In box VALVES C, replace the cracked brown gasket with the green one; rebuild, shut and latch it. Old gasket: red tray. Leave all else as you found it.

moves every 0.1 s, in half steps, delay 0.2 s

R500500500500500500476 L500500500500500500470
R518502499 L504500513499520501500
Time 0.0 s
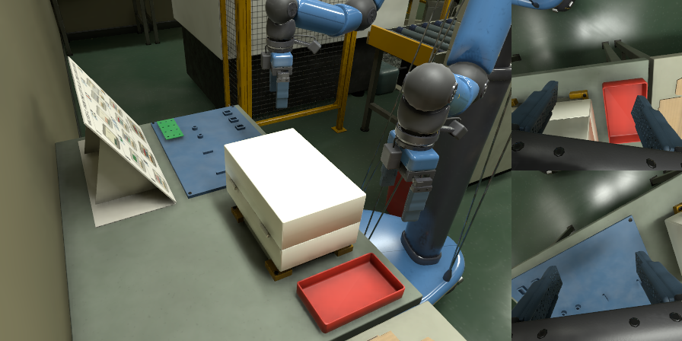C536 R513614488500600500512500401094e572572539 L566622390500600500512500401094e613588450

R545506499 L506502533496550504500
R577512498 L509502549493572504500
R605516496 L512500557494584503500
R619518497 L511500560497590500500
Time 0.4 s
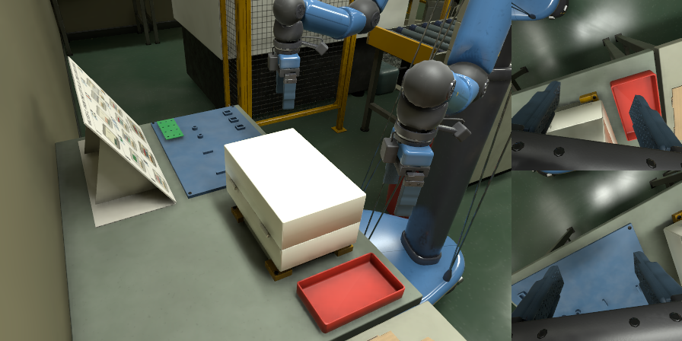C536 R523616487500600500512500401075e579576541 L567623396498600497479496402074e618589456

R622520497 L511504560497592497500
R616520494 L511504560497592497500
R606518495500500500500 L510504559497592497500
R586514497 L509504554497582497500
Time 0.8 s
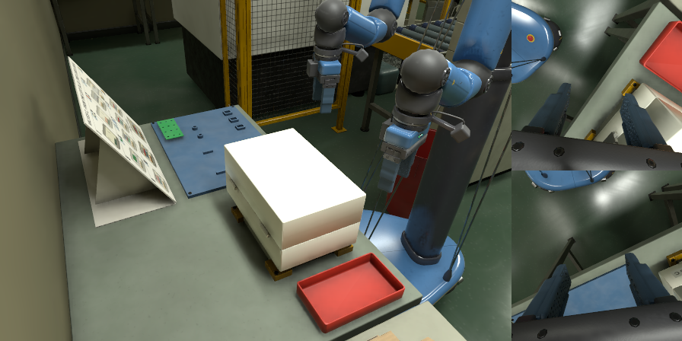C536 R549620486499600500512500401070e595584548 L570623410496600496420495440064e625591466

R561510499 L508502544500566497500
R534506499 L504500529501542499500
R513504499 L502500511500518500500
hold
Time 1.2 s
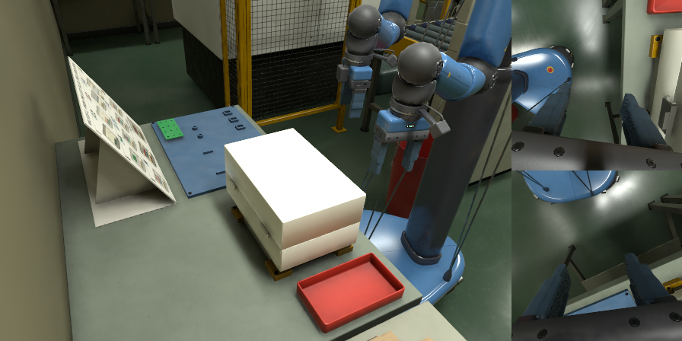C536 R564622486499600500512500401070e602587553 L572623420497600497401496486064e630591471

L499502499
hold
B502501502
B507504507
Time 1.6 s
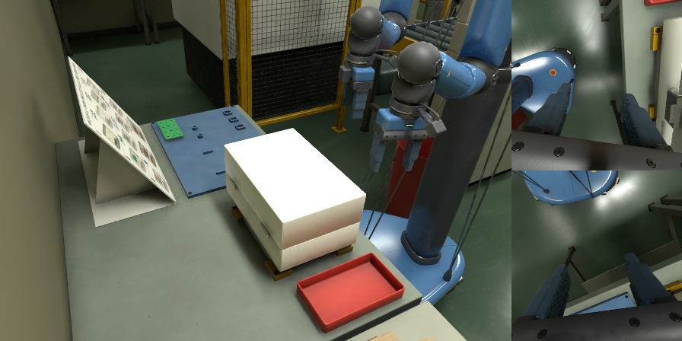C536 R564623486499600500512500401070e602587553 L571624420496600497401496488064e631591471

B513509514
B520513521
B525517526
B530520531
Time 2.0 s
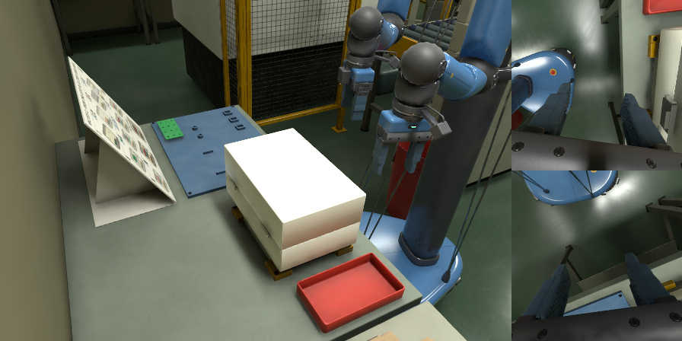C536 R561622479499600499516499401070e596587547 L572623414496600496401496484064e628591467

B533522535
B535524537
B535524538
B534524538
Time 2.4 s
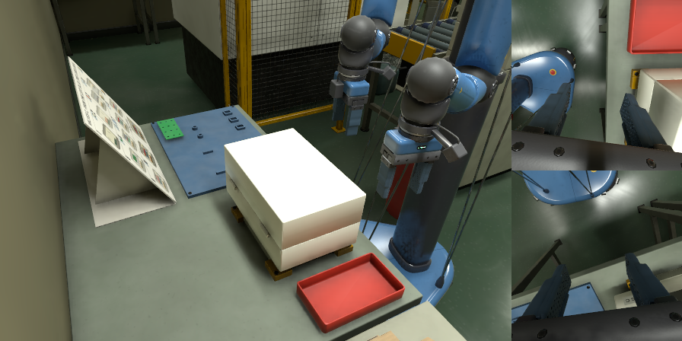C536 R553623458500600500527500404070e581587530 L570624394497600496404496473064e621591454

B533523536
B531521533
B527517528
B521514523
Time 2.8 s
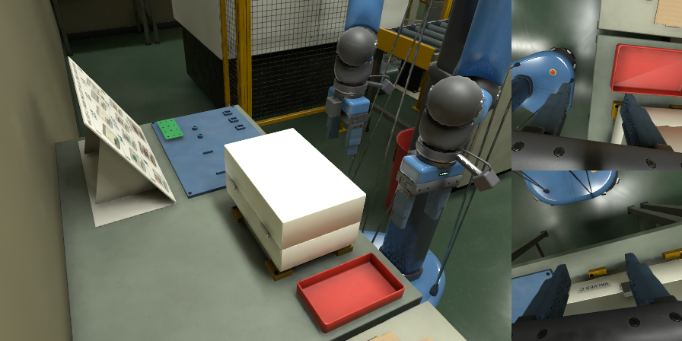C536 R548623436500600500537500407070e567587511 L572624375497600496407496463064e616591440

B515510517
B509506510
hold
hold
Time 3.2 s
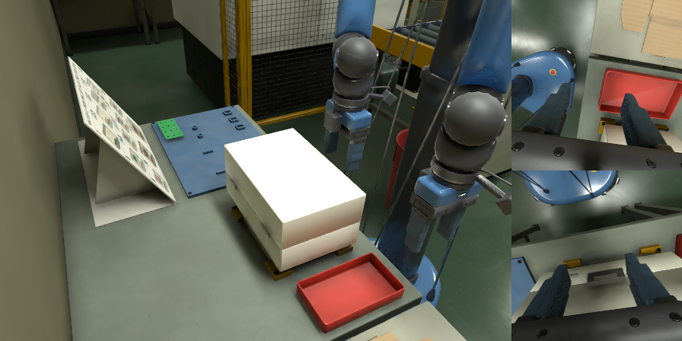C536 R546623426500600500542500409070e561587501 L573624365498600496409496458064e614591433

hold
hold
R499500498
hold
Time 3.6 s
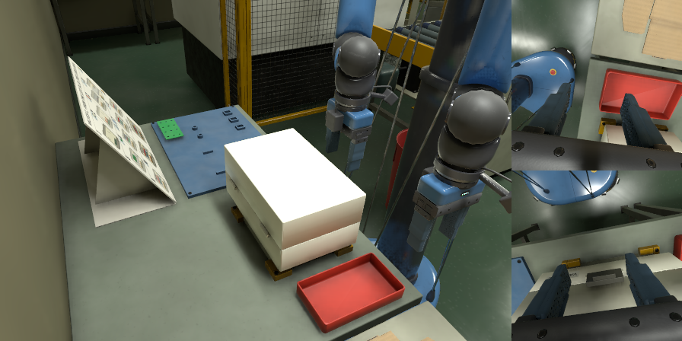C536 R546623427499600499542500409070e561587502 L574623366497600496409496458064e614591433

hold
hold
hold
E496500
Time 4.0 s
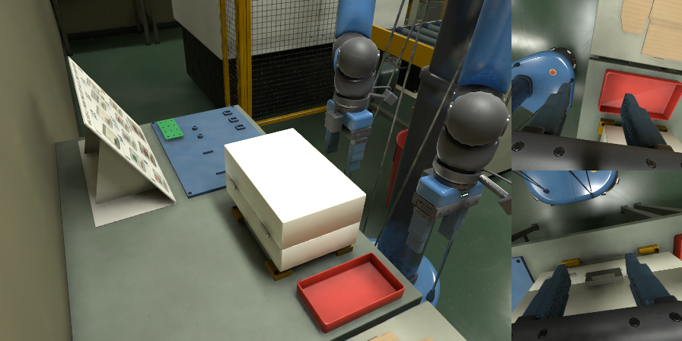C536 R546623426500600500542500409070e561587501 L574624365498600496409496458064e614591433

E478502
E448506
E414510
E388513
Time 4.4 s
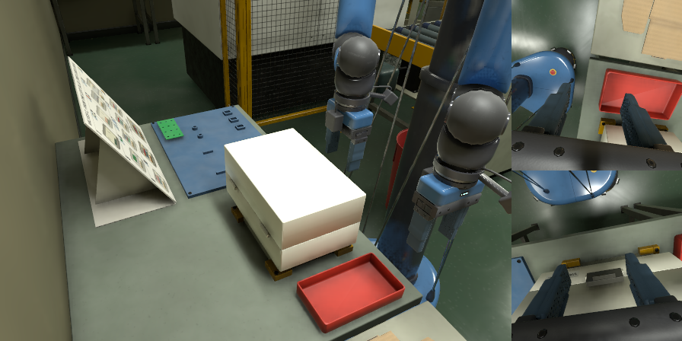C536 R546623426500600499542500409070e561587502 L574624366498600496409496458064e614591433

E374514
E376513
E394512
E425508
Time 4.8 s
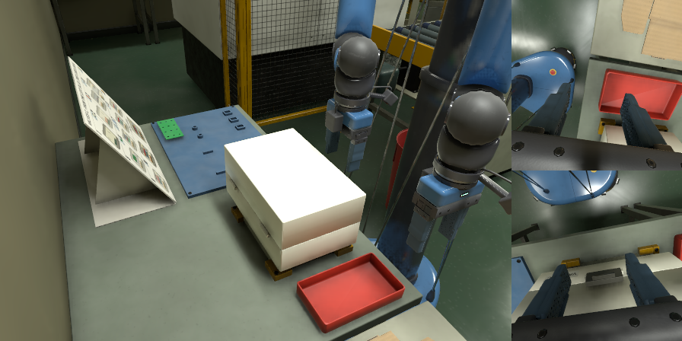C536 R546623426499600500542500409070e561587502 L574624366498600496409496458064e614591433

hold
hold
hold
hold
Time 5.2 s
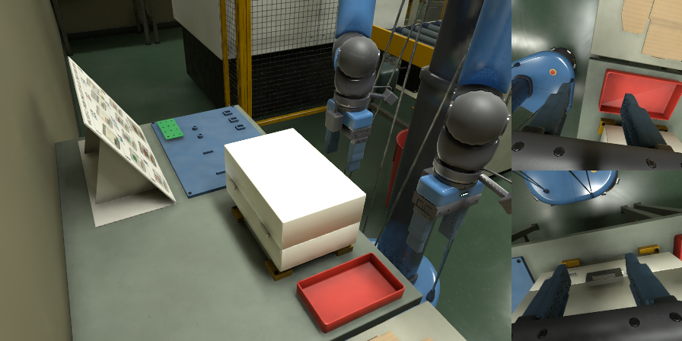C536 R546623426500600500542500409070e561587502 L574624366498600496409496458064e614591433

hold
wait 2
R495508496500500500460
R488516492500500500460
R483520487500500500460
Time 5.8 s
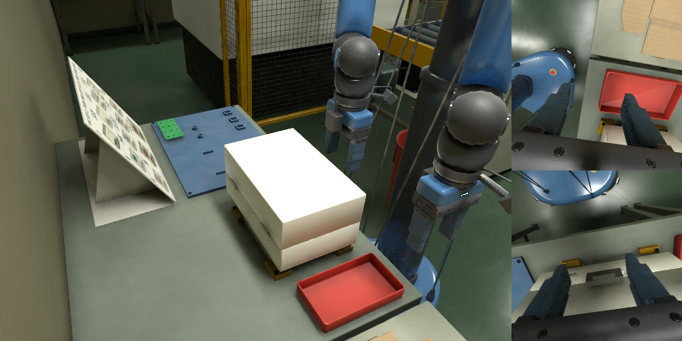C536 R546623426499600499542500409070e561587501 L574624366498600496409496458064e614591433

R481520486
R484516489500500500461
R490512493
R497506497
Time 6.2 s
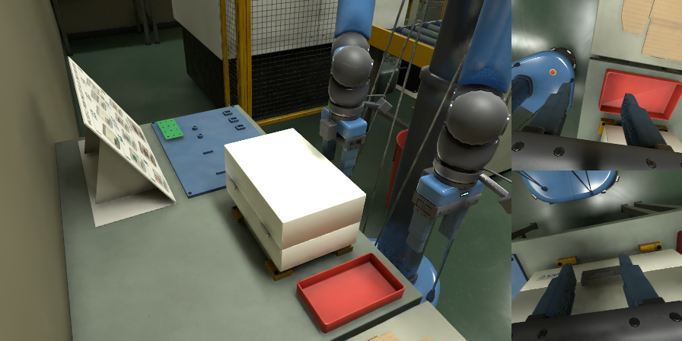C536 R542627423500600500542500409041e560586499 L574624366498600496409496458064e614591433

hold
R500500500
R500500500500500500496
hold
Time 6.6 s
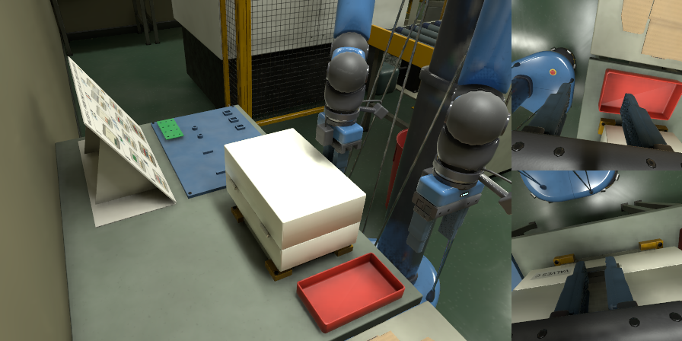C536 R541629423500600500542500409024e560586499 L574624366498600496409496458064e614591433

hold
hold
R500506500
R502512501
R507512504
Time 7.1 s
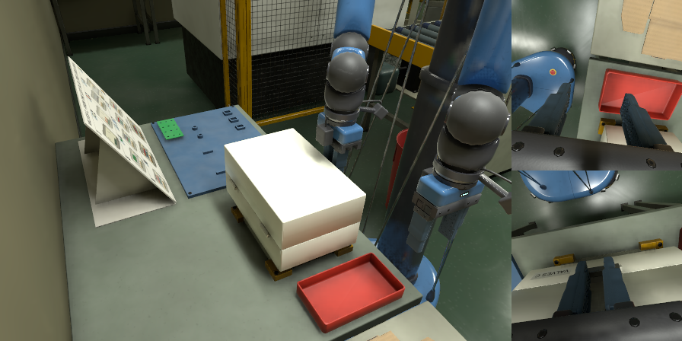C536 R541629423500600500542500409020e560586499 L574624366498600496409496458064e614591433

R512512508
R516516509
R516522509
R510526507
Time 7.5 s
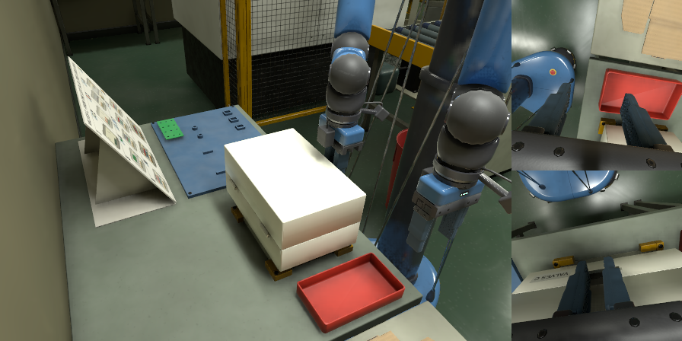C536 R543630423499600499542500409020e561587501 L574624366497600496409496458064e614591433

R503526503
R499524502
R498522499500500500500
R504514501
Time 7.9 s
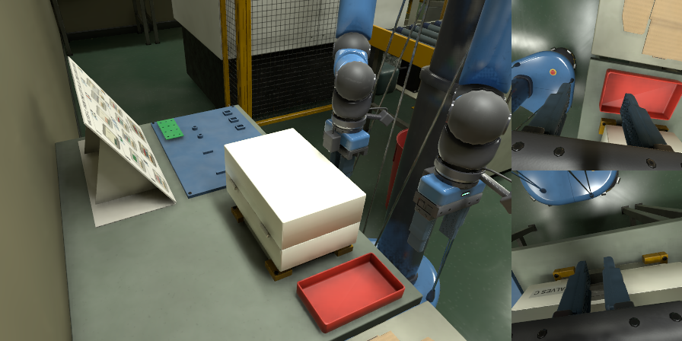C536 R546635425500600500543500410020e562587503 L574624366497600496409496458064e614591433

R508508502
hold
R502500501
hold
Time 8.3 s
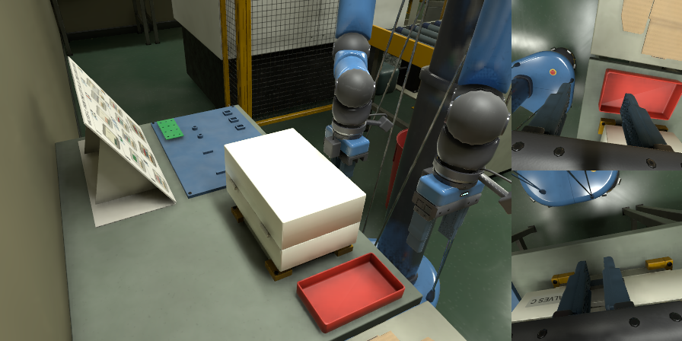C536 R547638425500600500543500410020e562588503 L574624366498600496409496458064e614591433

hold
R500478500500500500540
R496462499500500500540
R483470493500500500540
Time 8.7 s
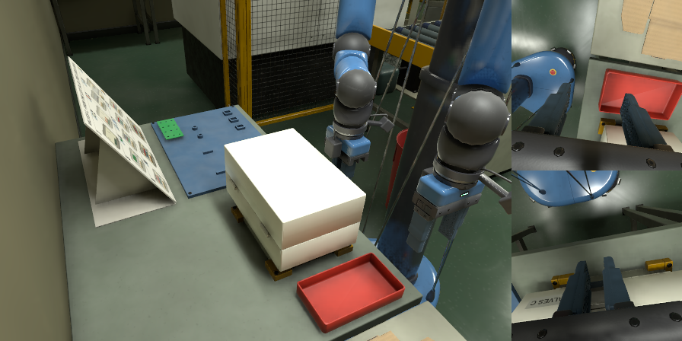C536 R547636425500600500543500410020e562587503 L574624366498600496409496458064e614591433

R474488488500500500540
R482496491500500500537
hold
hold
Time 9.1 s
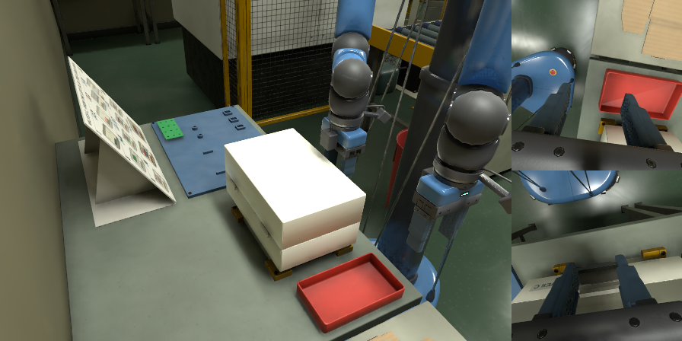C536 R543632424500600500543500410060e561587501 L574624366498600496409496458064e614591433

hold
hold
R500500500
R491502495
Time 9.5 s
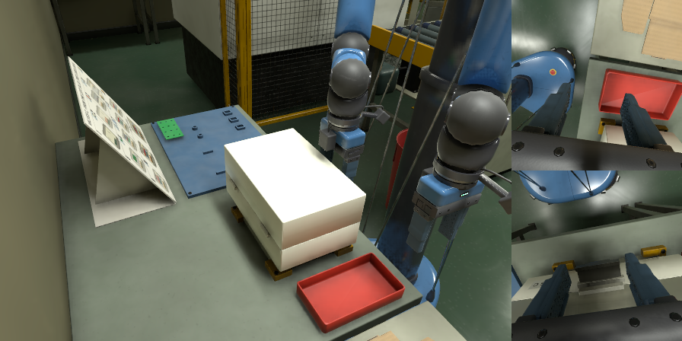C536 R543632424500600500543500410070e561587501 L574624366497600496409496458064e614591433

R481504493
R479504492
R483504493
R491502495
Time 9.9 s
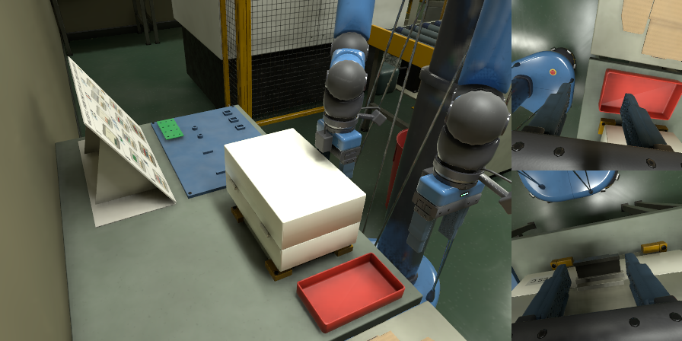C536 R540633422500600500543500410070e559586499 L574624366498600496409496458064e614591433

hold
hold
R500498500500500500460
R500500500500500500460
R500500500500500500460
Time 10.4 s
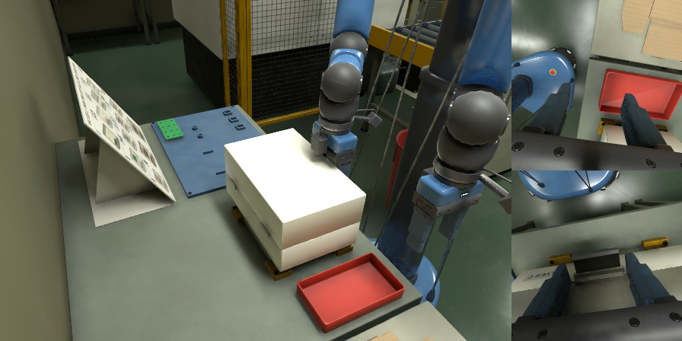C536 R539633422500600500543500410070e559586498 L574624366497600496409496458064e614591433

hold
R500500500500500500460
R500498500500500500490
R500498500500500500490
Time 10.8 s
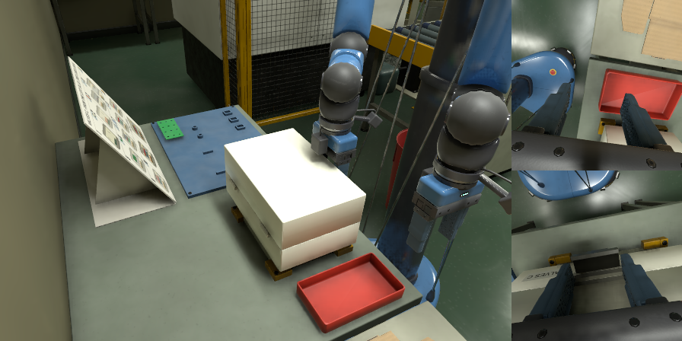C536 R539633422500600500543500410060e559586498 L574624366498600496409496458064e614591433

R500500500500500500490
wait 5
R500490500
R498478499
R496460499499500504500
R493444496495500511500
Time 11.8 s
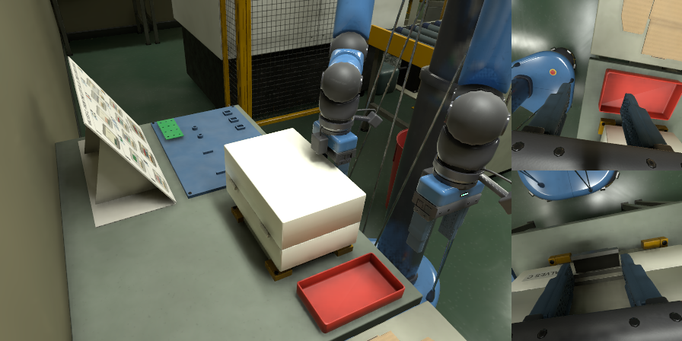C536 R539632422501600500543500410060e559586498 L574624366498600496409496458064e614591433

R485434494490500522500
R478428490485500531500
R467422484484500535500
R456418479484500533500
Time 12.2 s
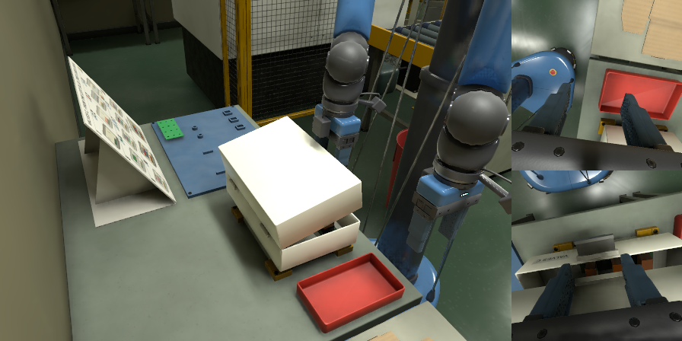C536 R537620421490599495543500410060e560586498 L574624366498600496409496458064e614591433

R447424474488500528500
R440430470490500522500
R432438468494500515500
R427446464495500509500
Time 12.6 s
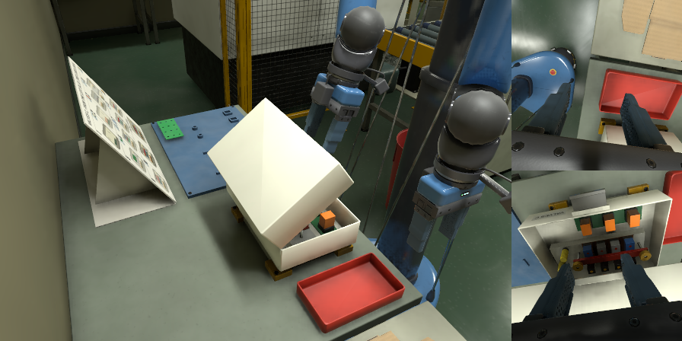C536 R527603416469594485543500410060e559584493 L574624366497600496409496458064e614591433

R423456463
R419466462500500500500
R419476462504500493500
R421484463508500486500
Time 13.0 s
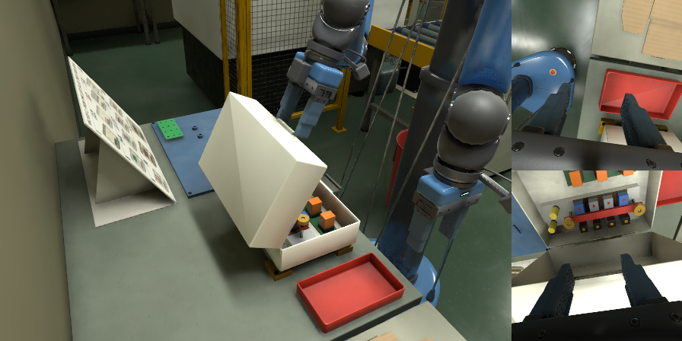C536 R511591408465592483543500410060e551577482 L574624366497600496409496458064e614591433

R425492464510500480500
R431498466512500474500
R447504474515500471500
R466504482515500469500
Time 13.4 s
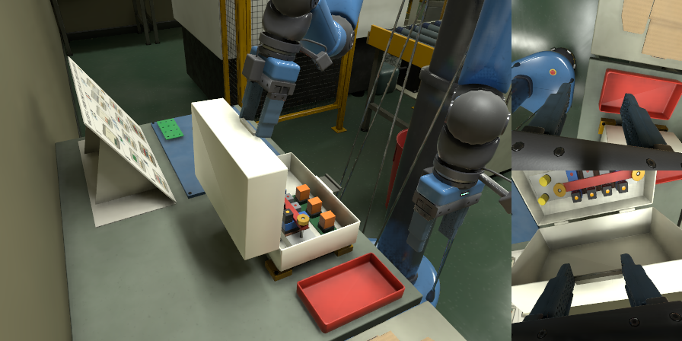C536 R494588400478597489543500410060e536563469 L574624366497600496409496458064e614591433

R475504487516500467500
R479504488512500474500
R478506490505500489500
R484504491501500498512
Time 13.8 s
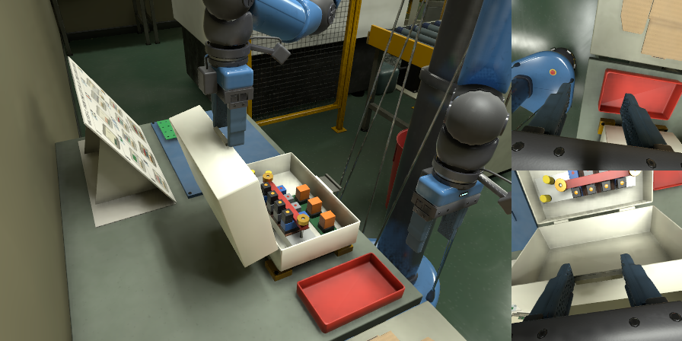C536 R485589396502600501543500410060e524546461 L574624366498600496409496458064e614591433

R493502496
hold
hold
R502500501500500500500
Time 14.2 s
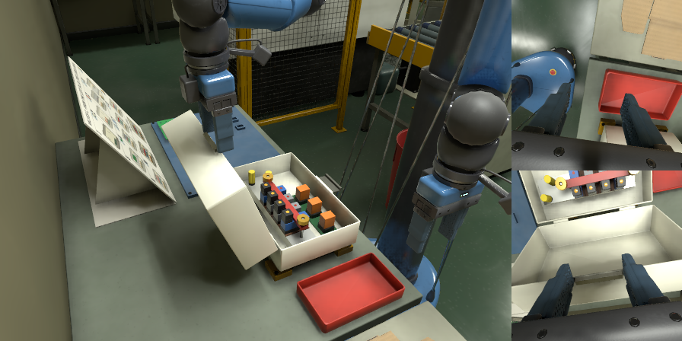C536 R482590395505600502543500410072e522542460 L574624366498600496409496458064e614591433

hold
hold
R517500507495498509500
R533500516491494518460
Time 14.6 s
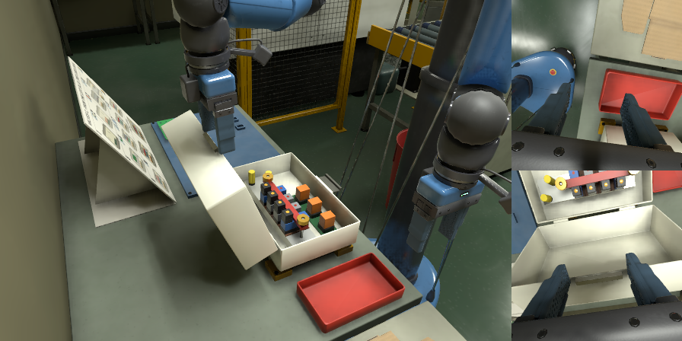C536 R482590395505600502543500410072e522542460 L574624366498600496409496458064e614591433

R546516528488474521460
R553534534488446519460
R552550536490424514500
R544560534493412509500
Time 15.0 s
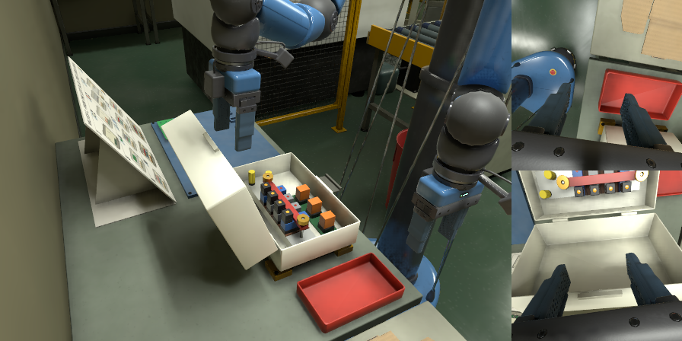C536 R491594400491599492562499421072e533562470 L574624366498600496409496458064e614591433

R537566529499408502500
R532568528505408497462
R528568527513408498500
R524568526519410499500
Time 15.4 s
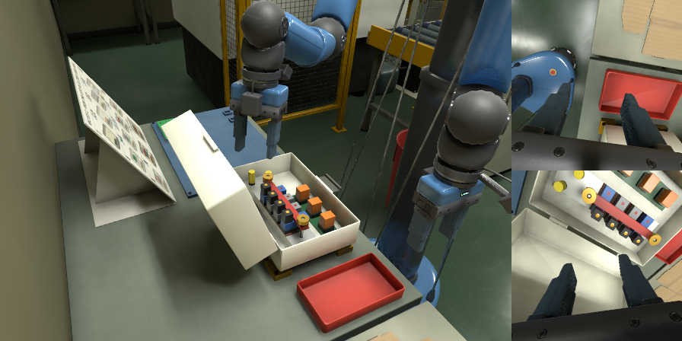C536 R500608407497599486598500479040e540573481 L574624366498600496409496458064e614591433

R517556521518422501500
R512544518515440504500
R507526510510464503500
hold
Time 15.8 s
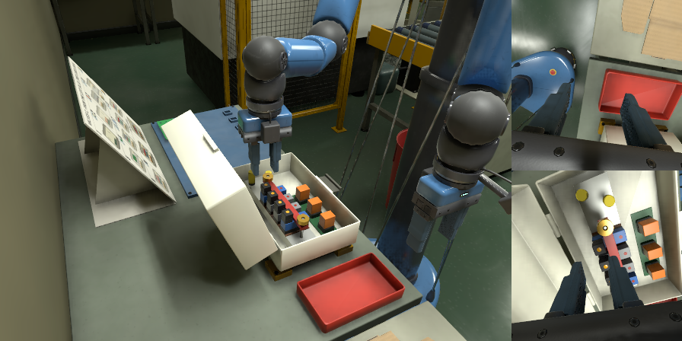C536 R504621411500600499593500538031e541574481 L574624366498600496409496458064e614591433

hold
hold
R500522500
R501544498
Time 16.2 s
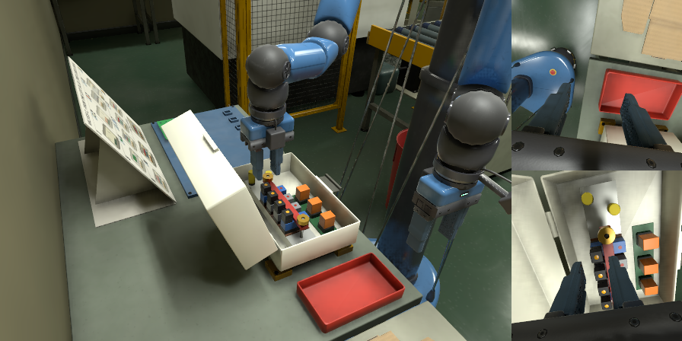C536 R504622412500600500590500543031e541574481 L574624366498600496409496458064e614591433

R502548501
R502538501
R500520500
R500506500
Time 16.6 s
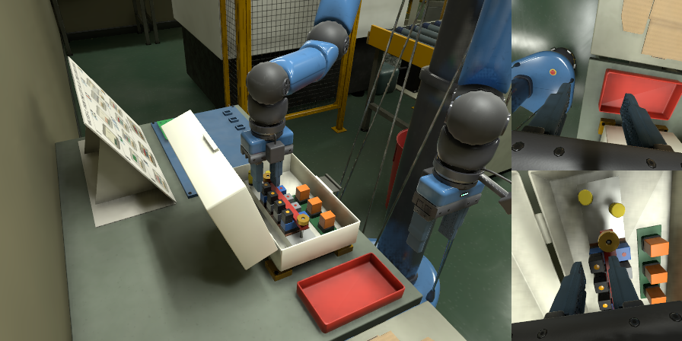C536 R504631412500600500591500542031e542575482 L574624366498600496409496458064e614591433

hold
R499498502500500500469
R500498500
hold
hold
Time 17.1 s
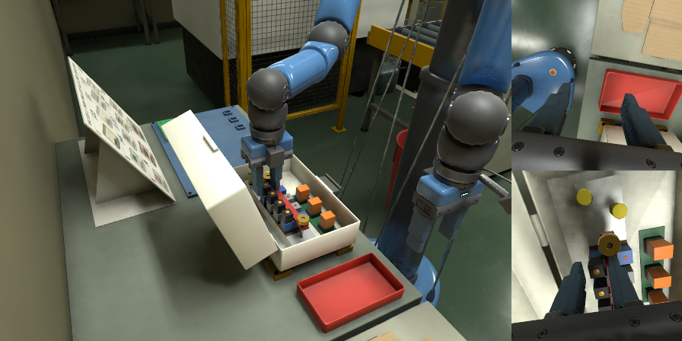C536 R504632412500600500591500542031e542575482 L574624366498600496409496458064e614591433

hold
hold
hold
hold
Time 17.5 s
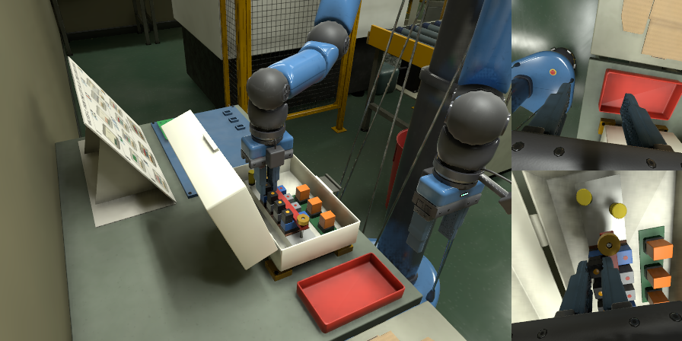C536 R504632412500600500591500542017e542575482 L574624366498600496409496458064e614591433

R500474500
R499448504
R501444519
R503460540
R504478572500500500500
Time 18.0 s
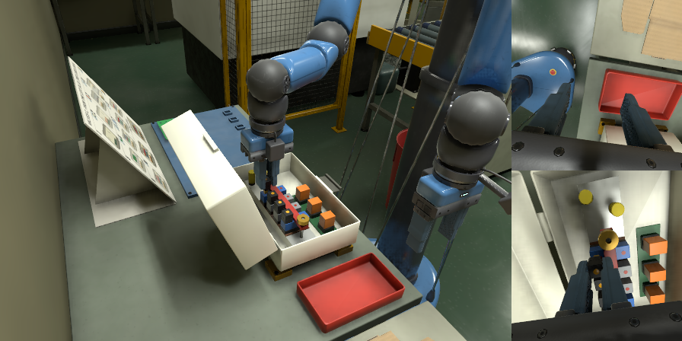C536 R504625412500600500591500542017e542575483 L574624366498600496409496458064e614591433

R505494599
R504500616498500501500
R505502622497500503500
R506502624496500505500
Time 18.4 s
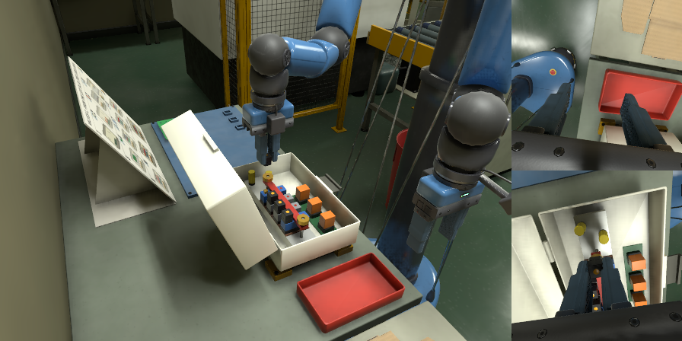C536 R505620430500600499591501542017e547584498 L574624366497600496409496458064e614591433

R506502623495500505500
R505502622496500505500
R505504620
R506520610507500498500
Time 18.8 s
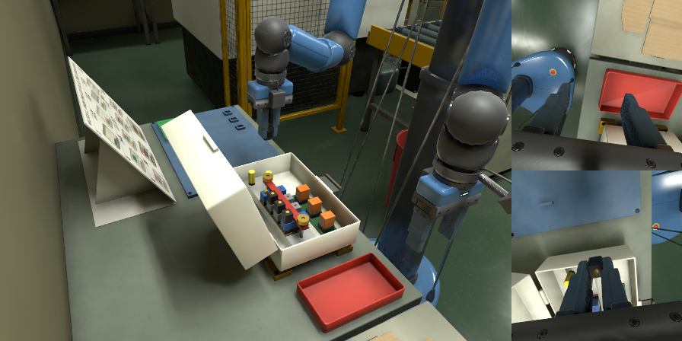C536 R506621457496600494590506542017e559590519 L574624366497600496409496458064e614591433

R506540595510500493500
R505566570509500492500
R502590542505500495500
R503602520
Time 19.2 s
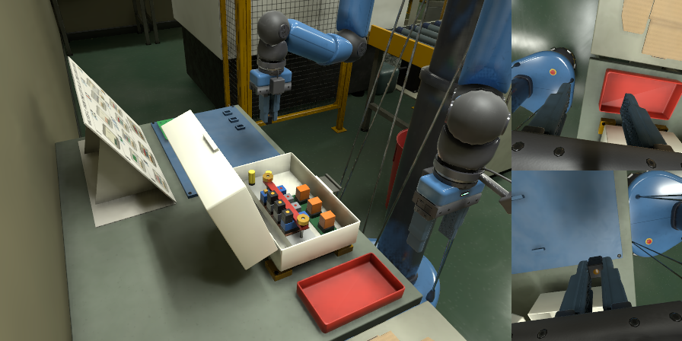C536 R507627479499600498591502542017e569591529 L574624366497600496409496458064e614591433

R500600506502500501500
R501578502
R500550500
R500524500
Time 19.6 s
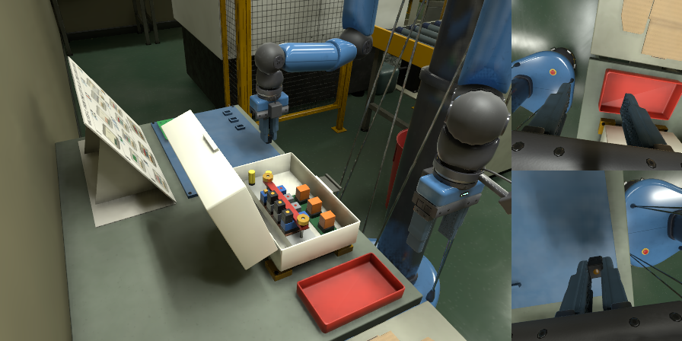C536 R507648483501600500590499543017e571591531 L574624366497600496409496458064e614591433

hold
hold
R500502500500500500514
hold
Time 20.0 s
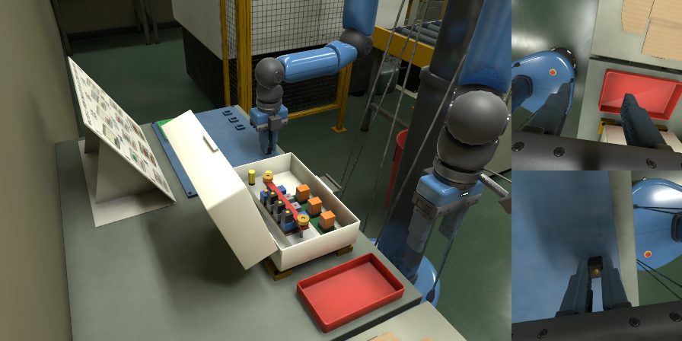C536 R507653483500600500591500543017e571591531 L574624366497600496409496458064e614591433

hold
hold
hold
hold
hold
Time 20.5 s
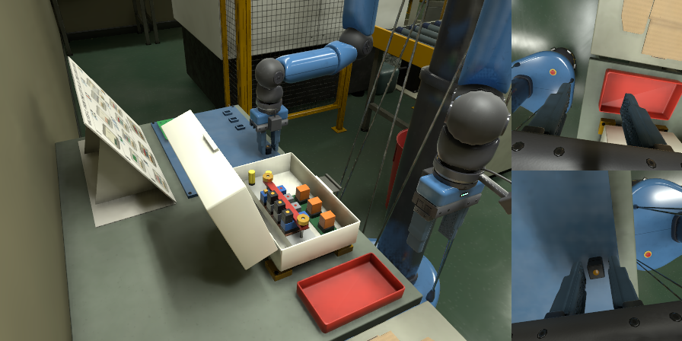C536 R507653483500600500590500543031e571591531 L574624366498600496409496458064e614591433

hold
R500466500
R501430498
R500402492
R501390482
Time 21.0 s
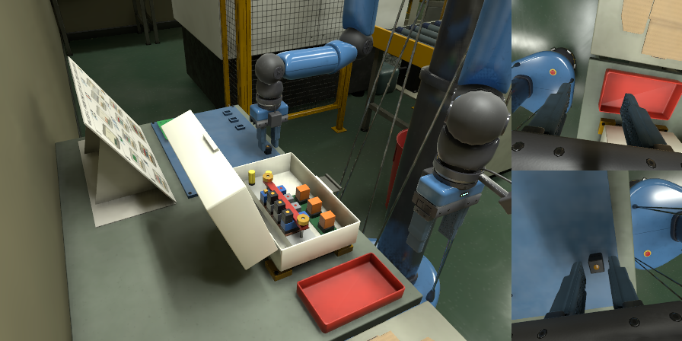C536 R507646483500600500591500543031e571591531 L574624366498600496409496458064e614591433

R503406455498500501500
R505432424495500505500
R508462394
R509486376
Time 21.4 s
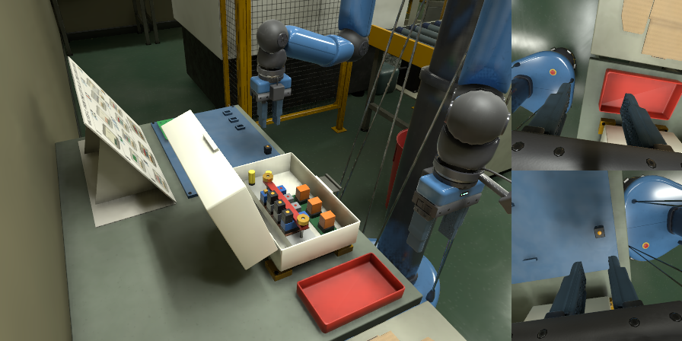C536 R508626473497600498590503542031e565591526 L574624366498600496409496458064e614591433

R509496367504500495500
R509498367504500493500
R511500368
R511500366
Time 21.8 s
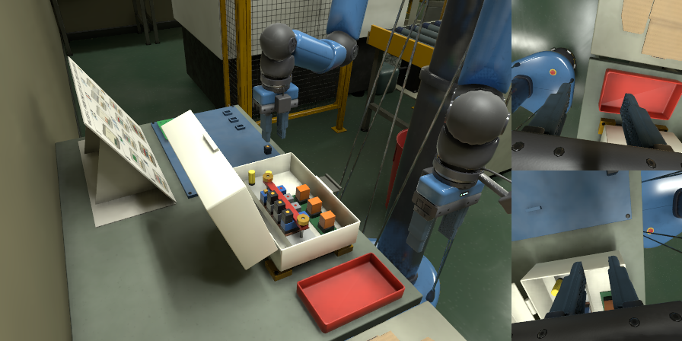C536 R510624445500600500590500543031e553588508 L574624366498600496409496458064e614591433

R509498365
R509498367
R510500370
R509502376
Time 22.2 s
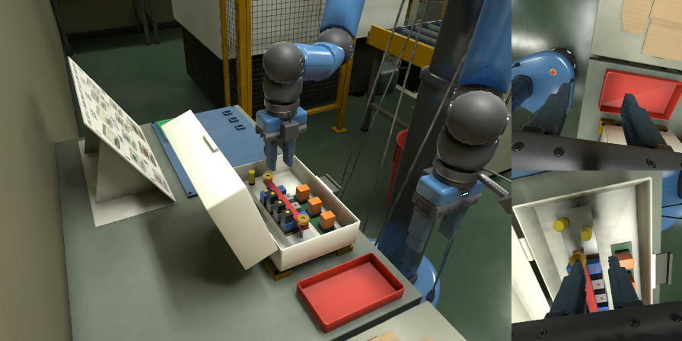C536 R512624415500600500591500543031e546578486 L574624366498600496409496458064e614591433

R506510400
R504520428
R503534461
R501540488499500502469
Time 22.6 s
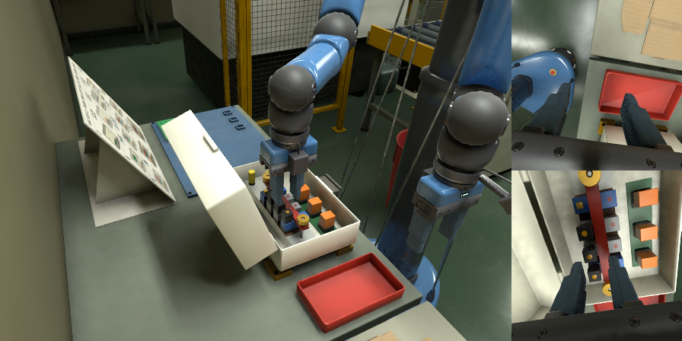C536 R514626393500600500591499542031e543564467 L574624365498600496409496458064e614591433

R498526499
R498508501498500499500
hold
hold
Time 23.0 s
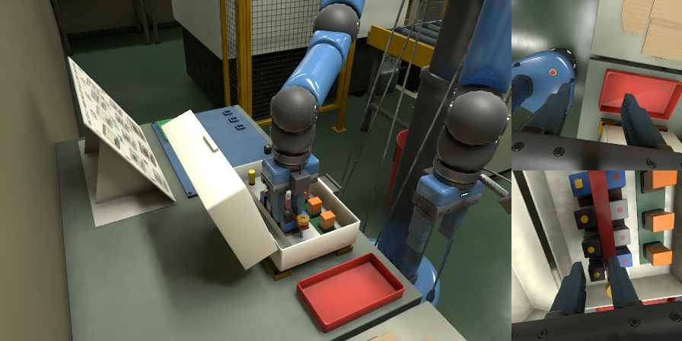C536 R514632391500600500591500542031e542561465 L574624366498600496409496458064e614591433

hold
R500500500
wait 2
R500474500
R499448504
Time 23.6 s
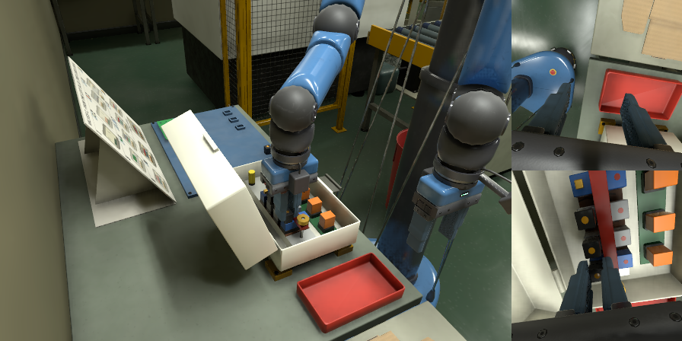C536 R514632391500600500591500542017e542561465 L574624366498600496409496458064e614591433

R498446520
R496460543
R493478575
R489492605
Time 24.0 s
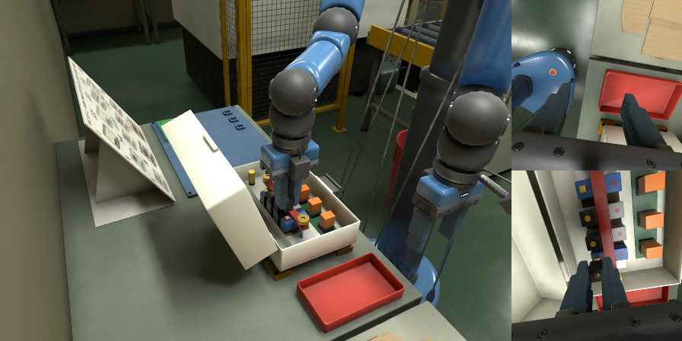C536 R513622394500600499591500543017e543567470 L574624365498600496409496458064e614591433

R486500621
R487502625
R486502627502500501500
R486502627499500502500
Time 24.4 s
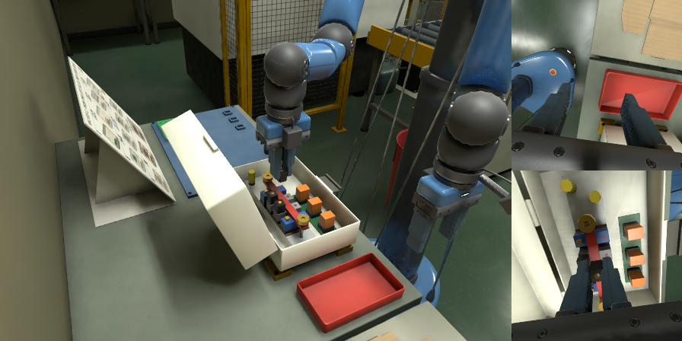C536 R511620417500600499591501542017e547580490 L574624366497600496409496458064e614591433

R487502625497500503500
R487502625495500505500
R484502627496500507500
R484500627498500506500
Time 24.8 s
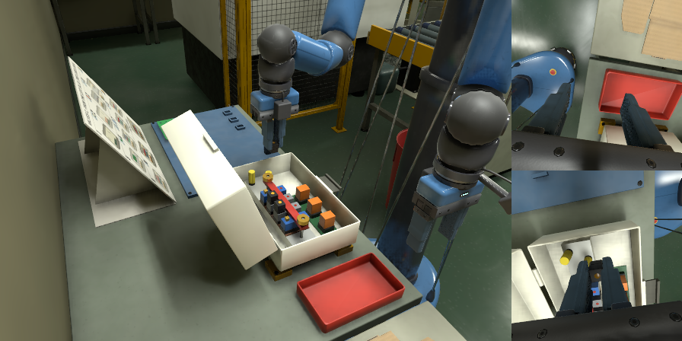C536 R507621445498600496590504543017e554588511 L574624366497600496409496458064e614591433

R486500627501500504500
R487504625
R488518615507500498500
R492536602510500493500
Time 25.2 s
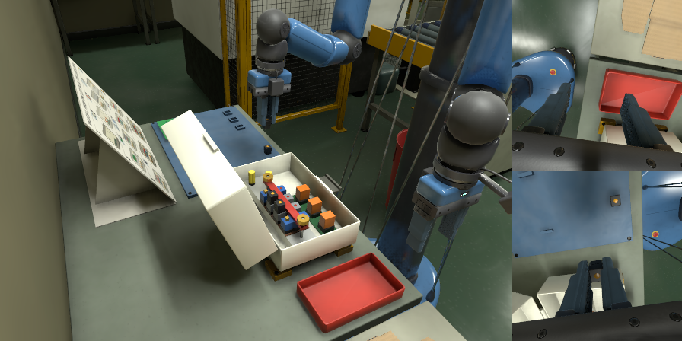C536 R504621472494600494590508542017e565591526 L574624366497600496409496458064e614591433

R495562576509500492500
R496588549506500493500
R497604524
R500604508
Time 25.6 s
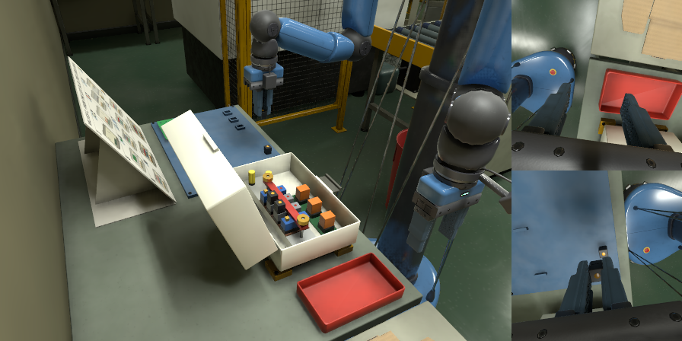C536 R502631492499600498590502543017e572591530 L574624366497600496409496458064e614591433

R501582502502500501500
R502554501
R500526500
R500508500
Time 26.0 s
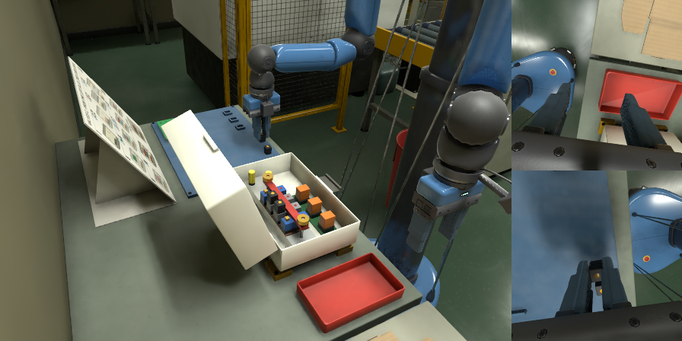C536 R502651494500600500590500543017e573590531 L574624366498600496409496458064e614591433

hold
hold
R500502500500500500514
hold
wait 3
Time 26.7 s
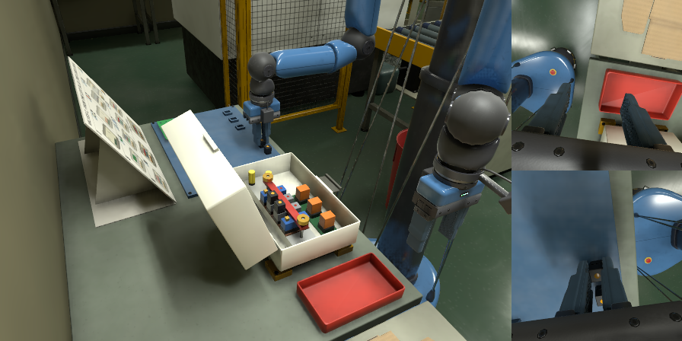C536 R502653494500600500590500543017e573590531 L574624366497600496409496458064e614591433

R500500500
hold
hold
R500468500 L502500501499500498500
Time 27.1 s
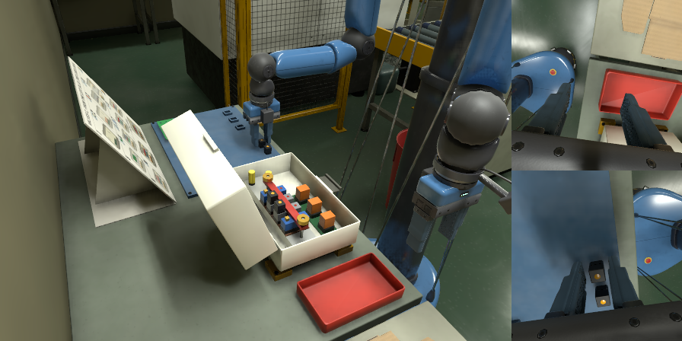C536 R502653494500600500590500543031e573590531 L574624366498600496409496458064e614591433

R500436500500502500500 L500502500499500496500
R502410494500508500500 L498504501501502496500
R500394485500518500500 L491504504501508498468
R500408465498546499500 L474502509500520500500
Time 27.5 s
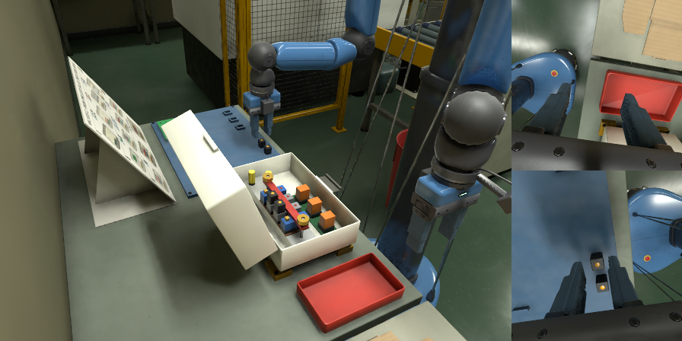C536 R502640493499600500592501540031e573591531 L574624366500600496409498458064e614591433

R501436444498574501500 L460502516500528500500
R501464432498590501500 L451500517501534498500
R502484428496596501500 L449500519502538501500
R502494428496598499500 L448500521502538501500
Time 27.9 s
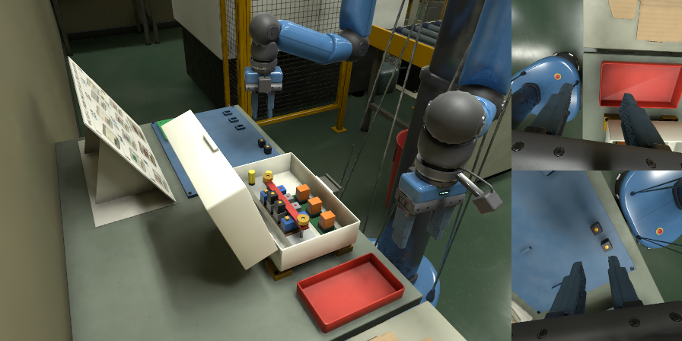C536 R503625482498600499600502491031e566591527 L566625369500600496403499477047e613591431

R503498426497598497500 L446500520500538500500
R504500426497600495500 L446500520500538500500
R504500426499602496500 L446500520502538501500
R503500424501602498500 L446500520502538501500
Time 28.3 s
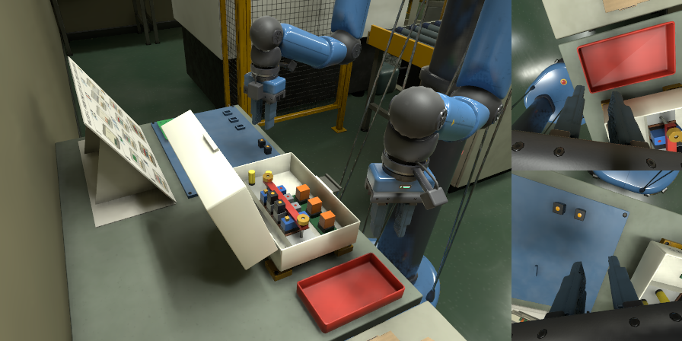C536 R503625466498600499566500425031e559590520 L554625373500600496400500507032e610591427

R503500424501602498500 L446498522500540500500
R503498424499604498500 L446498522500540500500
R503498424498604499500 L446500520502540501500
R503500426498602499500 L446500520502540501500
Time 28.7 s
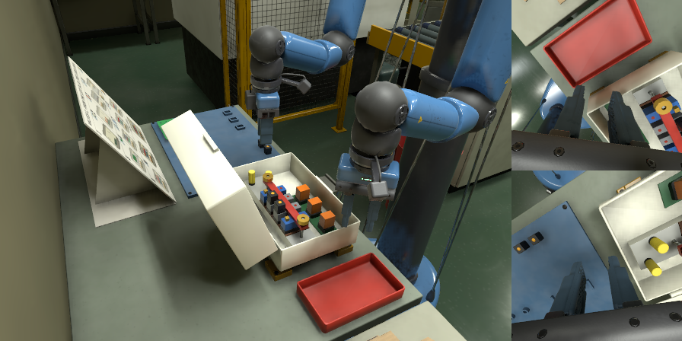C536 R504625449500600500492500400031e552588509 L542625378499600497407501537032e604590424

R503500426498602499500 L446498522500538500500
R503498424500602500500 L446498522500538500500
R503498426499602502500 L446500520502538501500
R504498437498588501500 L453500518501534502500
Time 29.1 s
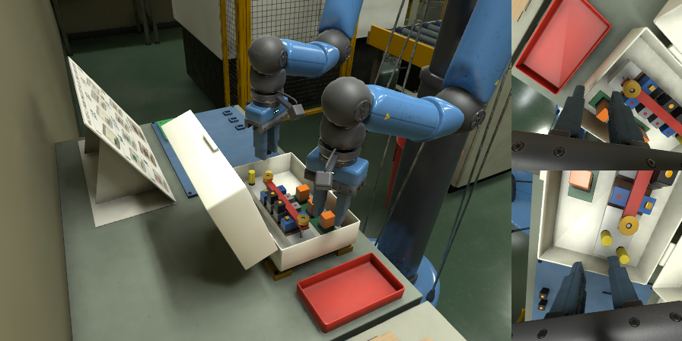C536 R505625432500600501424501435031e547583497 L529625383499600497423501564032e597589421

R502498449498570499500 L465498515499526502500
R503498470498542499500 L481498509500516500500
L493498502
R502500501499502502500
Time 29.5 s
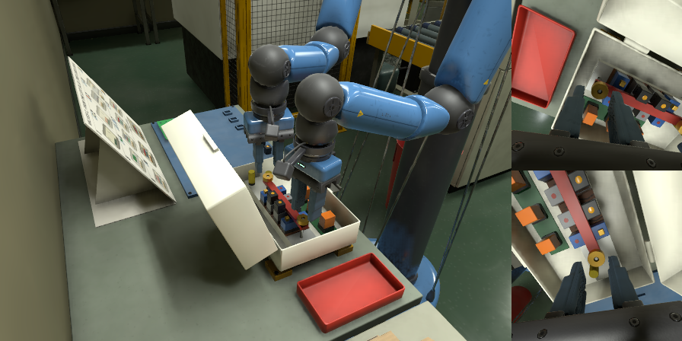C536 R505625420500600500401500483031e544579489 L521625386498600498437500578032e592588420

hold
R499500502500500500500 L502502501
R499512502 L499514502502500499500
R499528502 L499528502503500497500
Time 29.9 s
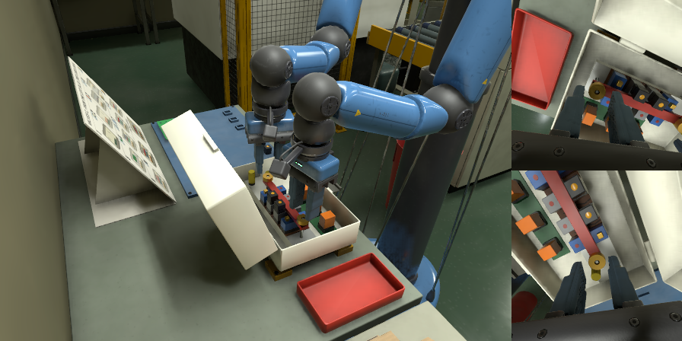C536 R505625420500600500401500484031e544579489 L521625386498600498438500578032e592588420

R499532502 L499530502
R500528500 L501528502
R502518501 L502518501
L502506501500500500500
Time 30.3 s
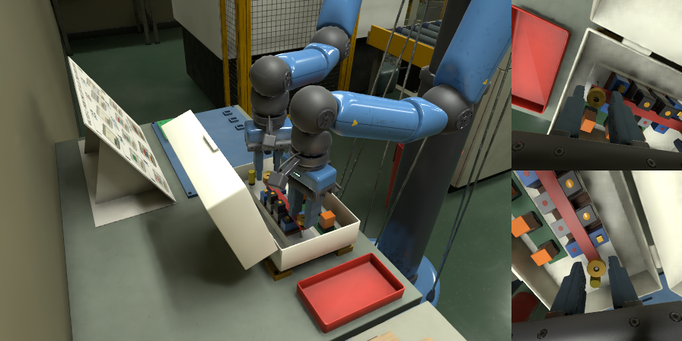C536 R505631421500600500401500484031e545580490 L521631386500600500438500578032e592588420

hold
R500498500500500500469 L500498500500500500468
hold
hold
hold
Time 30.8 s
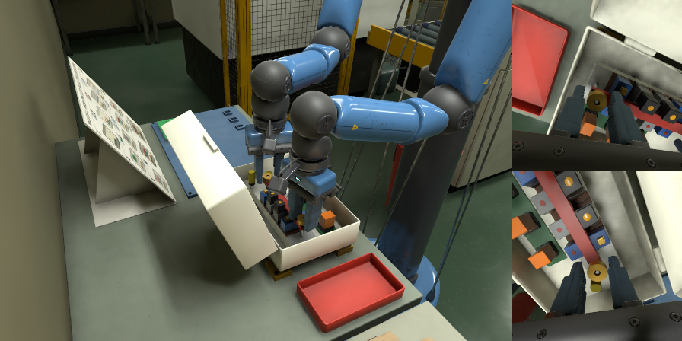C536 R505632421500600500401500484031e545580490 L521632386500600500438500578032e592588420

hold
hold
hold
hold
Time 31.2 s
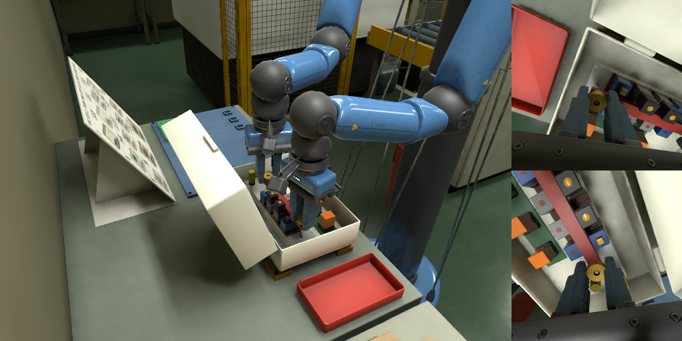C536 R505632421500600500401500484022e545580490 L521632386500600500438500578022e592588420

R500500500500454500500 L500498500500454500500
R500500500500408500500 L500498500500408500500
R500500500500392500500 L500498500500392500500
R500500500500392500500 L500498500500392500500
R500500500500392500500 L500500500500392500500
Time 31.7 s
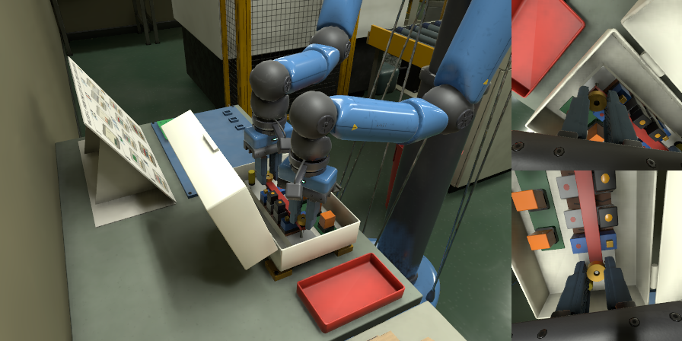C536 R505632421500600500424500435022e545580490 L521632386500600500406500534022e592588420

R500500500500392500500 L500500500500392500500
R500500500500392500500 L500500500500394500500
R500500500501394498500 L500500500500394500500
R500500500500394500500 L500500500500392500500
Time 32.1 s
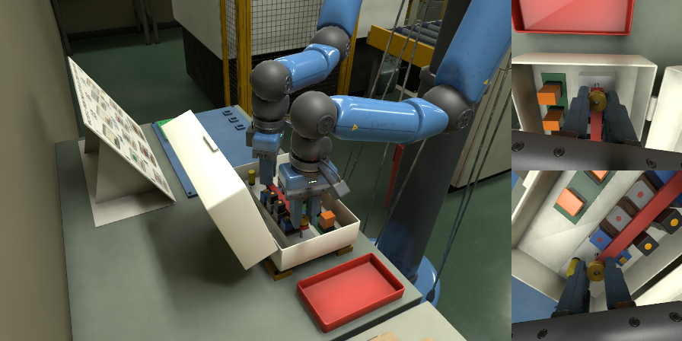C536 R505632421500600500497500400022e545580490 L521632386500600500411500454022e592588420

R500500500500392500500 L500500500500392500500
R500500500500392500500 L500500500500394500500
R500500500500394500500 L500500500500394500500
R500500500500394500500 L500500500500392500500
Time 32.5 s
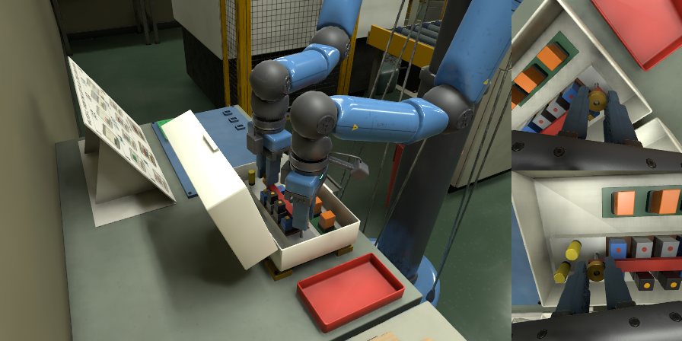C536 R505632421500600500572500430022e545580490 L521632386500600500474500403022e592588420

R500500500500394500500 L500500500500392500500
R500500500500394500500 L500500500500394500500
R500500500500392500500 L500500500500394500500
R500500500500392500500 L500500500500394500500
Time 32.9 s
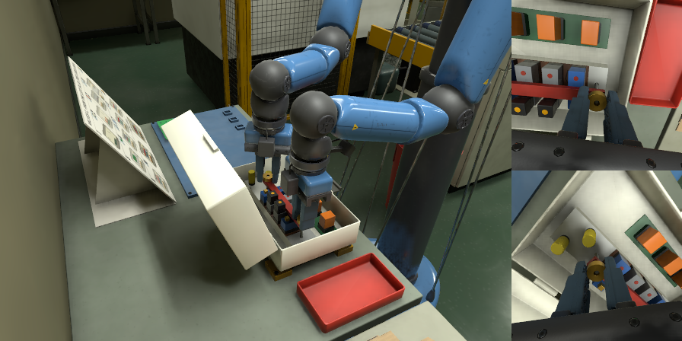C536 R505632421500600500600500505022e545580490 L521632386500600500554500416022e592588420

R500500500500392500500 L500500500500392500500
R500500500500392500500 L500500500500392500500
R500500500500394500500 L500500500500394500500
R500500500500394500500 L500500500500394500500
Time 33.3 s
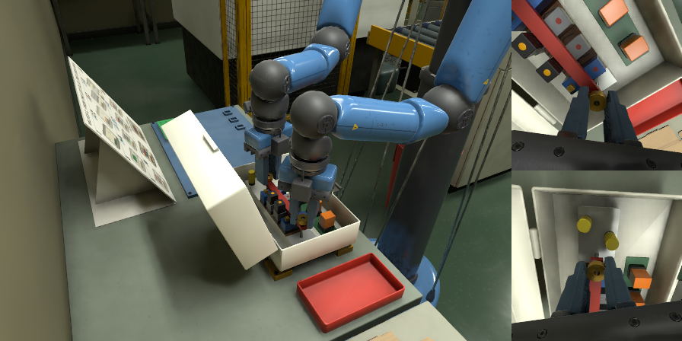C536 R505632421500600500563500577022e545580490 L521632386500600500598500483022e592588420

R500500500500394500500 L500500500500394500500
R500500500500394500500 L500500500500392500500
R500500500499392502500 L500500500501392498500
R500500500499392502500 L500500500501394498500
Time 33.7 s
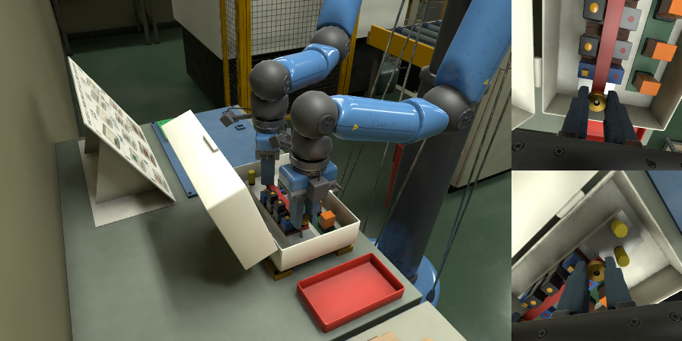C536 R505632421501600500487500599022e545580490 L521632386499600500580501561022e592588420

R500500500500400500510 L500500500500400500510
R500500500500440500509 L500500500500438500509
R500500500500480500500
hold
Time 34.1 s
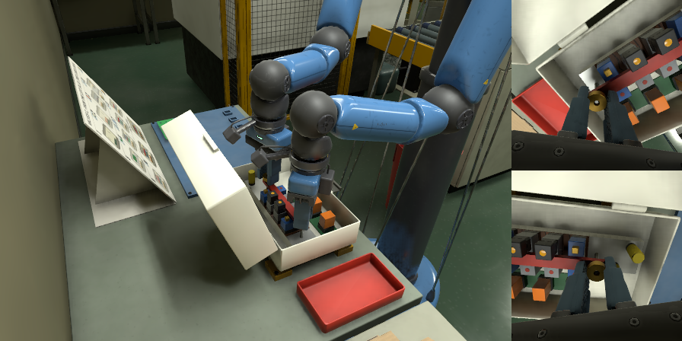C536 R505632421500600500428500569031e545580490 L521632386500600500524500597028e592588420

L500500500500500500500
hold
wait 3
R500500500500546500500 L500500500500546500500
R500500500500592500500 L500500500500592500500
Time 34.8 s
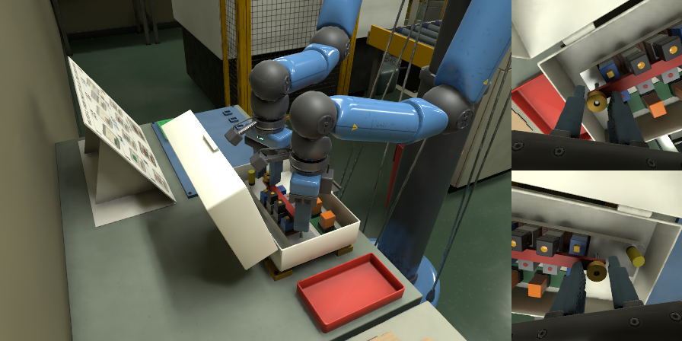C536 R505632421500600500427500568031e545580490 L521632386500600500523500597031e592588420

R500500500500606500500 L500498500500606500500
R500500500500606500500 L501498502500606500500
R501500502500606500500 L501500502500606500500
R501500502500608500500 L500500500500608500500
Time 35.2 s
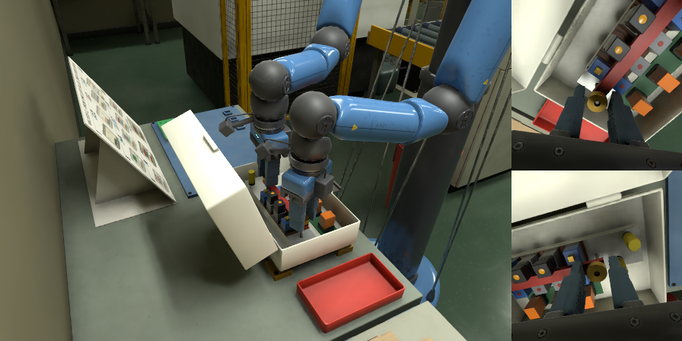C536 R505632420500600500483500599031e545580490 L521632386500600500578500563031e592588420

R500498500500608500500 L500500500500608500500
R501498498500606500500 L500500500500606500500
R500498500502606501500 L500500500500606500500
R500500500502608501500 L500498500500606500500
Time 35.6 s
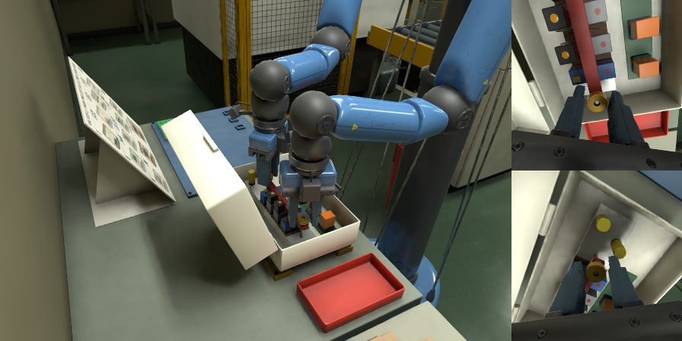C536 R505632421500600500561500579031e545580490 L521632386500600500599500485031e592588420

R500500500500606500500 L502498501500606500500
R500500500500606500500 L502500501500608500500
R500500500500608500500 L500500500500608500500
R500500500500608500500 L500500500500606500500
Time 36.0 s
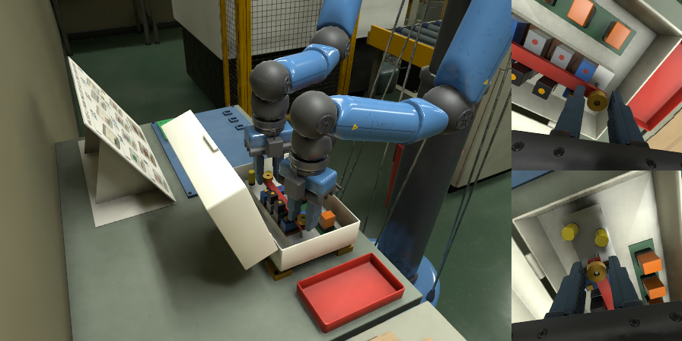C536 R505632421500600500600500508031e545580490 L521632386499600500556500417031e592588420

R500500500500606500500 L500500500500606500500
R500498500500606500500 L500500500500608500500
R500498500500606500500 L500498500500608500500
R502500501500606500500 L500498500498606499500
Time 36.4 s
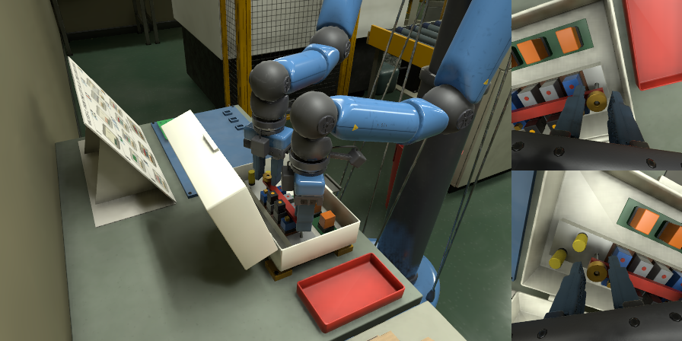C536 R505632421500600500573500432031e545580490 L521632386500600500477500403031e592588420

R501500502500608500500 L500500500498606499500
R500500500500608500500 L500500500500606500500
R500500500500606500500 L500498500500606500500
R500498500500606500500 L500498500500608500500
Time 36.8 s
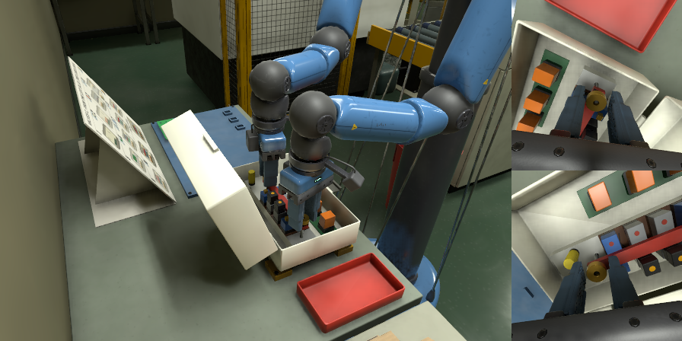C536 R505632421500600500500500400031e545580490 L521632386500600500413500451031e592588420

R500498500500608500500 L502500501500608500500
R500500500499608502500 L502500501500606500500
R500500500499606502500 L500500500500606500500
R502500501500598500500 L499500502500600500500
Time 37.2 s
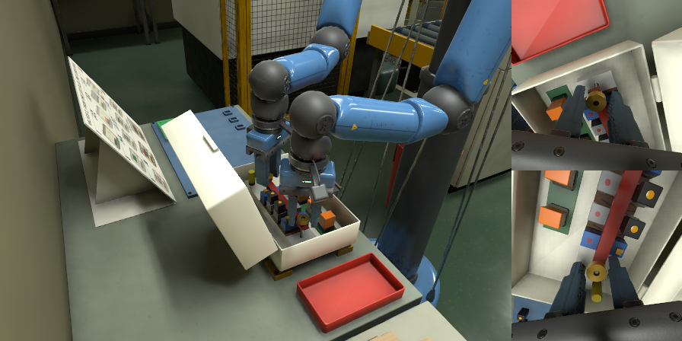C536 R505632420500600500426500433031e545580490 L521632386500600500405500531031e592588420

R500498500500560500500 L499500502500562500500
R500500500500520500500
R500500500
R500500500500500500469 L500498500500500500469
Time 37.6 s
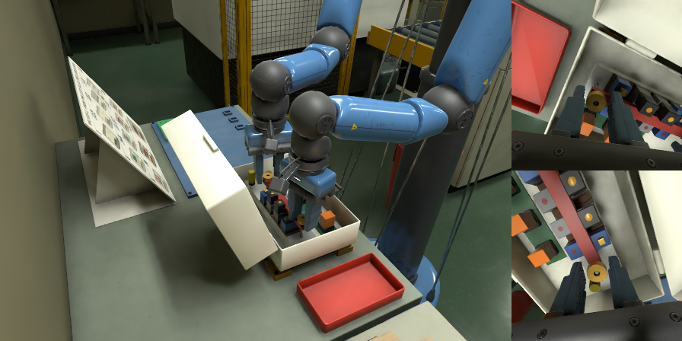C536 R505632421500600500401500484031e545580490 L521632386500600500438500578031e592588420

hold
hold
hold
hold
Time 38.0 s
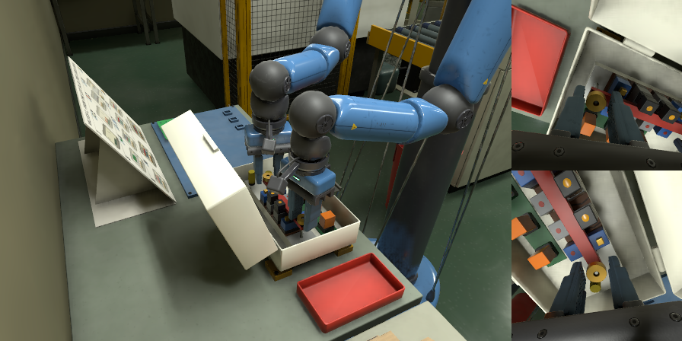C536 R505632421500600500401500484023e545580490 L521632386500600500438500578031e592588420

L500500500
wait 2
R500498500500454500500 L500500500500454500500
R500498500500408500500 L500500500500408500500
R500498500500394500500 L500500500500394500500
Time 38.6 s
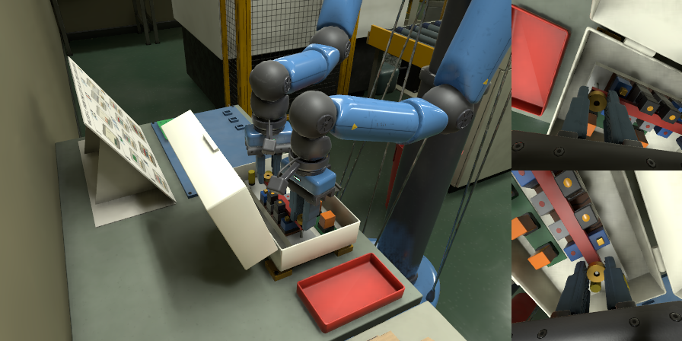C536 R505632421500600500402500479022e545580490 L521632386500600500434500575022e592588420

R499498502500392500500 L500500500500394500500
R499498502500394500500 L500500500500394500500
R500498500500394500500 L500500500500392500500
R500498500500394500500 L500500500500392500500
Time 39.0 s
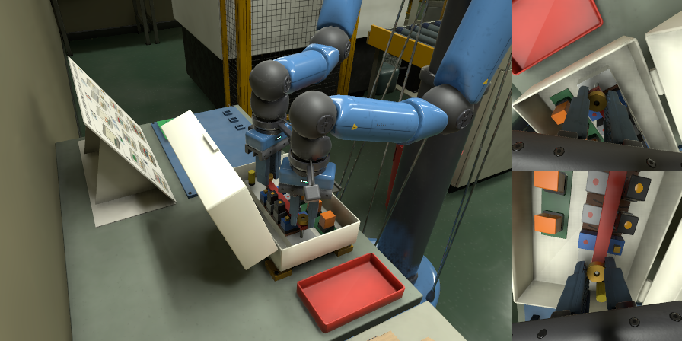C536 R505632421500600500448500414022e545580490 L521632386500600500400500503022e592588420

R500500500500394500500 L500500500500394500500
R500500500500392500500 L500500500500394500500
R500500500500392500500 L500500500500394500500
R500500500500394500500 L500500500500392500500
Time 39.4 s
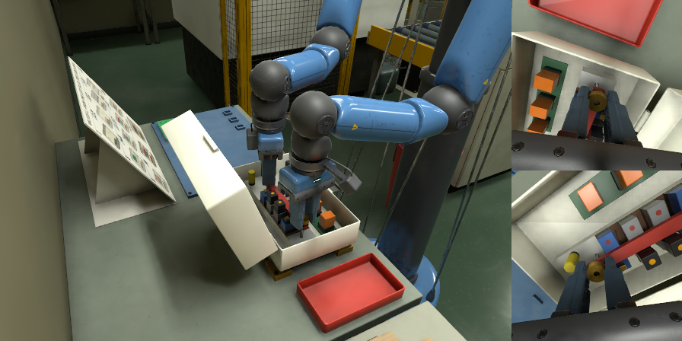C536 R505632421500600500527500404022e545580490 L521632386500600500430500429022e592588420

R500500500500394500500 L500500500500392500500
R500500500500392500500 L500500500500394500500
R500500500500392500500 L500500500500394500500
R500500500500394500500 L500500500500392500500
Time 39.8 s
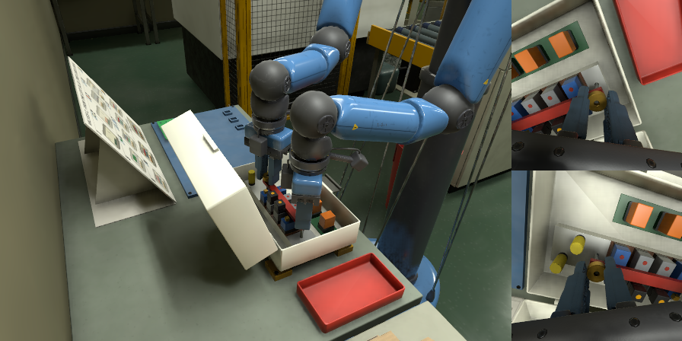C536 R505632421500600500589500455022e545580490 L521632386500600500505500400022e592588420

R500500500500394500500 L500500500500392500500
R500500500500392500500 L500500500500394500500
R500500500500392500500 L500500500500394500500
R500500500500394500500 L500500500500394500500
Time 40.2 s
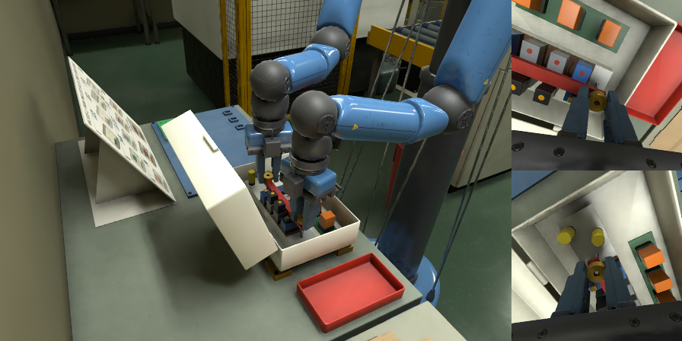C536 R505632421500600500593500536022e545580490 L521632386500600500577500436022e592588420

R500500500500394500500 L500502500500394500500
R500500500500394500500 L500502500500392500500
R500500500500392500500 L500502500500392500500
R500500500500392500500 L500502500500394500500
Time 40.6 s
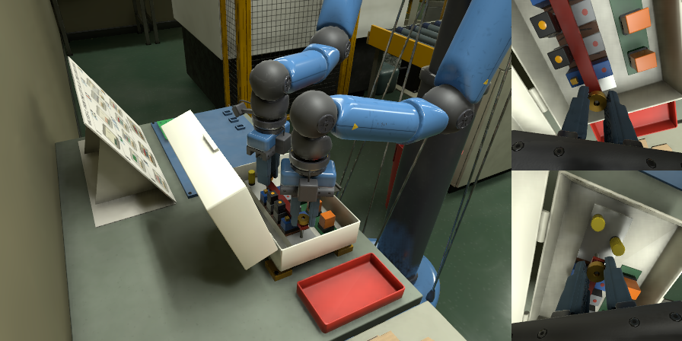C536 R505632421500600500537500593022e545580490 L521632386500600500599500513022e592588420

R500500500500394500500 L500502500500394500500
R500500500500394500500 L500502500500392500500
R500500500500400500510 L500502500500400500510
R500500500500438500509 L500502500500438500509
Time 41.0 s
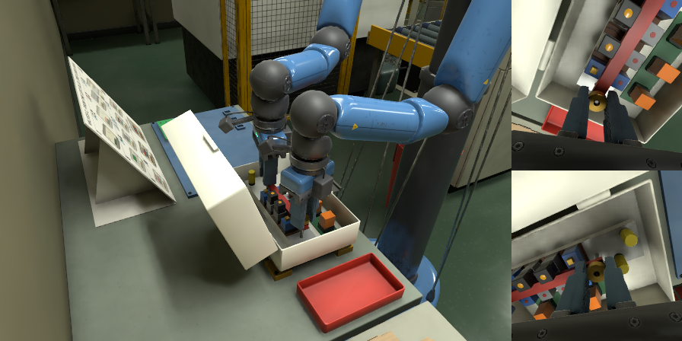C536 R505632421500600500457500590022e545580490 L521632386500600500557500582022e592588420

hold
R500500500500498500500
hold
hold
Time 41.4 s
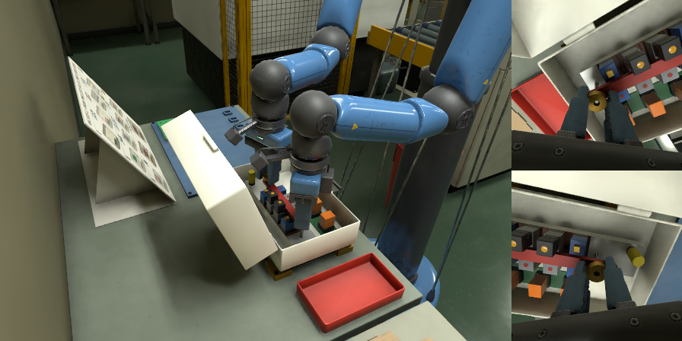C536 R505632420500600500427500568022e545580490 L521632386500600500523500597032e592588420

hold
hold
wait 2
R502500501500546500500 L500498500500546500500
R500500500500592500500 L500498500500592500500
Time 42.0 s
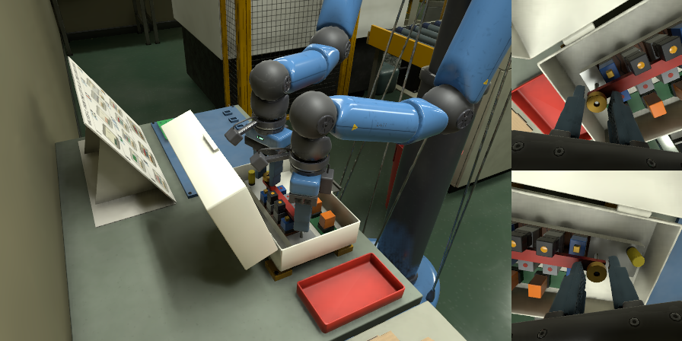C536 R505632421500600500427500568031e545580490 L521632386500600500523500597031e592588420

R499500502500604500500 L500500500500604500500
R500498500500606500500 L500500500500606500500
R500500500500608500500 L502500501500608500500
R500500500500608500500 L502500501500608500500
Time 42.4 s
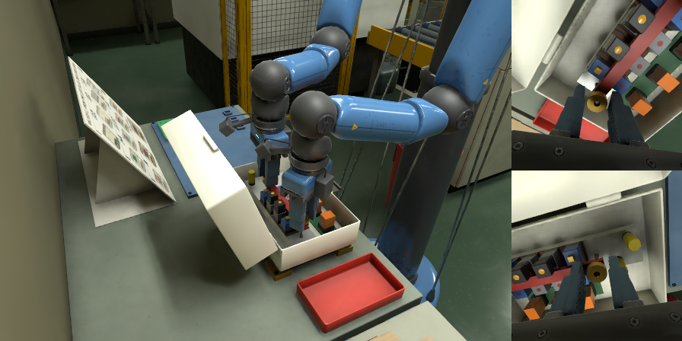C536 R505632421500600500483500599031e545580490 L521632386500600500578500563031e592588420

R500498500500606500500 L499500502501606498500
R500498500500606500500 L499498502500606500500
R500500500500606500500 L500498500500606500500
R502500501500606500500 L500500500500608500500
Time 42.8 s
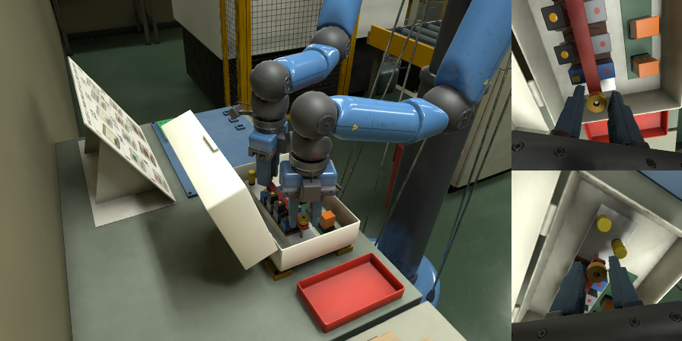C536 R505632421500600500561500579031e545580490 L521632386500600500599500486031e592588420

R502500501500606500500 L500500500500608500500
R500500500500608500500 L502500501500606500500
R500500500500608500500 L500500500500606500500
R500498500500606500500 L500500500500606500500
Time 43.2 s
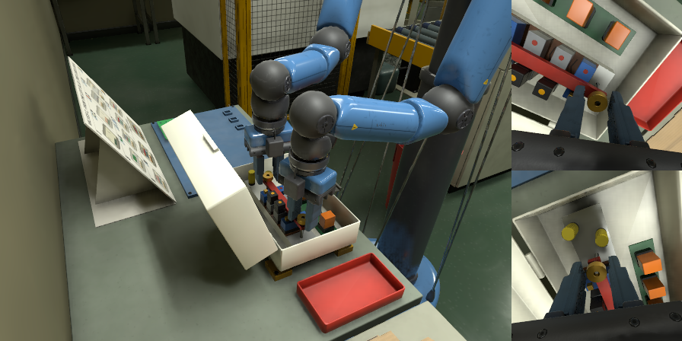C536 R505632421500600500600500508031e545580490 L521632386500600500556500417031e592588420

R500498500500606500500 L500498500500606500500
R500500500500608500500 L500498500500608500500
R501500502500606500500 L500500500500608500500
R500500500500606500500 L500500500500606500500
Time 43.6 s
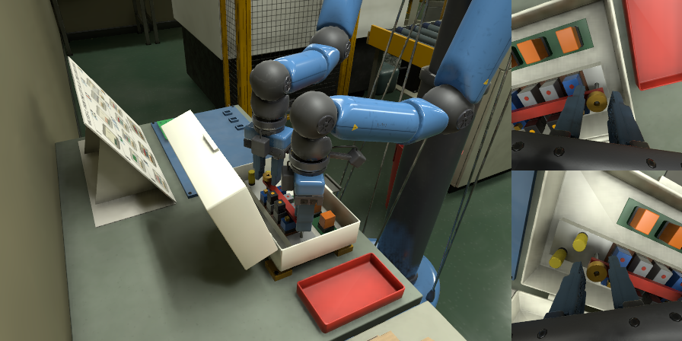C536 R505632420500600500573500432031e545580490 L521632386500600500477500403031e592588420

R500500500500608500500 L500498500500606500500
R500498500498606499500 L502500501500606500500
R500500500498606499500 L500500500500606500500
R500500500500608500500 L500500500500608500500
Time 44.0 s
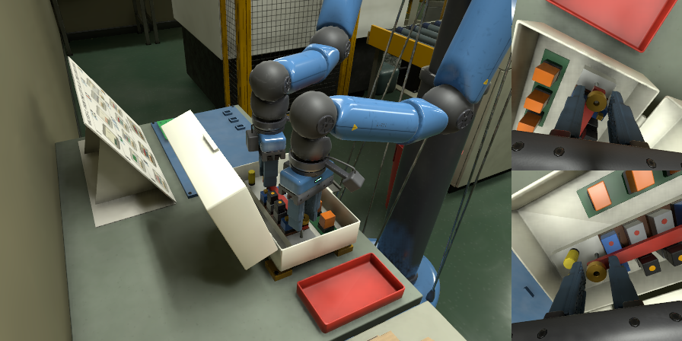C536 R505632420500600500500500400031e545580490 L521632386500600500413500451031e592588420

R500498500500608500500 L500498500500608500500
R502498501500606500500 L502500501500606500500
R501500502500606500500 L500500500499606502500
R500500500500598500500 L499500502499600502500
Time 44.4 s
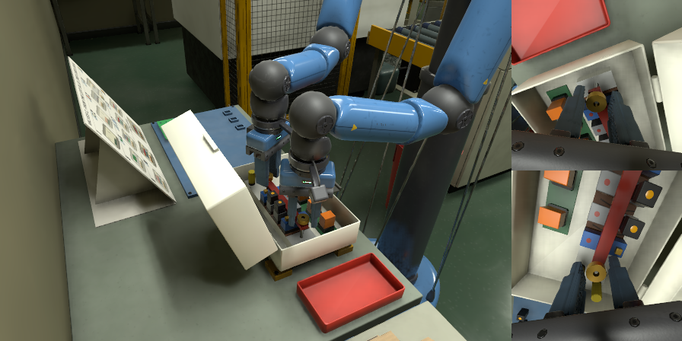C536 R505632420500600500426500433031e545580490 L521632386500600500405500531031e592588420

R500500500500560500500 L499498502500562500500
R500500500500520500500
hold
R500498500500500500469 L502500501500500500469
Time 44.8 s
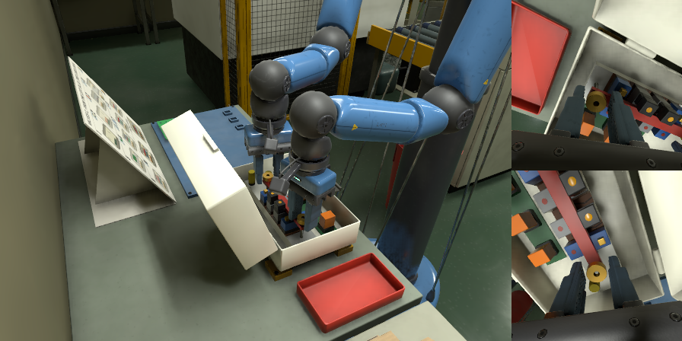C536 R505632421500600500401500484031e545580490 L521632386500600500438500578031e592588420

hold
hold
hold
hold
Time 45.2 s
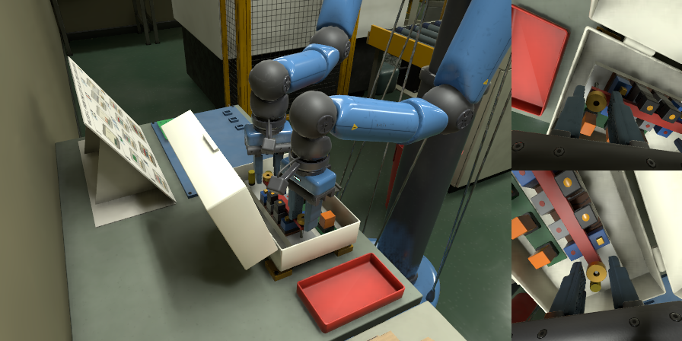C536 R505632421500600500401500484026e545580490 L521632386500600500438500578027e592588420

hold
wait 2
R500500500500454500500 L500500500500454500500
R500500500500408500500 L500500500500408500500
R500500500500394500500 L500500500500394500500
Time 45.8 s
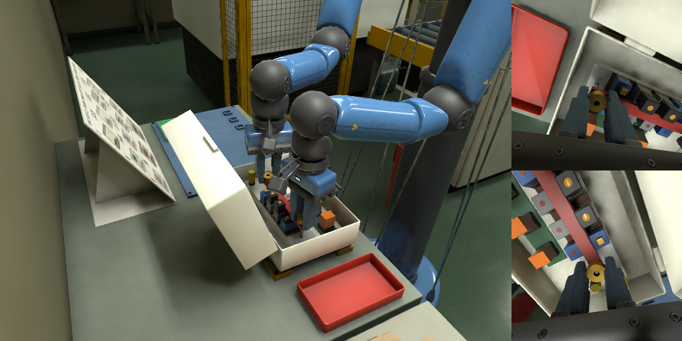C536 R505632421500600500402500479023e545580490 L521632386500600500434500575023e592588420

R500500500500394500500 L500500500500394500500
R500500500500394500500 L500500500500394500500
R500500500500394500500 L500500500500392500500
R500500500500394500500 L500500500500392500500
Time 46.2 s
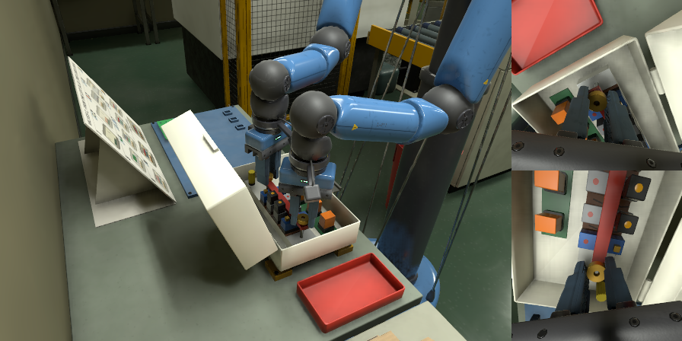C536 R505632421500600500448500415023e545580490 L521632386500600500400500504023e592588420

R500500500500392500500 L500500500500394500500
R500500500500392500500 L500500500500394500500
R500500500500394500500 L500500500500392500500
R500500500500394500500 L500500500500392500500
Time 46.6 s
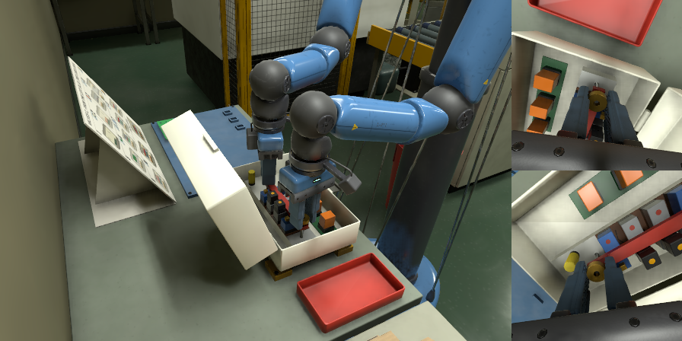C536 R505632421500600500528500404023e545580490 L521632386500600500430500429023e592588420

R500500500500392500500 L500500500500394500500
R500502500500392500500 L502500501500394500500
R500502500500394500500 L502500501500392500500
R500502500500394500500 L502500501501392498500
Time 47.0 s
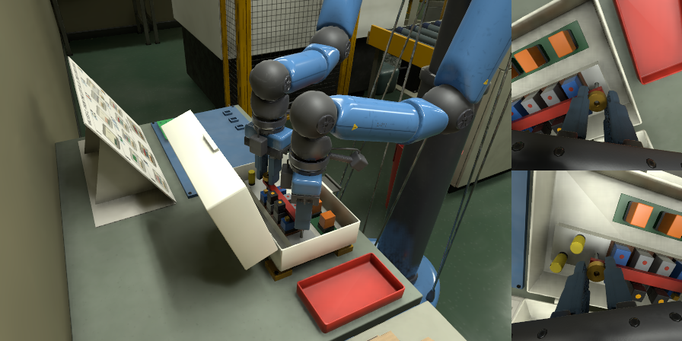C536 R505632421500600500589500455023e545580490 L521632386500600500505500400023e592588420

R500502500500392500500 L502500501501394498500
R500502500500392500500 L502500501500394500500
R500502500500394500500 L499500502500394500500
R500502500500394500500 L499500502500392500500
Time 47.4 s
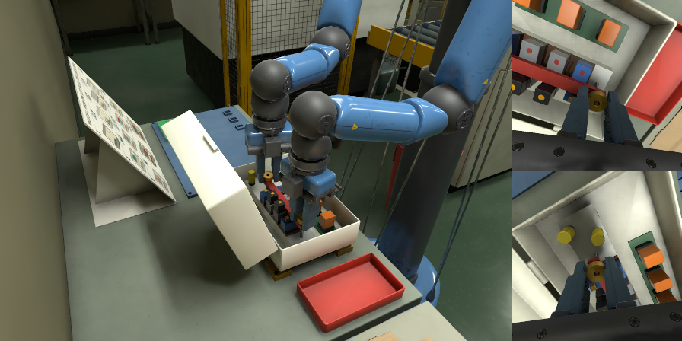C536 R505632421500600500593500536023e545580490 L521632386500600500577500436023e592588420

R500502500500392500500 L499500502500392500500
R500502500500392500500 L499500502500394500500
R500502500500394500500 L499500502500394500500
R500502500500394500500 L499500502500394500500
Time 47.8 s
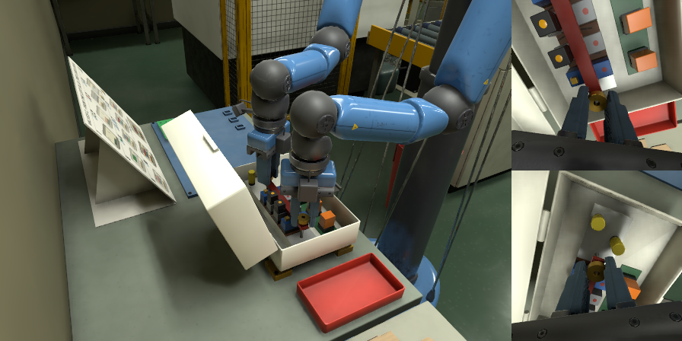C536 R505632421500600500537500593023e545580490 L521632386500600500599500514023e592588420

R500502500500392500500 L499500502500392500500
R500502500500392500500 L499500502500392500500
R500502500500402500510 L499502502500402500510
R500502500500440500508 L499502502500440500508
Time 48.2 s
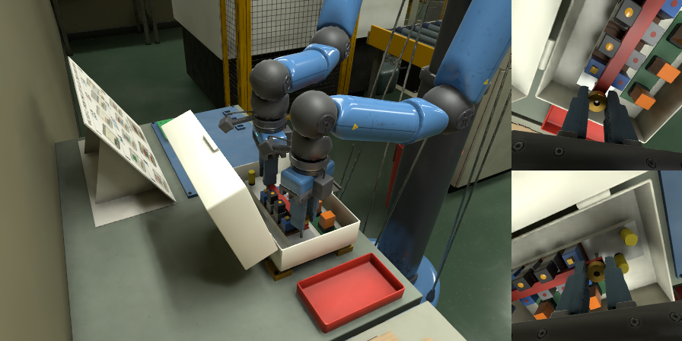C536 R505632421500600500457500590023e545580490 L521632386500600500557500582023e592588420

R500502500500480500500 L499502502500480500500
hold
L498500499500500500500
hold
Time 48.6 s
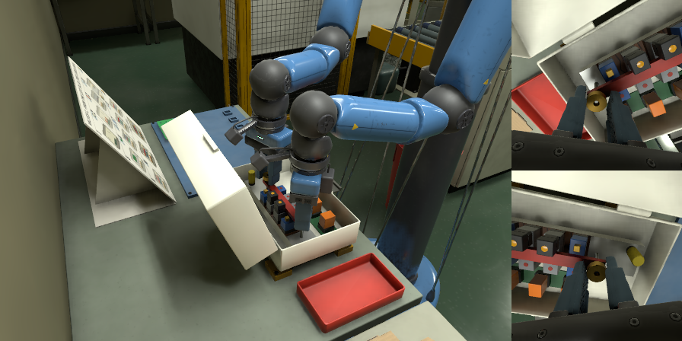C536 R505632421500600500427500568031e545580490 L521632386500600500523500597032e592588420

hold
hold
R500500500500546500500 L500498500500546500500
R500500500500592500500 L500498500500592500500
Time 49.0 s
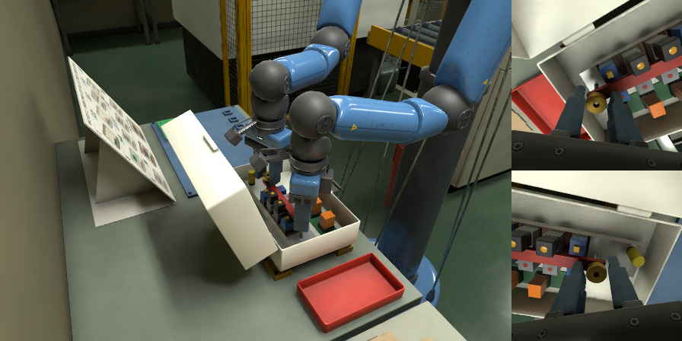C536 R505632421500600500427500568031e545580490 L521632386500600500523500597031e592588420

R500498500500604500500 L500500500500606500500
R500498500500606500500 L502500501500606500500
R502500501500608500500 L502500501500608500500
R502500501500606500500 L500500500500608500500
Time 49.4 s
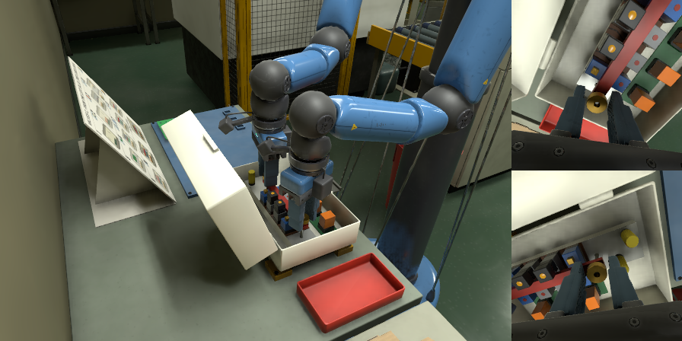C536 R505632420500600500494500600031e545580490 L521632386500600500584500555031e592588420

R500498500500606500500 L501500502501608498500
R500498500500608500500 L500498500500606500500
R500500500500608500500 L500500500500606500500
R500500500500606500500 L500500500500606500500
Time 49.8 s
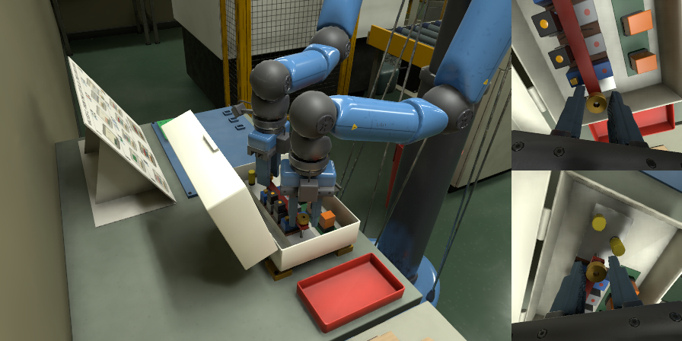C536 R505632421500600500569501572031e545580490 L521632386500600500597500475031e592588420

R500500500500606500500 L500500500500606500500
R500500500500606500500 L500498500500608500500
R500500500500606500500 L500498500500608500500
R500498500500608500500 L500500500500606500500
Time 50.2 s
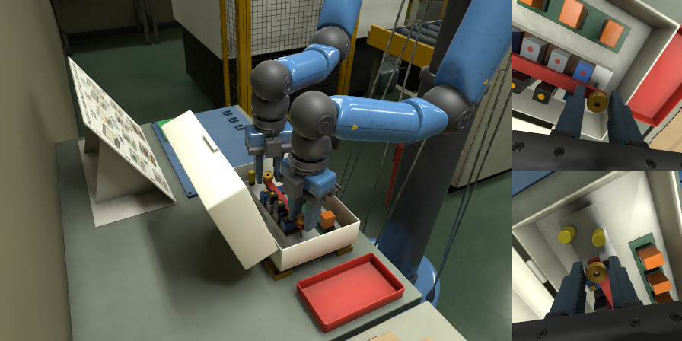C536 R505632421500600500600500498031e545580490 L521632386500600500547500412031e592588420

R500498500500608500500 L500500500500606500500
R500500500500606500500 L500500500500606500500
R501500502500606500500 L500500500500606500500
R501500502498606499500 L502498501500608500500
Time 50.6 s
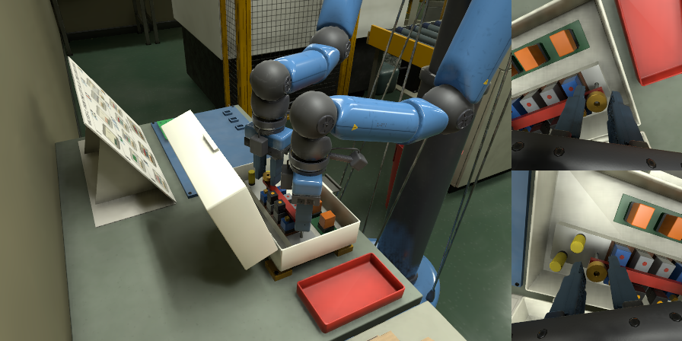C536 R505632420500600500566500425031e545580489 L521632386500600500468500405031e592588420

R500500500498608499500 L502498501500608500500
R500500500500608500500 L500500500500606500500
R500498500500606500500 L500500500500606500500
R500500500500606500500 L500500500500606500500
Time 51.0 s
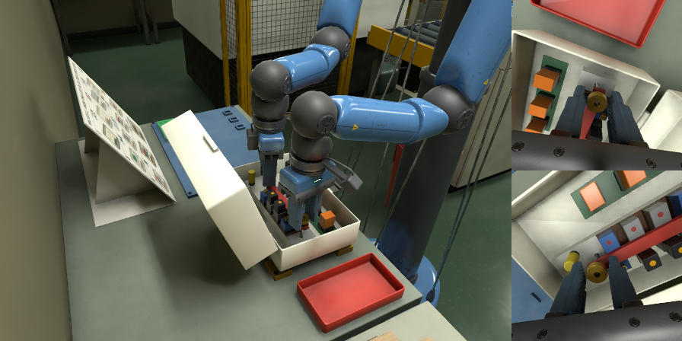C536 R505632421500600500489500401031e545580490 L521632386500600500408500460031e592588420

R500500500500606500500 L500500500500606500500
R500500500500606500500 L499498502500608500500
R500498500500606500500 L499498502500608500500
R500498500500600500500 L500500500500598500500
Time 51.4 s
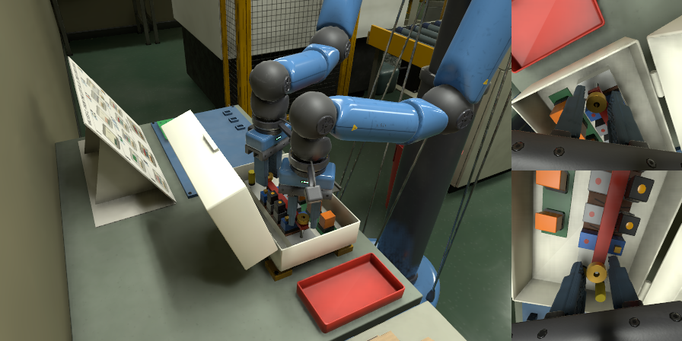C536 R505632421500600500420500440031e545580490 L521632386500600500409500541031e592588420

R500500500500562500500 L502500501499560502500
R500500500500520500500 L502500501499520502500
L500500500500504500500
R502500501500500500469 L500498500500500500469
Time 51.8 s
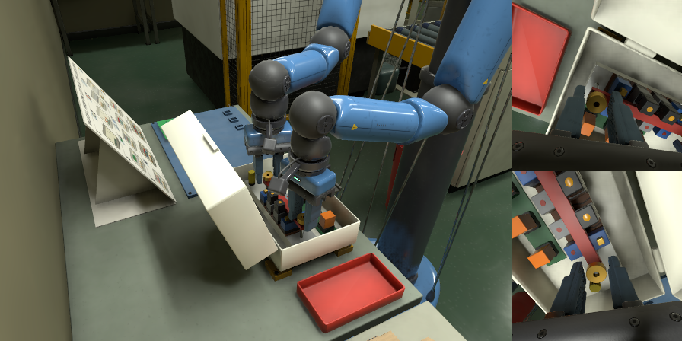C536 R505632420500600500401500484031e545580490 L521632386500600500437500578031e592588420

hold
hold
hold
hold
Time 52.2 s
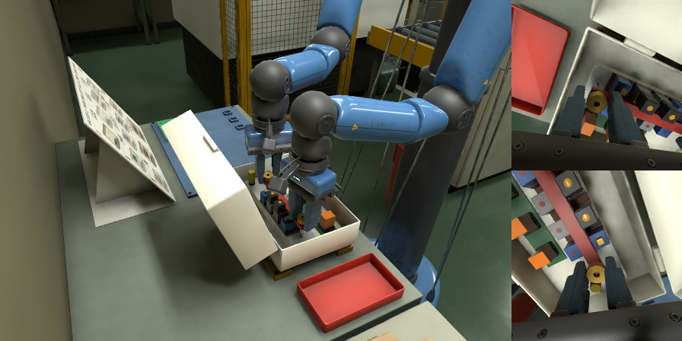C536 R505632421500600500401500484023e545580490 L521632386500600500437500578024e592588420

hold
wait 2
R500500500500454500500 L500500500500454500500
R500500500500408500500 L500500500500408500500
R500500500500394500500 L500500500500394500500
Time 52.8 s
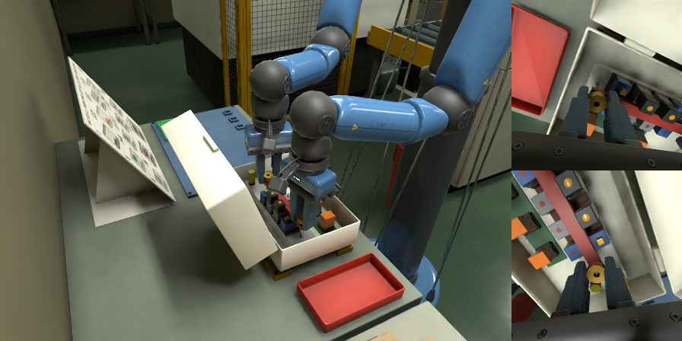C536 R505632421500600500405500470023e545580490 L521632386500600500427500568023e592588420

R500500500500394500500 L500500500500394500500
R500500500500394500500 L500500500500394500500
R500500500500394500500 L500500500500394500500
R500500500500392500500 L500500500500394500500
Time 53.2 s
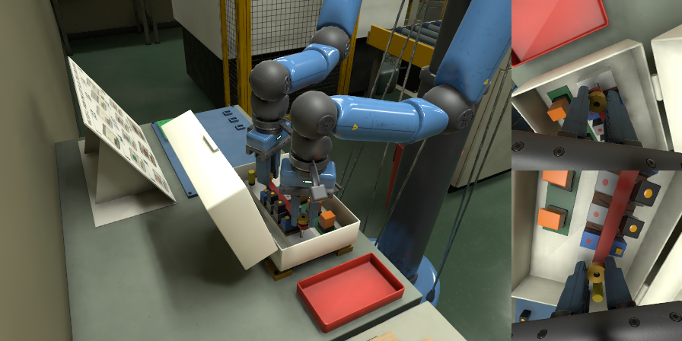C536 R505632421500600500457500410023e545580490 L521632386500600500400500493023e592588420

R500500500500392500500 L500500500500394500500
R500500500500394500500 L500500500500392500500
R500500500500394500500 L500500500500392500500
R500500500500394500500 L500500500500394500500
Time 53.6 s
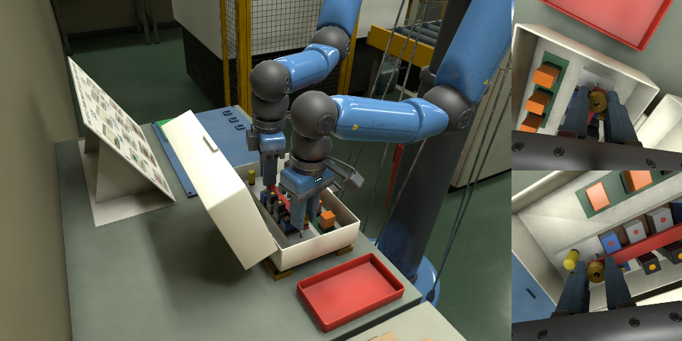C536 R505632421500600500537500407023e545580490 L521632386500600500438500422023e592588420

R500500500500392500500 L500500500500394500500
R500500500500392500500 L500500500500392500500
R500500500500394500500 L500500500500392500500
R500500500500394500500 L500500500500394500500
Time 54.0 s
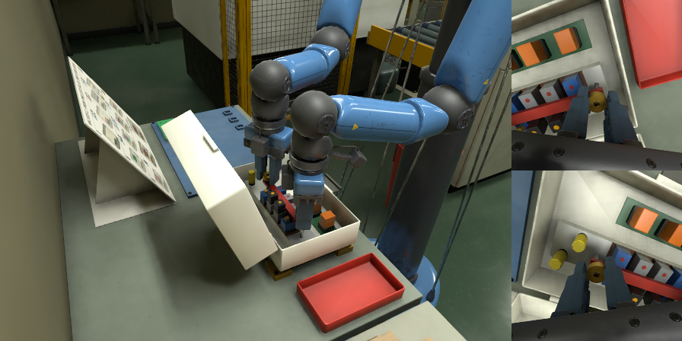C536 R505632421500600500594500465023e545580490 L521632386500600500515500401023e592588420

R500500500500392500500 L500500500500394500500
R500500500500392500500 L500500500500392500500
R500500500500394500500 L500500500500392500500
R500500500500394500500 L500500500500394500500
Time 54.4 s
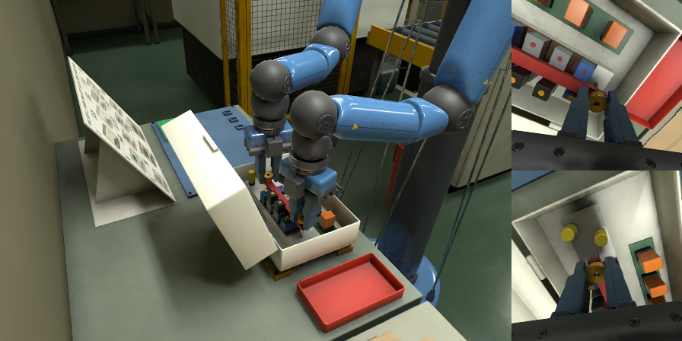C536 R505632421500600500589500545023e545580490 L521632386500600500583500445023e592588420

R500500500500392500500 L500502500500394500500
R500500500500392500500 L500502500500392500500
R500500500500394500500 L500502500500392500500
R500500500500394500500 L500502500500394500500
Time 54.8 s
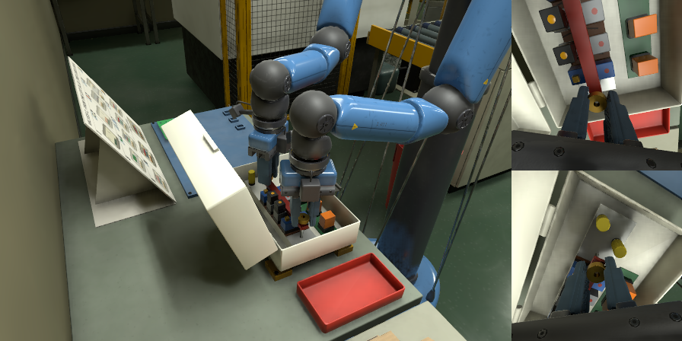C536 R505632421500600500527500596023e545580490 L521632386500600500597500524023e592588420

R500500500500392500500 L500502500500394500500
R500500500500392500500 L500502500500392500500
R500500500500402500510 L500502500500400500510
R500500500500440500508 L500502500500440500508
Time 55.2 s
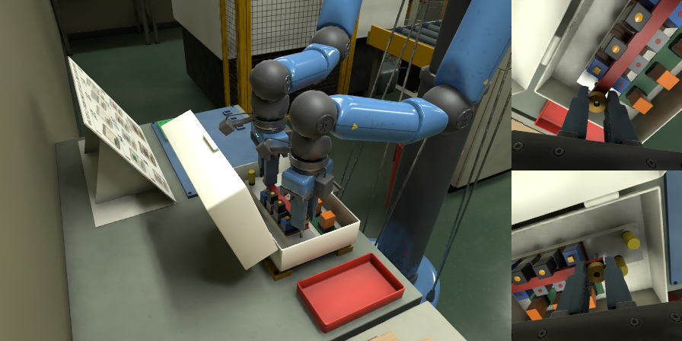C536 R505632421500600500447500585023e545580490 L521632386500600500548500588023e592588420

L500502500500480500500
R500500500500496500500
R500500500
hold
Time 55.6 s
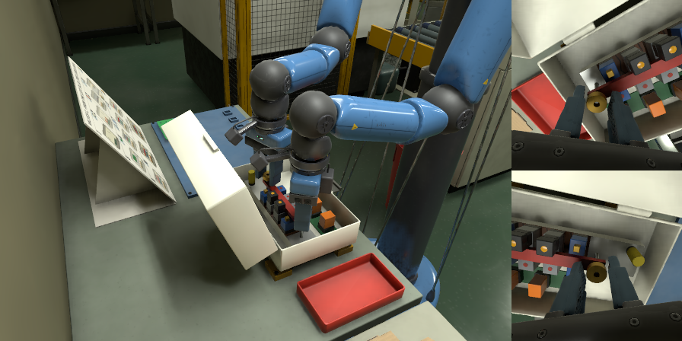C536 R505632421500600500426500568031e545580490 L521632386500600500523500597031e592588420

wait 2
R500500500500546500500 L500498500500546500500
R500500500500592500500 L500498500500592500500
R500498500500606500500 L500500500500606500500
R500498500500608500500 L500500500500606500500
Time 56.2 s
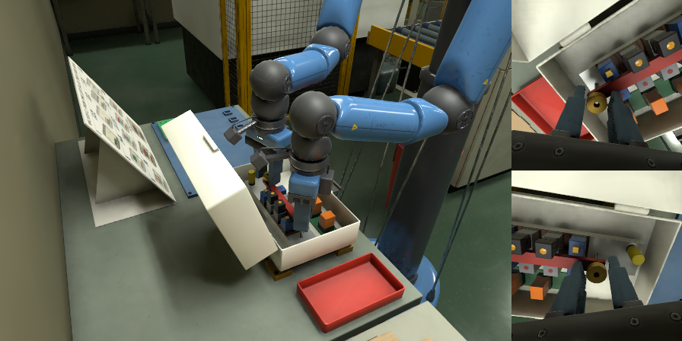C536 R505632421500600500445500584031e545580490 L521632386500600500546500589031e592588420

R500500500500608500500 L500500500500606500500
R502500501500606500500 L500500500500606500500
R500500500500606500500 L501500502500608500500
R500500500500608500500 L501498502500608500500
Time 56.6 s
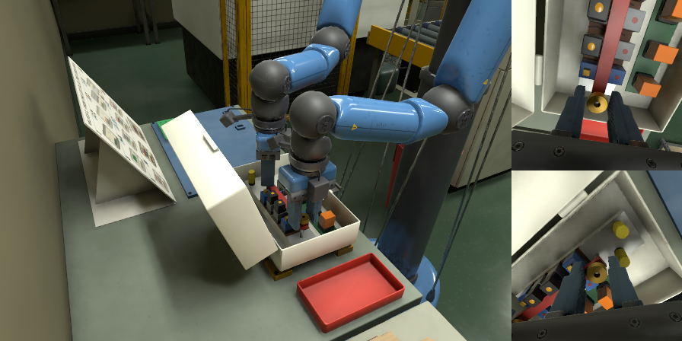C536 R505632421500600500525500597031e545580490 L521632386500600500596500527031e592588420

R500498500500608500500 L500498500500606500500
R502498501500606500500 L500500500500606500500
R500500500500606500500 L500500500500608500500
R499500502500606500500 L500500500500606500500
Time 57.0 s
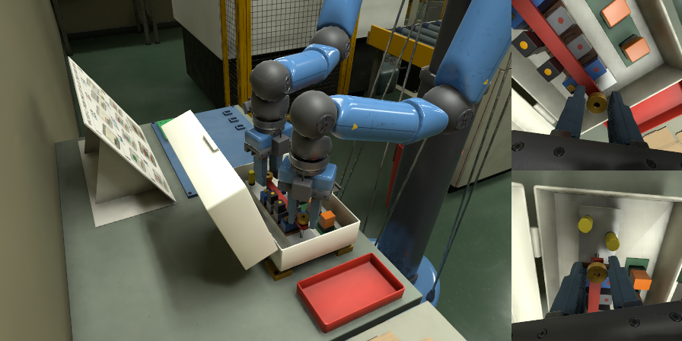C536 R505632421500600500588500547031e545580490 L521632386500600500585500447031e592588420

R500500500500606500500 L500500500500606500500
R500500500500608500500 L500500500500608500500
R500498500500608500500 L500498500500608500500
R500498500500606500500 L500498500500606500500
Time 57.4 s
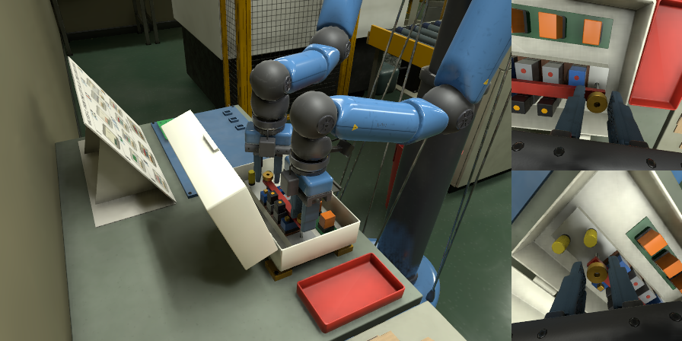C536 R505632421500600500595500468031e545580490 L521632386499600500518500402031e592588420

R500500500498606499500 L500500500500606500500
R502500501498606499500 L502500501500606500500
R501500502500606500500 L502498501500606500500
R500500500500608500500 L500500500500608500500
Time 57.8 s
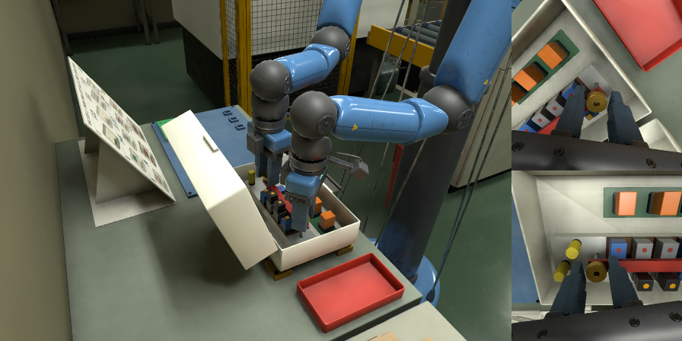C536 R505632421500600500540500408031e545580490 L521632386500600500440500420031e592588420

R500500500500608500500 L500500500500608500500
R500498500500606500500 L500500500500606500500
R500500500500606500500 L500500500500606500500
R500500500500608500500 L500498500499606502500
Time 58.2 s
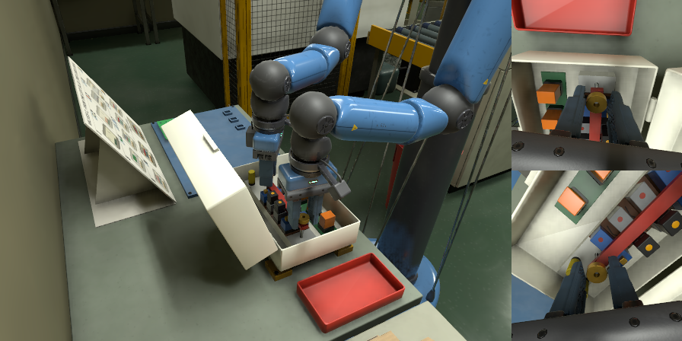C536 R505632421500600500460500408031e545580490 L521632386500600500400500490031e592588420

R500500500500606500500 L499498502499606502500
R502498501500598500500 L502500501500600500500
R500498500500562500500 L502500501500562500500
R500500500 L500500500500520500500
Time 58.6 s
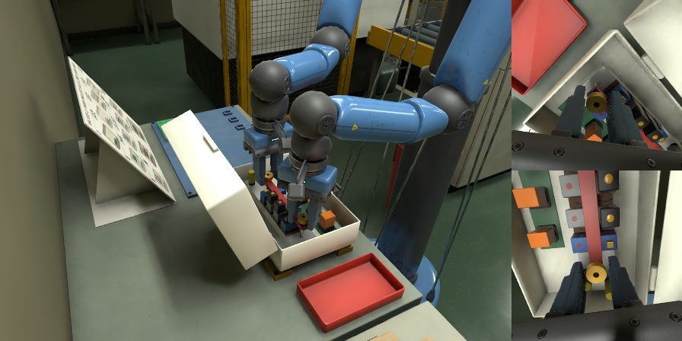C536 R505632421500600500406500466031e545580490 L521632386500600500425500566031e592588420

hold
R502500501500500500469 L500498500500500500469
hold
hold
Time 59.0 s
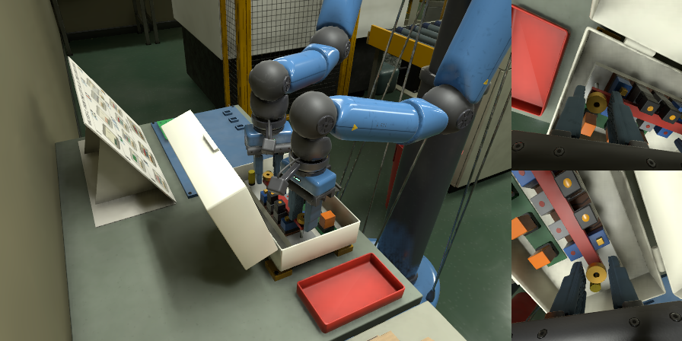C536 R505632420500600500401500484031e545580490 L521632386500600500438500578031e592588420

hold
hold
hold
hold
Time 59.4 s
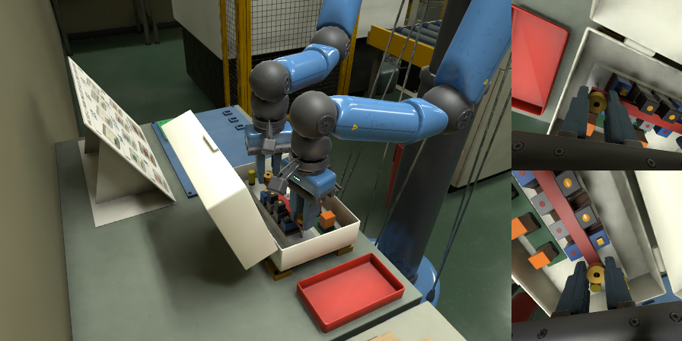C536 R505632420500600500401500484022e545580490 L521632386500600500438500578022e592588420

hold
R499500502500454500500 L500500500500454500500
R499500502500408500500 L500500500500408500500
R500500500500394500500 L500500500500394500500
R500500500500392500500 L500500500500394500500
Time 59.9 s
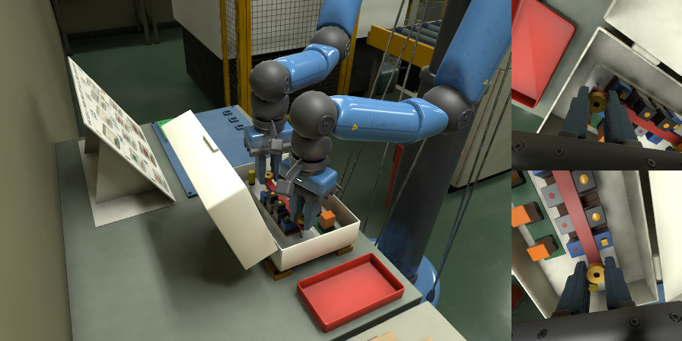C536 R505632421500600500413500451022e545580490 L521632386500600500415500552022e592588420

R500500500500392500500 L500500500500394500500
R500500500500394500500 L500500500501392498500
R500500500500394500500 L500500500501392498500
R500500500500394500500 L500500500500394500500
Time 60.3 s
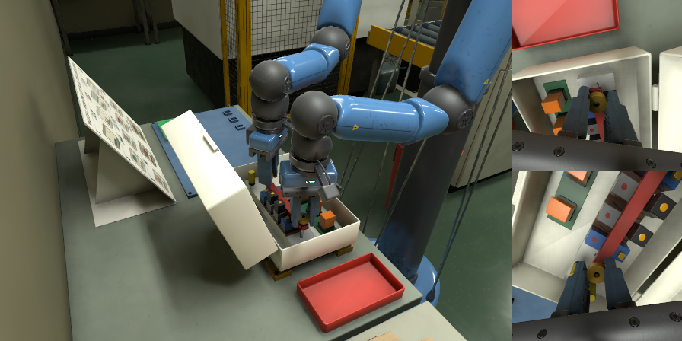C536 R505632421500600500477500403022e545580489 L521632386500600500404500472022e592588420

R500500500500392500500 L500500500500394500500
R500500500500392500500 L500500500501394498500
R500500500500394500500 L500500500500392500500
R500500500500394500500 L500500500500392500500
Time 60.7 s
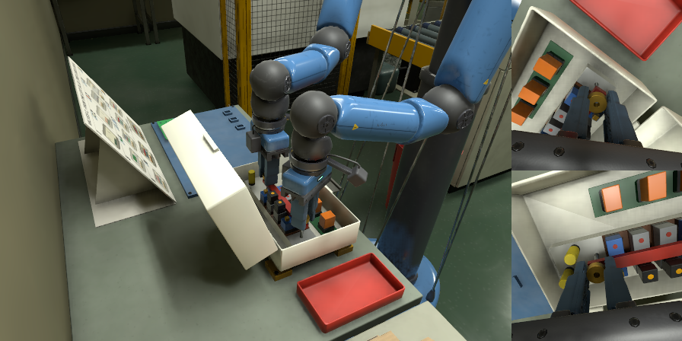C536 R505632421500600500556500417022e545580490 L521632386500600500455500411022e592588420

R500500500500392500500 L500500500500394500500
R500500500500392500500 L500500500500394500500
R500500500500394500500 L500500500500392500500
R500500500500394500500 L500500500500392500500
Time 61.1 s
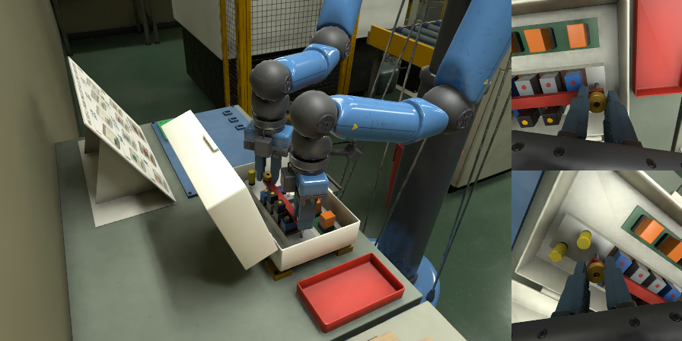C536 R505632421500600500599500485022e545580490 L521632386500600500535500406022e592588420

R500500500500394500500 L500500500500394500500
R500500500500392500500 L500502500500394500500
R500500500500392500500 L500502500500392500500
R500500500500394500500 L500502500500392500500
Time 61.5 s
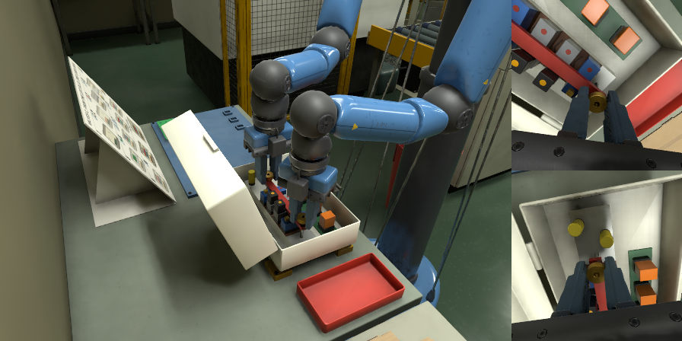C536 R505632421500600500578500563022e545580490 L521632386500600500593500462022e592588420

R500500500500394500500 L500502500500394500500
R500500500500394500500 L500502500500394500500
R500500500500392500500 L500502500500392500500
R500500500500392500500 L500502500500392500500
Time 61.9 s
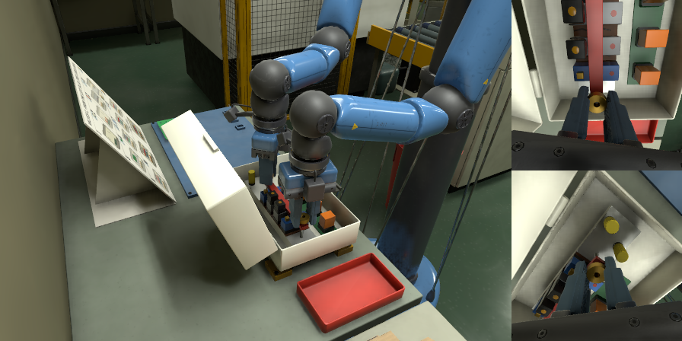C536 R505632421500600500507500600022e545580490 L521632386500600500590500543022e592588420

R500500500500394500500 L500502500500394500500
R500500500500402500500 L500502500500402500500
R500500500500438500500 L500502500500440500500
L500502500500480500500
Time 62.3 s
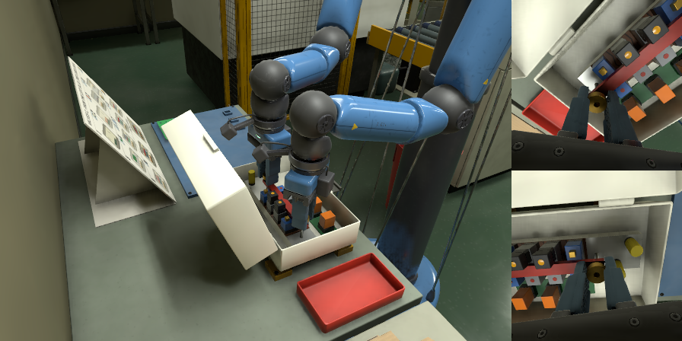C536 R505632421500600500433500574022e545580490 L521632386500600500532500595022e592588420

hold
R500500500500500500500 L500502500500500500500
hold
L500500500
R500496500 L500498500
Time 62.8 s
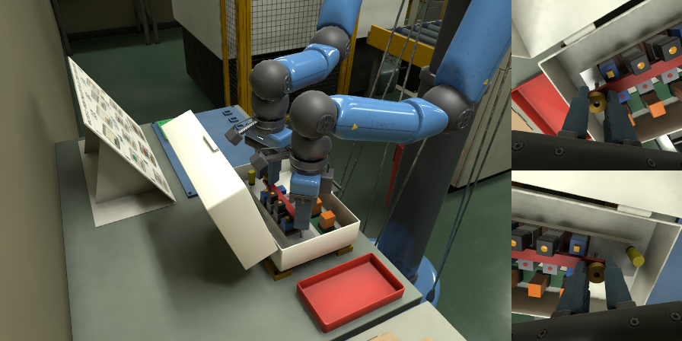C536 R505632421500600500427500568022e545580490 L521632386500600500523500597022e592588420

R500494500 L500494500
R500494500
hold
hold
hold
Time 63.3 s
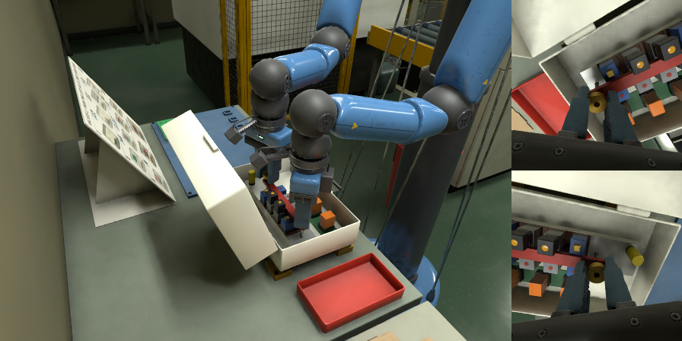C536 R505631421500600500427500568022e545580490 L521631386500600500523500597022e592588420

R499476504 L501474504
R497454512500504500500 L499452512500504500500
R490460535500510500500 L496460536499512502500
R484476564500518500500 L494478565499518504500
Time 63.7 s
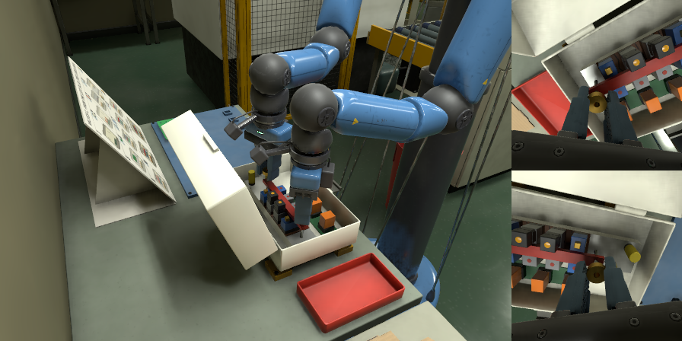C536 R505626421500600500428500569022e545580490 L521626387499600500524500597022e591588420

R474490597500528500500 L493490598499526504500
R466498619502536501500 L489496624499534502500
R464500627500538500500 L487498632499538502500
R462500626498538501500 L487500632502538501500
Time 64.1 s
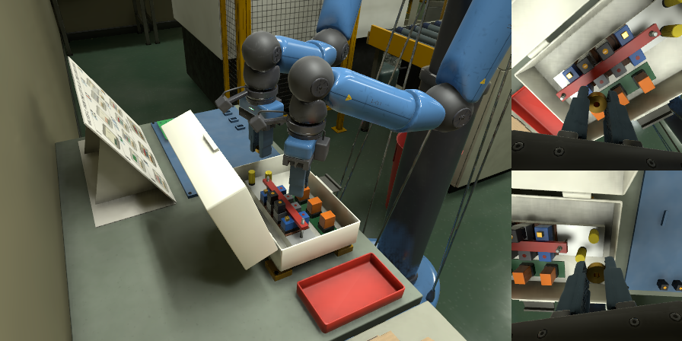C536 R499623441500600499443500582022e547585502 L519623407497600499543502590022e595589426

R462502626499538504500 L489500632502538499500
R462502626499538504500 L488500630502538499500
R462500626499538504500 L488500630501538498500
R462502626501538502500 L490502630501538498500
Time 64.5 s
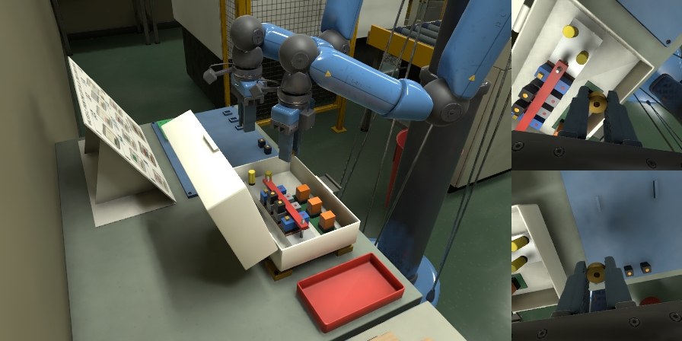C536 R490623469498600497469502595022e553589517 L516623437497600500568502574022e594589431

R465514621505536497500 L489512624501536496500
R469530608506532493500 L489528609501532496500
R478558577504522495500 L491558576501522498500
R487586546502514499500 L493586546502514499500
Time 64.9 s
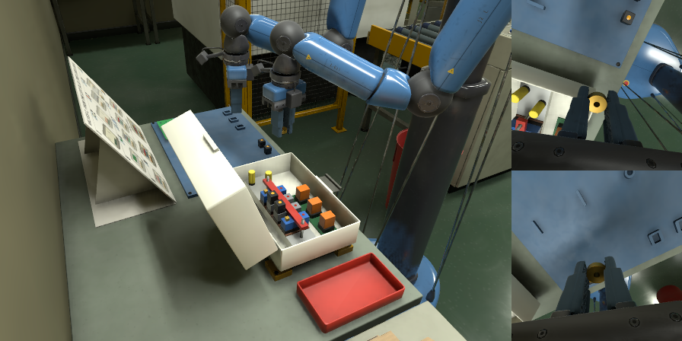C536 R483626496499600499496501600022e555590523 L514626464500600499585501553022e587587438

R494606521 L498606520
R499612504 L501612504
R501590498500500500500 L501590498
R501560498 L499558498499500502500
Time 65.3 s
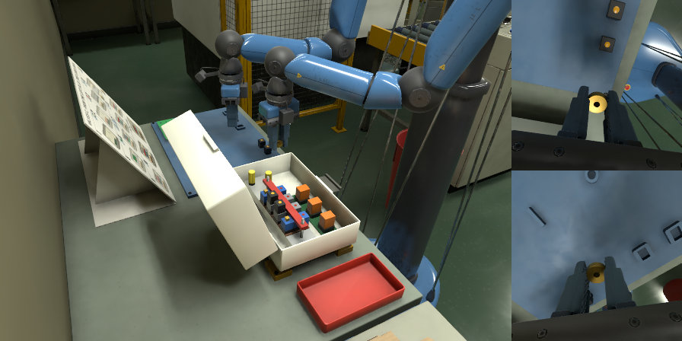C536 R481648502500600500503500600022e558590525 L513648471501600500588499547022e587587440

R500530500 L498528499
R500510500 L500508500
hold
hold
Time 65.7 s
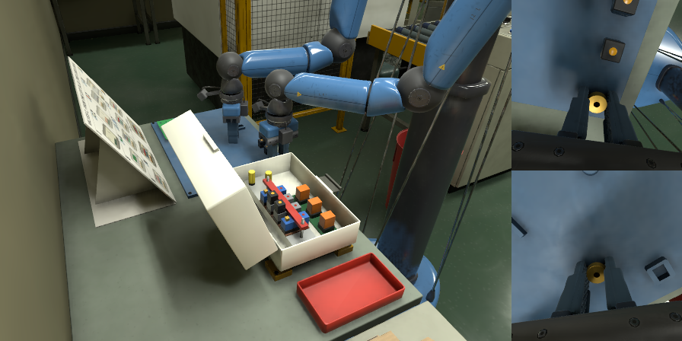C536 R481656502500600500503500600022e557590525 L513656470500600500588500547022e587586440

R500502500500500500514 L501502498500500500514
hold
hold
hold
hold
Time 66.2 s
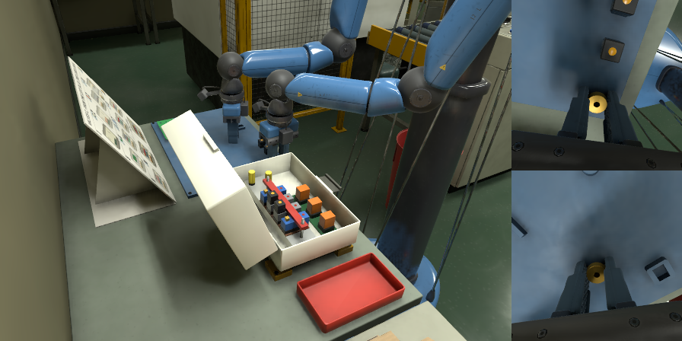C536 R481656502500600500503500600035e558590525 L513656470500600500588500547026e587587440

hold
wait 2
R500470500 L500470500
R500434500 L500434500
R501402498 L499402498500502500500
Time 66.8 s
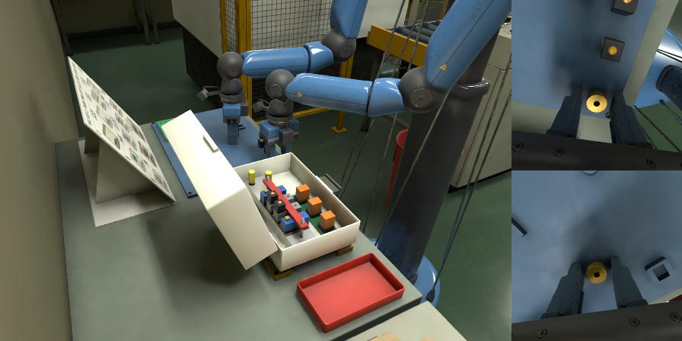C536 R481655502500600500503500600036e558590525 L514655470500600500588500547036e587587440

R502384492500502500492 L503386490500508500528
R507398475500510500500 L511398468500526500500
R513426456500516500500 L518426443499548498500
R519456435500524500500 L524458417498568499500
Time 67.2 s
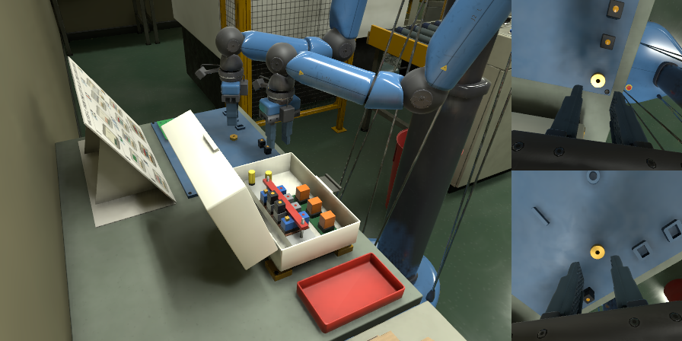C536 R481633501499600500505501600036e556590524 L514633469499600500591501542036e588587439

R522480423498528499500 L527482399500582500500
R523494419498530499500 L531494392500588500500
R523498421500530500500 L530498394498588501500
R524500424500528500500 L532500397497586503500
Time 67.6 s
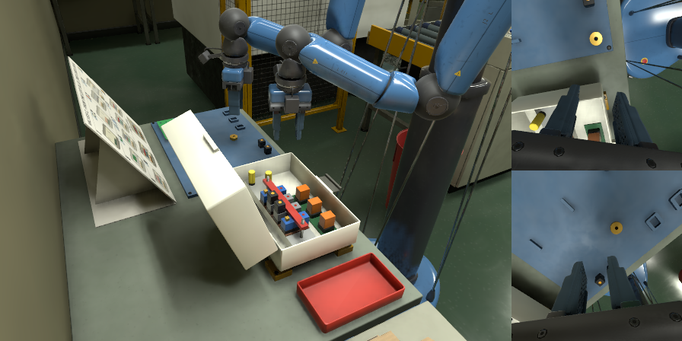C536 R486625486499600499523501597028e554590521 L519625449499600501599501489058e596589433

R523500426499528498500 L531500399498584501500
R522498425499530498500 L529500398496586501500
R522498425501530498500 L530500396496586501500
R522500423500528500500 L530502396496586499500
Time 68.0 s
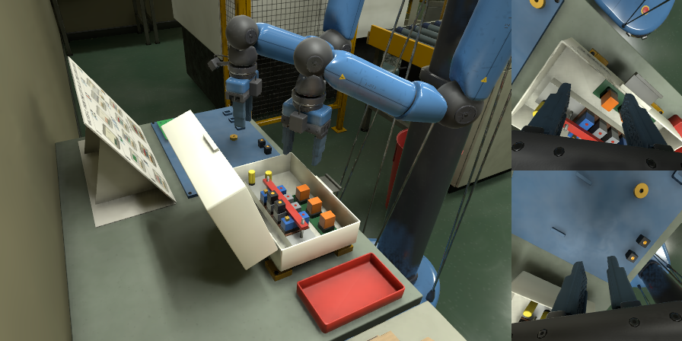C536 R491625469499600500545500589028e551589515 L526625427497600501572503430064e604590429

R524500424498528499500 L530502396494584498500
R523500426498528499500 L529500398494584498500
R521498427498528499500 L531500401496582499500
R521498427498528499500 L531500401496582499500
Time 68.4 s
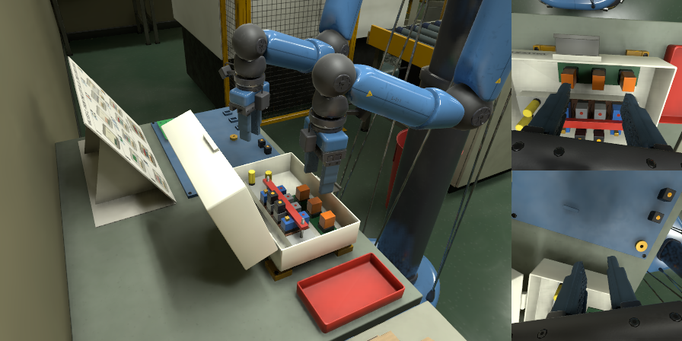C536 R496625452500600500564500577028e548587507 L532625404497600500515500401064e606591428

R523500426500528500500 L529500398496584499500
R524500424500530500500 L530500396497586497500
R522498423498530499500 L530500394497588497500
R522502425498528499500 L530500396497584497500
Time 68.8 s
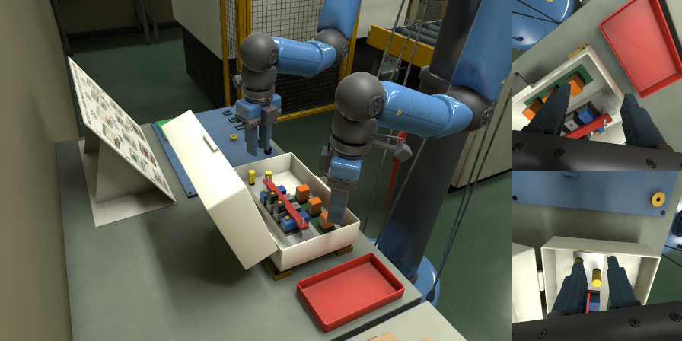C536 R501625435500600501579500561028e546583497 L539625382498600500453499412064e603590423

R517516440500522500500 L526500418499568498500
R512530460500516500500 L518498445501548498500
R506538481 L508498471498524499500
R503540497498502499472 L503498490498508499500
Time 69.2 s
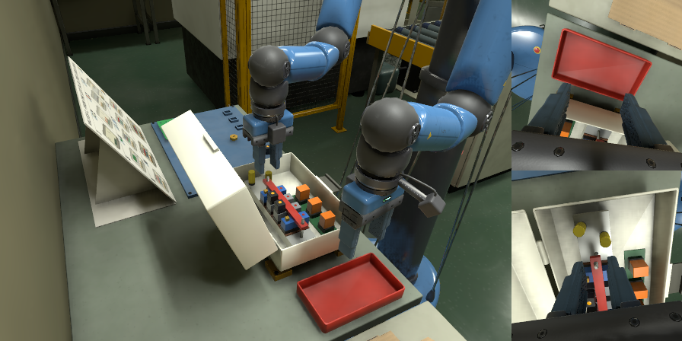C536 R505627420500600501589500545028e544579488 L545625362499600501413500451064e599589416

R501526502 L500498500
hold
hold
hold
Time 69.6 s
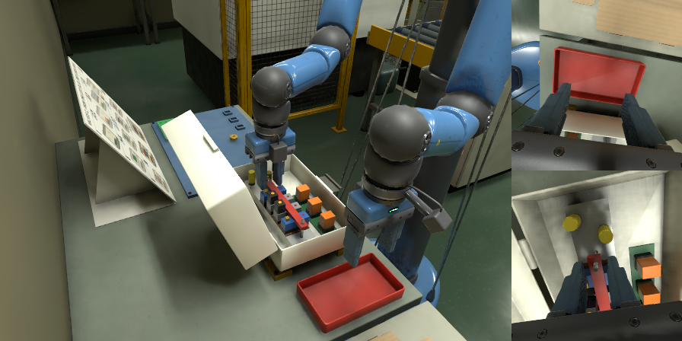C536 R506634419500600500590500543028e545579488 L546625360500600500409500458064e598589415

hold
hold
hold
R500470500
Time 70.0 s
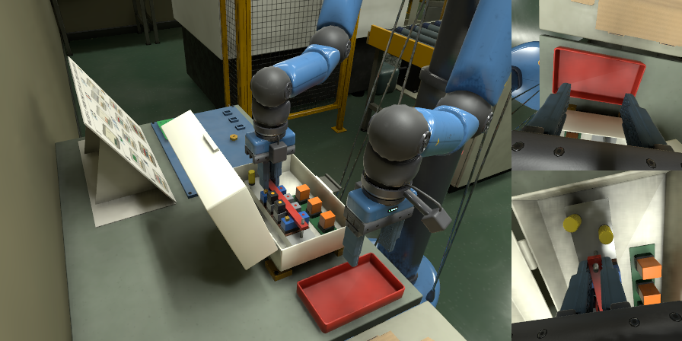C536 R506634419500600500590500543015e545579489 L546625360500600500409500457064e599589415

R499442502
R492440514
R480454532
R461476562
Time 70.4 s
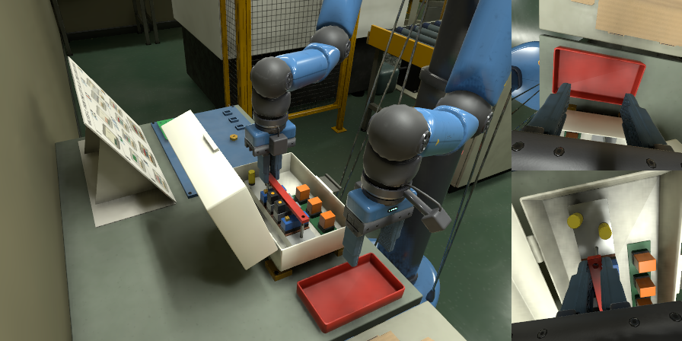C536 R505626419500600500590500543015e544579489 L546625360500600500410500457064e599589415

R443492590
R432498605
R428500613
R430502613
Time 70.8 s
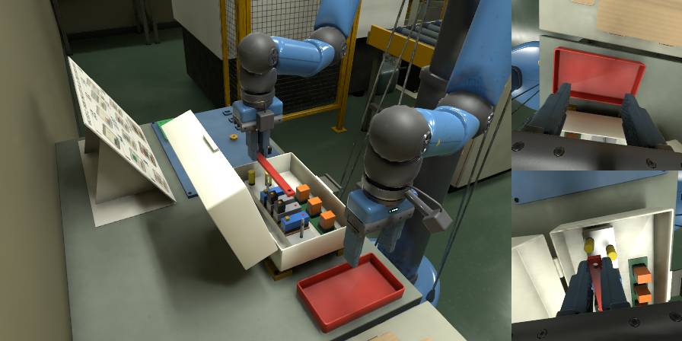C536 R496621435500600500590500543015e542583498 L546625360500600500410500457064e599589415

R431500611
R429500611
R429502611
R432508607
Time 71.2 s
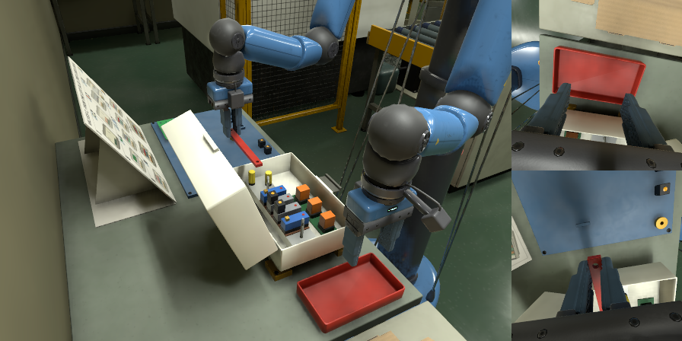C536 R480622460501600499590500543015e540585508 L546625360500600500410500457064e599589415

R436522600
R451552577
R467580551
R482600526
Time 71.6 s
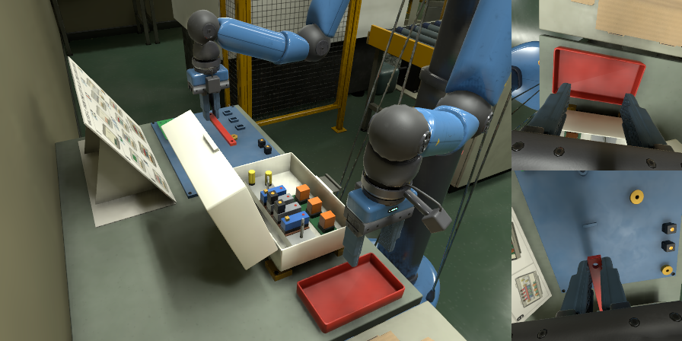C536 R465626483501600500590500543015e536585515 L546625360500600500410500457064e599589415

R494608507
R500590500
R501560498
R501528498
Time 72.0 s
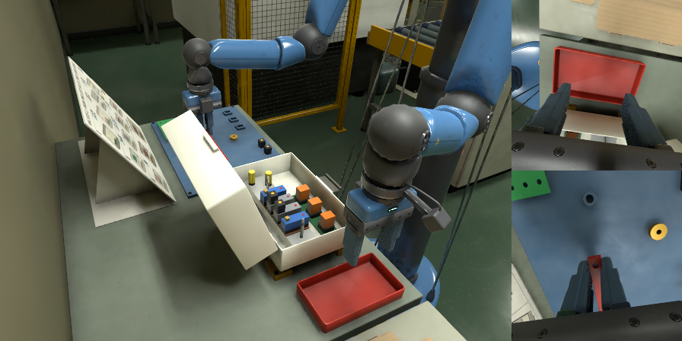C536 R462648488501600500590499543015e536585516 L546625360500600500410500457064e599589415

hold
R500500500
hold
R500500500500500500513
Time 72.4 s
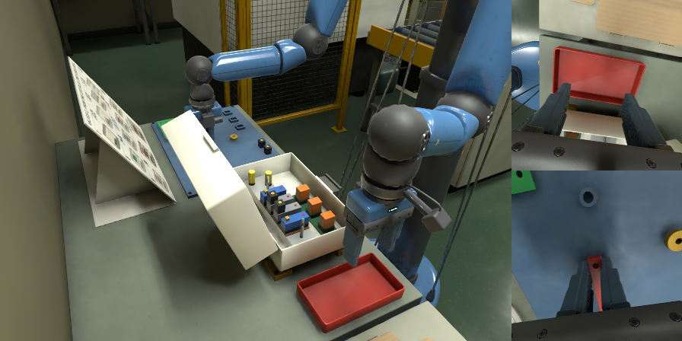C536 R462653488500600500590500543015e536585516 L546625360500600500410500457064e599589415

hold
hold
hold
hold
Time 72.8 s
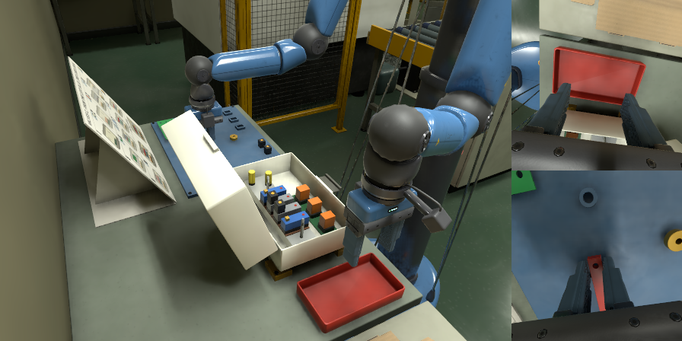C536 R462653488500600500590500543028e536585516 L546625360500600500410500457064e599589415

hold
R500468500
R501432498
R507406491
R514394479500500500540
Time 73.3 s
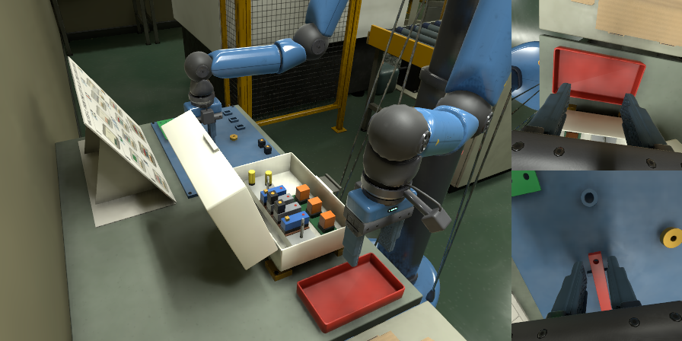C536 R462646487500600500590500543028e537585516 L546625360500600500410500457064e599589415

R529412456
R545440432
R558468408
R566488392
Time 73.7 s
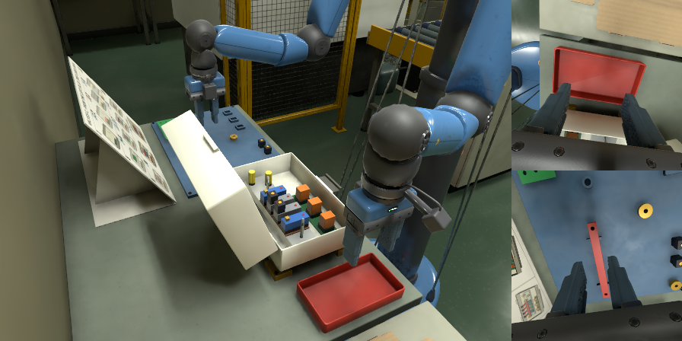C536 R468627478499600500590501543044e538585513 L546625360500600500410500457064e599589415

R572498387
R572500386
R572500387
R572500387
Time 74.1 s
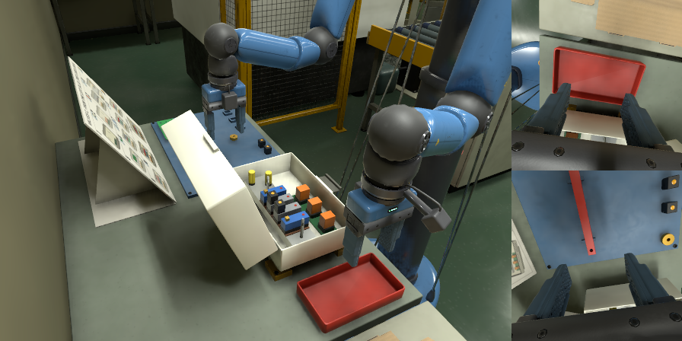C536 R483626454500600500590500543068e542585505 L546625360500600500410500457064e599589415

R572500387
R568500386
R563502395
R556508412
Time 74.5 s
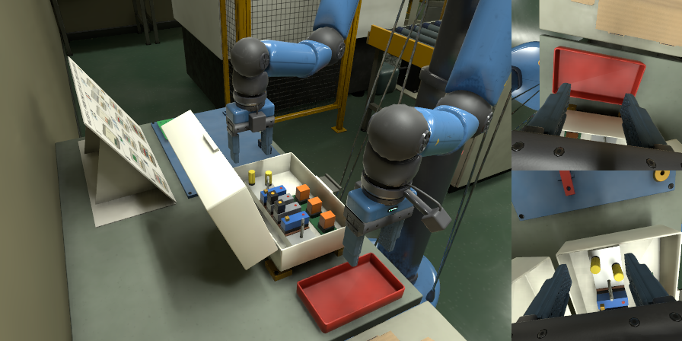C536 R499626429500600500590500543068e543581493 L546625360500600500410500457064e598589415

R538528440
R520548468
R508556488
R501548498498500499460
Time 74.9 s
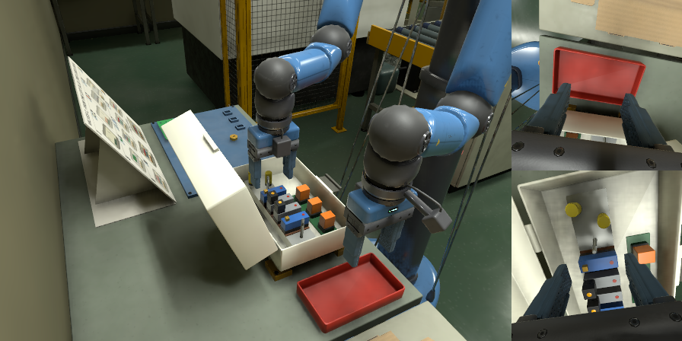C536 R508632414500600501590500543068e545577485 L546625360500600500410500457064e599589415

R500528500498500499460
R500508500500500500460
hold
R500498500500500500460
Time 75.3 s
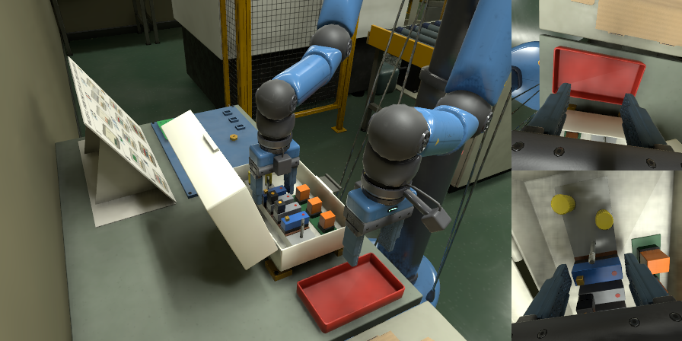C536 R508639414500600500590500543063e545577485 L545625360500600500410500457064e599589415

R500500500500500500490
R500500500500500500490
R500498500500500500490
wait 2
R500500500
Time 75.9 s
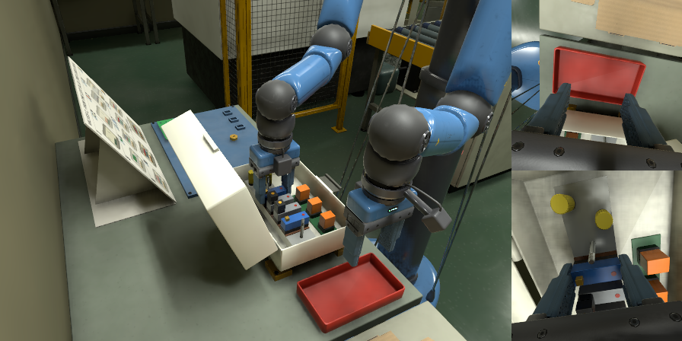C536 R508639414500600500590500543055e545577485 L546625360500600500410500457064e599589415

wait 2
R500468500
R499438502
R498426506
R496428515500500500500
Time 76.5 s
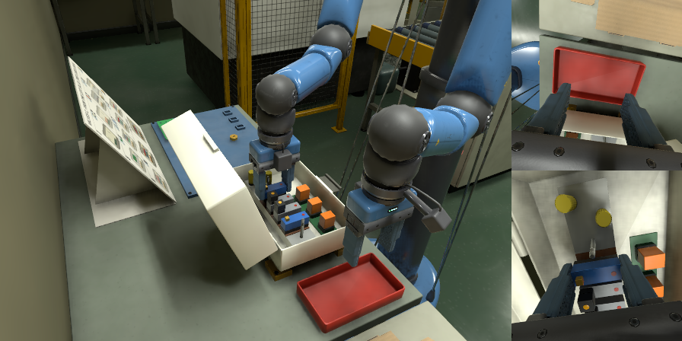C536 R508632414500600500590500543055e545577485 L546625360500600500410500457064e599589415

R488450542
R477476573
R467492601
R462498618
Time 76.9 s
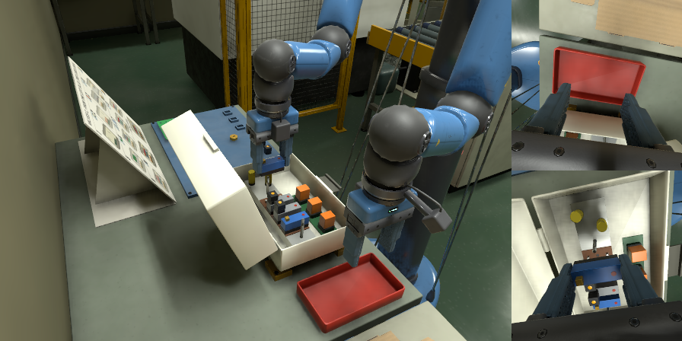C536 R505621423500600499590500543055e545580491 L546625359500600500410500457064e599589415

R460502624499500502500
R461504622496500505500
R463514614499500502500
R468530603505500497500
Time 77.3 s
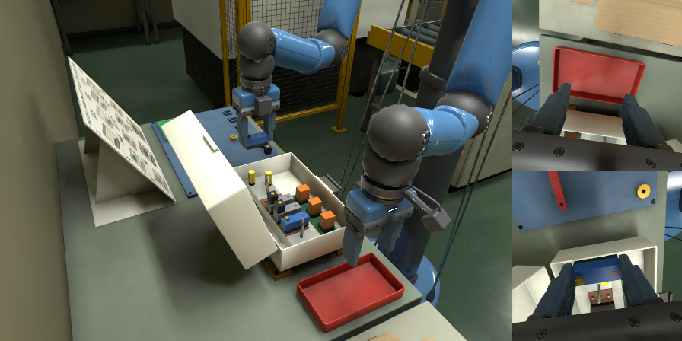C536 R496621450498600497590503543055e548587508 L545625360500600500410500457064e598589415

R476558576
R484586548
R491604524502500501500
R498608508
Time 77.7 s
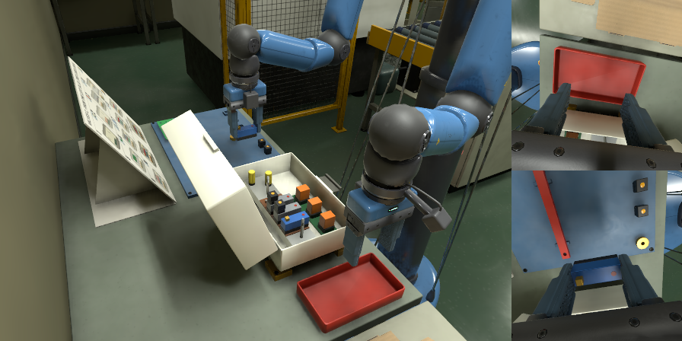C536 R491633467500600499590500543055e552589516 L546625360500600500410500457064e599589415

R501586502
R502556501
R500528500
hold
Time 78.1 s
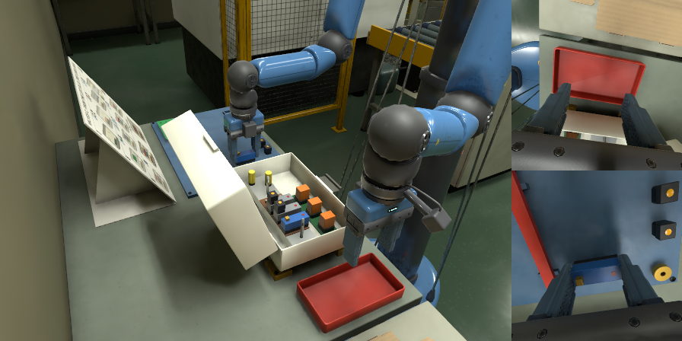C536 R491652468500600500590500543055e554589517 L546625360500600500410500457064e599589415

hold
hold
R500502500500500500513
hold
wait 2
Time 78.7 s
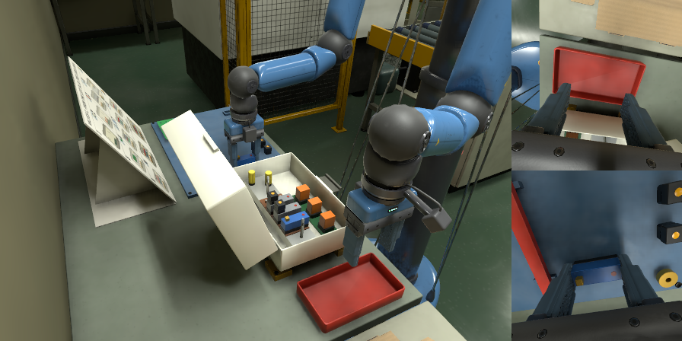C536 R491653468500600500590500543055e554589517 L546625360500600500410500457064e599589415

hold
hold
hold
hold
R500468500
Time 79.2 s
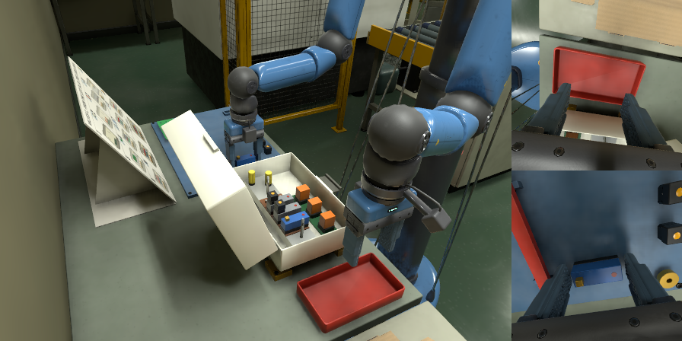C536 R490653468500600500590500543068e554589517 L546625360500600500410500457064e599589415

R501434498
R503410490
R508398479
R515412456
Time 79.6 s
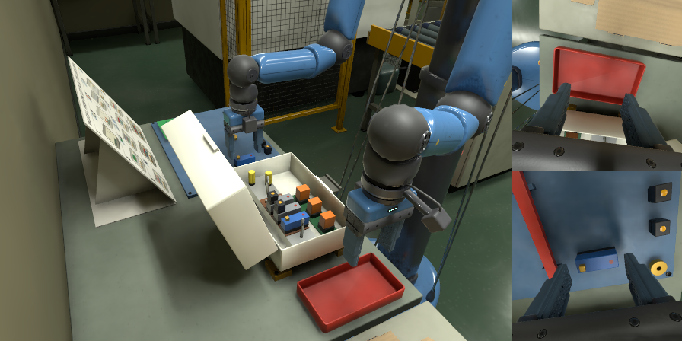C536 R491640467500600500590501543068e553589517 L546625360500600500410500457064e599589415

R524438430
R531466405
R539488386
R541496381
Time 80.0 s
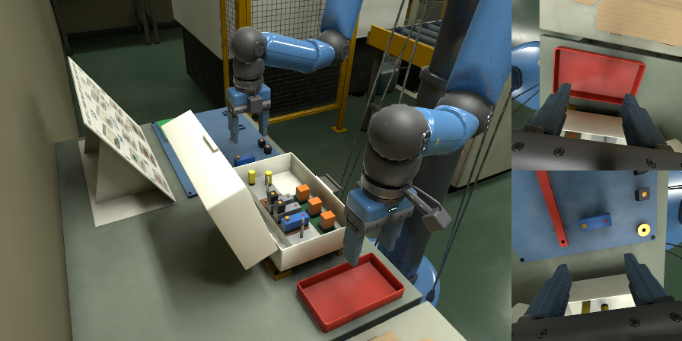C536 R496626453499600500590501543068e549587509 L546625360500600500410500457064e598589415

R541498379
R543500379
R542500383
R535504400
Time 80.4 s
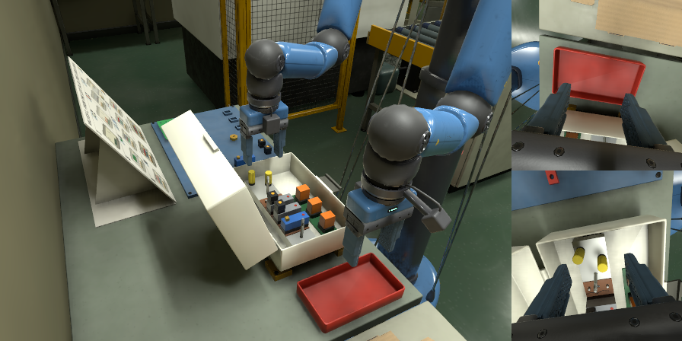C536 R505626426500600500590500543068e546581493 L546625360500600500410500457064e598589415

R527512420
R516536451
R507558475
R502560492
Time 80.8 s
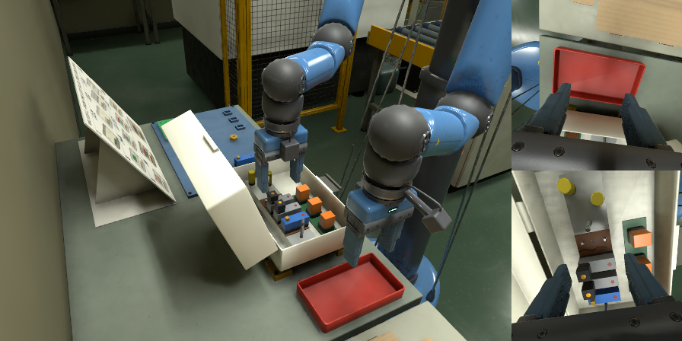C536 R511630408500600501590500543068e545575480 L546625360500600500410500457064e599589415

R500548500498500499486
R499526502
R498508501
hold
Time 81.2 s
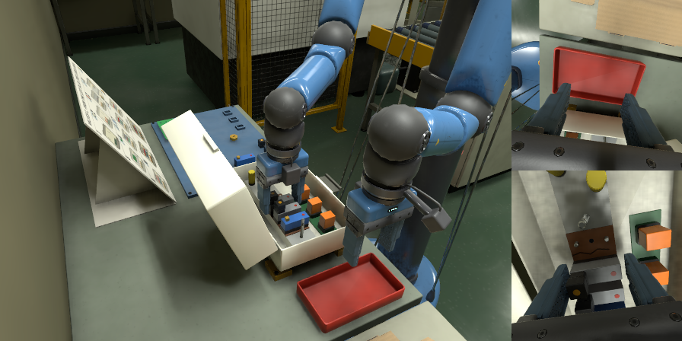C536 R512640407500600500590500543068e545574479 L546625360500600500410500457064e599589415

hold
hold
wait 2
R500468500
R500434500
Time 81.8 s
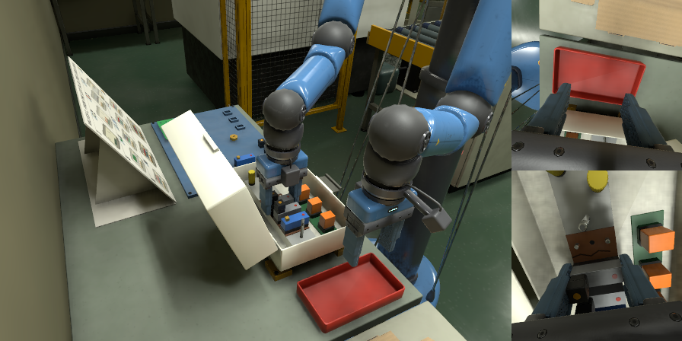C536 R511640407500600500590500543057e545574479 L546625360500600500410500457064e599589415

R499420504
R496422515
R488446540
R480474569
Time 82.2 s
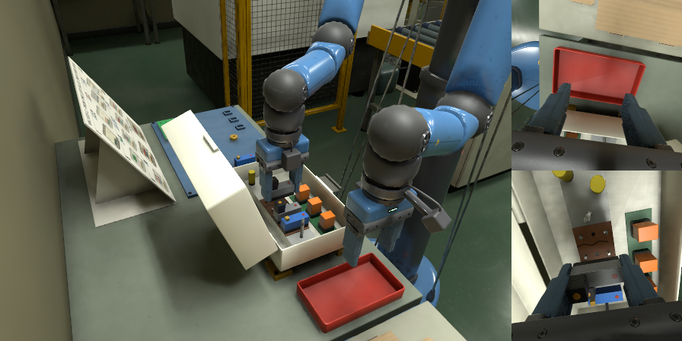C536 R511626408500600499590500543056e545575481 L546625360500600500410500457064e599589415

R470492597
R461498620
R459500628499500502500
R460504624
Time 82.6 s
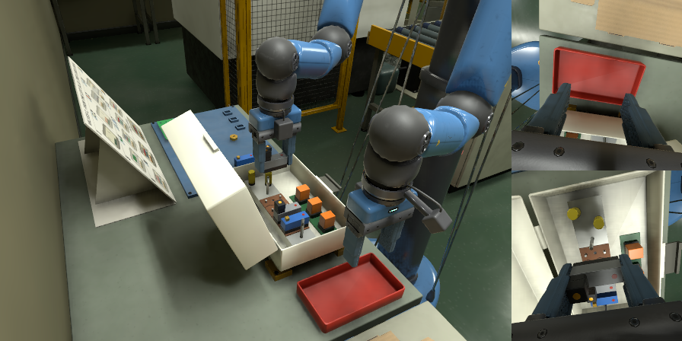C536 R506621425500600499590500543056e546582494 L546625360500600500410500457064e598589415

R463516614502500501497
R468532603502500499500
R476562576502500499500
R484592548
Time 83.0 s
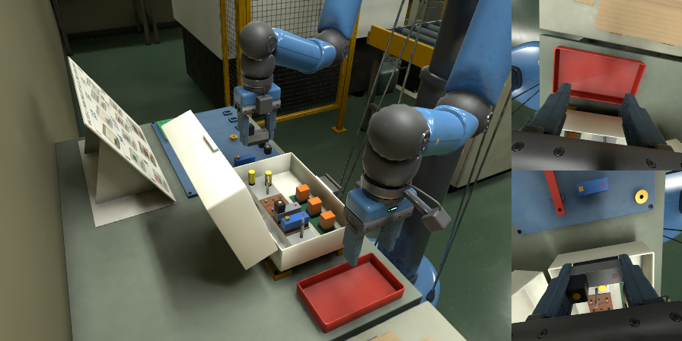C536 R497623451499600499590501543056e550587510 L546625360500600500410500457064e599589415

R493610523
R498612508502500501500
R500588500
R500558500
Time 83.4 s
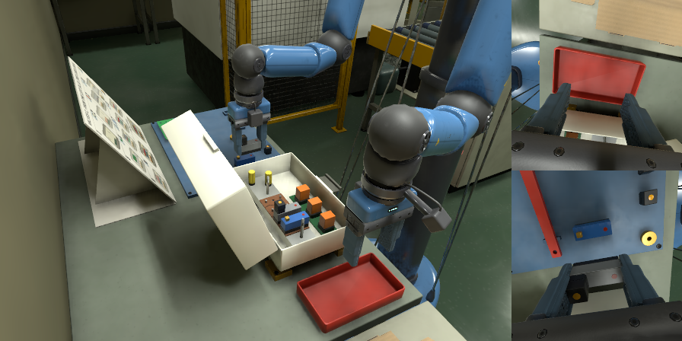C536 R494644460501600500590500543056e553589515 L546625360500600500410500457064e599589415

R500528500
hold
hold
R502502501500500500512
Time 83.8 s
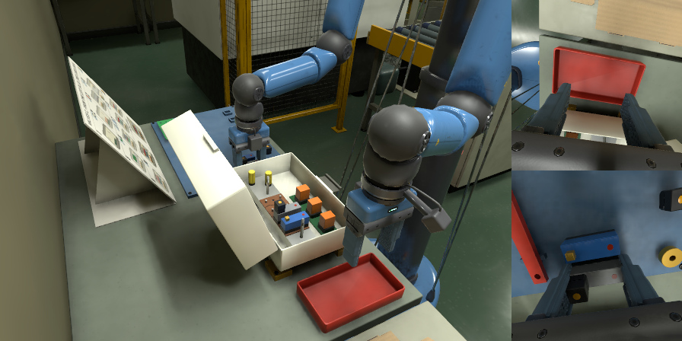C536 R494654461500600500590500543056e553589514 L546625360500600500410500457064e599589415

hold
hold
hold
hold
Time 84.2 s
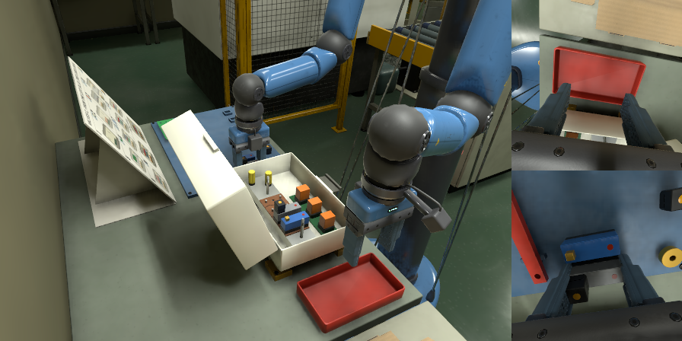C536 R494654461500600500590500543063e553589515 L546625360500600500410500457064e599589415

hold
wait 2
R500468500
R501434498
R502408492
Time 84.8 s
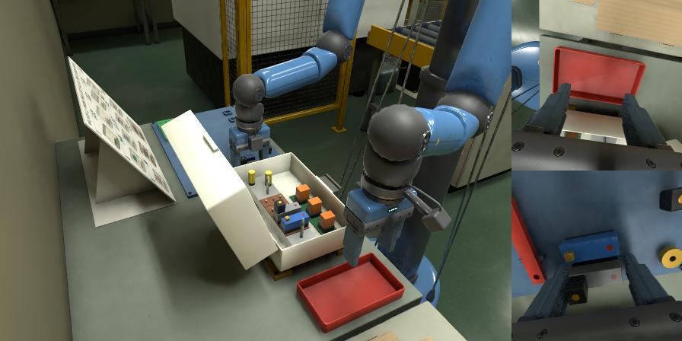C536 R494654461500600500590500543068e553589515 L546625360500600500410500457064e599589415

R505394483
R514406460
R523432436
R531462407
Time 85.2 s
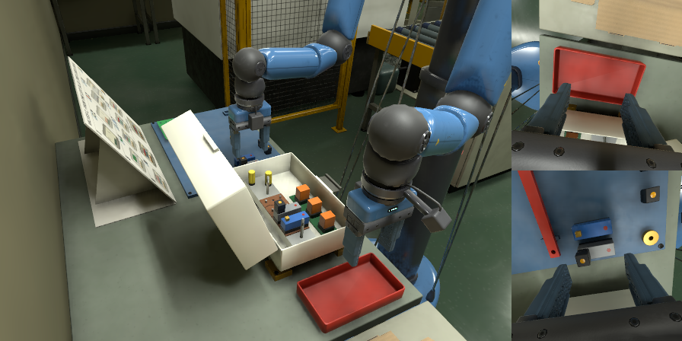C536 R495633457500600500590500543068e551588512 L546625360500600500410500457064e599589415

R538484388
R541494379
R542498377
R541500379
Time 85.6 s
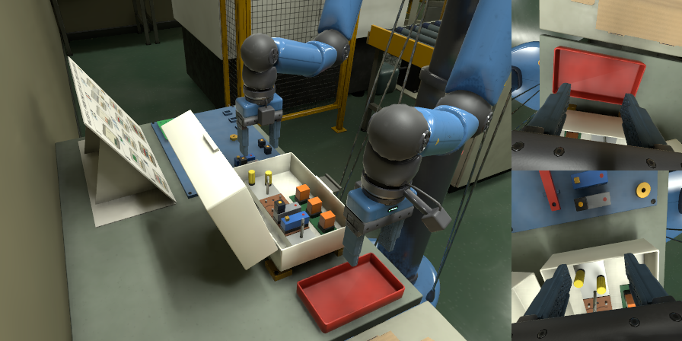C536 R502626436500600501590500543068e547583497 L546625360500600500410500457064e598589415

R540500382
R536504398
R528512418
R517536449
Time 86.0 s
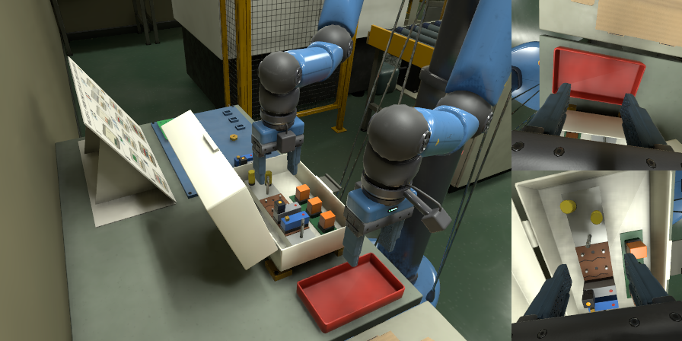C536 R511626410500600501590499543068e545574479 L546625360500600500410500457064e599589415

R509558476
R502560492
R500548500498500501486
R499528502
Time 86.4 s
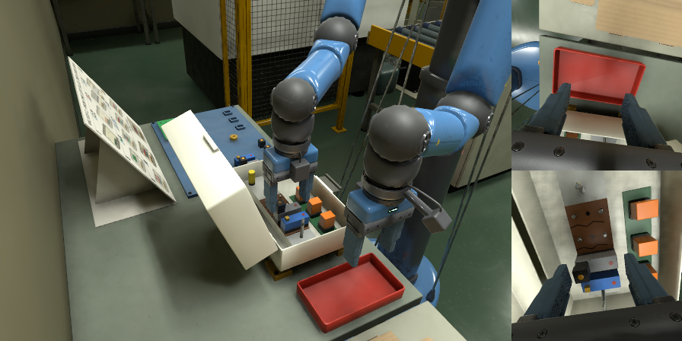C536 R515635400500600501590499543068e545569473 L546625360500600500410500457064e599589415

hold
hold
hold
hold
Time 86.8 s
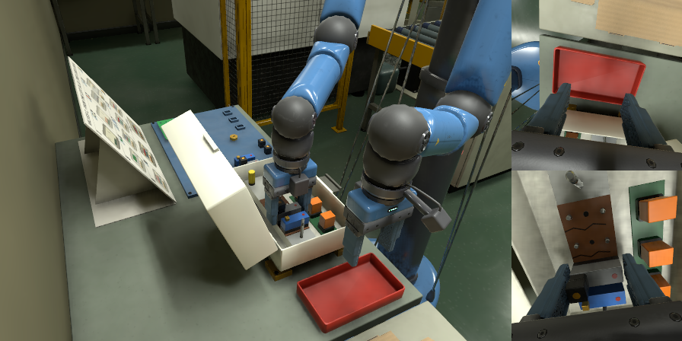C536 R515640400500600500590500543057e545569473 L546625360500600500410500457064e599589415

hold
R499500502500500500507
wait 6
R500466500
R499432502
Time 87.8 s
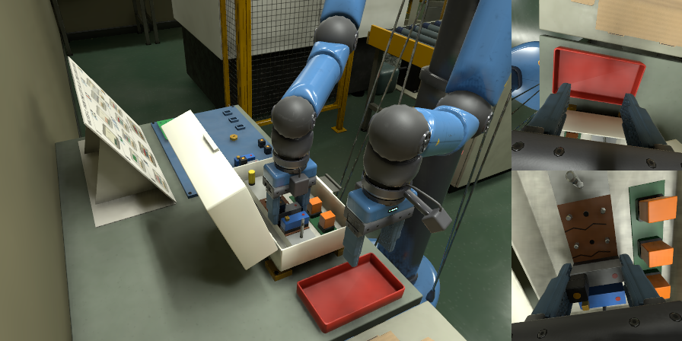C536 R515640400500600500590500543057e545569473 L546625360500600500410500457064e599589415

R498418506
R496422515
R484446541
R473474573
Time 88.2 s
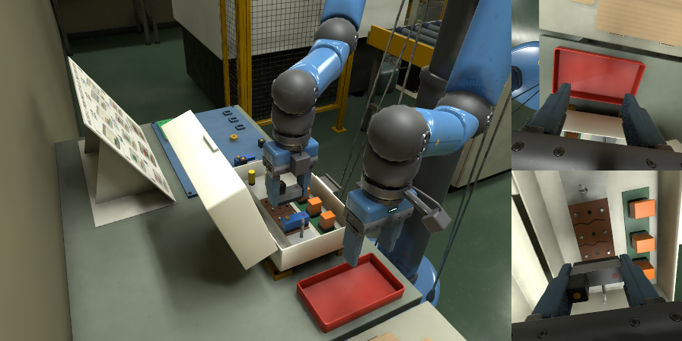C536 R514624401500600499590501543057e545571475 L546625360500600500410500457064e598589415

R461490601
R453498620
R453500628
R453500628
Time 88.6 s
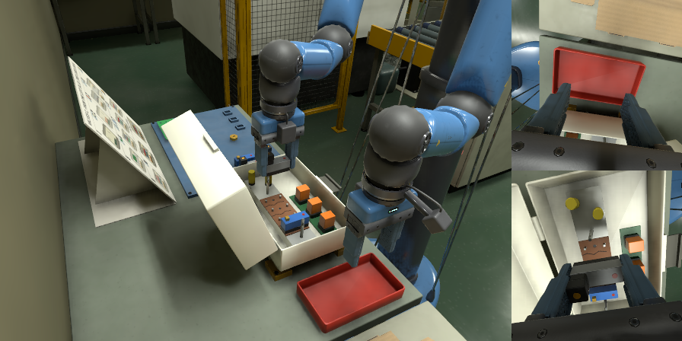C536 R506621422500600499590501543057e545580490 L546625360500600500410500457064e598589415

R452500626499500502500
R452500626496500505500
R452500626496500505500
R452502625499500504500
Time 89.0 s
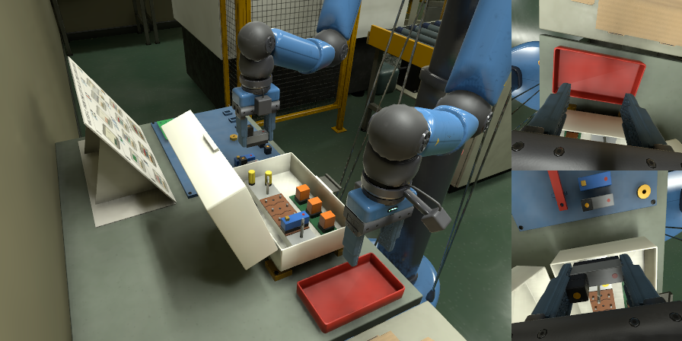C536 R496621450498600497590503543057e548587508 L546625360500600500410500457064e599589415

R455512620504500501500
R460528609507500498500
R470560583505500495500
R481590553
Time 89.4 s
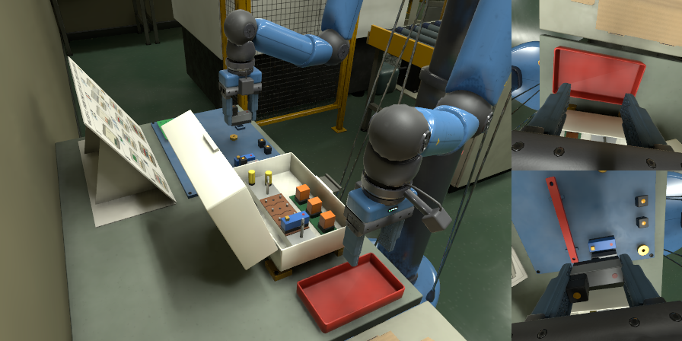C536 R486624476498600498590503543057e552589518 L546625360500600500410500457064e599589415

R490608526502500499500
R498612508
R499592502
R500560500
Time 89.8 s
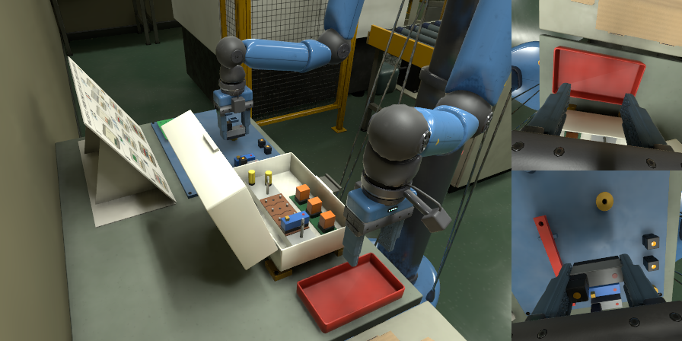C536 R483646483501600500590499543057e554590521 L546625360500600500410500457064e599589415

R500530500
hold
hold
hold
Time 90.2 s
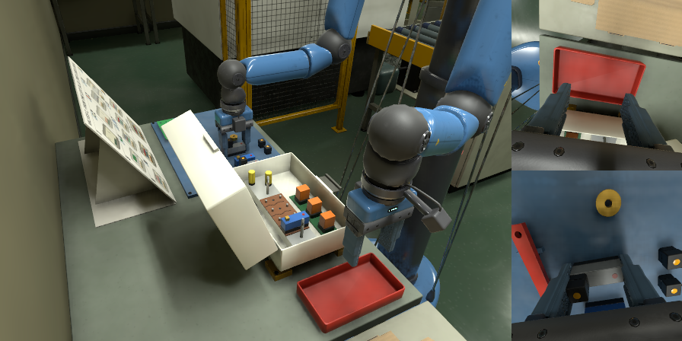C536 R483654483500600500590500543057e554590521 L546625360500600500410500457064e599589415

R500502500500500500511 L500500500
hold
hold
hold
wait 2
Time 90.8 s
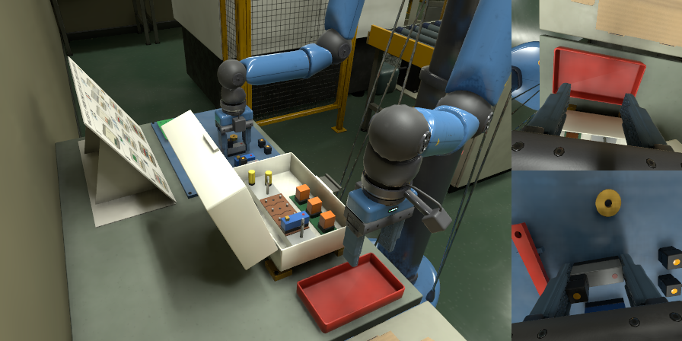C536 R483654483500600500590500543068e554590521 L546625360500600500410500457064e599589415

hold
hold
R500468500
R500432500
R502406492
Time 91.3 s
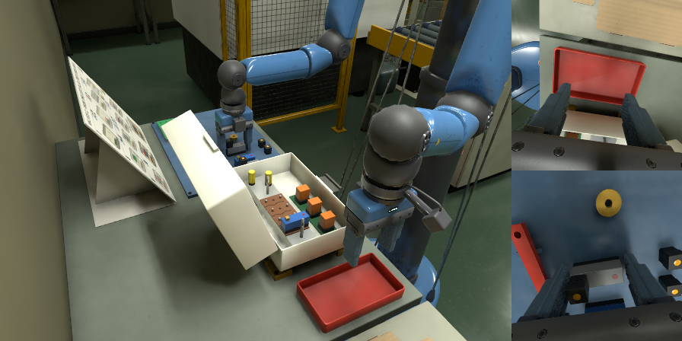C536 R483652483500600500590500543068e554590521 L546625360500600500410500457064e599589415

R507392481
R516406459
R528434433
R536464404
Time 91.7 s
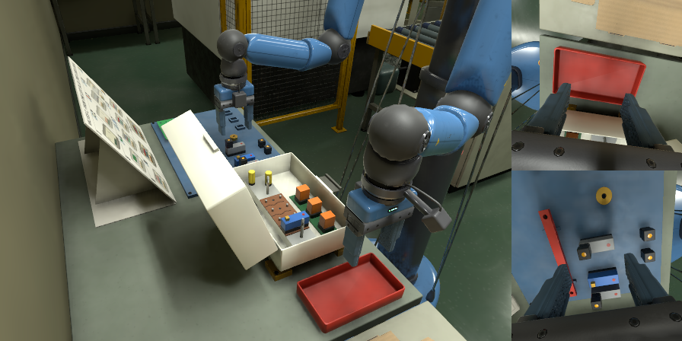C536 R485631479500600500590501543068e552589519 L546625360500600500410500457064e599589415

R543486385
R545496378
R548498376
R548500376
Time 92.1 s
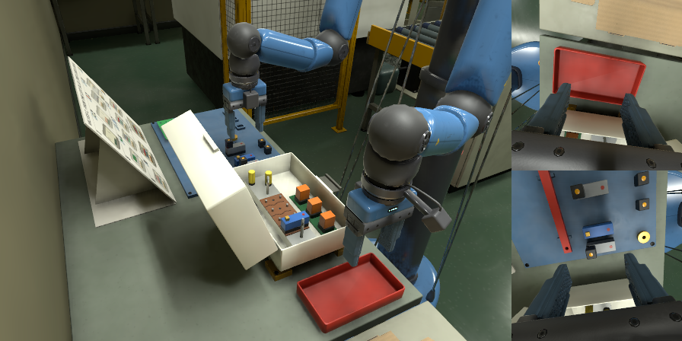C536 R494626455500600500590500543068e549587510 L546625360500600500410500457064e599589415

R547500378
R547498378
R548498376
R546500376
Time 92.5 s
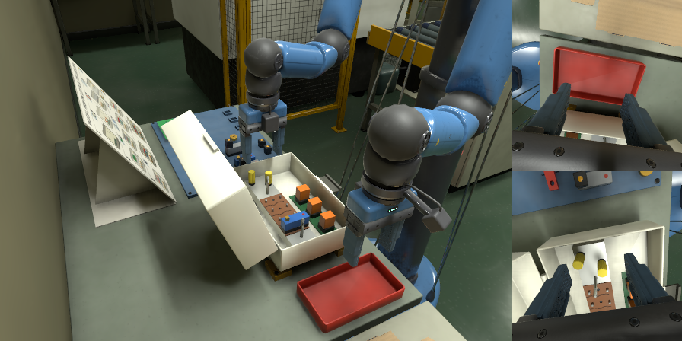C536 R505626428500600501590500543068e546582494 L546625360500600500410500457064e599589415

R545500378
R542500389
R537506407
R524528438
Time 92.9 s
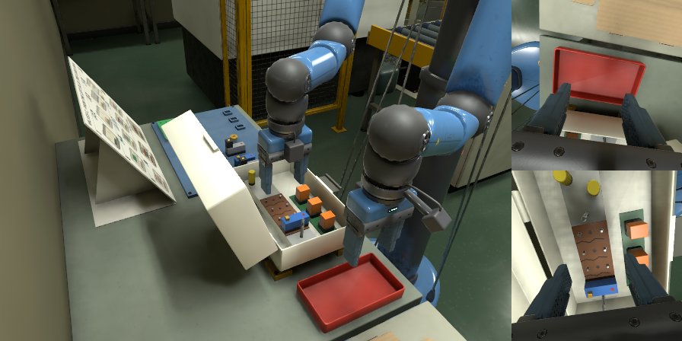C536 R515626402500600501590500543068e545571475 L546625360500600500410500457064e599589415

R512550466
R504554487
R501548498498500499460
R499528502498500499460
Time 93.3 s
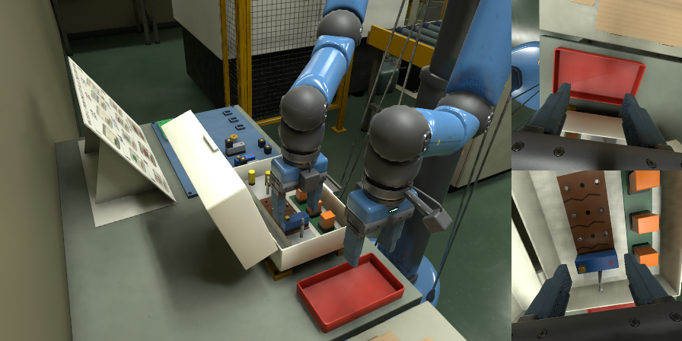C536 R518635392500600501590500543068e545564467 L546625360500600500410500457064e599589415

R499508502499500502460
R500500500
R500500500500500500460
R500500500500500500490
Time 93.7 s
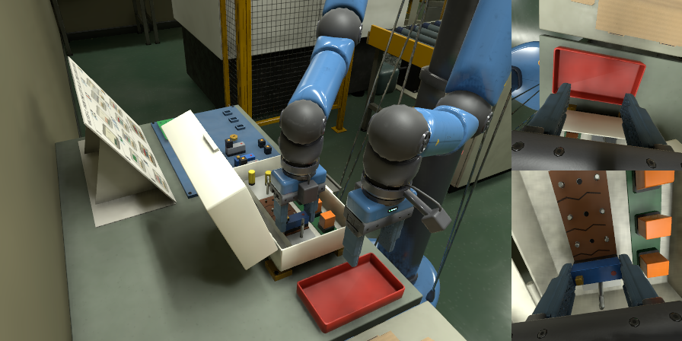C536 R518639393500600500590500543055e545564466 L546625360500600500410500457064e599589415

R500498500500500500490
R500494500500500500490
R500492500
R500494500
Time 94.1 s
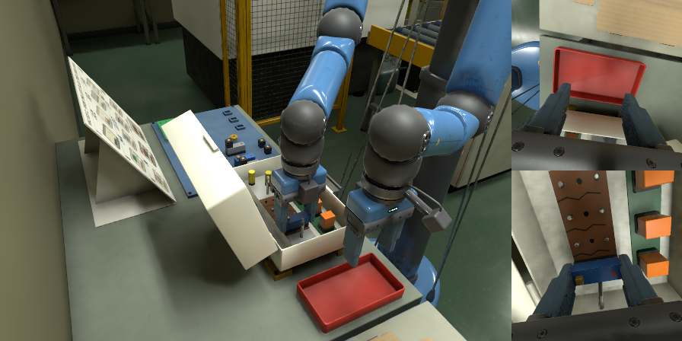C536 R518638392500600500590500543055e545564466 L546625360500600500410500457064e599589415

hold
hold
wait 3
R500468500
R499436502
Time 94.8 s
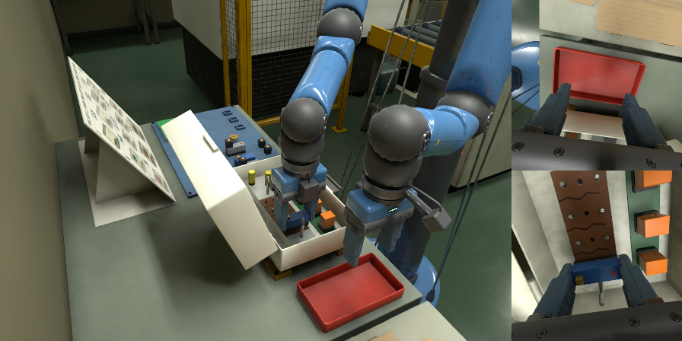C536 R518638392500600500590500543055e545564466 L546625360500600500410500457064e599589415

R497426510
R492432521
R482458549
R471482579
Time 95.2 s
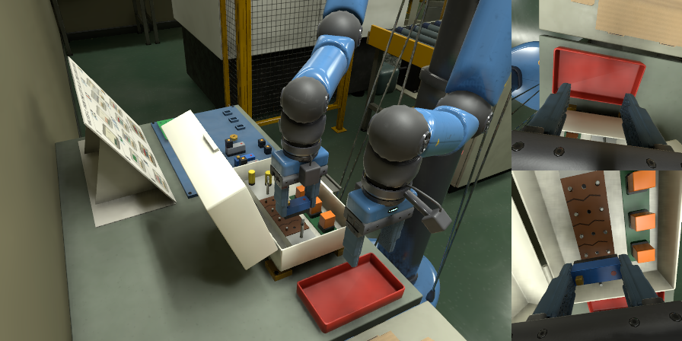C536 R518625394500600500590501543055e545567470 L546625360500600500410500457064e599589415

R461496605
R455498620 L496498505
R453500626 L483498524
R453502626 L466498546
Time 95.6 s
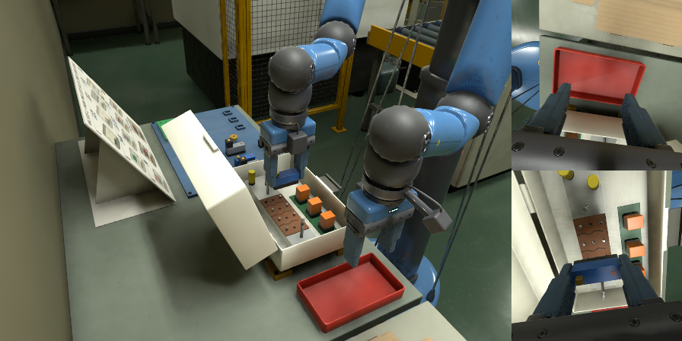C536 R511621412500600500590500543055e545578486 L546625360500600500410500457064e598589415

R454502624500500500500 L446500572
R455500622498500501500 L431500588
R452500624496500505500 L426500597
R452504624498500506500 L428500600
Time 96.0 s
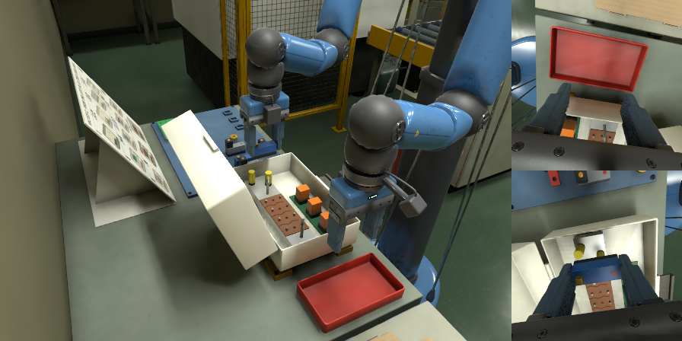C536 R500620440500600498590501543055e547586504 L536625372500600500409500457064e597589419

R456514616502500501500 L431500597
R463528606505500497500 L435500589
R473556580505500497500 L449508571
R481586551505500497500 L463516550
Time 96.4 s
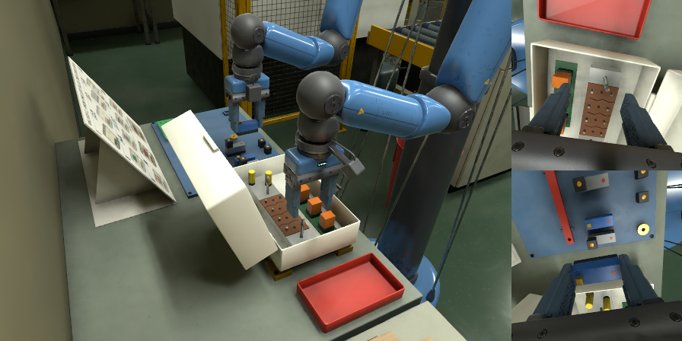C536 R490623466498600497590503543055e551589516 L520625394500600499409500458064e591588422

R490604526 L480526526
R498608508 L493532509
R500588500 L499522502
R502558501
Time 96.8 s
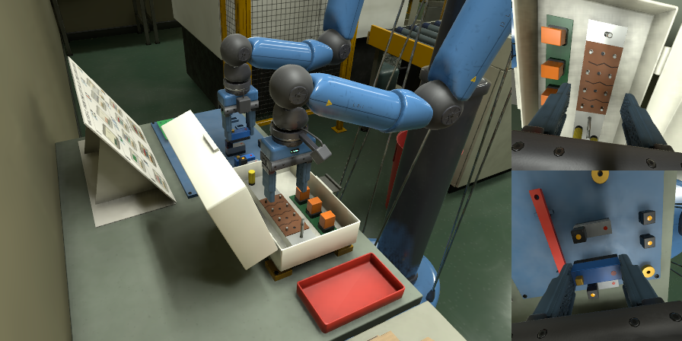C536 R487642476501600500590499543055e554590519 L513629403500600500410500457064e589588423

R501528502 L500500500
R501508502
hold
R500502500
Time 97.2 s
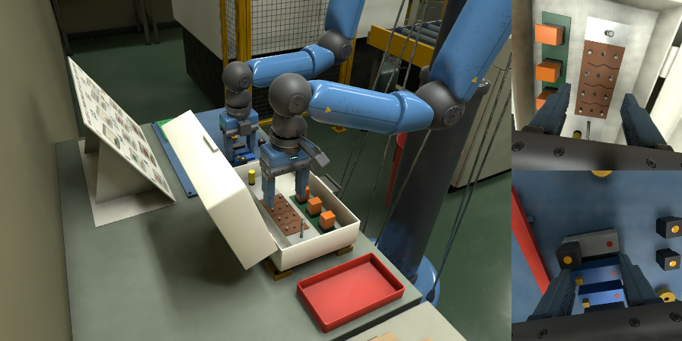C536 R487653476500600500590500543055e554590519 L513631403500600500410500457064e589588424

R500502500500500500513 L500500500
hold
hold
hold
hold
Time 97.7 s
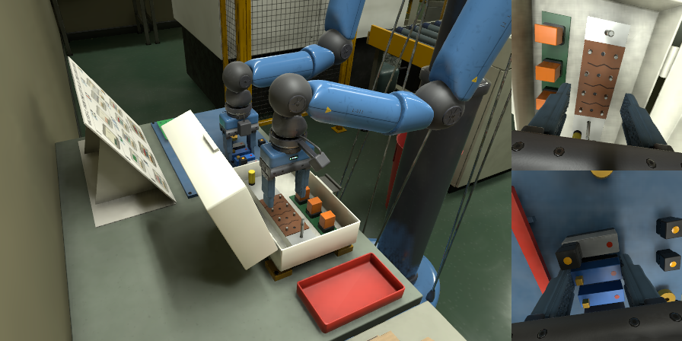C536 R487653476500600500590500543068e554590519 L513631403500600500410500457064e589588424

hold
R495472503
R487446511500500500506
R464442525
R440450541
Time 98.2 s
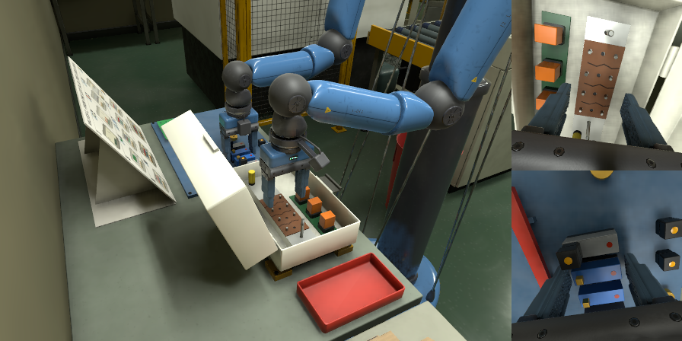C536 R486649476500600500590500543068e554589519 L513631403500600500410500457064e589588424

R417468557
R403488570
R396498574
R396500574
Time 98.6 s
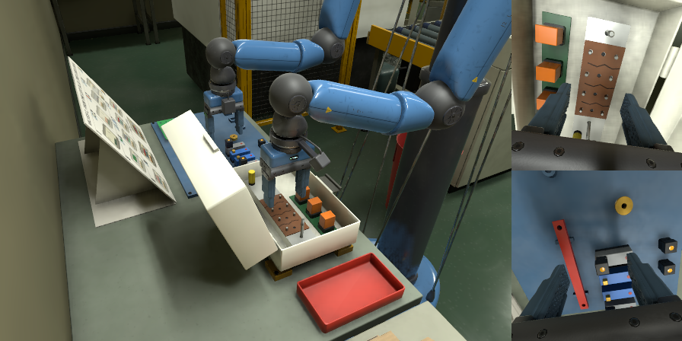C536 R471640487500600499590500543074e543587518 L513631403500600500410500457064e589588424

R396498574
R397500575
R400502571
R409506563
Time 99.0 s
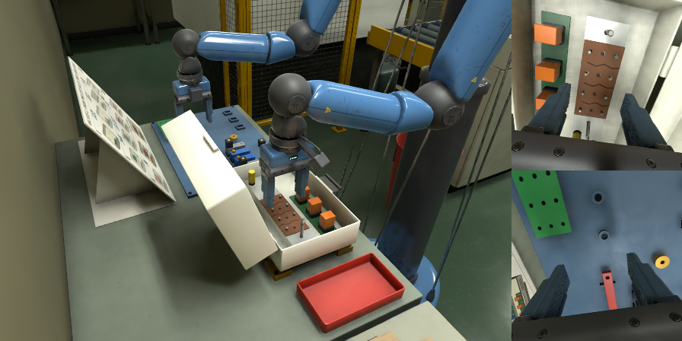C536 R448640504501600499590500543074e524580520 L513631403500600500410500457064e589588424

R435514546
R463520527
R485514510
R496502501
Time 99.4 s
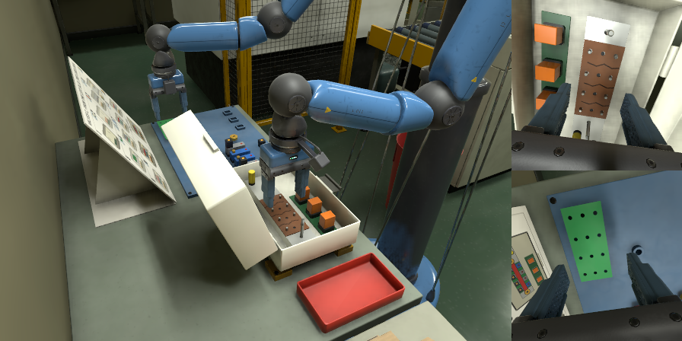C536 R431642516501600499590500543074e509570523 L513631403500600500410500457064e589588424

hold
hold
R501520498500500500495 L499522502
R501540498 L499542502
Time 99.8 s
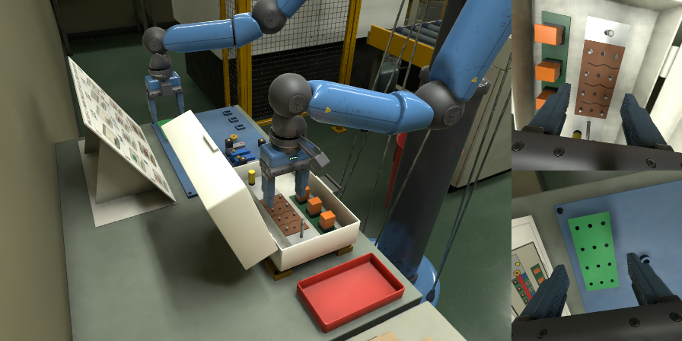C536 R430643517500600500590500543074e508569523 L513631403500600500410500457064e589588424

R499540498 L499542502
R499528498 L500532500
R501522498 L500524500
R502516499 L502518501
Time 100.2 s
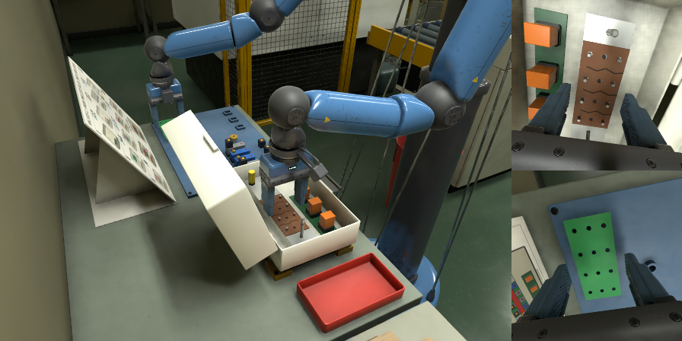C536 R429651516500600500590500543069e505567522 L513639404500600500410500457064e590588424

R502508499 L502510501
hold
R500500500
R500500500500500500495 L498498499500500500497
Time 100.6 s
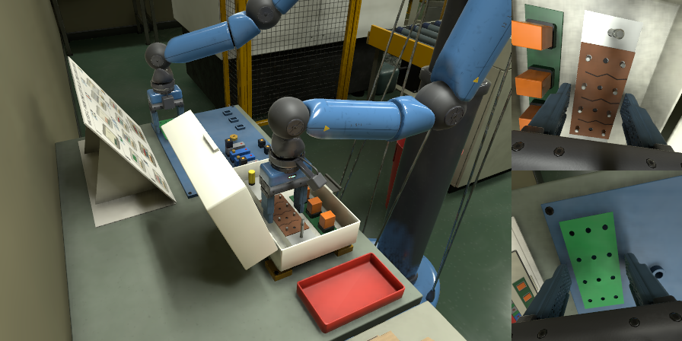C536 R430654516500600500590500543069e504566522 L513643403500600500410500457064e591588424

L500498500500500500496
L500500500
hold
R502500501500500500495 L500498500500500500497
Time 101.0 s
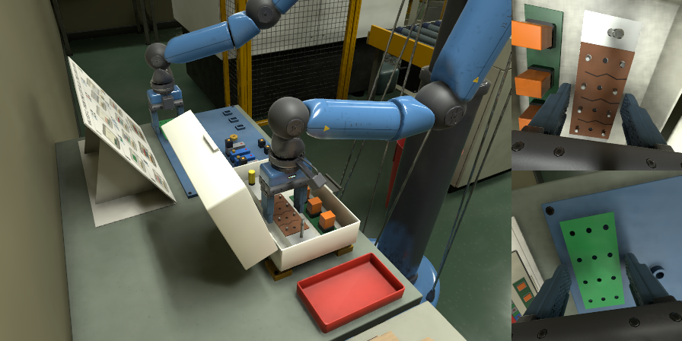C536 R430654516500600500590500543064e504565522 L513643403500600500410500457060e590588424

hold
R500500500500500500495 L500500500500500500497
hold
R500500500500500500495
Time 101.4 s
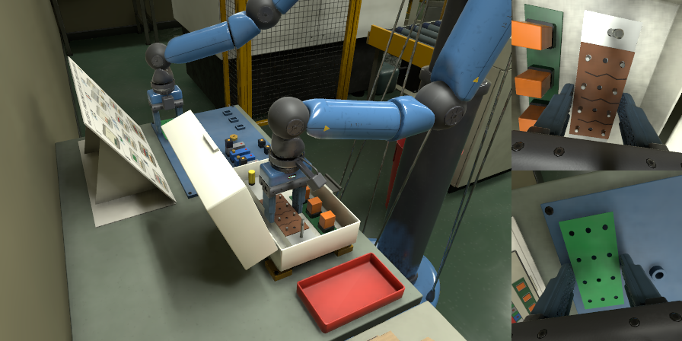C536 R430654516500600500590500543056e504565522 L513642403500600500410500457056e590588424

hold
R500498500 L500500500
R500496500 L500498500
R500494500 L500494500
R500486500 L500484500
R499478502 L500476500
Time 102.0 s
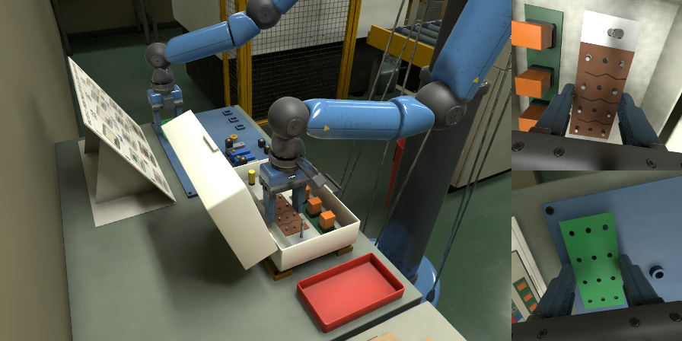C536 R430653516500600500590500543055e504566522 L513642403500600500410500457056e590588424

R502484501 L502482501
R502494501
hold
hold
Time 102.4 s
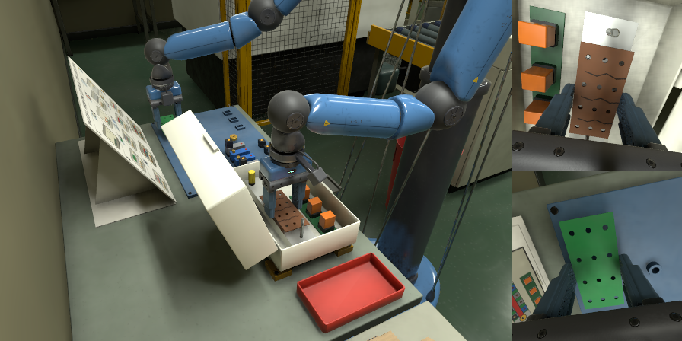C536 R430650516500600500590500543055e506567522 L513639403500600500410500457056e590588424

R500468500 L500468500500500500495
R501432498 L501436498500498500500
R511408491 L507432491500490500500
R523400479 L519446478500474500500
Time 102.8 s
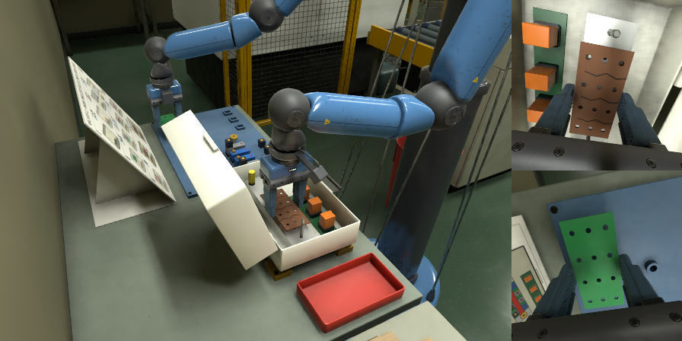C536 R429645516500600500590500543055e508570523 L513634403500600500410500457056e589588424

R544418456 L539470451500444500500
R563446433 L557492425501416498500
R581474415 L566500409500400500500
R590492405 L569500403498394499500
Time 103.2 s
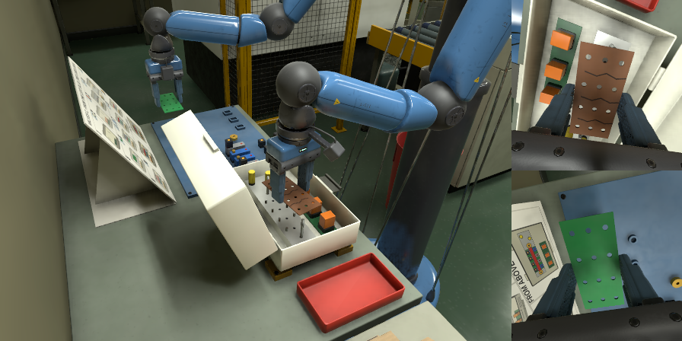C536 R436627509499600500590501543055e517576519 L519625396500600500428500431056e592588422

R594500404 L573506404499392498500
R594502404 L570512410499396498500
R593502402 L556534427498414499500
R589500401 L541556445498436499500
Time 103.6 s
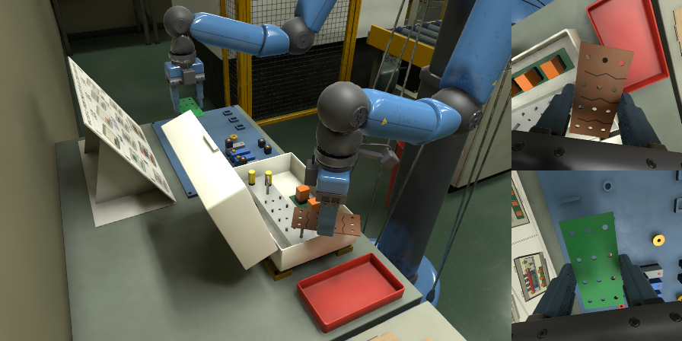C536 R456625488499600500590500543055e532583514 L535626374500600500501500400056e598589419

R586500398 L524562467498462499500
R582502395 L510552486500484500500
R579502392 L501530496
R578500389
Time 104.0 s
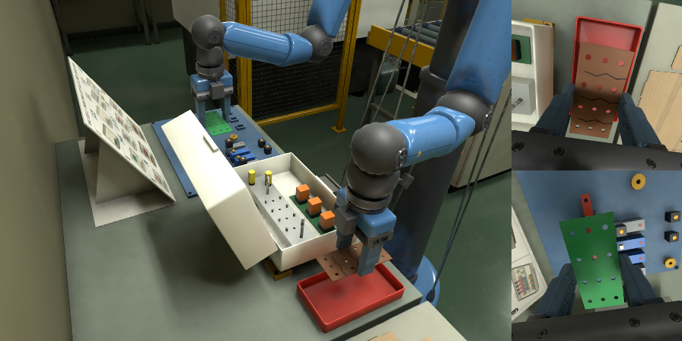C536 R475625466500600500590500543055e541585509 L543637364500600500542500409056e600589418

R574500386
R571500383
R567500382
R565498381
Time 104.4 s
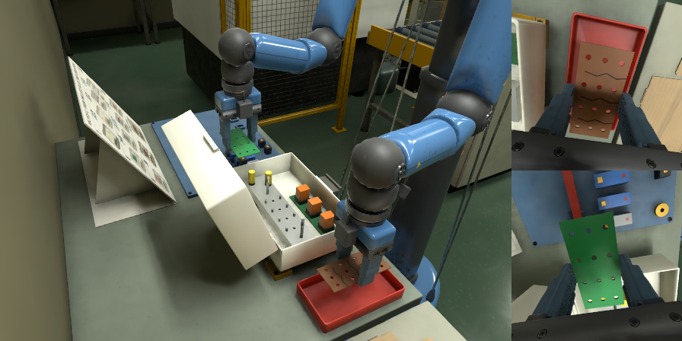C536 R492625442500600500590500543055e543583499 L543639364500600500543500410056e600589418

R565498383
R561500389
R551506409
R538514434
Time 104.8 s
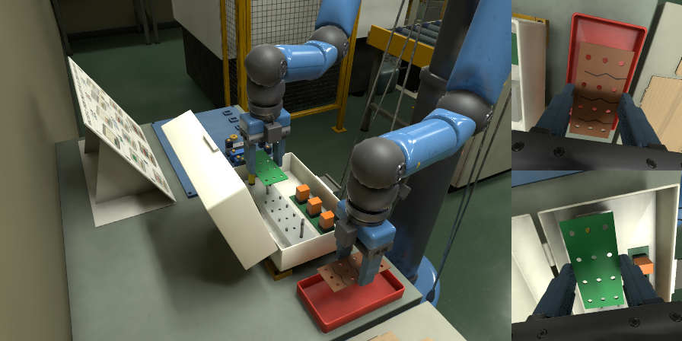C536 R506625416500600500590500543055e544576483 L542639364500600500543500410056e600589418

R521536462
R509556484
R503558497
R500546500
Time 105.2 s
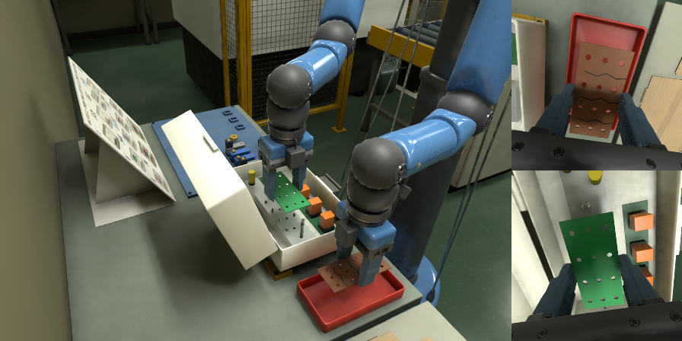C536 R513631404500600500590500543055e545572477 L543639364500600500543500410056e600589418

R500526500
R500508500
hold
hold
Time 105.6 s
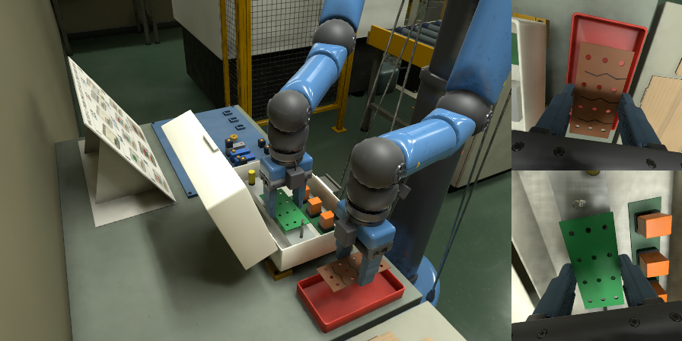C536 R513639403500600500590500543055e545572477 L542639364500600500543500410056e600589418

R500500500 L502522501
R500502500 L502546501
R500506500 L501556498
R501510498 L501558498
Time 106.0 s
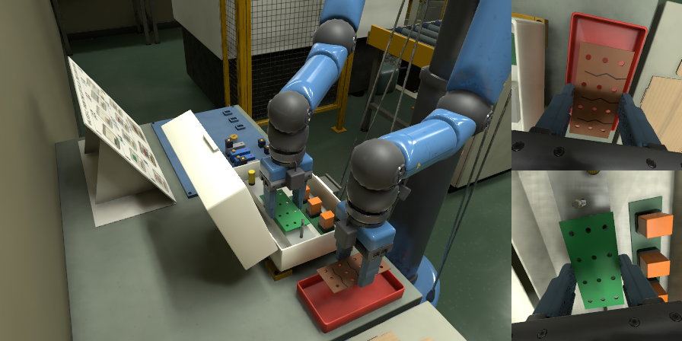C536 R513640403500600500590500543055e545572477 L543643364500600500543500410056e600589419

R501512498 L500552500
R500512500 L500540500
L500522500
hold
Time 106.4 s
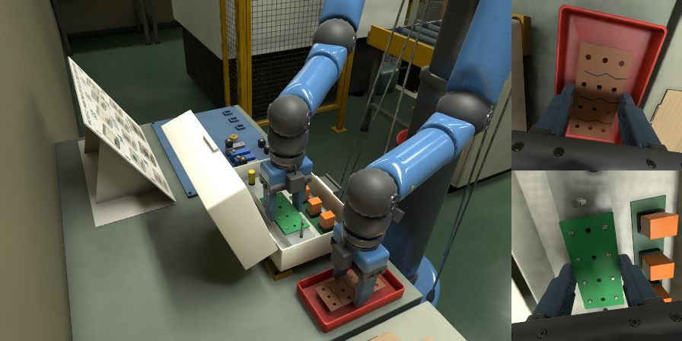C536 R513642403500600500590500543055e544571476 L543655363500600501543500410056e600589418

hold
hold
R499502502502500501513 L500500500500500500510
L500500500500500500506
R499502502500500500500
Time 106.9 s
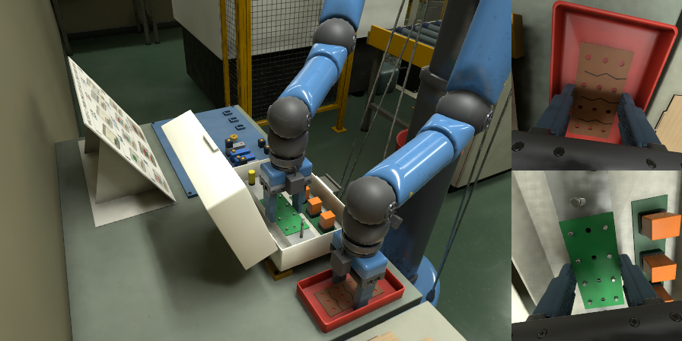C536 R513642403500600500590500543055e544571476 L543657363500600500543500410056e600589418

hold
hold
hold
hold
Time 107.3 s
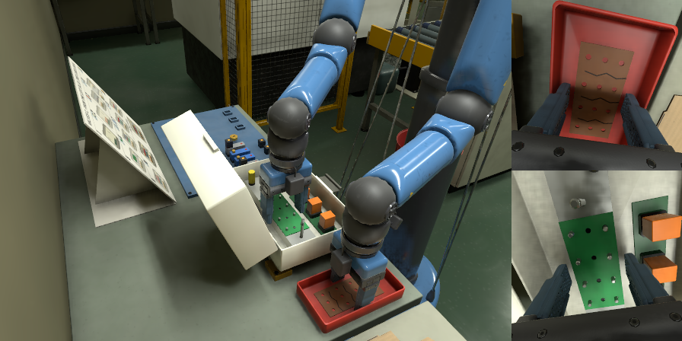C536 R513643403500600500590500543068e544571476 L543657363500600500543500410062e600589418

R502500501
hold
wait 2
R500470500 L500466500
R499442502 L498430499500502500500
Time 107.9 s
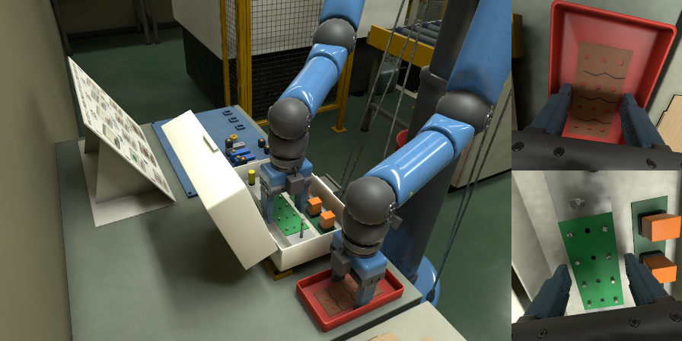C536 R513643403500600500590500543068e545572476 L543657363500600500543500410062e600589418

R497438512 L488410497500514500500
R491446524 L477406491500528500500
R481466553 L461412483500546500500
R471486581 L452426478501558498500
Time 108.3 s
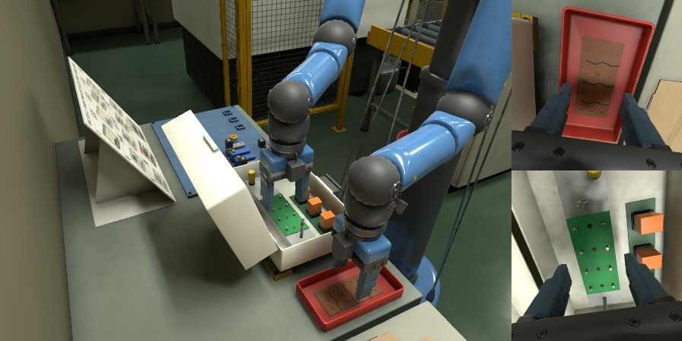C536 R513631405500600500590500543068e545574479 L541641363499600500536500407062e598589417

R462498604 L456442479501552498500
R457502615 L467458484500540500500
R457502621 L481476493500522500500
R459500621
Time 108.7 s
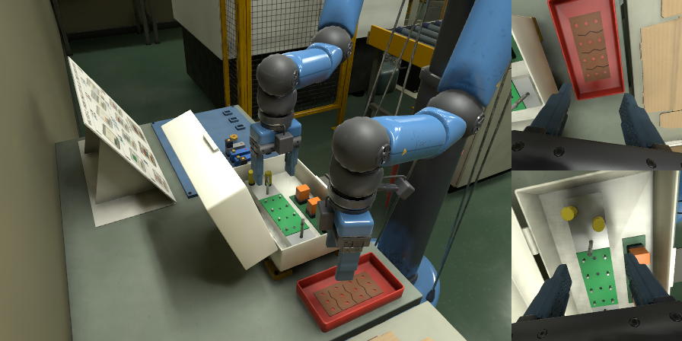C536 R506628424500600500590500543068e546582494 L532627358500600500498500400062e589586409

R459500619
R458502617 L502500501500500500500
R458506617
R459514613
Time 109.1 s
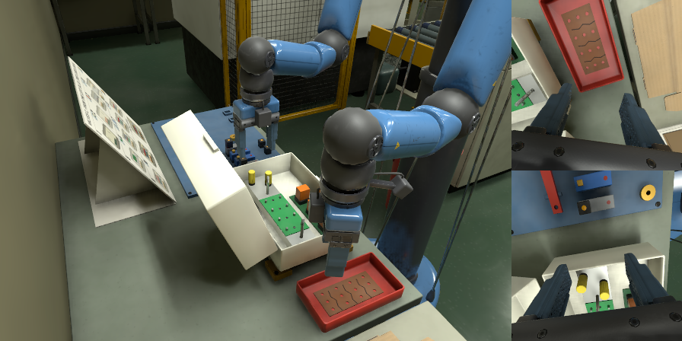C536 R496628450500600499590500543068e549587510 L530625358500600500492500400062e588585409

R465532592
R474548568
R486552540
R495544517
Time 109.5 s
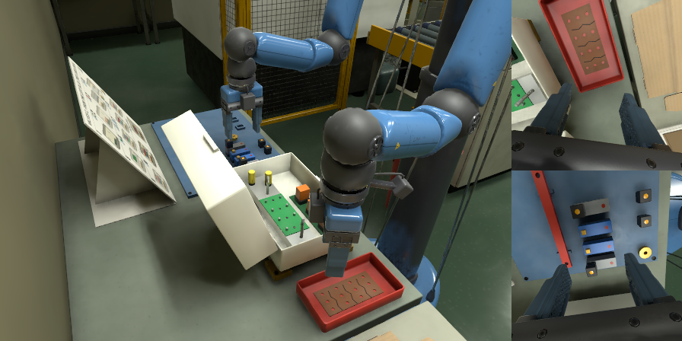C536 R488633472500600499590500543068e553589518 L530625358500600500492500400062e588585409

R498524506
R499508502
hold
hold
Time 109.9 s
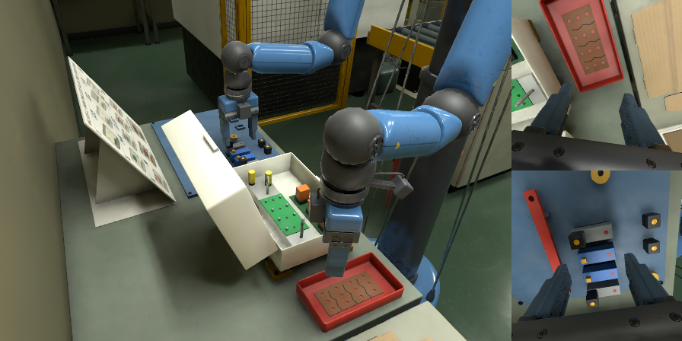C536 R487641476500600500590500543068e554590519 L530625357500600500492500400062e588585409

R500526500500500500503
R500552500
R502554501
R502542501
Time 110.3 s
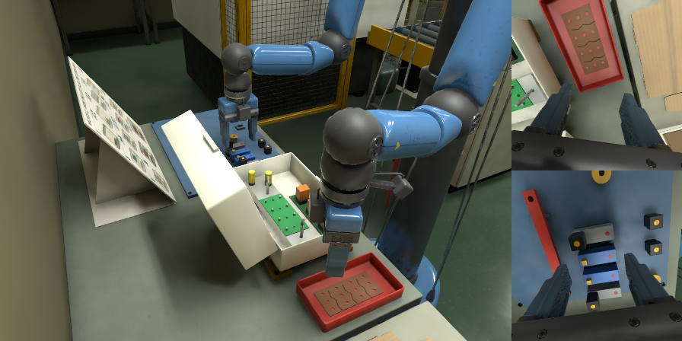C536 R487645476500600500590500543068e554590519 L530625358500600500492500400062e588585409

R500524500
hold
hold
R500498500500500500460
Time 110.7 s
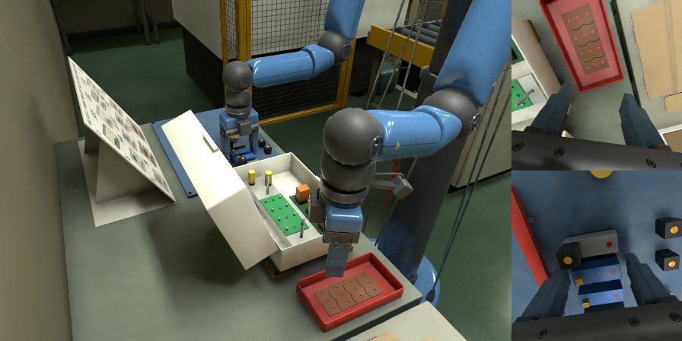C536 R487653476500600500590500543071e554590519 L530625357500600500492500400062e588585409

R502500501500500500460
R500500500500500500460
hold
hold
R502500501500500500460
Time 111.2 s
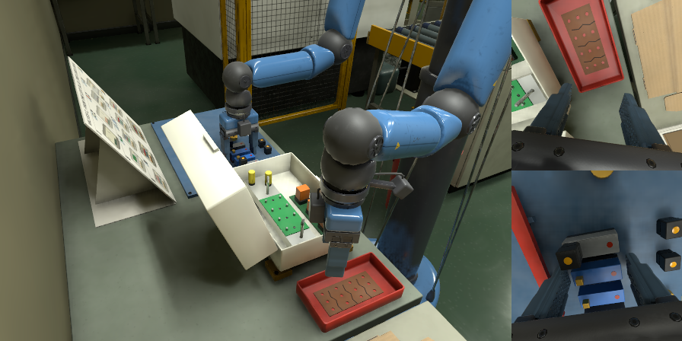C536 R487653476500600500590500543060e554590519 L530625357500600500492500400062e588585409

R502500501500500500490
R500500500500500500490
R500500500500500500490
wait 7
R500470500
R500436500
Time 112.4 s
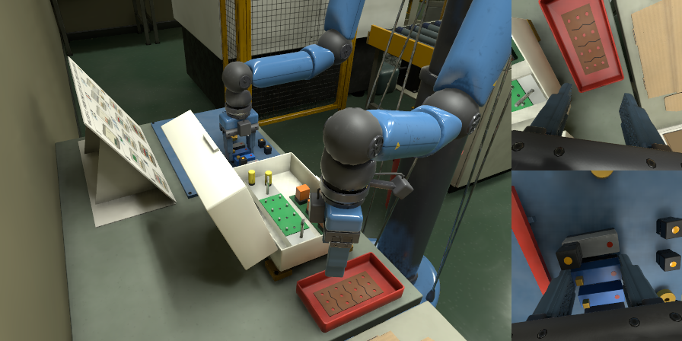C536 R487653476500600500590500543055e554590519 L530625357500600500492500400062e588585409

R501406496
R505390491
R511400470499500502500
R517424447497500503500
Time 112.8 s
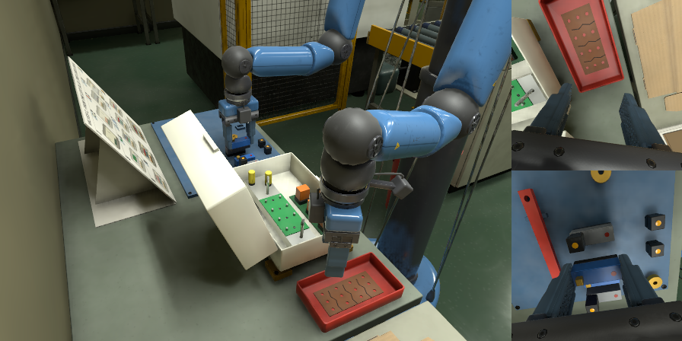C536 R487637475500600500590500543055e553589518 L530625358500600500492500400062e588585409

R529452419
R538476396
R543490385501500498500
R544496382501500496500
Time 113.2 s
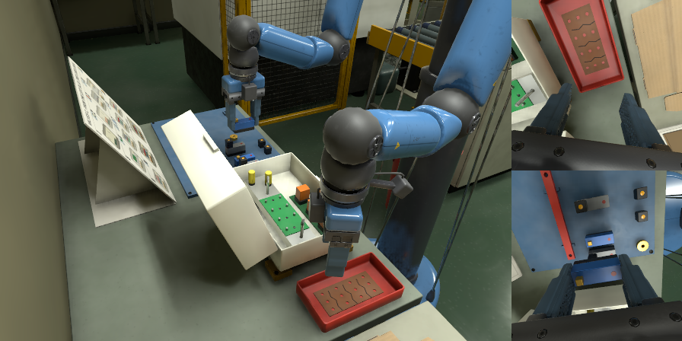C536 R492622461498600499590503543055e550588511 L530625358500600500492500400062e588585409

R544500382501500496500
R544500382
R546498382
R546498382
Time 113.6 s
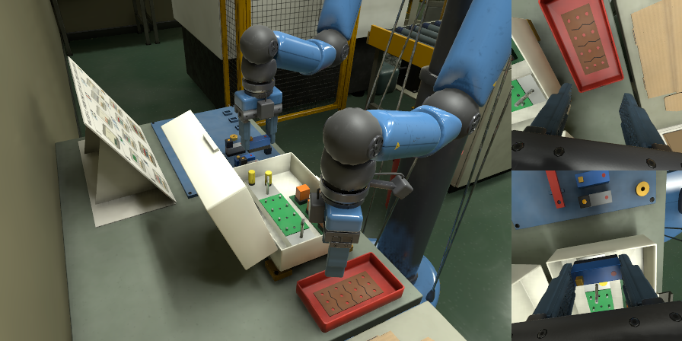C536 R502622435500600501590500543055e546583496 L530625357500600500492500400062e588585409

R544500382
R541500385
R537502398
R533508416
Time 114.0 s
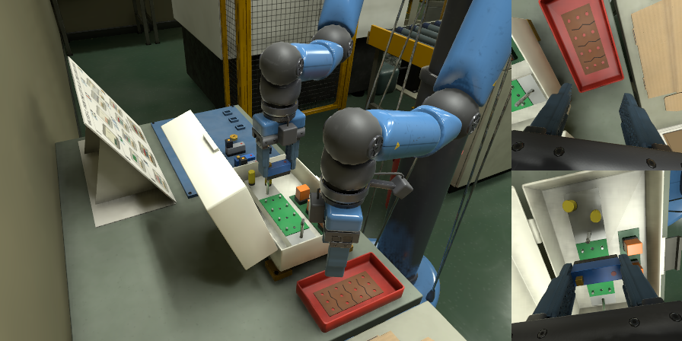C536 R512622409500600501590500543055e545573478 L530625358500600500492500400062e588585409

R520530443
R510552472
R505554491
R501544498
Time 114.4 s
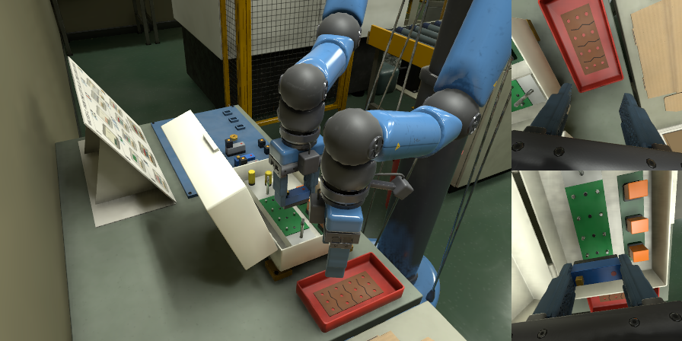C536 R518627393500600501590500543055e545565468 L530625357500600500492500400062e588585409

R498526499
hold
hold
hold
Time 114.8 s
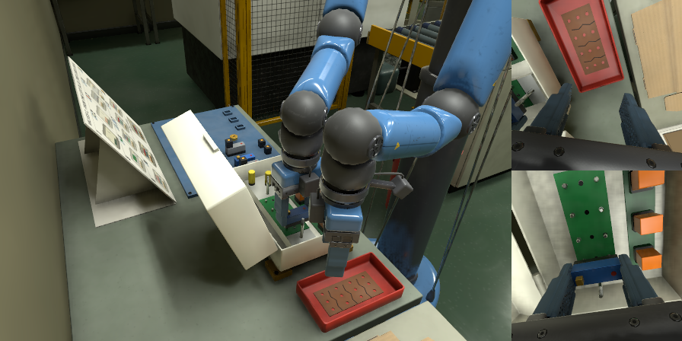C536 R518635392500600500590500543055e545564467 L530625358500600500492500400062e588585409

R499508502500502500500
R499516502
R500516500
R500514500
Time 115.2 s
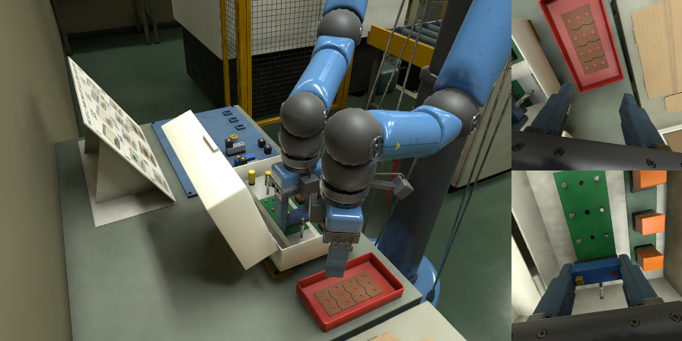C536 R518636393500600500591500542055e545564467 L530625357500600500492500400062e588585409

R502508501
hold
hold
R500500500500500500513
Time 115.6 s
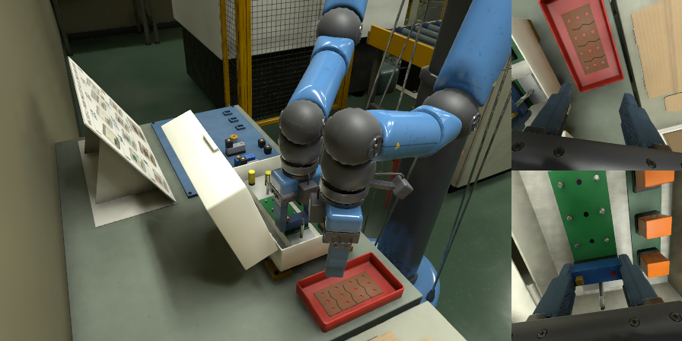C536 R518639392500600500591500542055e545564466 L530625357500600500492500400062e588585409

hold
hold
hold
hold
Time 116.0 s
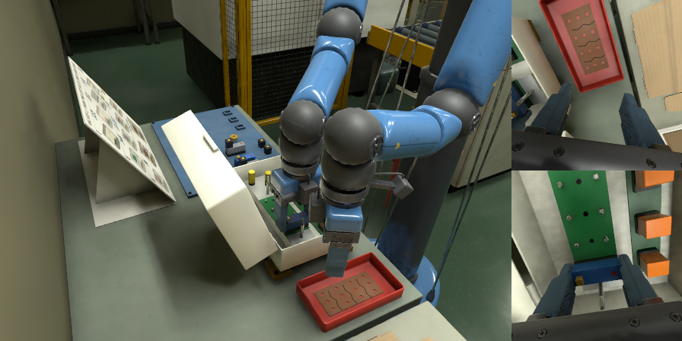C536 R518639392500600500591500542058e545563466 L530625358500600500492500400062e588585409

hold
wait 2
R500468500
R499438502
R496434513
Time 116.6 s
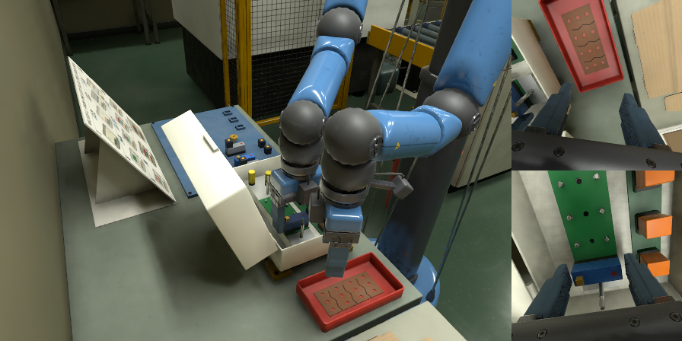C536 R518638393500600500591500542068e545564467 L530625357500600500492500400062e588585409

R489446532
R475468566
R464488598
R456498618
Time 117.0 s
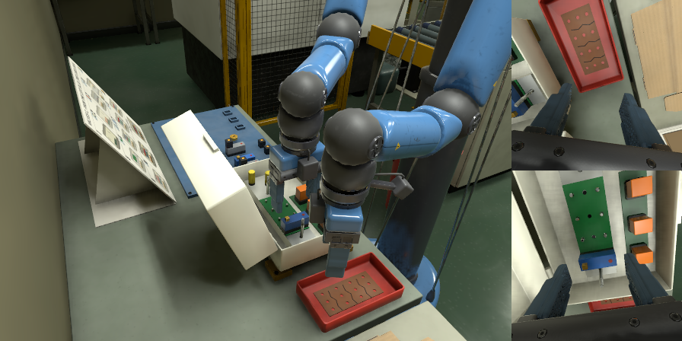C536 R516625397500600499591500542068e545571474 L530625357500600500492500400062e588585409

R452500626
R451502627
R453502628
R453500628
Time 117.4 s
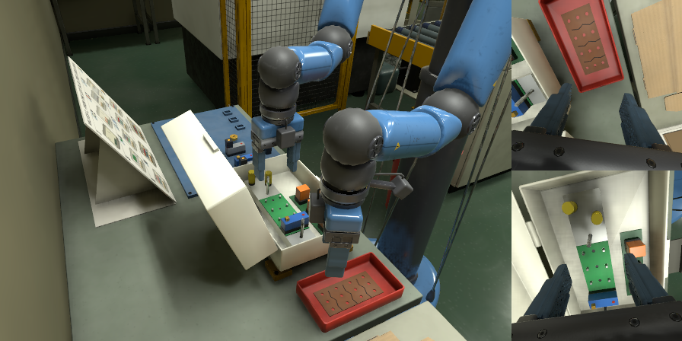C536 R506624423500600499591500542068e546582494 L530625358500600500492500400062e588585409

R453500628
R451502627
R451502627
R454508624
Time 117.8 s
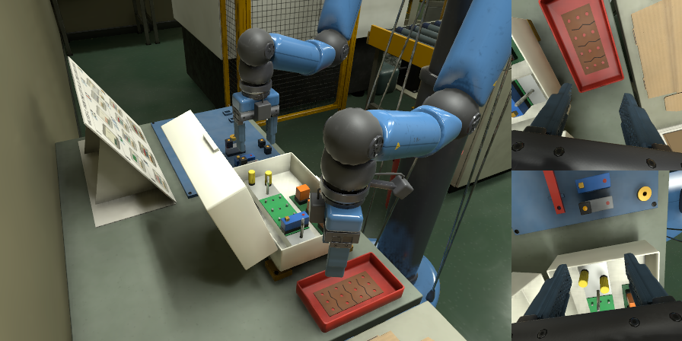C536 R496624451500600499591500542068e549587509 L530625357500600500492500400062e588585409

R456520616
R466544590
R476566562
R488568536
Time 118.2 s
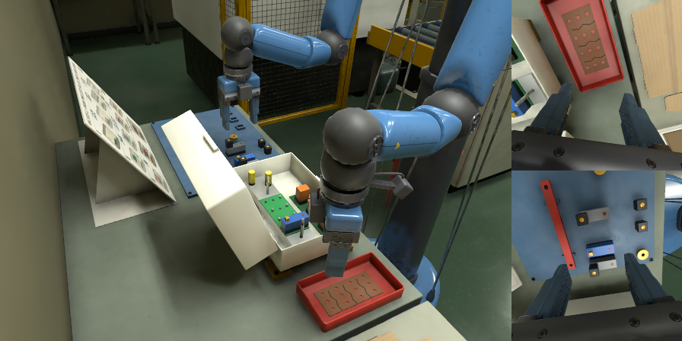C536 R486627477500600499591500542068e552589519 L530625358500600500492500400062e588585409

R496552515
R501530504
hold
hold
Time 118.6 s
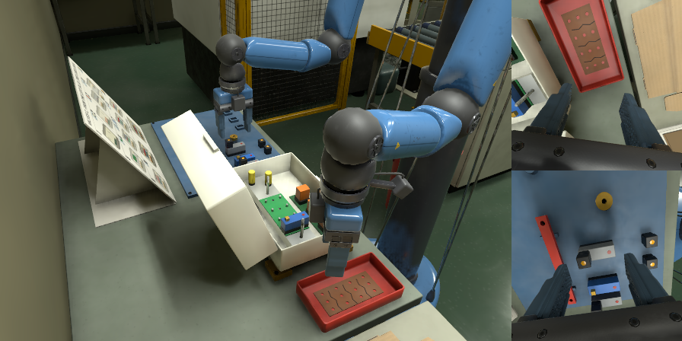C536 R483640483500600500591500542068e554590521 L530625357500600500492500400062e588585409

hold
R500530500500498500503
R500558500
R500560500
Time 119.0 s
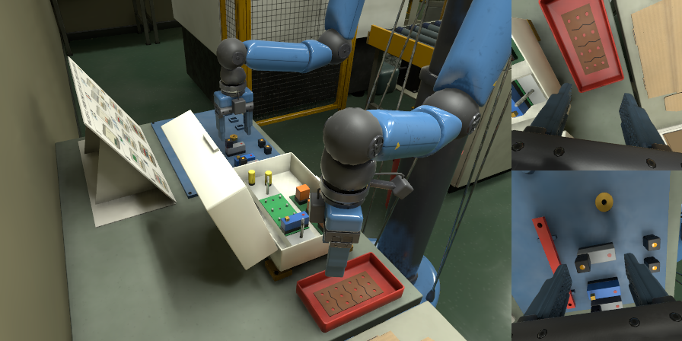C536 R483643483500600500590500543068e554590521 L530625358500600500492500400062e588585409

R500548500
R499528502
hold
R502500501
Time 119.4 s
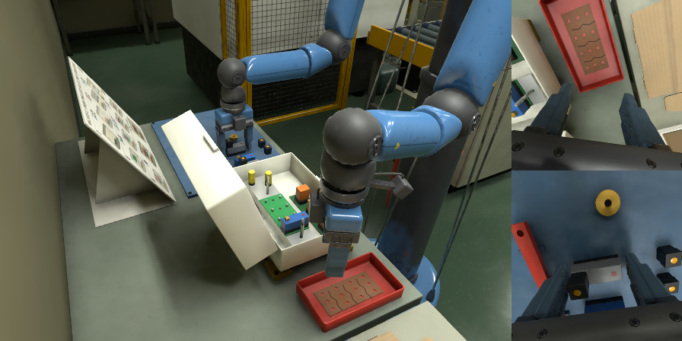C536 R483654484500600500590500543071e554590521 L530625357500600500492500400062e588585409

R502498501500500500483
hold
R500500500
hold
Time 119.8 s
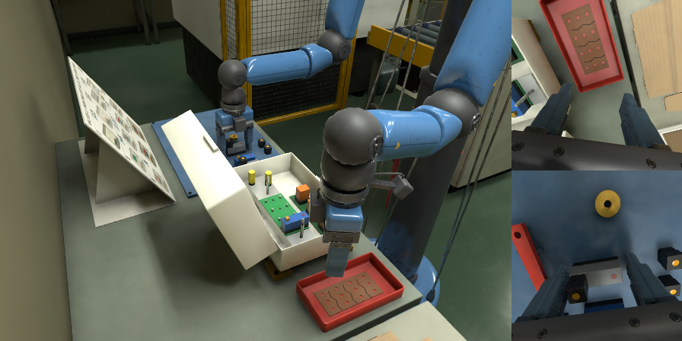C536 R483654484500600500590500543071e554590521 L530625358500600500492500400062e588585409

hold
hold
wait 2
R500468500
R500434500
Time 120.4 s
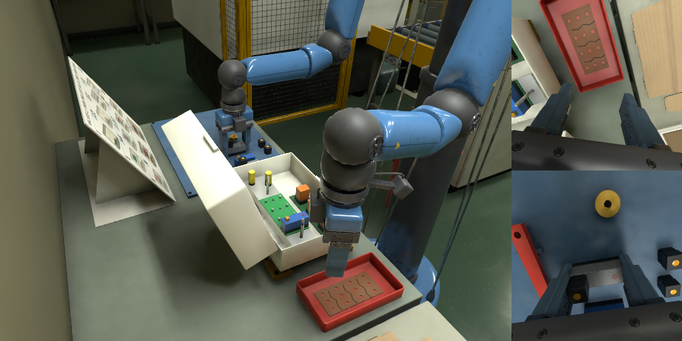C536 R483654484500600500590500543056e554590521 L530625358500600500492500400062e588585409

R501404496
R503386490
R508396471499500502500
R519418449497500503500
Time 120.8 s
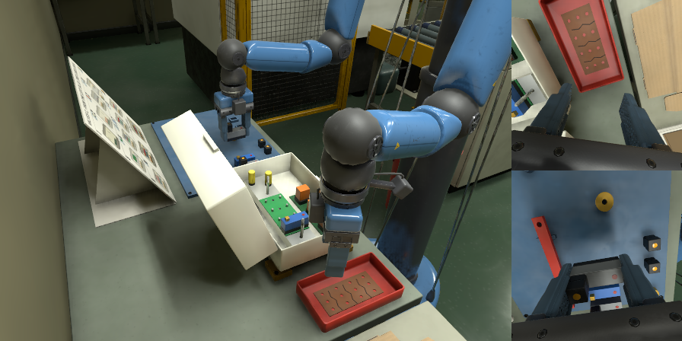C536 R484634483500600500590500543056e553590520 L530625358500600500492500400062e588585409

R529448419497500503500
R537474394498500501500
R544490384501500498497
R547496380501500496500
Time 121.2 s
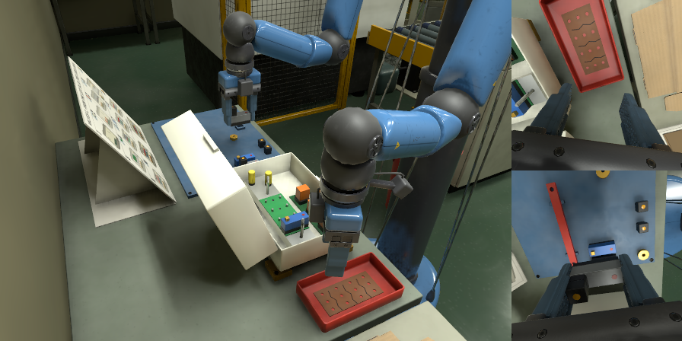C536 R490622466497600498590503543056e551588514 L530625358500600500492500400062e588585409

R547498378501500496500
R547500378501500496500
R547500378
R545500378
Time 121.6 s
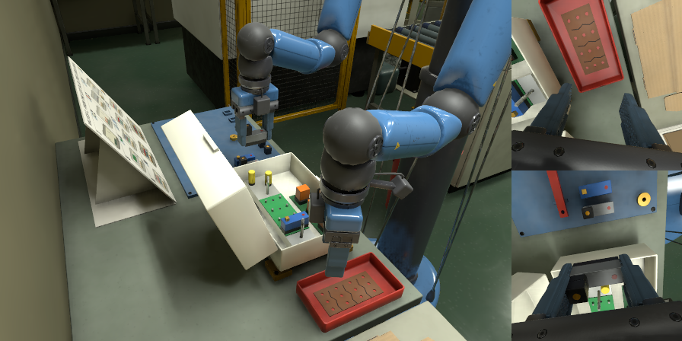C536 R500622439500600500590500543056e547584501 L530625357500600500492500400062e588585409

R545498378
R544500382
R540504397
R532512418
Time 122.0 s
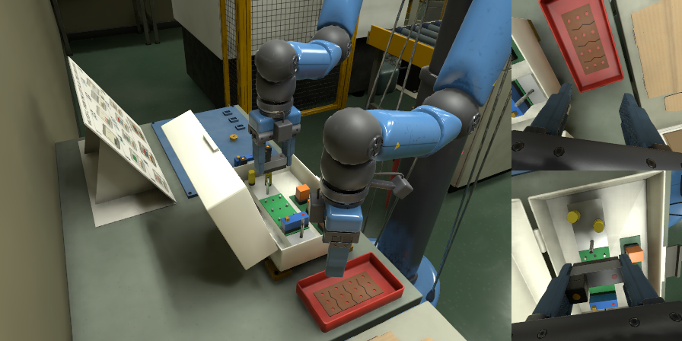C536 R510622413500600500590500543056e545576483 L530625357500600500492500400062e588585409

R519536447
R509558476
R502560492
R501548498
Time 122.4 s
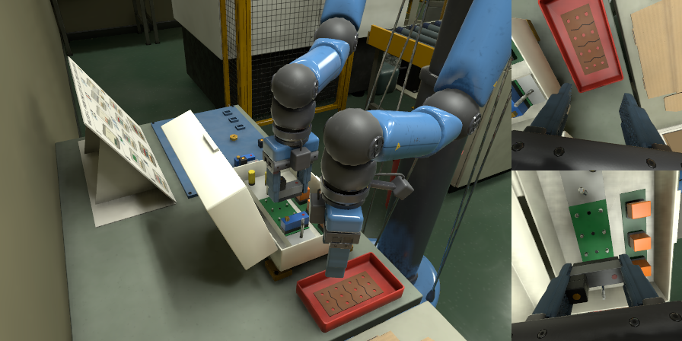C536 R515630400500600500590500543056e545570474 L530625357500600500492500400062e588585409

R500526500500500500500
hold
R500500500
hold
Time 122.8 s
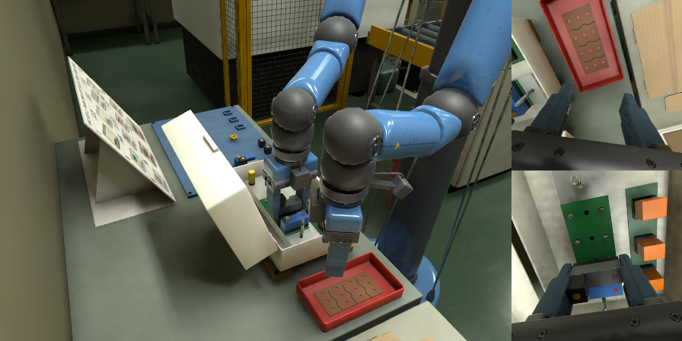C536 R515636399500600500590500543056e545569473 L530625358500600500492500400062e588585409

hold
R499508502
R499516502
R499518502
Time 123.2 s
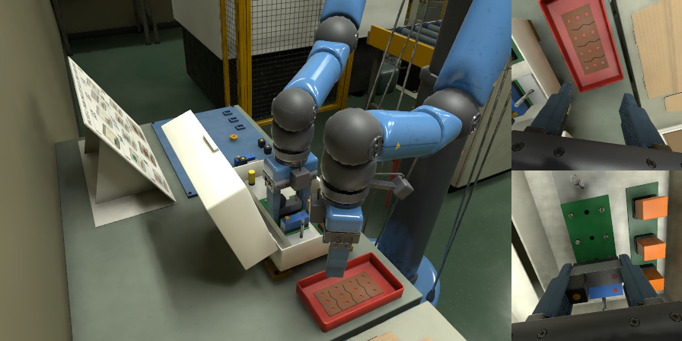C536 R515637400500600500590500543056e545570473 L530625357500600500492500400062e588585409

R500514500
R502508501
hold
hold
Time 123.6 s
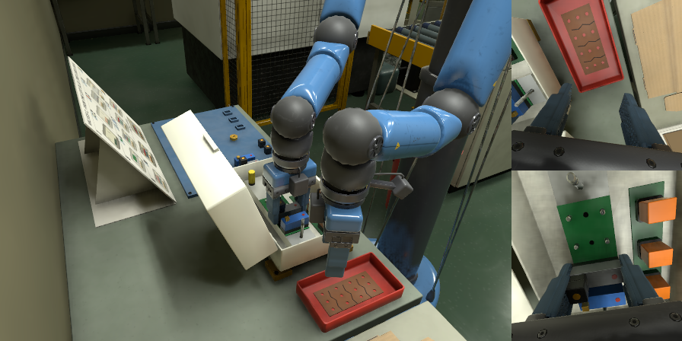C536 R515640400500600500590500543056e544569473 L530625357500600500492500400062e588585409

R500502500500500500512
hold
hold
R500500500
hold
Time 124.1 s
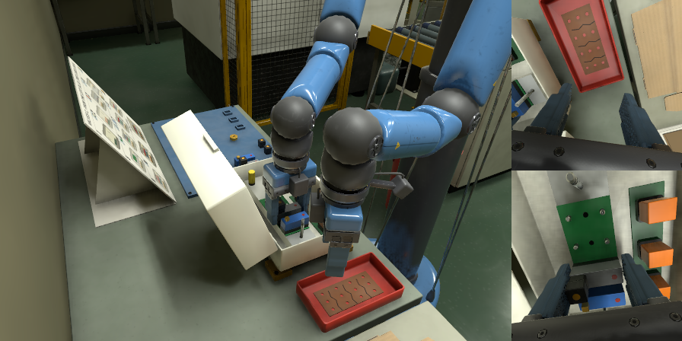C536 R515641400500600500590500543068e544569473 L530625358500600500492500400062e588585409

hold
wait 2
R500468500
R499436502
R497430510
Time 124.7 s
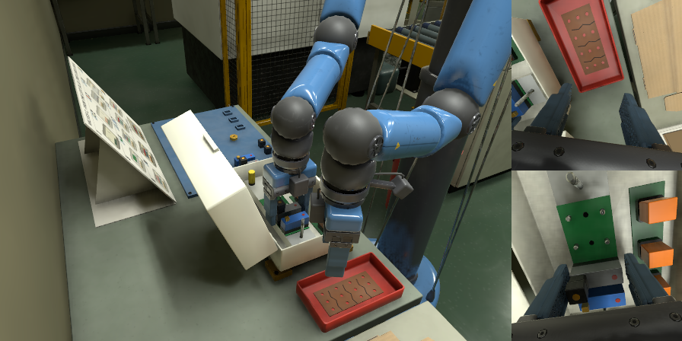C536 R515638400500600500590500543068e545570473 L530625357500600500492500400062e588585409

R493438525
R482458555
R471484587
R462496612
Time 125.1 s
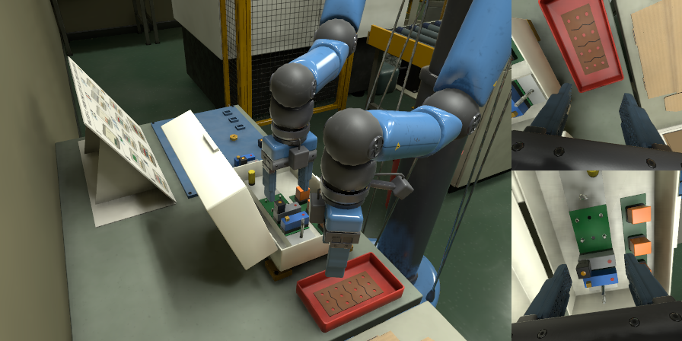C536 R513625406500600500590500543068e545574479 L530625357500600500492500400062e588585409

R456500625
R455502629
R457502627
R461508622
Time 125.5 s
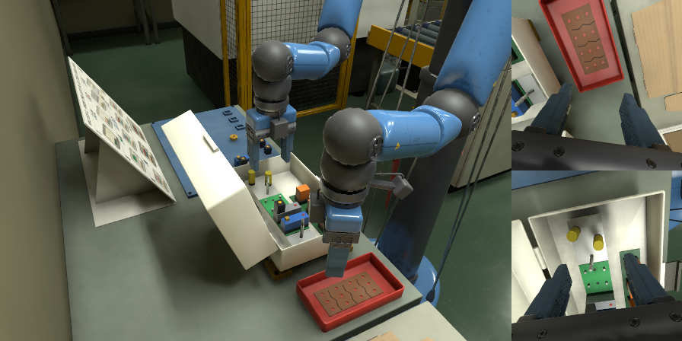C536 R504624432500600499590500543068e547583497 L530625358500600500492500400062e588585409

R461520614
R470546591
R480566563
R488566534
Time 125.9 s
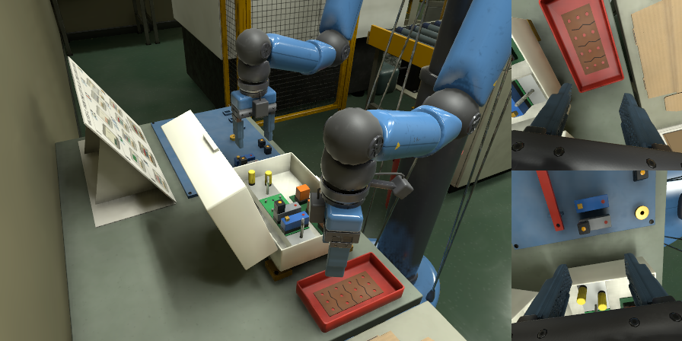C536 R496629456500600499590500543068e551588511 L530625358500600500492500400062e588585409

R494552513
R499528504
hold
hold
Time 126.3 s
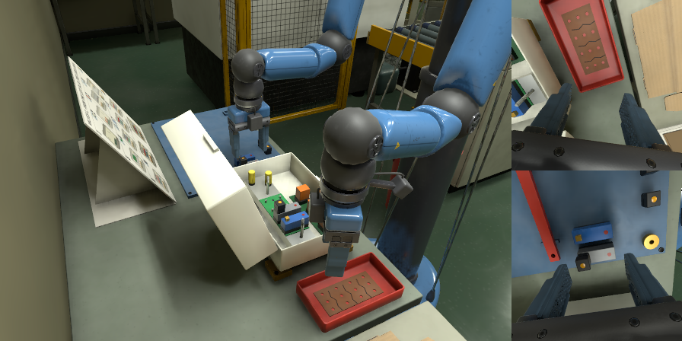C536 R494641461500600500590500543068e553589515 L530625357500600500492500400062e588585409

hold
R500530500500500500503
R500558500
R500562500
R500550500
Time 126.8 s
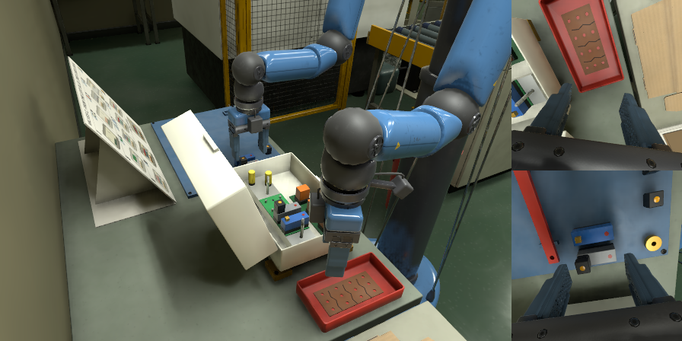C536 R494645461500600500590500543068e553589515 L530625358500600500492500400062e588585409

R500528500
hold
hold
R502498501500500500483
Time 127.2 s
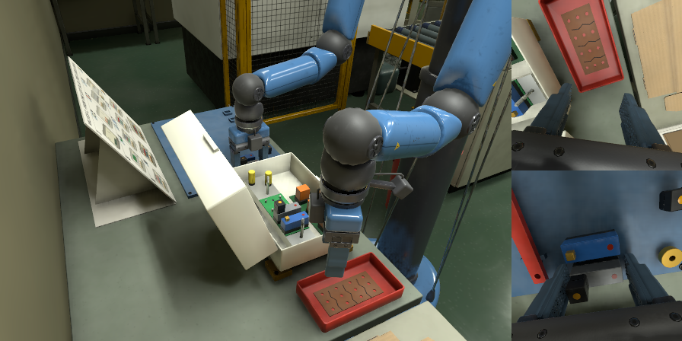C536 R494654461500600500590500543070e552589514 L530625357500600500492500400062e588585409

hold
R500500500
hold
hold
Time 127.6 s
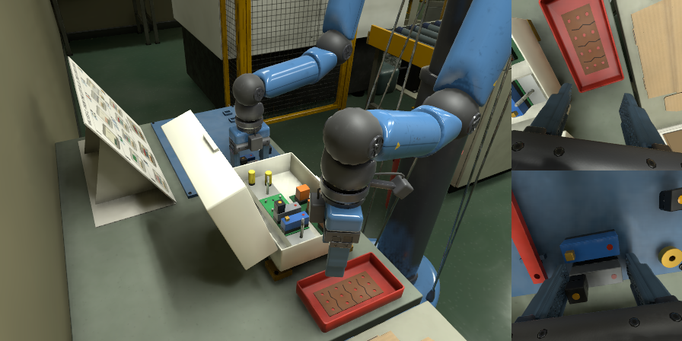C536 R494654461500600500590500543060e553589514 L530625358500600500492500400062e588585409

hold
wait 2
R500470500
R500438500
R501408498
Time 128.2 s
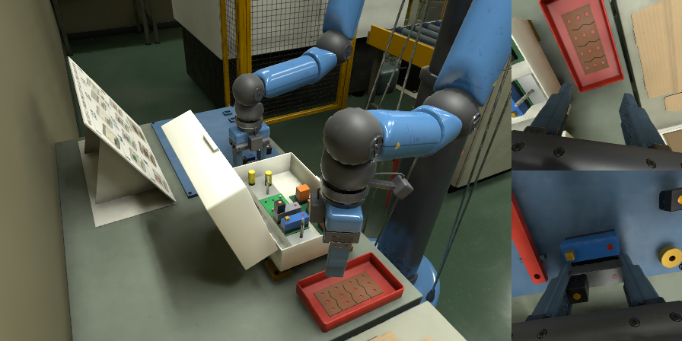C536 R494652461500600500590500543056e553589515 L530625357500600500492500400062e588585409

R502390492
R507396475500500500500
R515416454
R523446426
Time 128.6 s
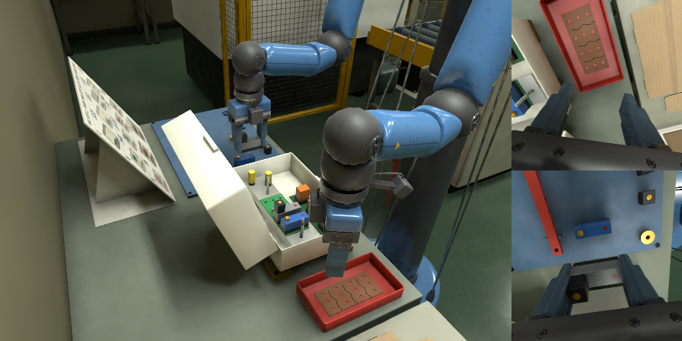C536 R495630458500600500590500543056e551588512 L530625358500600500492500400062e588585409

R532470403 L501500498
R536486390
R538496382500500500497
R540498382
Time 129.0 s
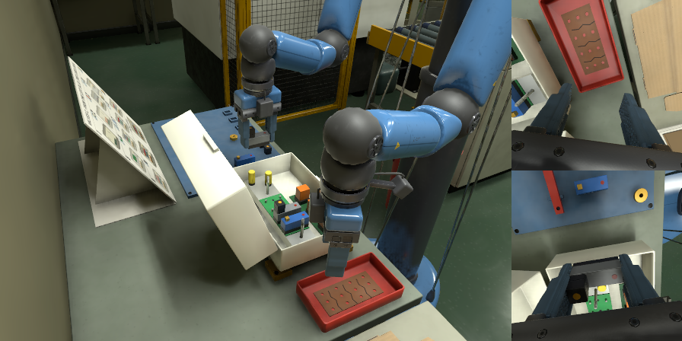C536 R501622438500600501590500543056e547584500 L530625357500600500492500400062e588585409

R539498386498502499500
R532504403
R523514426
R513538454
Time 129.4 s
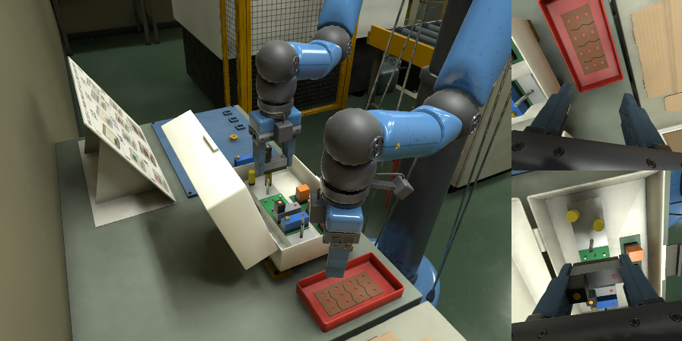C536 R510622414500600501591500542056e545577484 L530625357500600500492500400062e588585409

R506558479
R502560494
R500546500
R499524502
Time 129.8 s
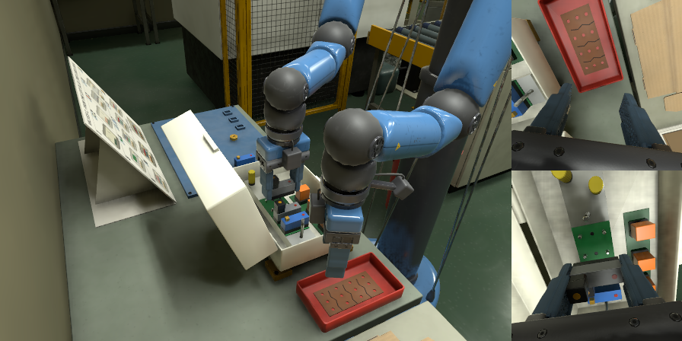C536 R512633407500600501591500542056e545574479 L530625357500600500492500400062e588585409

hold
hold
hold
R500508500500498500500
R500518500
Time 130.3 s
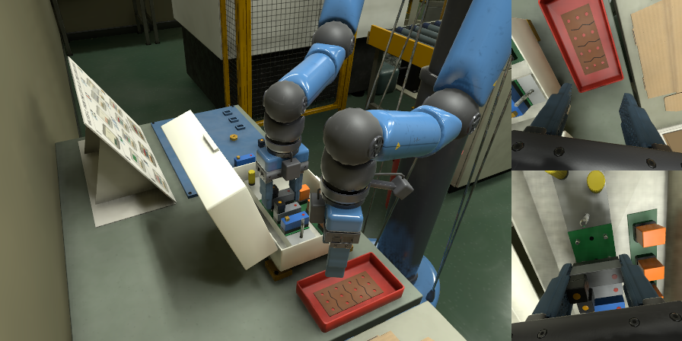C536 R512636407500600500591500542056e545574480 L530625357500600500492500400062e588585409

R500518500
R500514500
R500508500
hold
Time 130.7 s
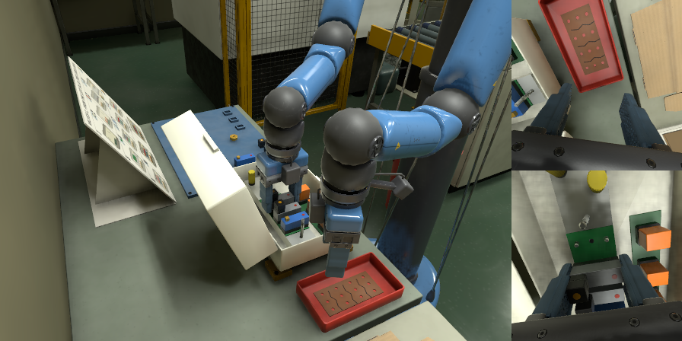C536 R511640407500600500590500543056e545574479 L530625357500600500492500400062e588585409

hold
R500500500500500500512
hold
hold
hold
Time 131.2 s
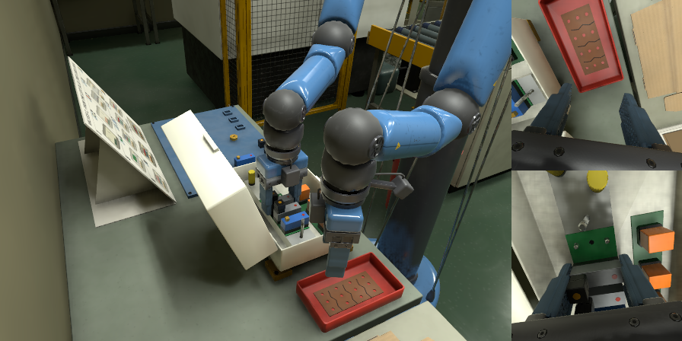C536 R511640407500600500590500543057e544574479 L530625357500600500492500400062e588585409

hold
hold
R499468502
R499438502
R497430510
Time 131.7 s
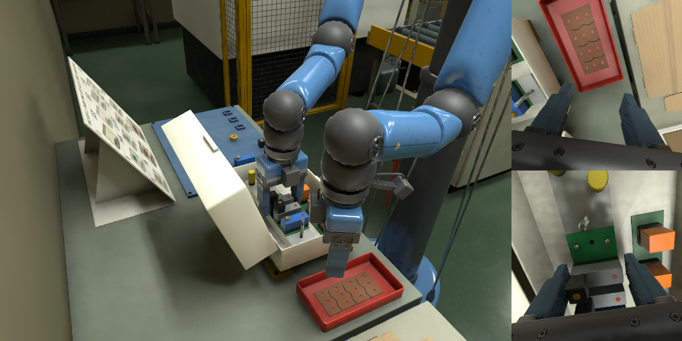C536 R512640407500600500590500543068e545574479 L530625357500600500492500400062e588585409

R493436525
R482460557
R470486589
R462498612
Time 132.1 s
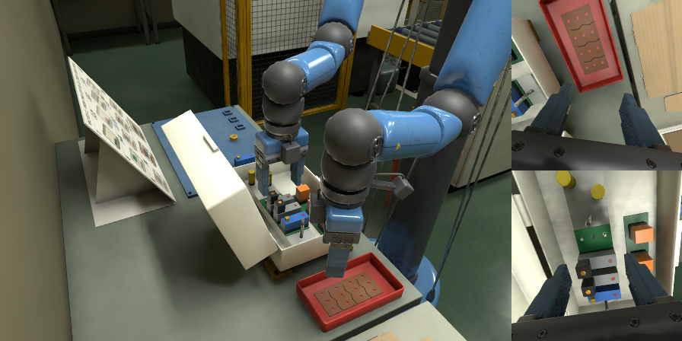C536 R510625411500600500590500543068e545577484 L530625357500600500492500400062e588585409

R458500625
R457500629
R457502627
R460510624
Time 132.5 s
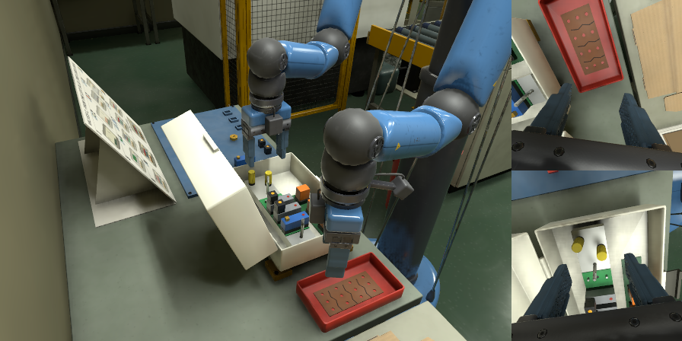C536 R501624436500600499590500543068e547585502 L530625357500600500492500400062e588585409

R463520614
R470546589
R478568562
R488566536
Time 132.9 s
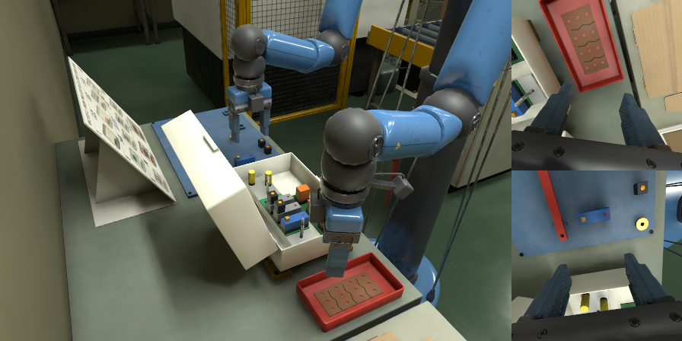C536 R493627462500600499590500543068e551589514 L530625357500600500492500400062e588585409

R496550513
R501528504
R502510501
R500500500
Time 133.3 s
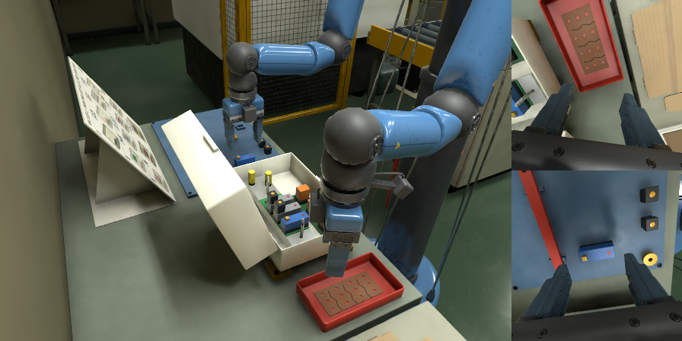C536 R491640468501600500590499543068e553589517 L530625357500600500492500400062e588585409

hold
hold
hold
R500526500500500500503
R500552500
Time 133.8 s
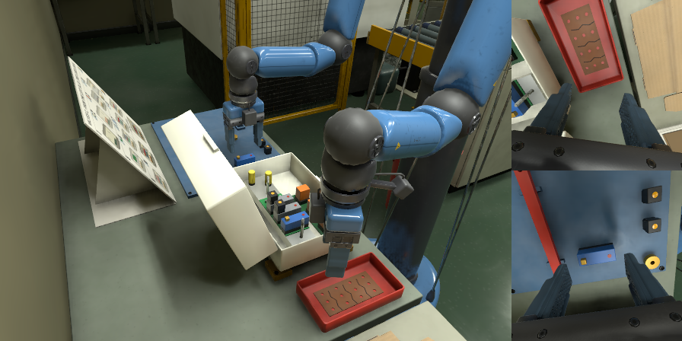C536 R491641468500600500590500543068e553589517 L530625357500600500492500400062e588585409

R500554500
R500544500
R500524500
hold
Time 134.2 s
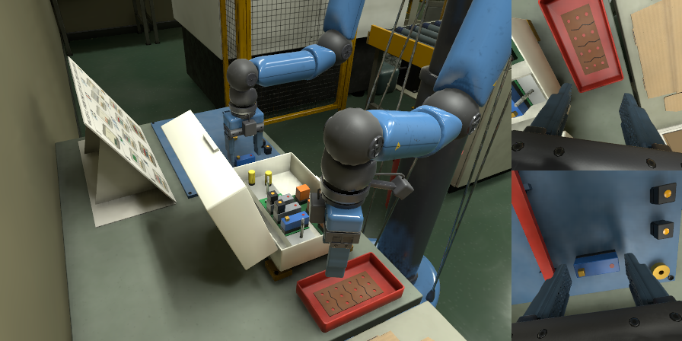C536 R490651468500600500590499543071e553589517 L530625357500600500492500400062e588585409

hold
R502500501500500500460
R502500501500500500460
R500500500500500500460
hold
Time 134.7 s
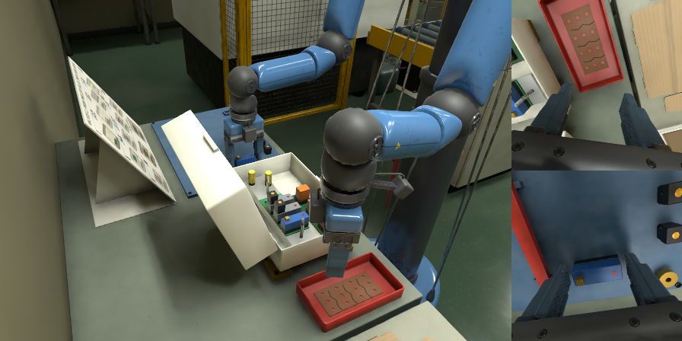C536 R491653468500600500590500543071e553589517 L530625357500600500492500400062e588585409

R500498500500500500460
R500498500500500500490
R500500500500500500490
R500500500499500502490
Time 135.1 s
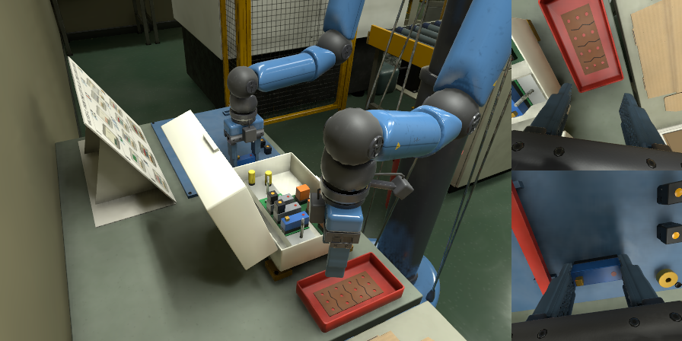C536 R490653468500600500590500543055e553589517 L530625357500600500492500400062e588585409

hold
hold
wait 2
R500472500
R500440500
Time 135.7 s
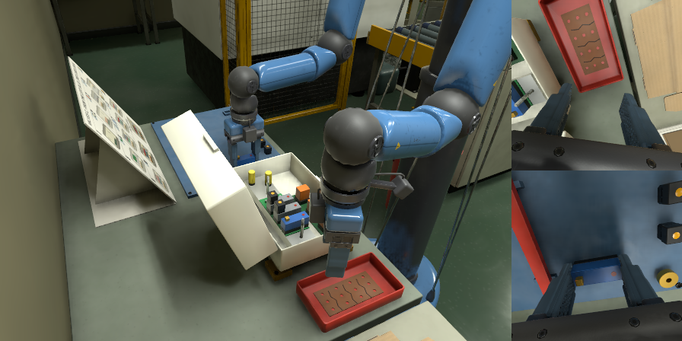C536 R490653468500600500590500543055e554589517 L530625357500600500492500400062e588585409

R501410498
R504394493
R510400474
R514420452
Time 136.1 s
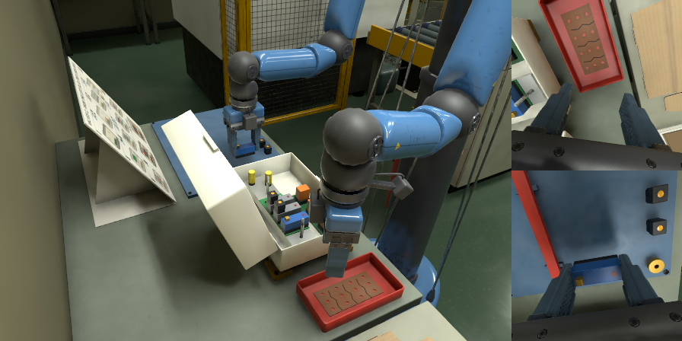C536 R491638468499600500590501543055e553589517 L530625357500600500492500400062e588585409

R522448423498500499500
R530472403
R535488392
R539496386501500498500
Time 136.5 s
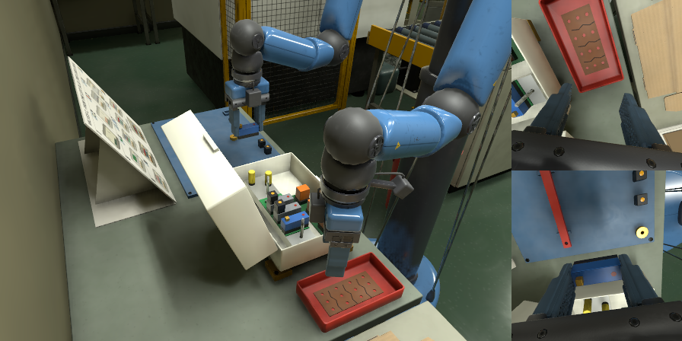C536 R495622455499600499590501543055e548587508 L530625357500600500492500400062e588585409

R539500384
R536500388
R532502403498502499500
R525510422
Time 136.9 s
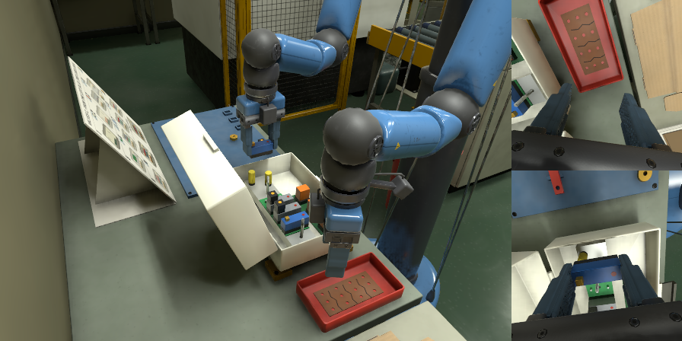C536 R503622429500600500590500543055e545581493 L530625357500600500492500400062e588585409

R514534450
R507552475
R502554492
R501544498
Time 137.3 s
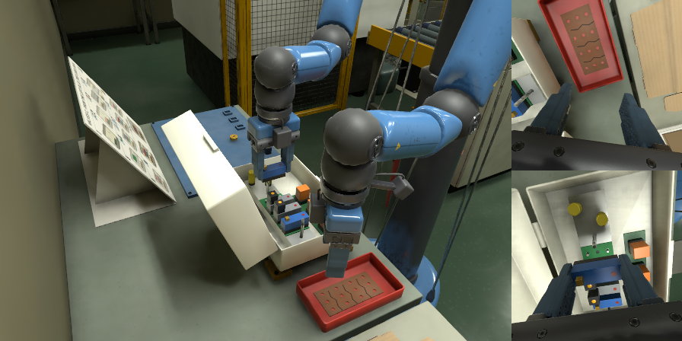C536 R508627415500600500591500542055e544577485 L530625357500600500492500400062e588585409

R502524501
hold
hold
R499508502
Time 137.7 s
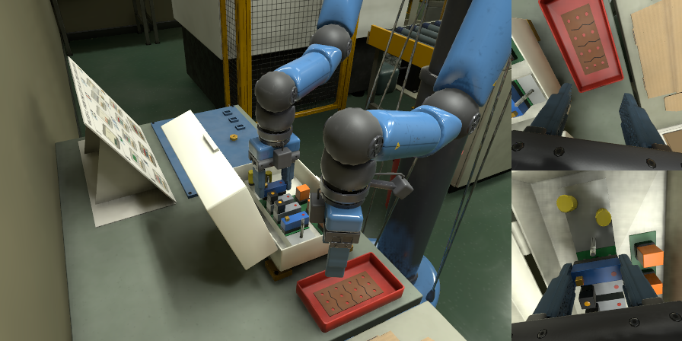C536 R508635414500600500591500542055e545577485 L530625357500600500492500400062e588585409

R501518502
R501520502
R500516500
R500508500
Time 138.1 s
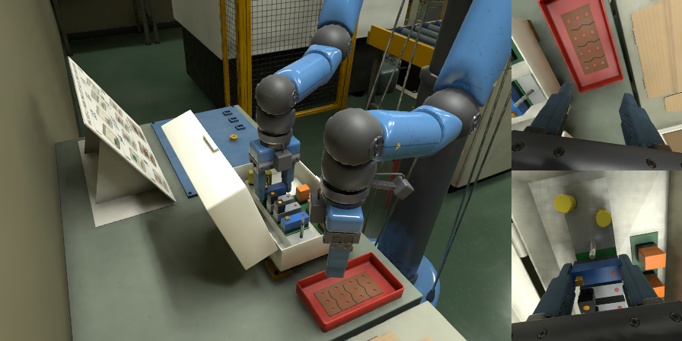C536 R508637414500600500591500542055e545578485 L530625357500600500492500400062e588585409

hold
hold
R500502500500498500513
hold
hold
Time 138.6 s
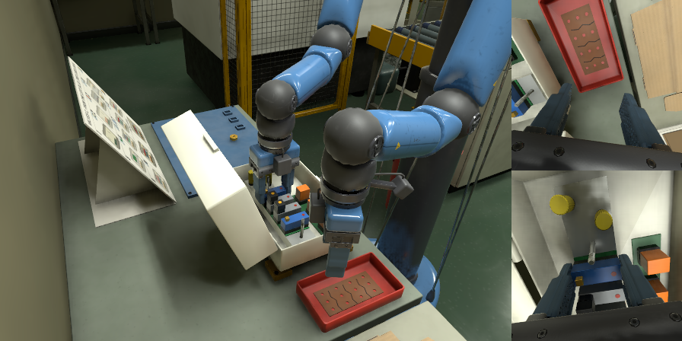C536 R508639414500600500591500542055e545577485 L530625357500600500492500400062e588585409

hold
hold
hold
hold
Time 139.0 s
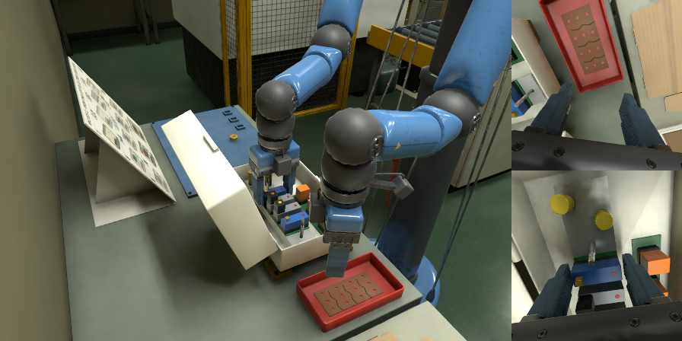C536 R508639414500600500590500543068e545577485 L530625357500600500492500400062e588585409

hold
R502470501
R499440502500500500472
R493434509
R487444523
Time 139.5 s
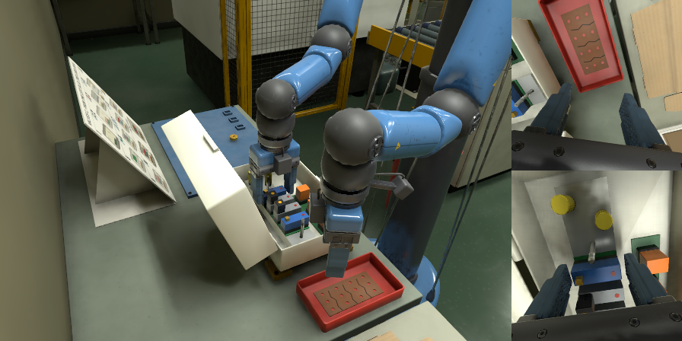C536 R508634414500600499590500543068e545578485 L530625357500600500492500400062e588585409

R471464550
R453486576
R439496595
R434500606
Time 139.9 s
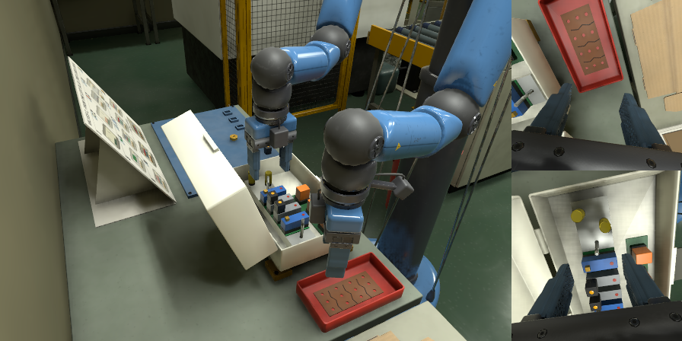C536 R503624422500600499590500543048e544580491 L530625357500600500492500400062e588585409

R434500608
R434500608
R434502608
R432500607
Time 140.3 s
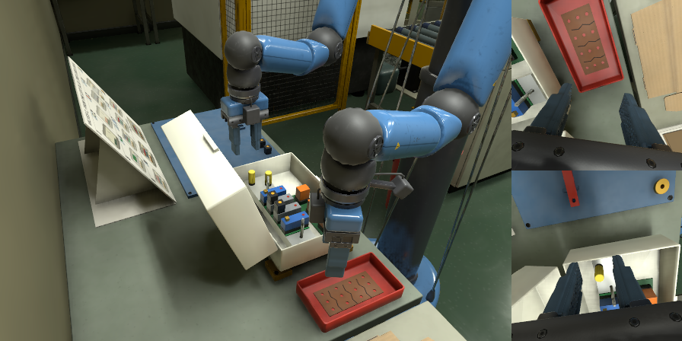C536 R489624445500600499590500543040e542584503 L530625357500600500492500400062e588585409

R432500607
R432502605
R438514601
R446532588
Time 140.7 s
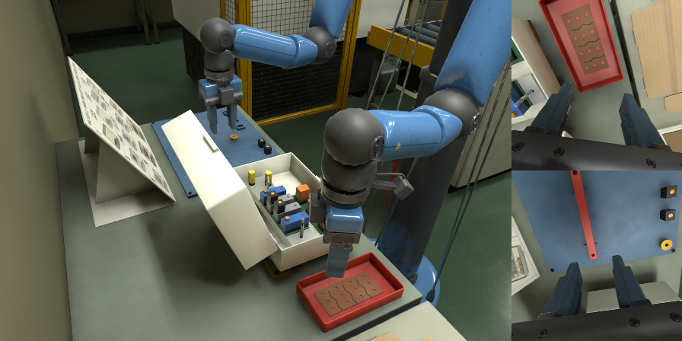C536 R474624469500600499590500543040e539585511 L530625357500600500492500400062e588585409

R459556563
R474572540
R488568519
R496552505
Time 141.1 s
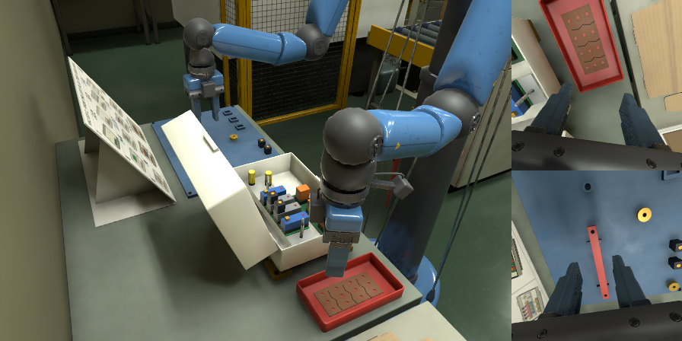C536 R463634486501600499590500543040e536585516 L530625357500600500492500400062e588585409

R500528500
hold
hold
hold
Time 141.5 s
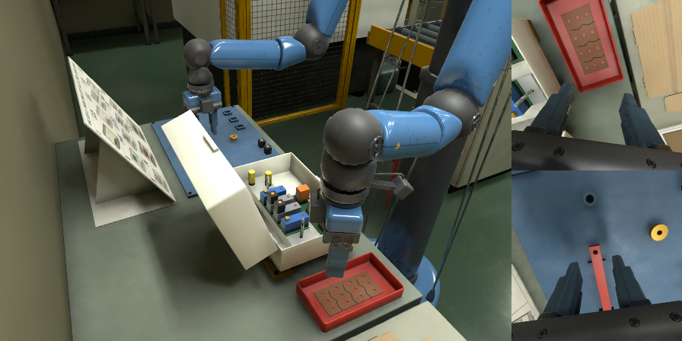C536 R462643488500600500590500543040e537585516 L530625357500600500492500400062e588585409

R499522498500500500491
R499546498
R501548498
R500538500
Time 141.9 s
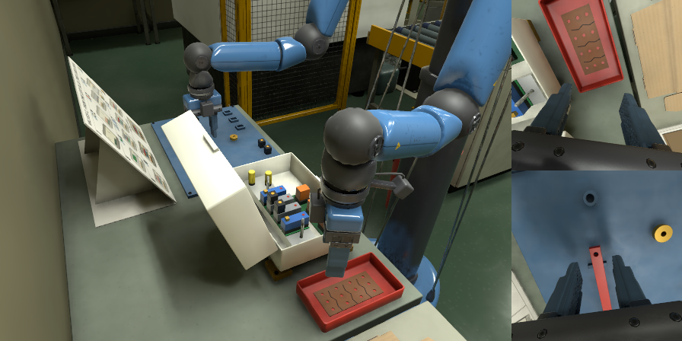C536 R462648488500600500590500543040e536585516 L530625357500600500492500400062e588585409

R500520500
hold
hold
R500500500500500500469
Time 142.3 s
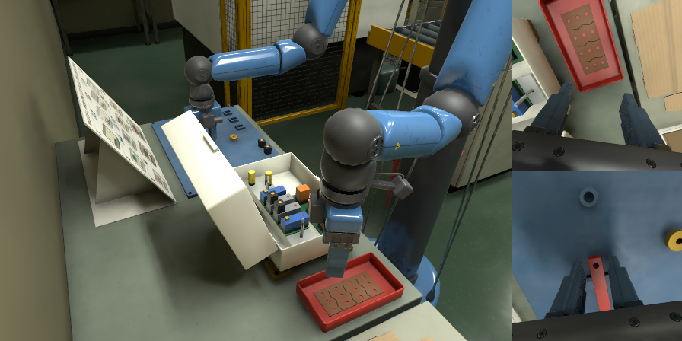C536 R462653488500600500590500543031e536585516 L530625357500600500492500400062e588585409

R500500500
hold
hold
hold
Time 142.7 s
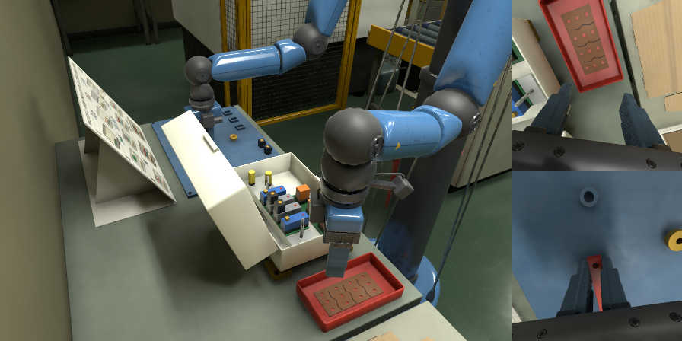C536 R462653488500600500590500543015e536585516 L530625357500600500492500400062e588585409

hold
R500466500
R500428500
R503398497
R510384488
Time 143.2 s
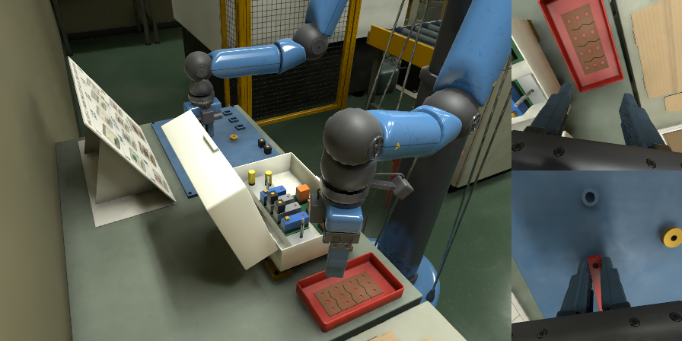C536 R462645487500600500590500543015e537585516 L530625357500600500492500400062e588585409

R522398467
R537426442
R553456415
R565480396500500500500
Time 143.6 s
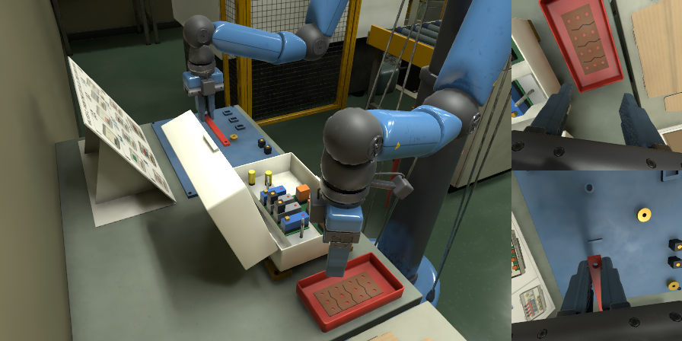C536 R467624480500600500590500543015e537585513 L530625357500600500492500400062e588585409

R572494387
R574498386
R575500384
R572500386
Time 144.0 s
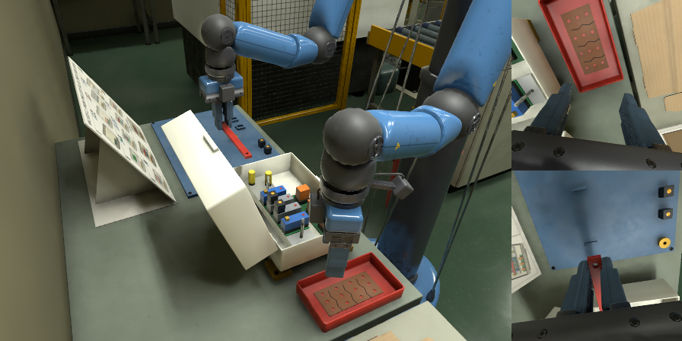C536 R482622456499600501590500543015e541584506 L530625357500600500492500400062e588585409

R572500386
R569500389
R562504401
R550510421
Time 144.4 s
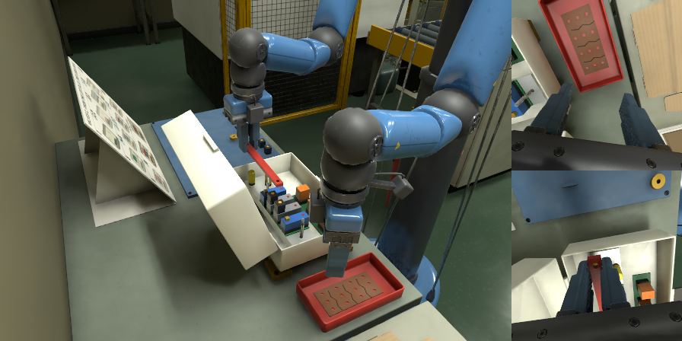C536 R498622431499600501590500543015e543581494 L530625357500600500492500400062e588585409

R533524451
R515532477
R504522493
hold
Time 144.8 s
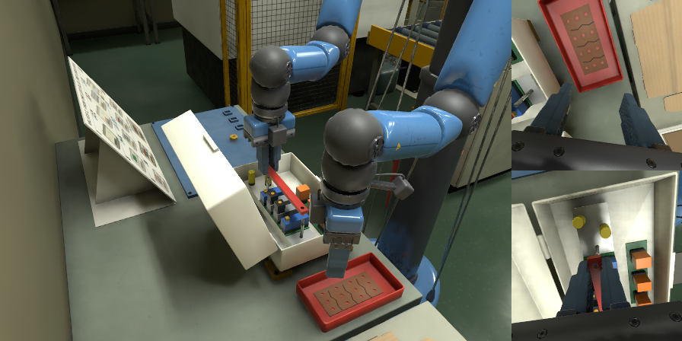C536 R506627419500600501590500543015e544579488 L530625357500600500492500400062e588585409

R502500501
hold
hold
hold
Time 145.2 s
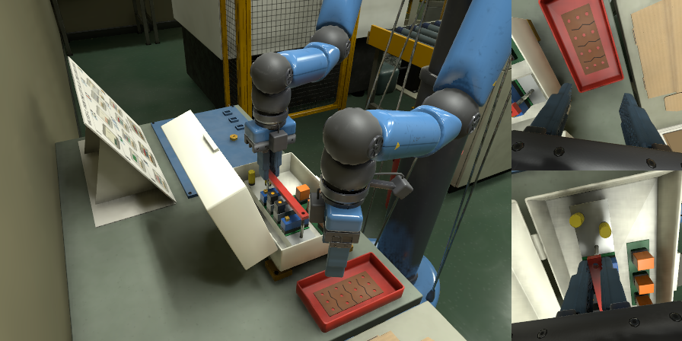C536 R506628419500600500590500543015e545579488 L530625357500600500492500400062e588585409

R499506502500502500500
R501512502
R501520502502502494500
R499526502505500491500
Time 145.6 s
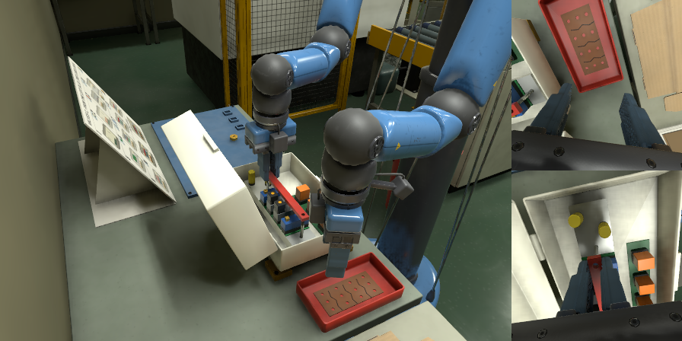C536 R506629419500600500591500542015e545579488 L530625357500600500492500400062e588585409

R498520501505500491500
R499512502501500496500
R500506500494500513500
R500504500490502522500
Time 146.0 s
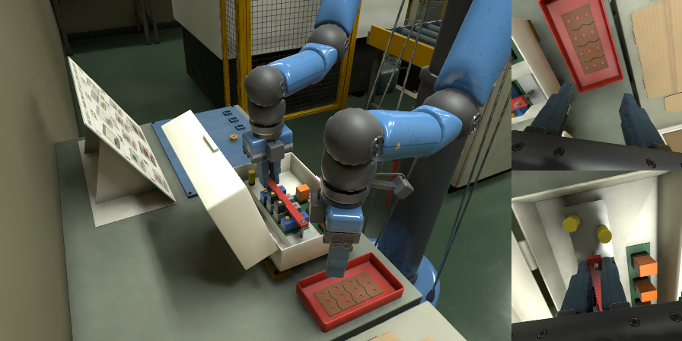C536 R506633419506600502590494542015e543578487 L530625357500600500492500400062e588585409

R502504501498502506500
R501500498506500487500
R500502500505500491500
R500502500499500504500
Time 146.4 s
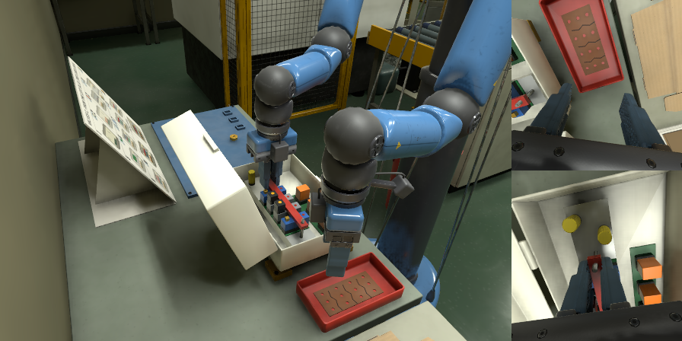C536 R506634419502600501591498542015e544579488 L530625358500600500492500400062e588585409

hold
hold
hold
hold
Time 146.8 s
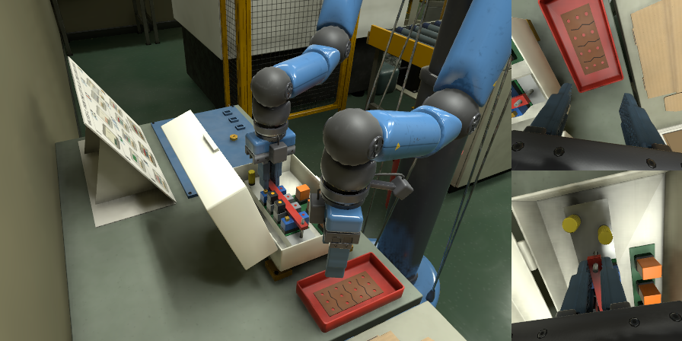C536 R506634419500600500591500542015e545579489 L530625357500600500492500400062e588585409

R500500500500500500513
hold
hold
hold
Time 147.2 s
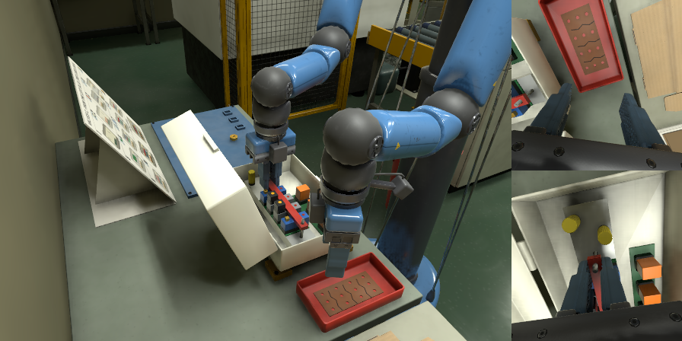C536 R506634419500600500591500542015e545579489 L530625357500600500492500400062e588585409

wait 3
R500500500
hold
hold
R499472502 L499498504
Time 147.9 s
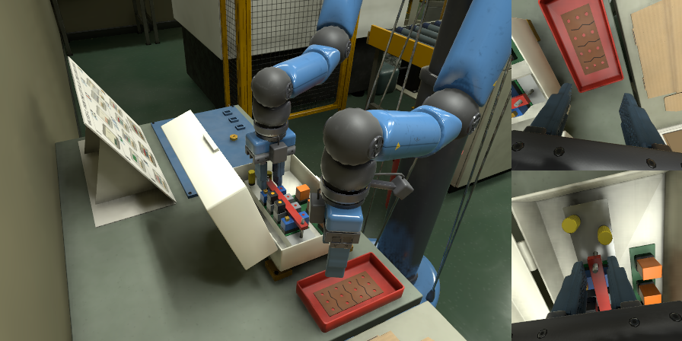C536 R506635419500600500591500542028e545579489 L530625357500600500492500400062e588585409

R498448508500496500514 L499500510500494500480
R493454525500490500500 L496500534500482500500
R487470546500484500500 L493500562500466500500
R480484571500474500500 L486498594500448500500
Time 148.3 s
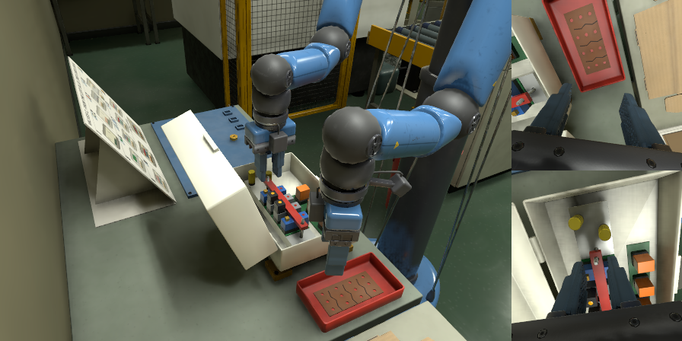C536 R505627421500600500589500545028e545580490 L530625361500600500498500400062e589586411

R474496590500466500500 L482498620500436500500
R472500598500464500500 L481498632499430502500
R472500598502462499500 L480500634499428502500
R472500596502462501500 L481500632501428502500
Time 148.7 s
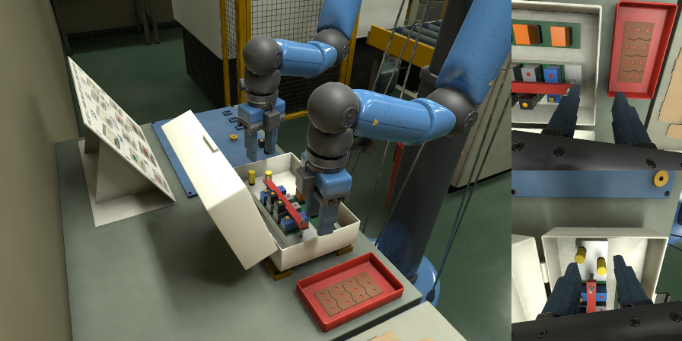C536 R500625440500600499576501565042e547585502 L526625385500600499543499410042e594589421

R472500596502464501500 L481502632503428503500
R472502596502464501500 L479500631503428503500
R470502597500462500500 L478500633504426501500
R470500597499462502500 L480500634502426499500
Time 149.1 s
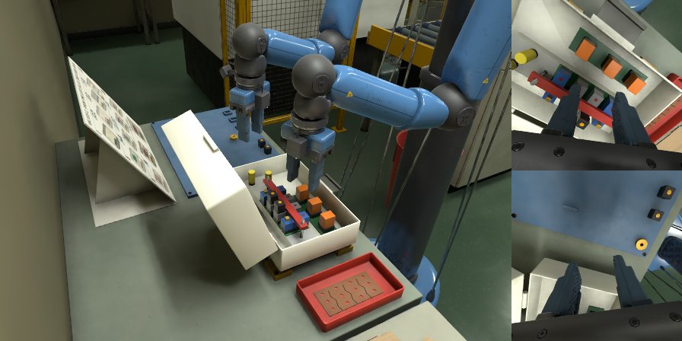C536 R493625461500600500554500584042e550588513 L522625415498600499584501446042e598590427

R470500597501462502500 L480500634502428499500
R470500597501462502500 L478500633502428499500
R471502596501464502500 L478502633502428501500
R475514588502466501500 L481512624502434501500
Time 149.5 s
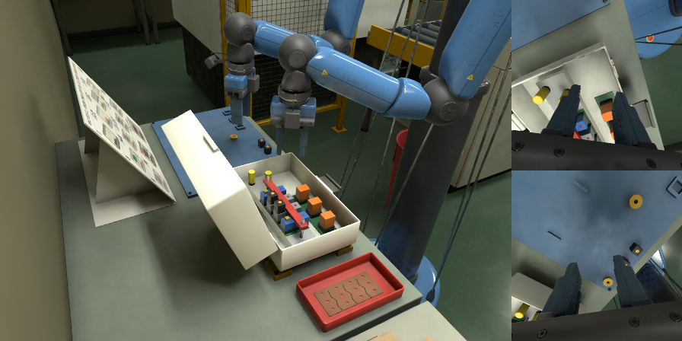C536 R487625483499600499527501596042e554590521 L517625445500600499600500500042e593589433

R477530579503470497500 L484528606502442501500
R484558556503478497500 L487556575502458501500
R491578533502486501500 L491578545502474501500
R496574513 L496574520502488501500
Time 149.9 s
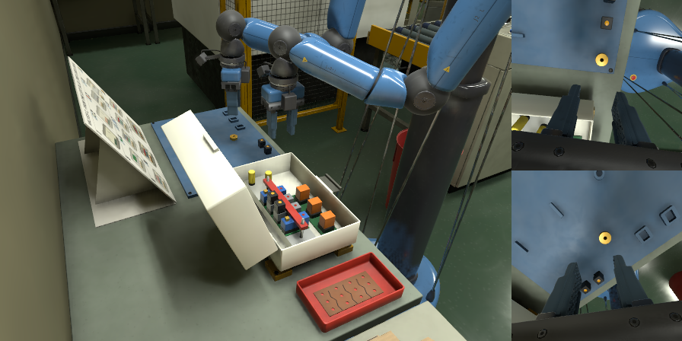C536 R482632500501600499505501600042e556590524 L514632468500600499591500542042e587587439

R499554502 L498556506
R501528498 L500530500
R500508500
hold
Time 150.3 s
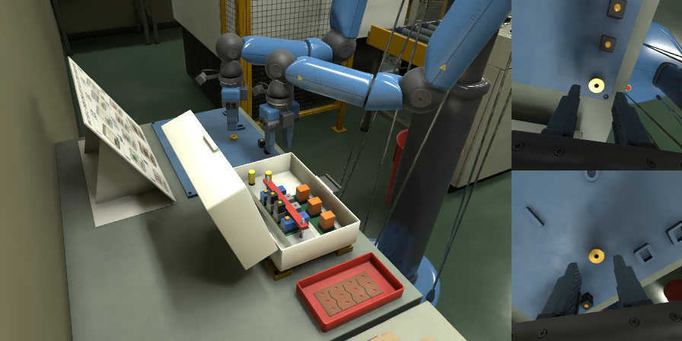C536 R481644502500600500503500600042e558590525 L513644470500600500588500547042e587587440

hold
R500524500500500500494 L498524499500500500494
R501546498 L498546499
R501548498 L500548500
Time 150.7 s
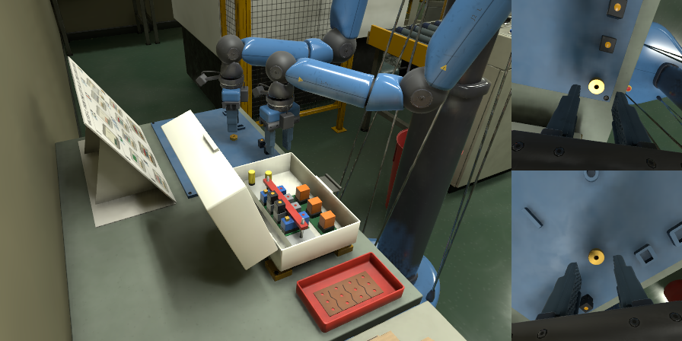C536 R481647502500600500503500600042e558590525 L513647470500600500588500547042e587587440

R500538500 L500538500
R500520500 L500520500
hold
L500500500
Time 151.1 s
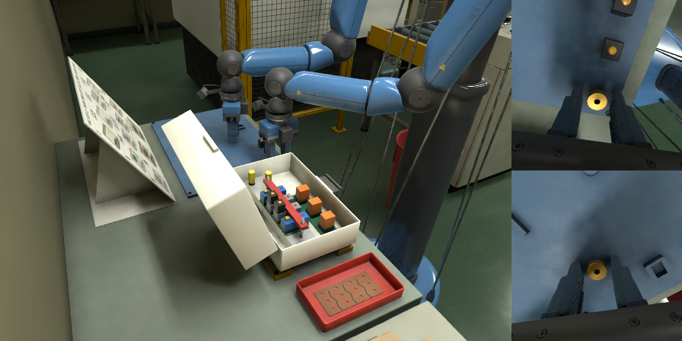C536 R481655502500600500503500600036e558590525 L513655470500600500588500547036e587586440

R500500500500500500464 L500500500500500500464
R500500500
hold
hold
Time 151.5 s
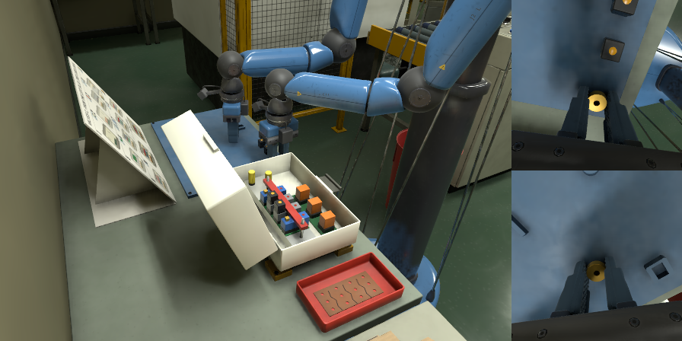C536 R481655502500600500503500600023e558590525 L513655470500600500588500547022e586586440

hold
hold
R500468500 L502468501
R500432500 L502432499
R503404497500498500500 L501404496500498500500
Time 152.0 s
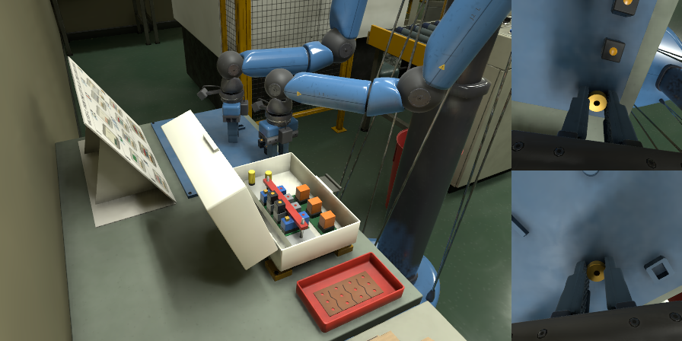C536 R481654502500600500503500600022e558590525 L513654470500600500588500547022e587587440

R505390489500496500500 L501390488500496500500
R510402465500490500500 L506402466500490500500
R517428440500482500500 L507430438499482498500
R525458412500474500500 L510460407499474498500
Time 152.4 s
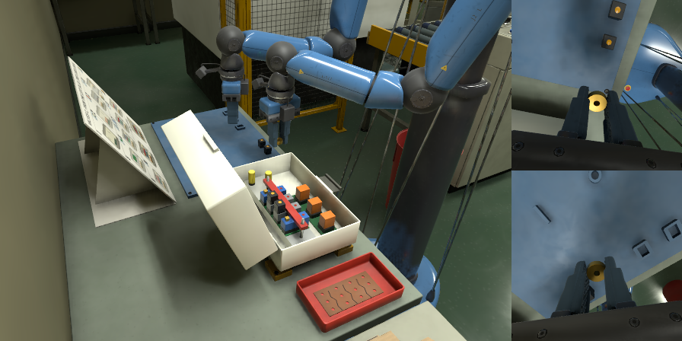C536 R482632500499600500500500600022e557590524 L513632468499600500587501549022e588587439

R533482387500468500500 L513482383501466498500
R538494376501464498500 L514496371500464500500
R538498374499462498500 L515500367499462502500
R538500376499462498500 L515500369498462501500
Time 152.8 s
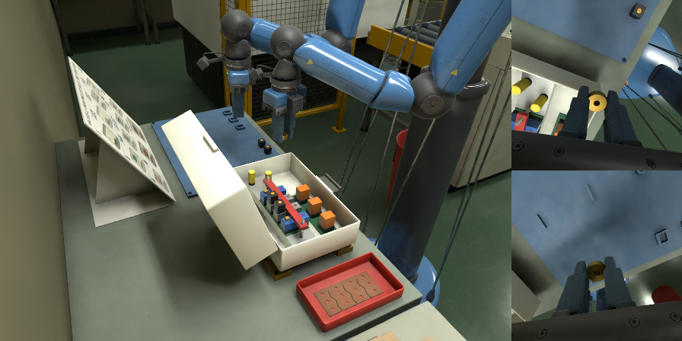C536 R488625479499600500479499598022e553589518 L516625447500600501574500567022e592589432

R538500376499462498500 L514500371498462499500
R538500376498462499500 L514500371498462499500
R538500376498462499500 L514500371498462499500
R537500379500464500500 L513500375499464498500
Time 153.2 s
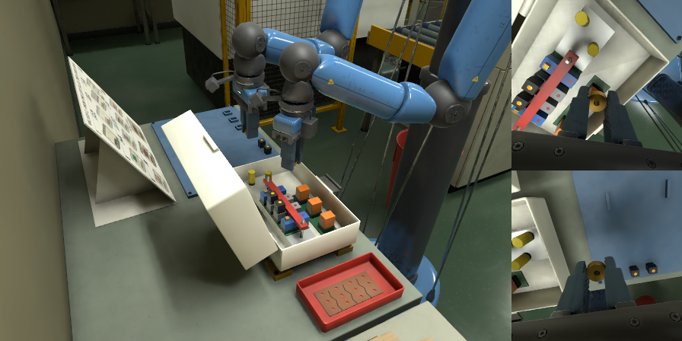C536 R497625452500600501452499588022e548586506 L519625418499600501552500585022e595589427

R533500391500468500500 L512502385499468498500
R526498416498474499500 L511500412498476499500
R516498444498482499500 L508500442498482499500
R508498473 L504498472
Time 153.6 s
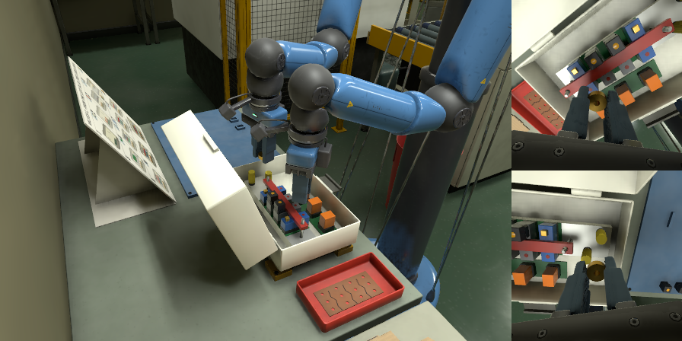C536 R504625427500600501431499572022e545581492 L521625391500600501529499596022e592588421

hold
hold
hold
R499510496 L498512499
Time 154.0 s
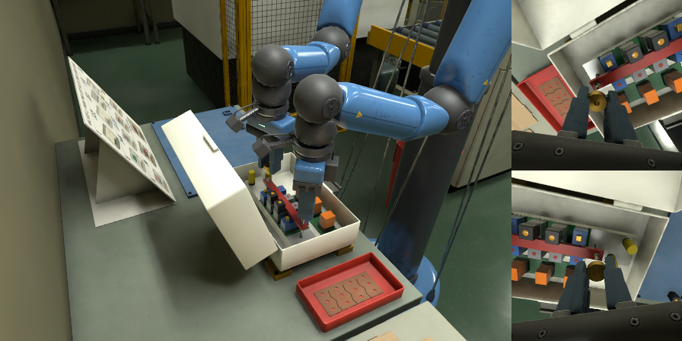C536 R506625421500600500427500568022e545580490 L522625386500600500523500597022e592588420

R496520493 L494522500
R495520495 L494522500
R498518499 L498518501
R499516502 L499516502
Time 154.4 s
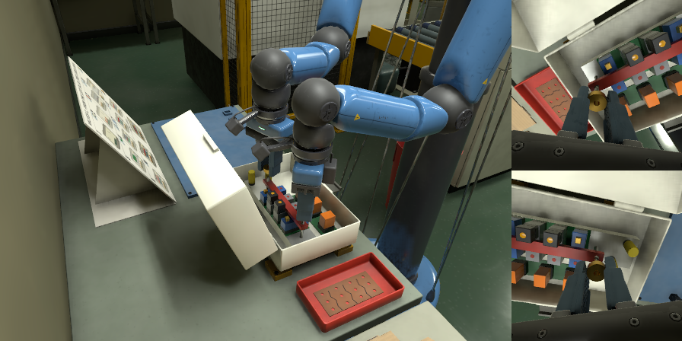C536 R505627421500600501427500568022e545579489 L521628386500600500523500597022e591588420

R501514502 L500514500
R500510500 L500508500
hold
hold
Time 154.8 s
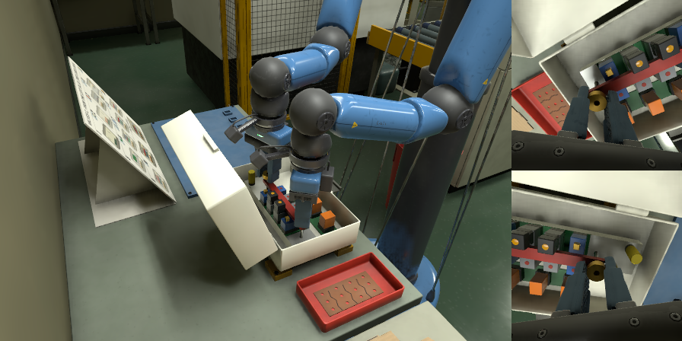C536 R505631421500600500427500568022e545580489 L521631386500600500523500597022e592588420

R500500500500546500500 L500502500500546500500
R500500500500592500500 L500502500500592500500
R500500500500604500500 L500502500500606500500
R500500500500606500500 L500500500500608500500
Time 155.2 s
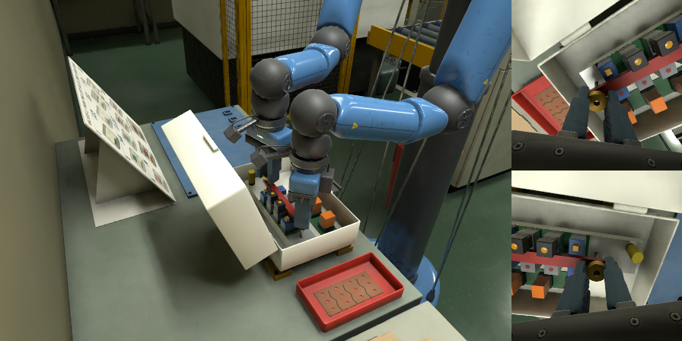C536 R505631421500600500446500584022e545580489 L521631386500600500546500589022e592588420

R500500500500608500500 L500500500500608500500
R500500500500606500500 L500500500500606500500
R500500500500608500500 L500500500500608500500
R500500500500608500500 L500500500500608500500
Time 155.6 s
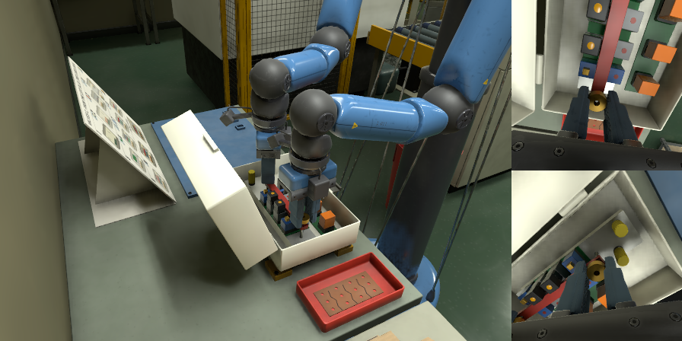C536 R505631421499600499524501597022e545580490 L521631386500600501596500527022e592588420

R500500500500606500500 L500500500500608500500
R500500500500606500500 L500500500500608500500
R500500500500608500500 L500500500500606500500
R500500500500608500500 L500500500500606500500
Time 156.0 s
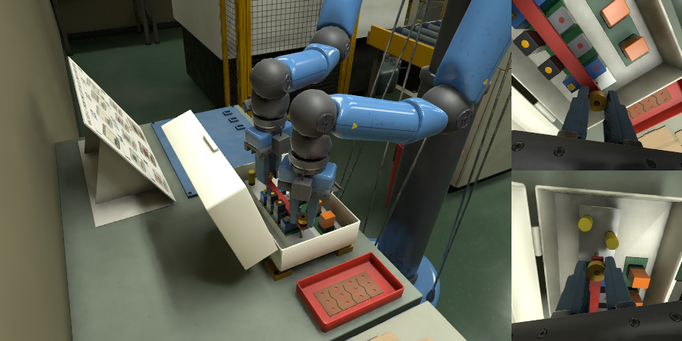C536 R505631420500600500588500548022e545580490 L521631386500600500585500447022e592588420

R500500500500606500500 L500500500500606500500
R500500500500606500500 L500500500500608500500
R500500500500606500500 L500500500500608500500
R500500500500606500500 L500500500500606500500
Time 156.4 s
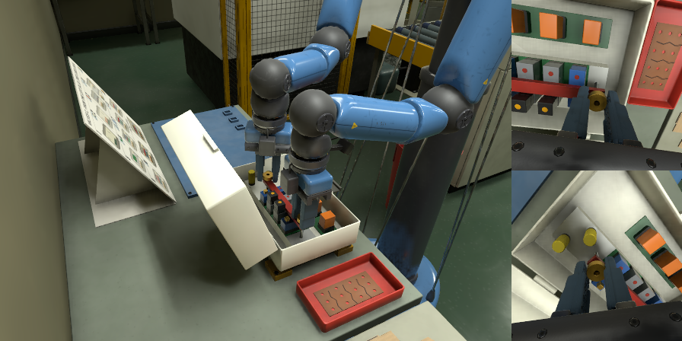C536 R505631420500600500595500467022e545580490 L521631386500600500519500402022e592588420

R500500500500608500500 L500500500500606500500
R500500500500608500500 L500500500500606500500
R500500500500606500500 L500500500500608500500
R500500500500606500500 L500500500500608500500
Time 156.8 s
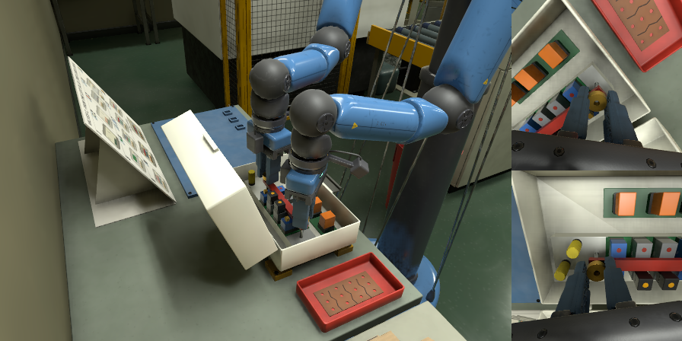C536 R505631421500600500540500408022e545580489 L521631386500600500440499420022e592588420

R500500500500608500500 L500500500500606500500
R500500500500606500500 L500500500501606498500
R500500500500606500500 L500500500501606498500
R500500500500608500500 L500500500500606500500
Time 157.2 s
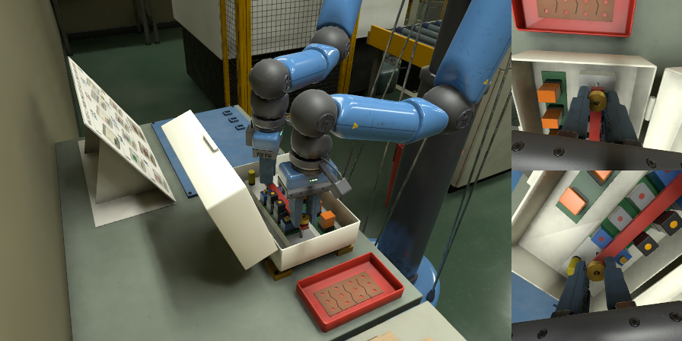C536 R505631421500600500460500408022e545580489 L521631386500600500401500490022e592588420

R500500500500608500500 L500500500500608500500
R500500500500600500510 L500500500500600500510
R500500500500562500509 L500500500500562500509
hold
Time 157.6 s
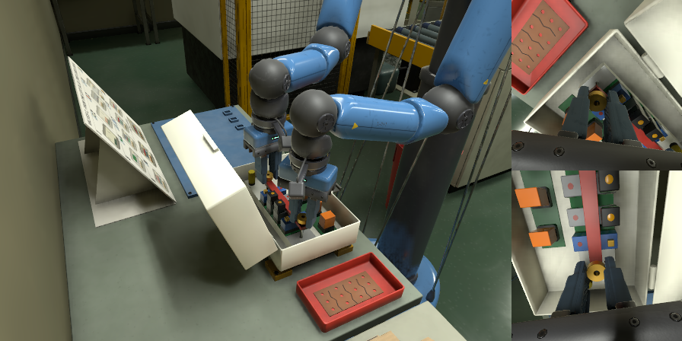C536 R505631421500600500406500467022e545580490 L521631386500600500425500566022e592588420

hold
L500500500500500500500
hold
hold
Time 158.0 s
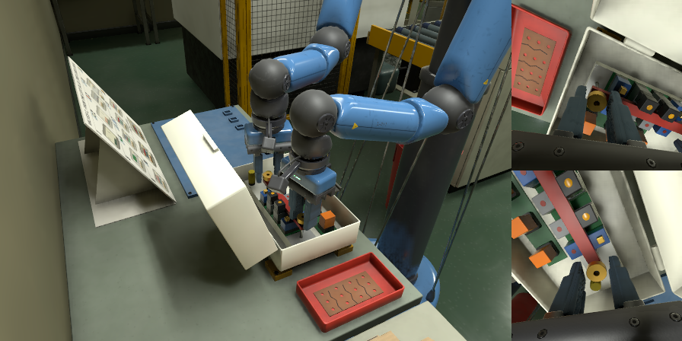C536 R505631421500600500401500484031e545580490 L521631386500600500437500578031e592588420

hold
R500498500500454500500 L500498500500454500500
R500498500500408500500 L500500500500408500500
R500500500500396500500 L500500500500394500500
R502502501500394500500 L500500500500394500500
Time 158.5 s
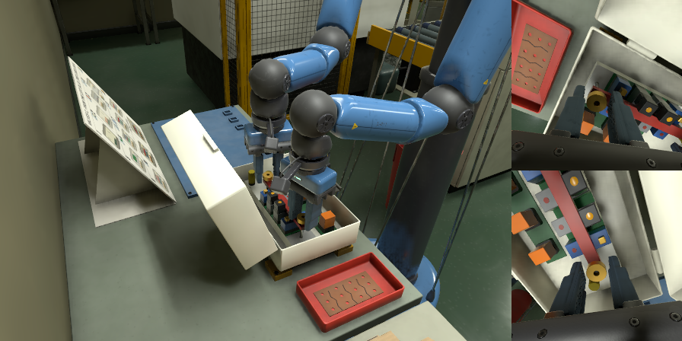C536 R505631421500600500408500460031e545580490 L521631386500600500420500560031e592588420

R502500501500392500500 L500500500500394500500
R500500500500394500500 L502500501500394500500
R500500500500394500500 L502500501500392500500
R500500500500392500500 L500500500500392500500
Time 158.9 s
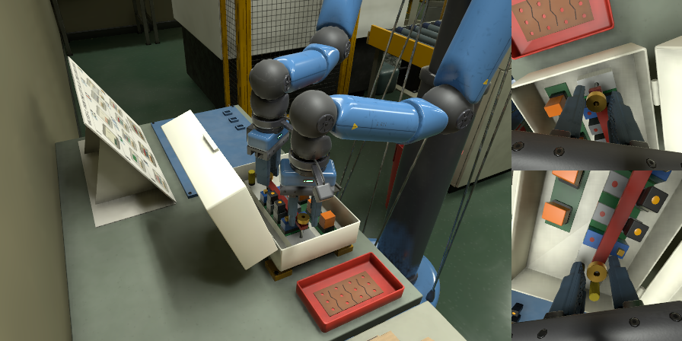C536 R505631421500600500467500406031e545580490 L521632386500600500401500483031e592588420

R500500500500392500500 L500500500500394500500
R500500500500394500500 L500498500500394500500
R500500500500394500500 L500500500500392500500
R502500501500394500500 L499500502500392500500
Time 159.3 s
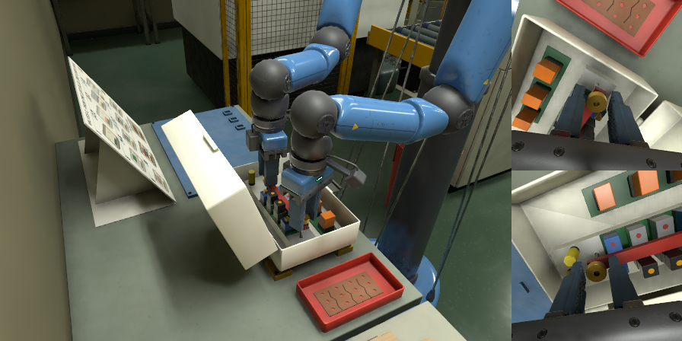C536 R505631420500600500547500412031e545580490 L521632386500600500446500416031e592588420

R502500501500394500500 L499500502500394500500
R500500500500392500500 L500500500500394500500
R500500500500392500500 L500500500500394500500
R500500500500394500500 L502500501500394500500
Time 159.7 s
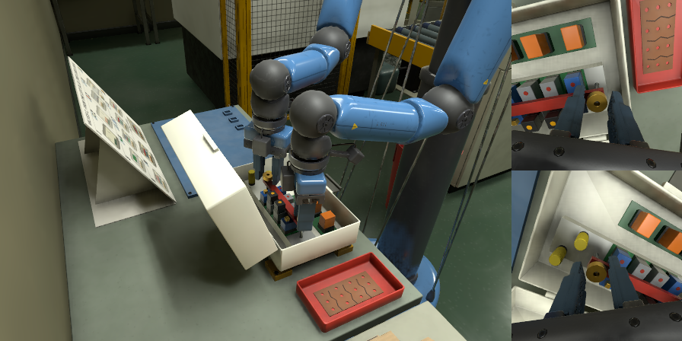C536 R505632420500600500597500474031e545580490 L521632386500600500526500403031e592588420

R499500502500394500500 L502500501500394500500
R499500502500394500500 L500500500500392500500
R500500500500394500500 L500500500500392500500
R500500500500392500500 L500498500500394500500
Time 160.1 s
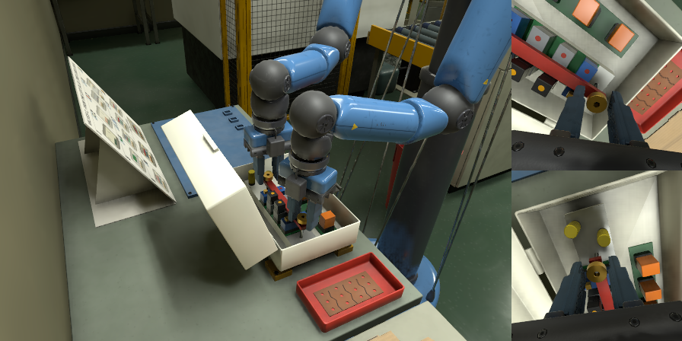C536 R505632421500600500584500554031e545580490 L521632386500600500588500453031e592588420

R500500500500392500500 L500500500500394500500
R500500500500394500500 L500500500500394500500
R500500500500394500500 L500500500500394500500
R502500499500392500500 L500500500499392502500
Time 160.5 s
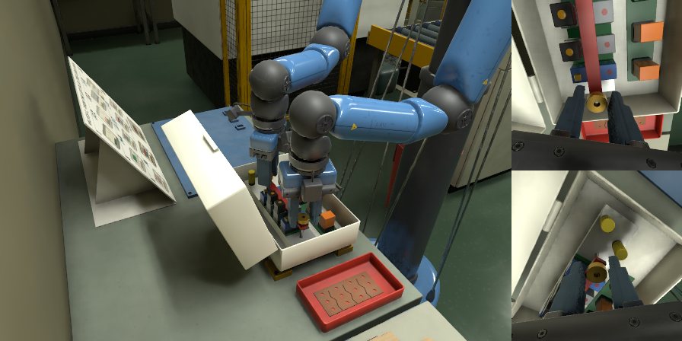C536 R505632421500600500517500599031e545580490 L521632386500600500594500533031e592588420

R502500501500394500500 L500500500500392500500
R500498500500402500500 L502500501500402500500
R500500500500438500500 L500498500500440500500
L500500500500480500500
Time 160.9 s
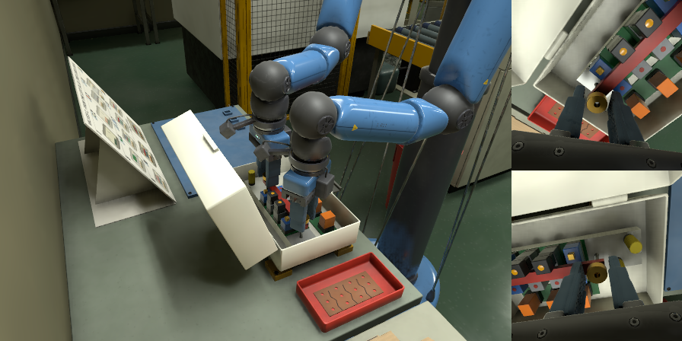C536 R505632421500600500440500580031e545580489 L521632386500600500540500592031e592588420

L500500500
R500498500500500500469 L501500502500500500469
hold
hold
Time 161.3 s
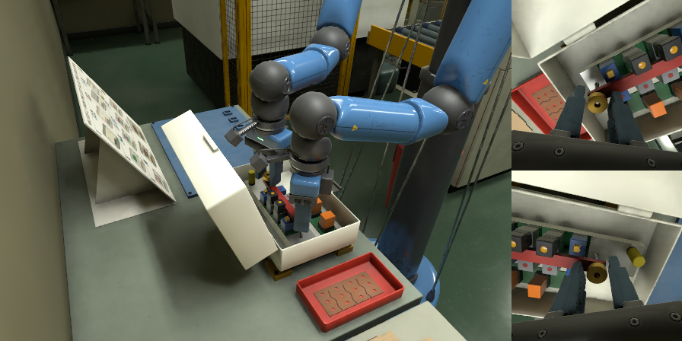C536 R505632420500600500427500568031e545580489 L521632386500600500523500597031e592588420

hold
hold
hold
hold
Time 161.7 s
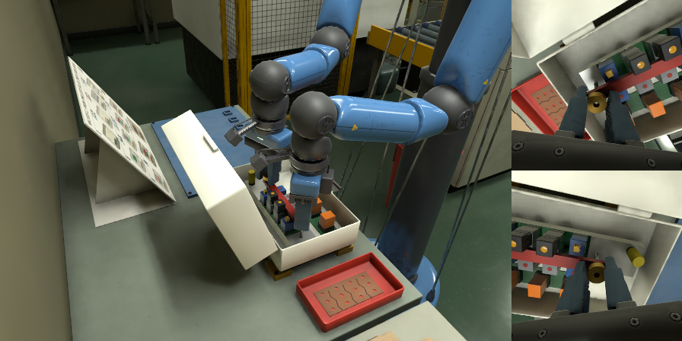C536 R505632420500600500427500568023e545580489 L521632386500600500523500597023e592588420

hold
R502500501500546500500 L500498500500546500500
R502500501500592500500 L500498500500592500500
R502500501500606500500 L500498500500606500500
R502500501500606500500 L500498500500606500500
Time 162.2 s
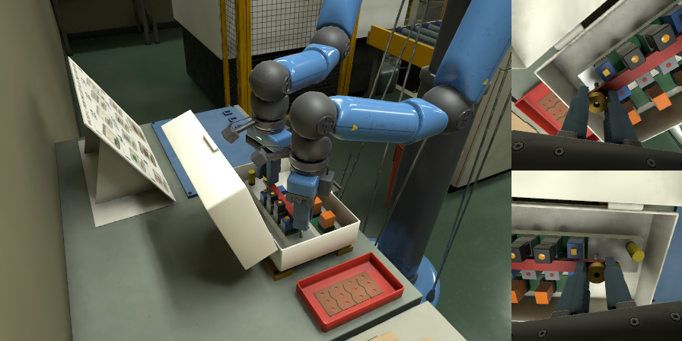C536 R505632421500600500454500589023e545580489 L521632386500600500555500584023e592588420

R502500501499606502500 L500498500500606500500
R502500501499608502500 L500498500500606500500
R502500501500608500500 L500498500500608500500
R502500501501606498500 L500498500499608502500
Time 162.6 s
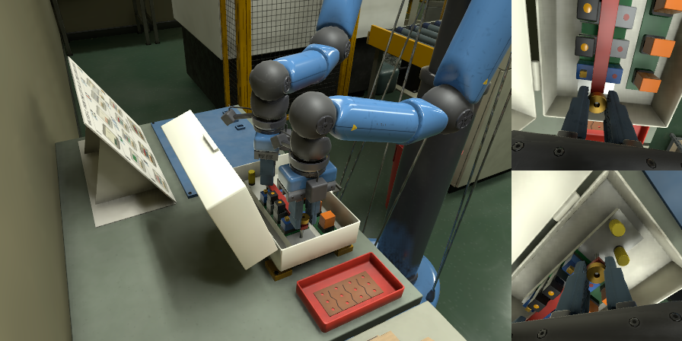C536 R505632421499600500535500594023e545580490 L521632386500600500599500517023e592588420

R500500500500606500500 L500498500499608502500
R500500500500608500500 L500498500500606500500
R500500500500608500500 L500498500500606500500
R500500500500606500500 L500498500500608500500
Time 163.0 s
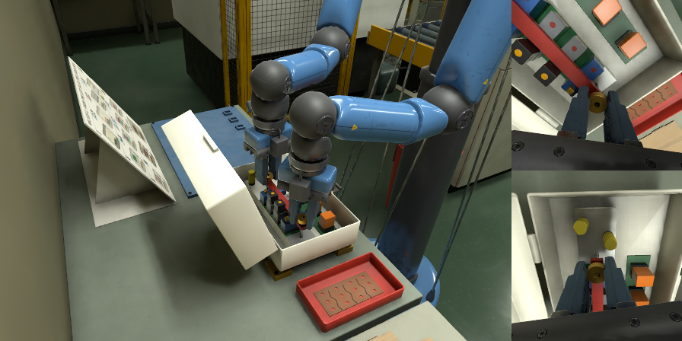C536 R505632421500600500592500538023e545580490 L521632386500600500579500439023e592588420

R500500500500606500500 L500498500500608500500
R500500500500608500500 L500498500500606500500
R500500500500608500500 L500498500500606500500
R500498500500606500500 L500498500500608500500
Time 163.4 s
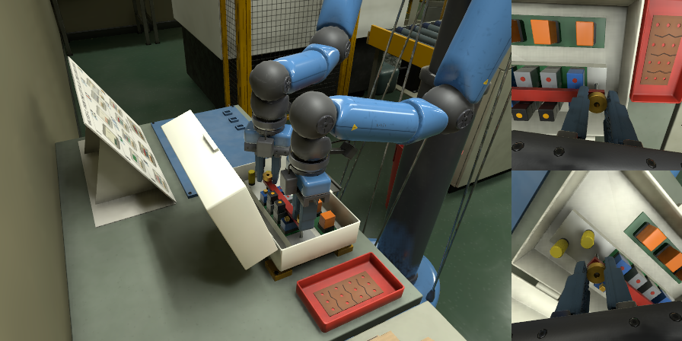C536 R505632421500600500591500458023e545580490 L521632386500600500508500400023e592588420

R500498500499606502500 L500498500500608500500
R500498500499608502500 L500498500500606500500
R500498500500608500500 L500498500500606500500
R500498500500606500500 L500498500500608500500
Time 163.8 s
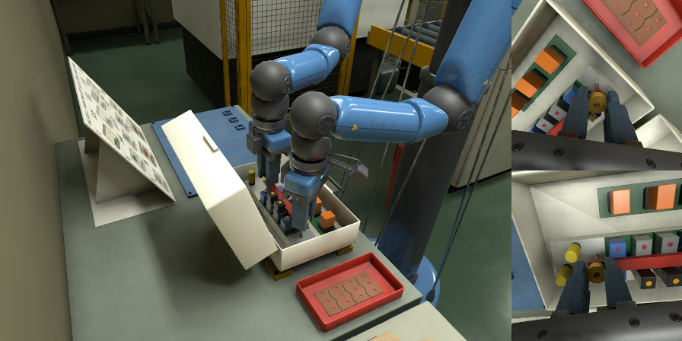C536 R505632421500600500530500405023e545580490 L521632386500600500432500426023e592588420

R500498500500606500500 L500498500500608500500
R500498500500608500500 L500498500500606500500
R500498500500608500500 L500498500501606498500
R500498500500608500500 L500498500501608498500
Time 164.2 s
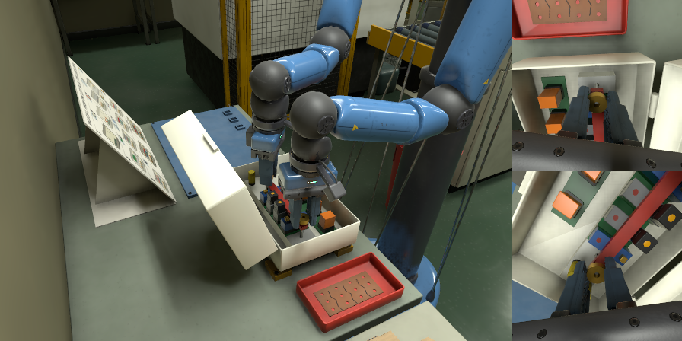C536 R505632420500600500451500413023e545580490 L521632386499600500400499500023e592588420

R499498502500606500500 L500498500500608500500
R499498502502598501510 L500498500500600500510
R499498502502562501508 L500498500500560500508
L500498500500520500500
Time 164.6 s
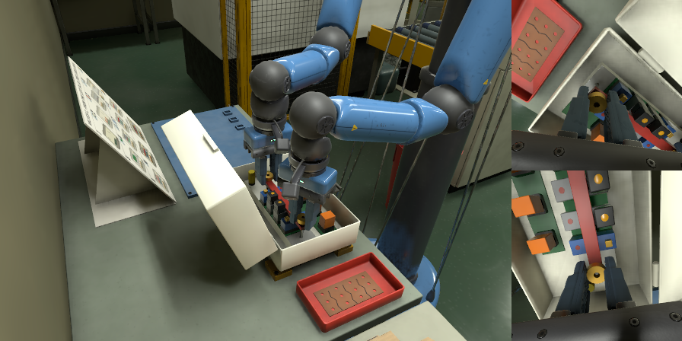C536 R505632420500600500403500475023e545580490 L521632386500600500431500572023e592588420

hold
R500498500500500500500
hold
hold
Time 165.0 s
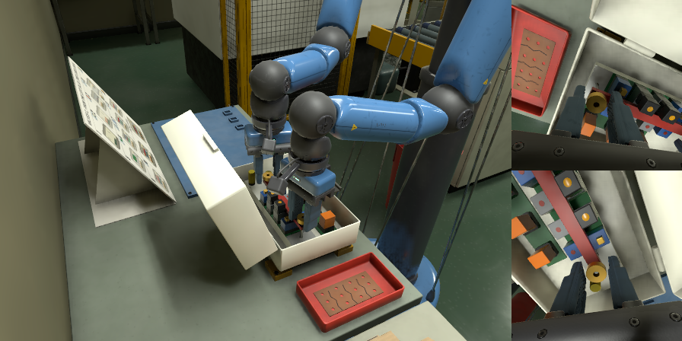C536 R505632421500600500401500484031e545580489 L521632386500600500437500578031e592588420

hold
R502500501500454500500 L502500501500454500500
R502500501500408500500 L502498501500408500500
R500500500500394500500 L500498500500394500500
R500500500500394500500 L500500500500394500500
R500500500500392500500 L500500500500394500500
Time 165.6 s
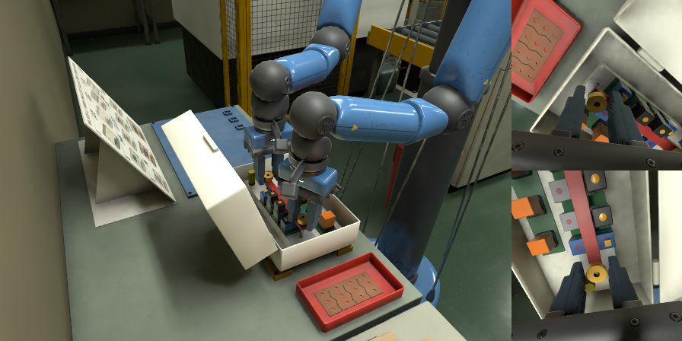C536 R505632420500600500418500443031e545580489 L521632386500600500410500543031e592588420

R500500500500392500500 L500500500500394500500
R500500500500394500500 L499498502500394500500
R499498502500394500500 L499498502500392500500
R501498502501394498500 L500500500500392500500
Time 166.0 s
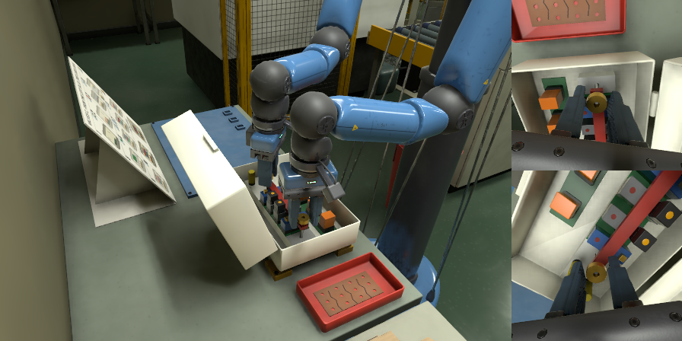C536 R505632420500600500487500401031e545580490 L521632386500600500407500463031e592588420

R502500501501394498500 L500500500500394500500
R500500500500392500500 L502500501501394498500
R500498500500392500500 L502498501501394498500
R500498500500394500500 L500498500500394500500
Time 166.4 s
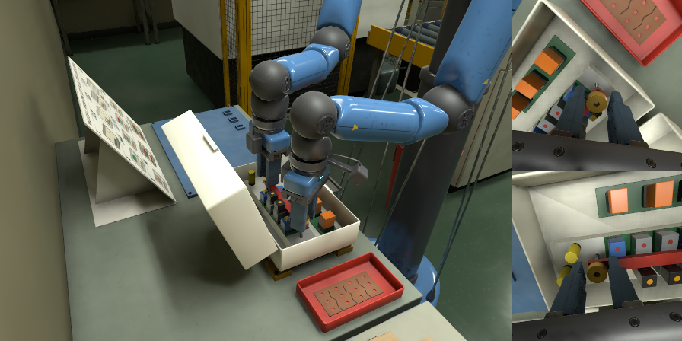C536 R505632421500600500564500423031e545580490 L521632386500600500465500406031e592588420

R500500500500394500500 L500500500500392500500
R500500500500394500500 L500500500500392500500
R500500500500394500500 L500498500500394500500
R500500500500394500500 L500498500500394500500
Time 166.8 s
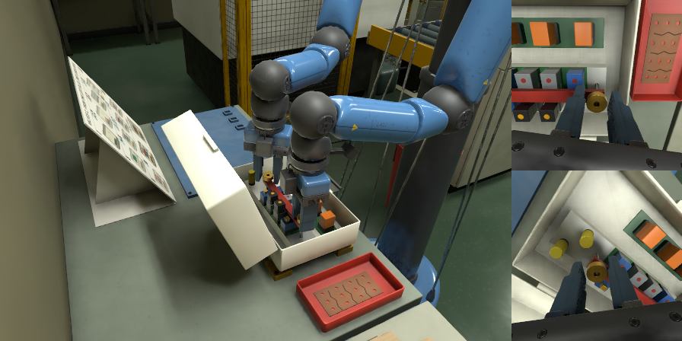C536 R505632421500600500600500495031e545580490 L521632386500600500545500411031e592588420

R500500500500392500500 L500500500500394500500
R500498500500392500500 L500500500500394500500
R500498500500394500500 L500500500500392500500
R500500500500394500500 L500500500500392500500
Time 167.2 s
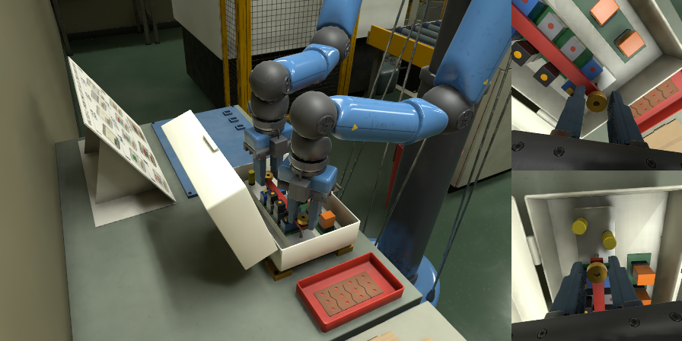C536 R505632421500600500571500570031e545580490 L521632386500600500596500472031e592588420

R502500501500394500500 L500500500500394500500
R502498501500394500500 L502498501500394500500
R500500500500392500500 L502498501498394499500
R500500500500392500500 L499500502498394499500
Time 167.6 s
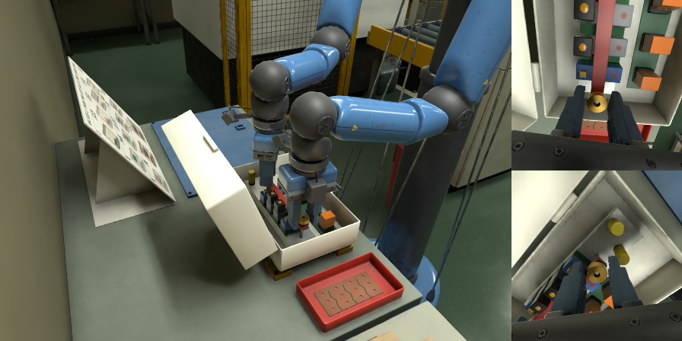C536 R505632421500600500497500600031e545580490 L521632386500600500585500552031e592588420

R500498500500400500500 L499500502500400500500
R500500500500440500500 L500500500500438500500
R500500500500480500500 L500498500500480500500
L500498500
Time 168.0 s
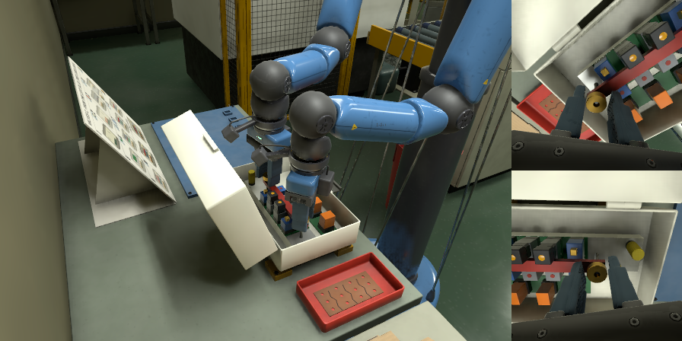C536 R505632420500600500429500571031e545580490 L521632386500600500527500596031e592588420

R500498500500500500469 L500500500500500500469
hold
hold
hold
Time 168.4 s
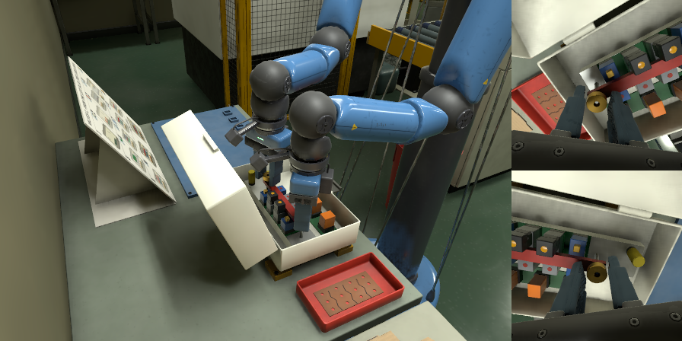C536 R505632420500600500426500568031e545580489 L521632386500600500523500597031e592588420

hold
hold
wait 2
R502500501500546500500 L500498500500546500500
R502500501500592500500 L500498500500592500500
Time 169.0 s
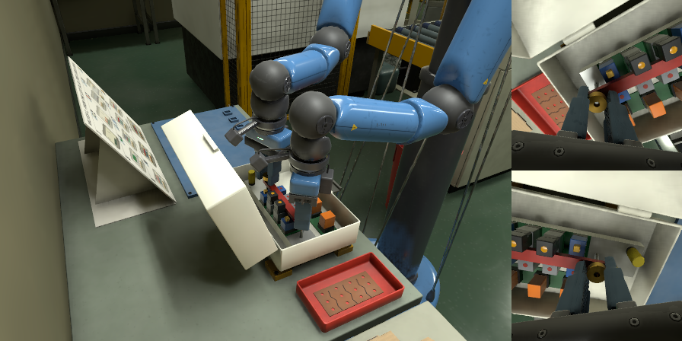C536 R505632420500600500427500568023e545580489 L521632386500600500523500597023e592588420

R502500501500606500500 L500498500500606500500
R502500501500606500500 L500498500500606500500
R502500501500606500500 L500498500502606501500
R502500501500608500500 L500498500502608501500
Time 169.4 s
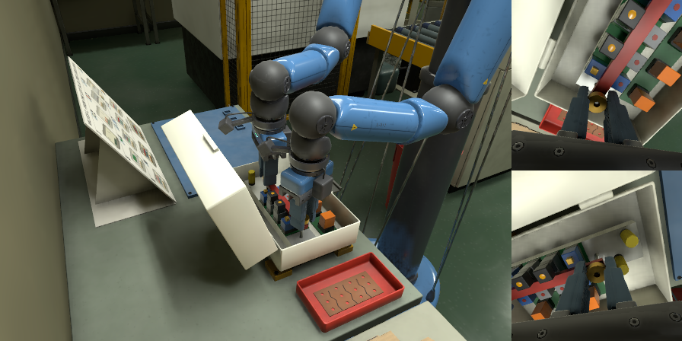C536 R505632421500600500493500600023e545580489 L521632386500600500584500555023e592588420

R500500500500608500500 L502498501500610500500
R500500500500608500500 L500498500498608499500
R500500500500608500500 L500498500500606500500
R500500500500606500500 L500498500500606500500
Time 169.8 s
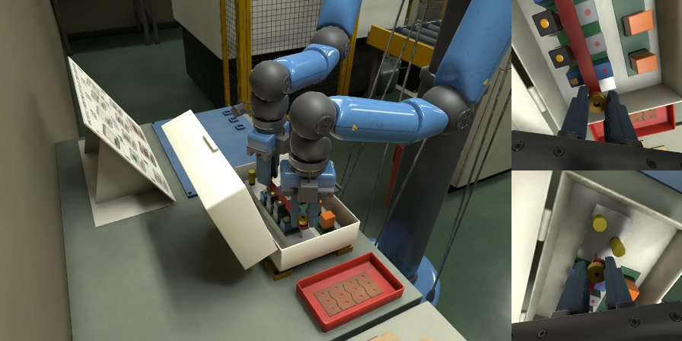C536 R505632421500600500569500572023e545580490 L521632386500600500597500475023e592588420

R500500500500606500500 L500498500500606500500
R500500500500608500500 L500498500500608500500
R500500500500608500500 L500498500500608500500
R500500500500606500500 L502498501502606501500
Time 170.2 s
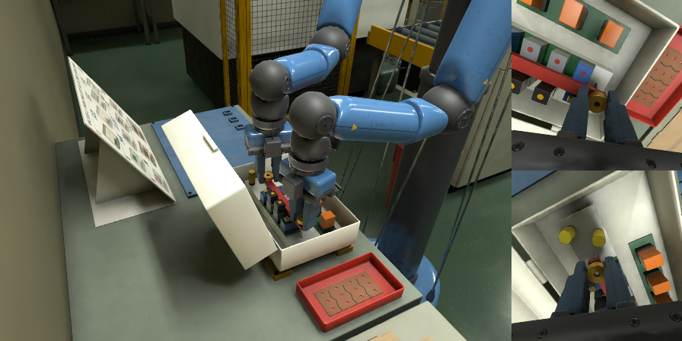C536 R505632421500600500600500498023e545580490 L521632386500600500547500412023e592588420

R500500500500606500500 L502498501502606501500
R500500500500608500500 L500498500500608500500
R498500499500606500500 L500498500500606500500
R498500499500606500500 L500498500500606500500
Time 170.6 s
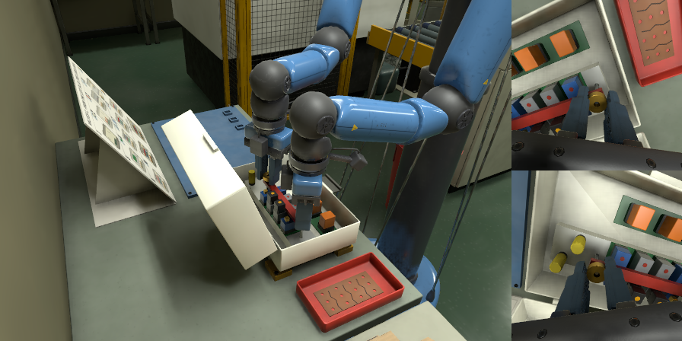C536 R505632421500600500566500425023e545580490 L521632386500600500467500406023e592588420

R498500499502608501500 L500498500500608500500
R498498499502608501500 L502498501500608500500
R498498499500606500500 L502498501500606500500
R498498499499606502500 L502498501500606500500
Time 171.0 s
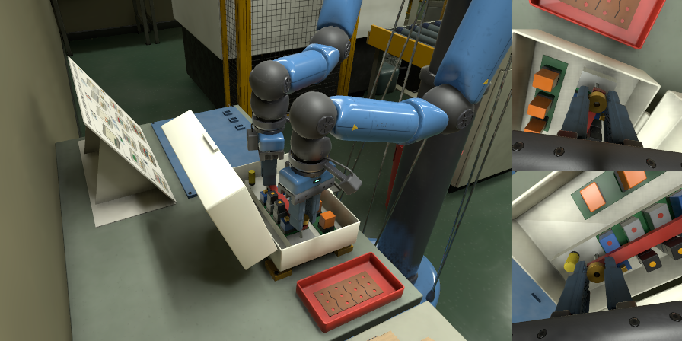C536 R505632421500600500489500401023e545580490 L521632386500600500408500460023e592588420

R498498501501608502500 L502498501500608500500
R498498501500608500500 L502498501500606500500
R499498502500606500500 L502498501500606500500
R499498502502600501510 L502498501500600500510
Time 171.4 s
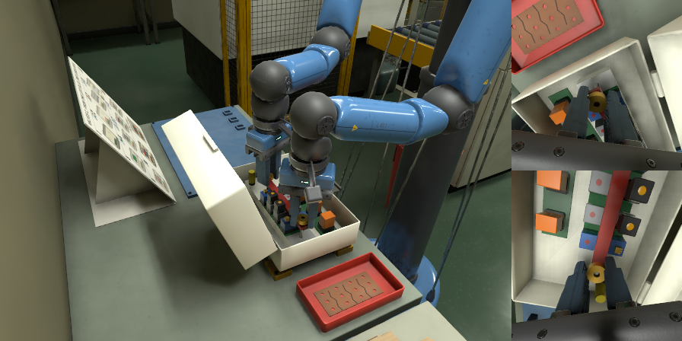C536 R505632420500600500420500440023e545580490 L521632386500600500408500540023e592588420

R499498502502562501508 L502498501500562500508
hold
hold
R499498502500500500500 L500498500500500500500
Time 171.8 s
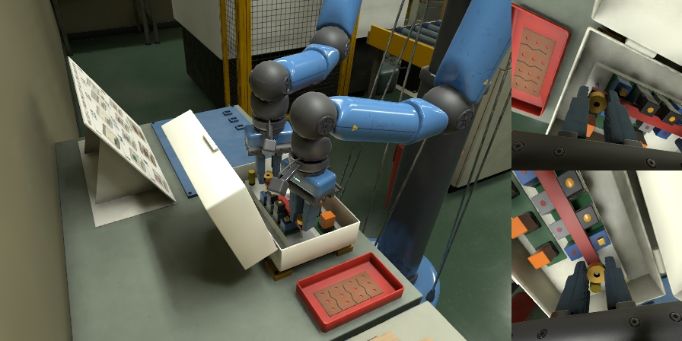C536 R505632420500600500401500484023e545580490 L521632386500600500437500578031e592588420

hold
hold
hold
R500500500500454500500 L500500500500454500500
R500500500500408500500 L501498502500408500500
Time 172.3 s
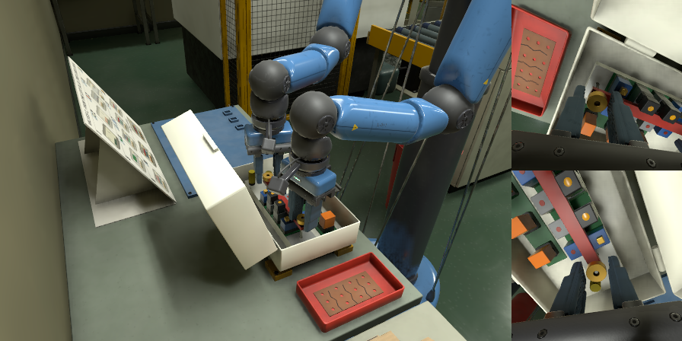C536 R505632421500600500401500484031e545580490 L521632386500600500438500578031e592588420

R500500500500394500500 L501498502500394500500
R502498501500394500500 L500500500500394500500
R502498501500394500500 L500500500500394500500
R500500500500392500500 L500500500500392500500
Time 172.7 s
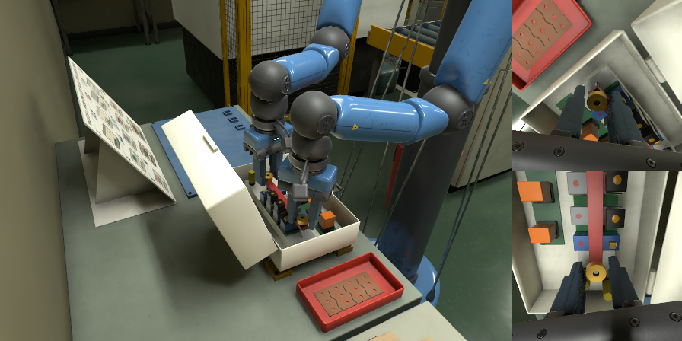C536 R505632421500600500431500427031e545580490 L521632386500600500403500524031e592588420

R500500500500392500500 L500500500500392500500
R500500500500394500500 L500498500500394500500
R500500500500394500500 L500498500500394500500
R500500500500394500500 L500500500500394500500
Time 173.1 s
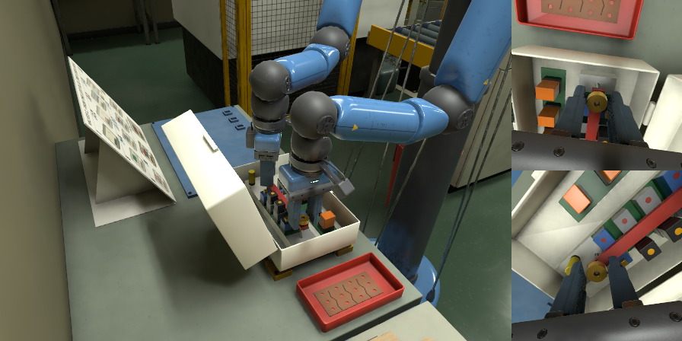C536 R505632421500600500507500400031e545580490 L521632386500600500417500444031e592588420

R500498500500394500500 L500500500500394500500
R500498500500392500500 L500500500500392500500
R500500500500392500500 L500498500500392500500
R502500501500394500500 L502498501500394500500
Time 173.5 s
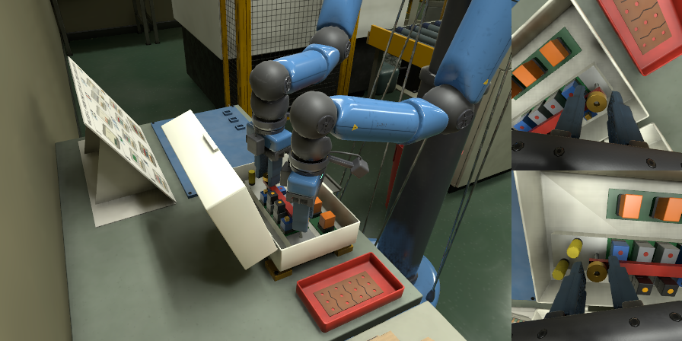C536 R505632421500600500578500438031e545580490 L521632386500600500484500401031e592588420

R502500501500394500500 L502500501500394500500
R500498500500394500500 L500500500500394500500
R500498500500392500500 L500500500500394500500
R500500500500392500500 L499500502500392500500
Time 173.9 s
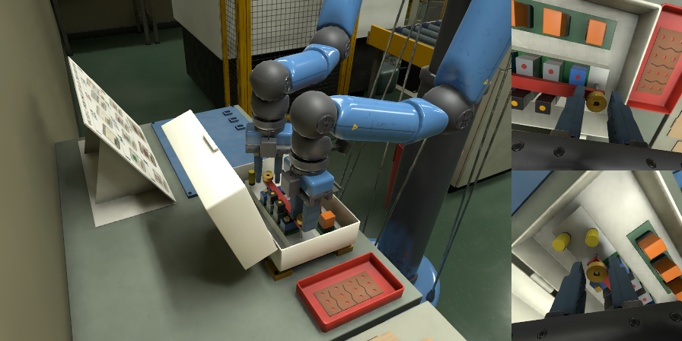C536 R505632421500600500599500515031e545580490 L521632386500600500562500422031e592588420

R500500500500394500500 L499500502500392500500
R500500500500394500500 L500498500500394500500
R500500500500394500500 L500498500500394500500
R500498500500394500500 L500500500500392500500
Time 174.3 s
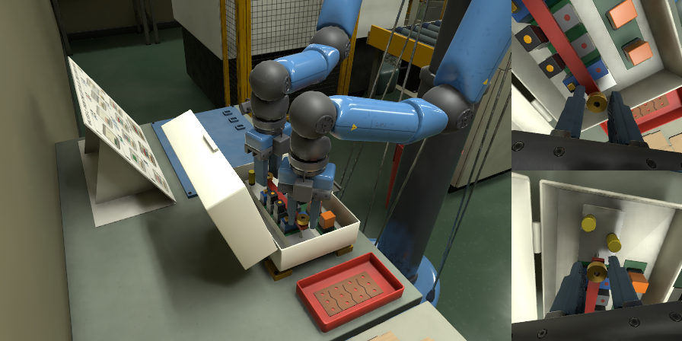C536 R505632420500600500556500583031e545580490 L521632386500600500600500493031e592588420

R500498500500392500500 L502500501500392500500
R502498501500392500500 L500500500500394500500
R501500502500394500500 L500500500500394500500
R500500500500402500500 L500498500498400499500
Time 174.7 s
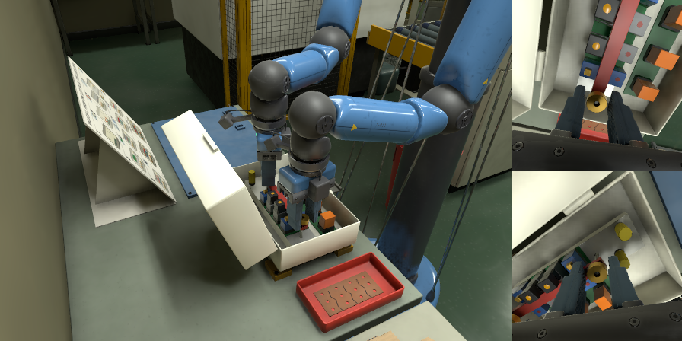C536 R505632420500600500476500597031e545580489 L521632386500600500573500569031e592588420

R500500500500438500500 L502498501498440499500
L500500500499480502500
L500500500
R500500500500500500469 L500498500500500500469
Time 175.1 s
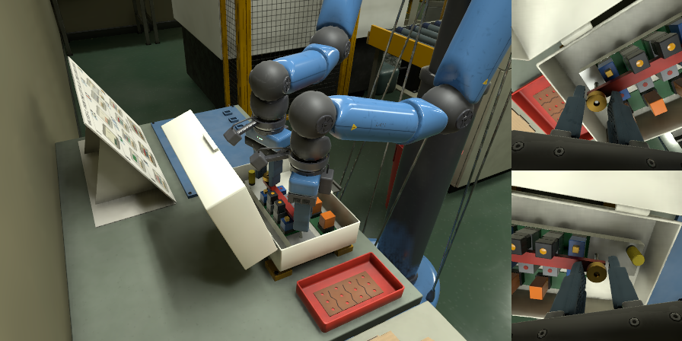C536 R505632421500600500427500568031e545580489 L521632386500600500523500597031e592588420

hold
R500498500
hold
hold
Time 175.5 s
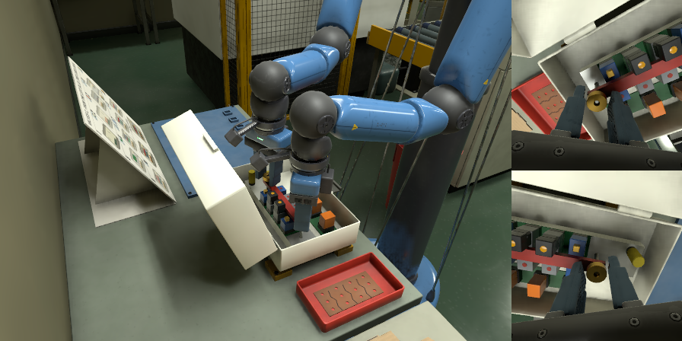C536 R505632421500600500427500568027e545580489 L521632386500600500523500597025e592588420

hold
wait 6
R499496502499546502500 L500500500500546500500
R499496502499592502500 L500500500500592500500
R499496502500606500500 L500500500500606500500
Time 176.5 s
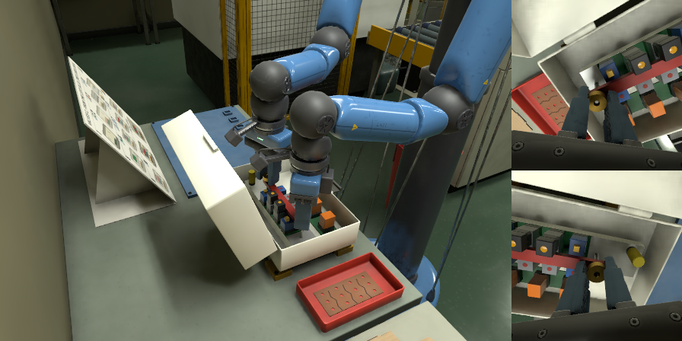C536 R505632421500600500437500578022e545580490 L521632386500600500537500593022e592588420

R500496500500608500500 L500500500500608500500
R500496500500608500500 L502500501500608500500
R500496500500608500500 L502500501500606500500
R500496500500608500500 L502500501500606500500
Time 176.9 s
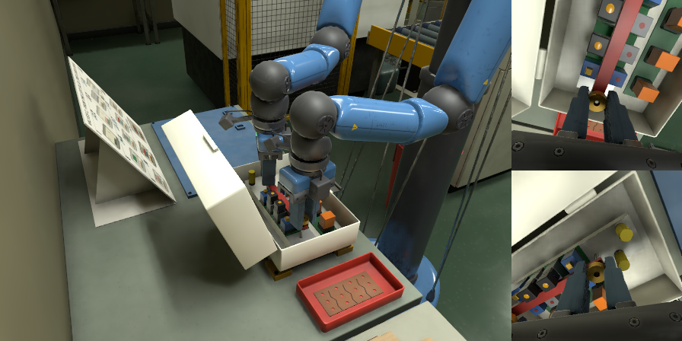C536 R505632421500600500514500599022e545580490 L521632386500600500593500536022e592588420

R500496500500606500500 L502500501500606500500
R500496500500606500500 L502500501500608500500
R500496500500606500500 L502500501500608500500
R500496500500608500500 L502500501500606500500
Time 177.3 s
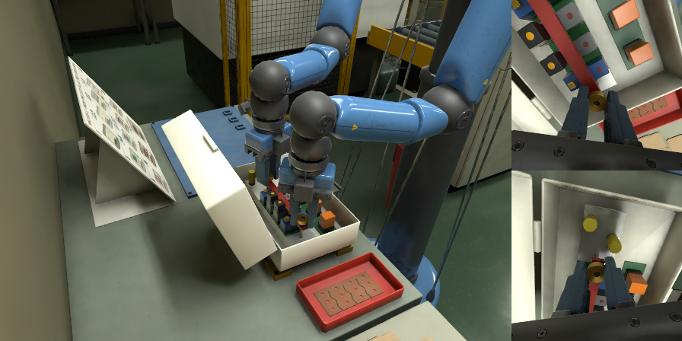C536 R505632421500600500583500556022e545580490 L521632386500600500590500456022e592588420

R500496500500608500500 L502500501500606500500
R500496500502606501500 L502500501500608500500
R500496500502606501500 L502500501500606500500
R500496500499606502500 L502500501500606500500
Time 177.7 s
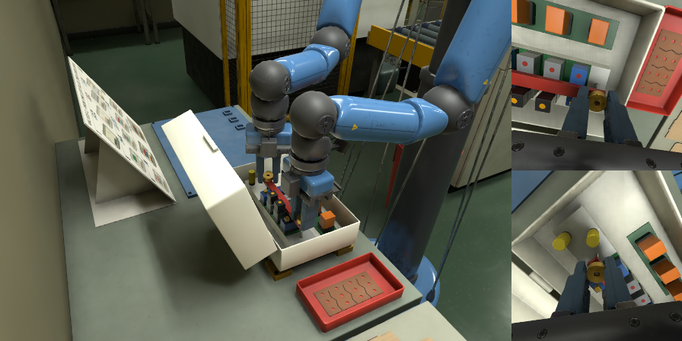C536 R505632421500600500597500477022e545580490 L521632386500600500528500404022e592588420

R500496500499608502500 L502500501500608500500
R500496500500608500500 L502500501500608500500
R500496500500606500500 L502500501500606500500
R500496500500606500500 L502500501501606498500
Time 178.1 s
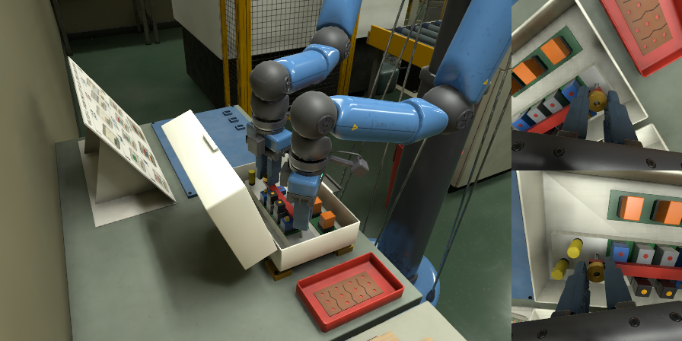C536 R505632421500600500549500413022e545580490 L521632386499600500448500414022e592588420

R500496500500608500500 L502500501500606500500
R499496502500608500500 L502500501500608500500
R499496502502606501500 L502498501500608500500
R499496502502606501500 L502498501500606500500
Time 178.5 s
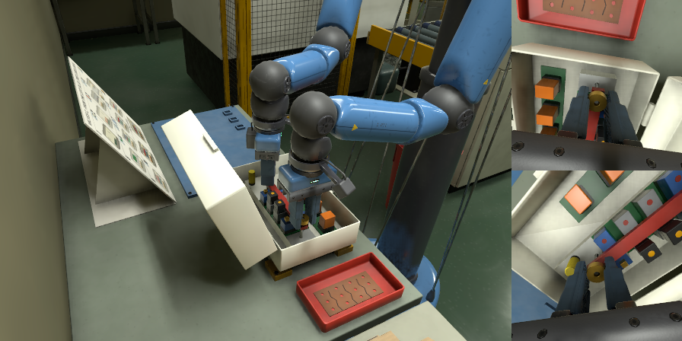C536 R505632421500600500469500405022e545580490 L521632386500600500402500480022e592588420

R499496502500608500500 L502498501500606500500
R499496502500608500500 L500498500500608500500
R499496502502598501510 L500498500500600500510
R499496502502560501509 L500498500500560500509
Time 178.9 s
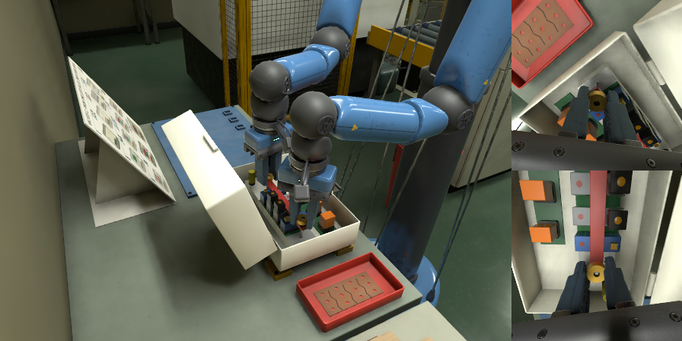C536 R505632420500600500409500458022e545580490 L521632386500600500419500558022e592588420

R499496502500520500500 L500498500500520500500
hold
hold
R502500501
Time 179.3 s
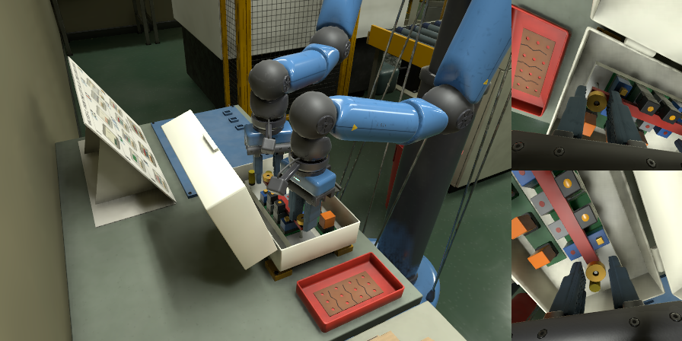C536 R505632421500600500401500484031e545580490 L521632386500600500438500578031e592588420

hold
hold
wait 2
R500500500500454500500 L502500501500454500500
R500500500500408500500 L502500501500408500500
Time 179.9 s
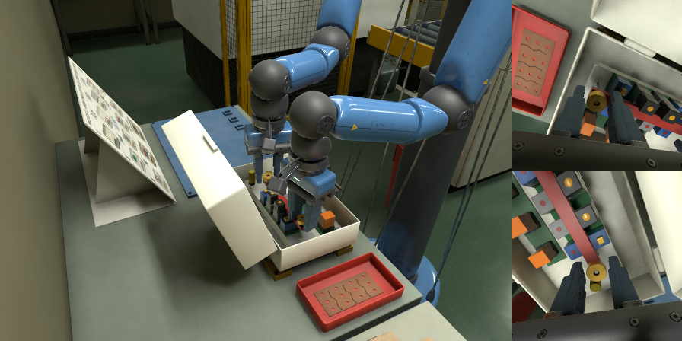C536 R505632421500600500401500484031e545580490 L521632386500600500437500578031e592588420

R500500500500396500500 L500500500500394500500
R502500501500394500500 L500498500500394500500
R502498501500392500500 L500498500500394500500
R500498500500394500500 L500500500500392500500
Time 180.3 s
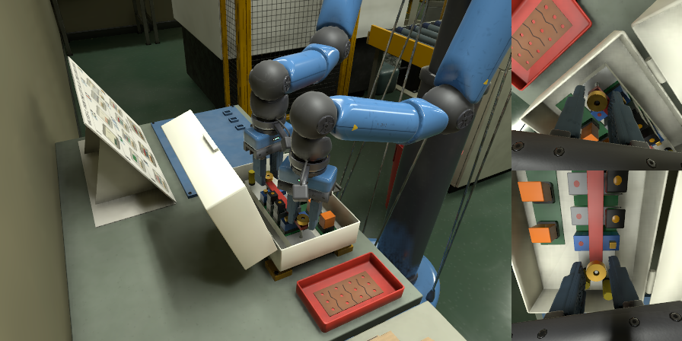C536 R505632421500600500431500427031e545580490 L521632386500600500403500524031e592588420

R500500500500394500500 L500500500500392500500
R499500502500392500500 L502500501500394500500
R499500502500392500500 L502500501501394498500
R500498500500394500500 L499498502501392498500
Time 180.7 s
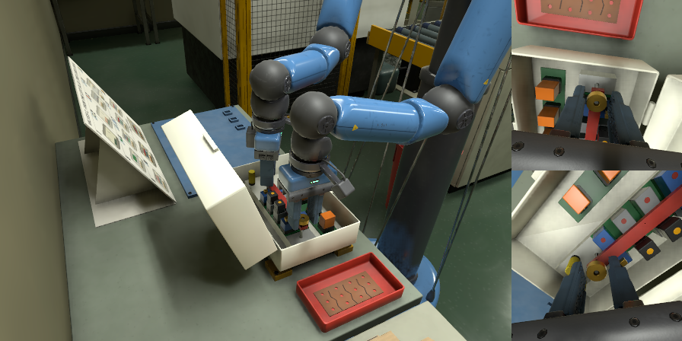C536 R505632421500600500507500400031e545580490 L521632386499600500417500444031e592588420

R500498500500394500500 L498498501500394500500
R500500500500394500500 L500500500500394500500
R500500500500394500500 L502500501500392500500
R500500500500394500500 L500500500500394500500
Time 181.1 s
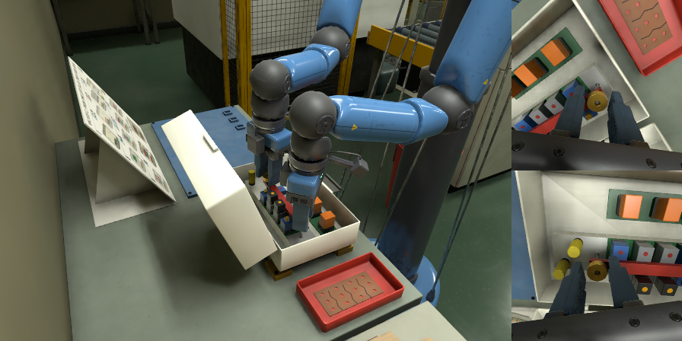C536 R505632421500600500578500438031e545580490 L521632386500600500484500401031e592588420

R500498500500392500500 L500498500500394500500
R502498501500392500500 L500498500500392500500
R500500500500394500500 L500500500500394500500
R500500500502394501500 L500500500500394500500
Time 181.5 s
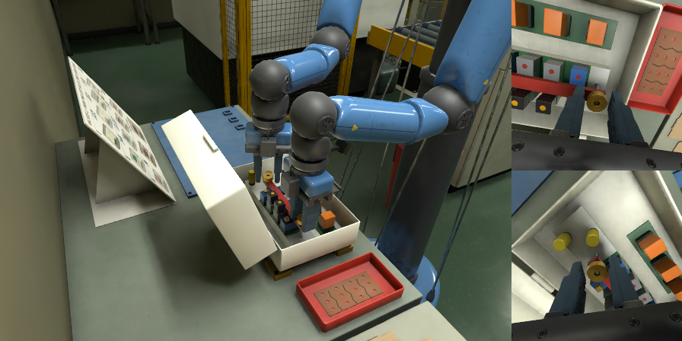C536 R505632421500600500599500516031e545580490 L521632386500600500562500422031e592588420

R500498500500394500500 L500500500500394500500
R502500501500392500500 L502500501500392500500
R502500501500394500500 L502498501500392500500
R500500500500394500500 L500498500500394500500
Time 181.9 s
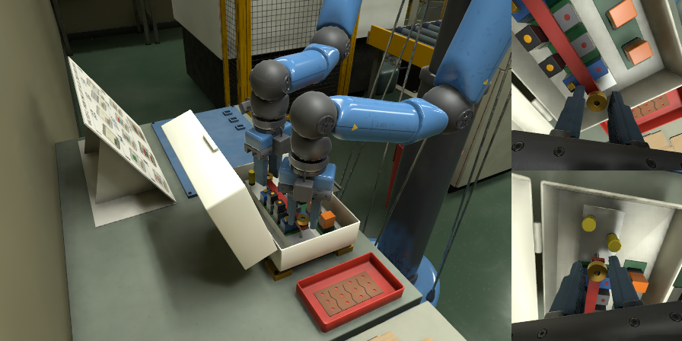C536 R505632421500600500555500583031e545580490 L521632386500600500600500493031e592588420

R500500500500392500500 L500500500500394500500
R500498500500394500500 L500500500500394500500
R500498500500394500500 L500500500500392500500
R500500500500400500500 L500498500500400500500
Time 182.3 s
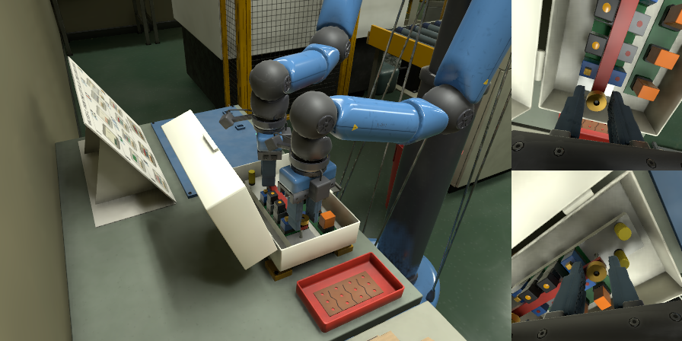C536 R505632421500600500476500597031e545580490 L521632386500600500573500568031e592588420

R500500500500438500500 L500498500500440500500
R500500500500480500500 L500500500500480500500
hold
R502500501500500500469 L499500502500500500469
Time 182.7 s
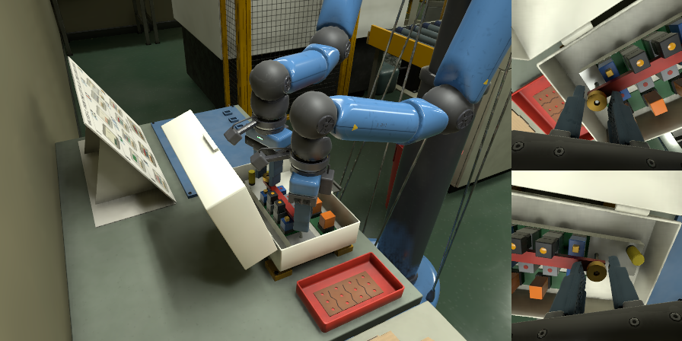C536 R505632421500600500427500568031e545580489 L521632386500600500523500597031e592588420

hold
R499498502
L502498501
hold
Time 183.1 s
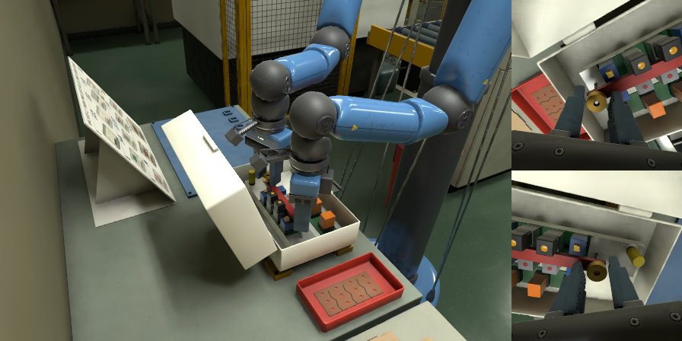C536 R505632421500600500427500568030e545580490 L521632386500600500522500597023e592588420

hold
hold
hold
R500500500500546500500 L502498501500546500500
R500500500500592500500 L502498501500592500500
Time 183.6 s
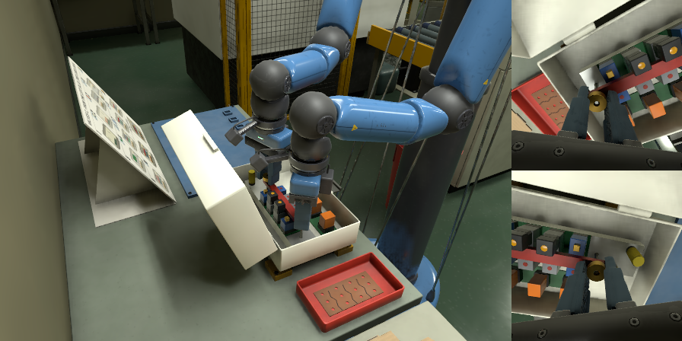C536 R505632421500600500427500568022e545580490 L521632386500600500523500597022e592588420

R500500500500606500500 L502498501500606500500
R500500500500606500500 L502498501500608500500
R499500502500608500500 L502498501500610500500
R499500502499608502500 L502498501500608500500
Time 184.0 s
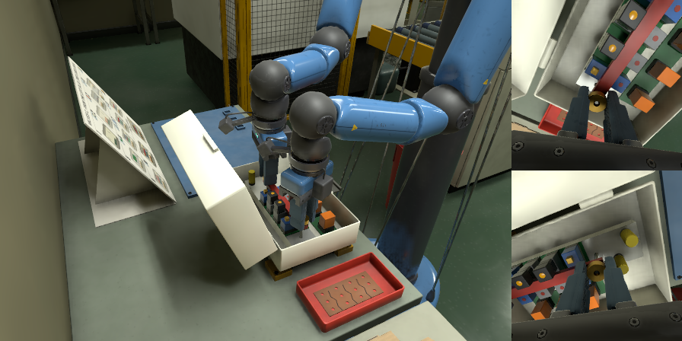C536 R505632421500600500494500600022e545580490 L521632386500600500583500555022e592588420

R499500502500608500500 L502498501500608500500
R500498500500606500500 L502498501498608499500
R499498502502606501500 L502498501500608500500
R499498502500608500500 L502498501500606500500
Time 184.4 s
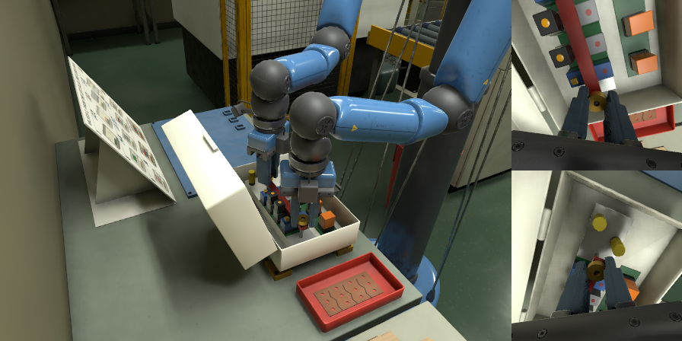C536 R505632421500600500569500572022e545580490 L521632386500600500597500475022e592588420

R500498500500608500500 L502498501500606500500
R499498502500606500500 L500498500500608500500
R499498502500606500500 L500498500500608500500
R499498502500608500500 L500498500500606500500
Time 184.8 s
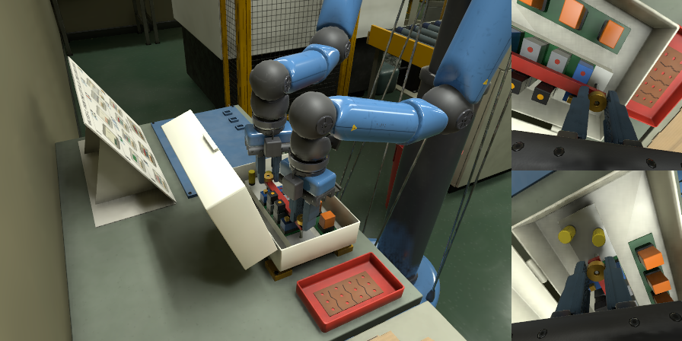C536 R505632421500600500600500498022e545580490 L521632386500600500547500412022e592588420

R500498500500608500500 L502498501500606500500
R500498500500608500500 L502498501502608501500
R500498500500606500500 L502498501502608501500
R499498502500606500500 L500498500500606500500
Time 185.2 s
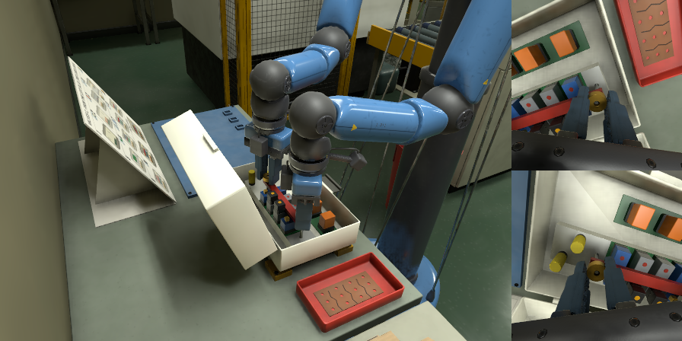C536 R505632421500600500566500425022e545580490 L521632386500600500467500405022e592588420

R499498502500608500500 L500498500500608500500
R499498502500608500500 L502498501500608500500
R500498500500608500500 L502498501500608500500
R500498500500608500500 L501498502500608500500
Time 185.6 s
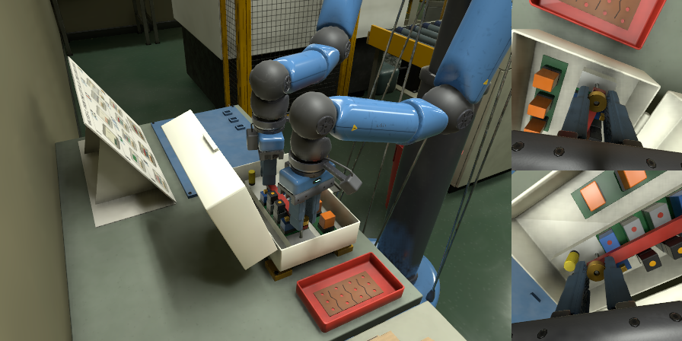C536 R505632421500600500490500400022e545580490 L521632386500600500409500459022e592588420

R502498501500608500500 L501498502500608500500
R502498501500610500500 L502498501500610500500
R502498501500610500500 L500498500500610500500
R500498500500602500500 L500498500500602500500
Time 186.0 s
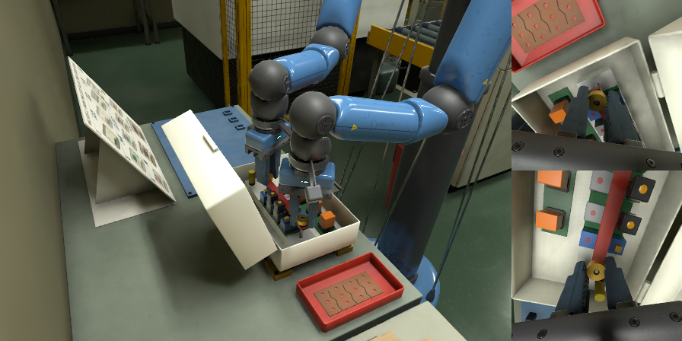C536 R505632421500600500420500440023e545580490 L521632386500600500408500539023e592588420

R500498500500564500500 L500498500500564500500
hold
R500500500499504502500 L502498501500504500500
hold
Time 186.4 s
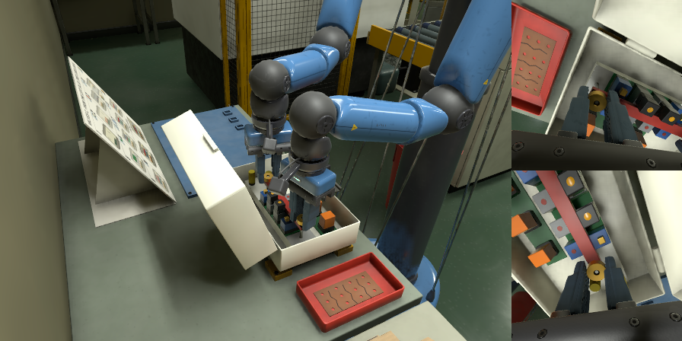C536 R505632421500600500401500484023e545580490 L521632386500600500437500577022e592588420

hold
R500500500500500500510 L502498501500502500510
hold
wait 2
L500500500
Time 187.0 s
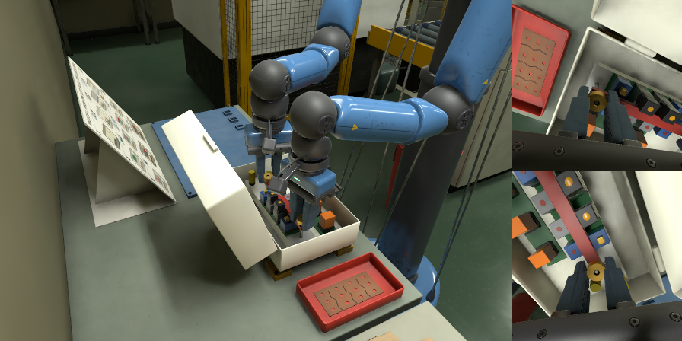C536 R505632421500600500401500484030e545580490 L521632386500600500437500578032e592588420

hold
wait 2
R500476506500492500500 L501478498500494500500
R500458515500480500507 L502458494500486500530
R498466535500454500500 L504464487500468500500
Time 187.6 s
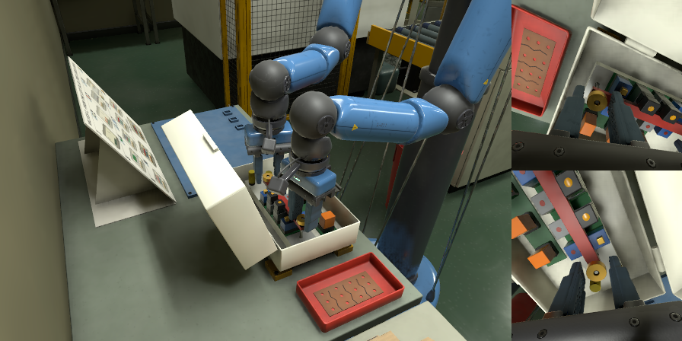C536 R505631421500600500401500483033e545580490 L521632386500600500437500578032e592588420

R499480556502426501500 L508480479500448500500
R499492568502410501500 L509490476500436500500
R497498574500404500500 L510496474500432500500
R497500576501400498500 L510500472500432500500
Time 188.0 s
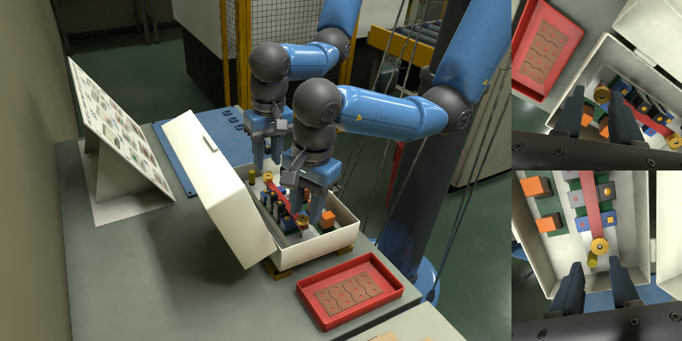C536 R505624430500600500418500443040e547584498 L522625382500600500417500555042e591587418

R497500574502398499500 L509500469500432500500
R498500572502400501500 L509500469500430500500
R498500572500400500500 L508500471500430500500
R497500574499400502500 L510500472500432500500
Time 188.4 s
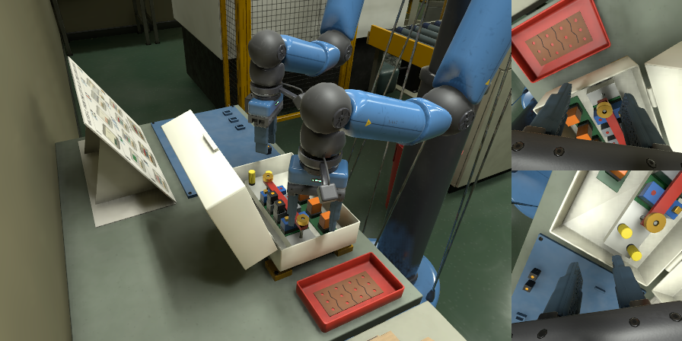C536 R504624447500600500480500402040e552588509 L524625376500600500400500505062e590587416

R496500574499400504500 L510498472501432498500
R496500574501398504500 L510498472501430498500
R498502572501400502500 L508500471498430499500
R499502570503402503500 L508500471498432499500
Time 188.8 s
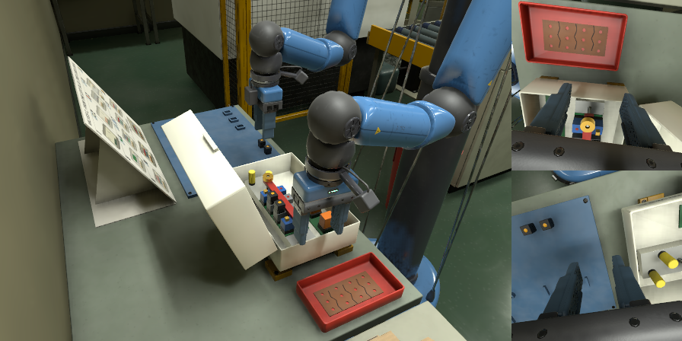C536 R503624463498600498555499416040e559590520 L526625369500600501412500453062e589586413

R497500570503402503500 L510500474500434500500
R497500570503404503500 L510500474500434500500
R499500570503406503500 L508498473500436500500
R498508564504412499500 L509498476500440500500
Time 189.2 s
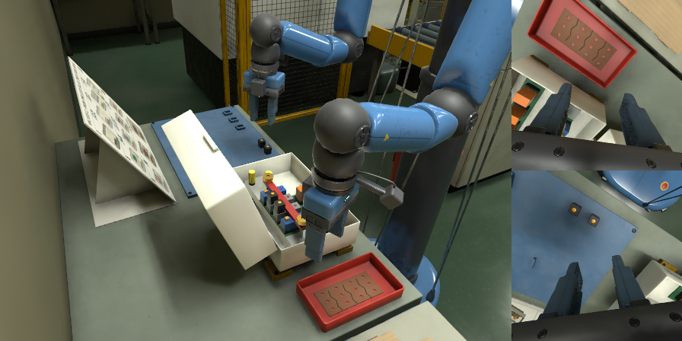C536 R502625479498600498597502477040e566591527 L529625363500600500448500415062e589586411

R499522556505424495500 L509500477498448499500
R500548537505450497500 L504500485498466499500
R499572516502478501500 L502500494500486500500
R501570504502494501500 L501500498500496500500
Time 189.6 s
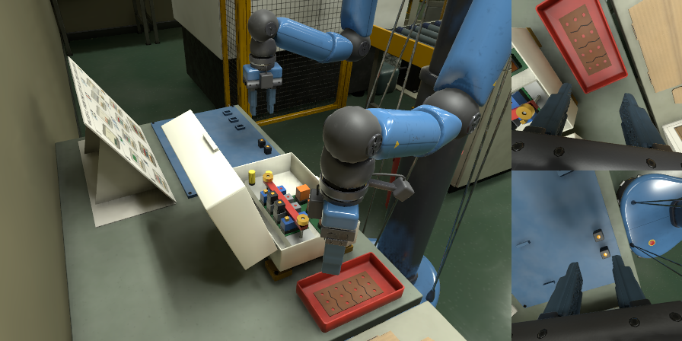C536 R502628493500600499593500537040e571591530 L530625358500600500488500401062e589585409

R500552500
R500528500
hold
R500500500
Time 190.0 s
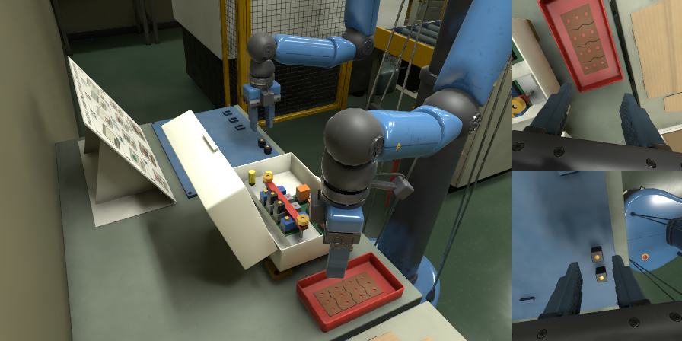C536 R502642494500600500591500542040e573591531 L530625357500600500492500400062e589585409

hold
hold
hold
R500522500500498500494
R500546500
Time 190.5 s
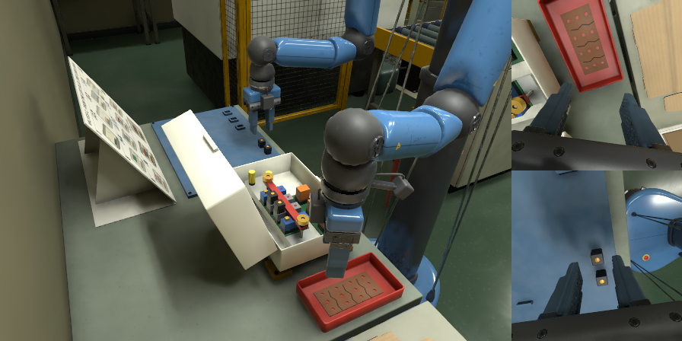C536 R502642494500600500591500542040e573591531 L530625357500600500492500400062e589585409

R502548501
R502538501
R500522500
R500506500
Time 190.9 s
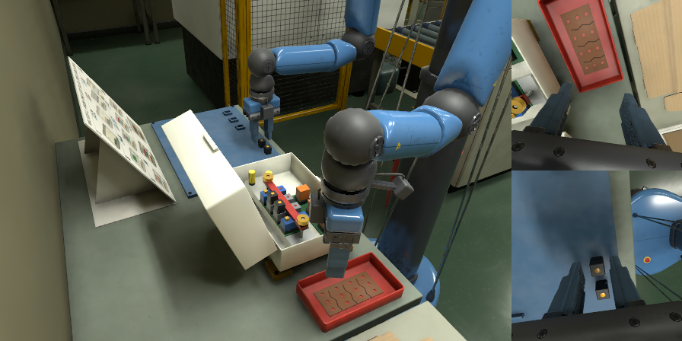C536 R502652494500600500590500543034e573590531 L530625357500600500492500400062e589585409

hold
R502498501500500500466
hold
hold
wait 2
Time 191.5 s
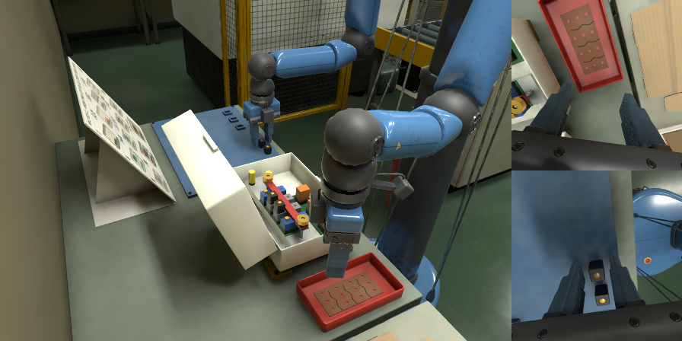C536 R502653494500600500590500543034e573590531 L530625357500600500492500400062e589585409

hold
hold
hold
R500466500
R498430499
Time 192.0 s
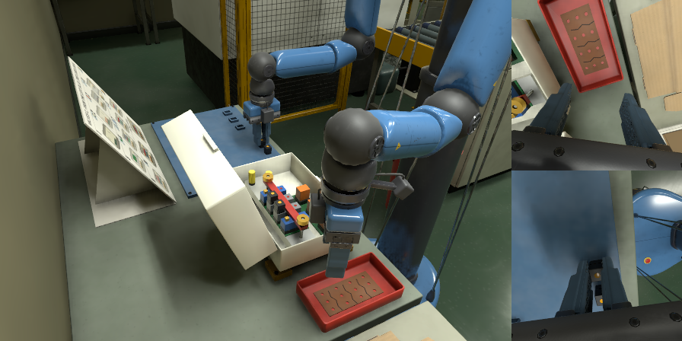C536 R502653494500600500590500543017e573590531 L530625357500600500492500400062e589585409

R499402496
R502386486500500500500
R503400459496500505500
R505426431493500509500
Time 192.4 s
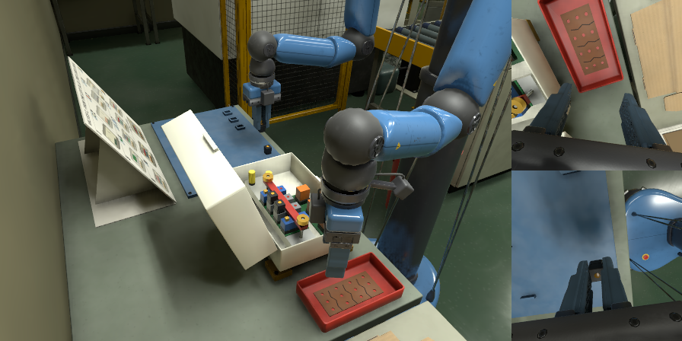C536 R502632492499600500590501543017e571591530 L530625357500600500492500400062e589585409

R510456401495500505500
R512480379496500501500
R515494369497500497500
R516500365499500496500
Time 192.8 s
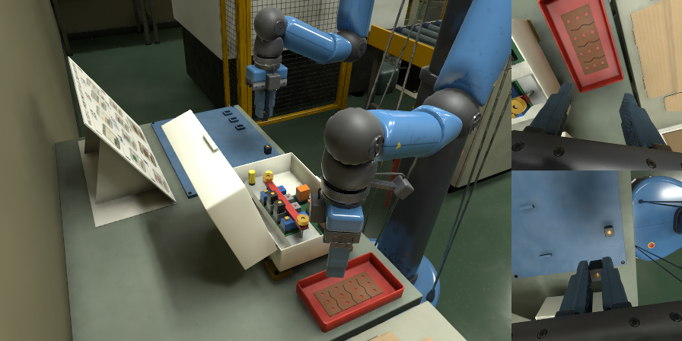C536 R504622472495600497590506543017e563591524 L530625357500600500492500400062e589585409

R516500365502500494500
R517498368504500493500
R517498368504500495500
R517498368
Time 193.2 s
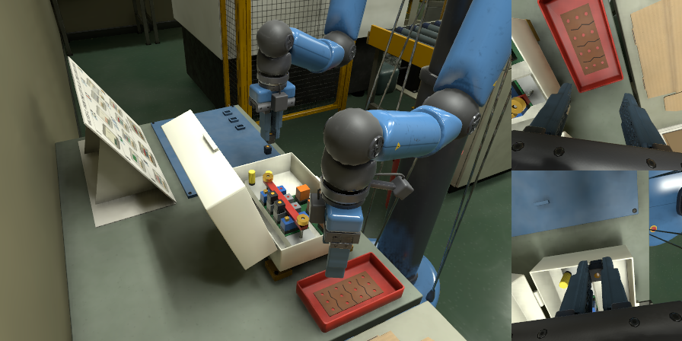C536 R508622442499600499590501543017e552587506 L530625357500600500492500400062e589585409

R516498365500500500500
R516498365
R514500371498502499500
R513500383
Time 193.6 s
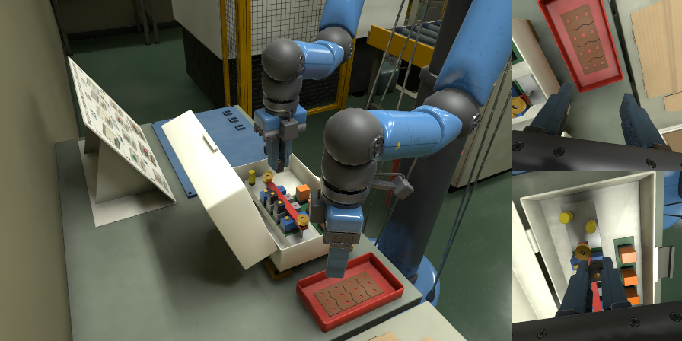C536 R511621413500600501590500543017e545577483 L530625357500600500492500400062e589585409

R511498412
R506496441
R504498470
hold
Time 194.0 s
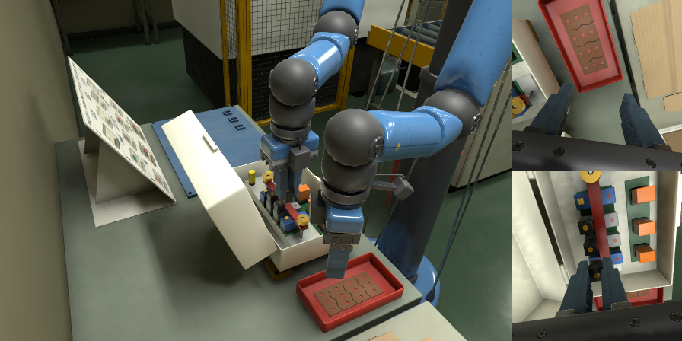C536 R514621392500600500591500542017e543563467 L530625357500600500492500400062e589585409

hold
L499498502
hold
hold
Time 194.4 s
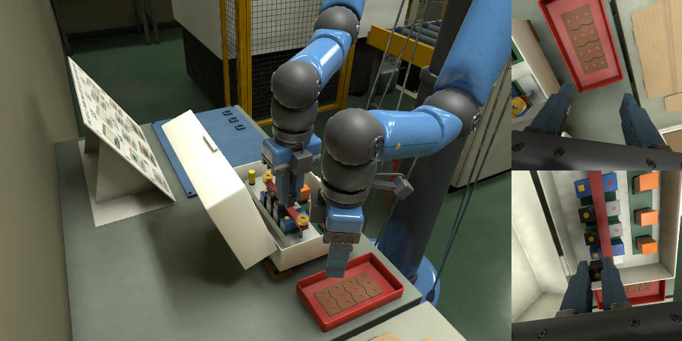C536 R514621391500600500591500542017e543563466 L530625357500600500492500400062e589585409

R499500498
R499500498
R498500499
hold
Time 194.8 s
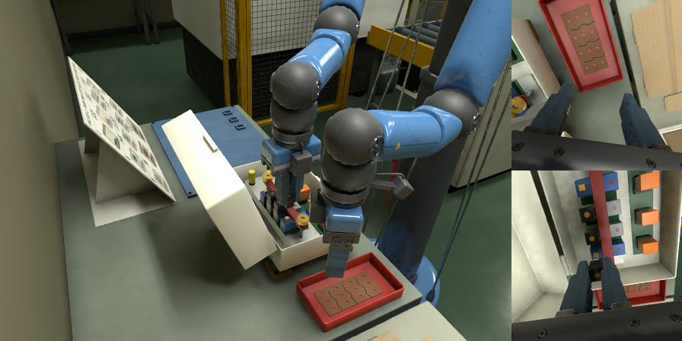C536 R514621391500600500591500542017e543562466 L530625357500600500492500400062e589585409

hold
hold
R501512498502500499500
R499524498507498498500
R497530495509498498500
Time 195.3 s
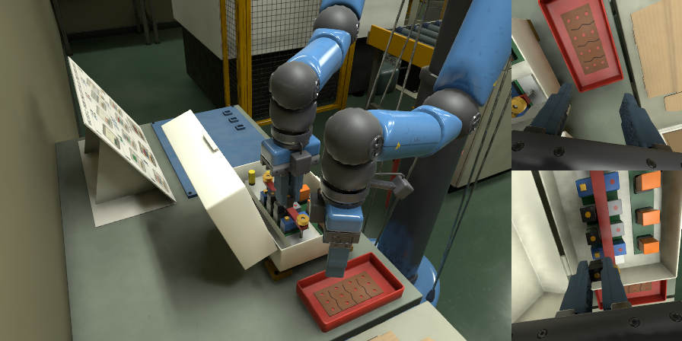C536 R514623391500600501591499542017e542561465 L530625357500600500492500400062e589585409

R497528495509500496500
R499522498509500496500
R500514500507500498500
R502506501
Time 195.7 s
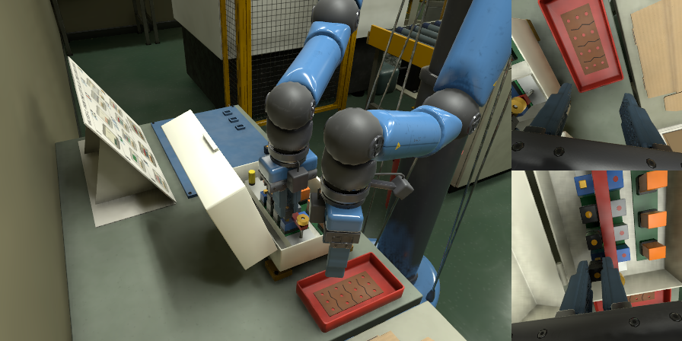C536 R513629390503600508590494543017e539552458 L530625357500600500492500400062e589585409

R501502502
R503502505
R504502507
R504502509
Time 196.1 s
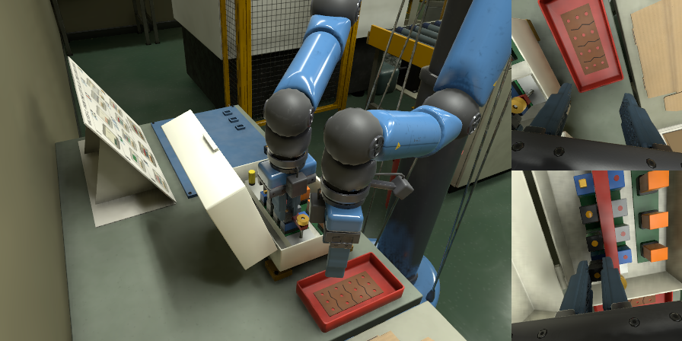C536 R513630390503600509590493543017e539550457 L530625357500600500492500400062e589585409

R504504509498500499500
R501504504493500502500
R501504504491500504500
R501502502491500504500
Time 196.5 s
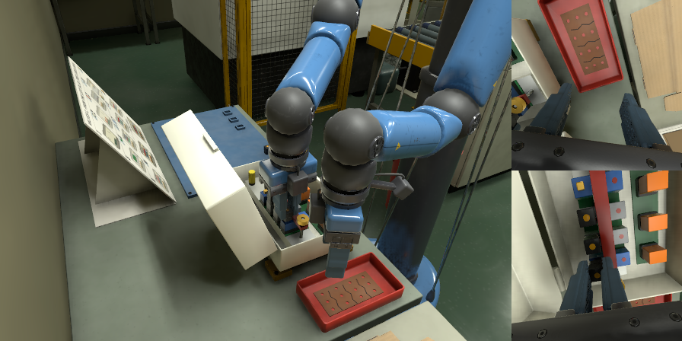C536 R514630391502600506590496543017e541556461 L530625357500600500492500400062e589585409

R500502500493500502500
R500502500496500501500
hold
hold
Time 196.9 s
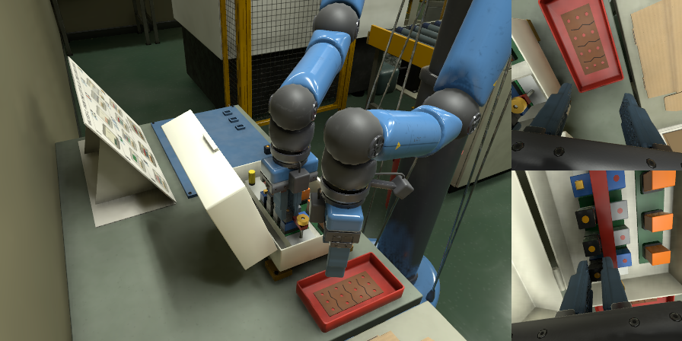C536 R514631391500600500590500543017e542561465 L530625357500600500492500400062e589585409

R500508500
R501514498
R500518500
R500524500
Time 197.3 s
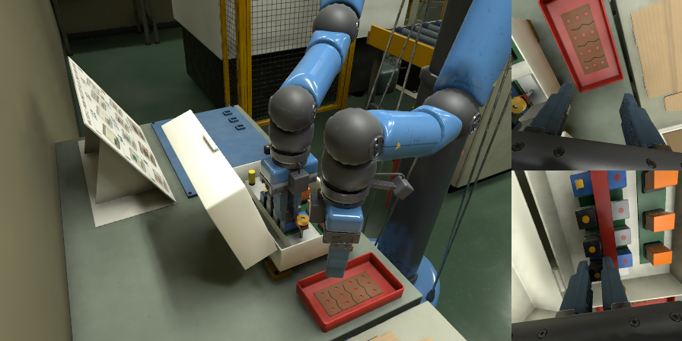C536 R514632391500600500590500543017e542561464 L530625358500600500492500400062e589585409

R500524500
R498524499
hold
hold
R499514498
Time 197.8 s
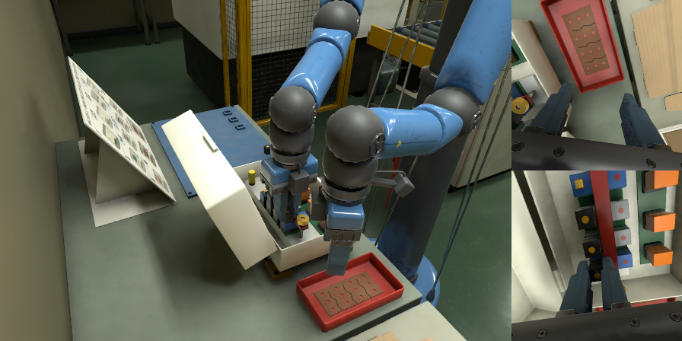C536 R514632391500600500590500543017e542560464 L531624358500600499492499400062e589585409

R500504500500500500514
R501502498
hold
hold
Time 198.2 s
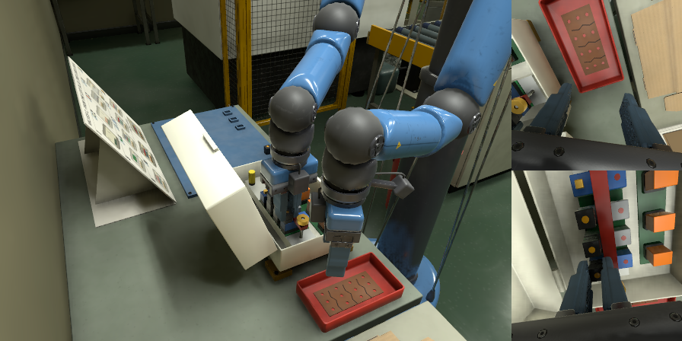C536 R514632391500600501590499543017e542561464 L530625357500600500492500400062e589585409

hold
hold
hold
hold
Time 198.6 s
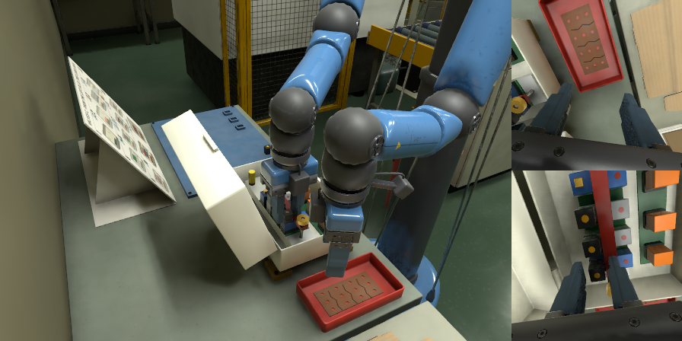C536 R514632391500600500590500543031e542561464 L530625357500600500492500400062e589585409

hold
hold
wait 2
R499500502
hold
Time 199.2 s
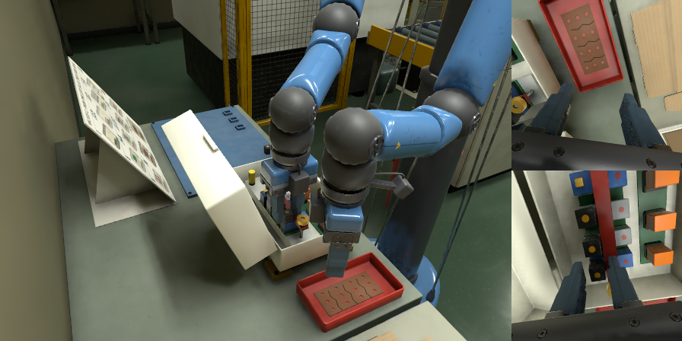C536 R514632391500600500590500543031e542561464 L530625357500600500492500400062e589585409

hold
hold
R501476504
R501456513500500500509
R498462537
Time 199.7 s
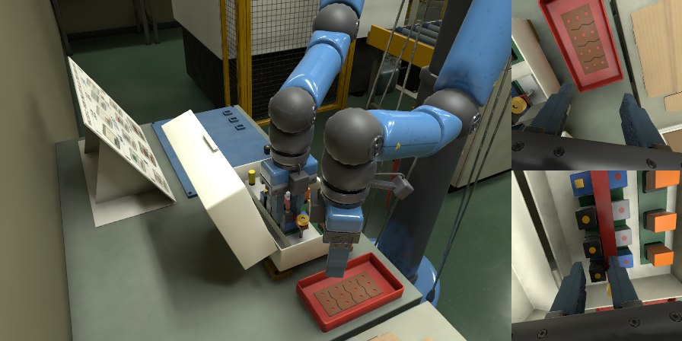C536 R514631391500600500590500543031e542562465 L530625357500600500492500400062e589585409

R496478563
R494490592
R492498614
R491502624
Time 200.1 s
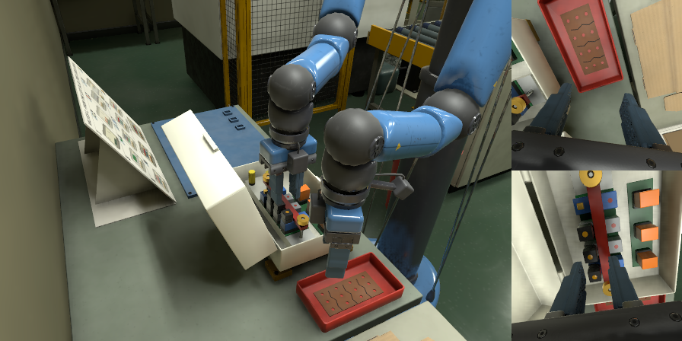C536 R513624401500600500590500543039e545573477 L530625357500600500492500400062e589585409

R493502627
R493502627
R491502624
R491502624499500502500
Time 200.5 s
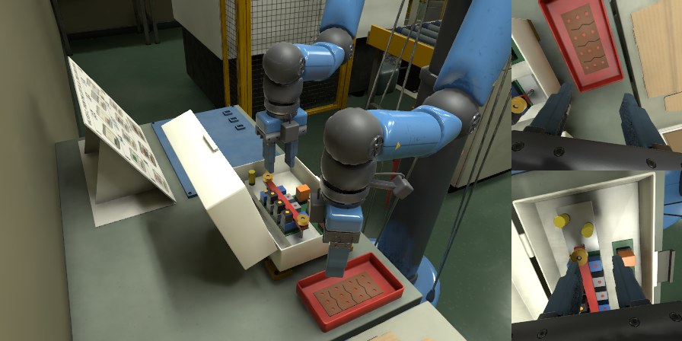C536 R511624428500600499590500543040e550585499 L530625358500600500492500400062e589585409

R491502624499500504500
R491502624499500504500
R491504624
R492516614502500499500
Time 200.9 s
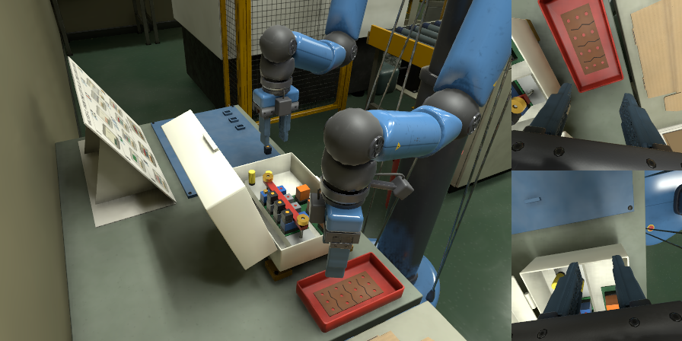C536 R509624456498600498590503543040e559590518 L530625357500600500492500400062e589585409

R494534600505500495500
R496556574
R497574547504500499500
R500568523
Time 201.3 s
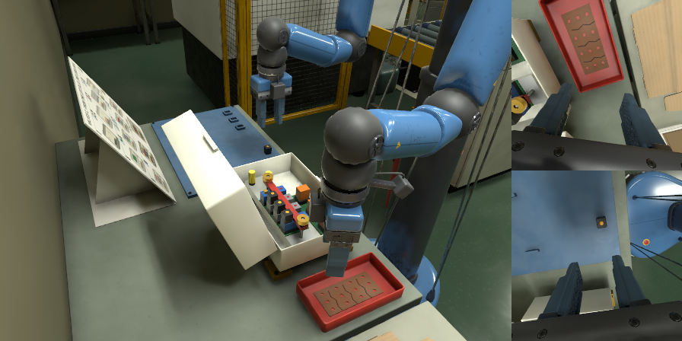C536 R507629479500600499590501543040e568591529 L530625358500600500492500400062e589585409

R502548509
R501524502
R500508500
hold
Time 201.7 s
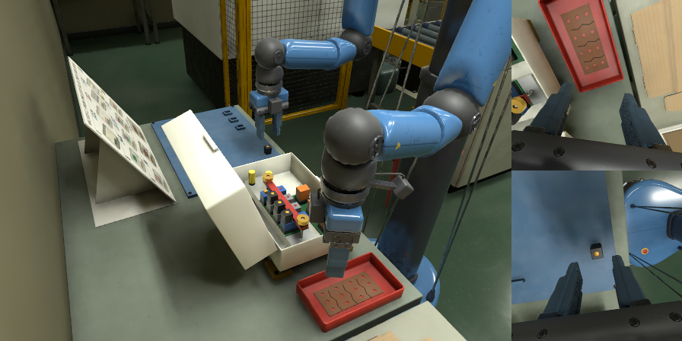C536 R507642484500600500590500543040e571591531 L530625357500600500492500400062e589585409

hold
R500522500500500500494
R499544502500498500500
R501548502
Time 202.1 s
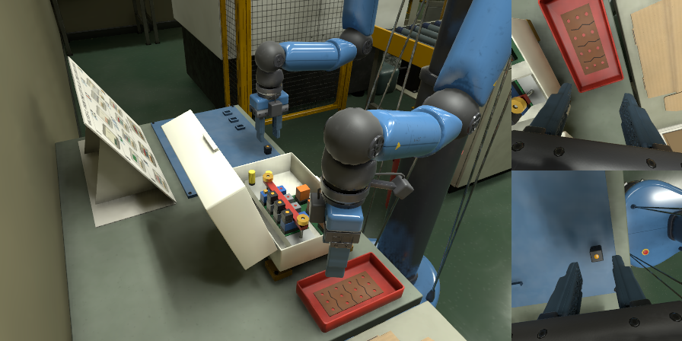C536 R507643483500600500590500543040e571591531 L530625357500600500492500400062e589585409

R502538501
R500520500
hold
R500500500
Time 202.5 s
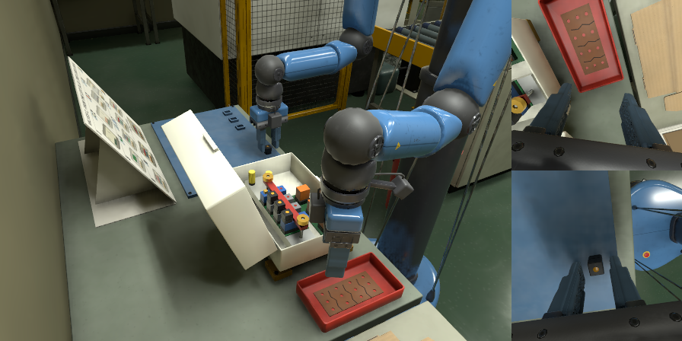C536 R507653484500600500590500544034e571591531 L530625357500600500492500400062e589585409

R500500500500500500466
hold
hold
hold
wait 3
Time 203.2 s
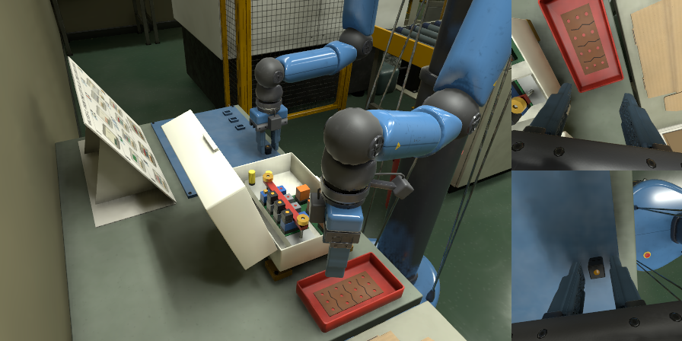C536 R507653484500600500590500544027e571591531 L530625357500600500492500400062e589585409

hold
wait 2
R500468500
R501432498
R502402494
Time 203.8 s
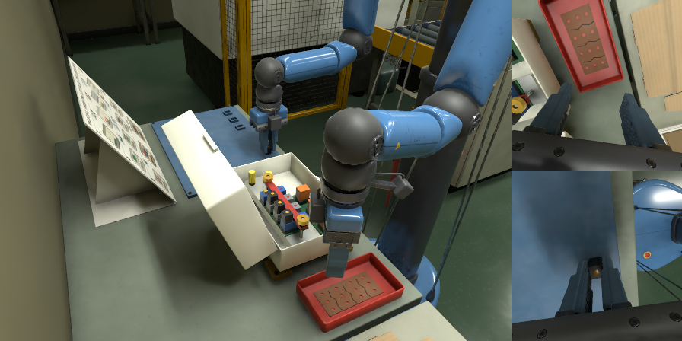C536 R507652484500600500590500544017e571591531 L530625357500600500492500400062e589585409

R499386487500500500500
R498398464497500503500
R496424434492500506500
R493456402495500505500
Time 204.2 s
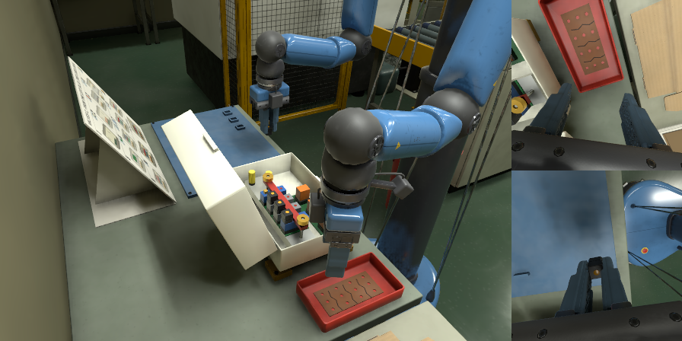C536 R507630481499600499590501543017e568591528 L530625357500600500492500400062e589585409

R493480379498500501500
R496494370501500498500
R496498368502500494500
R494498367504500495500
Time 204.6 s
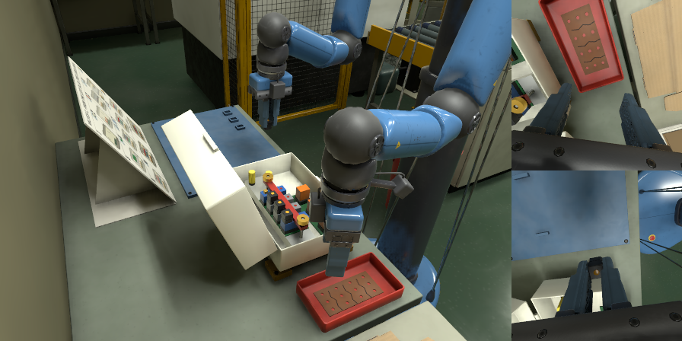C536 R506622459496600497590505543017e556589515 L530625358500600500492500400062e589585409

R496498370504500495500
R497498374
R496500384
R496500412
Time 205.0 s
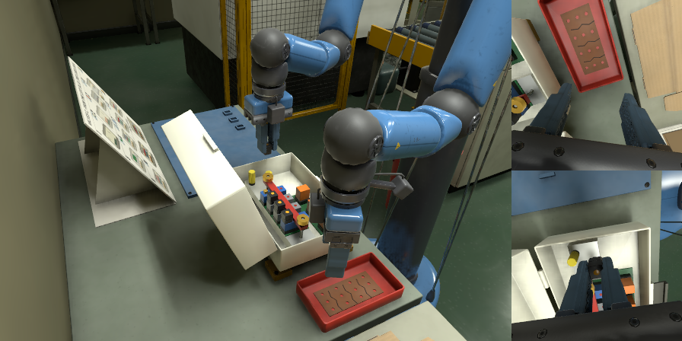C536 R505622429500600501590499543017e545581492 L530625357500600500492500400062e589585409

R496498441
R498498472
R500498494
hold
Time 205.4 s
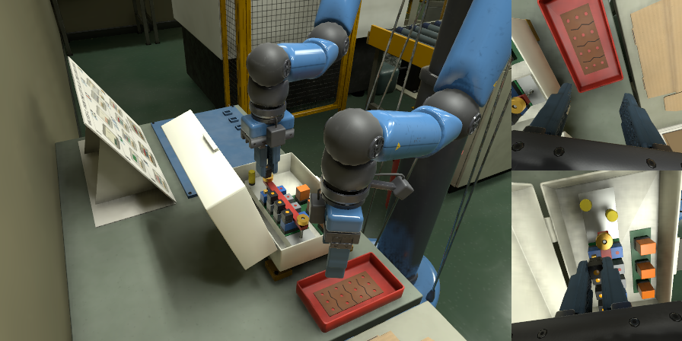C536 R504621412500600500590500543017e542574481 L530625357500600500492500400062e589585409

hold
R498514499504502499500
R499526498507504498500
R499530496507504498500
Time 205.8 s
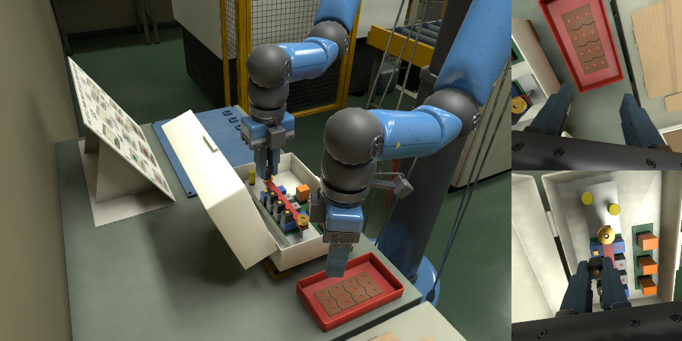C536 R504622412500600500590500543017e541574481 L530625358500600500492500400062e589585409

R499528498509502498500
R498522499509500496500
R500514500507500498500
R502508501504500499500
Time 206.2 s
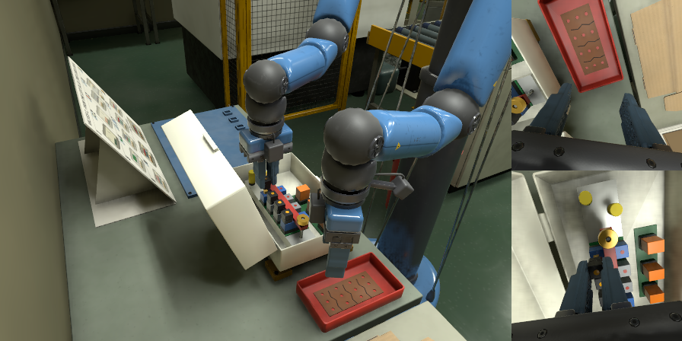C536 R504629411502600507591495541017e540571477 L530625357500600500492500400062e589585409

R500502500
R501502502
R502502507
R504502509498500499500
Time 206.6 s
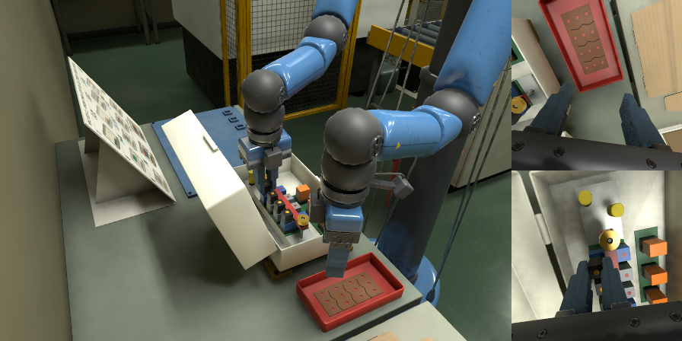C536 R504630411503599510591493541017e539570476 L530625357500600500492500400062e589585409

R502500507496500501500
R502502507495500503500
R502504507491500504500
R503504505491500504500
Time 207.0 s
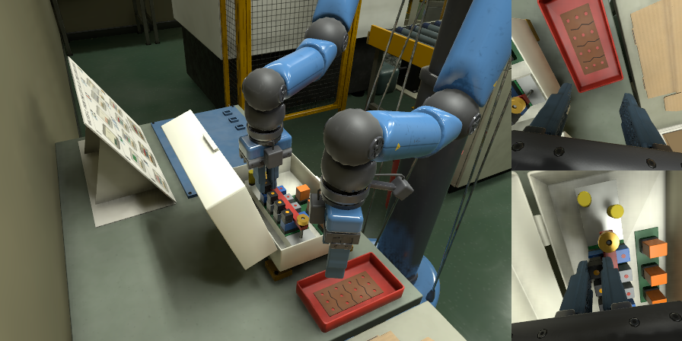C536 R504630412502600507591495541017e541572479 L530625357500600500492500400062e589585409

R501504502493500502500
hold
hold
hold
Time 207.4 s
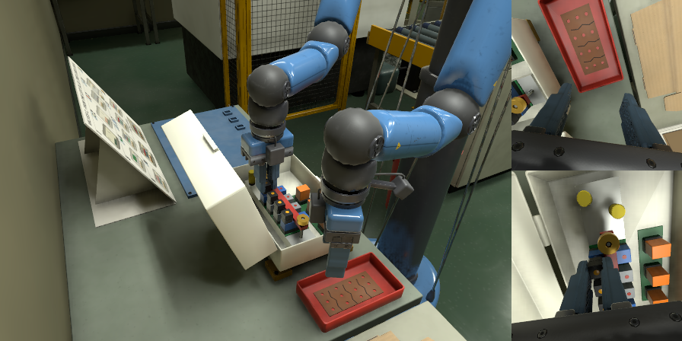C536 R504631412500600499591501541017e542575482 L530625357500600500492500400062e589585409

R499508502
R500516500
R500516500
R500522500
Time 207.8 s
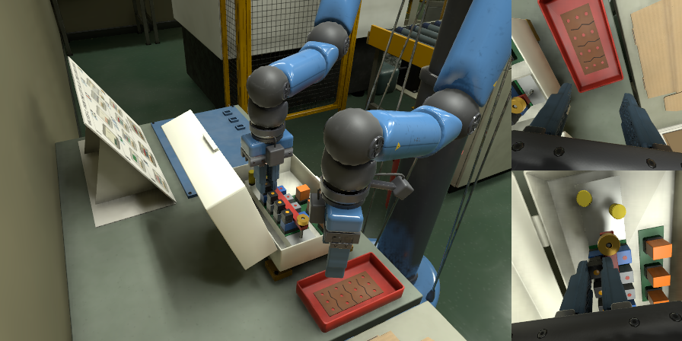C536 R504632412500600500591500541017e542575482 L530625357500600500492500400062e589585409

R500524500
hold
hold
R500512500
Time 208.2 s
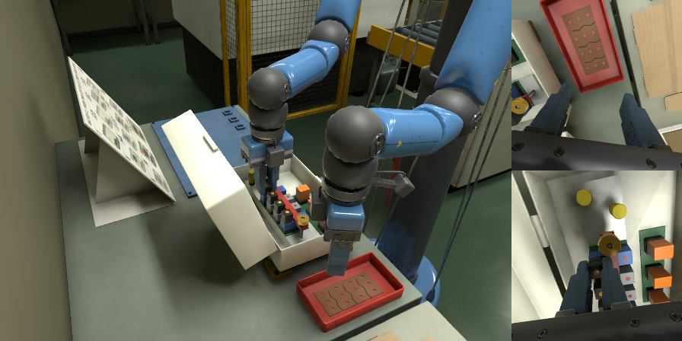C536 R504632412500600500591500541017e542574481 L531624358500600500492499400062e589585409

R499504502500500500514
R500502500
hold
hold
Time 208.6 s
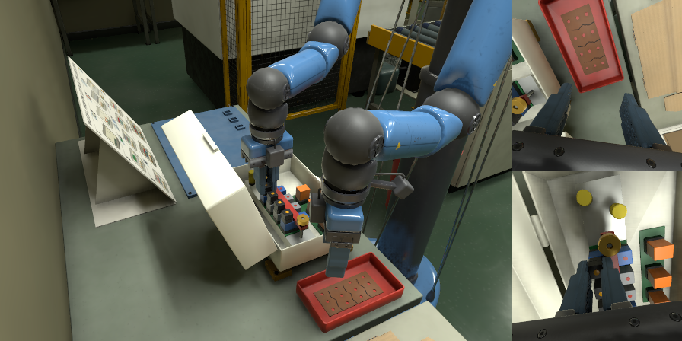C536 R504632412500600500591500541017e542575482 L530625357500600500492500400062e589585409

hold
hold
R500498500
hold
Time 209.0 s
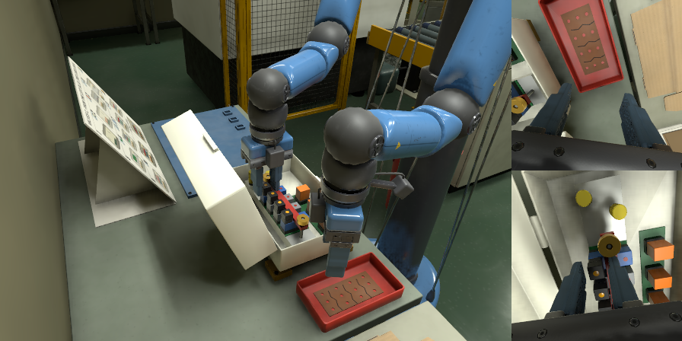C536 R504632412500600500591500541031e542575482 L530625357500600500492500400062e589585409

hold
R500468500498506499540 L523498492500500500532
R497434495496516499540 L544496484
R492408485488548497540 L556494479
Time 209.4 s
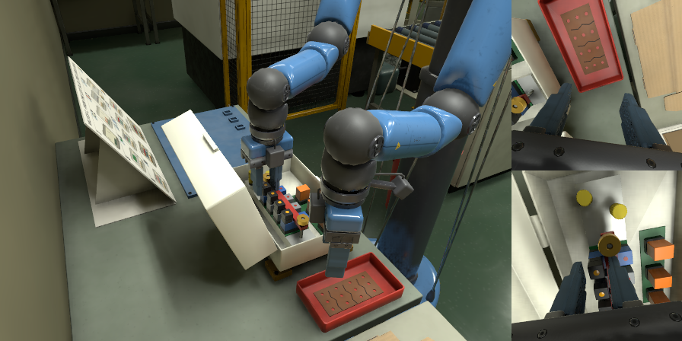C536 R504629412500600499592500540031e542575482 L532625357500600500492500400062e590586409

R486394477480582496539 L559494477
R475392472479598500500 L554496480
R465400469485602502500 L542496485
R452412465494604500500 L521498492
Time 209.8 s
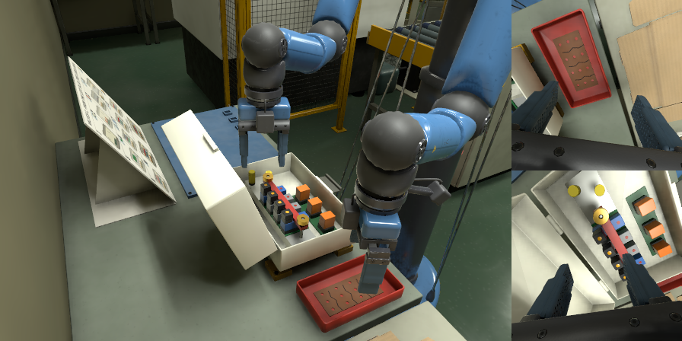C536 R500607407497599487599501486074e540573481 L544623352500600500492500400094e595587410

R445424461503602497500 L505500497
R445438461509592490500
R448452462510578486500
R456480473511548482500
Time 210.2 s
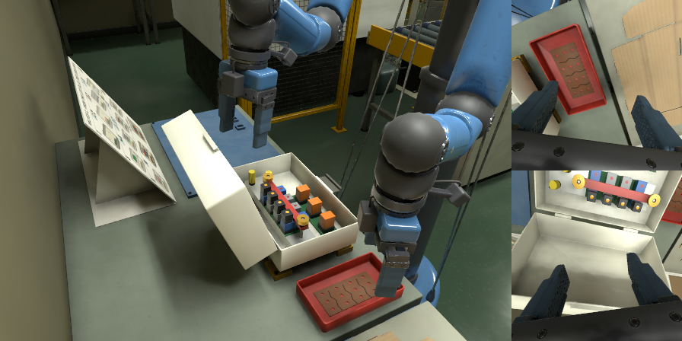C536 R489590399491599493562500421074e532559468 L547623351500600500492500400094e596587410

R468504482512518479500
R483514493506504485500
R494514500502500494460
R499510502501500498460
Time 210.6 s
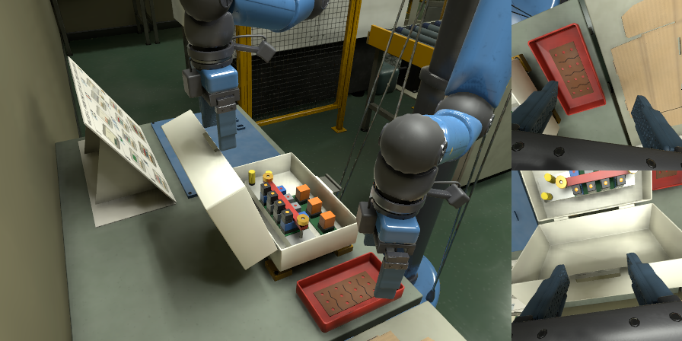C536 R481589394504600502542500409074e522541460 L547623351500600500492500400094e596587410

R502502499498500499460
hold
R500500500500498500460
R500500500500498500490
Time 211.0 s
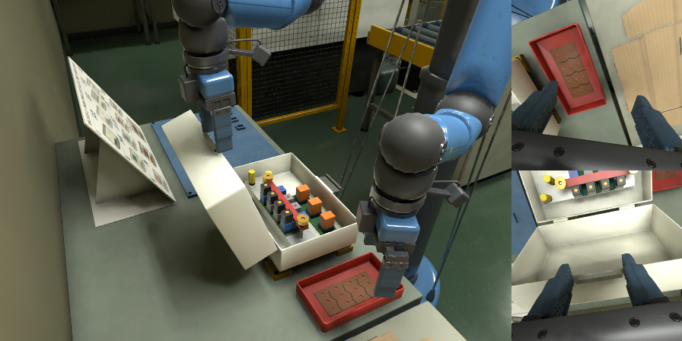C536 R481590395505600502542500409060e522541460 L547623351500600500492500400094e596587410

R500500500500498500490
R500500500500498500490
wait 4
R511496505
R522492510499498504500
R530494513494498515500
R534494514488498526500
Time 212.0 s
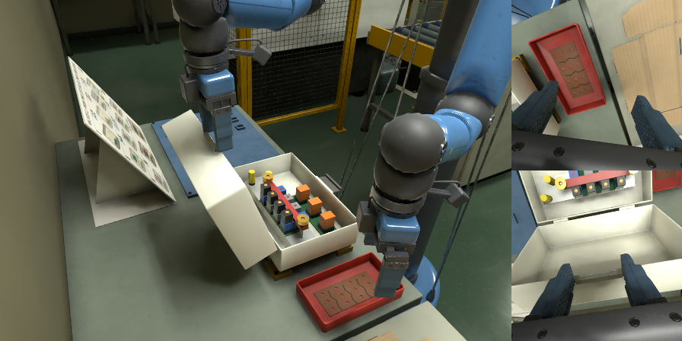C536 R483590395504600502542500409060e524545461 L547623351500600500492500400094e596587410

R534494514484500533500
R543496518484500533500
R559498527487500530500
R570502532488500526500
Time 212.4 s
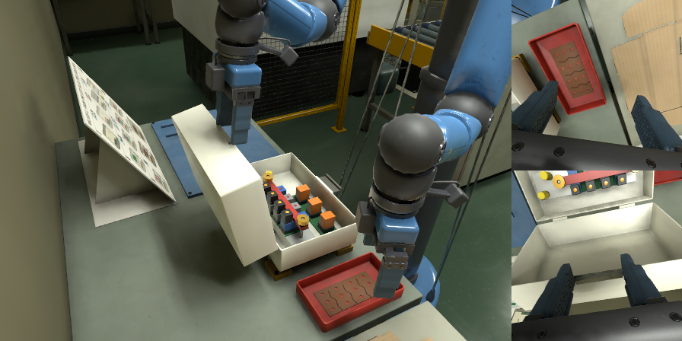C536 R489588398483598492542500409060e536563469 L547623351500600500492500400094e596587410

R577510535493500519500
R579520537495500511500
R581530538498498506500
R579540537
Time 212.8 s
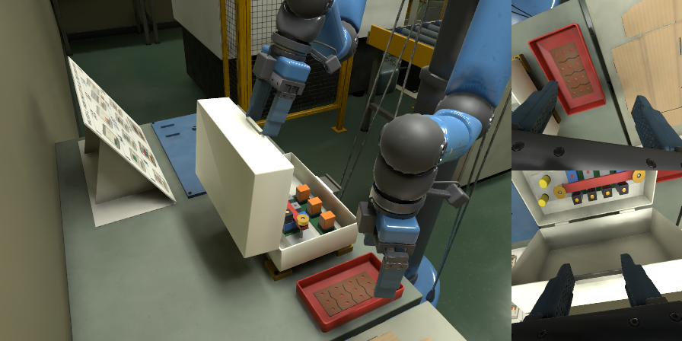C536 R505589406465592484542500409060e551577481 L547623351500600500492500400094e596587410

R575550536
R570558532504500493500
R564566531506500485500
R557574527510498480500
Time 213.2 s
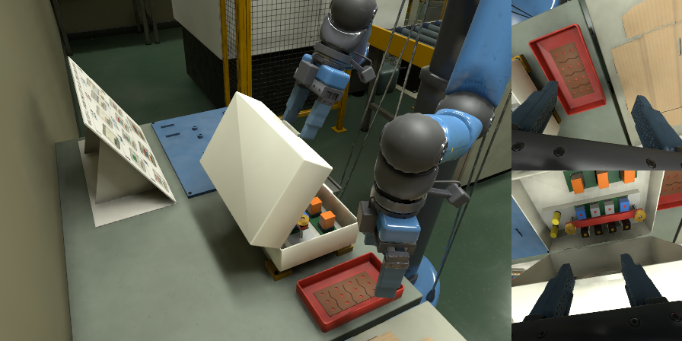C536 R522598414464592483542500409060e559584493 L547623351500600500492500400094e596587410

R549578525513500475500
R540580520515500469500
R529578515516500465500
R518572509515500469500
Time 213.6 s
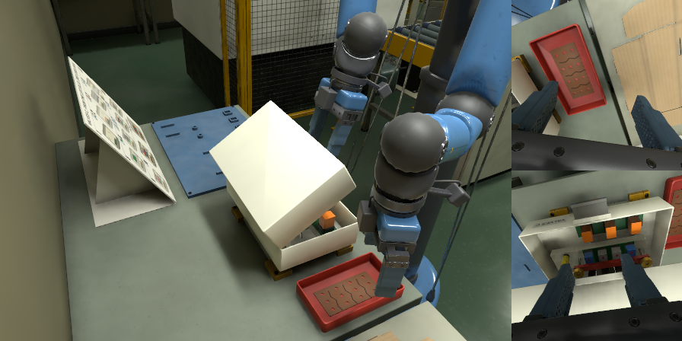C536 R535614420479597490542500409060e561586499 L547623351500600500492500400094e596587410

R509564507510500478500
R503552503505500489500
R499540502503500497500
R498524501502500501510
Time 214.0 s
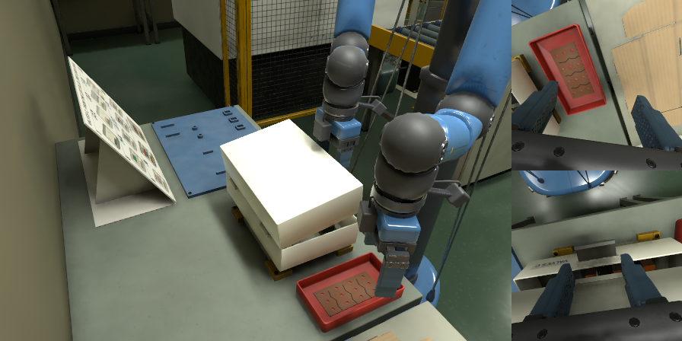C536 R539629422499600499543500410060e559586498 L547623351500600500492500400094e596587410

R496510499500500500508
hold
hold
hold
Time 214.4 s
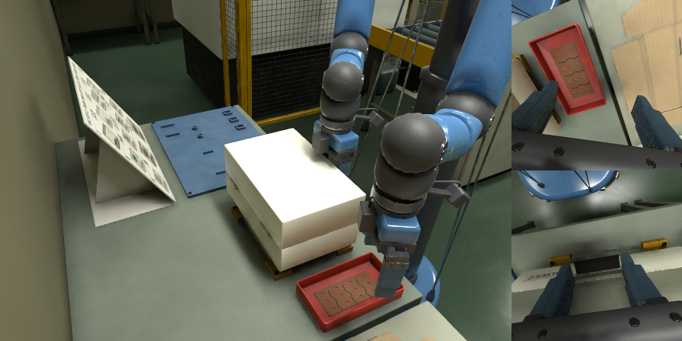C536 R540633422500600500543500410060e559586499 L547623351500600500492500400094e596587410

hold
hold
hold
R520496510500500500460
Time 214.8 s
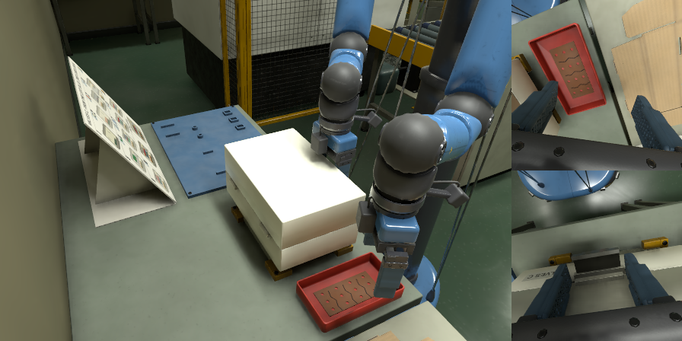C536 R539633422500600500543500410068e559586499 L547623351500600500492500400094e596587410

R540492520500500500460
R540498520500500500460
R531508515
R514518508502500501470
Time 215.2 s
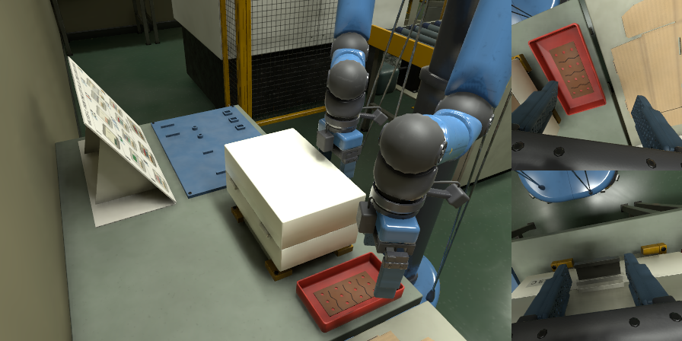C536 R545632424500600499543500410061e561587502 L547623351500600500492500400094e596587410

R502522501
R498514499
R498504499
hold
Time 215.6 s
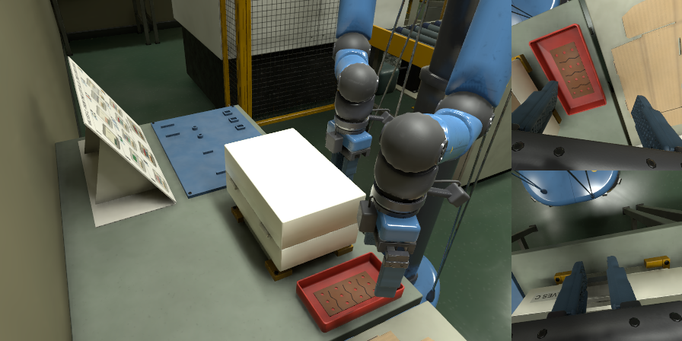C536 R547636426499600500543501410024e562587503 L547623351500600500492500400094e596587410

R500498500498500499496
hold
hold
hold
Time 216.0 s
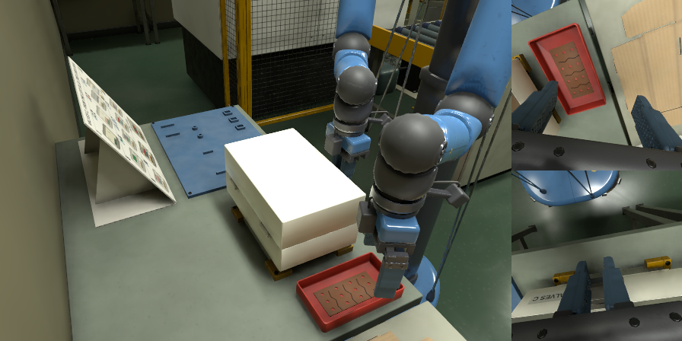C536 R547636425500600500543500410020e562588504 L547623351500600500492500400094e596587410

R494498498
R489496495
R491488495
R491482495
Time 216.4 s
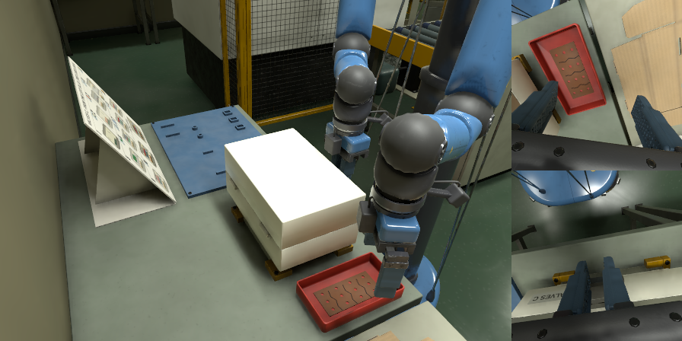C536 R546636425500600500543500410020e562587503 L547623351500600500492500400094e596587410

R488482492
R484482491
R480486490
R478492490
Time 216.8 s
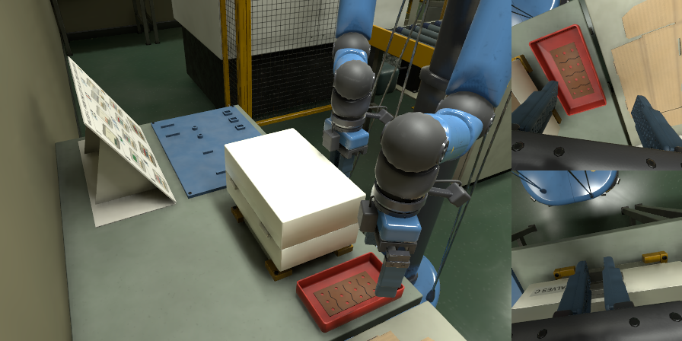C536 R545632425500600500543500410020e561587501 L548623351500600500492500400094e596587410

R477498491
R483504493
R490506497
R498506499
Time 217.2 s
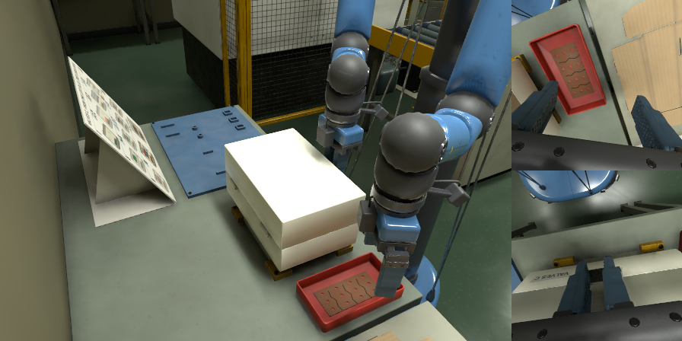C536 R541630423500600499543500409020e559586499 L547623351500600500492500400094e596587410

R498506499
hold
hold
R501488502501500498540
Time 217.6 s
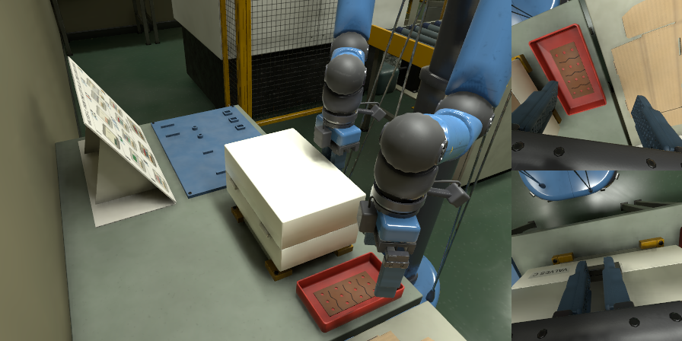C536 R540630422500600500543500410020e559586499 L547623351500600500492500400094e596587410

R509470505500500500540
R534458514498500501540
R555456524493500502540
R555462524489500501540
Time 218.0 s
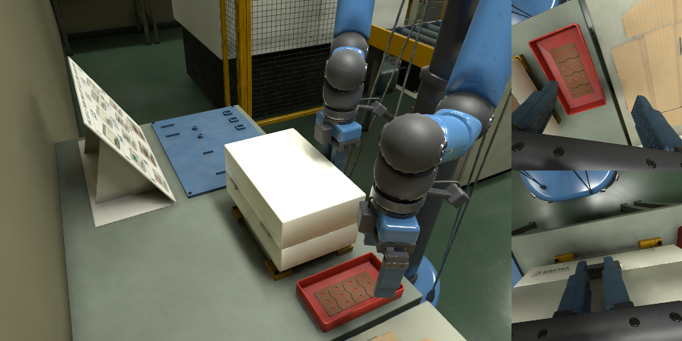C536 R542625423500600499543500410025e561586500 L547623351500600500492500400094e596587410

R541472518489500501540
R520486510494500500534
hold
hold
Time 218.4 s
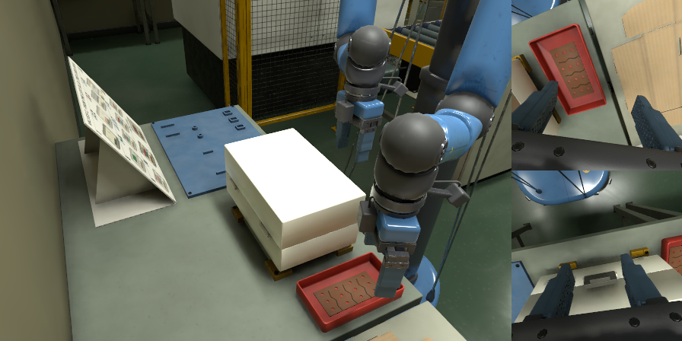C536 R553618428498600492543493410071e564588506 L547623351500600500492500400094e596587410

R499500498
hold
hold
hold
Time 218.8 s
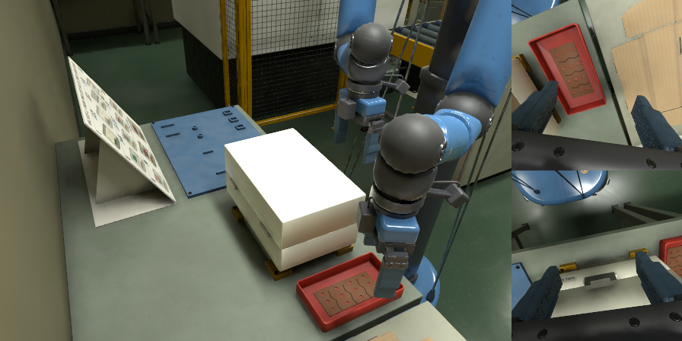C536 R552618427499600492543493410094e564588506 L547623351500600500492500400094e596587410

hold
hold
hold
hold
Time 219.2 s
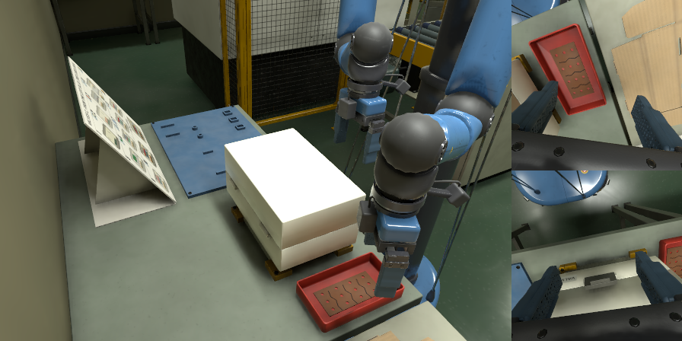C536 R552618428499600492543493410094e564588506 L547623351500600500492500400094e596587410

hold
hold
hold
hold
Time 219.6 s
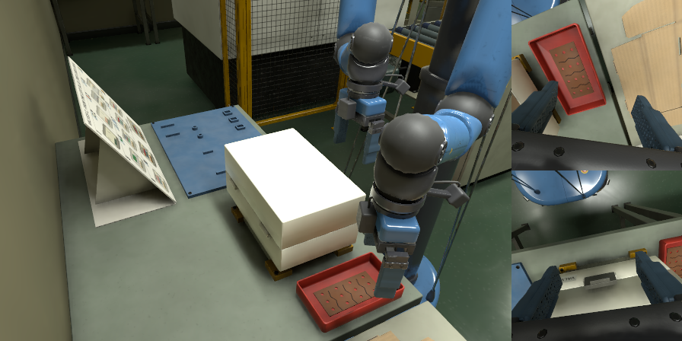C536 R552618427499600492543493410094e564588506 L547623351500600500492500400094e596587410

hold
hold
hold
hold
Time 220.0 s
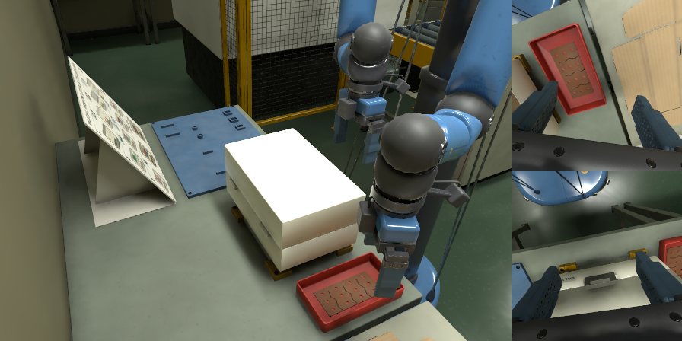C536 R552618427499600492543493410094e564588506 L547623351500600500492500400094e596587410

hold
hold
hold
hold
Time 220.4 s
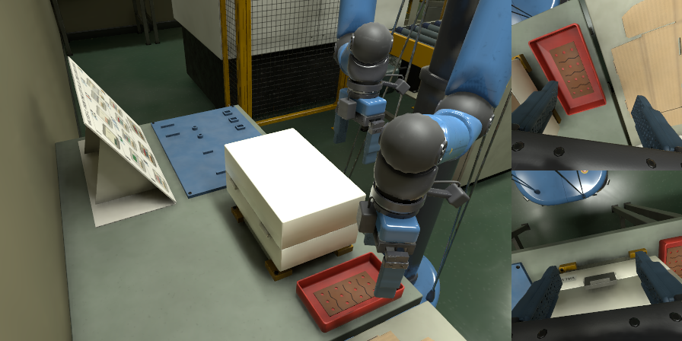C536 R552618427499600492543493410094e564588506 L547623351500600500492500400094e596587410

done
